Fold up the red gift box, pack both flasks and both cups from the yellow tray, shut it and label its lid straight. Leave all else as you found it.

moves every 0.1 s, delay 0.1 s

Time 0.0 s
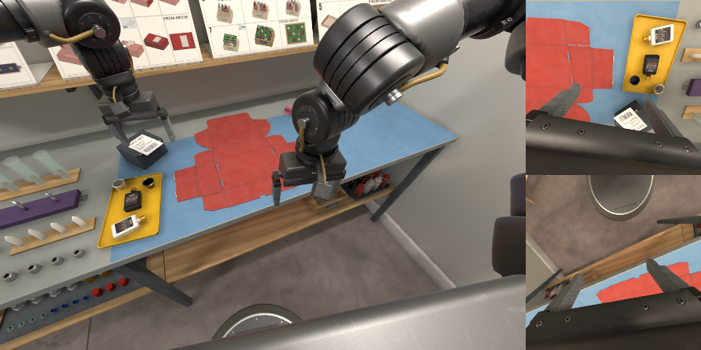C549 R525592313500600500401500484110e582500325 L425586356500600500401500484110e398512302 E490549

hold
R500498500 L500498500
R500492500e500492500 L500492500e500492500
R500483500e500483500 L500483500e500483500
R500476500e500476500 L500475499e500476500
R500471499e502474498 L500471499e501474499
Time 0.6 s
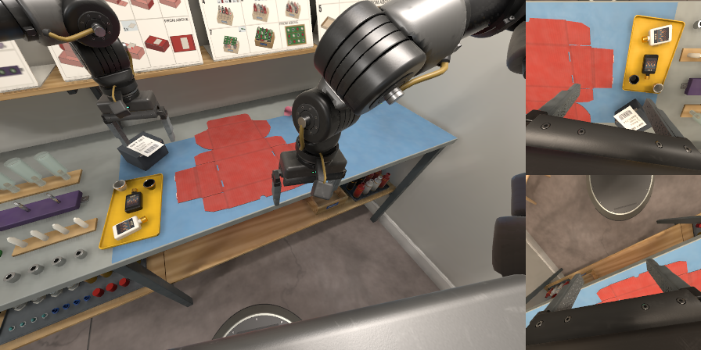C549 R525591313500600500401500484110e582498324 L425585356500600500401500484110e398510302 E490549

R500473499e501475498 L500473500e501475499
R500475500e501476499 L500476500e501477500
R501479500e500478500 L500479500e500478500
R500478500e500478500 L500478500e500478500
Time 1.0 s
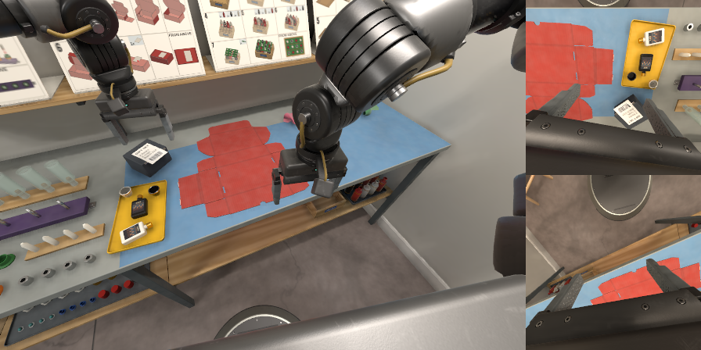C549 R525590313500600500401500484110e582497324 L425584356500600500401500484110e398509302 E490549

R500479500e500479501 L500479500e500479500
R500479500e499479501 L501478500e500479500
R500481500e499479502 L500480500e499479501
R500486500e498483503 L500486500e498483501
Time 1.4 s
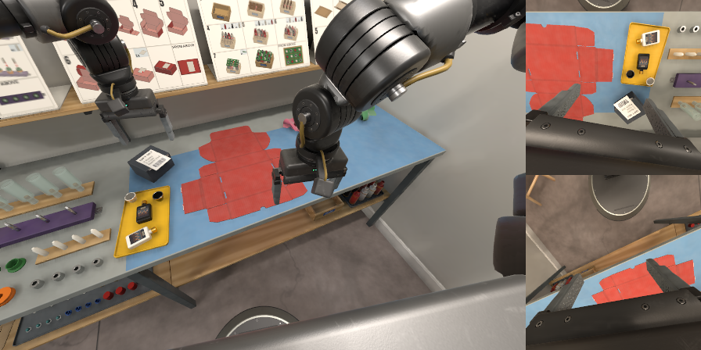C549 R525590313500600500401500484110e582498324 L425584356500600500401500484110e398510302 E490549

L500494500
hold
R500500500
hold
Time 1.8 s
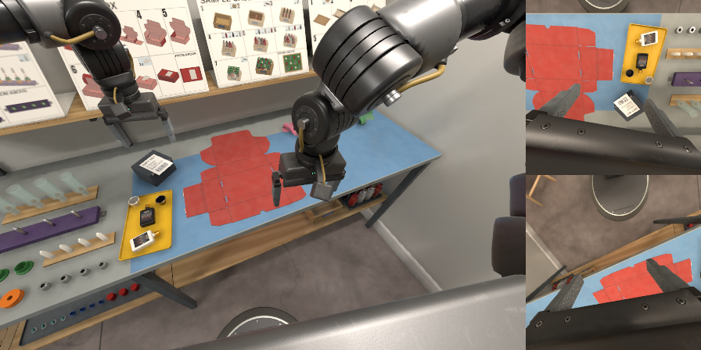C549 R525592313500600500401500484110e582500325 L425586356500600500401500484110e398512302 E490549

hold
hold
B500500497
B500500489
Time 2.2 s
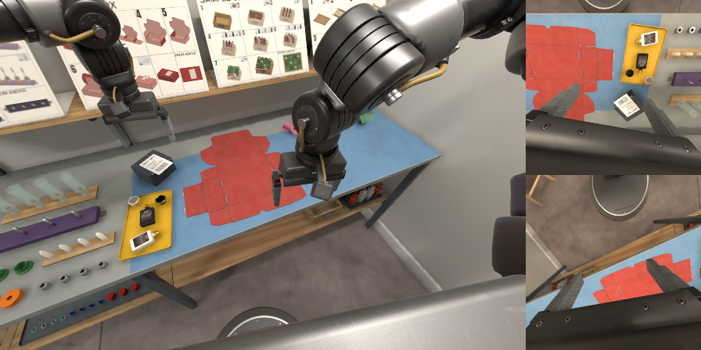C549 R525592313500600500401500484110e582500325 L425586356500600500401500484110e398512302 E490549

B500500477
L502499500 B500500465
B500500454
R503500500 L503499500 B500500445
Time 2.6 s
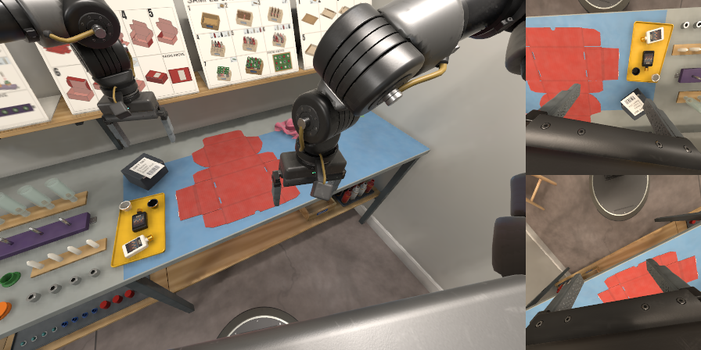C549 R525592313500600500401500484110e584499323 L425586356500600500401500484110e400512304 E490549

B500500437
R501499499 L501500500 B500500430
B500500425
L501499500 B500500421
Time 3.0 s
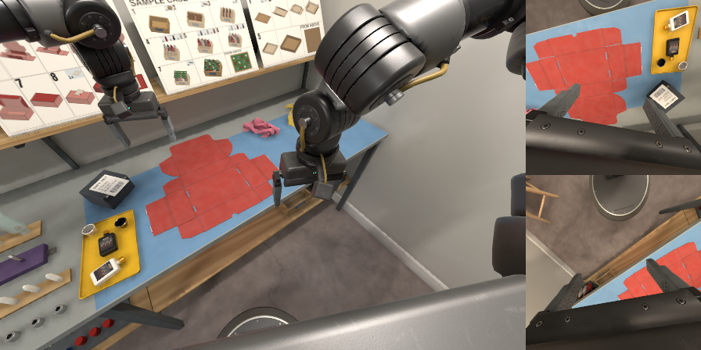C549 R525592313500600500401500484110e585499322 L426586356500600500401500484110e401512305 E490549

B500500420
L501499500 B500500419
B500500421
B500500425
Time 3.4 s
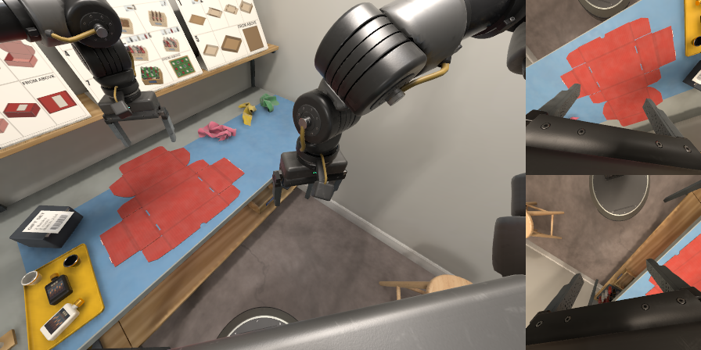C549 R525592313500600500401500484110e585499322 L426586357500600500401500484110e401512305 E490549

B500500430
L499500499 B500500436
B500500445
B500500455
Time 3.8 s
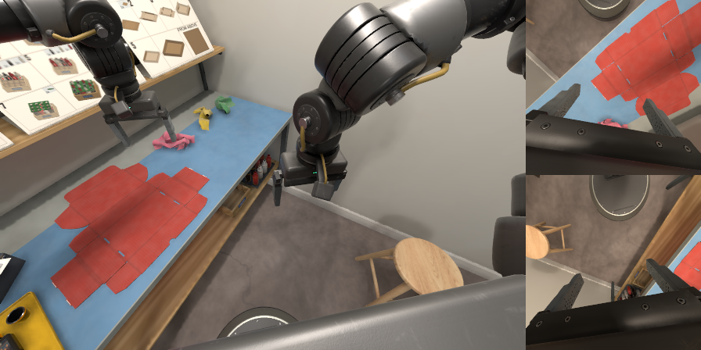C549 R525592313500600500401500484110e584499323 L426586356500600500401500484110e400512304 E490549

R499500500 L498500499 B500500465
B500500475
B500500487
R498500500 L498500499 B504500497
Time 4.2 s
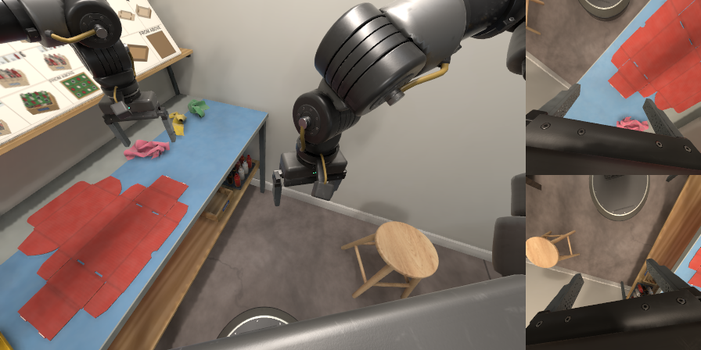C549 R525592313500600500401500484110e582500324 L425586356500600500401500484110e398512303 E490549

B516500501
B531500501
B545500500
B554500501
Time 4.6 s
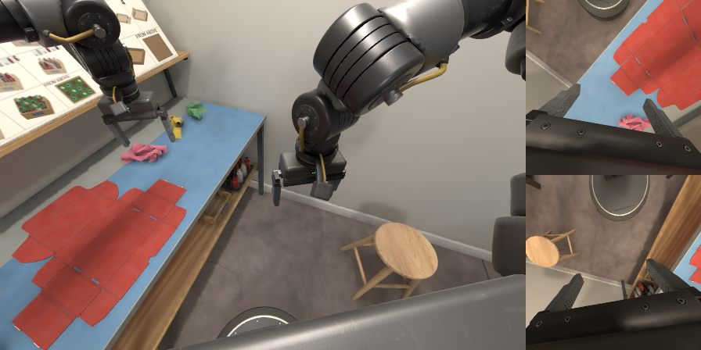C548 R525591314500600501401500484110e581500327 L425585357500600501401500484110e397512304 E490549

B558500501
B556500501
B549500500
B538500500
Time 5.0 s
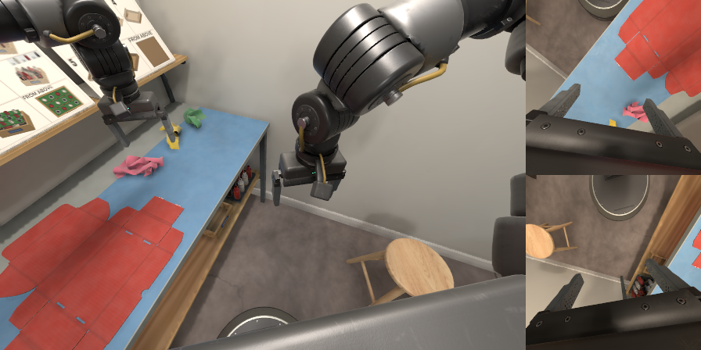C549 R525592313500600500401500484110e581499326 L425586356500600500401500484110e397512303 E490549

B523500500
B509500501
B501500507
B499500517
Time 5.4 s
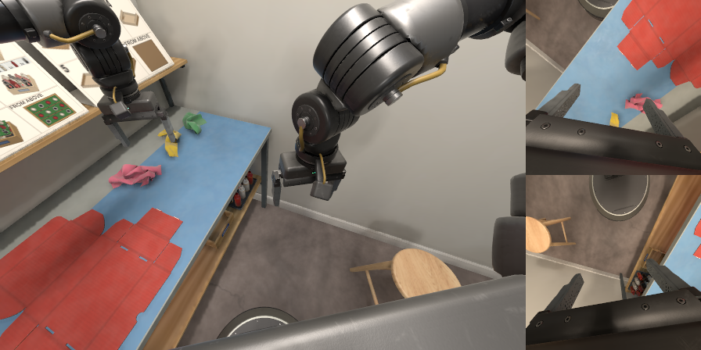C549 R525592313500600500401500484110e581499324 L425586356500600499401500484110e397512301 E490549

B499500528
L497501501 B500500537
B500500546
R498500500 L498500500 B500500554
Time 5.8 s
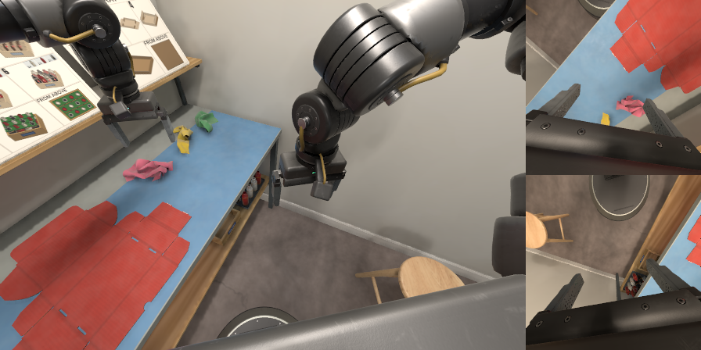C548 R525592313500600500401500484110e581500325 L425586356500600500401500484110e397512302 E490549

R499499498 B500500562
B500500568
L499500499 B500500573
R499500501 B500500577
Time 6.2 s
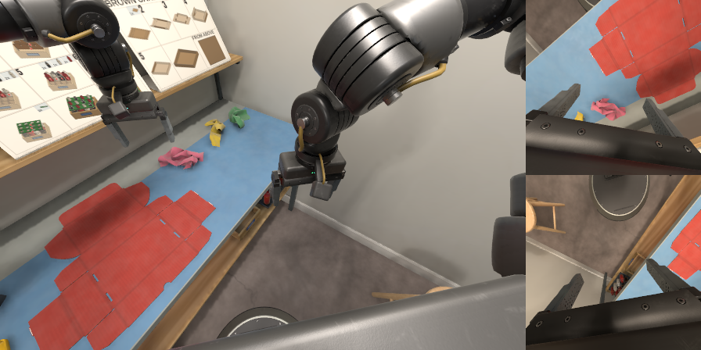C548 R524592313500600500401500484110e578500327 L425586356500600500401500484110e395512299 E490549

B500500581
B500500583
L499499498 B500500583
B500500582
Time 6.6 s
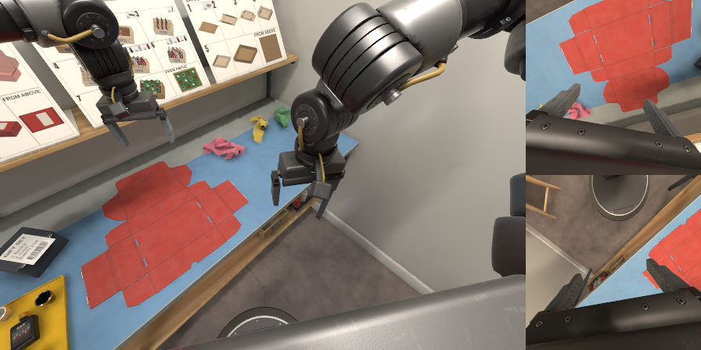C549 R524592313500600500401500484110e578500327 L425586356500600500401500484110e395512298 E490549

B500500581
B500500577
B500500573
B500500568
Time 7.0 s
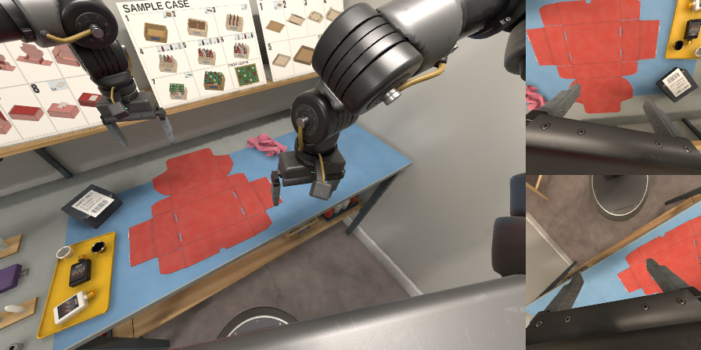C549 R524592313500600500401500484110e579500327 L425586356500600500401500484110e395512299 E490549

L501499500 B500500561
B500500552
B500500544
R502500500 L502500500 B500500535
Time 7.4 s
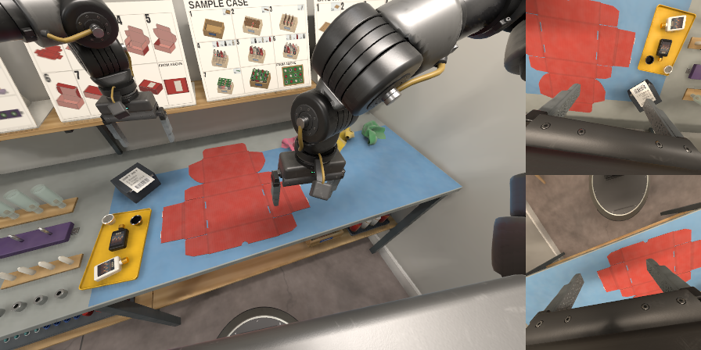C549 R524592313500600500401500484110e580500326 L425586356500600500401500484110e396512300 E490549

B500500527
L502500500 B500500516
R501500499 L502500501
hold
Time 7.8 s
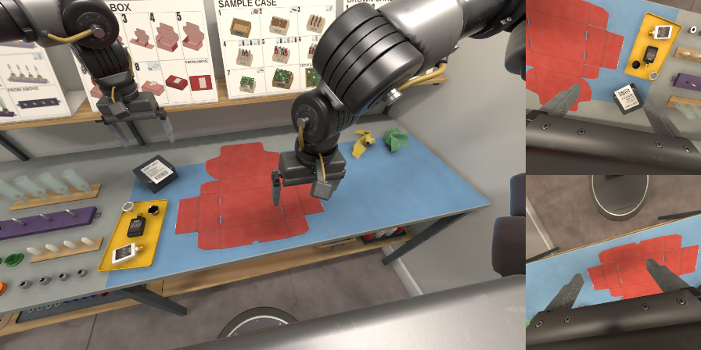C549 R525592313500600500401500484110e582500325 L425586356500600500401500484110e398512302 E490549

R502500500
hold
hold
hold
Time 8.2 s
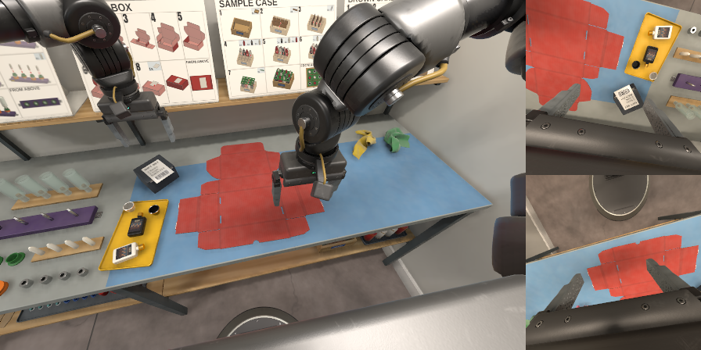C549 R525592313500600500401500484110e581500325 L425586356500600500401500484110e397512302 E490549

E503500
E516502
E533504
E542505
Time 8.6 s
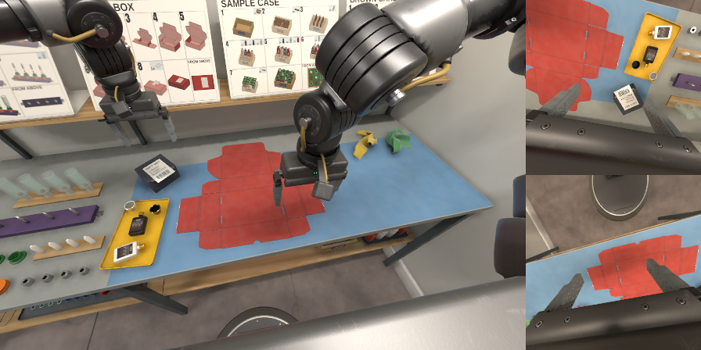C549 R527592312500600500401500487110e584499322 L429586359500600500401500487110e400512305 E492549

E533504
hold
hold
hold
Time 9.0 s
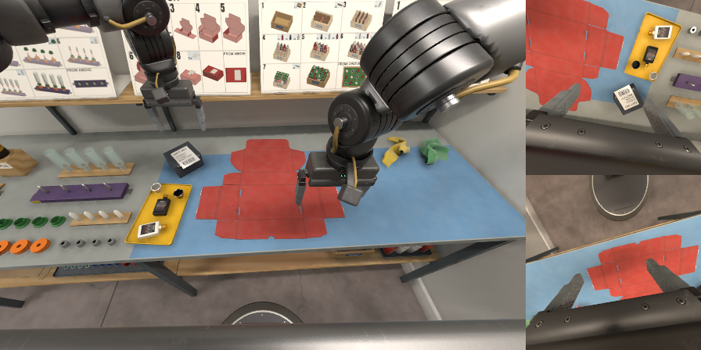C550 R538591308500600500400500500110e596499311 L446586367500600500400500500110e411511318 E500550

hold
hold
hold
R502507512501513500490 L505509503501513500490e504495499
R504514524502527501500 L510518505502527500500e509492499
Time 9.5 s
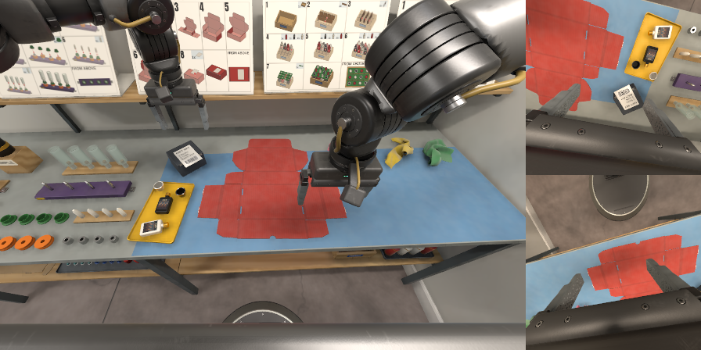C550 R538592310500600501400500506110e596500311 L448587368500600500400500505110e412511319 E500550

R506519532503535501500 L513524507503535500500e509496501
R507519533503535502500 L514524507503535500500e507503503
R505518532503535502500 L513524507504534500500e505510506
R504518531503535502500 L512524506504535501500e505513507
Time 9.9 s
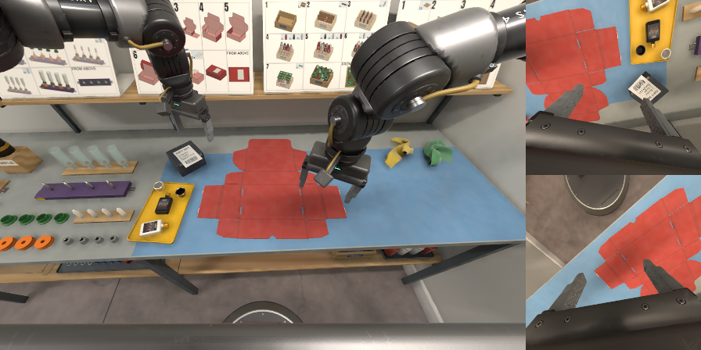C550 R540599322499600504414497551100e598507314 L453596370501600504414499551100e415511320 E500550

R504519531503535503500 L511524506504535501500e506512507
R505520531503535503500 L511524506503534501500e507509506
R506521532503535503500 L512524507503534502500
R505521532503535504500 L512524507504535502500
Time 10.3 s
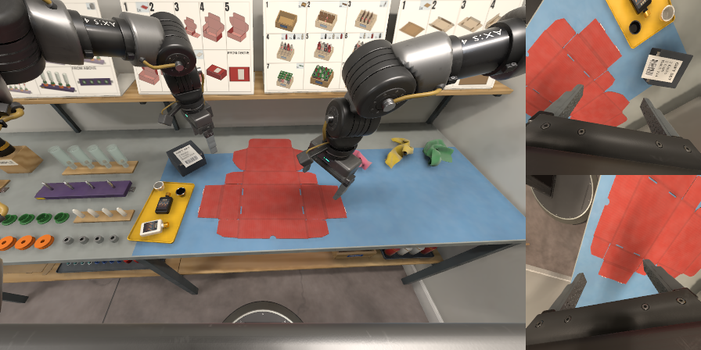C550 R542608335498600508449492585100e599515318 L457606373502600508447494585100e418516323 E500550

R504521531503534504500 L511524507504535503500
R503520531502534504500 L511524507504534503500e506515506
R503520531502534505500 L511524506504534503500e506518507
R504520531503535505500 L510524506504534503500e504519507
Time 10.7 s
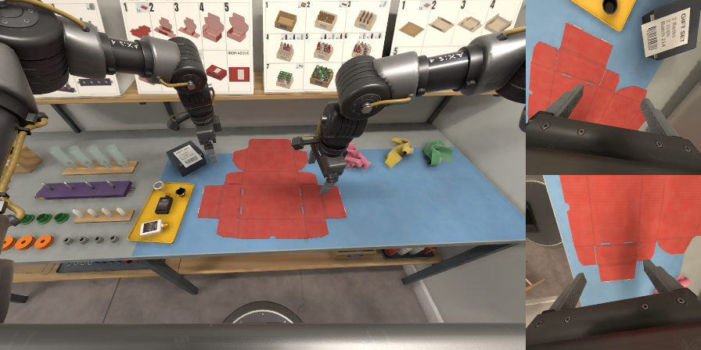C550 R544616348497599512494488599100e599523321 L462616376503599512493488599100e421521325 E500550

R505520530503535505500 L511524505505534504500e504521507
R504520529502534506500 L511524505505534504500
R504521529502534507500 L510525505505534505500e507519506
R504522529502534507500 L510524506504534505500e507518505
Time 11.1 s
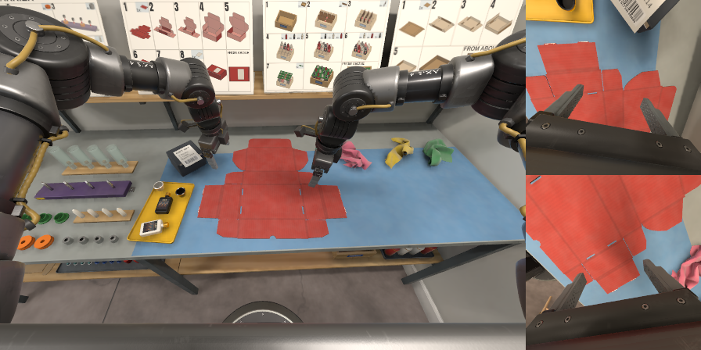C550 R546624360496599516542487590100e599532324 L466625378504599517539483590100e424529328 E500550

R505524529502534506500 L509526504504534506500
R504524529502534507500 L508526505505534506500e507518504
R503524528502534507500 L508526504505534506500e506519504
R503525526502534508500 L508526505505534506500e505523504
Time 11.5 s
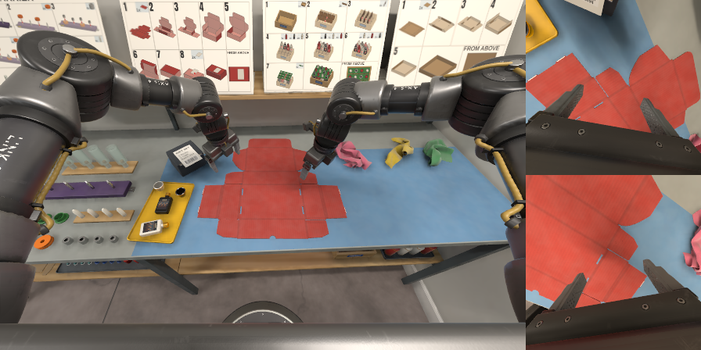C550 R548634371496598520580492560100e597542326 L469636380505598520578484561100e427536330 E500550

R503527524502534508500 L507526505505534507500e504523503
R504529521502533508500 L506527504505533507500e505526503
R503531517502534509500 L506527503505534507500e504523502
R502531513502531509500 L504525502505532507500e501520501
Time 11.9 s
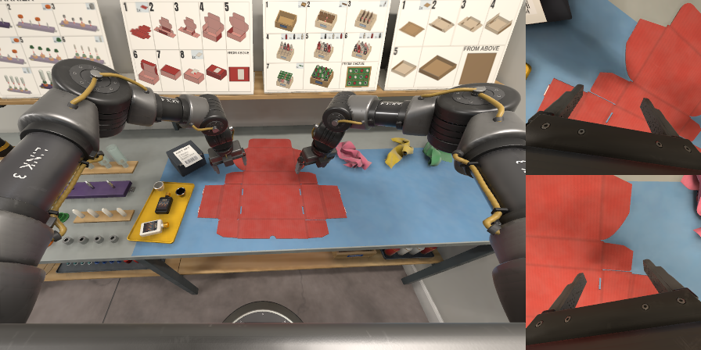C550 R549645380495597524598501517100e595554326 L472647382506597524598490518100e429546331 E500550

R501522507501521506500 L502516500503521505500e500514501
hold
L500499500
hold
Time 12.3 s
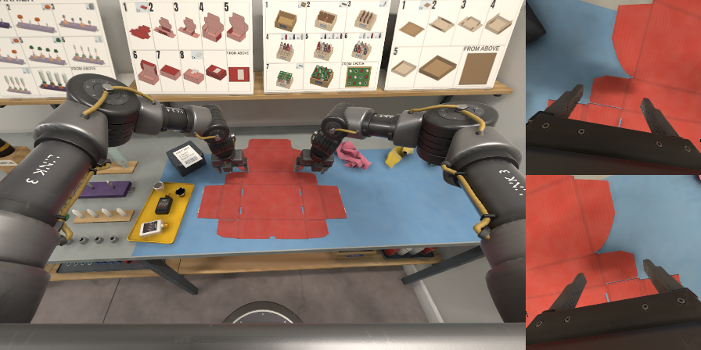C550 R550651382494597526600506499100e595559326 L473651382506596526600494500100e429550331 E500550

hold
hold
R501512498 L499512499e497515500
R500523496 L499522497e495524498
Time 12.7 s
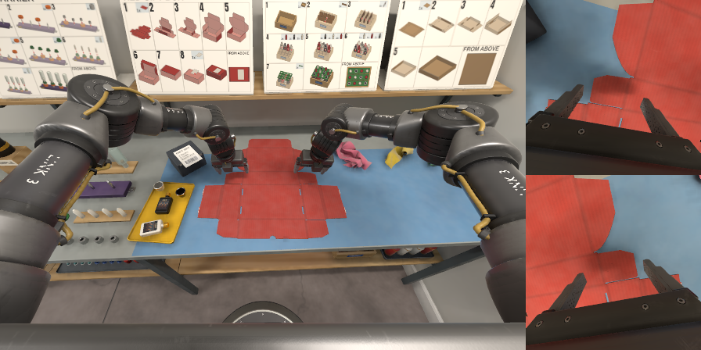C550 R550652382494596526600506499100e595560326 L472652382506596526600494500100e429551331 E500550

R498525497 L500525496500500500500
R496517500 L503517499
R496511500 L504511499
R497507499 L504506499
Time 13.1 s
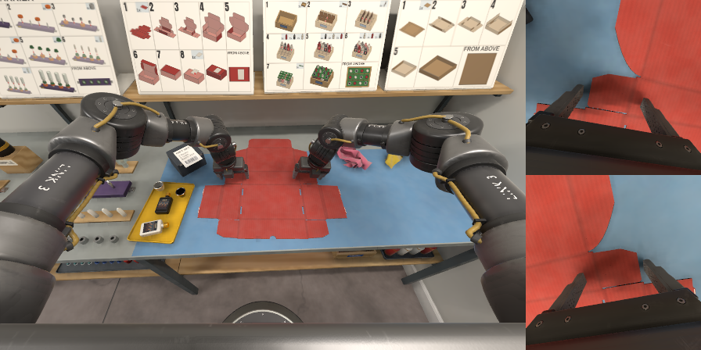C550 R549660381494597525600506499100e593565326 L473660381506596526600494500100e430558330 E500550

R496502499 L504502500
R494502499 L505502500
R492502499 L507502500
R492501500500500501500 L509501500
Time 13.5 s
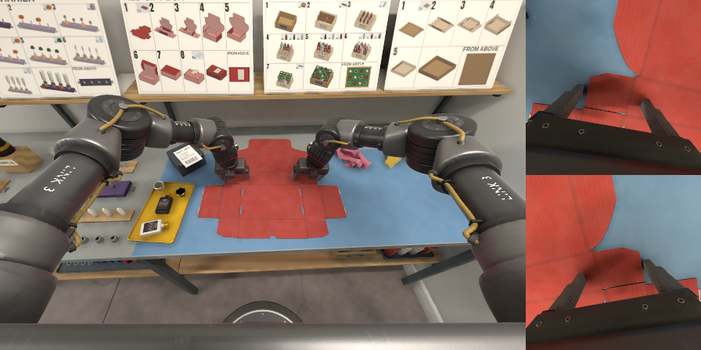C550 R548660381496596526600505499100e591565327 L474660382505596526600495500101e432559331 E500550

R494499500 L508499500
R496496501 L505497500
R495490501 L506491500
R494484500500500503500 L506485500500500497500
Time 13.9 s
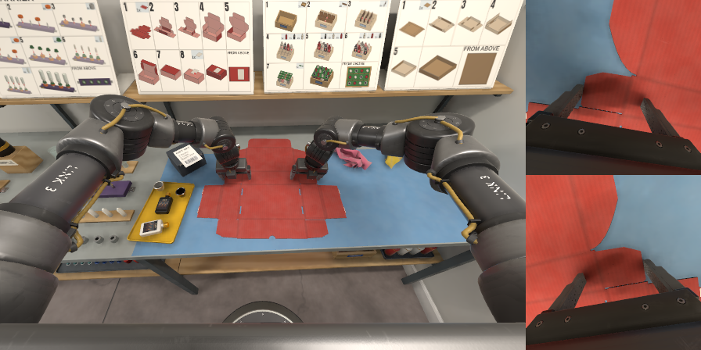C550 R547659381496597526600505499101e591565326 L475659381504596526600495500101e432558331 E500550

R491478498500500507500 L509478499500501492500
R488474498500499512500 L512474499500501488500
R485472499500499514500 L515472499500500486500
R484473500500499515500 L517473499500500486500
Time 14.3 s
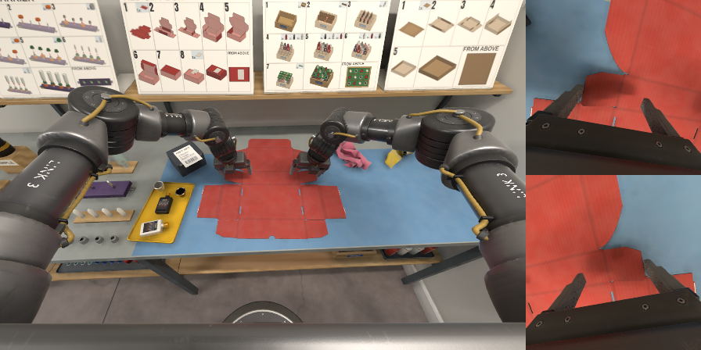C550 R545649381486595526599515499101e598560326 L477650382515595526599485500102e424553331 E500550

R487482500500500512500 L513482499500501488500
R494492501500500510500 L506492499499501490500
R506502501500500508500 L494502500499500491500
R516511501500500509500 L484510500500500491500
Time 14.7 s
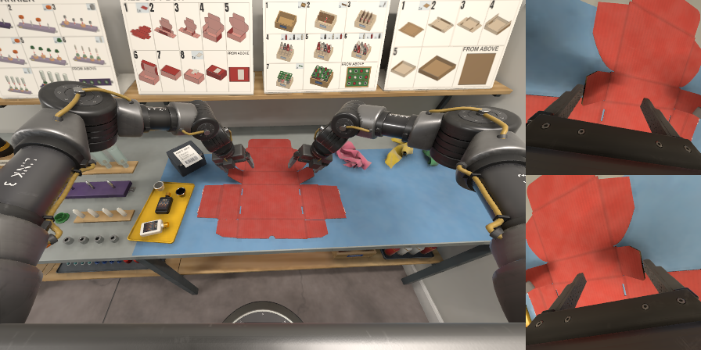C550 R543645381474593526596527499100e604560323 L479645381527593526596473499100e417552329 E500550

R519520500500500509500 L480520501500500491500
R517525500500500509500 L483526501500500492500
R506520499500500507500 L495521500500500493500
R495510500500500506500 L506510500500500494500e497511498
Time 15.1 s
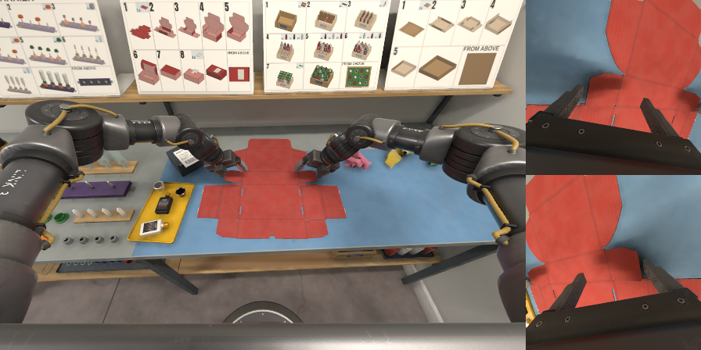C550 R549653381464589526593538499100e611568318 L473653381536590526593463500100e408560326 E500550

R487497500500500505500e499500500 L513497500500500494500e500501500
R486489500500500505500 L513488500500500495500
R485479500500500505500 L514480499500500495500
R483476499500500505495 L516476498500500495495
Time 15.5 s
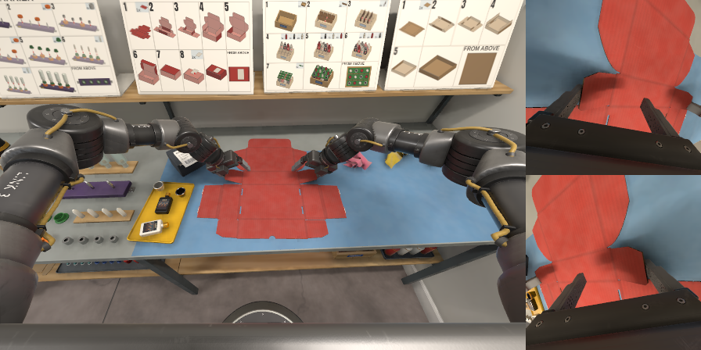C550 R544650381458587526590544499100e611567319 L478650382543587526590456500100e408559326 E500550

R482477499500500504500 L518478499500500495500
R480481499500500503480 L519481500500500496480
R479488500500500503500 L520488500500500497500
R479494500500500503478 L520493500500500498478
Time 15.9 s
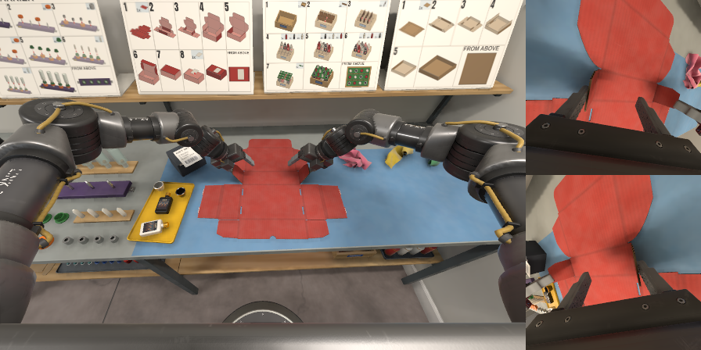C550 R536642381454585526588548499080e609564320 L485642381547584526587451500080e409557327 E500550

R481500500500500504500 L520501500500500497500
R483506500500500504474 L519506500500500496474
R485514500500500503500 L516514500
R485519501500500501484 L514520500500500499484
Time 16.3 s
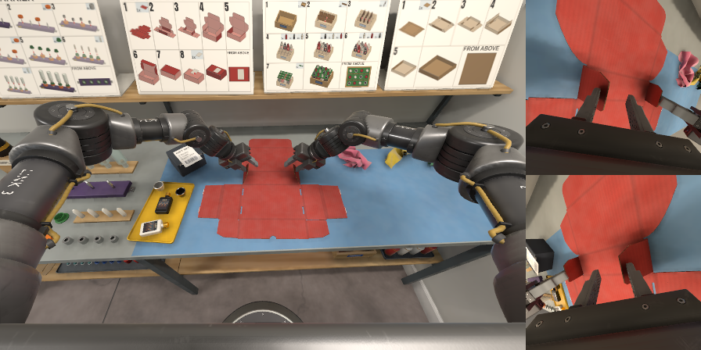C550 R529644381450582526585553499040e606568321 L493644381551582525585448500040e413560328 E500550

R488523500500500499500 L511523500500500501500
R491522501501500497500 L509522500500500503500
R494518500500500495500 L506518500500500505500
R497511500500500494500 L505512500500500505500
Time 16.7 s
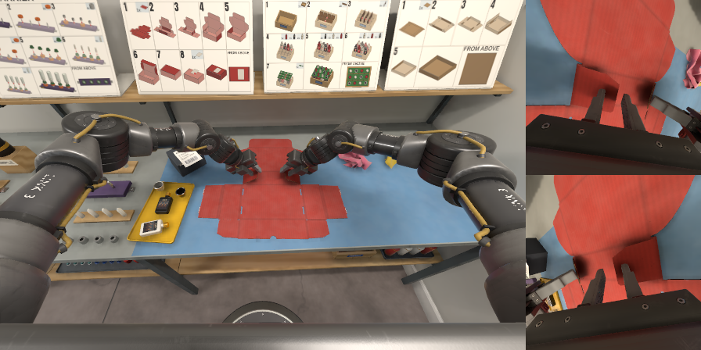C550 R525652381452583526586550499029e602572322 L496652381549584525586450500030e418565328 E500550

R501499500500500495500 L499499500500500505500
R507488500499499494505 L492487499499500506505
R515483500498499489500 L484481499499500511500
R521485499498499483491 L479485499498501517496
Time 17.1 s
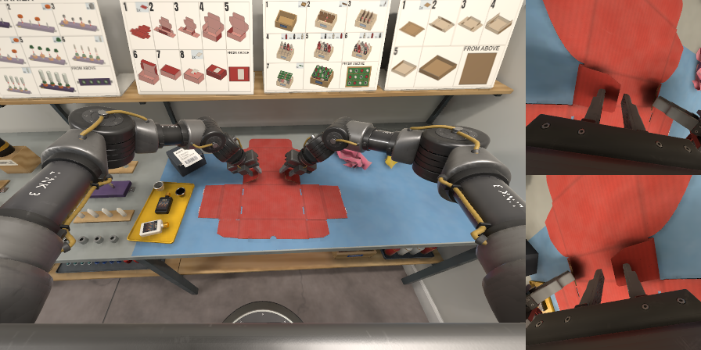C550 R528650381461589525591540499034e597567324 L494650381539589524591459500035e422560330 E500550

R525494499498499479500 L475493500498501521500e527472506
R527501499498500476477 L474501500498501524477
R526507499498500476500e465484511 L475507500498500524500
R524510499498500479492 L479509500498500521484
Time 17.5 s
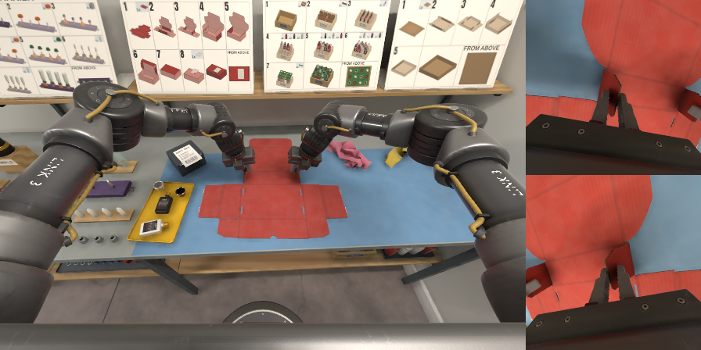C550 R536647381485596523599516499013e591560327 L485648381516596522599484499012e430553331 E500550

R516511500498500487488 L486508501499500514500
hold
hold
L496506502
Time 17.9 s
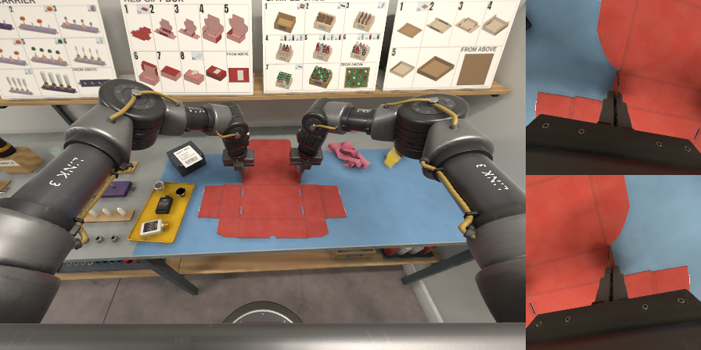C549 R541649382500598522600500499002e582557330 L481650382501598522600500499002e440552332 E500550

hold
hold
hold
R499508500 L497506502
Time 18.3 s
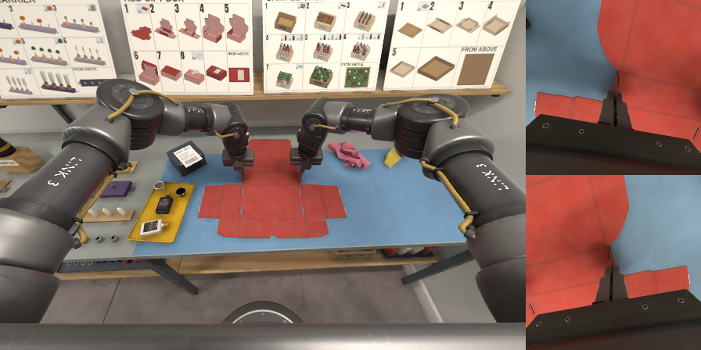C549 R541648382501598522600500499002e582557331 L481650382501598522600499499002e440552332 E500550

R499506500500499500500 L498506501
R499504498505499500500 L498505500505499501500
R500502495512500500500 L498503497513500501500
R500501491521500501500 L498502493521500501500
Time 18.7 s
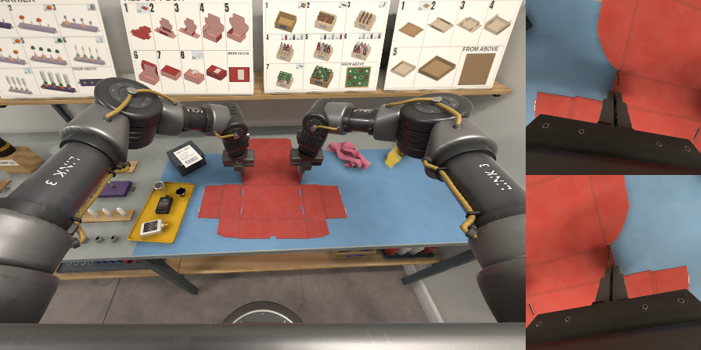C550 R542648380501596529600499499002e586557329 L481649381501596529600499499002e437551332 E500550

R500500487527499501500 L498501490527500501500
R500500484532499500500 L499502487531499501500
R500501482534499500500 L499503484533499501500e499527499
R499503482534499500500 L499505484534500501500e508539498
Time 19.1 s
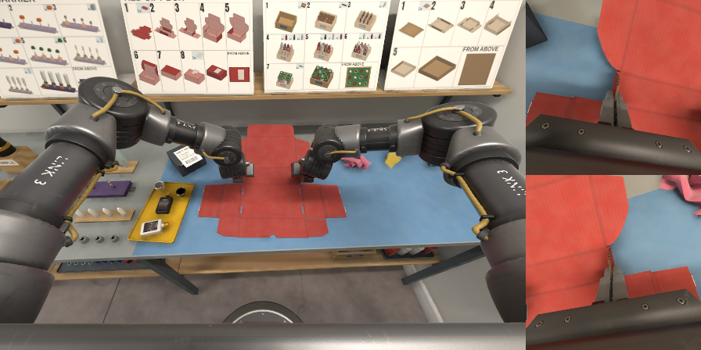C550 R541646375501575566600500499001e596562326 L481647376500575566600500500002e433554332 E500550

R498506481533499500500 L498506484534500500500e512552494
R499508482531500499500 L499507486532500500500
R502508484529500499500 L501508487529500500500
R501508488524500499500 L500508489524500499500
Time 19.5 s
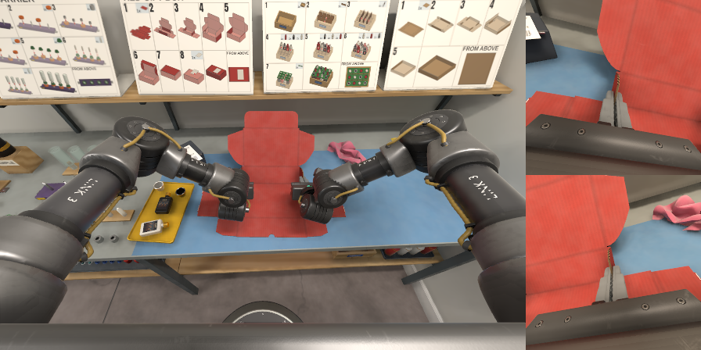C550 R541647368501538593600500499001e583565329 L481648370500538593600501500002e435577328 E500550

R501507492518500499500e468524500 L499506492518500499500
R501504497505500500500e492511499 L500504497505500500500
R502501503492500500500e512493501 L500501503492499500500
R501500509479501500500 L500500509479500500500
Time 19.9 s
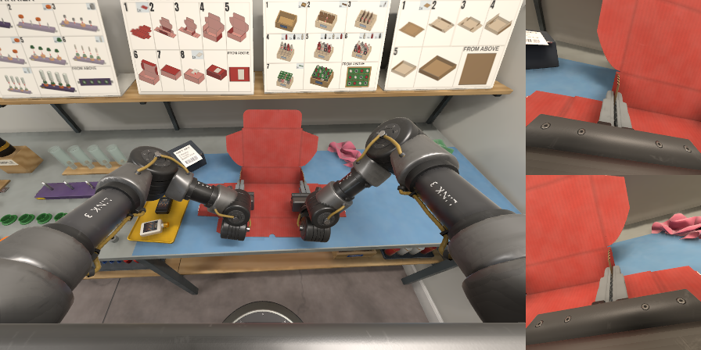C550 R541648367501527596600500499001e578568329 L481649369501527596600500499002e436583326 E500550

R500500512471500500500e553486493 L499500512472499500500e508434518
R500501515466500500500e555497489 L498502515467499501500e494433515
R502503516465499501514 L499503516465499501514e480450507
R501505515468500500505 L499505515468500499504e480466503
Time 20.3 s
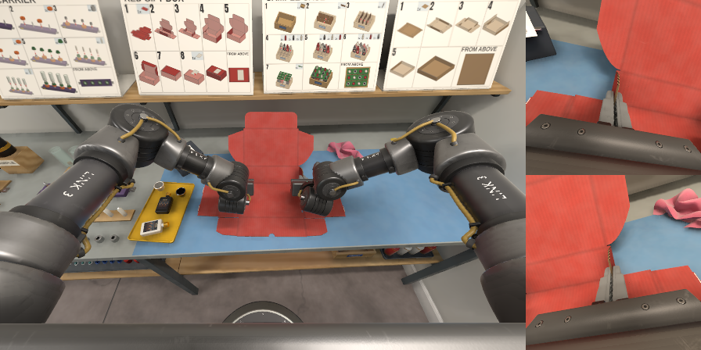C549 R540646373500564577600500500002e595564327 L480647375500564577600501500003e434559332 E500550

R500506514472500499516 L499506513472500499516e489480501
R499503512480501500500 L500504511480500499500e495489500
R501500504487501500525 L501501505487499500529
R501503489490500500500 L501499489490500500500
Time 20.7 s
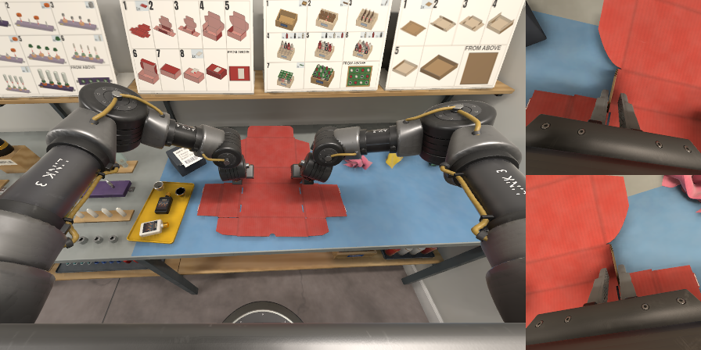C550 R541647375501584554600500499032e594558326 L481649377500584554600500499033e432552330 E500550

R501507477489500500524 L499501475490500500523
R502508464487500501500 L497503463487500500500
R503504455486500500540 L496502455485500500540
R507503448485500501540 L494502449485500499540
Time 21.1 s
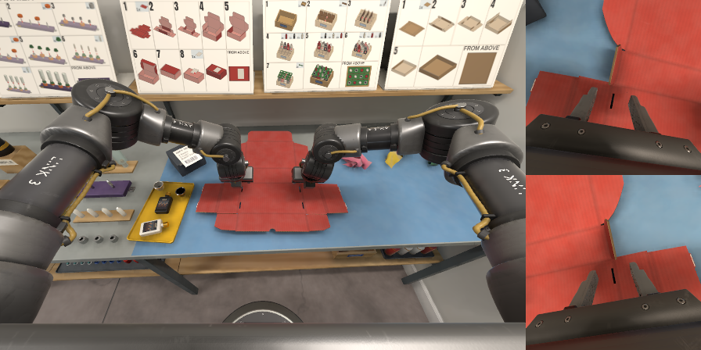C550 R542650366500591542600500499062e595558326 L480649367500591542600500499062e431551331 E500550

R509504443485500502530 L491505443485500498530
R511506440484500503500 L487508440485500497500e478501498
R511507439484499503500 L486508439484500497500
R513507440484499503500 L486507439484500497500
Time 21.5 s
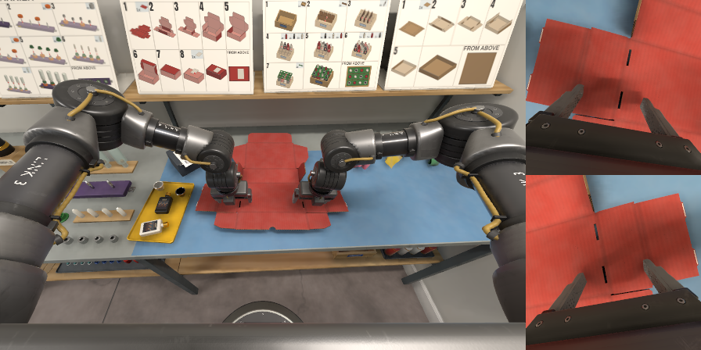C550 R546652340497598520600503499100e603559323 L476652341504598520600496499100e422551330 E500550

R513506443485500503500 L488506442485501497500
R509504461489500502500 L492503460489501498500
R504502482 L496501482
hold
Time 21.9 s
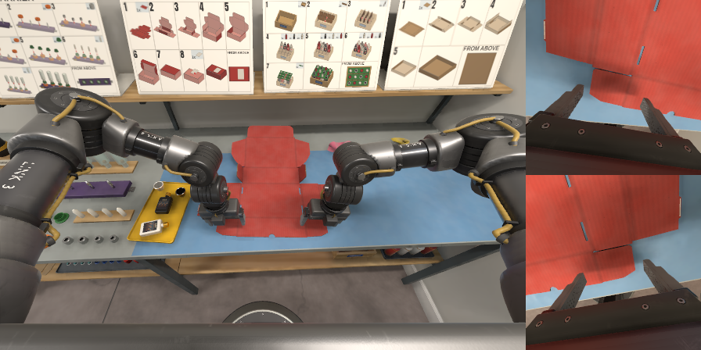C550 R549654325494600506600506499100e609561321 L472653326506600506600494499100e415554329 E500550

hold
hold
R498506502 L499507503
R497512504500501500500 L499513505
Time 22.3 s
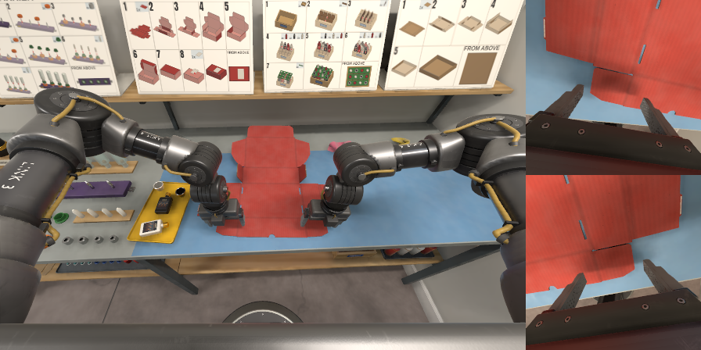C550 R549654325494600505600506499100e609562320 L472654326506600505600494499100e415554329 E500550

R496516504e494507502 L501517505
R497515502e494508501 L503516503
R498512500 L504512501
R498507499 L504507500
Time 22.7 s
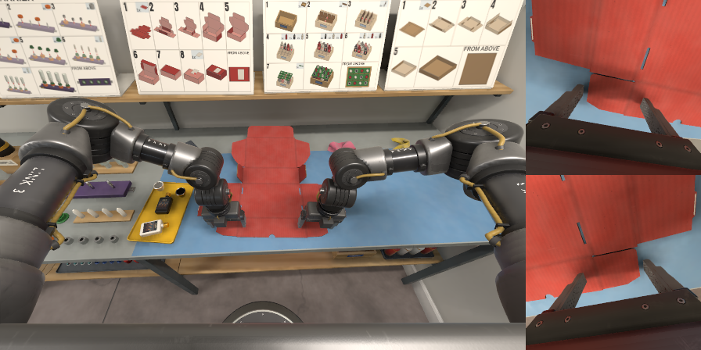C550 R548660325494600505600506498100e607566320 L473660327506600505600494499100e417559328 E500550

R496503500 L504503499
R495502500 L505502499
R493502500 L507502499
R492501501 L509502500
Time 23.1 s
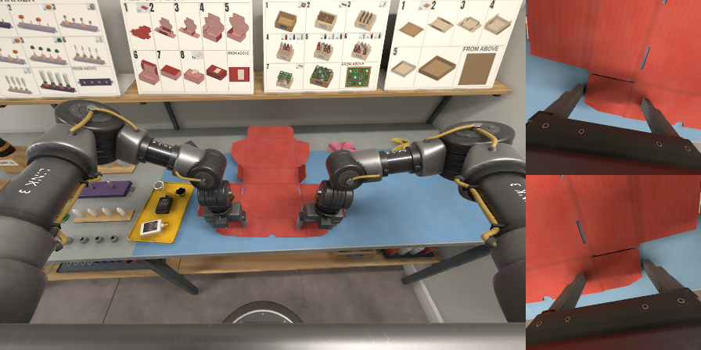C550 R547661326495600505600505499100e606566322 L473661327505600505600495499101e418560329 E500550

R493499501 L507500500
R496497500 L505497500
R495491500 L506491500
R494485500501500503500 L507485500500500496500
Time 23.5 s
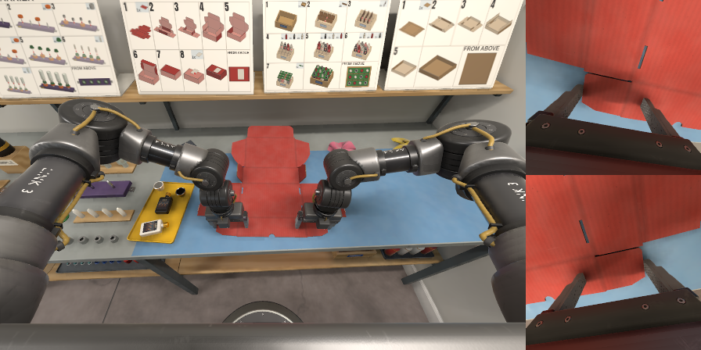C550 R546660326496600505600505498101e604566322 L474660327504600505600496499101e419560329 E500550

R492477500501500507500 L509478500500501492500
R489473500500500512500 L511473500500500488500e476486495
R486472500500500515500 L514472500500500486500e472486494
R485475501500500515500 L515474499500500485500
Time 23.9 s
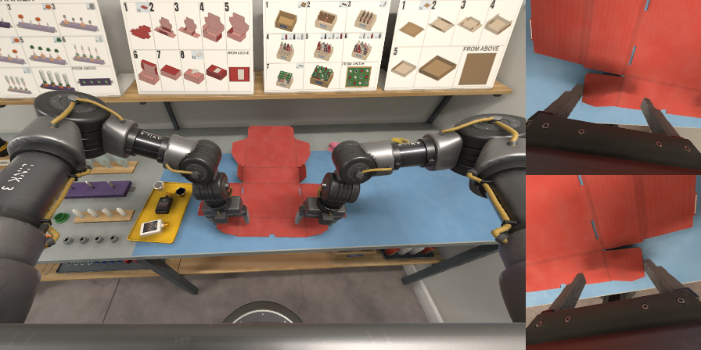C550 R544650326485599505599515498101e611561320 L477650327515599505599485499100e412553328 E500550

R488482500500500512500 L511482499500500488500
R497491500500500508500 L502490500500500491500
R508500499500500507500 L491500500500500493500
R518509500500500508500 L482508500500500492500
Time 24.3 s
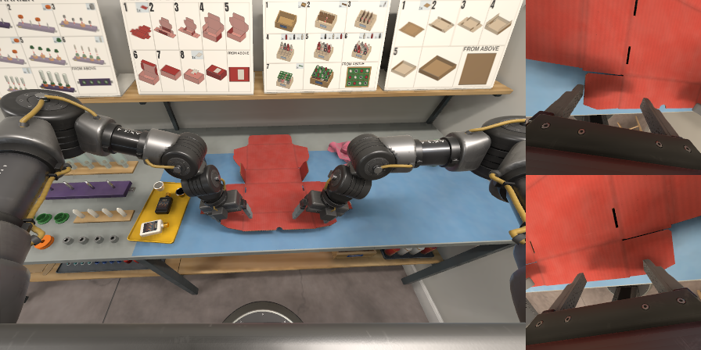C550 R542646326472596505596528499100e619561315 L478646327528596505596472499100e403554325 E500550

R520518499500500508500 L479518500500500492500
R515524499501500508500 L483524500500500492500
R504520499500500507500 L495521500500500494500
R494511501500501506500 L506511500500500494500
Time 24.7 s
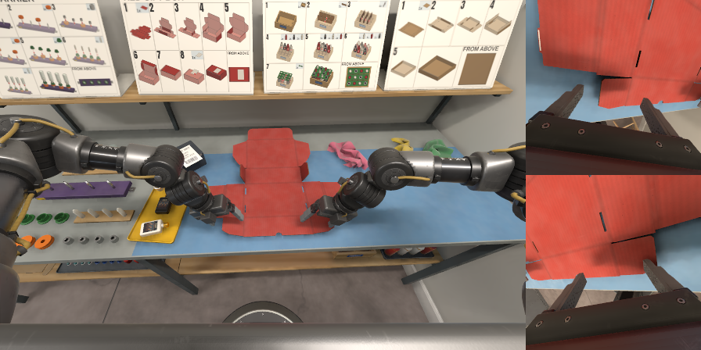C550 R548654326462592506593538499100e630568305 L472654327538592505593462499100e390563318 E500550

R487498501500500505500 L514498500500500495500
R486490499500500505500 L514490500500500495500
R486481498500500505500e501491502 L515481500500500495500
R486477499500500505495 L515478500500500495496
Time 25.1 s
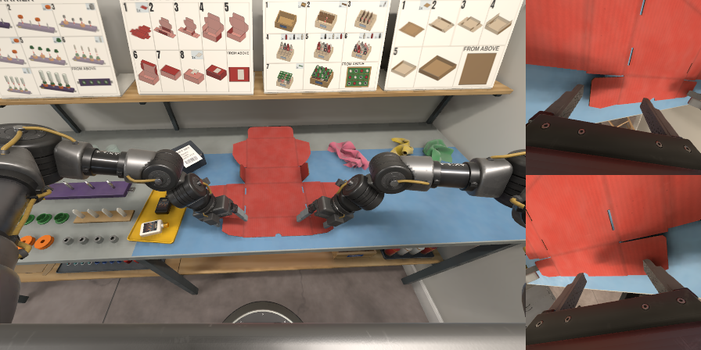C550 R543651325456590506590544498100e629568305 L478651327544590505590456499100e390563318 E500550

R483477500501500504500 L518478500500500496500e505489505
R480481500500500503480 L520482500500500496484e511489507
R479487500500500503500 L521487500500500497500e511494507
R481493501500500503479 L520493498500500497478e512500506
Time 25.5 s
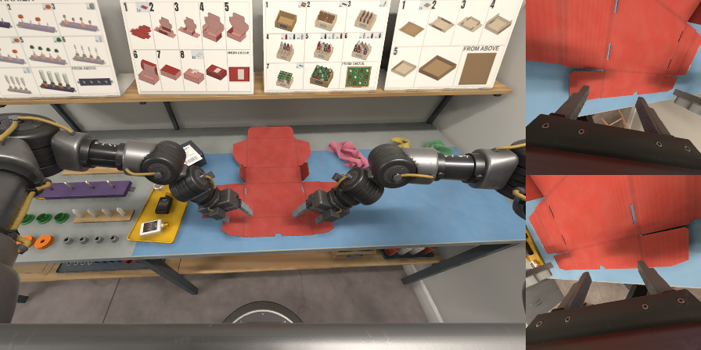C550 R536643326452588506588548498080e628565308 L484644327549587505587451499080e392560320 E500550

R482501500500500504500 L519500498500500497500
R482507501500500504474 L518507499500500496474
R484514501500500503500 L516513500
R485519501500500501484 L514518500500500499484
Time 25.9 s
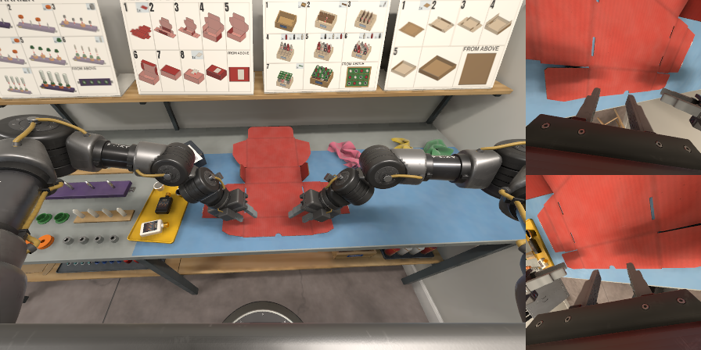C550 R528645326448585506585553499040e623569310 L492645327553585505585447499040e398564322 E500550

R488522500500500498500 L512521500500500501500
R491521499500500497500 L509521500500500503500
R493518500500500496500 L507518500500500505500
R496512499501500495500 L504512500501499505500
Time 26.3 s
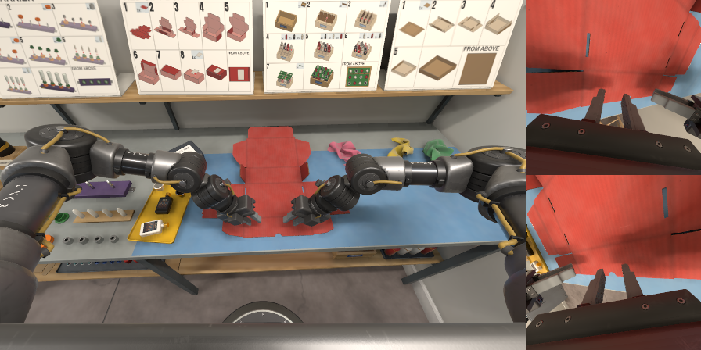C550 R524653326450587506587550498030e617575313 L496653327549587504587451499030e404569323 E500550

R502498500505502494500 L499499499504497505500
R508485499508504494505 L491487499508496506505
R515480498510505489500 L485480499511496511500
R521484498511505483494e476470520 L480483499511496517496
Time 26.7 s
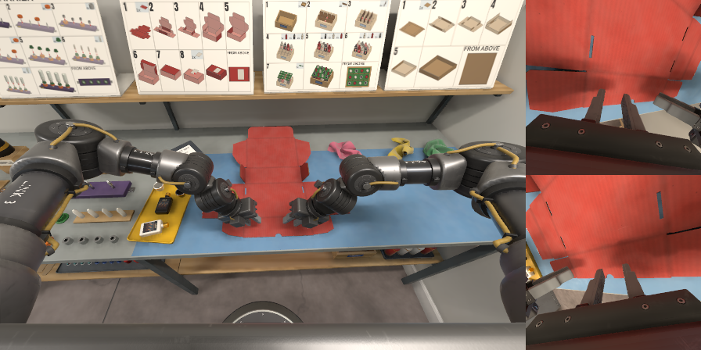C550 R527650326460590515591541498035e615570316 L494650326541590514591459499035e408564326 E500550

R525493499511504478500e459469527 L476492501512496522500
R527502501511503476477e446472528 L473501502512497524477
R524508501511502476500e432475527 L475508502512498523500
R520510501511501479488e426474523 L479509501512498521488
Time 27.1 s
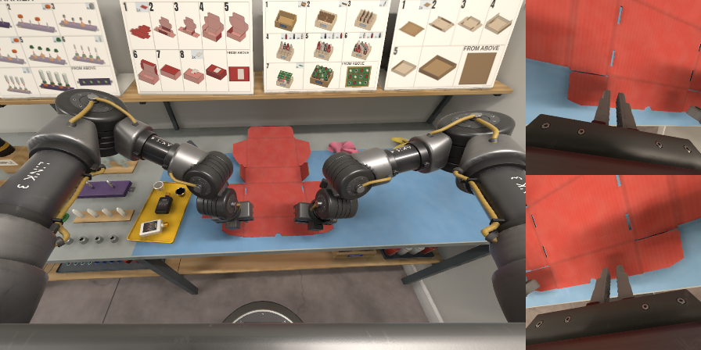C550 R537649325489594531599512498012e596559326 L484649327512594531599488498012e428554331 E500550

R513507501508501486500e444481515 L486507500508499514500
R508502501e472487506 L493503500
hold
R501500500500500499500
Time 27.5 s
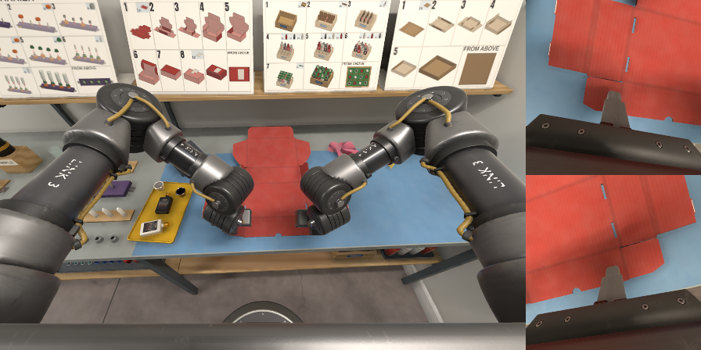C550 R541651326500593538600500498000e582554330 L480651327501593537600500498000e439553331 E500550

hold
hold
hold
R506497500496499504540 L499497499497500496540
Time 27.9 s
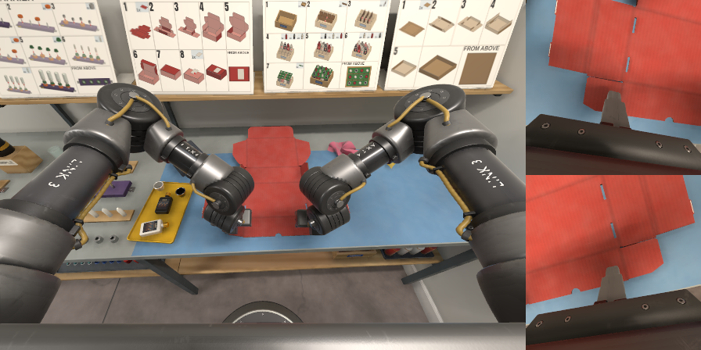C550 R540651326501593538600500498000e581554330 L480651327501593537600500499000e439553331 E500550

R511495501492497508540 L498495498493500491540
R515494503491497511540 L496495499491501489540
R516497502491497512540 L495497499491501488540e442503492
R516498502490497512540 L493498499491501488540
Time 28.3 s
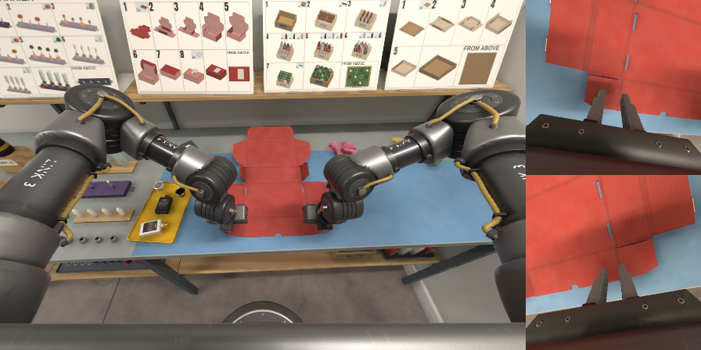C550 R545649326488596527599512501034e606554322 L479649327513595527599487499041e421554330 E500550

R516499502490497512540 L492498499491501488540
R516500503491497512540 L493499499490501489540
R516500503491497511536 L494500500490501489531
R516500502490497511500 L494501499490500489500
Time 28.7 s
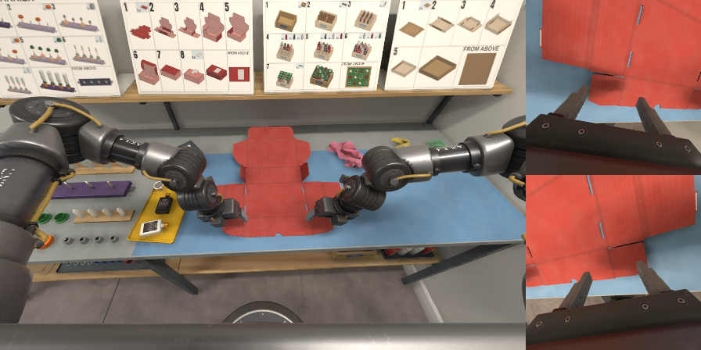C550 R552649327472595514596528502092e626556310 L476649326528595514596472500098e402557324 E500550

R515501502491497511500 L493501499491500488500
R510506501494498512500 L495506498494501488500
R504510500497499512500 L498510499498501488500
R500511500499500511500 L501511499500500489500
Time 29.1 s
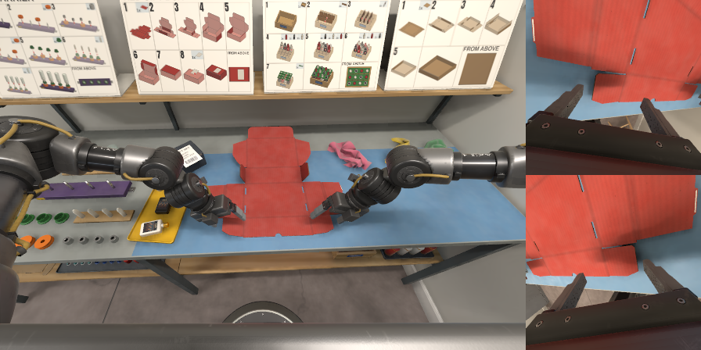C550 R556651328457590504590543502099e635560301 L475652326542590506590457502100e389563317 E500550

R498508501500500509500 L504508501500499491500
R494505500 L507505501500500495500
R492502500 L509503500
R490500499 L510501500
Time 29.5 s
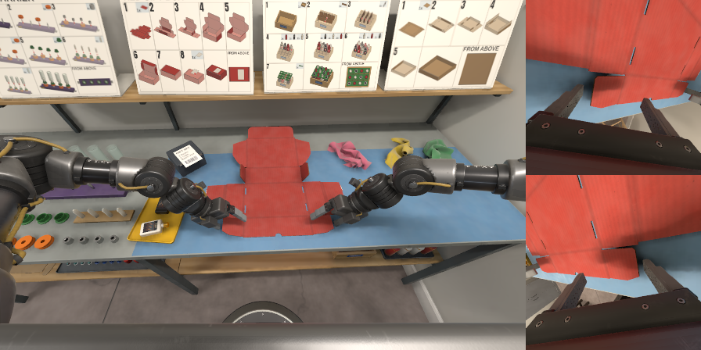C550 R554654328450587504587550502099e637563299 L476654326550587506587450502100e385568314 E500550

R491499499 L509500500
R493496500e496496505 L508497500
R495492500e498492504 L506493500
R494487500 L506488500
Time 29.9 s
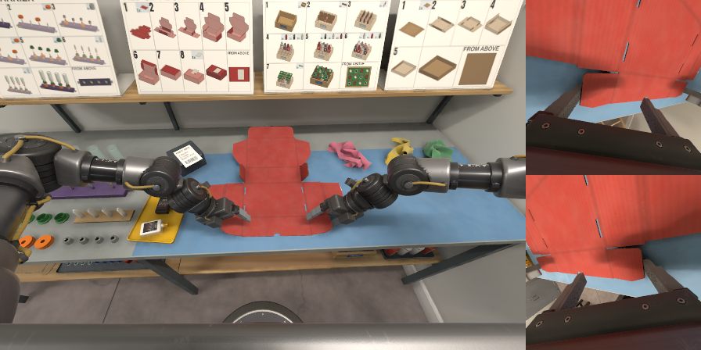C550 R551653328450587504587550502099e635563301 L479653326549587506587451502101e388568316 E500550

R491484499 L508484500
R487482498 L512481500e509485508
R484483498500500500495 L515483500500500500495e513485510
R481485499 L518485500500500501500
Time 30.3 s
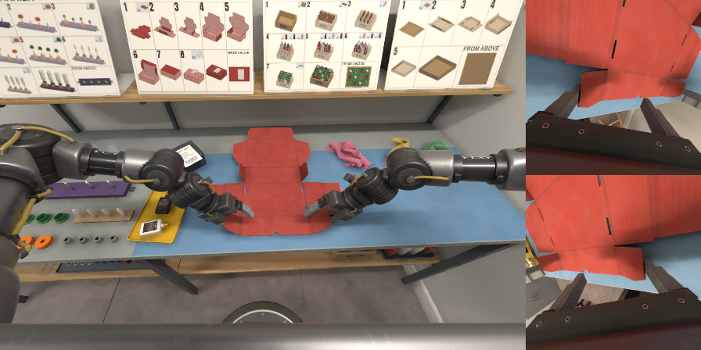C550 R548647327451587504587549502099e634560303 L483647326550587506587450502101e390564318 E500550

R480488500500500499480 L520488501500500501479
R480492500 L521491502
R480496499500500501478 L520495502500500498478
R481502499500500504500 L519500501500500497500
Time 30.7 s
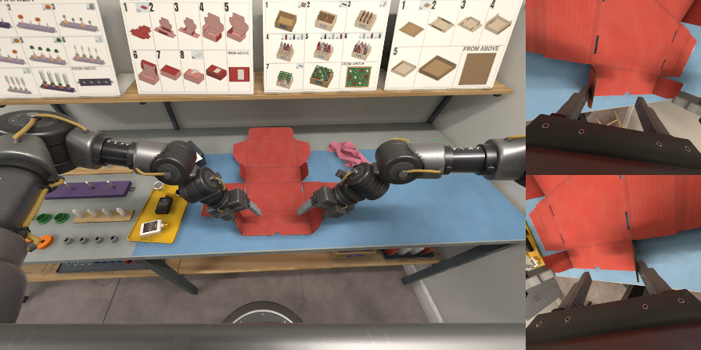C550 R539642327451587504587549502066e628557309 L492643327549587506587451502066e399561323 E500550

R482507500500500505474 L518506500500500496474
R483513501 L517514500500500497500
R485518501500500501484 L515519500500500498484
R488521500500500499500 L511522500500500501500
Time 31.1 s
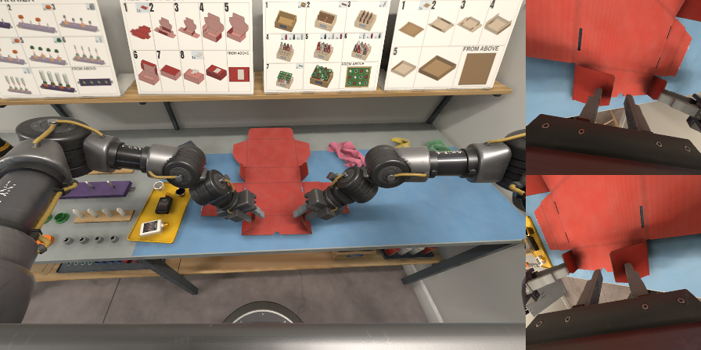C550 R532647328447585504585553502029e624563311 L499647327553585506585447503030e404566324 E500550

R491522500500500496500 L509522500500500504500
R493519499500500495500 L507518500501500505500
R495513499501500495500 L505512500501499505500
R501499500505502495500e493493506 L499499500504497505500
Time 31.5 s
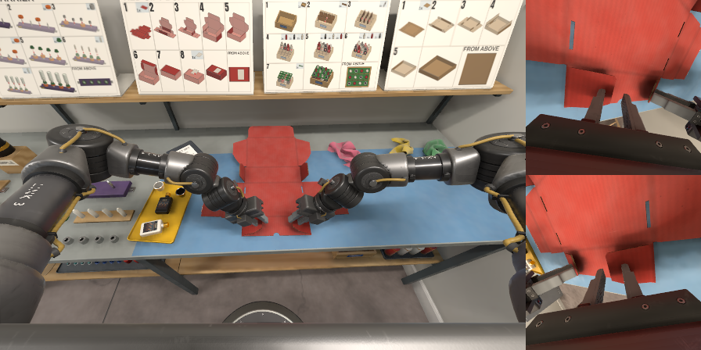C550 R529654327452588504588548502029e618567314 L502654327548588507588452502030e411570325 E500550

R508486501508504494505 L492486500508496506505e511481506
R515480501511505489500 L484481498510496511500e520469509
R521484500511505484494 L478485497510496517496
R525493501512504479500 L475494499511496522500
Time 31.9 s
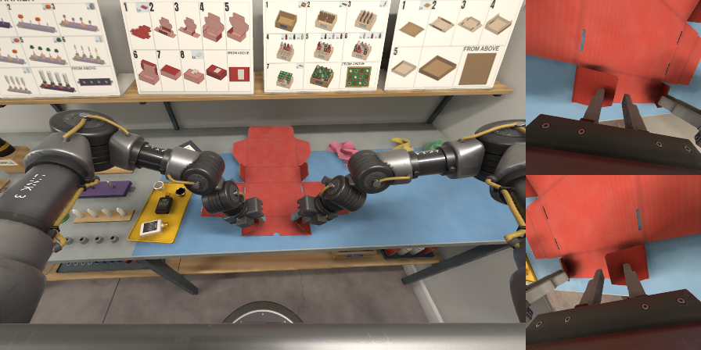C550 R534648328466592518594535502034e615559318 L496649326534592520594465502035e418560329 E500550

R527502501512503476477 L473502501511497525477
R524508501513502477500 L475507501511498524500
R520510501512501479486 L477511501511498522492e567489501
R512508501508500487500 L484512500507498514493e547496498
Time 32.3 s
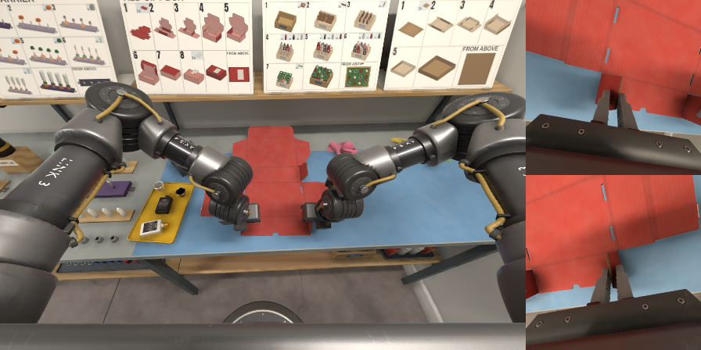C550 R543650328491594533600509503005e601554325 L488649327508594534600491502012e435553332 E500550

R504505501503500494500 L492511500502499506495e522500498
Le503504500
hold
hold
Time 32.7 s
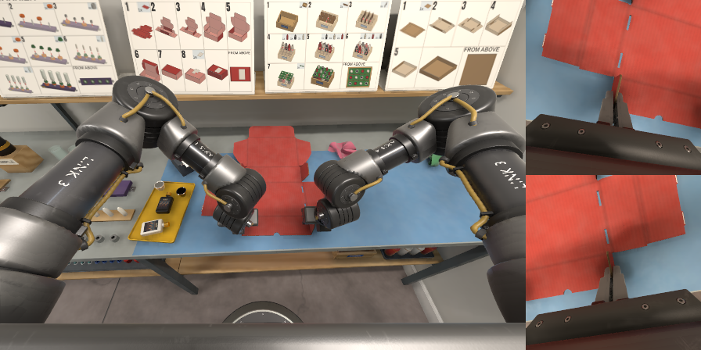C550 R545649328498593537600501502002e592552328 L485650327498592538600501503004e449550331 E500550

hold
hold
hold
hold
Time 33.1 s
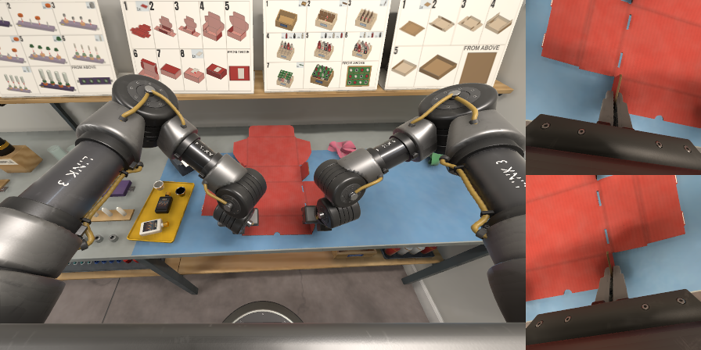C550 R545649328499593537600501502002e592552328 L485650327499593538600500503003e448550331 E500550

hold
R502505502496500499500 L502502502495500500500
R502504503490500499500 L502501504490500499500
R502502506483500499500 L501499508484499499500
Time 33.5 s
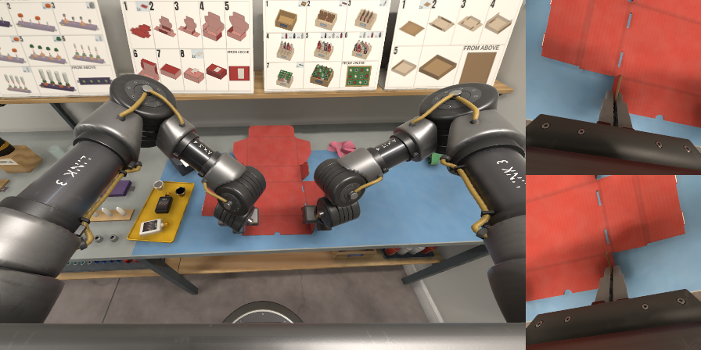C550 R545649329499594533600500502002e593551328 L485650327498594533600501502003e445549332 E500550

R502501508478500499500 L500498510479499499500
R502501510475500499500e510491497 L500498513476500499500
R501501511473500499500e500494500 L500497514474500499500
R501502512471500500500e493498503 L499498514472499499500
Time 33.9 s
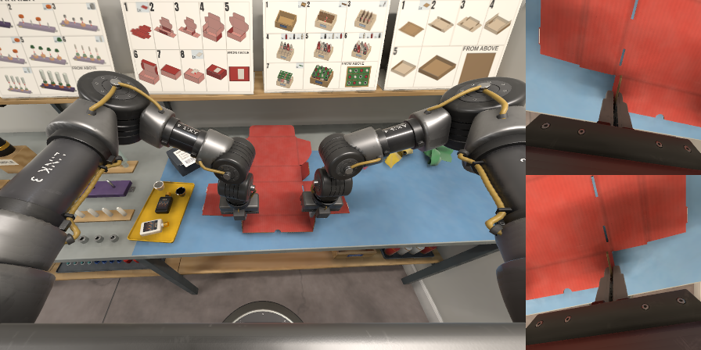C550 R545648332500600509600500502002e597549327 L485649330499600508600501502003e436549332 E500550

R501503512471499500500 L499499513472499499500
R501504512474499500500 L499500514474499499500
R501506511477499499500 L500502513477500500500
R501507508482499500500 L500503511482500500500
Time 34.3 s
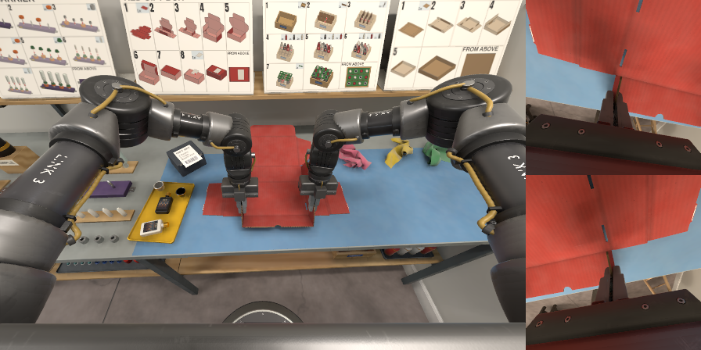C550 R545647336500596471600501502002e592548328 L485648335500596472600501502003e436550332 E500550

R500508506487499500500 L500503508486499500500
R500508503494500500500 L500503505492499500500
R500508501498499500500
hold
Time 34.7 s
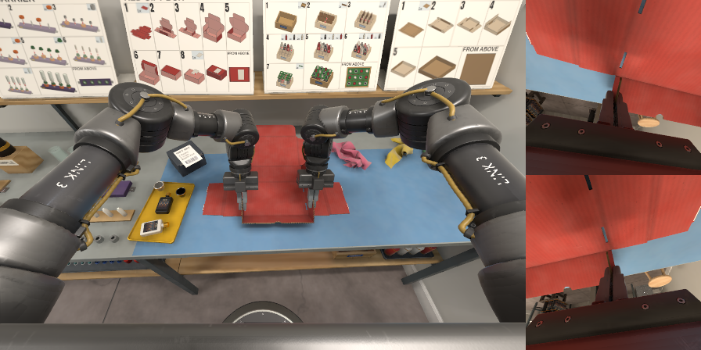C550 R545647338500590456600500501002e581551331 L485648337500590456600501502003e445553332 E500550

hold
L500501502500500500500
hold
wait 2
L500501501500500500500
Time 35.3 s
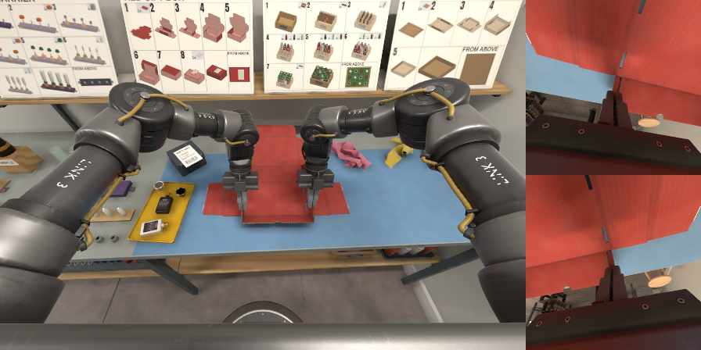C550 R545647338501590456600500502002e581551331 L485648338500590456600500502003e445553332 E500550

hold
hold
hold
L501501501500500501517
hold
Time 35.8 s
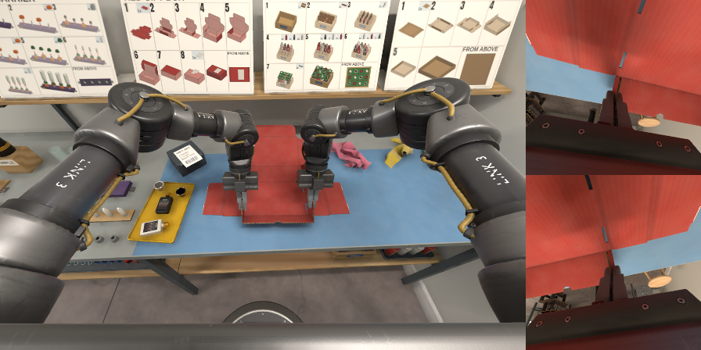C550 R545647338501590456600500502002e581551331 L485648337501590456600500502003e444553332 E500550

hold
hold
L500500502500500500510
L500495509501500500500
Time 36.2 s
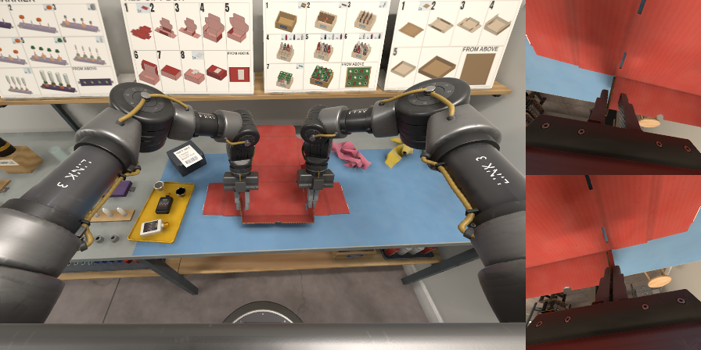C550 R545647338501590456600500502002e581551331 L485648337500590457600501501030e445553332 E500550

L500486521503501500505
L501478522506501500500
L501474513511501500505
L505477496514492500500
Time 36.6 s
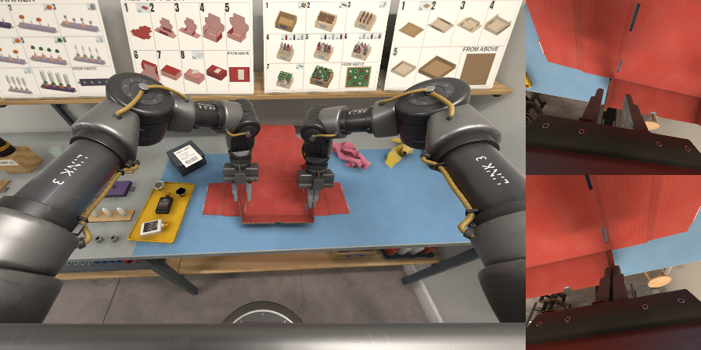C550 R545647338500590456600500502002e580551330 L485640344500593464600501500040e444546331 E500550

L513482484515478499500
L521488477513468496500
L526492476512464494500
L529496477511463493500
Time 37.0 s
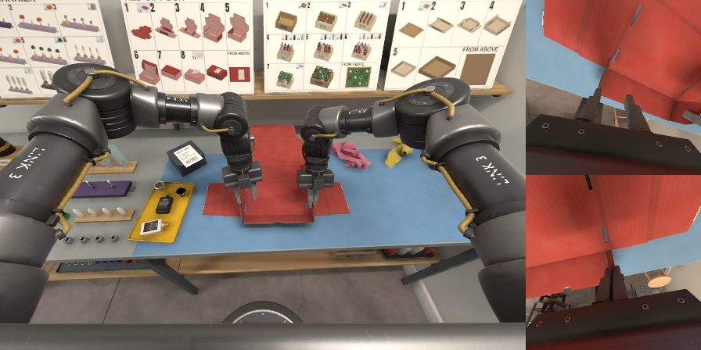C550 R545647338501590456600500502002e581551331 L492634336513598486593493536040e428546331 E500550

Re501505501 L531501479509463492500e493514500
Re501504500 L532505482508463489500e502517500
L533509484507463487500
L534511487506464485500
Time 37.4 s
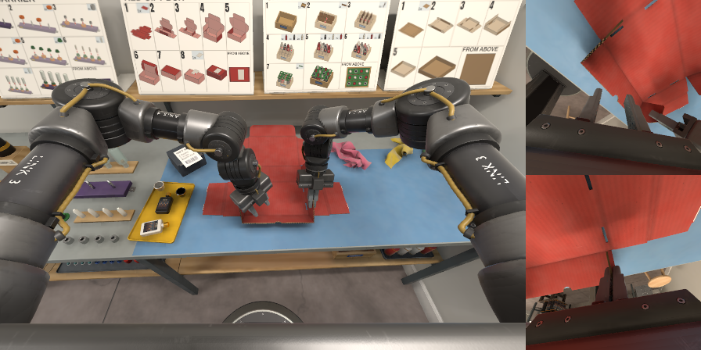C550 R545646338501590456600500502002e581550331 L504635327528596509561475575040e428553331 E500550

L535513490504465484500
L535516494503466482500
L534518498503467480496
L528521504503475484500
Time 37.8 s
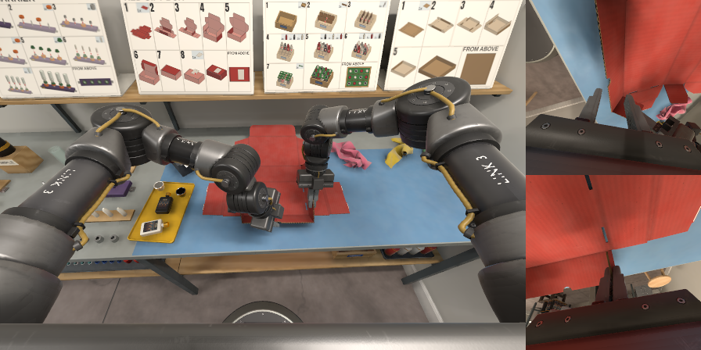C550 R545646338501590456600500502002e580550331 L518641324541586530513462592040e435567330 E500550

L519526510502487491484e507532492
L513528513502497498500
L511527513503500500492
L509520509
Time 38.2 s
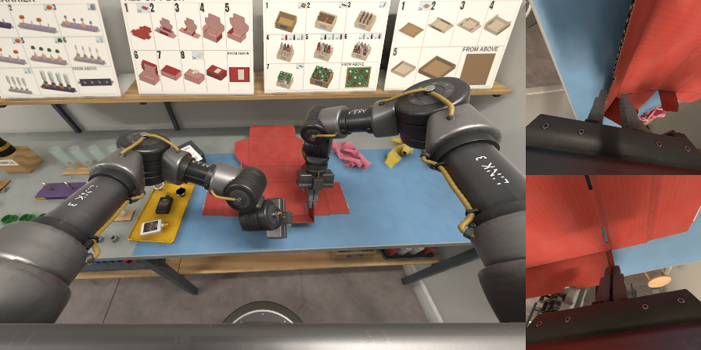C550 R545647339501590456600500502002e581551331 L525651327544582537500459591016e438578328 E500550

R501508499500500501520 L505512507
L502505503
hold
L500501500500500500497
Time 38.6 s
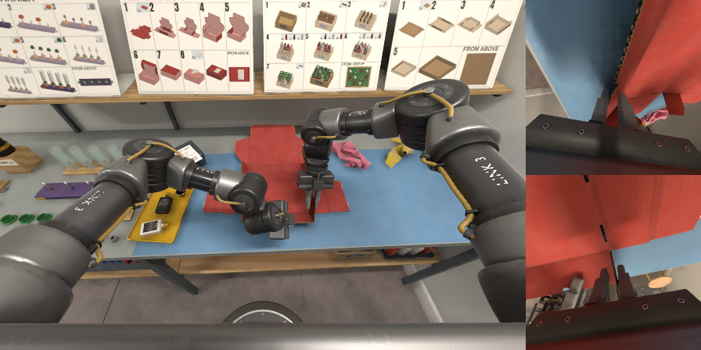C550 R545649338500590456600500501022e581552330 L526654328544581538500458591017e438580326 E500550

R499499500500499501508 L500500499500500500495
R499495503501500500500 L500499499
R499489510503502499505 L500498501499501500492
R499481514506502499500 L500497504
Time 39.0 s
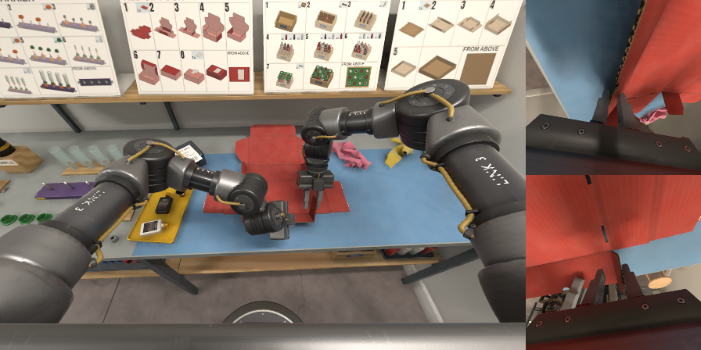C550 R545647339500591458600500501035e581550330 L526653329544581539499457590012e438580327 E500550

R499474514508501500505 L500498504
R500468511512500500500 L500497506498500500500
R501466508516500500540 L500496508497500500497
R502472512516509498540 L500496509493500500497
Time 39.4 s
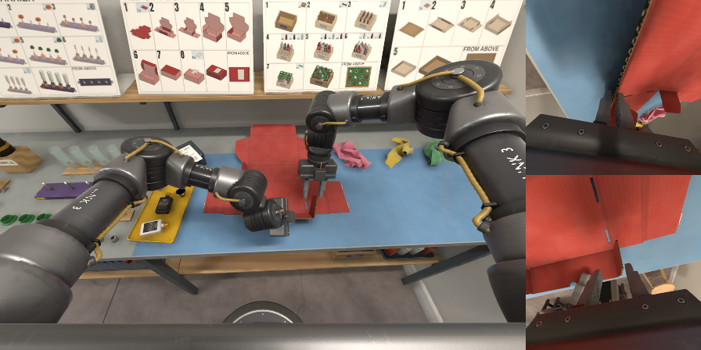C550 R545635344500596473600500500054e588540328 L526652331544581538500457591008e438578327 E500550

R505482520511523495540 L500498508487500500500
R506492527506533493536e498490499 L500499508481500500500
R506496531505537493500e492493501 L499500509478500500500
R504498532505537494500e491499502 L499501509478500500500
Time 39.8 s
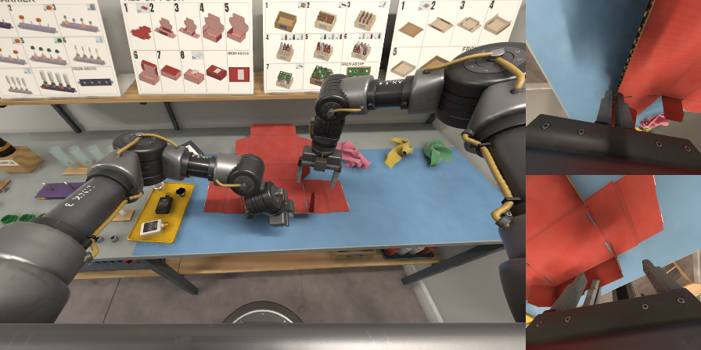C550 R547630352500599484595494468103e590537327 L526650334544587524500474596007e436576328 E500550

R504500532505538495500 L499503507480500500500
R504503532505537496500 L499504505486500501500
R503505532505537496500
R500508531505537497500
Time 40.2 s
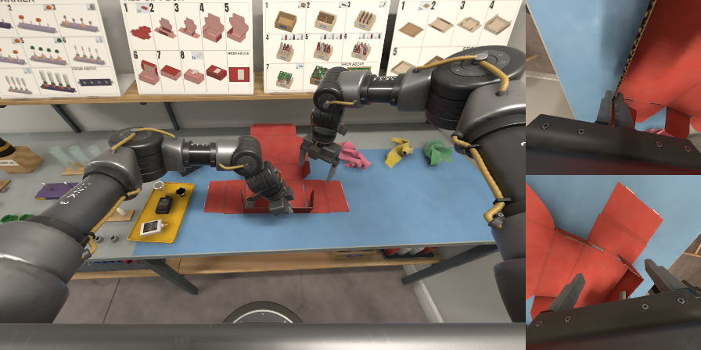C550 R549630364500600490566493425104e587538328 L526649336544589505500495600007e436574329 E500550

R499512530505538497500
R498516528506538498500
R497519525506537499500
R497517518504528499500
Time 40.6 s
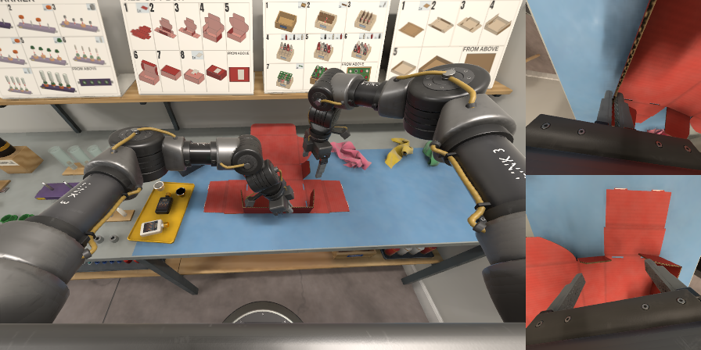C550 R548636377500600498512498401104e580547330 L526649336544590505500495600007e436574329 E500550

R498509510502514500500
hold
hold
hold
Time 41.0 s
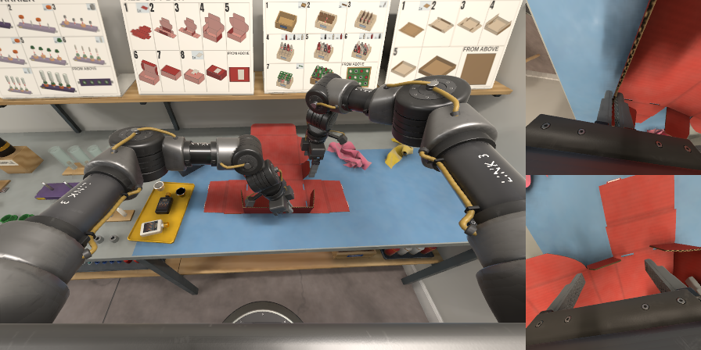C550 R547638379500600500500500400104e578549331 L526649337544590505500495600007e436574329 E500550

R502511506 L499505500495500501500
R503522511 L499505501493500501500
R502525508 L499505502491500501500
R500519502 L499505503491500501500
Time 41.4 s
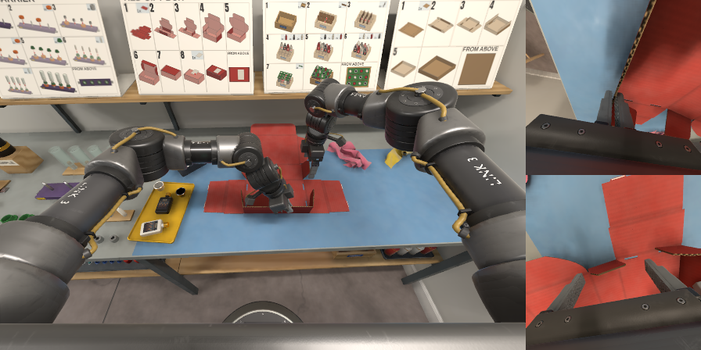C550 R548643381500600500500500400104e575552331 L526649337544590500500500600007e436573329 E500550

R501512493501502500500 L498505502491500501500
R501506488501503500500 L498504501492500501500
R501500485 L498505500494500501500
R500495483499501500495e517491498 L499505500
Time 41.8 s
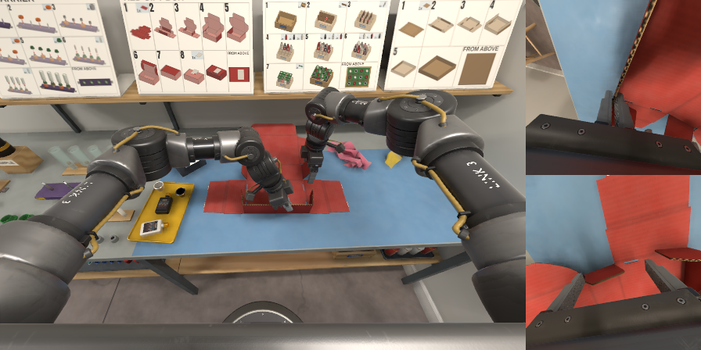C550 R548647378500600501497501400105e579555330 L526649338544589491500511599006e437573329 E500550

R500492482499500500500
R500491481499499500490
R501492481
R500494481499499500492e512487498
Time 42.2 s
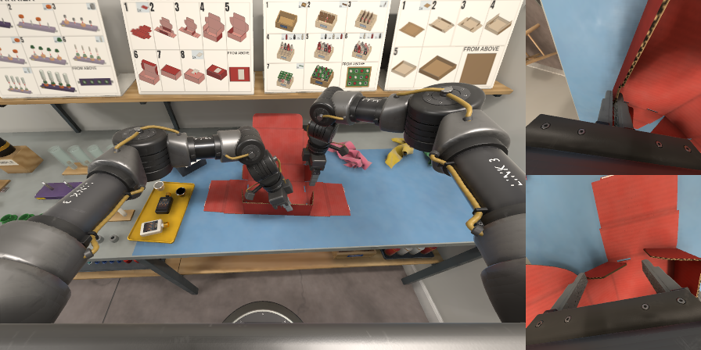C550 R549643371500600501498501400095e587551329 L526649338544589490500511599005e438573329 E500550

R500497481 L500503500
R500499480498499500492
R500502481
R500504484499499501500
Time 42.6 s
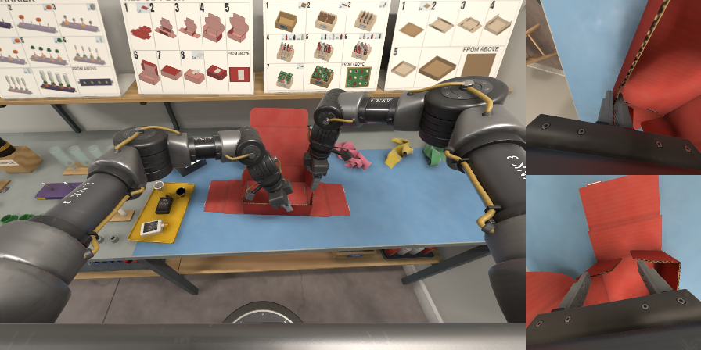C550 R548642364500600501499501400080e591549328 L526649338544589490500512599005e438573329 E500550

R501506485499499503500
R501507487498499505500
R501508491498499504500
R500509495
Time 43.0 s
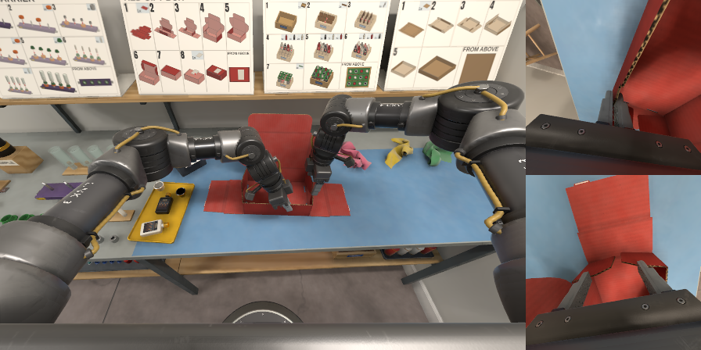C550 R548644359495600501500501400080e597550326 L526649338544589490500511599005e438573329 E500550

R500508498499500500490
L500503500499500500500
R501506501498500500500
hold
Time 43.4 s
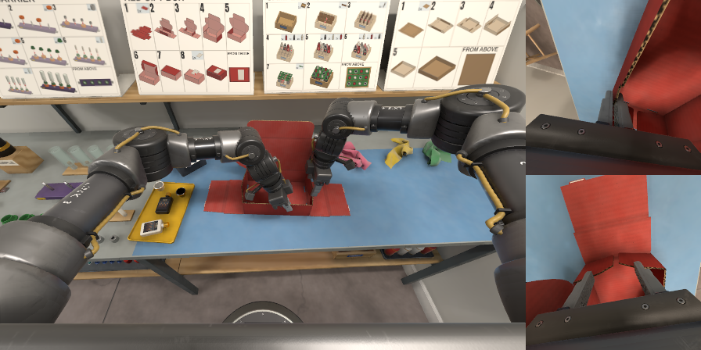C550 R548644359495600502500502400070e598551326 L526649338544589490500512599005e438573329 E500550

R501505501498500500490
hold
hold
hold
R500505495499502500500
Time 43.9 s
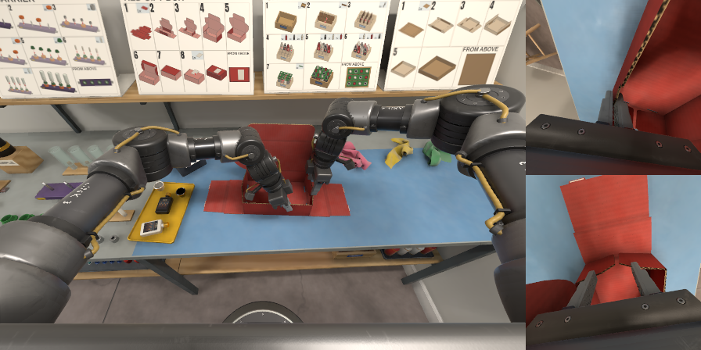C550 R548645359495600501500501400060e597551326 L526649338544589490500512599005e438573329 E500550

R499507490499504500506 L500503500501500500511
R495509490 L501503500506502500500
R491511493498501500513 L501501500511504500513
R487513496 L496490500510503500500e492488503
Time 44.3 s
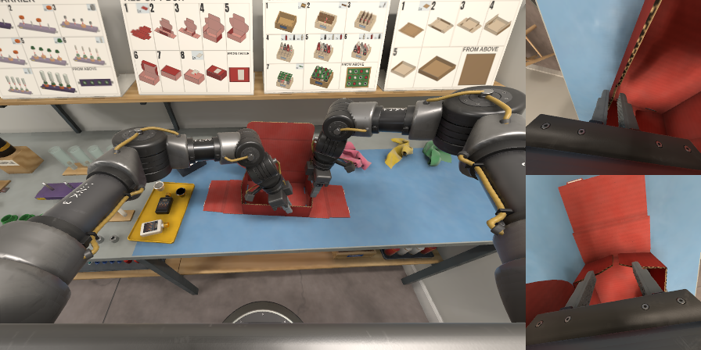C550 R547644357495600502496502400069e598551326 L526650338544589493502507600021e438574329 E500550

R487516497 L488478502e485482504
R491516497 L480471504
R496516497 L472471503501503501480
L456477507507513505500
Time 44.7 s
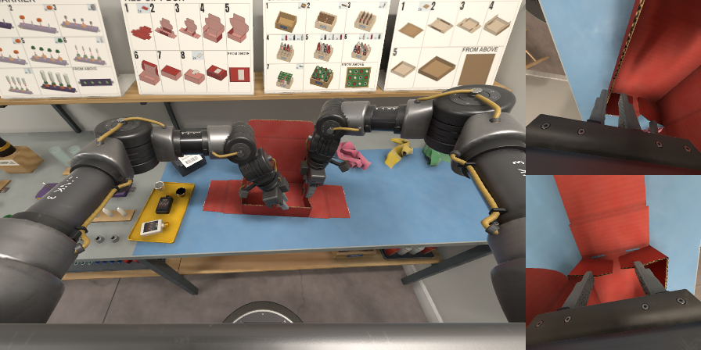C550 R543644357495600501496501400070e595552328 L519640338544590499504499600021e429566330 E500550

L441484511513525508500
L432491515516533511500
R501515497499500499500 L429496517516535512500e462470494
Re498511500 L430500518515536513500e464472492
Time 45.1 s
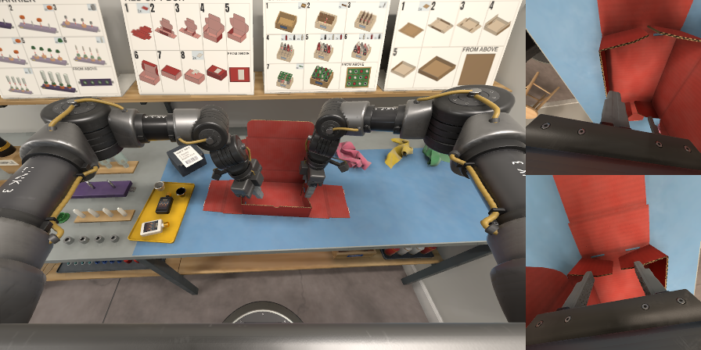C550 R543644357494600501496501400070e595552328 L497635342534594503538484591000e418558330 E500550

R502515497e497506501 L431503519514535513500e465477490
L432507521512536513500e469484489
L432514523511536514500e475488490
L435523524509536515500
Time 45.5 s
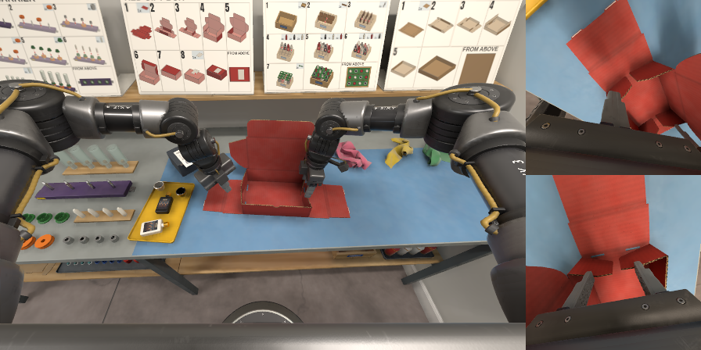C550 R543644357494600501496501400070e594551328 L466637351518598508583480553000e401547325 E500550

L440531524509537515500
L450544520507537515500
L461549517506534515500
L478536510503523510500
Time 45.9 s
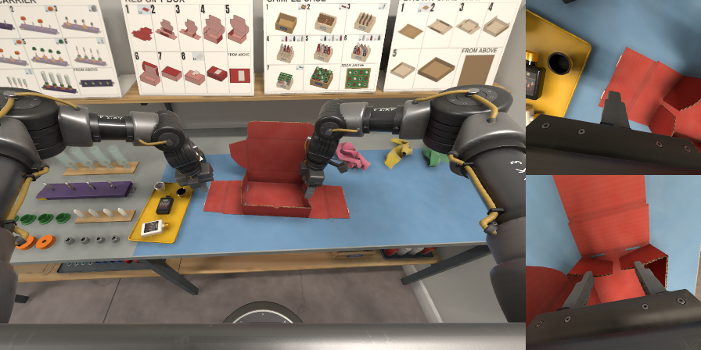C550 R543645357494600501496501400070e594552328 L445653359503599513600496505000e399553324 E500550

hold
hold
hold
hold
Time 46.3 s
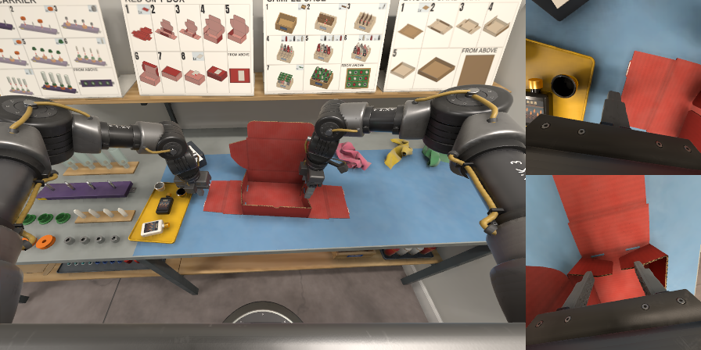C550 R543645357494600501496501400070e594552328 L443657360501599514600500496000e399554324 E500550

hold
L501501502
L502502503
hold
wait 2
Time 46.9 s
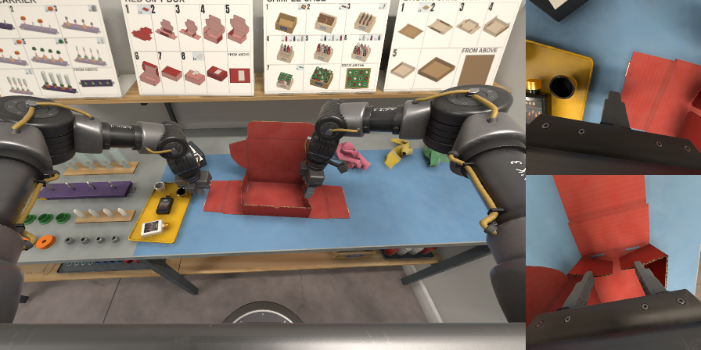C550 R543645357494600501496501400070e594552328 L443657360501599514600500496000e400555324 E500550

L500509501500501500500
L499517501500502501500
L501517501
L504510501
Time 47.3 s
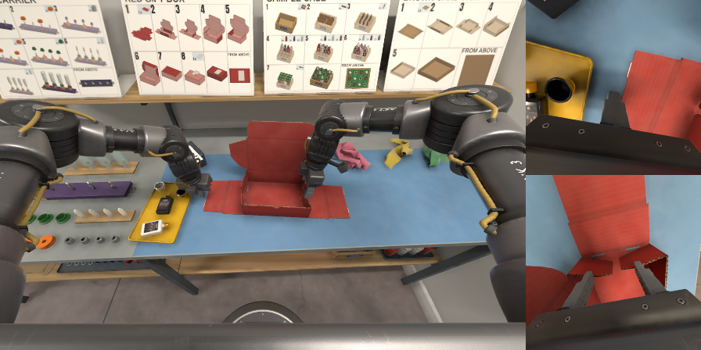C550 R543645357494600501496501400070e594552328 L443662360500599514600500495000e401558324 E500550

L508503501
L511502501
L511501501500500499500
L507498502
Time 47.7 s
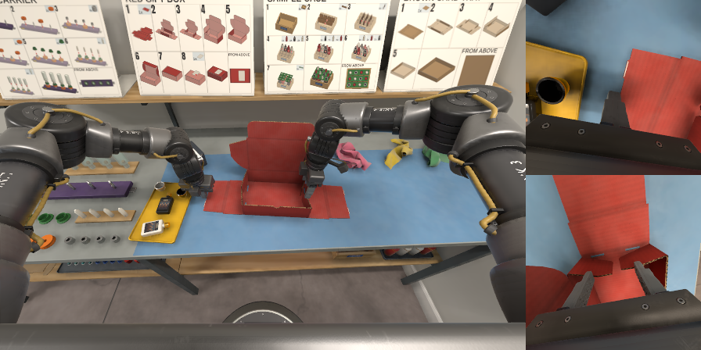C550 R543645357494600501496501400070e594552328 L445662360500599514600501495000e403558325 E500550

L505493502500500495500
L505488502500500491500
L508484501500500486500
L510483500500500483500e469494485
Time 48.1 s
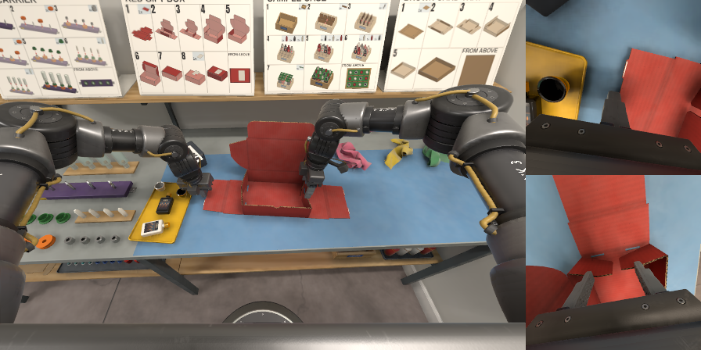C550 R543645357494600501496501400070e594552328 L445658360509599514600492495000e396557322 E500550

L515481498501500479500
L520481497501500477500
L524481496501500476500
L526485497500500476500
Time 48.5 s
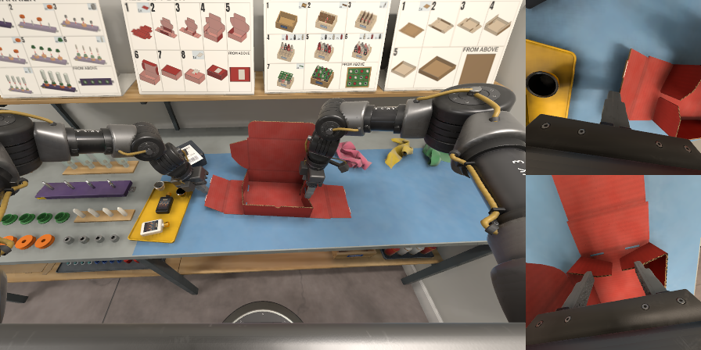C550 R543644357494600501496501400071e595551328 L451650359536592516593464495000e383556315 E500550

L529491496500500477500
L529496497500499478500
L525506497500499479500
L517517498500499481514
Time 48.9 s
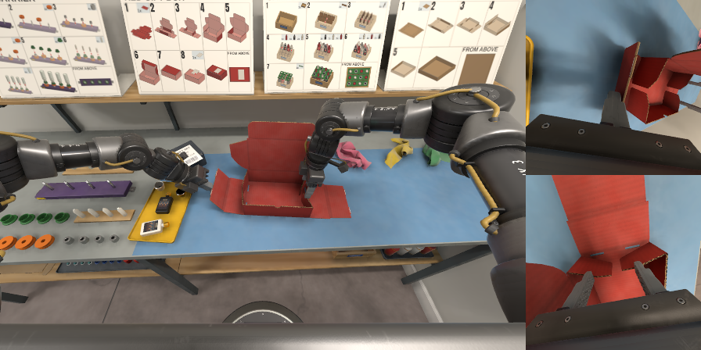C550 R543644357494600501496501400070e595551328 L460648357561578516579439496000e377564309 E500550

L510527498500499484511
L506528497501499487528
L508518498500500488500
L513505499500500488535
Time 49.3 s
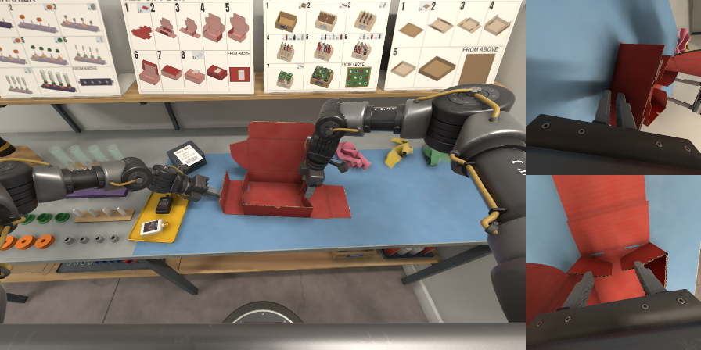C550 R543644357494600501496501400070e595551328 L463656356573566517567426496011e376574305 E500550

L518496500499500490500
L520493500499500494522
L522496500499501497500e508502506
R503514499 L525496501e509502507
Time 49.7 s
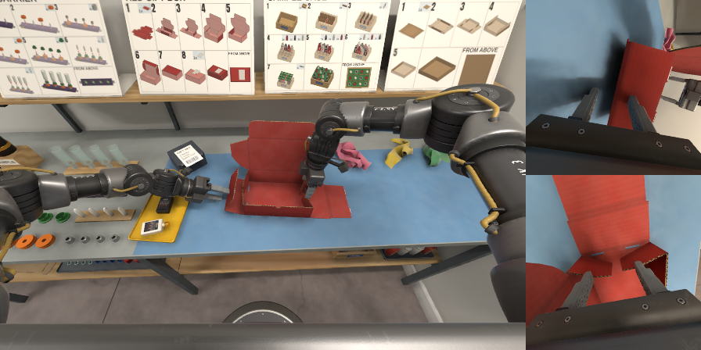C549 R543644357495600502496501400072e595551328 L468654356580557517558419497052e376579304 E500550

L519489501500500499500e505496506
L515484500500500500496
L513483500
L515484500
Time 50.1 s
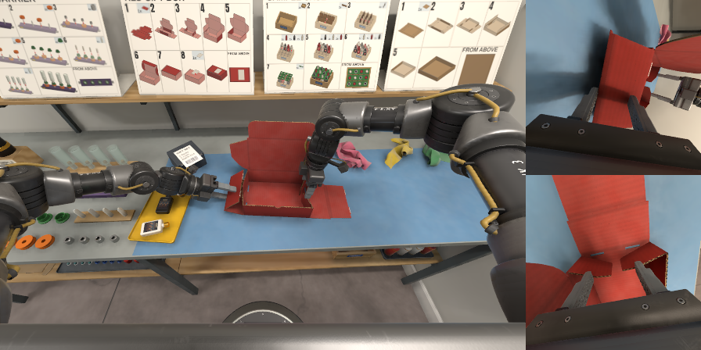C550 R543644357495600501496501400073e595551328 L475649355581556517558418497053e378577306 E500550

L513489501500500500505
hold
L502500501500500500515
hold
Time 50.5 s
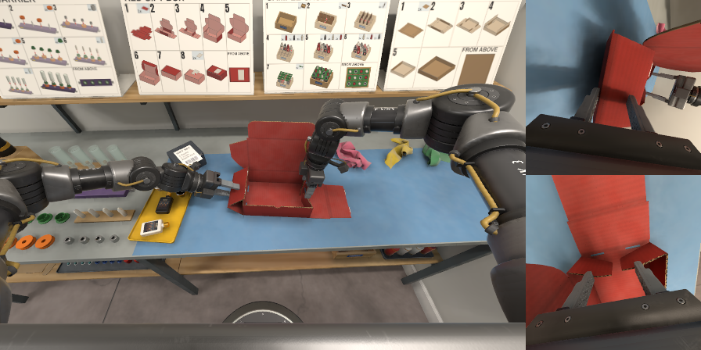C550 R543644357495600502496502400071e595551328 L477646355581556517558418496048e379576307 E500550

hold
L501501502499500500495
hold
hold
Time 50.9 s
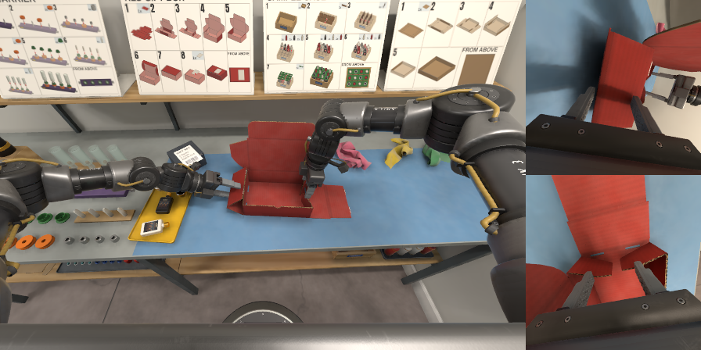C550 R543644357494600502496501400071e595551328 L477646355581556517557418497060e379576307 E500550

L501502502
hold
hold
L513496500500500505500
L526491499500499510500
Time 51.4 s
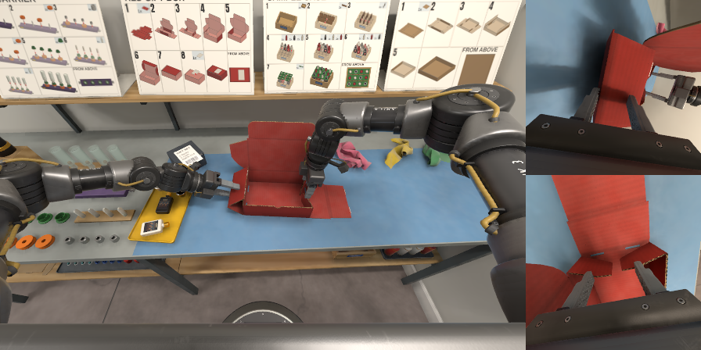C550 R543644357495600502496501400071e595551328 L477646355581557517558418497049e379575308 E500550

L533492498501500517500
L530499498501500523497
L522504499501500531500e556464540
L514508500501500537493e573456542
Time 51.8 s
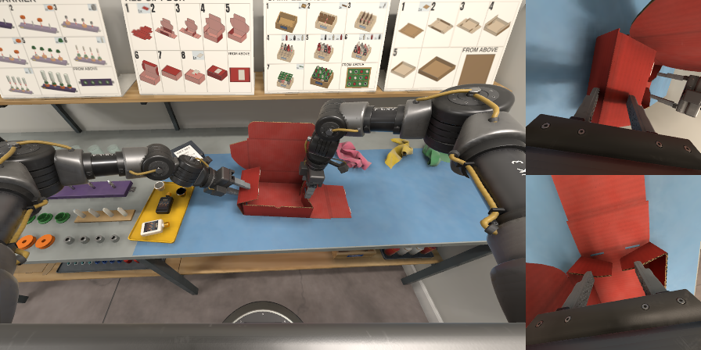C550 R543644357494600502496501400071e595551328 L488643354564575518576435496047e394566320 E500550

L507509502501500539500
L504510504502500537500
L503513506502500531500
L502516508501500524500
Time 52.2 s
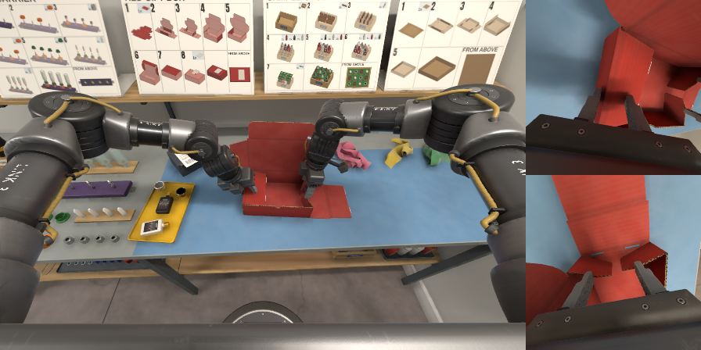C549 R542644357494600502496501400071e594551328 L490646354521596520598480495042e425552331 E500550

L500518510501499515500
L500520512501500509496
L499521514499500505500
L498521514498500502492
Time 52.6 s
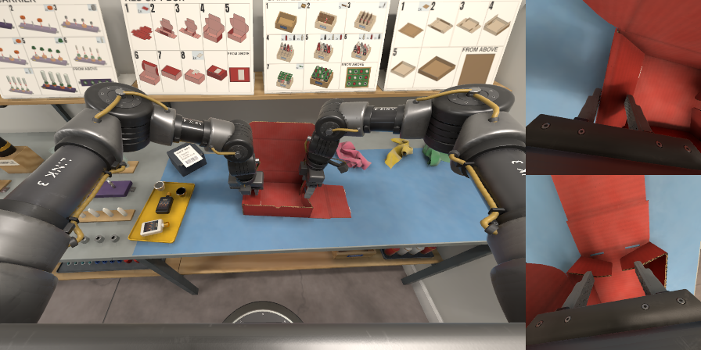C549 R542644357494600501496501400071e594551328 L490652357502598521600499495040e438555332 E500550

L498519513498500501500
R504513498499500499495 L499519511498500500490
R509510495 L497513508
R514506492498501499491 L497509505499500500490
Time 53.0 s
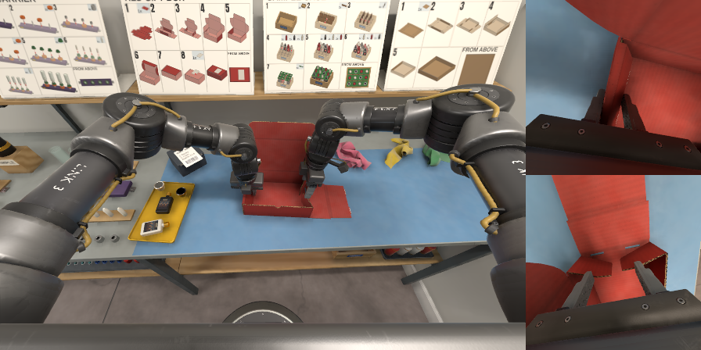C549 R543644357494600502496502400071e595551328 L489658361501598518600500495029e440558332 E500550

R517502493 L495508504500499501490
R515499497 L493508503500499501490
R509500500 L492507503500499502490
L493505502500500502490
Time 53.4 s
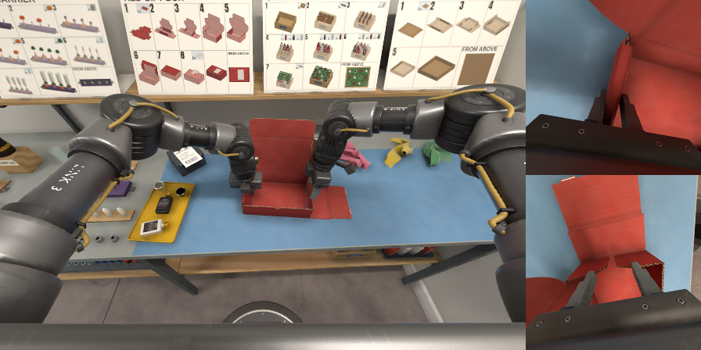C550 R548643354495600500495500400062e599550326 L488658361503598517600498495021e436558332 E500550

L494504502501500502490
R500501502 L496502501500500502492
L498502501500499502493
L499502501500499501494
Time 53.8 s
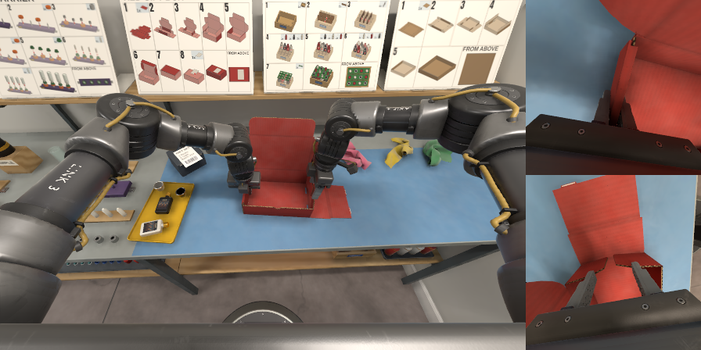C550 R549643354495600500495500400062e600550325 L487658361502598517600499494009e437558331 E500550

L499502500500499500495
hold
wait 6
R500491500500500500468 L501500506509500500507
R502481499501498500460 L503499512517501499500
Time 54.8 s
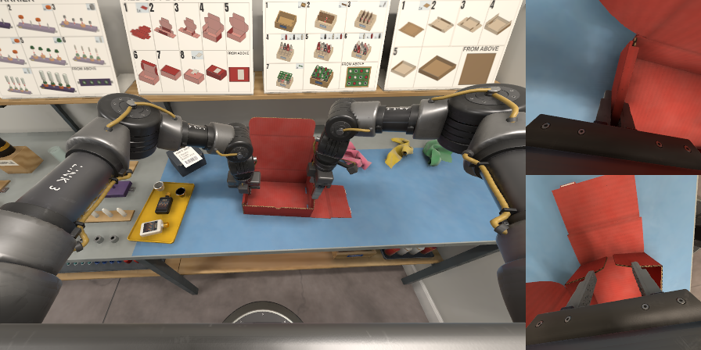C550 R549643353495600500495500400060e600550325 L487658361501598519600500495009e437558331 E500550

R516480499502486500460 L502500514522501499500e497500500
R531487498504472499460 L501503511521500499500
R542495498504464498469 L501506506513500499500
R543499499505463497500e531489484 L501510502
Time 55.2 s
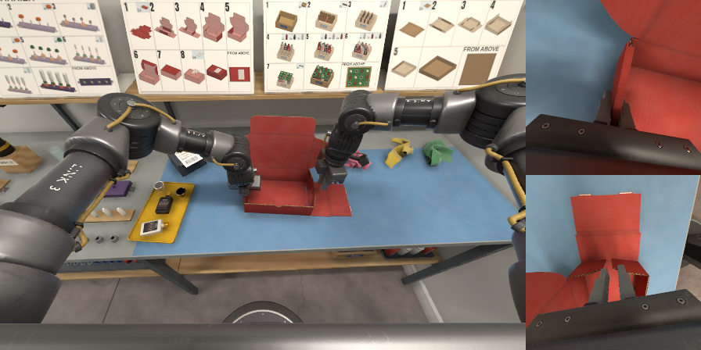C550 R559636353496600503526504404002e609544321 L488657366503590543600500494009e436558331 E500550

R542505499504463497500e526492485 L500514500502500500500
R540509500504462496500 L499517500
R539515500504462496500
R537520500504463496500 L499515500502500500514
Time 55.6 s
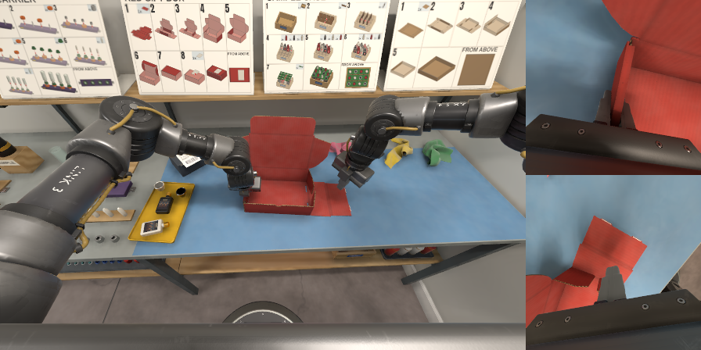C549 R573639353498600507566507425000e617542317 L488659366502591542600500494010e436559332 E500550

R534525500503463495500 L500513501503500500506
R530529500503463494500 L500512501
R525533500503463494500
R520534500503465494500e511522493 L499510502504500500484
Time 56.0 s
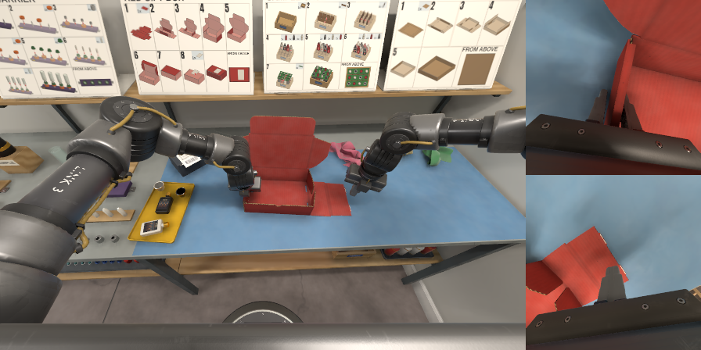C550 R587650352500599512596503473000e626547311 L488659365503591540600500494016e436559331 E500550

R512524500502477496500 L499506502
L500502502505500500495
R499500502501498500500 L500500502505500499495
L500499502505500499495
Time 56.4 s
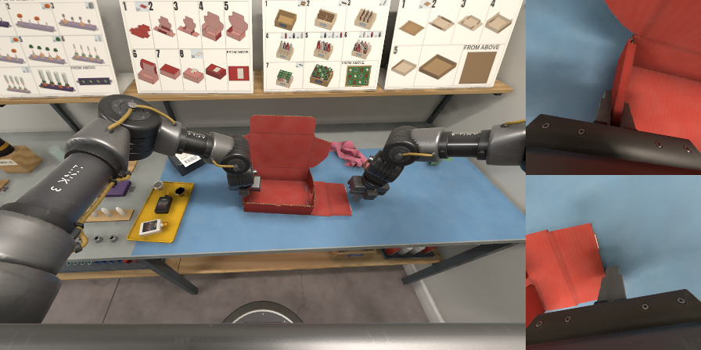C550 R590655351501599514600500494000e627551309 L487658365503591541600500494009e436559331 E500550

L500499502
L500500501502500500500
hold
hold
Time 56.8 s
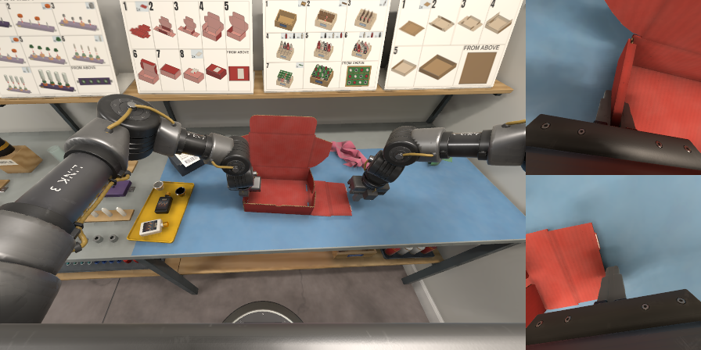C550 R590655351501599514600500494000e627551309 L487657365503590543600500494009e436558331 E500550

hold
hold
R501509502500501500500 L500502501500500500500
R501517504500502500500 L500503501499500500500
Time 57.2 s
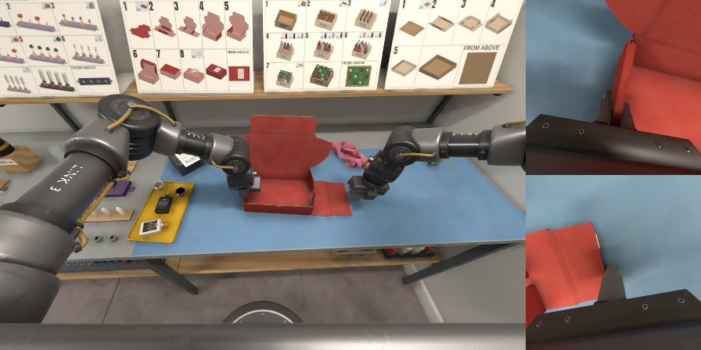C550 R590656352501599514600500494000e627552310 L488658365503591542600500494009e436559331 E500550

R499517504 L500503501
R496509502
R493503501
R491501500
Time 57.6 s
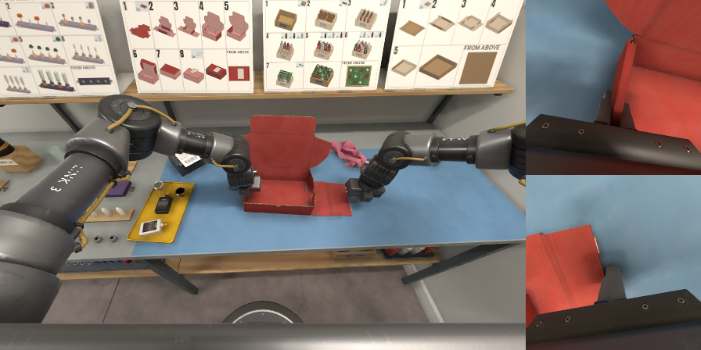C550 R589661353501599514600500492000e625555311 L488658365502591541600500494009e436559331 E500550

R493499500
R496497501
R497492501500500504500
R497488501500500509500
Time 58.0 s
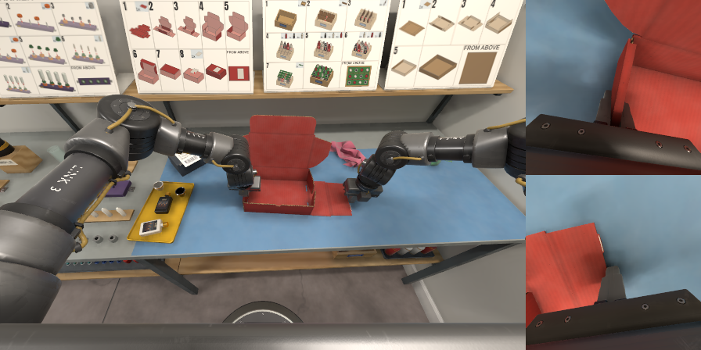C550 R588659353500599514600501492000e625554311 L487658365502591540600500494009e436559331 E500550

R495484499502500514500
R493483499503500517500
R488481498503500519500
R483480499503500522500
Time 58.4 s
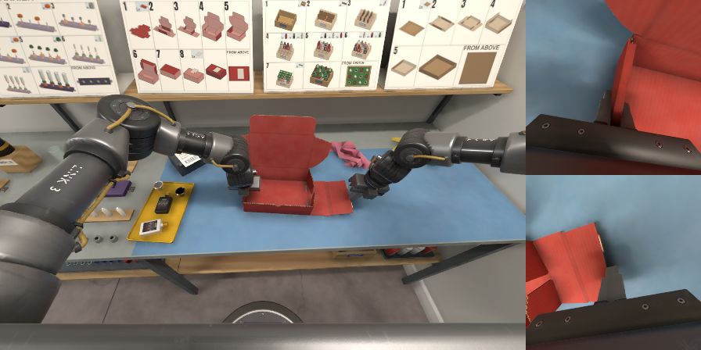C550 R586654352483597517598518492000e633553305 L487658365503591541600500493009e435559331 E500550

R478481499503500523500
R476485499504500524500e519508476
R473490498503501523500
R472495499503501522500
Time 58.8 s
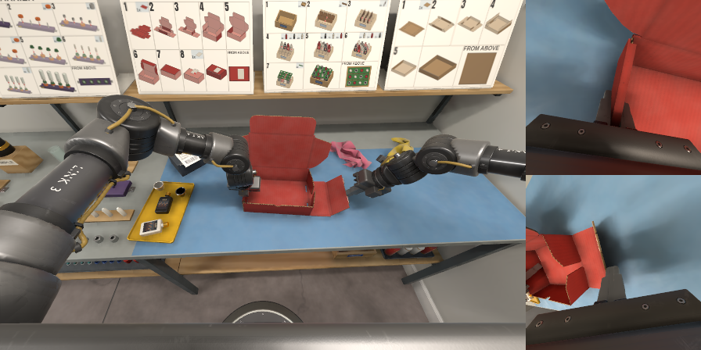C550 R577647352452585522586550493000e643557293 L487659365503591541600500493009e436559331 E500550

R477507499503501520500
R483518498503501518514
R492527497502501515511
R495528497502501513528
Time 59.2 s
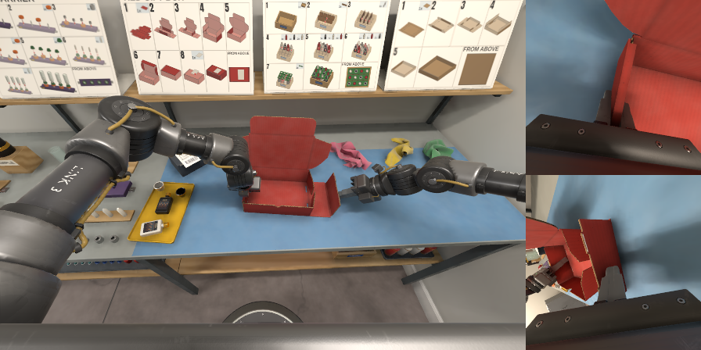C550 R570653351433570525571570494004e644567289 L487659365503591540600500493009e436559331 E500550

R493517499502501512500
R488504500501500511535
R483495501501500509500
R480492501501500506523
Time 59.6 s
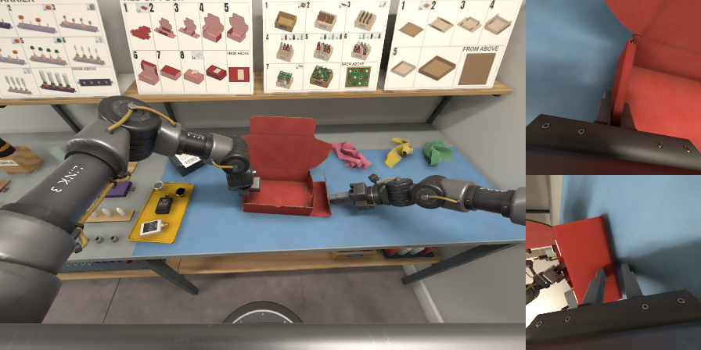C550 R567655351424559527560580495043e643573288 L487659365503591541600500493009e435559331 E500550

R478494500500500504500
R478496501
R483491501
R486486500500500499496
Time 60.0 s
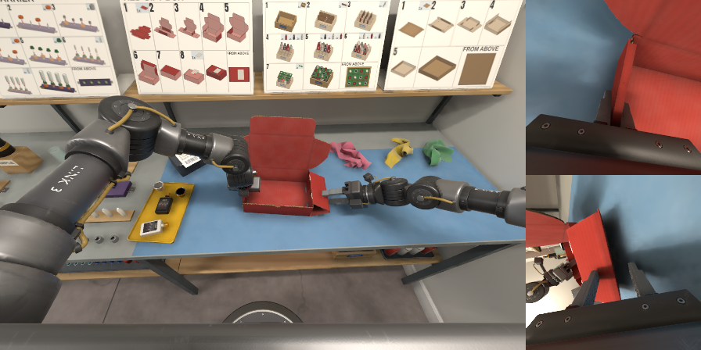C550 R560652351421556527557582495052e642574289 L487659365503592540600500493009e436559331 E500550

R487483501e499489506
R487483502500500499495
R481484503500500495500
R476487502499500490500
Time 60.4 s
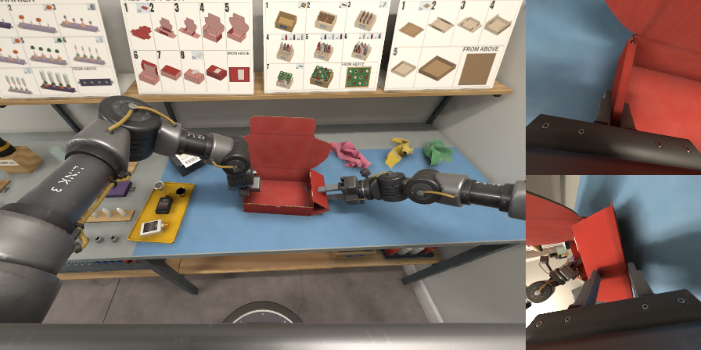C550 R556646352422557527558581495047e642571290 L487659365502591540600500493009e436559331 E500550

R473492502498500483500
R474499503498499477500
R480504502497499469503
R488507501497500463495e444464554
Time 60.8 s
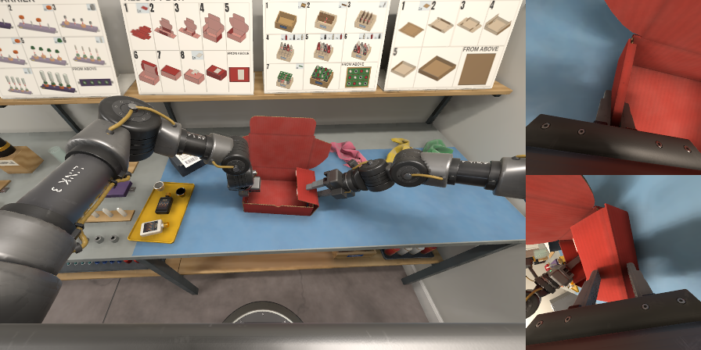C550 R546644352439575525576565494047e636565300 L487659365502591541600500493009e436559331 E500550

R495509501497500461500
R499510502498500463500
R501512504498500469505
R503513506499500475500
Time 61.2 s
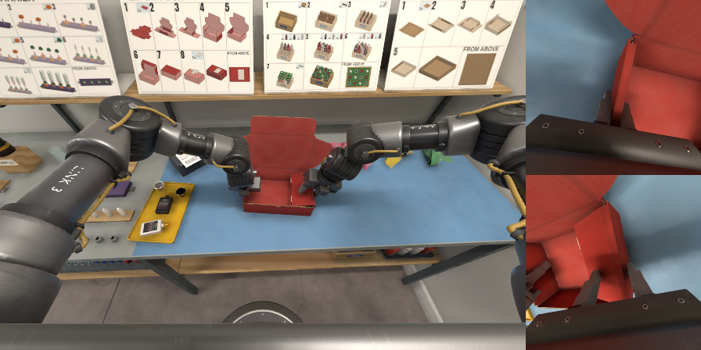C550 R543647353485596522598517493043e606551323 L488659365503591540600500493009e436559331 E500550

R505515509499500483500
R505517510500500489496
R506518511499501495500
R505519512498501498495
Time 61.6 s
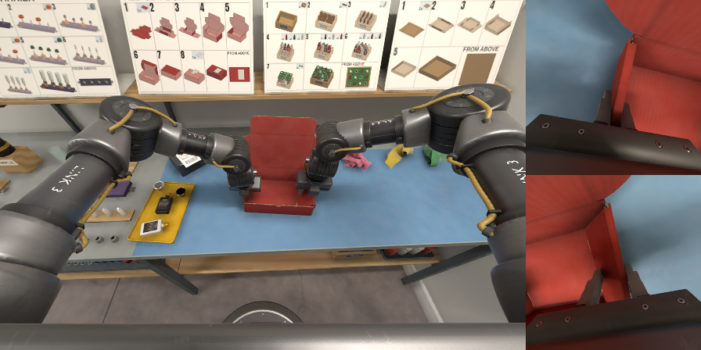C550 R544653356501598520600501493038e593553327 L488659365503591540600500494009e436559331 E500550

R505517511498500499500
R504515508498500500491
R505509505499500500500
R506506503500500500483 L501501501502500500500
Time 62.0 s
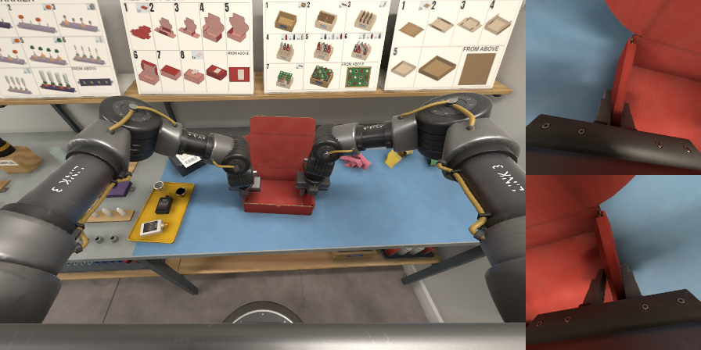C550 R546658359500599517600501492026e592556328 L488659365502592540600500494009e436559331 E500550

R508504502500500499500
R508504501500501499490
R505503501500501499493
R505502501500501498494
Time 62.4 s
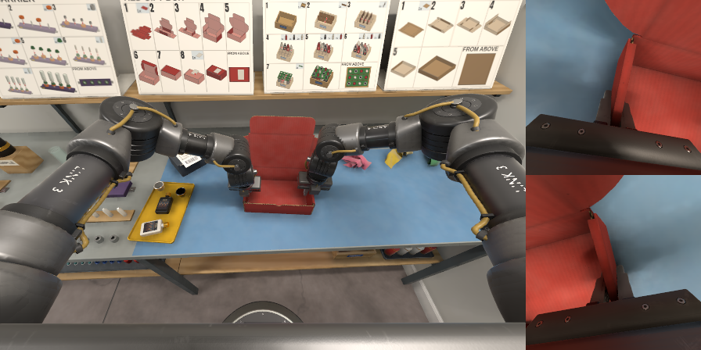C550 R547658359500598517600501493013e594556327 L488659365502592539600500495009e437559331 E500550

R504500501500500499493
R504499501 L499501501
R502499501500501499495
R501499501500501499495
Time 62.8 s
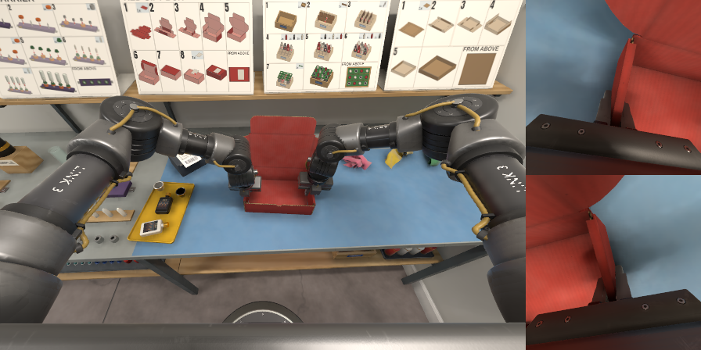C550 R548658359501598518600500493008e594556327 L488659365502592540600500495009e436559331 E500550

hold
hold
R501499499499500500500 L498501496502499500500
R501499496499498500500 L498501490502498500500
R501499495499497500500e501496500 L497502486502497501500
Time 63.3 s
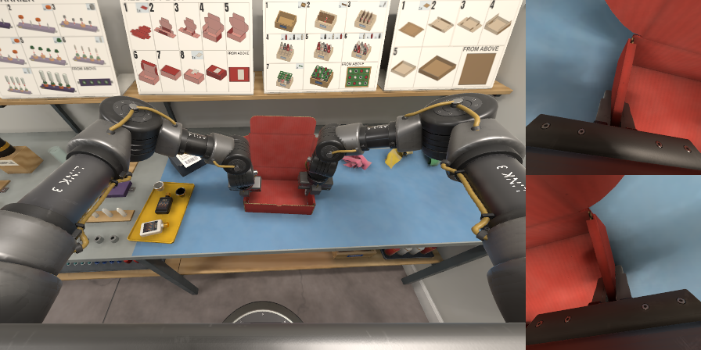C550 R548658359501598518600500494008e594556327 L488659364502592540600499496009e436559331 E500550

R501499496501497500507e501495500 L497502486502497501500
R500498503508498500500e504497499 L497502491
R501497509516499500500
R501498512521500500500
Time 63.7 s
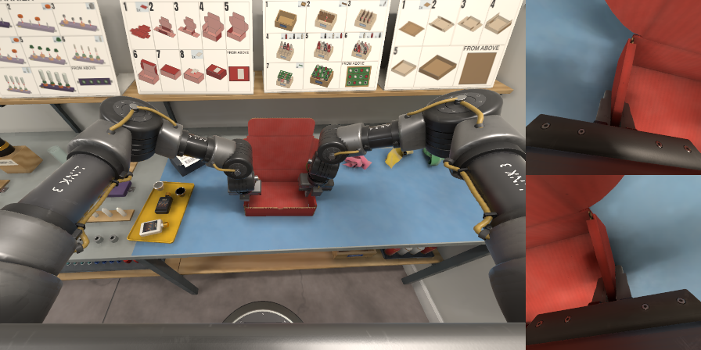C550 R548658359500597523600500499009e595555327 L487658360500591541600500500009e437560331 E500550

R502501510520501500500
R502505507513501500500
R502509504 L499503499501501500500
R502513502
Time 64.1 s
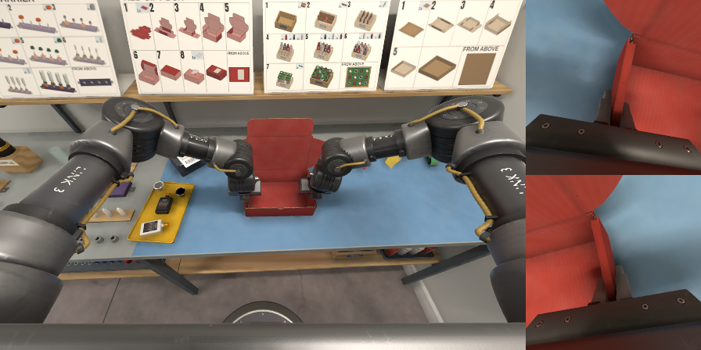C550 R547658361500591542600500500009e597557326 L487659360500592540600500501009e437560331 E500550

R503516501502501499500
R503515501
R503514501502502499515 L500501501
R503513501503502499506
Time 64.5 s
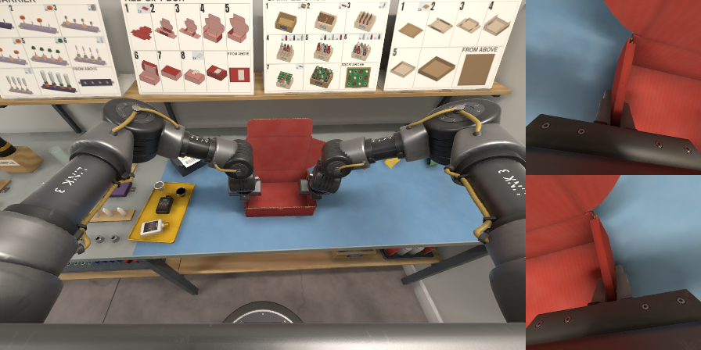C550 R547659362500591542600500500009e597558327 L487659360499592539600500502009e437560332 E500550

R503512501
R503511501
hold
hold
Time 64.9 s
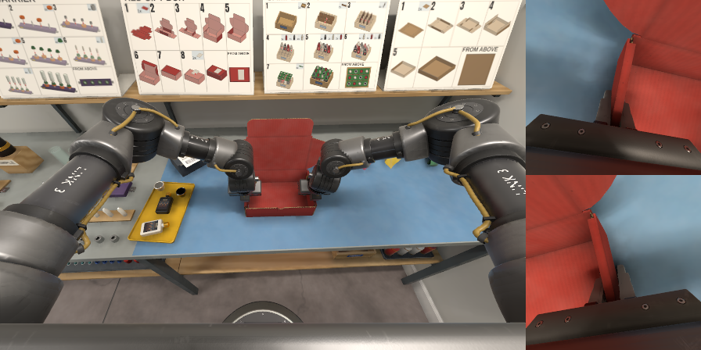C550 R548659362500591541600500499016e597558327 L487659360499592540600500502009e437560332 E500550

hold
hold
R500498506504498500505 L500495506504501500514
R499486509504497500510 L501487510505500500517
R498475509 L501477510505499500500
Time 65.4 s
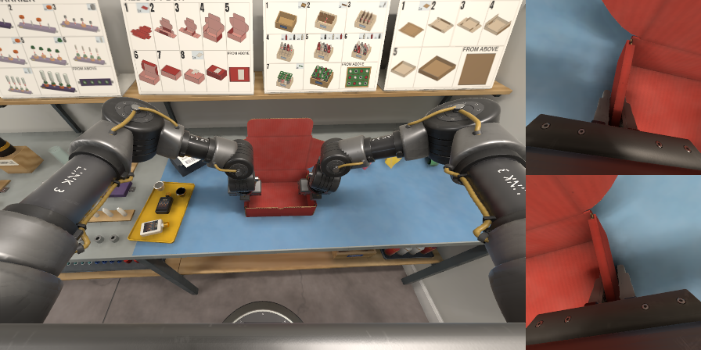C550 R548658362500591541600500500021e597558326 L487658361499591541600500502020e437560331 E500550

R498468502503499500504 L501470503502500500504
R499458492498499500500e504467499 L500459493497500500500
R504452484494500501470e510459495 L496452484493500500540
R520460481494500505500 L476457479494500500540
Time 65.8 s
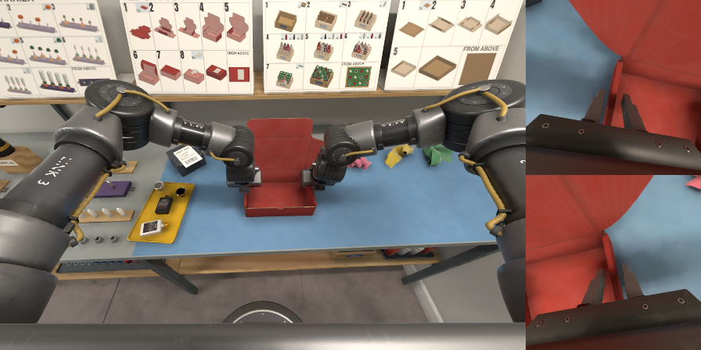C550 R548642360499592540600500502027e600545325 L487642360499592540600500502044e435548331 E500550

R538475480496500509500 L453469476496500500532e453471494
R548484480497500512500 L437482475497500500500e438478489
R548486479498500513500 L433491475
R547486479498499513500 L431499479498500500500
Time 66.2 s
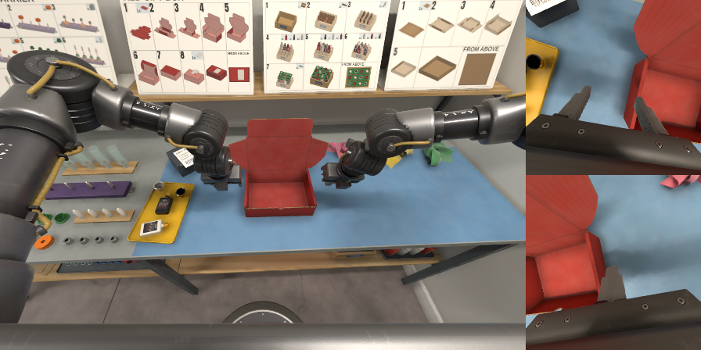C550 R561634354488592536599512502000e618540315 L469633352500593537600500502076e420539329 E500550

R544485482498499512500 L430503484498500500500
R529490489498500508500 L430507488497500500500
L431508490e433506462
R501500500 L429511491498500500500e437507457
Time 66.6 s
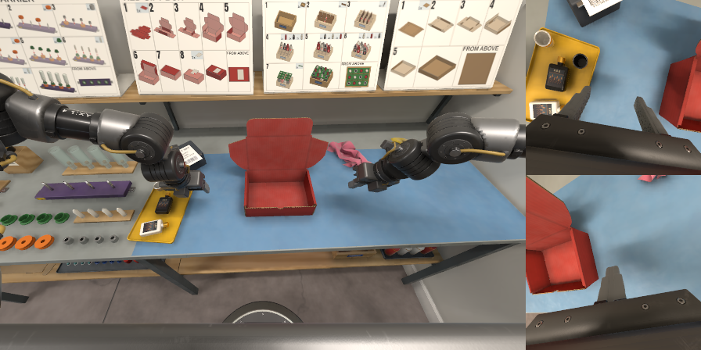C550 R576629348475591534597526502000e641542295 L442634346500594534600500502076e391540320 E500550

L430515492498500500500
L438520501498500500500
L449522510
L469516510499500501500
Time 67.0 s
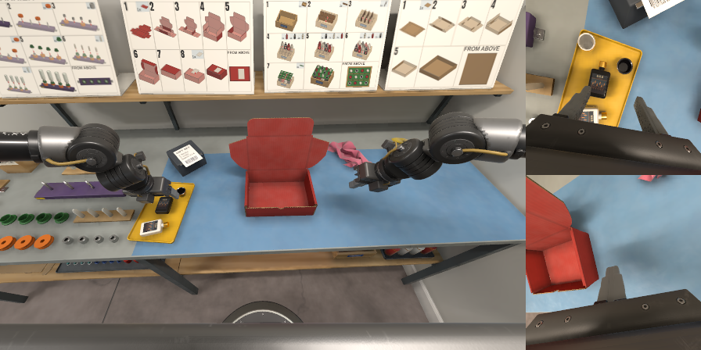C550 R576629348475591534597526502000e642542294 L414641346500595532600500502076e366546299 E500550

L488507505
hold
L501500500
hold
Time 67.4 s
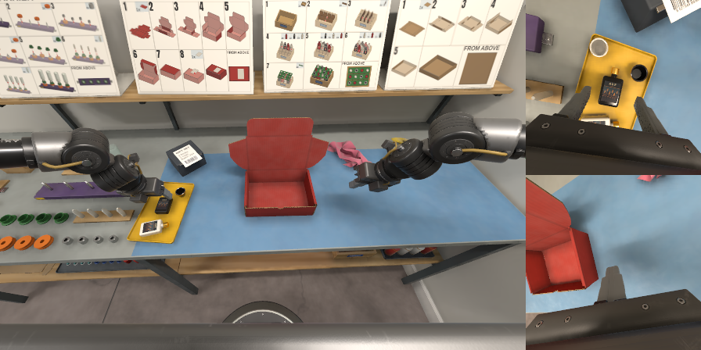C550 R576629347475591534597526502000e642542294 L410643346499595531600500502076e364547297 E500550

hold
hold
L499499500
L499499499
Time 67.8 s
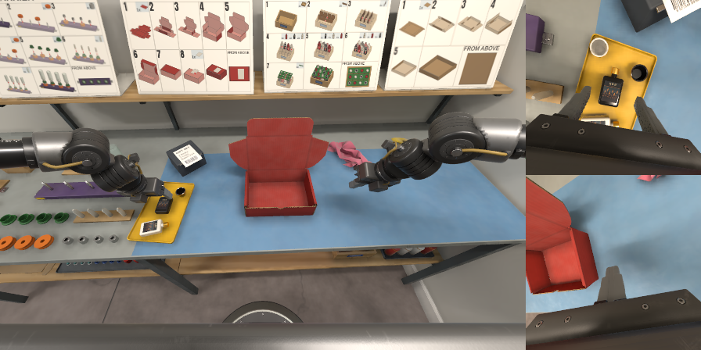C550 R576629347475591534597526502000e642542294 L410643346499595531600500502076e365547297 E500550

R500499500
hold
hold
hold
L499514500
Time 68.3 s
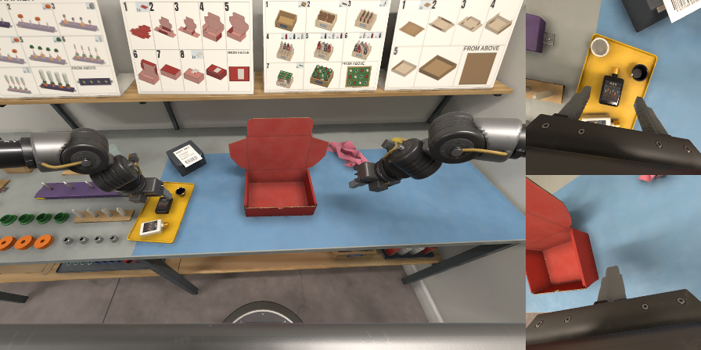C550 R576629348475591534597526502000e642542294 L410643346499595531600500502076e364547297 E500550

L499527499
L499533499
L500527501500500499500e503513504
L500522501
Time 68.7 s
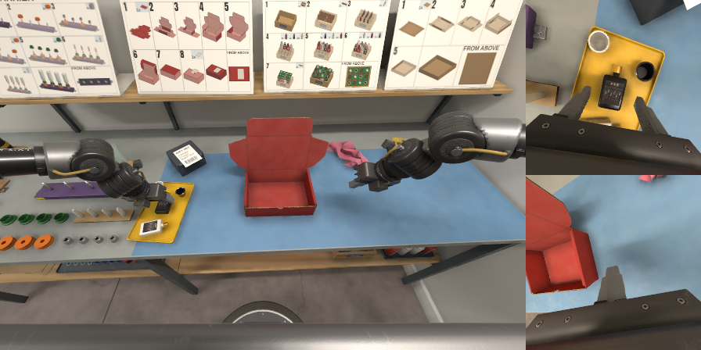C550 R576629348475591534597526502000e642542294 L410653346499595531600500502076e366553299 E500550

L500515500
L500510499
hold
L500502500
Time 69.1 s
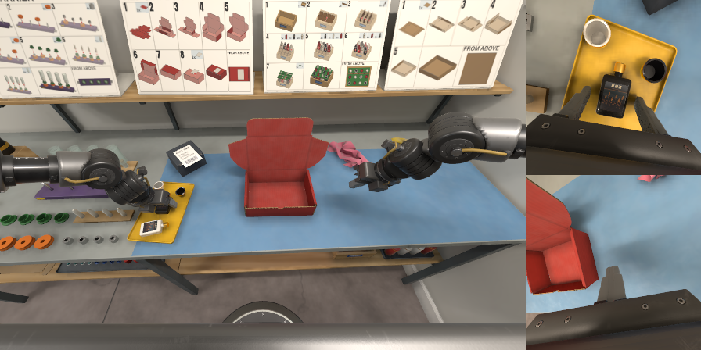C550 R576629348475591534597526502000e642542294 L410659347500595531600500502076e366556299 E500550

hold
L500500499500500500461
hold
hold
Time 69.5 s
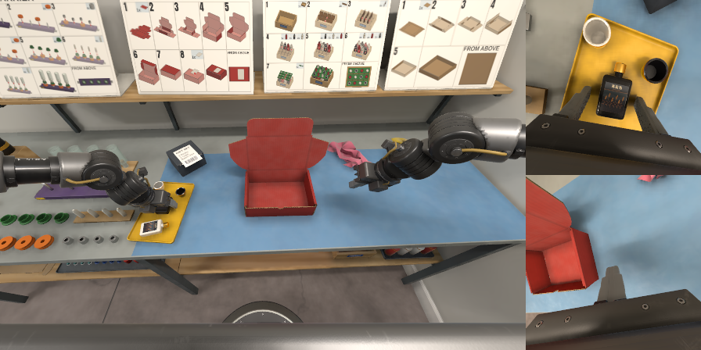C550 R576629348475591534597526502000e642542294 L410659346500595531600500502076e366556299 E500550

L500500500
hold
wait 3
L500497500
L500491500
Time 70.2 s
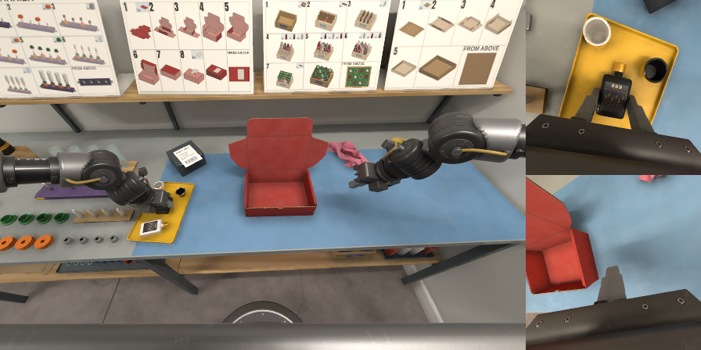C550 R576629348475591534597526502000e642542294 L410659346500595531600500502047e366556299 E500550

L501480500
L501468500
L501468499
L500482500
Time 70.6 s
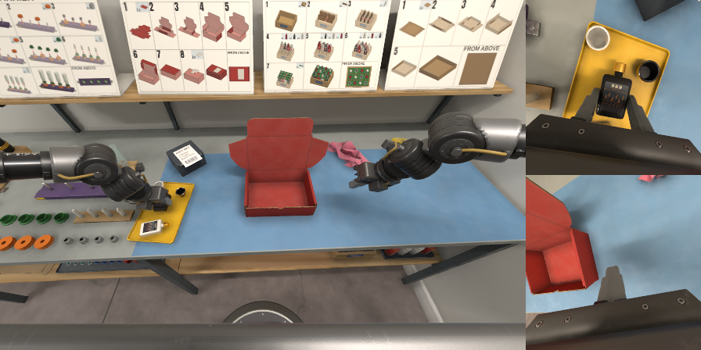C550 R576629348475591534597526502000e642542294 L410650346500595531600500502047e364550297 E500550

L500495500
hold
hold
L519488493500500500504
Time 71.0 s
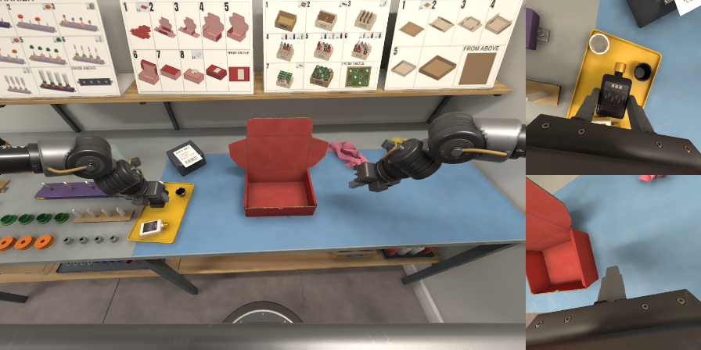C550 R576629347475591534597526502000e642542294 L410647346500595531600500502047e364550297 E500550

L539477488e521484523
L555475492e536481536
L560482499e547484542
L562487503
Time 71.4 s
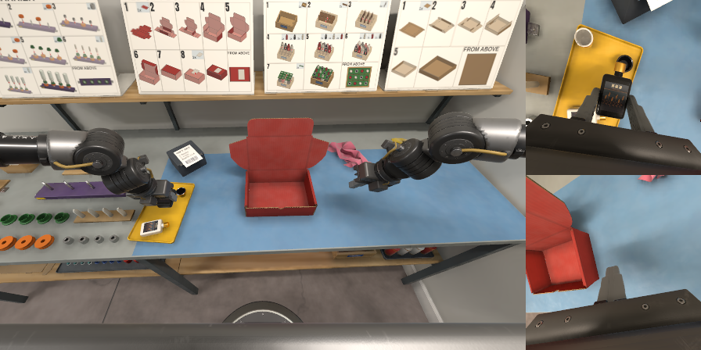C550 R576629348475591534597526502000e642542294 L425640343500595531600500502048e377544309 E500550

L562489504
L562490505
L562492506
L562493506e563493525
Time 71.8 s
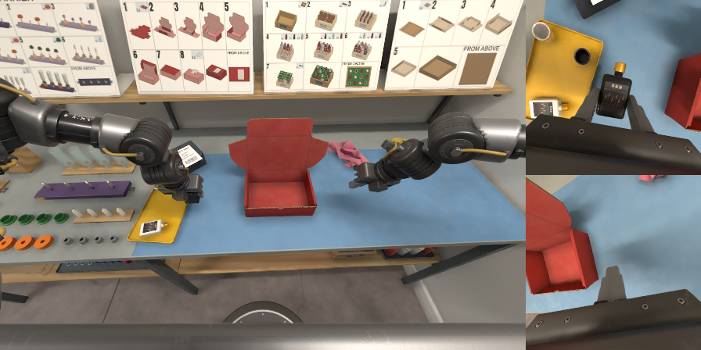C550 R576629348475591534597526502000e642542294 L450636345500595531600500502048e400541323 E500550

L562494507e563494520
L562496508e565498516
L563498509e564502512
L563499509e562501507
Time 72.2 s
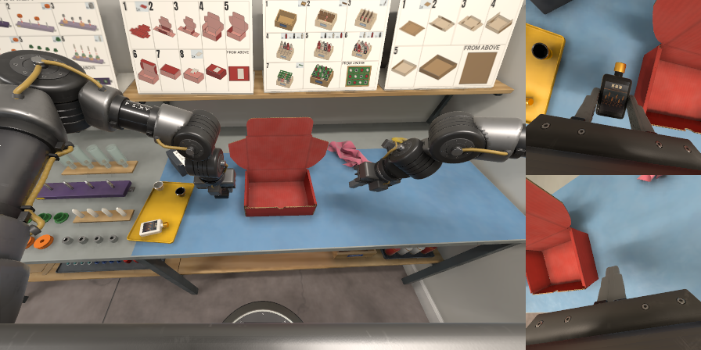C550 R576629348475591534597526502000e642542294 L475634348499595531600500502048e425540330 E500550

Re499498500 L562499510e560504504
L562499511e558506500
L561499512e559504496
L561502512e559507492
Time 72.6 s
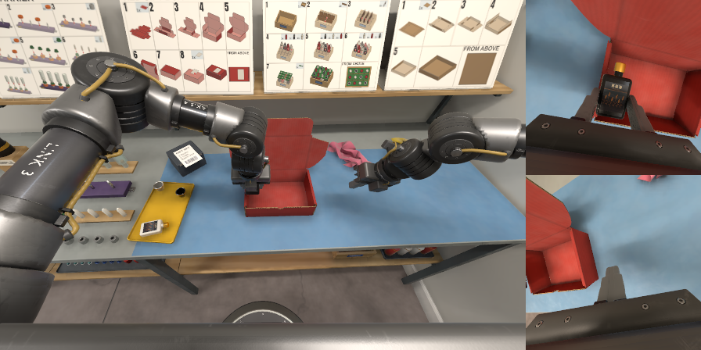C550 R576630348475591534597526502000e641542294 L500635352499595530600500502048e449542330 E500550

L562502513
L561503514
L556507514
L536519510
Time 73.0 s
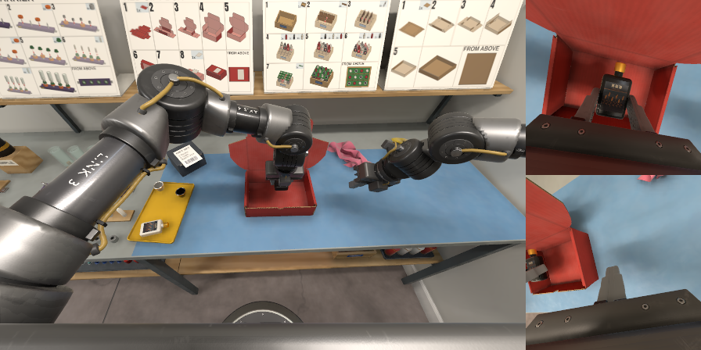C550 R576629348475591534597526502000e641542294 L524636357499595530600500502048e473546324 E500550

L514531504
L500539501e505534498
L496540500e501534498
L497535500e499533497
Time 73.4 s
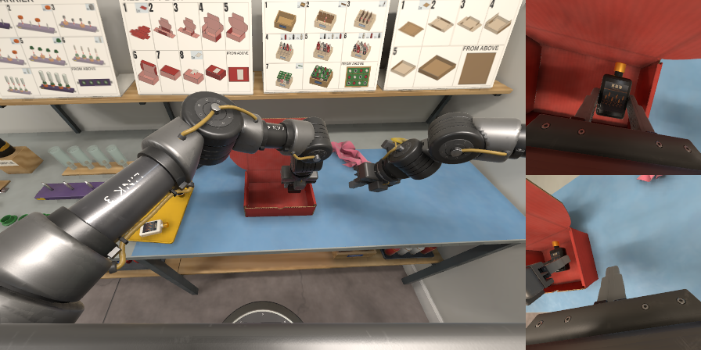C550 R576629348475591534597526502000e642541294 L531648359499595531600500502048e479558321 E500550

L500526500e501527496
L500519499
L500512499500499500514
L499506500500500500510
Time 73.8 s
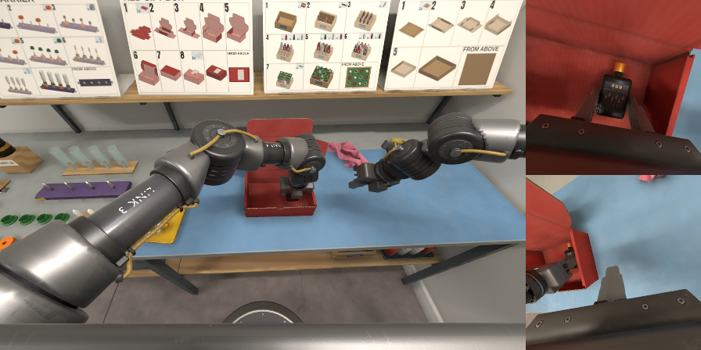C550 R576629348475591534597526502000e641542294 L530659359500595531600500502048e479567320 E500550

L499501500500500500500
hold
L500499500
hold
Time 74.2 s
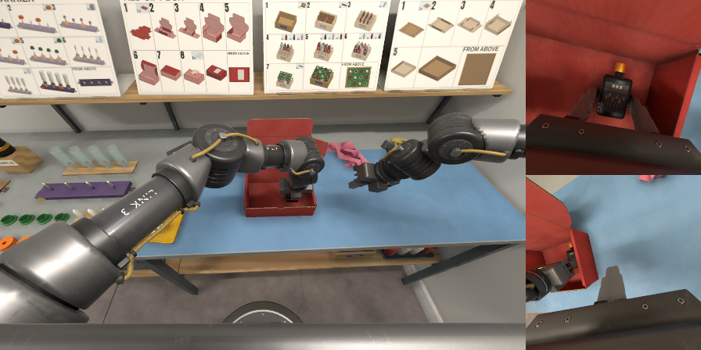C550 R576629348475591534597526502000e642542294 L530659359499595531600500502058e479567320 E500550

hold
hold
L500483500
L500466500
L500451500
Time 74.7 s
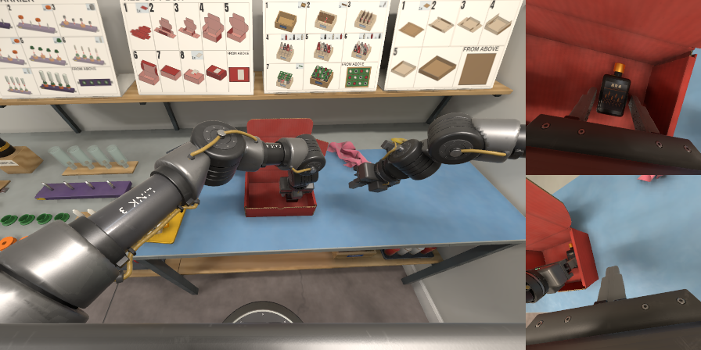C550 R576629348475591534597526502000e641542294 L530653359499595531600500502058e478563321 E500550

L496449497500501500505
L476458492499507501500
Re500501500 L453473485498514501500e442469521
L437485482497519501500e429469520
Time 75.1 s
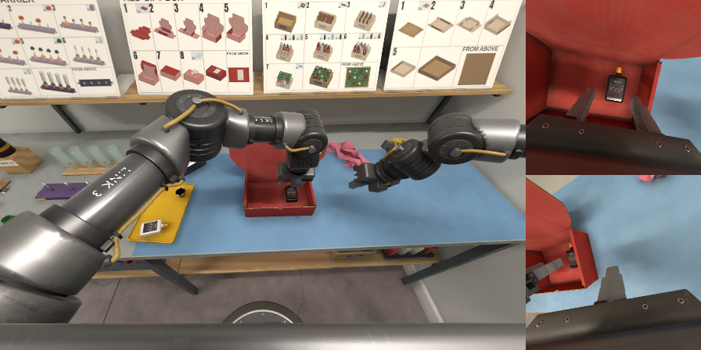C550 R576629348475591534597526502000e641542294 L525638357501595531600501496063e472553325 E500550

L432492481496520501500
L433495481496520501500
L434497481497520501500
L434500480497520501500
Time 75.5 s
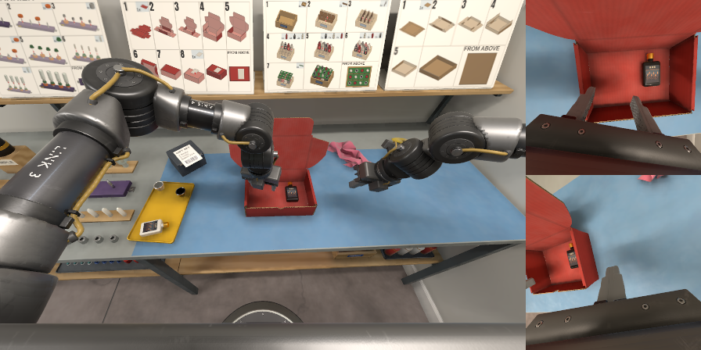C550 R576629348475591534597526502000e642542294 L497633349508596526594501466063e436542331 E500550

L433503480497520501500
L434503481498520500500
L434503481499520500500
L435503482499520499500
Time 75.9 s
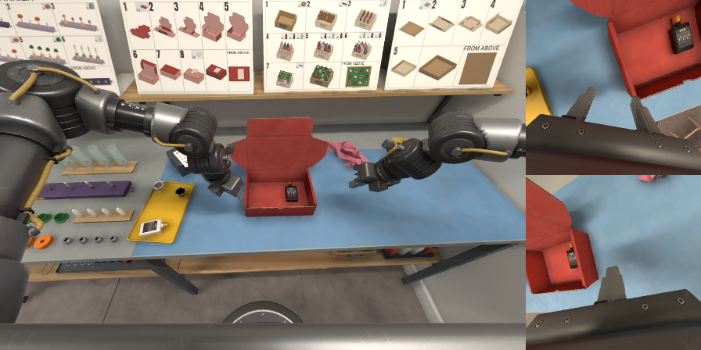C550 R576629348475591534597526502000e642542294 L471634342514597521582501442063e405542325 E500550

L436503484499520499500
L436503486499520499500
L437503486500520499500
L435505483500520499500
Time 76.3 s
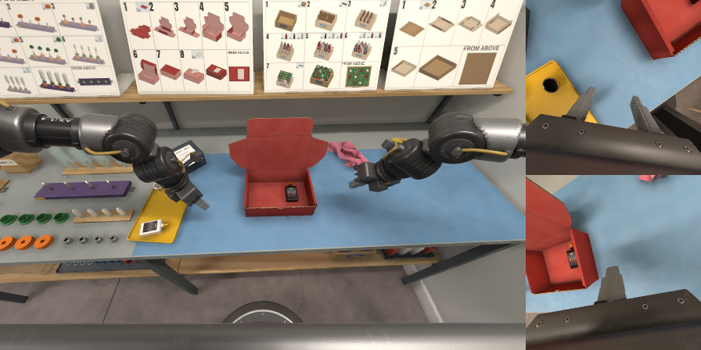C550 R576629348475591534597526502000e642542294 L445635336521597516563499422063e376545309 E500550

L435506480500519499500
L437508476501519498500
L440510473502520498500e459507440
L442517479502520498500e468507448
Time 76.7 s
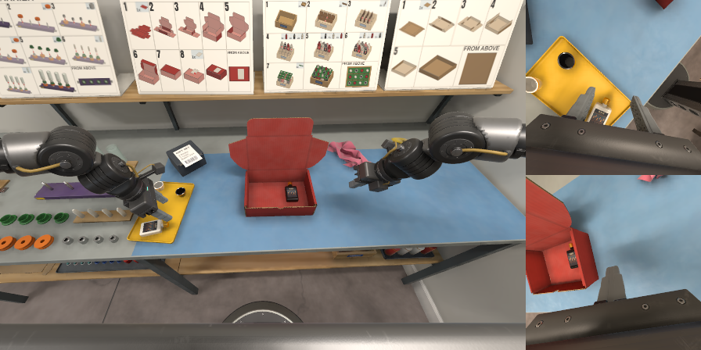C550 R576629348475591534597526502000e642542294 L420638327527596511539499408063e356548285 E500550

L448520489502518498500e480507462
L466516496501512499500
L486507499
hold
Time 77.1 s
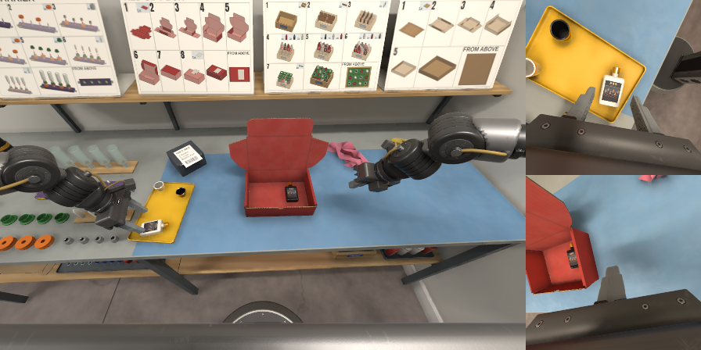C550 R576629348475591534597526502000e642542294 L406644324530595507523500403063e351551275 E500550

L501499500500500500500
hold
hold
L500513501
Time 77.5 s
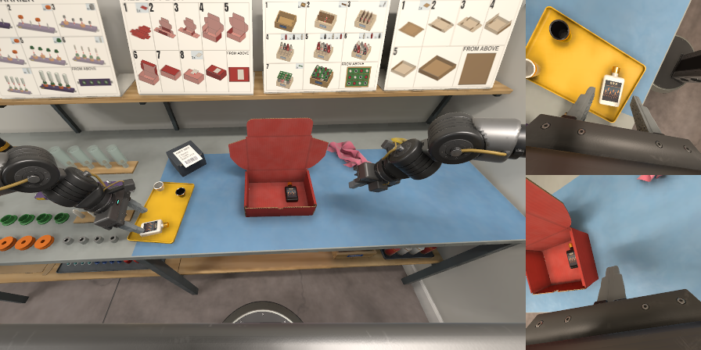C550 R576629348475591534597526502000e642542294 L406644324530595507523500403063e350551275 E500550

L501525501
L502528501
L501522501
L500516500
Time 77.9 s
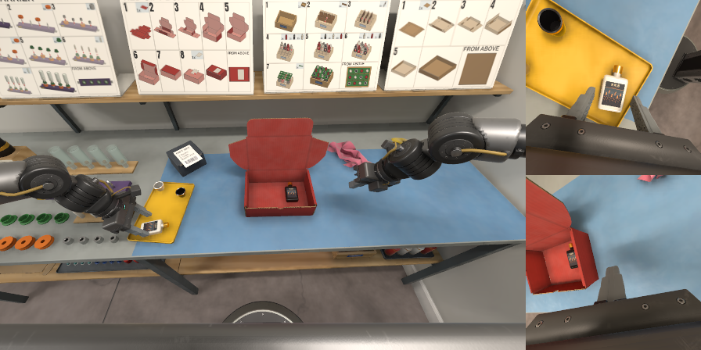C550 R576629347475591534597526502000e642542294 L406653324530595507523500403063e352554277 E500550

L500513499
L500509499500500500500
hold
L500501500
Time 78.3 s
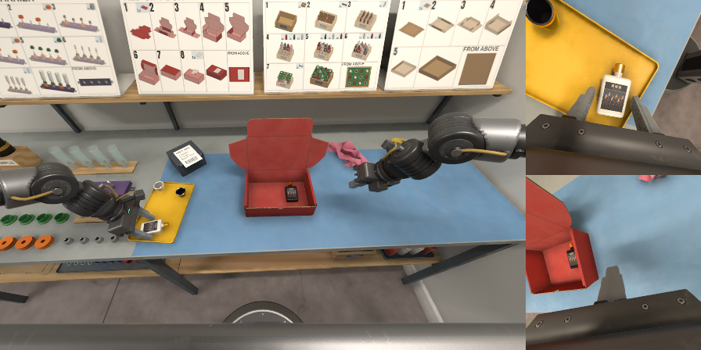C550 R576629348475591534597526502000e642542294 L406657324530595507523500403063e353557279 E500550

hold
L500500500500500500479
hold
hold
hold
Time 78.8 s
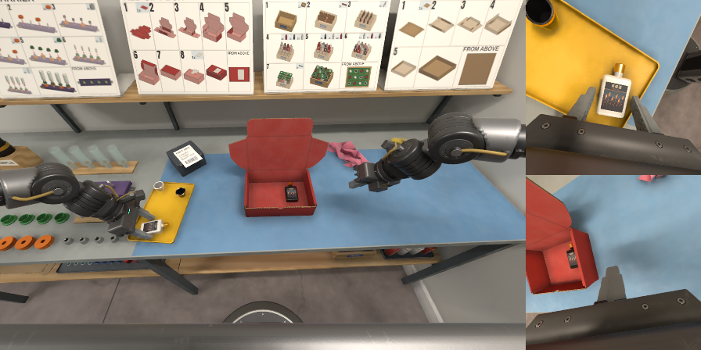C550 R576629348475591534597526502000e642542294 L406658324530595507523500403048e353557279 E500550

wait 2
L500500500500500500493
L500500500500500500504
L500496500
L500491500
L500482500
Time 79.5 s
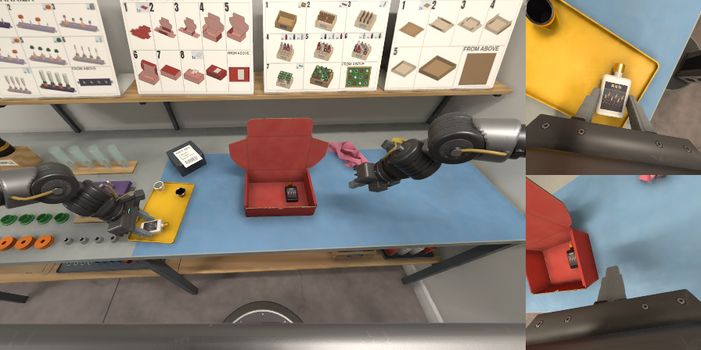C550 R576629348475591534597526502000e642542294 L406656324530595507523500403048e352556279 E500550

L501473499
L501473500
L500485500
L499496500
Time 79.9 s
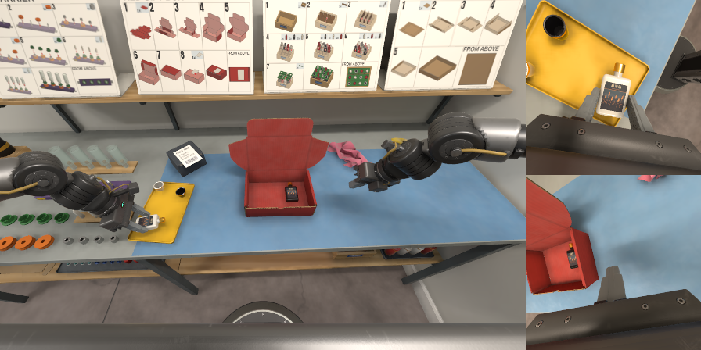C550 R576629348475591534597526502000e642542294 L406648324530595507523500403048e351553277 E500550

hold
hold
L520487502499491501505e505492512
L540476506498481503500
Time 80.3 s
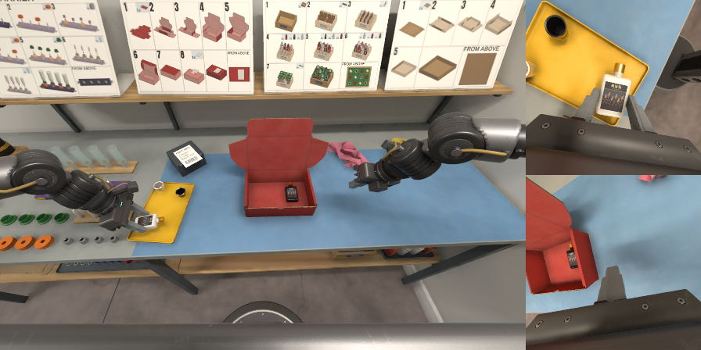C550 R576629348475591534597526502000e642542294 L406647324530595507524500403048e351553276 E500550

L556474515498476504500
L559481522498476503500
Re499500500 L561486526499476502500e545489560
L561487526499475501500
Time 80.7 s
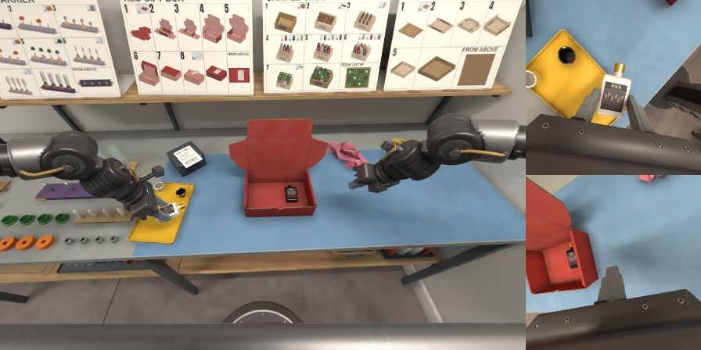C550 R576630348475591534597526502000e641542294 L430638332522597514557499417048e364548297 E500550

L560489524500475501500
L559490523500475501500
L560492523501475501500
L560493523501475501500
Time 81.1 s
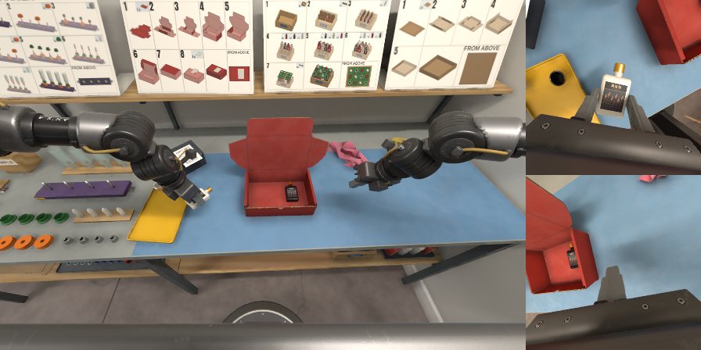C550 R576628348475591534597526502000e642541294 L451634340515597519578500438048e382544314 E500550

L561494523502475500500e575494534
L560497523502475500500e576495527
L561499523503475499500e574498520
L560502523503476499500
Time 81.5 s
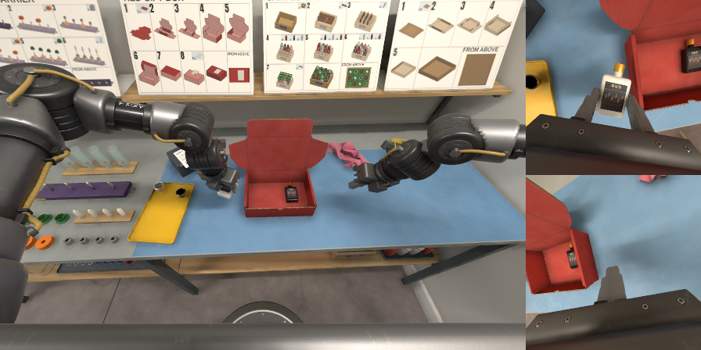C550 R576630348475591534597526501000e641542294 L478634351506596526596501472048e419543329 E500550

L560503522504476498500e577505508
L555508520504477499500e574502502
L536522513503485499500e550510499
L515536506e525524500
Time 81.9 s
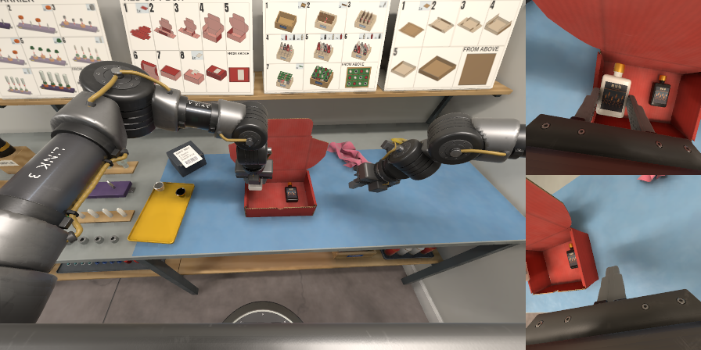C550 R576630348475591534597526502000e641542294 L499638358499595530600501501048e446545331 E500550

Re500502500 L500543502501499499500e505534500
L497541501e502536499
L497533500e499526499
L499523499e500517499
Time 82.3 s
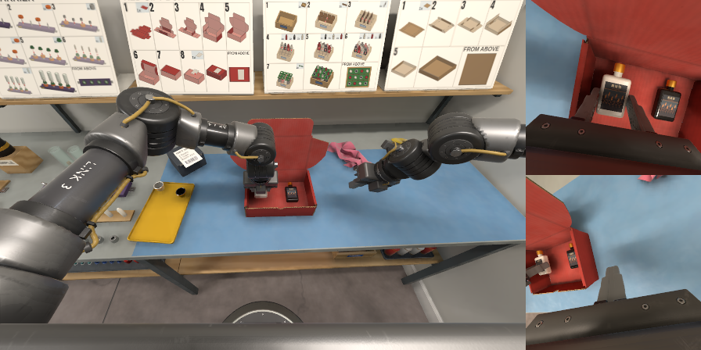C550 R576629347475591534597526502000e642542294 L500653359500595531600500502048e449557330 E500550

L500514500
L499510499500500500515
L498506500500500500511
hold
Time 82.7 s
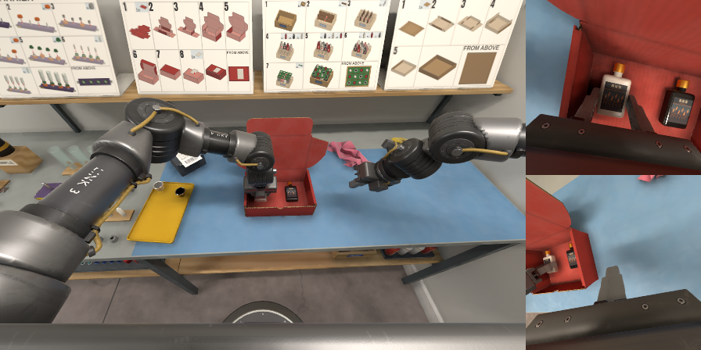C550 R576629348475591534597526502000e641541294 L500657359500595531600500502053e448560330 E500550

hold
hold
hold
hold
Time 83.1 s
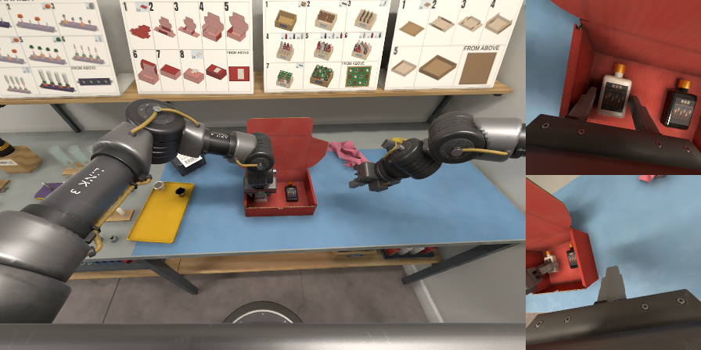C550 R576629348475591534597526502000e641541294 L500657359500595531600500502059e448560330 E500550

hold
L499485499
L498469499
L498454499
L495451497499498500500
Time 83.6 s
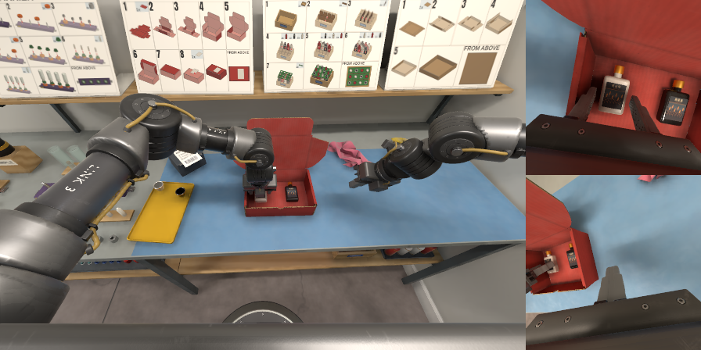C550 R576629348475591534597526502000e642541294 L499649359500595531600500502059e446553331 E500550

L475459490498489500500e483463501
L451474482497479500500e469464499
L436486480497474499500e462466497
L432493482497472499500e456480496
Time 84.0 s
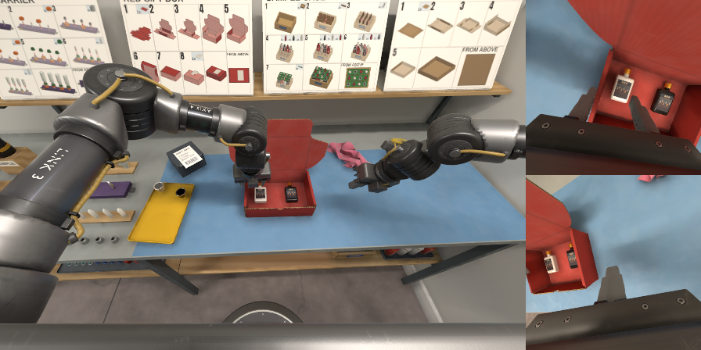C550 R576629348475591534597526502000e641542294 L487635354495596529598499520059e435539331 E500550

L431493487497472500500e454487495
L429497490498472501500e455486492
L427500495499472501500e454486489
L428503499499472501500e455494488
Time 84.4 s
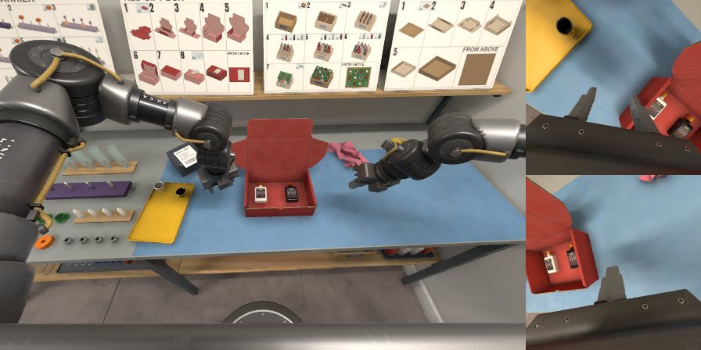C550 R576629348475591534597526502000e642542294 L460633349486596523583499555059e417533328 E500550

L430507504500472501500
L433512511501473502500
L441519523502472503500
L453523532502474503500
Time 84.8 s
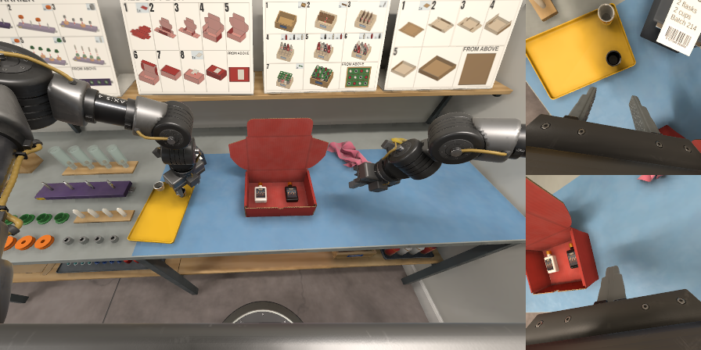C550 R576629348475591534597526502000e642542294 L432637352477596516556500583059e402537324 E500550

L473517525501483502500
hold
L500500502
hold
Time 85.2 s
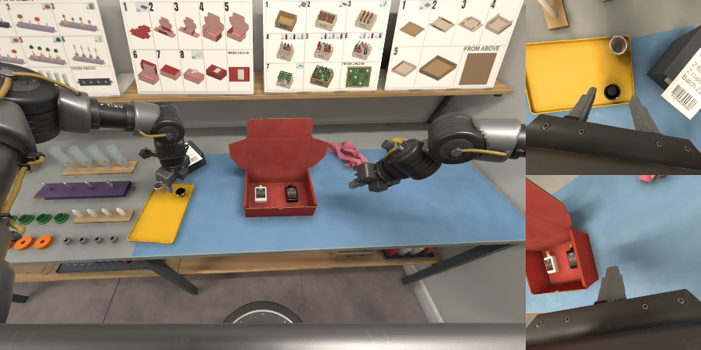C550 R576629347475591534597526502000e642542294 L422643360472595511538501592059e401542324 E500550

hold
hold
hold
L501500500
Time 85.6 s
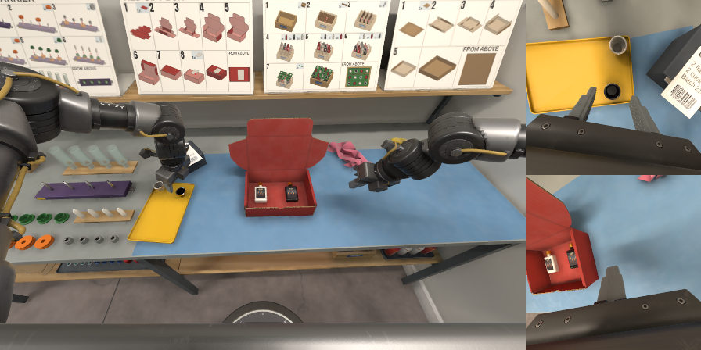C550 R576629348475591534597526502000e642542294 L423642360472595512539500592059e402542324 E500550

hold
hold
hold
hold
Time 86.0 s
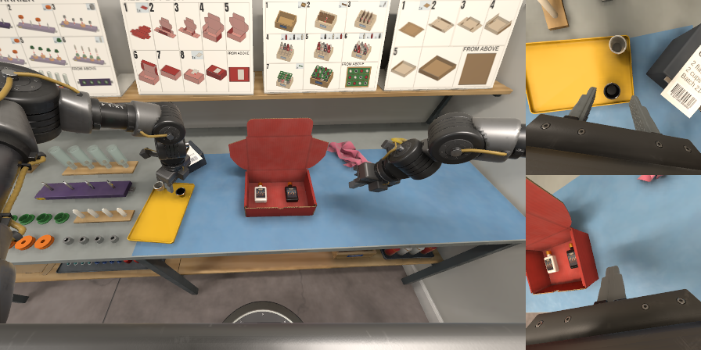C550 R576629348475591534597526502000e642542294 L423642360472595512539500592059e402542324 E500550

L500505500500494500500
L500509500500487500500
L500512500500484500500
L500513500500484500500
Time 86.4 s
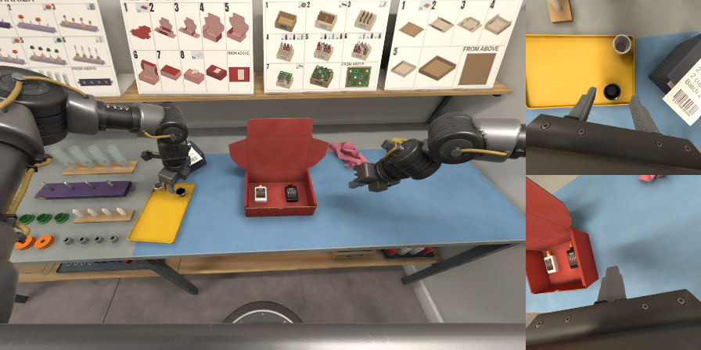C550 R576629348475591534597526502000e642542294 L423645360470595508526500597059e404545325 E500550

L500513499500484500500
L499514499500485501500
L499517500500490501500
L499521500500496500500
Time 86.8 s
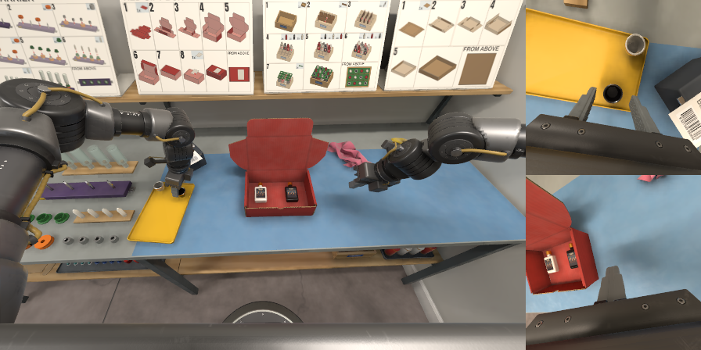C550 R576629348475591534597526502000e642542294 L423650360469595502508500600059e407549326 E500550

L500520500
L500516499
L500510500
L500505500
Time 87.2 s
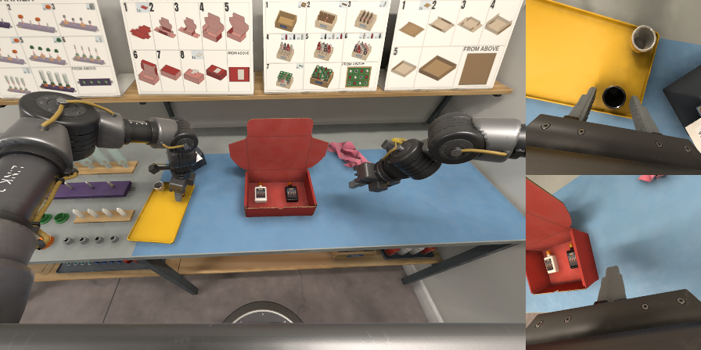C550 R576629348475591534597526502000e642542294 L423658360469595501506500600059e408555327 E500550

hold
L500500500
L500500500500500500468
hold
hold
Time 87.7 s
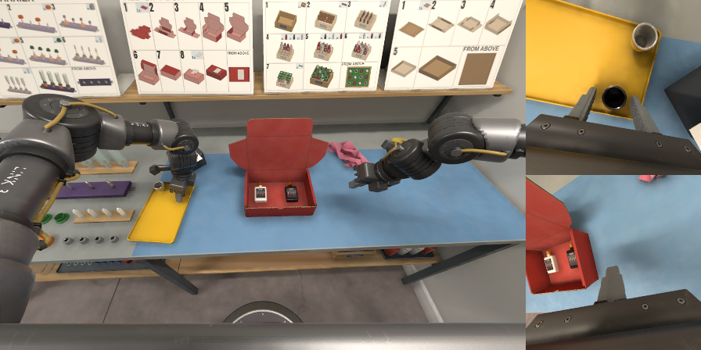C550 R576629348475591534597526502000e642542294 L423658360469595502506500600056e409556327 E500550

hold
hold
hold
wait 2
L500497500
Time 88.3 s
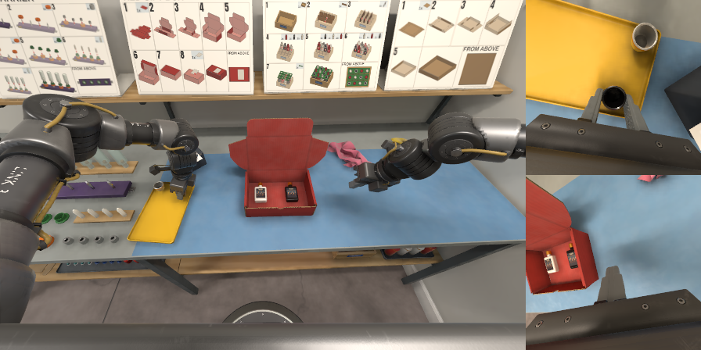C550 R576629348475591534597526502000e642542294 L423658360469595502506500600036e409556327 E500550

L500491500
L500481500
L500470500
L501470500
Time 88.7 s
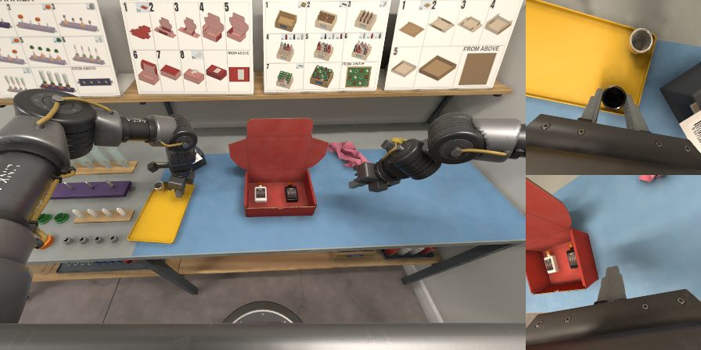C550 R576629348475591534597526502000e642542294 L423653360469595502506500600036e408553326 E500550

L501482499
L500495499
hold
hold
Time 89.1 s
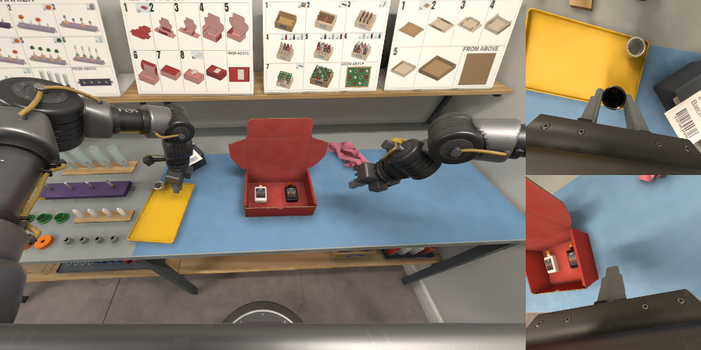C550 R576629348475591534597526502000e642542294 L423647360469595502506500600036e406548326 E500550

hold
hold
L500499499
hold
L499500499
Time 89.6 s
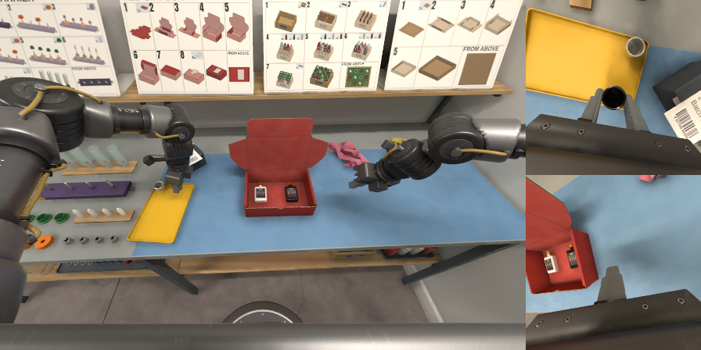C550 R576629348475591534597526502000e642542294 L423647360469595502506500600036e406548326 E500550

hold
hold
hold
L514487488500510498505e497484498
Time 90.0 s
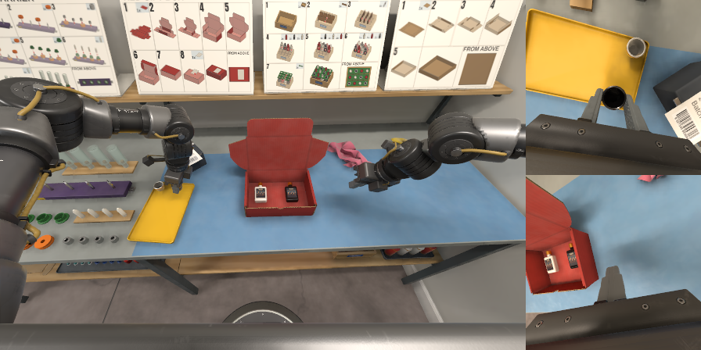C550 R576629348475591534597526502000e642542294 L423647360469595502506500600036e406548326 E500550

L530475477499520497500e501468498
L545472476498526497500e511467501
L554479482497527497500e523477505
L561486490498527497500e533487508
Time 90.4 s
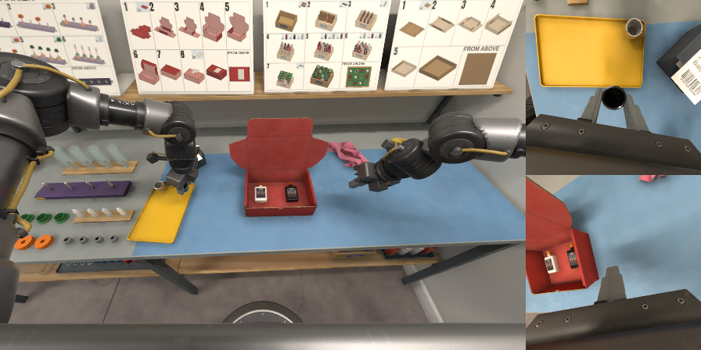C550 R576629348475591534597526502000e642542294 L435639353474596508532501595036e407539326 E500550

L562489495499527497500e538491508
L562492500499527498500e540493507
L561494503500527498500e543496506
L560496508501526499500e543496504
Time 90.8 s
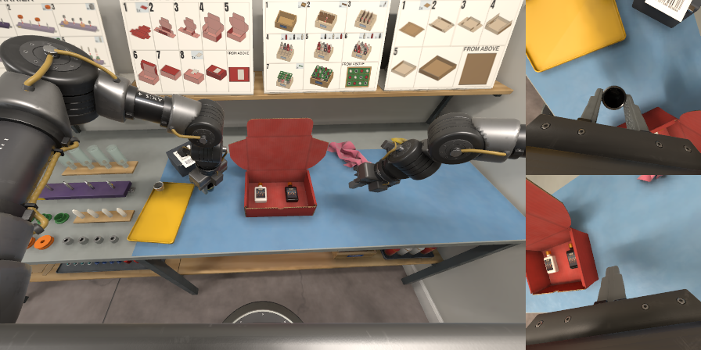C550 R576629347475591534597526502000e642542294 L463635351482597516568501573036e426534329 E500550

L560497512501527499500
L560499514502527499500e541506502
L559500516503527499500
L559501517503527500500
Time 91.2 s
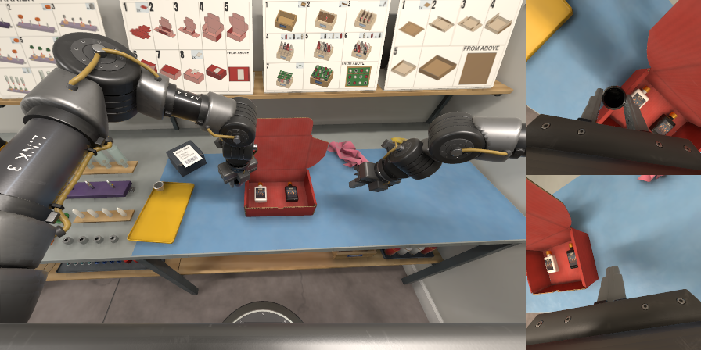C550 R576629348475591534597526502000e641542294 L486634356490597523590499543036e443536330 E500550

L559502519503526501500
L560503520504526501500
L556508521505525502500
L537520514504517501500e530524495
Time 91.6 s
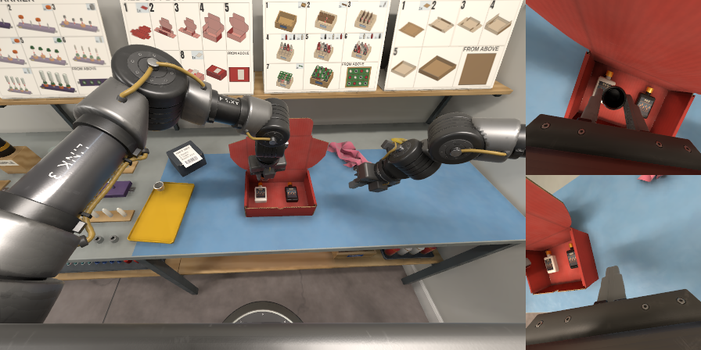C550 R576629348475591534597526502000e641542294 L507635363497596528599500513036e457538328 E500550

L516533507e510536500
L501540502e502539502
L497539500e499536500
L499534498e499534499
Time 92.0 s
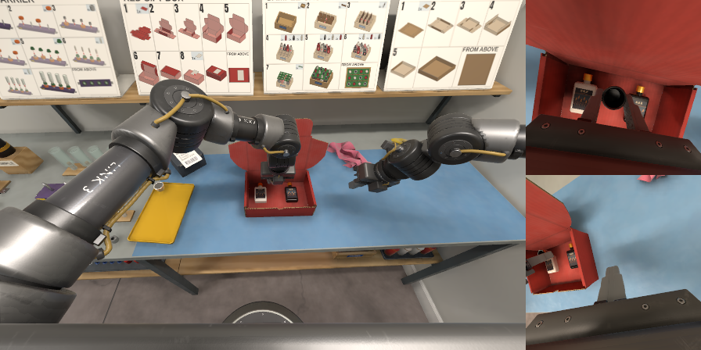C550 R576629347475591534597526502000e642542294 L515650365499595531600500502036e465553327 E500550

L501526497
L500518498
L499511499500500500514
L498506500500500500510
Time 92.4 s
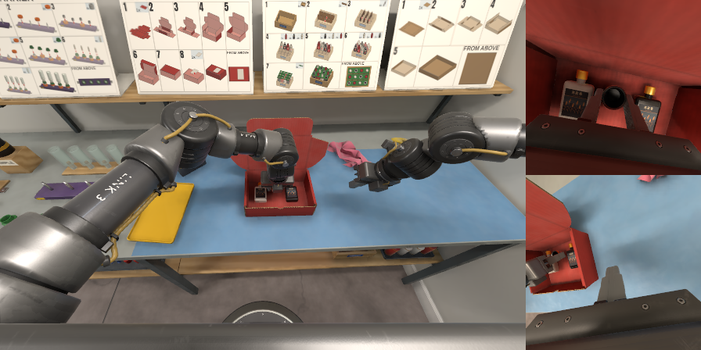C550 R576629348475591534597526502000e641541294 L514658365499595531600500502036e465561326 E500550

hold
hold
hold
hold
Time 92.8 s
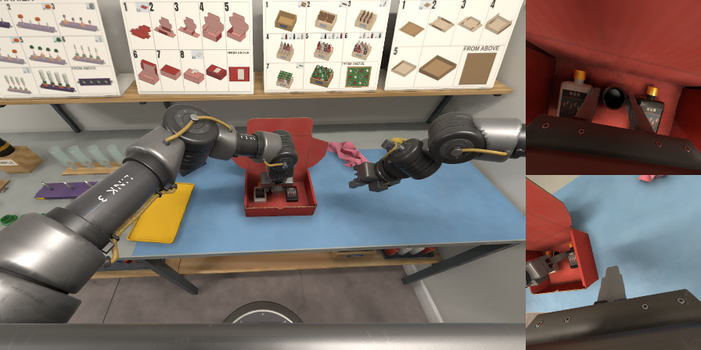C550 R576629348475591534597526502000e641541294 L514658365499595531600500502046e465561326 E500550

hold
L500482500
L501464500
L501450500
L496450497500499500505
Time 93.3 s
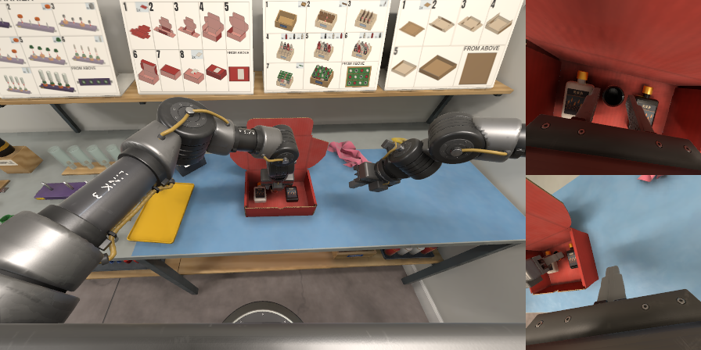C550 R576629348475591534597526502000e642541294 L514649365499595531600500502046e463553327 E500550

L475459490499495500500
L451473482499490500500
L434485480498488500500e442483508
L430491482498487500500e444477503
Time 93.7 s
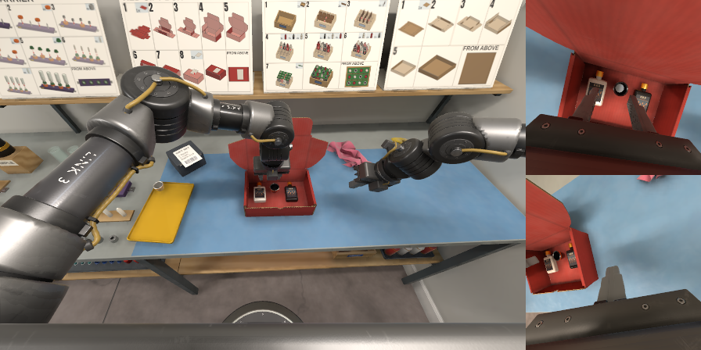C550 R576629348475591534597526502000e641541294 L502635360497595531599500511051e447543330 E500550

L431495484498487500500e447480500
L433497486499487500500e447486497
L434498489499487500500
L433502491499487500500
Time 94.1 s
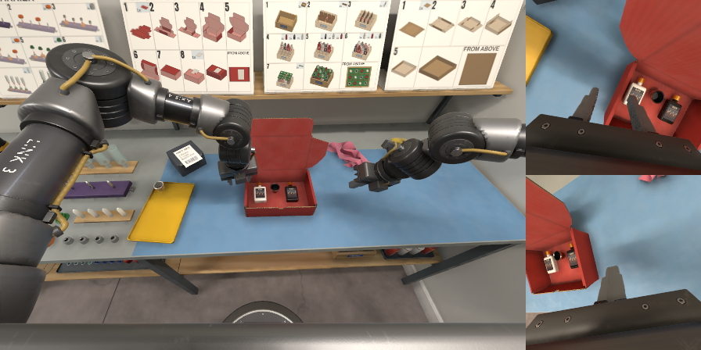C550 R576629348475591534597526502000e641542294 L476632355493595529596499528051e426537330 E500550

L430502495499487501500
L428504497499487501500
L429505500499487501500
L430506502500487500500e448501479
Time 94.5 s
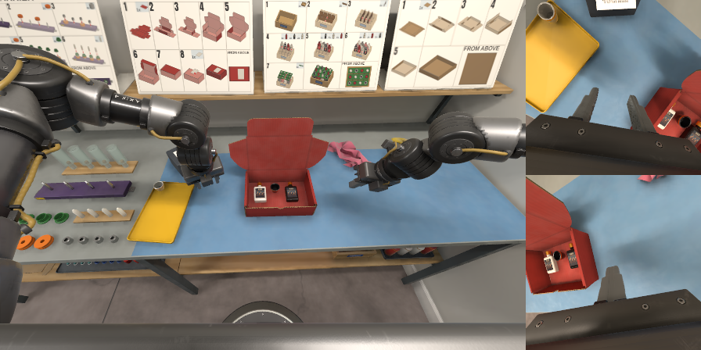C550 R576629348475591534597526502000e642541294 L448633353487596526590500544051e403538324 E500550

L431507505500488500500
L432506508501488501500
L433508512501487501500
L436511517501487501500
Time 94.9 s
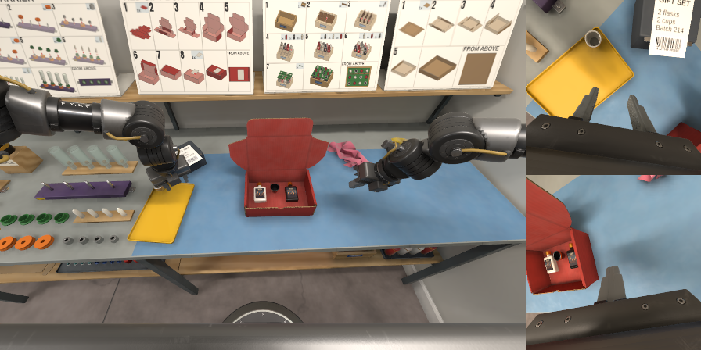C550 R576629348475591534597526502000e642542294 L421636355483595524581500559051e385540315 E500550

L443516525501487501500
L453518530501489501500
L472513522501493501500
L489505511
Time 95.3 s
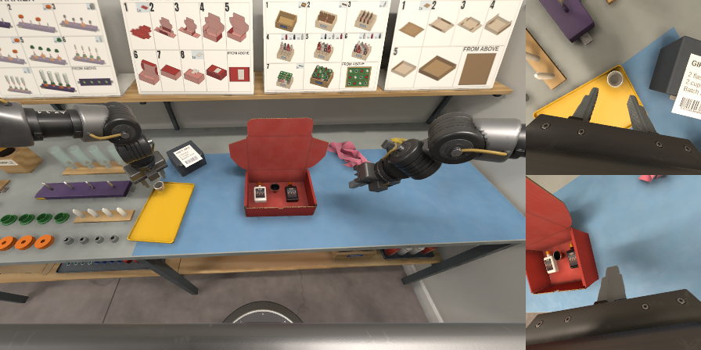C550 R576629348475591534597526502000e642542294 L401641364478595522571500571051e380544312 E500550

hold
hold
hold
hold
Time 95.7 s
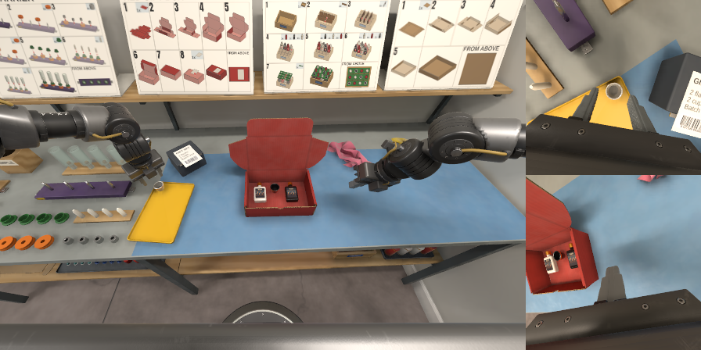C550 R576629348475591534597526502000e641542294 L398643366477595522569500572051e380545312 E500550

hold
L501500501
hold
hold
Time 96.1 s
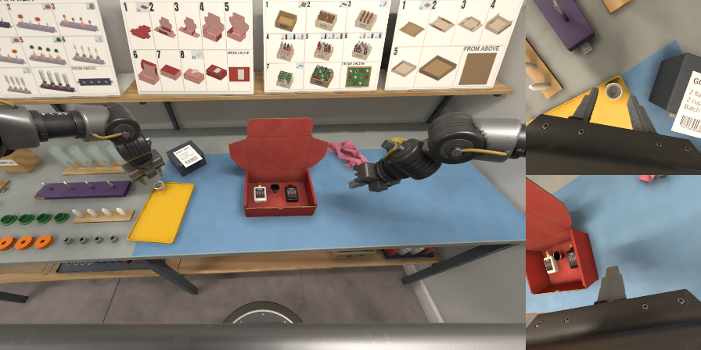C550 R576629348475591534597526502000e642542294 L398643366477595522569500572051e380545312 E500550

hold
L499514501
L499526502
L499530502
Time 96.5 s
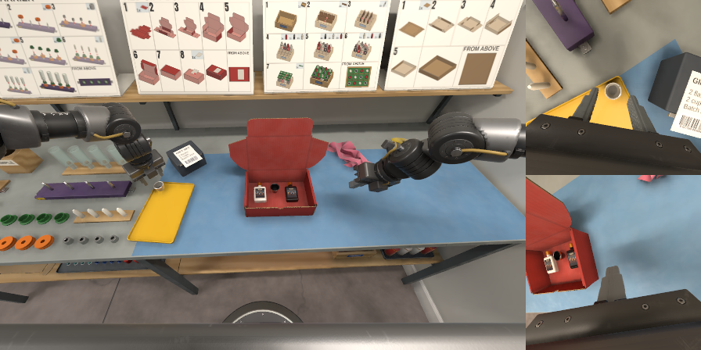C550 R576629348475591534597526502000e642542294 L398646367477595522569500572051e381549313 E500550

L500522502
L501517501
L501513500
L500509500
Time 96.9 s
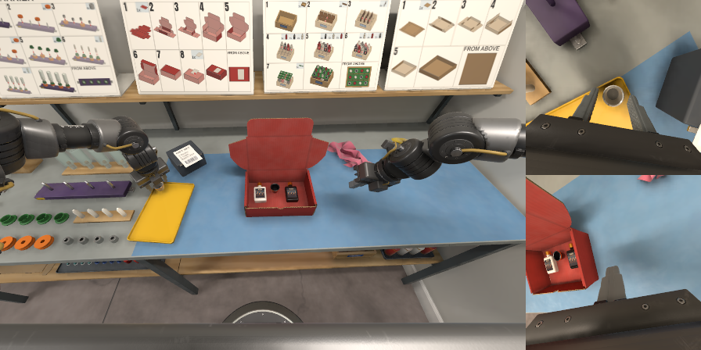C550 R576629348475591534597526502000e642542294 L398655368477595522569500572051e383554314 E500550

L500505500
hold
L500501500
L500500500500500500479
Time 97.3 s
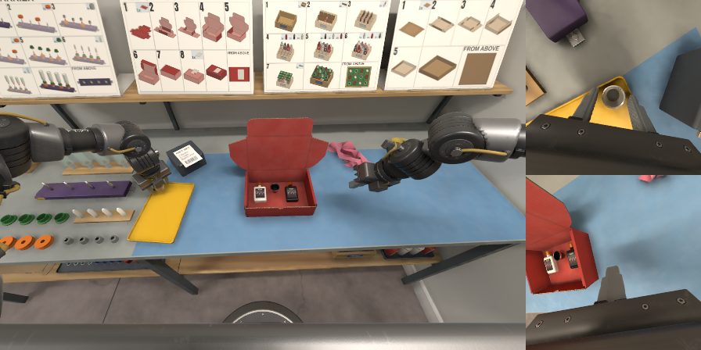C550 R576629348475591534597526502000e642542294 L399657368477595522569500572051e383555314 E500550

hold
hold
hold
hold
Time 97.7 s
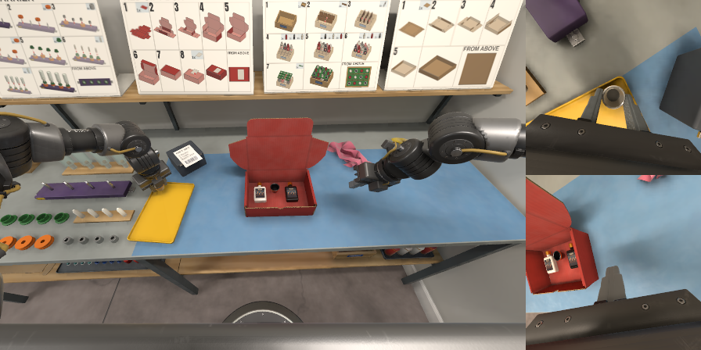C550 R576629348475591534597526502000e642542294 L398657368477595522569500572036e383555314 E500550

L500500499500500500494
L500499499
L500494500
L500486500
L500476501
L500470500
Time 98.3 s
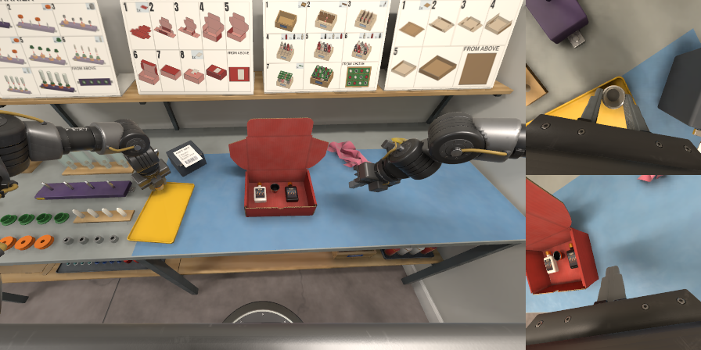C550 R576629348475591534597526502000e642542294 L398654368477595522569500572036e382552314 E500550

L500477500
hold
hold
hold
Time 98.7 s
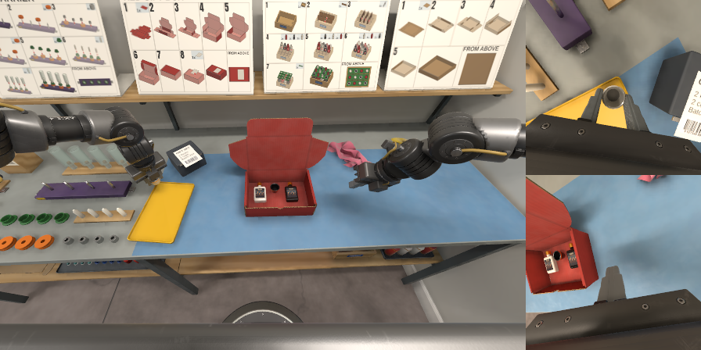C550 R576629348475591534597526502000e642542294 L398646368477595522569500572036e381548313 E500550

hold
hold
hold
hold
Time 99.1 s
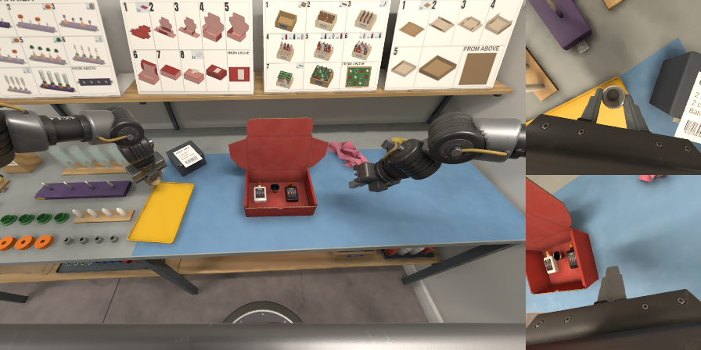C550 R576629348475591534597526502000e642542294 L398646368477595522569500572036e381548313 E500550

hold
L518489486499504499505
L537480474499509499500e500483499
L554477471499512499500e510481506
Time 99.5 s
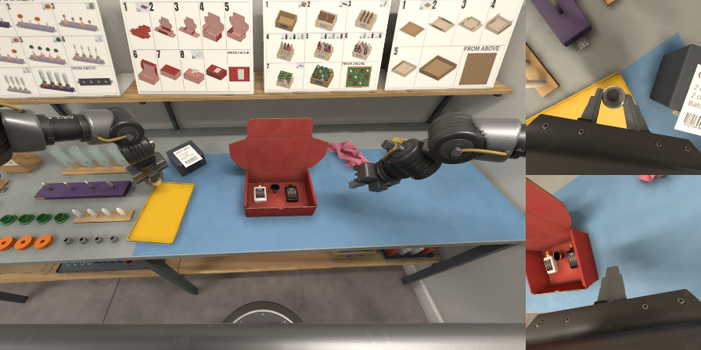C550 R576629347475591534597526502000e642541294 L405643363479595523573500568036e381545312 E500550

L561483475499513500500e522486514
L566488479499513500500e532492520
L566491482499513500500e536494521
L567491484499513499500e543494522
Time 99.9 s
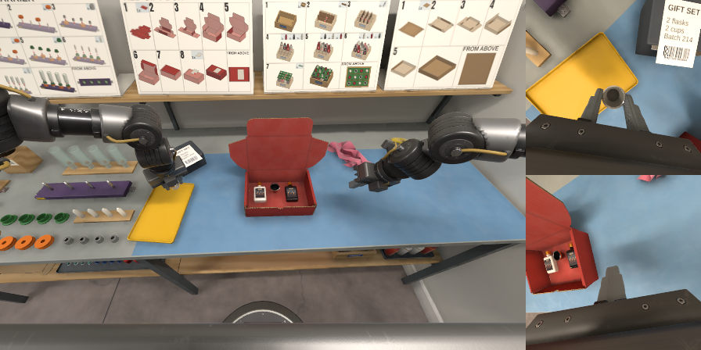C550 R576629348475591534597526502000e641542294 L426638355483595525583500556036e388542317 E500550

L568491485499513499500e553485522
L569491489499512499500e558482520
L568493493499512500500e559487517
L568495496500513500500e557496514
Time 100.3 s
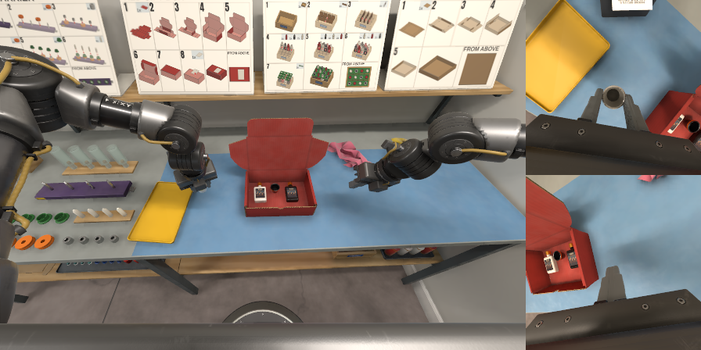C550 R576629348475591534597526502000e641542294 L456634350488596527592500539036e413536327 E500550

L567497497500513500500e556498510
L567498499501512499500e556499506
L569498501501513499500
L569498503501513500500
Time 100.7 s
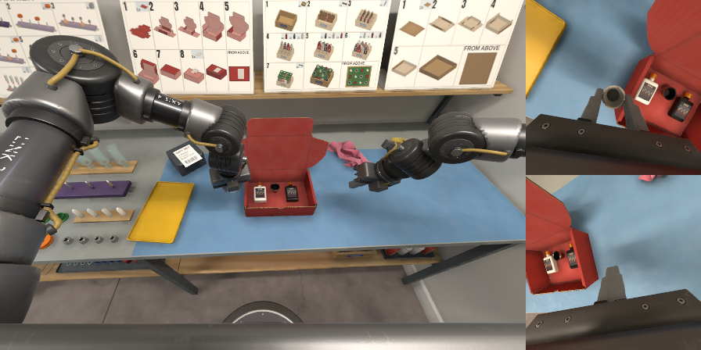C550 R576628348475591534597526502000e642541294 L484632349494596529598500522036e437535330 E500550

R500500501499501501500 L569500505501512500500
R500498509495508507500 L568503510501512500500
R499495518489517514500 L563506513502512500500
R499493524485522518500 L540521510501508500500
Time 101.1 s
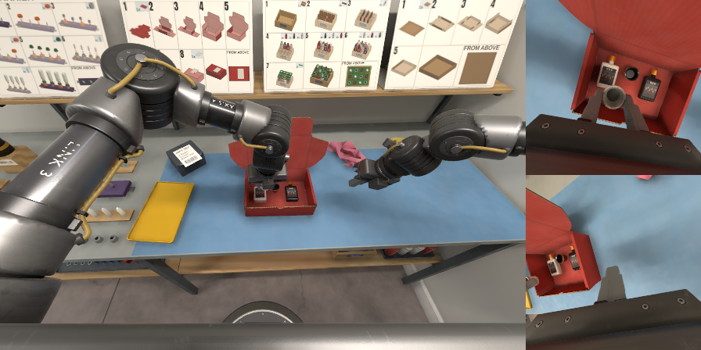C550 R576628351470591530593534489000e642542294 L511633352498595530600501506036e459539328 E500550

R498492525484523519500 L516536504
R497492525483522518500 L499544502
R496492524482522517500 L496542501501500499500
R497492524481522516500 L497533500
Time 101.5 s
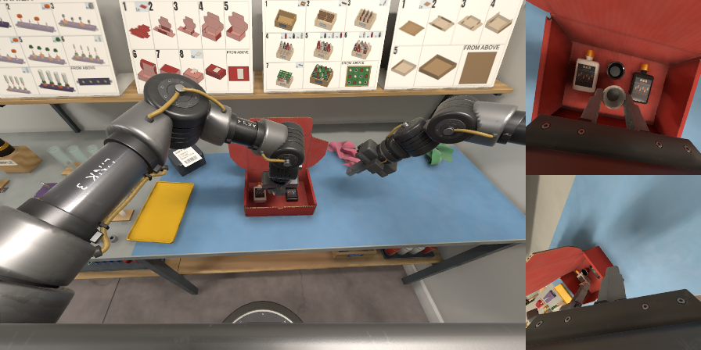C550 R575625361456587521573549452000e639544297 L515649353499595531600500503036e464551327 E500550

R497493524480521515500 L500522499
R496493525479520514500e482502521 L501514499
R494493525477520513500 L500511499500500500514
R491494526477520512500 L499506500500500500511
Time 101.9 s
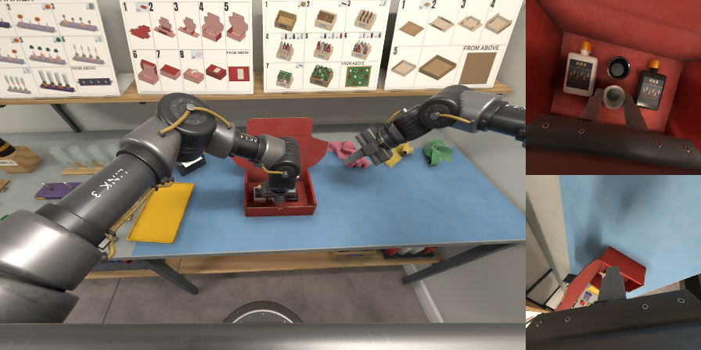C550 R574623371443582510546542422000e632546305 L515657353499595531600500503040e465557327 E500550

R490496524476520512500 L498504500500500500509
R488496524475519511500 L499505500e498507500
R488497523474518510500 L499510499e496514500
R484498523473517509500 L500512499e498517499
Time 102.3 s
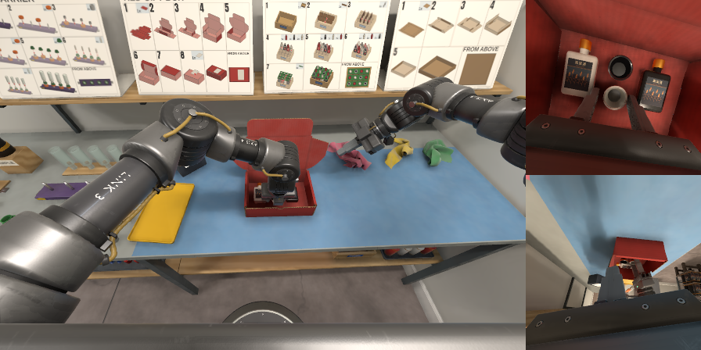C550 R569621380432573500517516403000e617550316 L515659353499595531600500503049e464560327 E500550

R484499521475516508500 L500511500e497513499
R488499514484510505500 Le498509499
R496500507
R501501502499501501500
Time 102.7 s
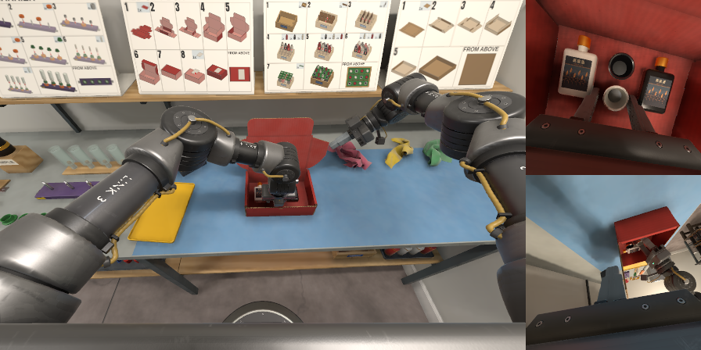C550 R565620386426567493502493400000e601554325 L515660353499595531600500503049e465563327 E500550

hold
R501501501500500500500
R500501502
R498502502
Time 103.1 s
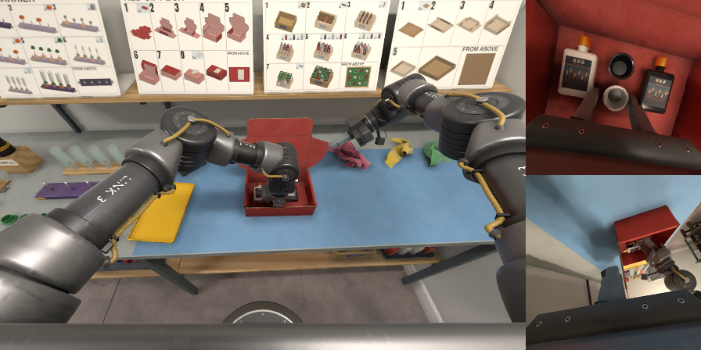C550 R565620386426567494502493400000e601554325 L515660354499595531600500503049e464563327 E500550

R488507501499500500500 L500508500
R479512498498500500514
R480511494498500500511
R489505492499500500527
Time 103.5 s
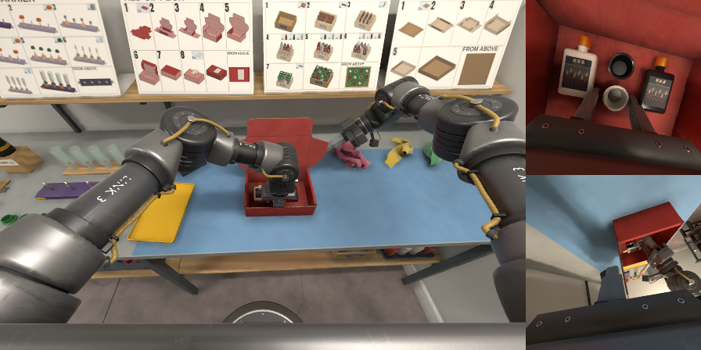C550 R559623385426567492502491400010e600556325 L515660353499595531600500503049e464563327 E500550

R497500490
R498498490500500500528
R496498490
R494498491499499500508
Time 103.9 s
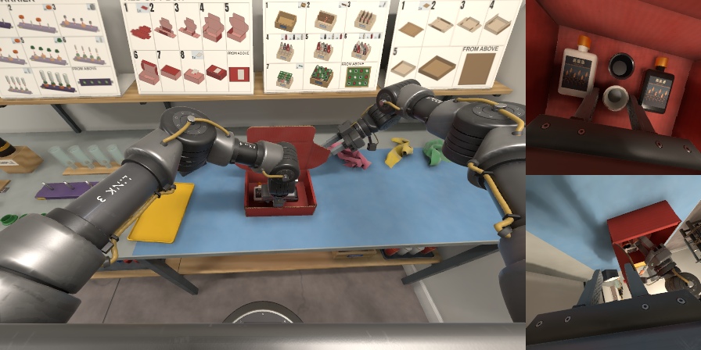C550 R557623381426567493501491400039e607557322 L515660353499595531600500503049e464562327 E500550

R489497492
R485495494
R482494496
R480494498
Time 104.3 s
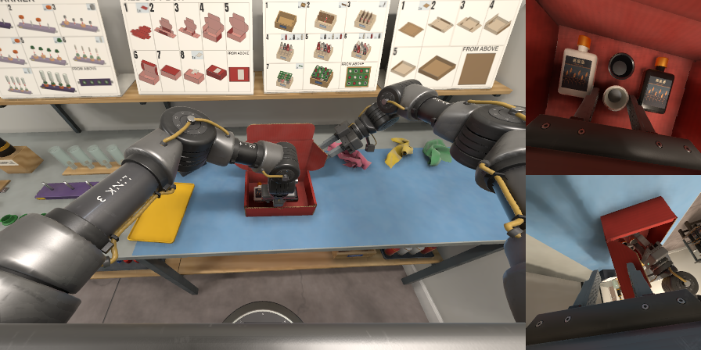C550 R553622378427567492502491400047e610557321 L515660354499595531600500503049e464563327 E500550

R479494499
R479494500500501501497
R480496502
R481499503500500501493
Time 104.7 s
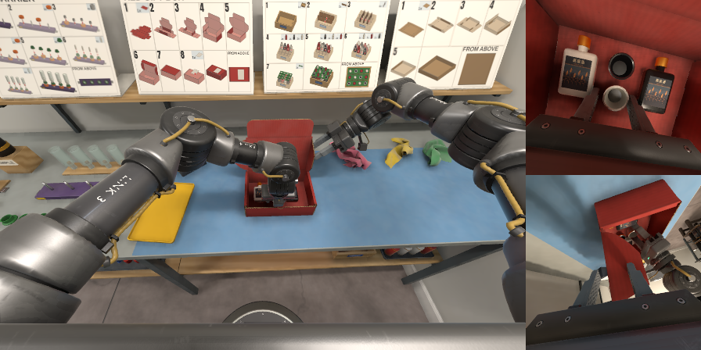C550 R546619377426567493502491400047e610558321 L515660354499595531600500503049e464563327 E500550

R481501503499500502500
R482502503499500504486
R487503505
R491502507500501502483
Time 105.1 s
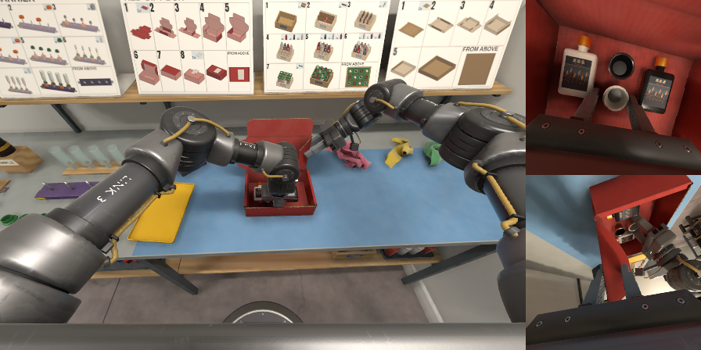C550 R539619378424564492503491400026e606560323 L515660354499595531600500503049e464563327 E500550

R495502507
R498502506500500500500
R500501504500500500497
R500501503
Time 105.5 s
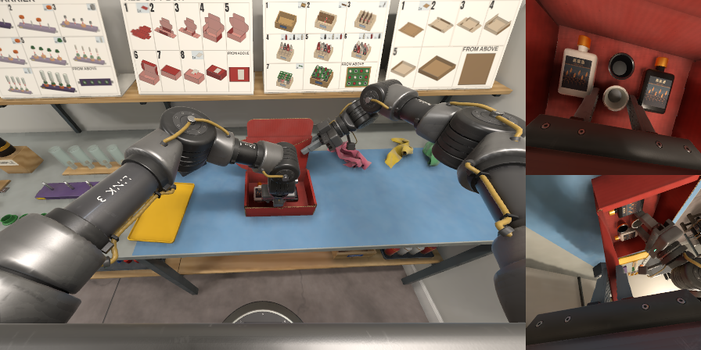C550 R538619380424564492502491400007e604560324 L515660354499595531600500503049e464563327 E500550

hold
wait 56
R500502503
hold
hold
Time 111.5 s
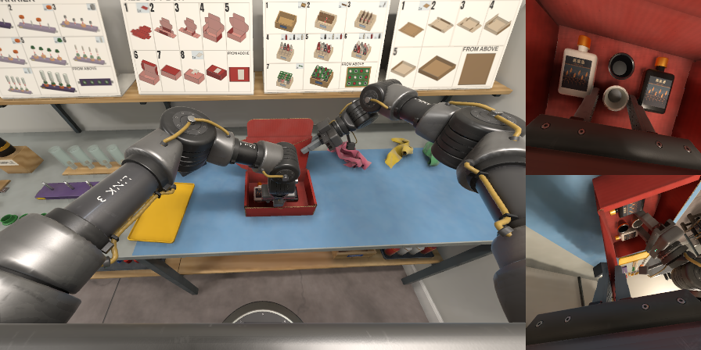C550 R538619381424564493502491400007e603560324 L515660354499595532600500503049e464563327 E500550

hold
R500502502500500500497 L501484500499500500503
L501460500499500500503
L501441501500500500503
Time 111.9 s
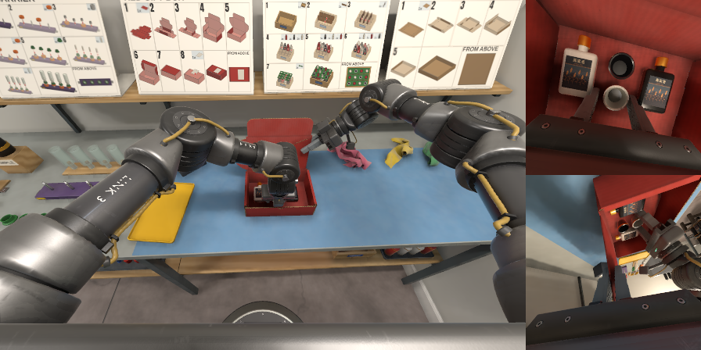C550 R538619380423564492503491400007e603559324 L515656353499595531600500503050e463558327 E500550

R500502500500501499500 L497443500500499499460
L487460503498491492460
L475478508495483484460
R500502501 L466489512493478480460
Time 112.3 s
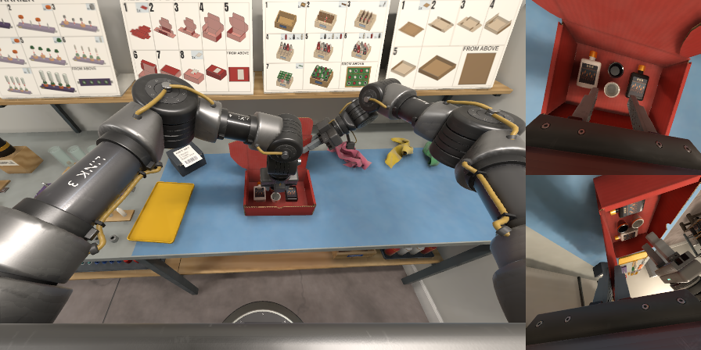C550 R537619381423564492503491400006e602559324 L512637354503595530599493510041e450548331 E500550

L465491513492477479466e429506504
R500504501 L467491512490477479500e432507499
R500505500 L469490511489478480500
R500506500 L468490513488478481500
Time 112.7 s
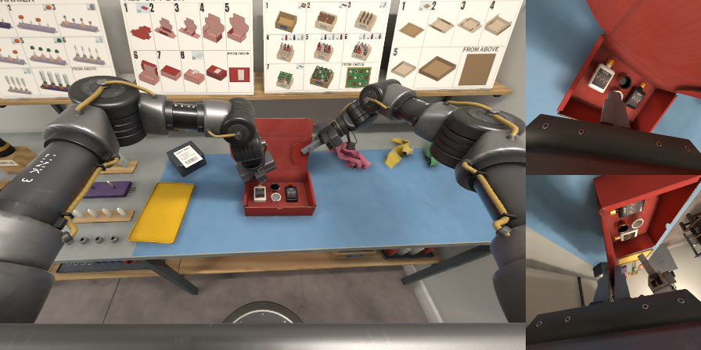C550 R538620380423564492503491400006e603560324 L499633358523595523586470542000e423551331 E500550

R499507500 L468489514487478481500
L469490515485479482500
L469490516484479482500
L470490516483480483500
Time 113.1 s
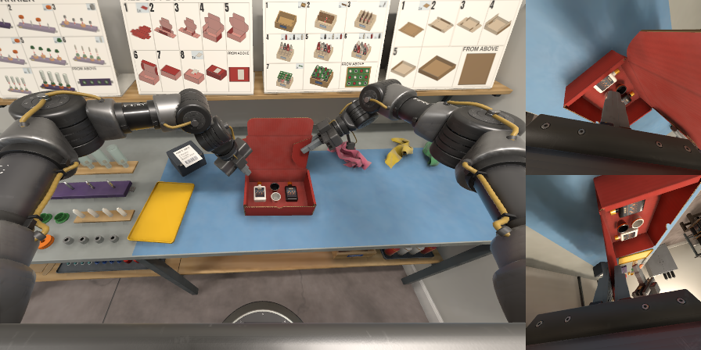C550 R538620381423564492503491400006e603560324 L487628364541590515560462571000e403555325 E500550

L468490517482480484500
L469490518481481484500
L469490520480481485500
L472489522479482486500
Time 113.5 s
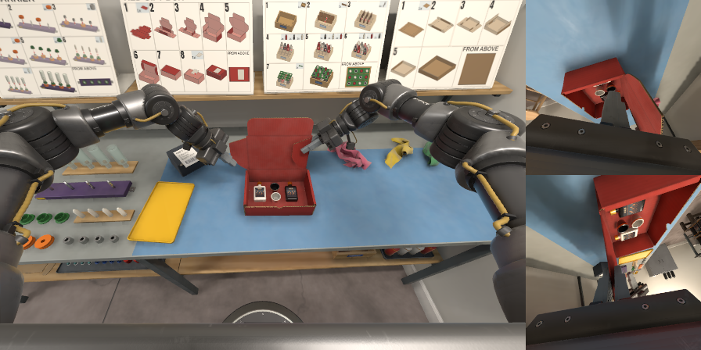C550 R538620381423563492503491400006e603560324 L476625370555583507533470590000e394558321 E500550

L477489525478482486500
L488493529476483486500
L500497531477485488500
L516504521485491493500
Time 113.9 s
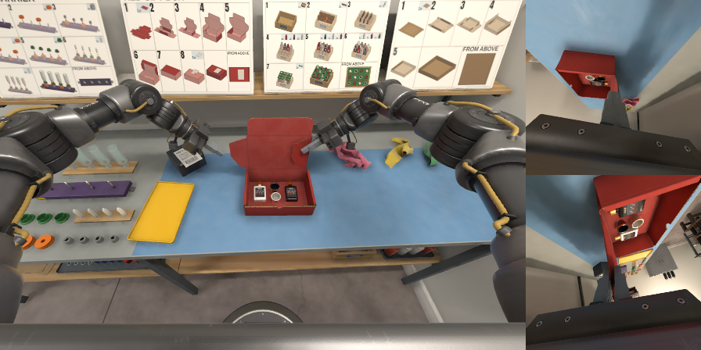C550 R538620381423564492503491400006e603560324 L466620379570572499505496600000e396560322 E500550

L526510506494496497514
L523509493499499500511
L513504489500500500527
L505500489
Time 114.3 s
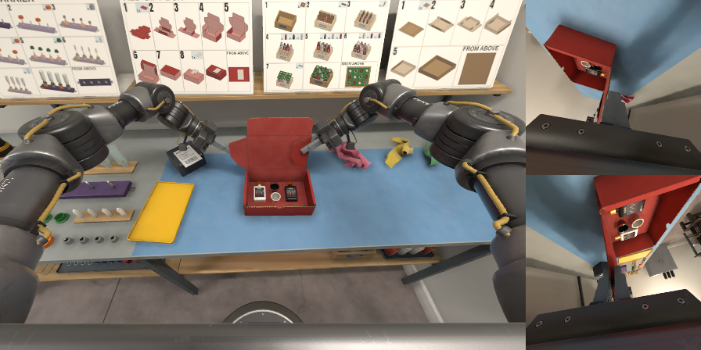C550 R538620381423563492503491400006e603560324 L474623382574567496497510599012e404564325 E500550

L503500490500500500529
L505500490
L507500490500500500536
L512499491
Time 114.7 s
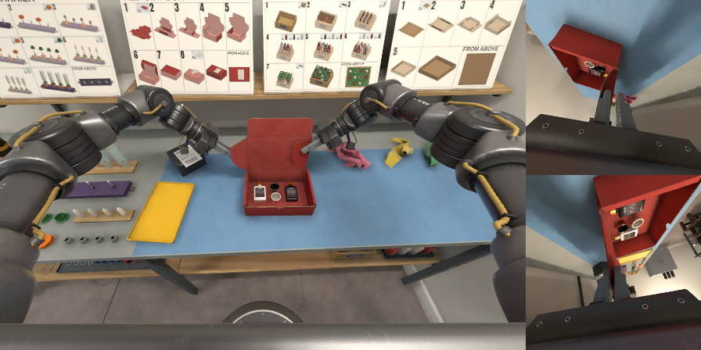C550 R538620380423563492503491400006e603560324 L476622378574567496497509600022e400566323 E500550

L514497493500501500519
L517495496
L519494499
L521494501500500499500
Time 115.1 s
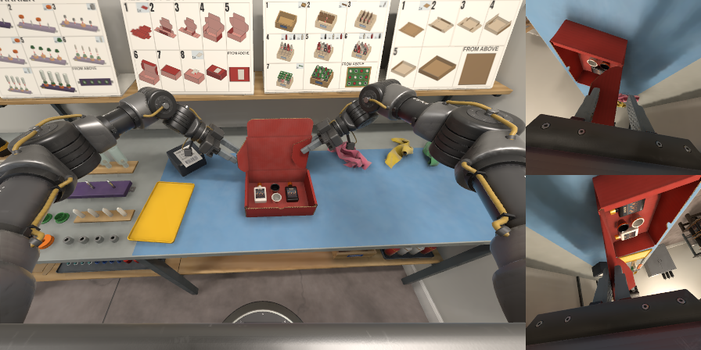C550 R538620380423563491504491401006e603559324 L481622375574567496497509600048e401567323 E500550

R500507501 L520495502
L513497502
hold
hold
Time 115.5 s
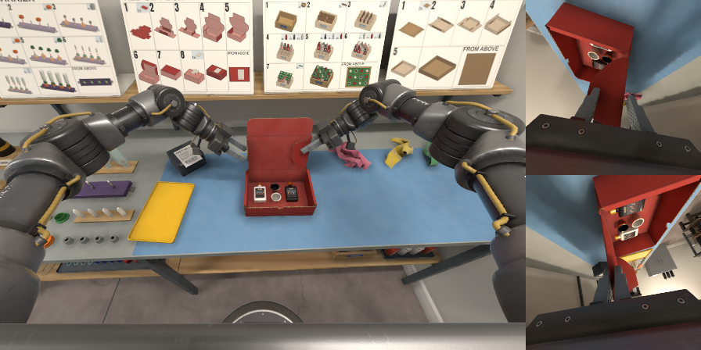C550 R538620380423563492503491400006e603560324 L488619375574567496498509600048e405567325 E500550

hold
R500508496505501498500 L501501498505504500503
R500508492510501498500 L502502495510508501497e494497499
R501508489515501499500 L503503491514511501500e490497497
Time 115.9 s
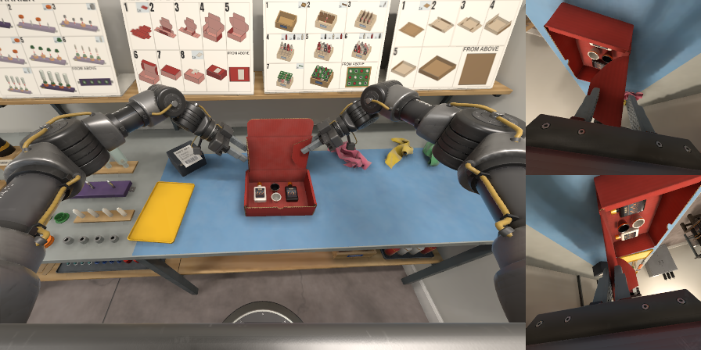C550 R538620379423564494503495400006e605560323 L488620375574567496501505600048e405567324 E500550

R501509487517501499500 L503503489517512502500
R501510486519501499500 L503506487520511503500
R501512484522501499500 L503507485522510503497
R501513483524501500500 L503509484523510504507
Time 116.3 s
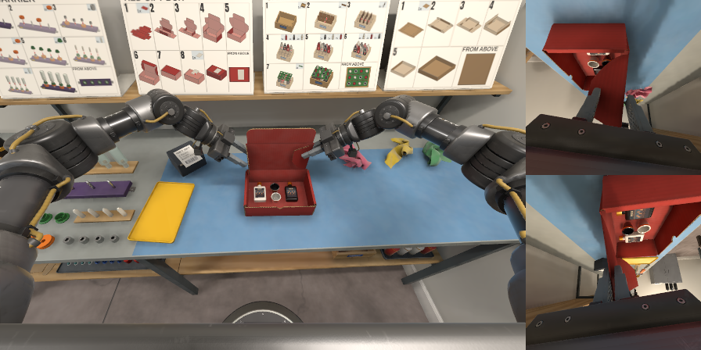C550 R538620374423562513503523403006e623569311 L489621369571570504518477596042e397567322 E500550

R501514483525501500500 L503510483524511506500
R501516484525501500500 L503512484525510507500
R501517485525501500500 L503514485526509507496
R501517485524501500500e518519472 L503515486525507506500
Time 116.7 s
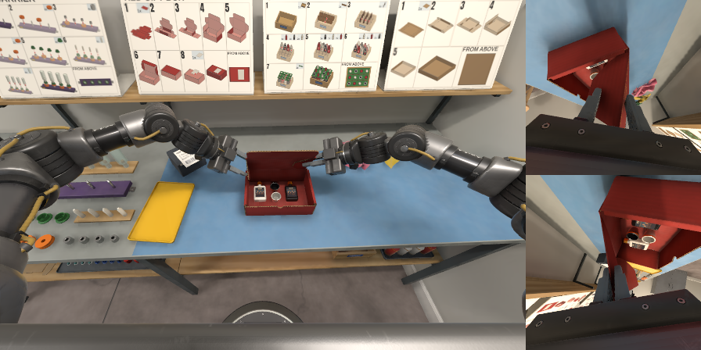C550 R538624366422553533503555417006e634577298 L490625362566572519534448579042e391569318 E500550

R500516487522501500500 L502514488523504505500
R500512493514501500500 L501510492514502503500
R500507498
hold
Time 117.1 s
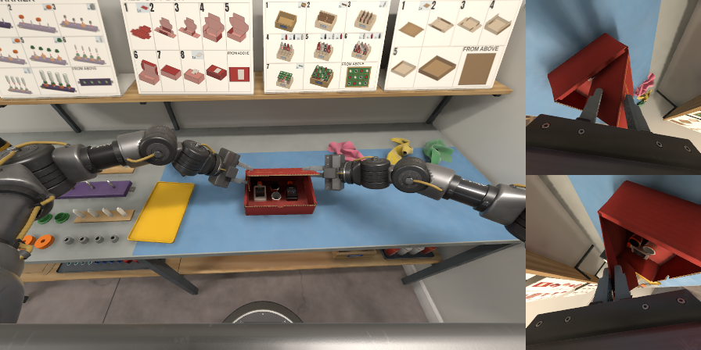C550 R538628362422545544503572431006e638582291 L490629359564570532540435564039e388573315 E500550

hold
hold
hold
L488497507500500500500
L475490512500501501500
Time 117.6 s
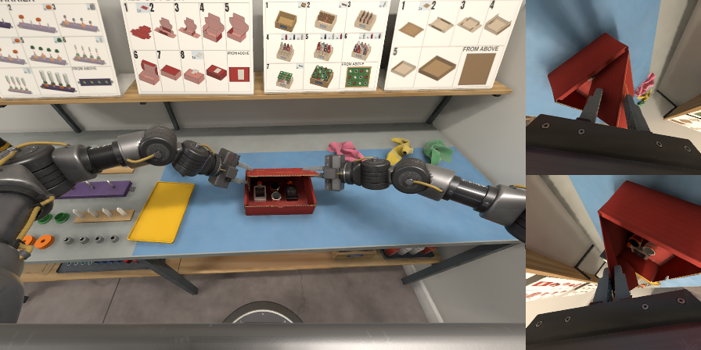C550 R538628362422545544503572431006e638582291 L489628359564570531540435565038e387573314 E500550

R500503501 L466475512e478476491
L470463505499500501500e479469492
L491453497493495501500e498462505
L517449493485490502500
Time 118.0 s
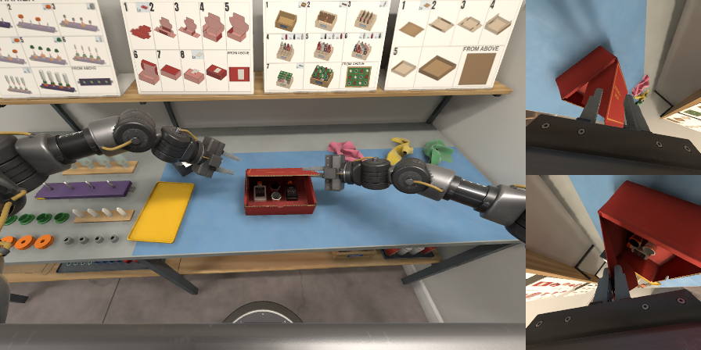C550 R538627362422545544503572431006e638582291 L479615361563572530539437567038e381562312 E500550

R501503501499501500500 L542456491481486504500
R501503501 L556469492481485505500
L564482492481484505500
L565491492482484505500
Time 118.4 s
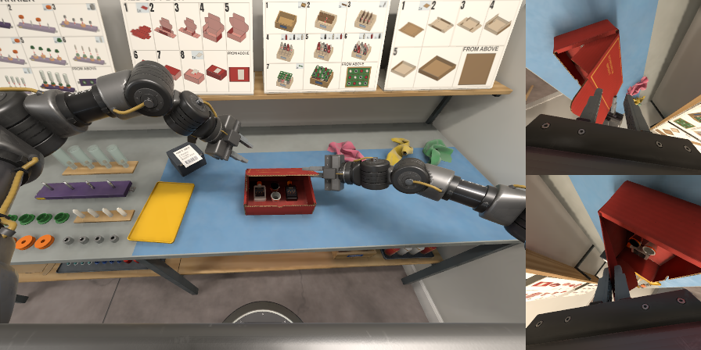C550 R538628362423545544502572431006e638582291 L498601358553582522527459587038e402548325 E500550

L566496492483483506500
L567497492484483506500e586478513
L568499492484483507500e588472504
L563502492486484506505e583477497
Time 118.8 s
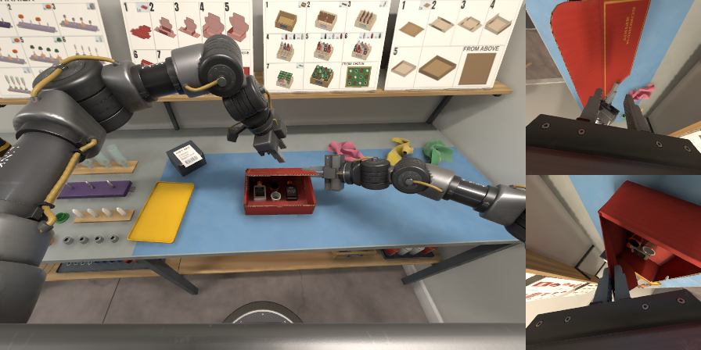C550 R538627362423545544502572431006e638582291 L524600354542590513507482598038e436539331 E500550

L542506490491489504500
L517513487496495502506
L500515488
L497515490500500499506
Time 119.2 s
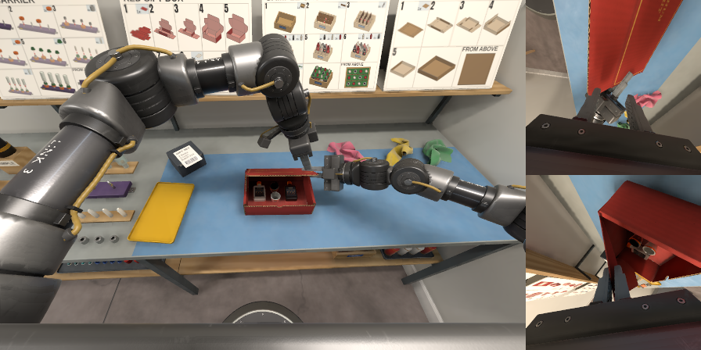C550 R538628362423545544502572431006e637582291 L535603350537593510498491600044e450538330 E500550

L498515493
L499516494500500500508
L499518498
L498520501500501500508
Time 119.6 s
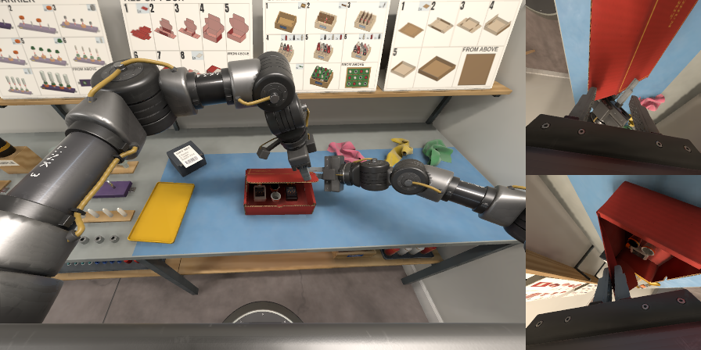C550 R538629362423546545503572431006e638582291 L535610347537592510497491600058e449543330 E500550

L498522505
L498523507501500501504
L499522511
L499522514
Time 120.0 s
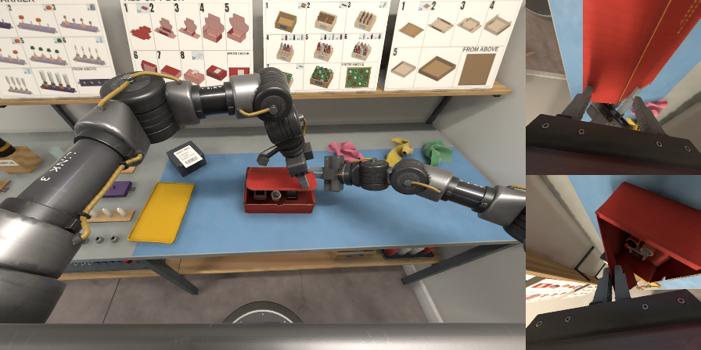C550 R538629363423546545503572431006e638582291 L534618348537592509498491600071e450548331 E500550

L499519516501500500500
L499517516
L499513516
L499509515502500500487
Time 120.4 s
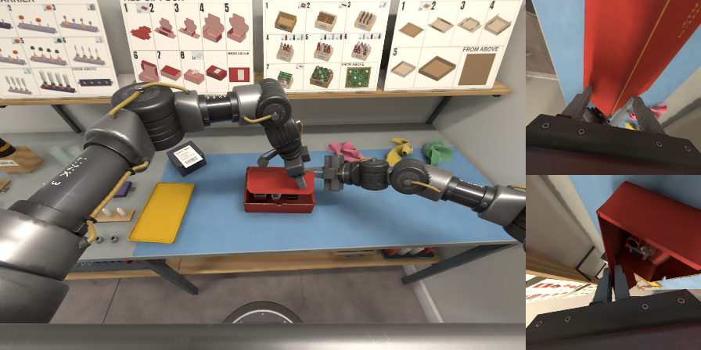C550 R538629363423546545502572431006e638582291 L534624353537592509498492600071e451552330 E500550

L499502510
L499496504501500500477
L499492501
L500491500
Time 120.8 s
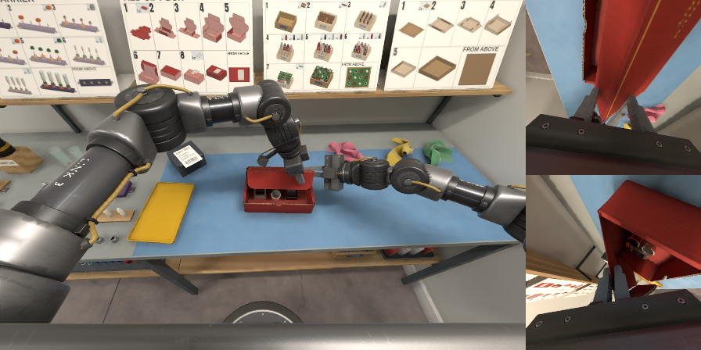C550 R538628363423545546501572431006e638582291 L534624355537592509498491600049e451552330 E500550

L500494501
hold
hold
hold
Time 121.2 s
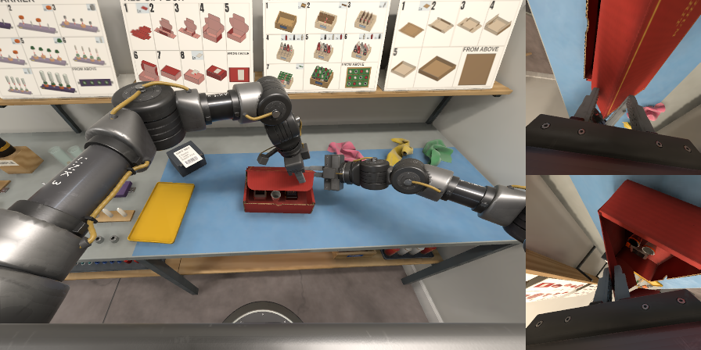C550 R538628363423545546501572431006e638582291 L534622354537592509498491600049e451551330 E500550

R499504495500499500500 L499501504503502500500
R499505494503499500500 L499503505506505500500
R499509491509499499500 L498509501511504500500e493502502
R498513489513499499500 L498514497516502500500
R499516488516499499500 L498516493519500499500
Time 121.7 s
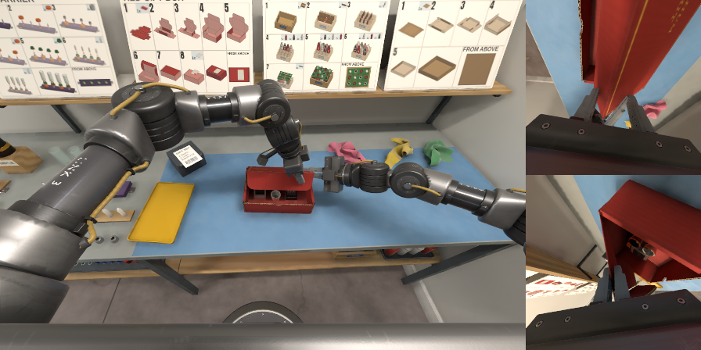C550 R538629362423541550502578438006e638586288 L534624354538591515503482598049e449552331 E500550

R499516489516499499500 L499515493519500499500
R500516490516499499500 L499515494518500499500
R500516490514499499500 L499514496517500500500
R500515491512499499500 L499513497514500500500
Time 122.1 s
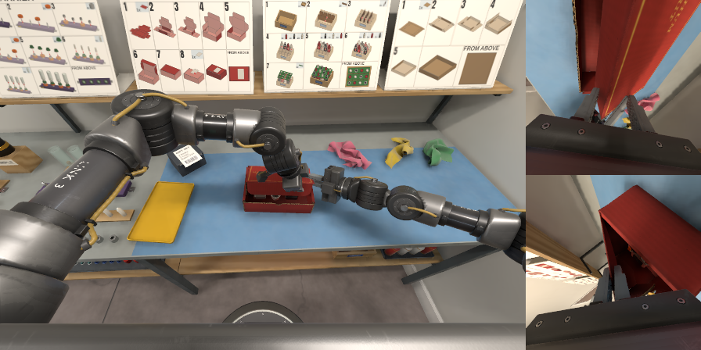C550 R538633359424529558502591458006e638593282 L534631351539585536503460591049e448557331 E500550

R500513492509499499500 L499510498512500500500
R500510494505499499500 L499506500
L499501501504499500500
hold
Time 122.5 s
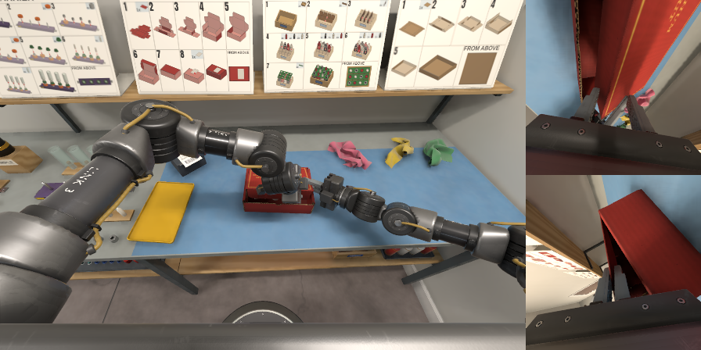C550 R538636358424522561502595469006e637597280 L534635349539580546503449586049e449560330 E500550

hold
hold
R500504498499499499510
R502502499
R509500493
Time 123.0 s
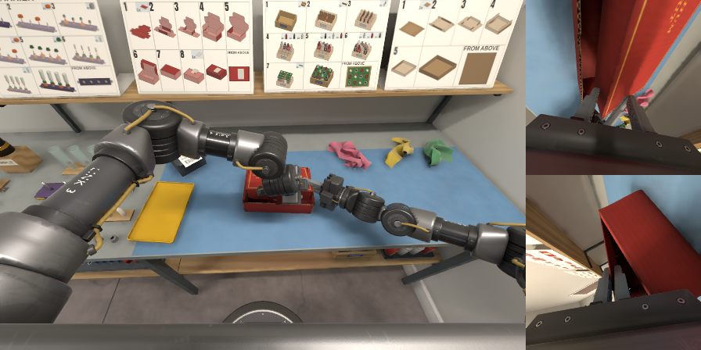C550 R538636358424522561503595469007e637597280 L534635349539579547502448585049e449560330 E500550

R519498485500500500500 L500499502499500500504
R532493474500501501500 L499500498491500502500
R542490467 L498500493483500504505e504490500
R547483469499502501500 L498499491478499506500
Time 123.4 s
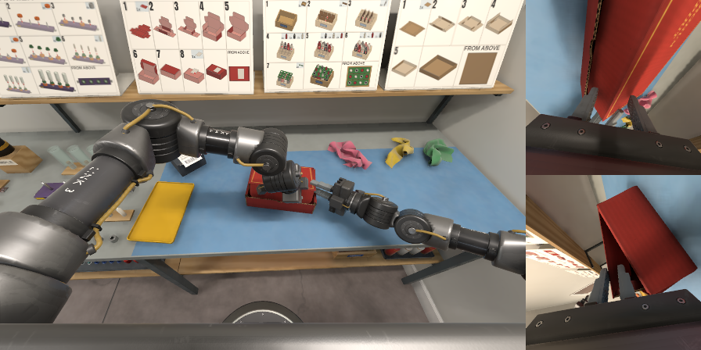C550 R549634349424522562502595469016e646591270 L534635348537585537503459591054e449559330 E500550

R542480475500503501500 L499499490478499506504
R526485486500502501500 L500499492478499504500
R510493495 L499500493479500502508
L499501494479500501500
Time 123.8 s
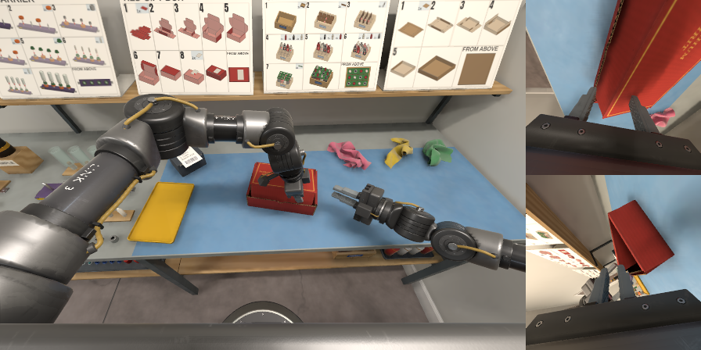C550 R560629343426521564500595468016e652583261 L533634345531594511504487599066e453557330 E500550

L499502494481500501504
L500505494487500500500
L500510494495500500500
L500514495504500500500
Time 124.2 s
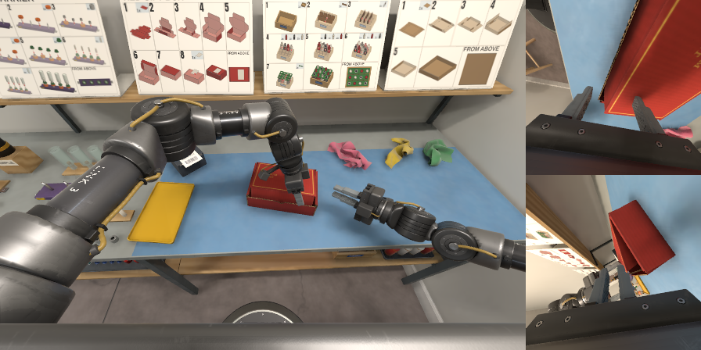C550 R560629343426521564500595469016e652583261 L533636342531595494504505600070e455559329 E500550

L500517497509500500500
L500516498511500499500
L499514499510500499500
L499512500509500500500
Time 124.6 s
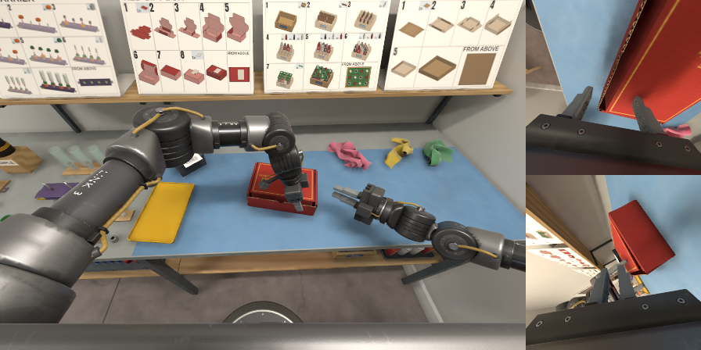C550 R560629343426521564500595469016e653583261 L533642342531595506504492600070e453563329 E500550

L499509499506500500500
L500505500504500500500
L500502500501500500500
L500499499498500500500
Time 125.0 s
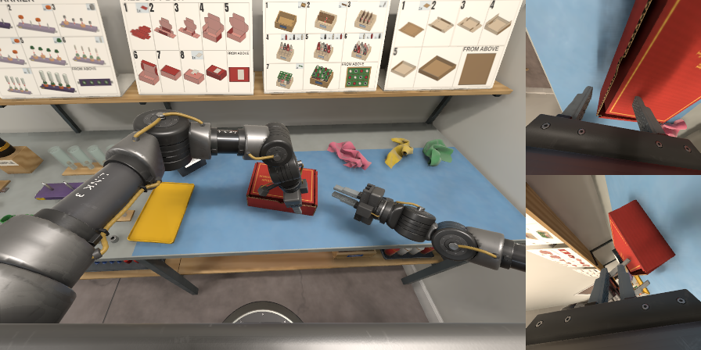C550 R560629343426521564500595469016e653583261 L533644342531594513504485599070e453564329 E500550

L500496499495500500500
L500494500494500500500
L500493501495500500500
L500491501494500500500
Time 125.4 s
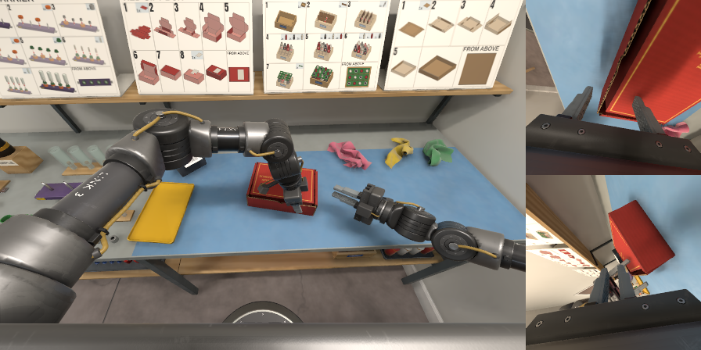C550 R560629343426521564500595468016e653583261 L533643341531595507504491600070e453564329 E500550

L500489501493500500500
L500492501494500500500
hold
hold
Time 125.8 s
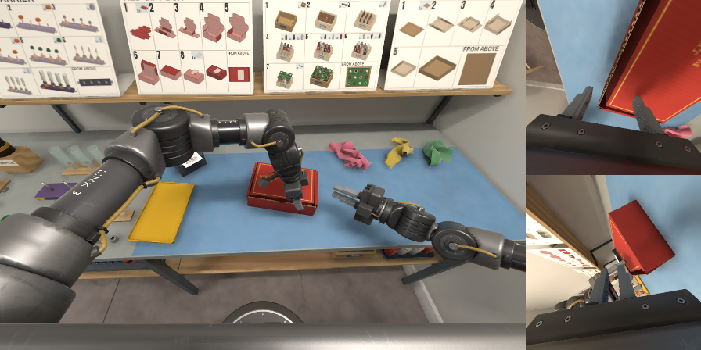C550 R560629343426521564500595469016e653583261 L533640342531595500504499600070e453562329 E500550

hold
hold
hold
R500499498
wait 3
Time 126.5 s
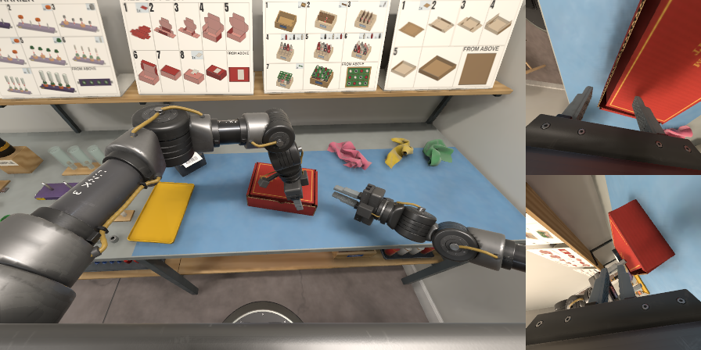C550 R560629342426521564500595469016e653583261 L533640342531595500504499600070e454562329 E500550

R499499502491500499534 L500485500e501487502
R499498504483500498500 L498472503502500500463
R499497506478501497500 L493471522511499498500
R499498505478502497500 L486482541520498496500
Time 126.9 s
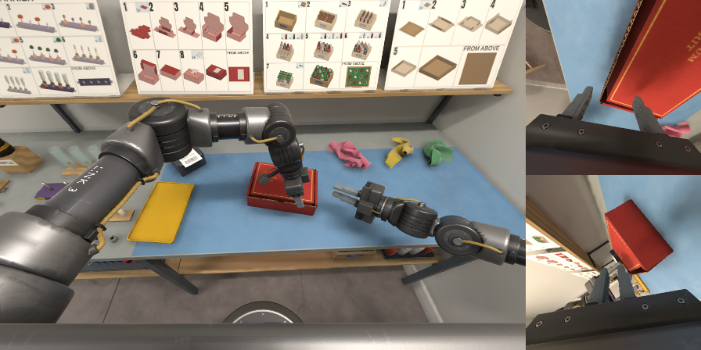C550 R560628343426531560501589455024e653578263 L533633343531595502504497600070e451555330 E500550

R499498506478503496500e499482518 L480491553525497495500
R499498506478503496500e496485521 L476494553527496496500
R499498506478504495500e495486523 L471496549526494497500
R500498504478505495500 L467498545526493498500
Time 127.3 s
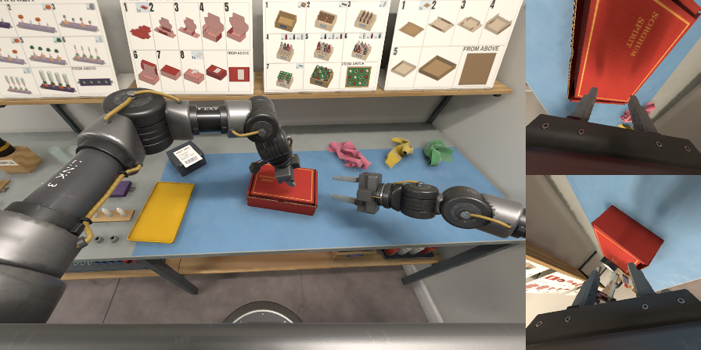C550 R560627345430551550502572430050e653573271 L525629363536587534499464593040e440555331 E500550

R500497504479505494500 L462499541525492500500
R499497504479506494500 L457500537524490501500e471507498
R499496505479506493500 L452502533522488502500e472507498
R500496504479507493500 L448504528521487503500e474510496
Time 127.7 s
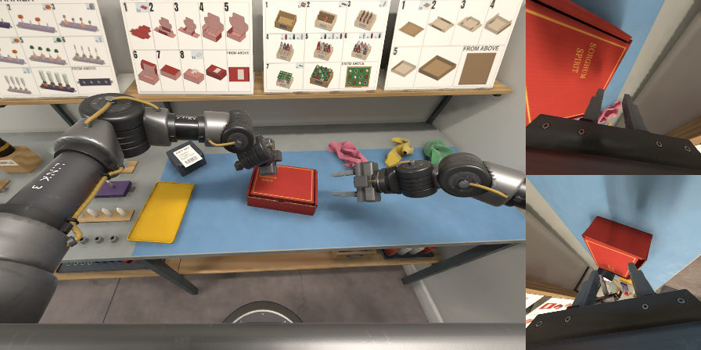C550 R560627347438569538500549413050e648568282 L510629379530570565488435575033e428558331 E500550

R501496504480508493500 L442504521520486504500e474509495
R501497503480508492500 L436503515519484505500e474509495
R501496503481509491500 L432506509516482506500e476512495
R501496503481509490500 L428512503515481507500
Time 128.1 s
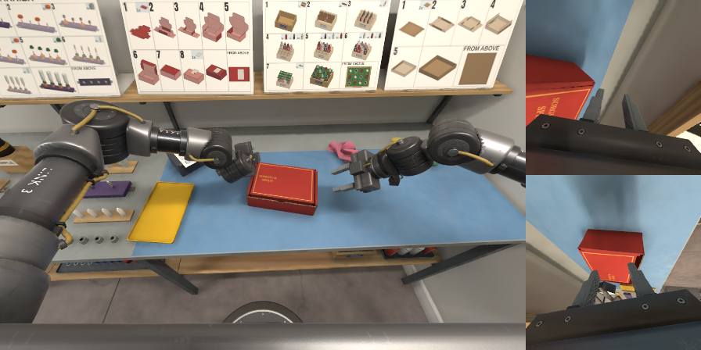C550 R560625348447581525495526404050e643564291 L490630386514554583481419555033e420560329 E500550

R501496503482509490500 L425516497513480508500
R500496503483509490500e474481529 L422517491511478509500
R500497502489506493500 L420517483509477509500
L422516477507477509500
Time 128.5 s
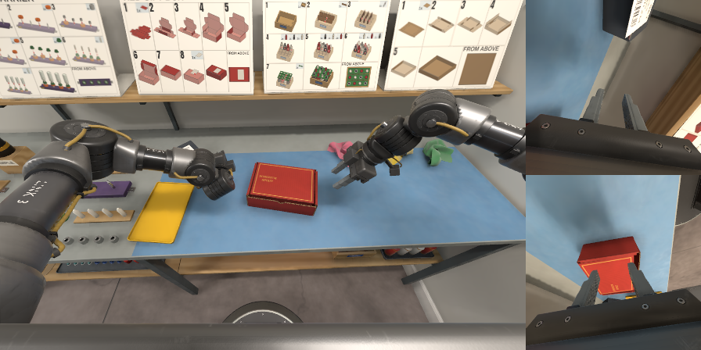C550 R561623350462592508483501401050e632556305 L457636385481536591478408532033e405576322 E500550

L449509481505484506500
L480503491
hold
hold
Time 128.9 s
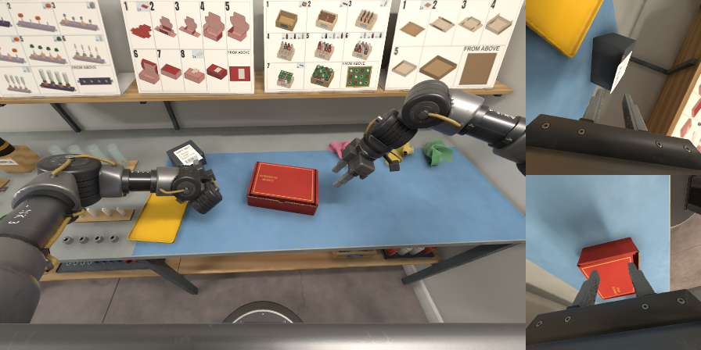C550 R561622350464593506482500402050e632555306 L439639380463529588479405523033e399583317 E500550

hold
hold
hold
R499500499
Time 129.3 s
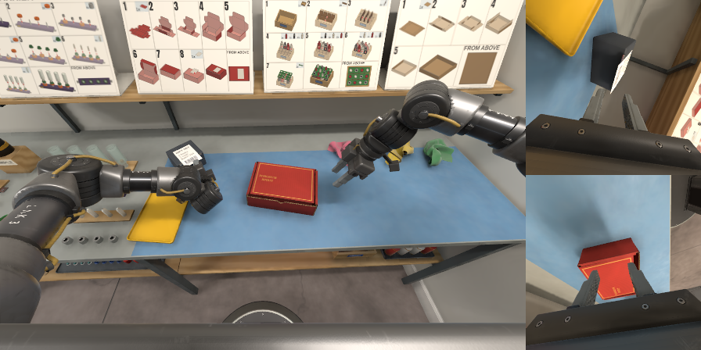C550 R561623350464593506482500402050e632555305 L439639380462529588479405523033e399583317 E500550

hold
L500500500
hold
hold
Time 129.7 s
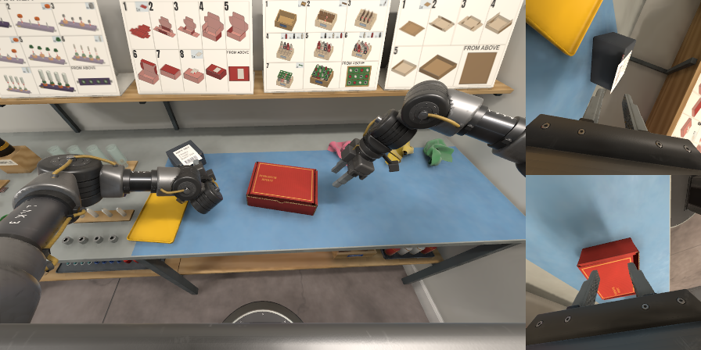C550 R561623350464593506482500402050e631556306 L439639380463529588479405523033e399583317 E500550

L494504506
L489508513
L484507519
L483505520
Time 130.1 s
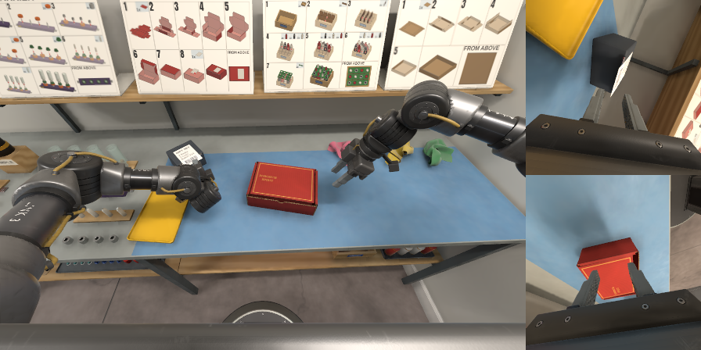C550 R561623350464593506482500402050e631556306 L437640382463529588479405523033e400580319 E500550

L484503517
L487502513499500500493
L492501508
L496500504
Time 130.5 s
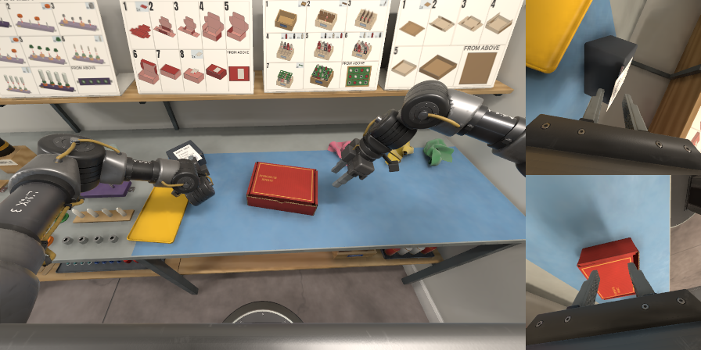C550 R561623350464593506482500402050e631556306 L431642390462529588479405523032e402572322 E500550

L499501501500500500500
hold
hold
L500499500500500500474
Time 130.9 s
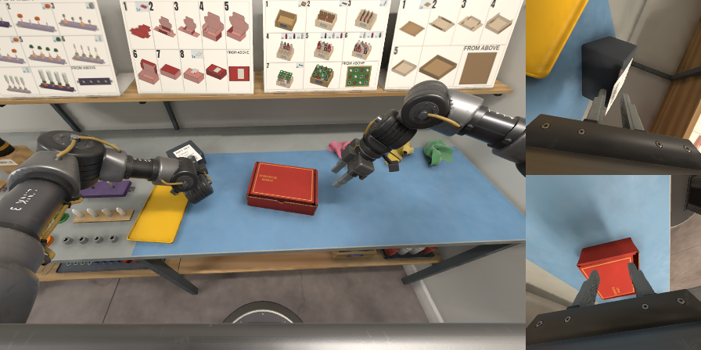C550 R561623350464593506482500402050e631556306 L430642390463529588479405523026e402572322 E500550

hold
hold
hold
hold
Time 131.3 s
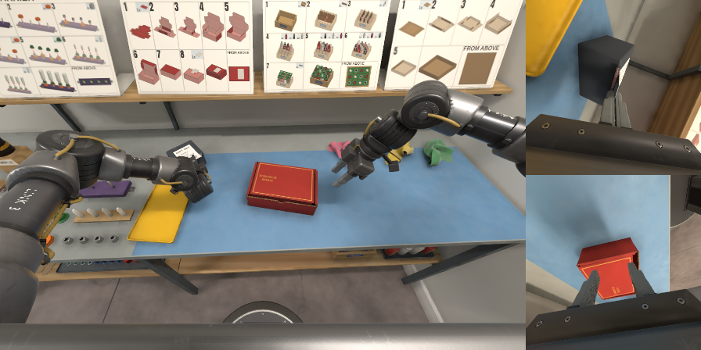C550 R561623350464593507482500402050e631556306 L430641391462528588480405522000e402572323 E500550

hold
hold
L502502497
L504498495
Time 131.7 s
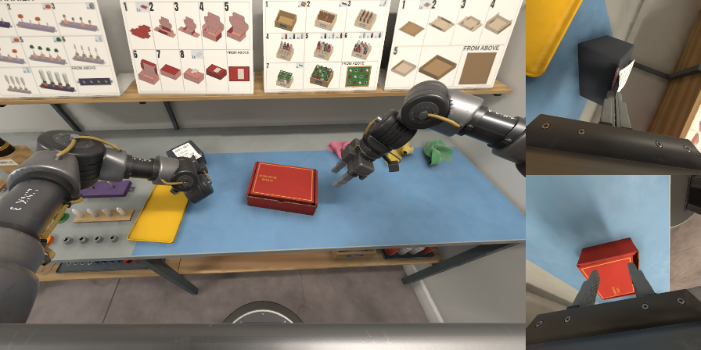C550 R561623350464593506482500402050e631556306 L430641391462528588480404522000e402572322 E500550

L506490492
L507481490
L510473487
L513466485
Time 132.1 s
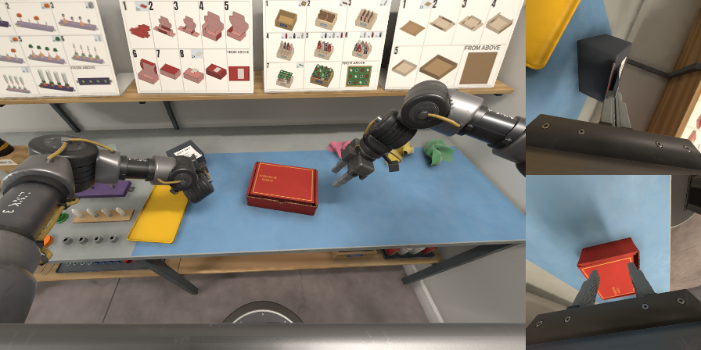C550 R561623350464593506482500402050e631555305 L433636387463530588479405523000e397575318 E500550

L514463484
L514464484
L509477489
L504490495
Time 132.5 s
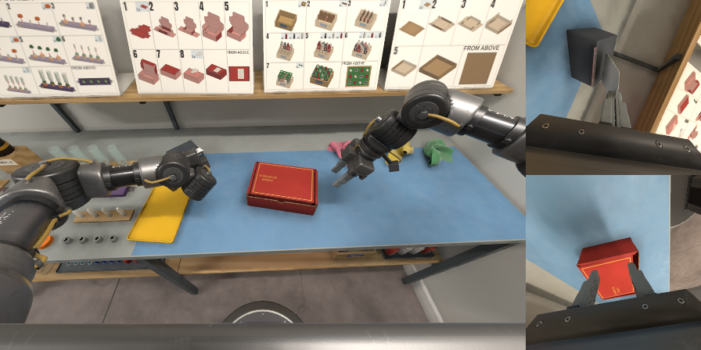C550 R561623350464593506482500402050e632556306 L438622381463530588479405524000e391586311 E500550

L501498500
hold
hold
L523493494498507500500
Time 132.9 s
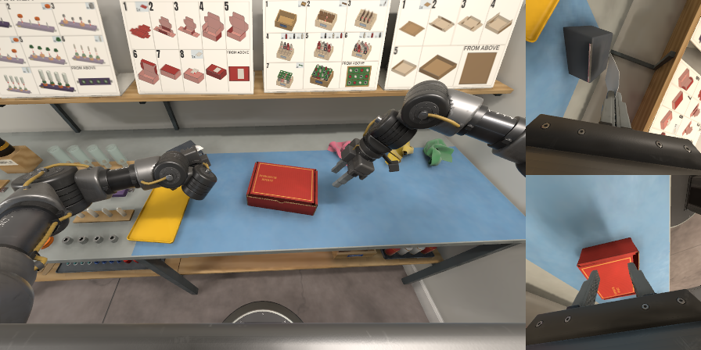C550 R561623350464593506482500402050e631556306 L438621381463530588479405523000e391586311 E500550

L546487489495514499500
L561486486494518498500
L563491485494518498500
L564495484494519499500
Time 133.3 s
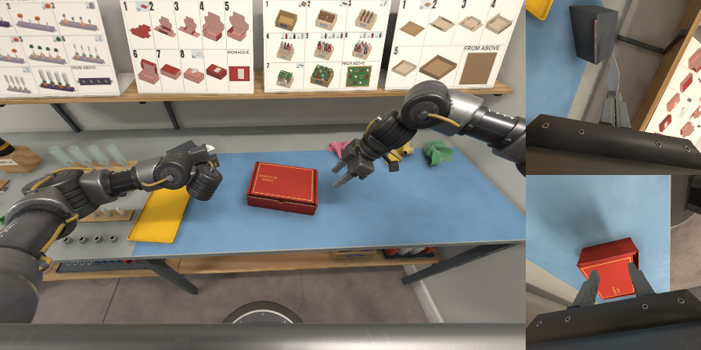C550 R561623350464593506482500402050e631556306 L456617377479536591483407532000e396592312 E500550

L564498482495519499500
L563499483496519498500
L563500483496519498500
L563500483496519498500e531500510
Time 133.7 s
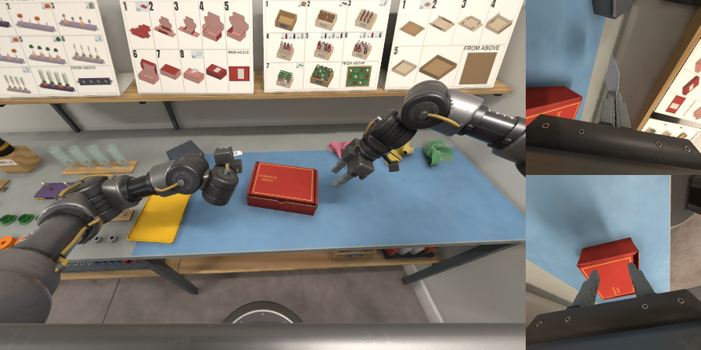C550 R561623350464593506482500402050e631556306 L481616370504542591491410542000e407597313 E500550

L563501483496519499500e531491515
L565502484497520498500e530471522
L565505484497520498500e527458527
L565507485497519498500e531449529
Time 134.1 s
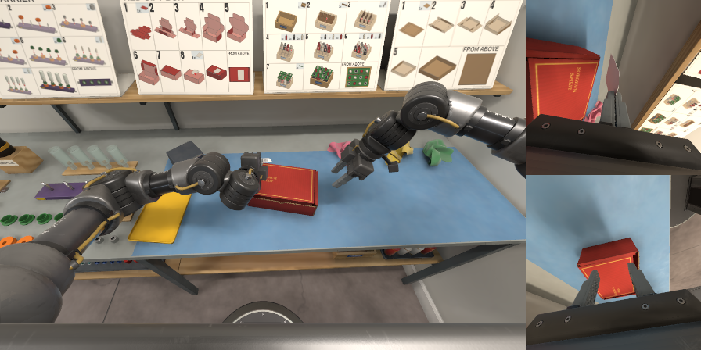C550 R561623350464593506482500402050e631556306 L503617364524546585500412547000e417593319 E500550

R500499500 L559508487497518498500e531454521
L538505492498512498500e520471512
hold
L501500499
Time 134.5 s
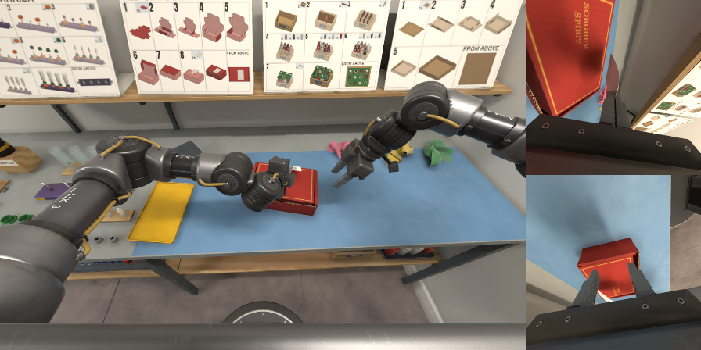C550 R561623350463593506482500402050e631556306 L526620359544547576509413549000e428576327 E500550

hold
hold
L498500501
L497502501
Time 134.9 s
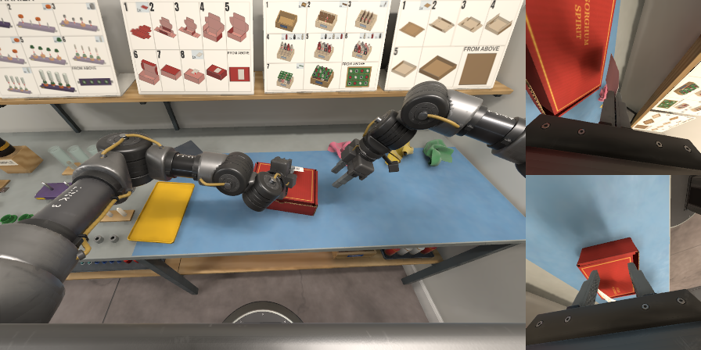C550 R561623350464593506482500402050e632556306 L526620359545547576509413549000e429576327 E500550

L497508500
R496500501500500500484 L499515499
R483503509500500498500e483492516 L500518497502499500500
R468506518499500496500e465490529 L500518494504499500500e507493503
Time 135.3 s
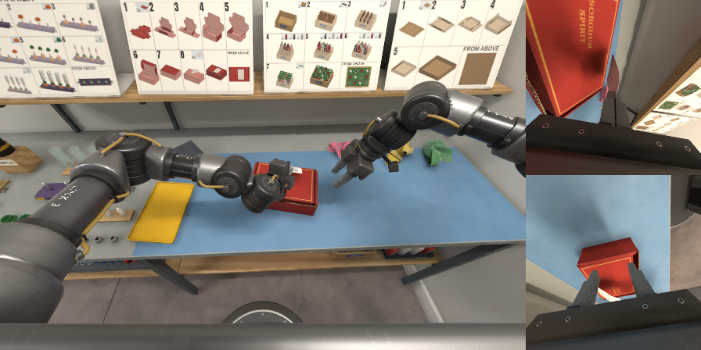C550 R561623350464593506482500402050e631556306 L526623359545548576509413549000e428575328 E500550

R459508524499500494500e452487536 L498518492505500499500e522475507
R457510525499500493500e447488534 L496519491505500499500e533468508
R458509525500500493500e444489531 L497518492505500499500
R461508525500500494500 L499519491505500499500e541481500
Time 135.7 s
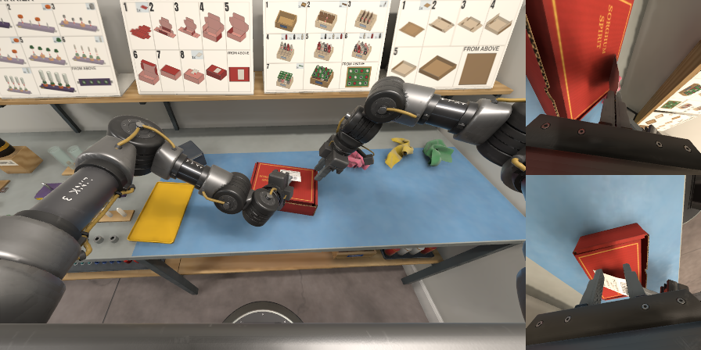C550 R546626358470595505483499402034e615551318 L525630356545542579507410544000e437567330 E500550

R463506523500500495500 L499515493505500499500e538489498
R465506521499500495500 L499514493504500500500e523509497
R472503516500500496500 L498509496503500500500e507519496
R485502507 Le501517498
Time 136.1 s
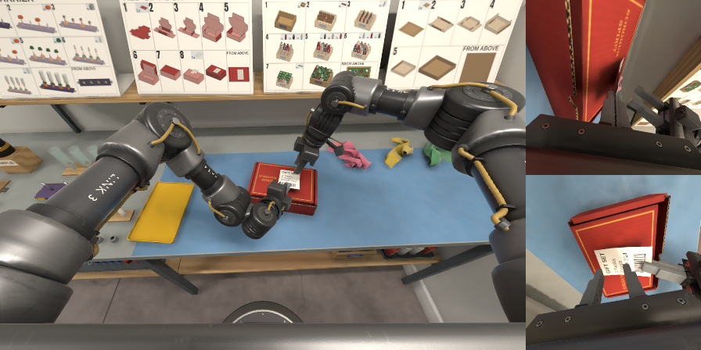C550 R531629368477597503483499402034e592550327 L525637353546537581507408538000e450562330 E500550

hold
hold
R502500500500500500500 L502500499
R500500500
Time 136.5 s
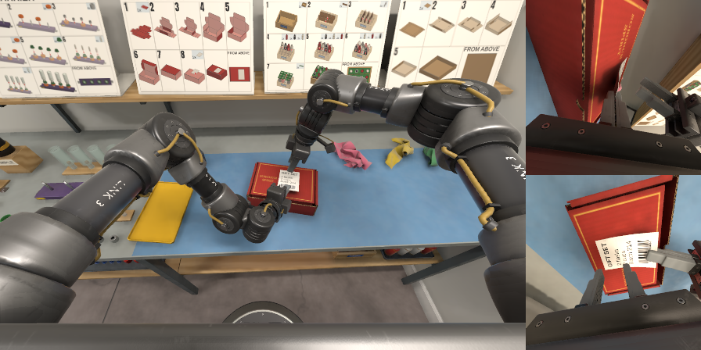C550 R528630369479598504483500402034e587550329 L524638353546536582507407537000e451567329 E500550

hold
hold
hold
R502500500
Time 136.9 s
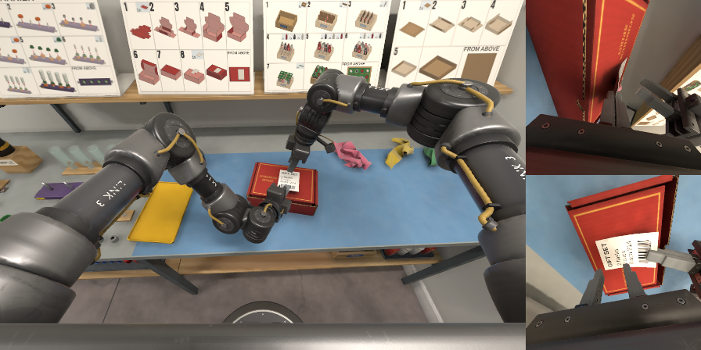C550 R528630369480598503483500402034e587549329 L524638353546536582507407537000e451566329 E500550

R502500501 L501499499
hold
R500500500
L500500500
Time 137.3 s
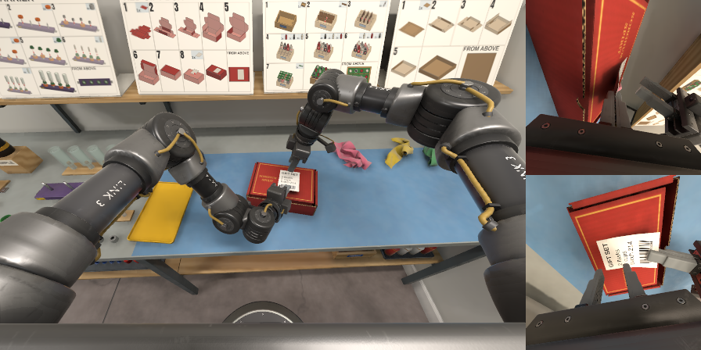C550 R528630370480598503483500402034e587549329 L524638352546536582507407537000e451566329 E500550

hold
R500502499
R500516499
R500529499
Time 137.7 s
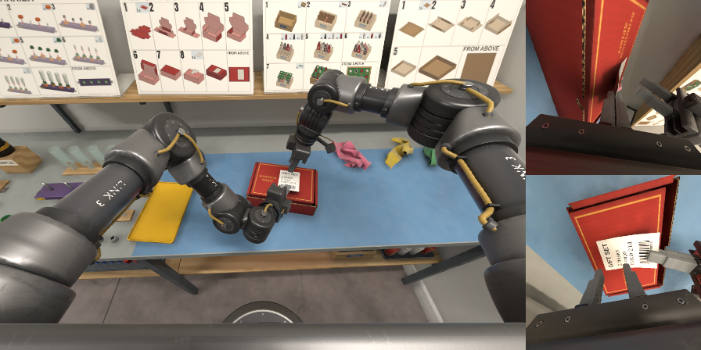C550 R528632370480598504483500402034e587551329 L524638352546536582507407537000e451566329 E500550

R500532499
R500525500 L500500500500500500514
R500518500 L500501500500500500510
R500513500
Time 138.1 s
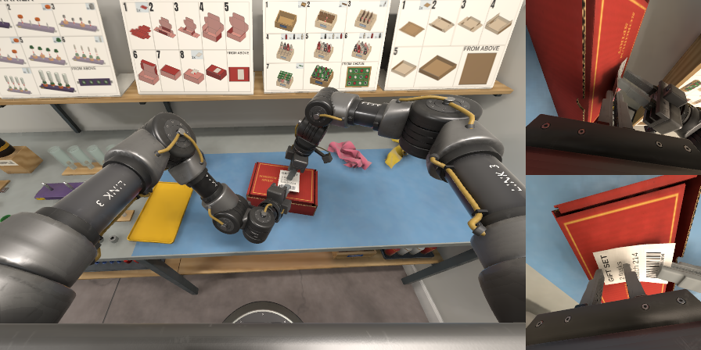C550 R528642369479598503483500401034e586558329 L524638352545536582507407537014e451567329 E500550

L500501499
R500508499 L500501499
L499500494499500500500e498506499
L498498487498500500500e495512498
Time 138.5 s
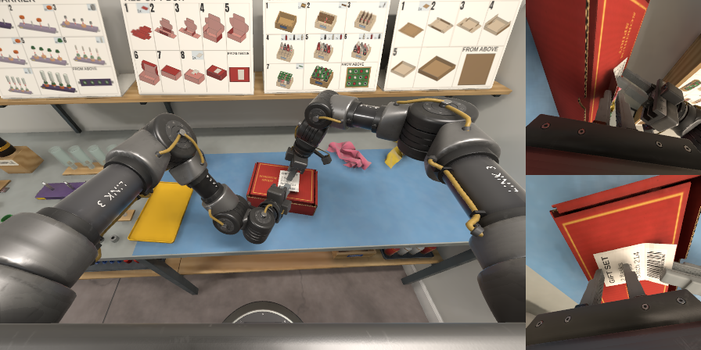C550 R528642370479598504483500402033e586558329 L524638352546536581507407537010e451567329 E500550

L496494482496500500500
R500507499 L493490484496500501500
R500501498 L478485495497504503500
R500494495 L461484507498508505500e436486505
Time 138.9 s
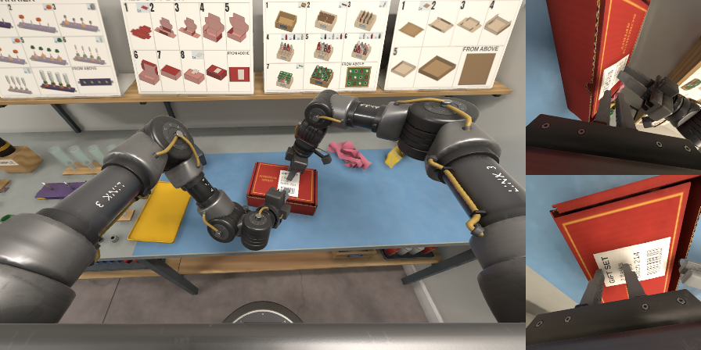C550 R528642370480598504483500401034e586558329 L520634346546541579509409541010e446566330 E500550

R498489485 L449485513499511506500e405490497
R494487475 L444487513499512506500e396493488
R494493468 L443489512500513506500e404487480
R496500469 L443491513500513506500e410485472
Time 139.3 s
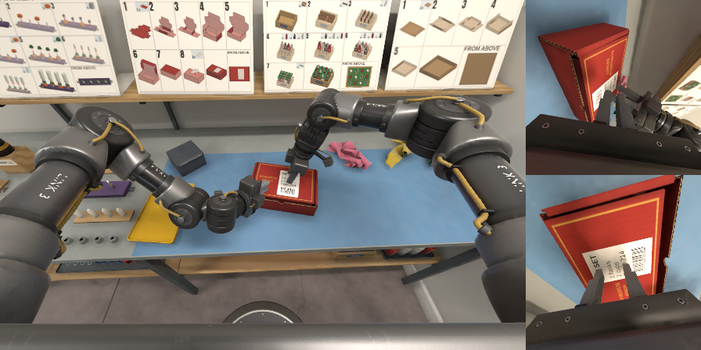C550 R527639361480598504483500401034e591556328 L500629351554546571523411540010e410562326 E500550

R499509479 L444494512500513506500e418487465
R498514489 L446496511499512505500e426491460
R498515497 L462498506499508503500e453495471
R499512499
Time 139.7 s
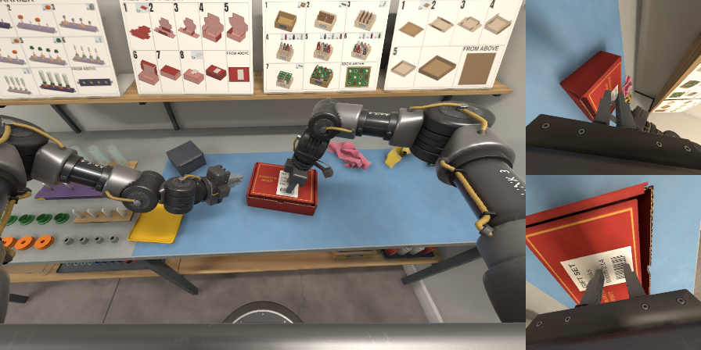C550 R526643355480598504483500402034e593560327 L480627355561550562534413536010e382558313 E500550

R500508500
R501507500
R501501499
R502492499499500500516 L499501502
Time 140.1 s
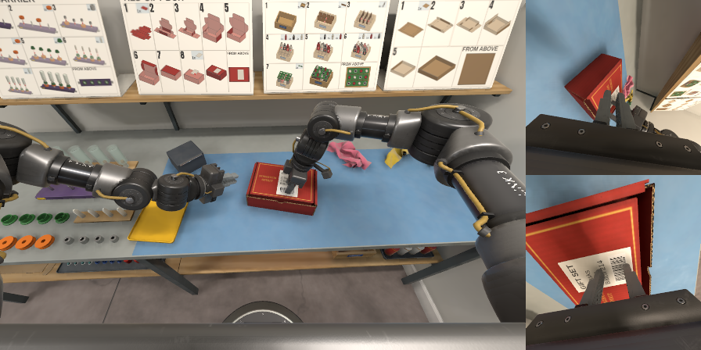C550 R526643356480598504483501402034e592560327 L479627355561550561535413536010e381558313 E500550

R509476497499500502500
R519461496500500505500e530476493
R533461495501500506500
R543471495501500507500
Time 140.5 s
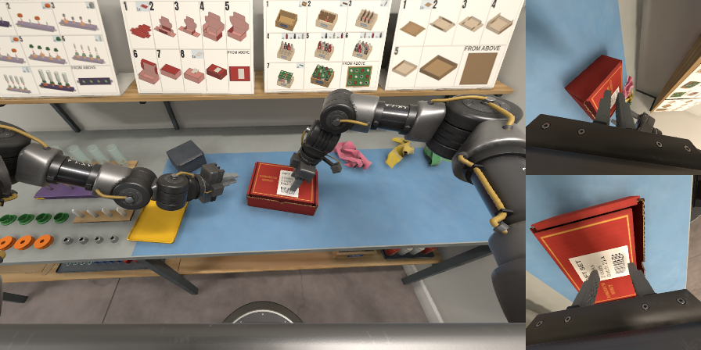C550 R533630354475597505483500402050e603552324 L479626355561550561535413536010e381557313 E500550

R549480495501500507500
R551485495500500506500
R552489494500499506500
R548492493501499506500
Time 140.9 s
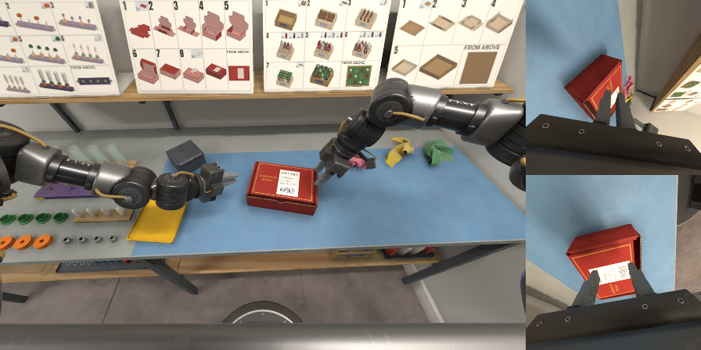C550 R552623352466594506483500401050e624550312 L479626355561550561535413536010e381557313 E500550

R532496494501500504500
R513499497
hold
hold
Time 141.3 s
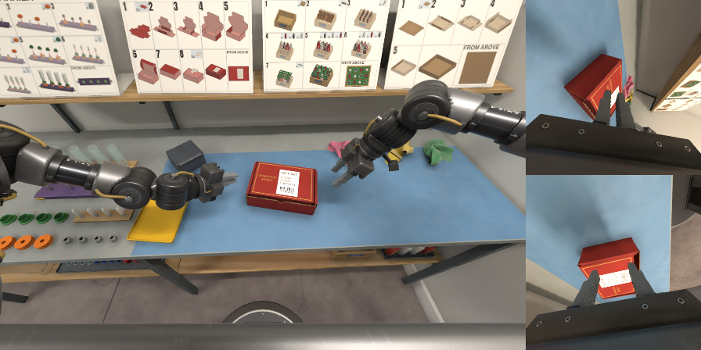C550 R561622350463593507483500401050e631551306 L479626355561550561535413536010e381557313 E500550

hold
hold
R507492497500500500538 L495490493500500500540e489501491
R513485494 L489481488500500500540e477502481
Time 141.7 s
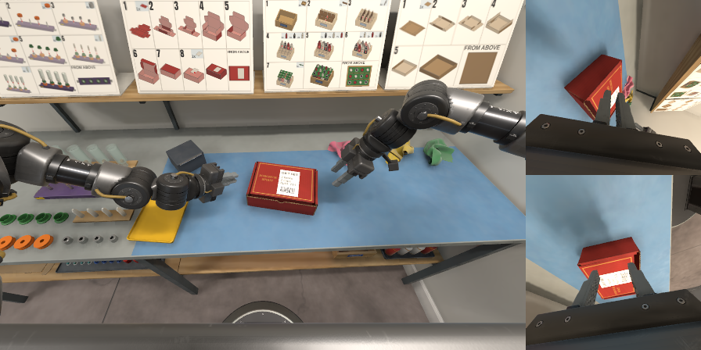C550 R561622350463593506483500401050e632551305 L479625354561550561535413536011e380557312 E500550

R516479492 L483475484500500500540e471500475
R515480491 L483476483501500500540e476493479
R515480493 L484475484500500500540e479485481
R514484494 L487478486500500500534e484482485
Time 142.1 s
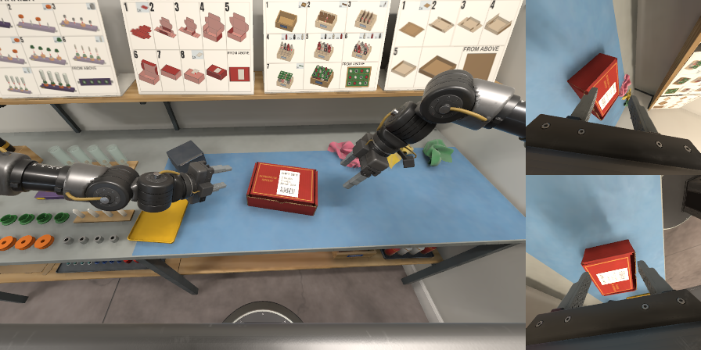C550 R568614347463593507483500401088e637547301 L472616348561550562535413536069e370556303 E500550

R509490496 L492486492e490489490
hold
hold
hold
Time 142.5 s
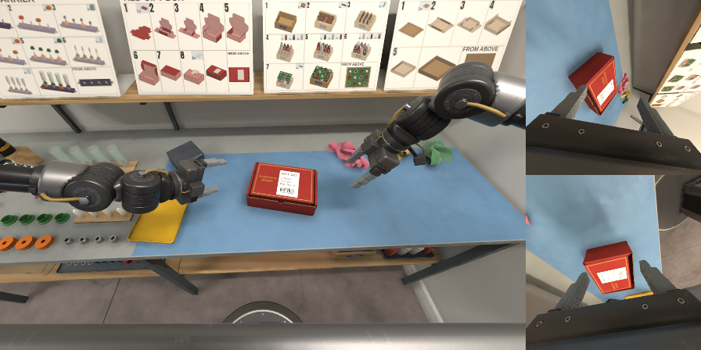C550 R570612346463593507483500401088e638546299 L470613346561550562535413536088e367553301 E500550

hold
R501500500
L500499499
hold
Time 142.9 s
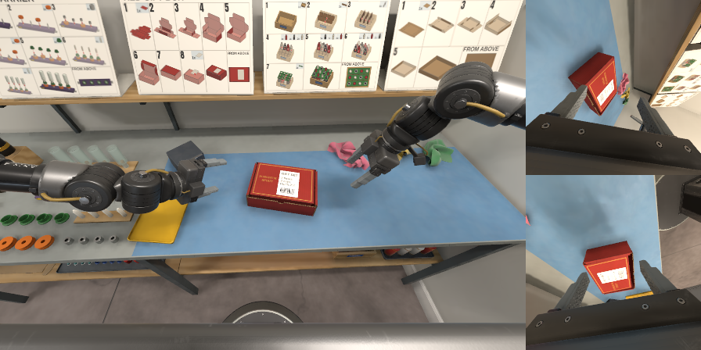C550 R570612346463593507483500401088e638546299 L470613346561550562535413536088e367553301 E500550

hold
hold
hold
hold
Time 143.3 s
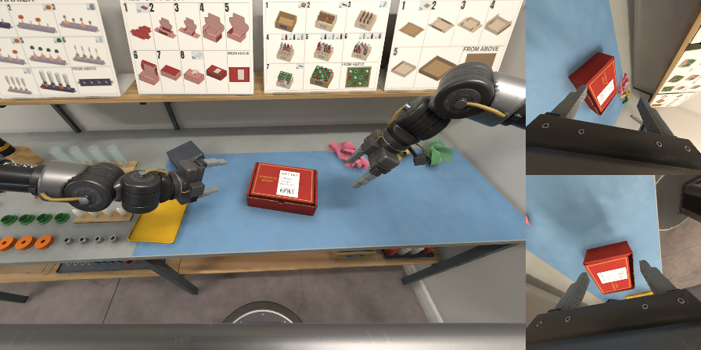C550 R570612346463593506483500401088e638546299 L470613345561550562535413536088e367553300 E500550

hold
hold
hold
hold
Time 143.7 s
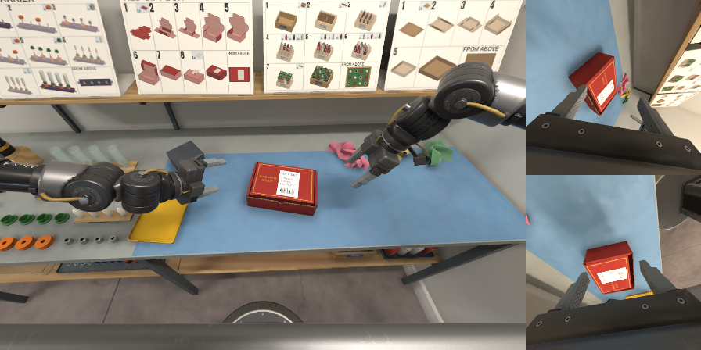C550 R570612346463593507483500401088e638546299 L470613345561550562535413536088e367553300 E500550

done
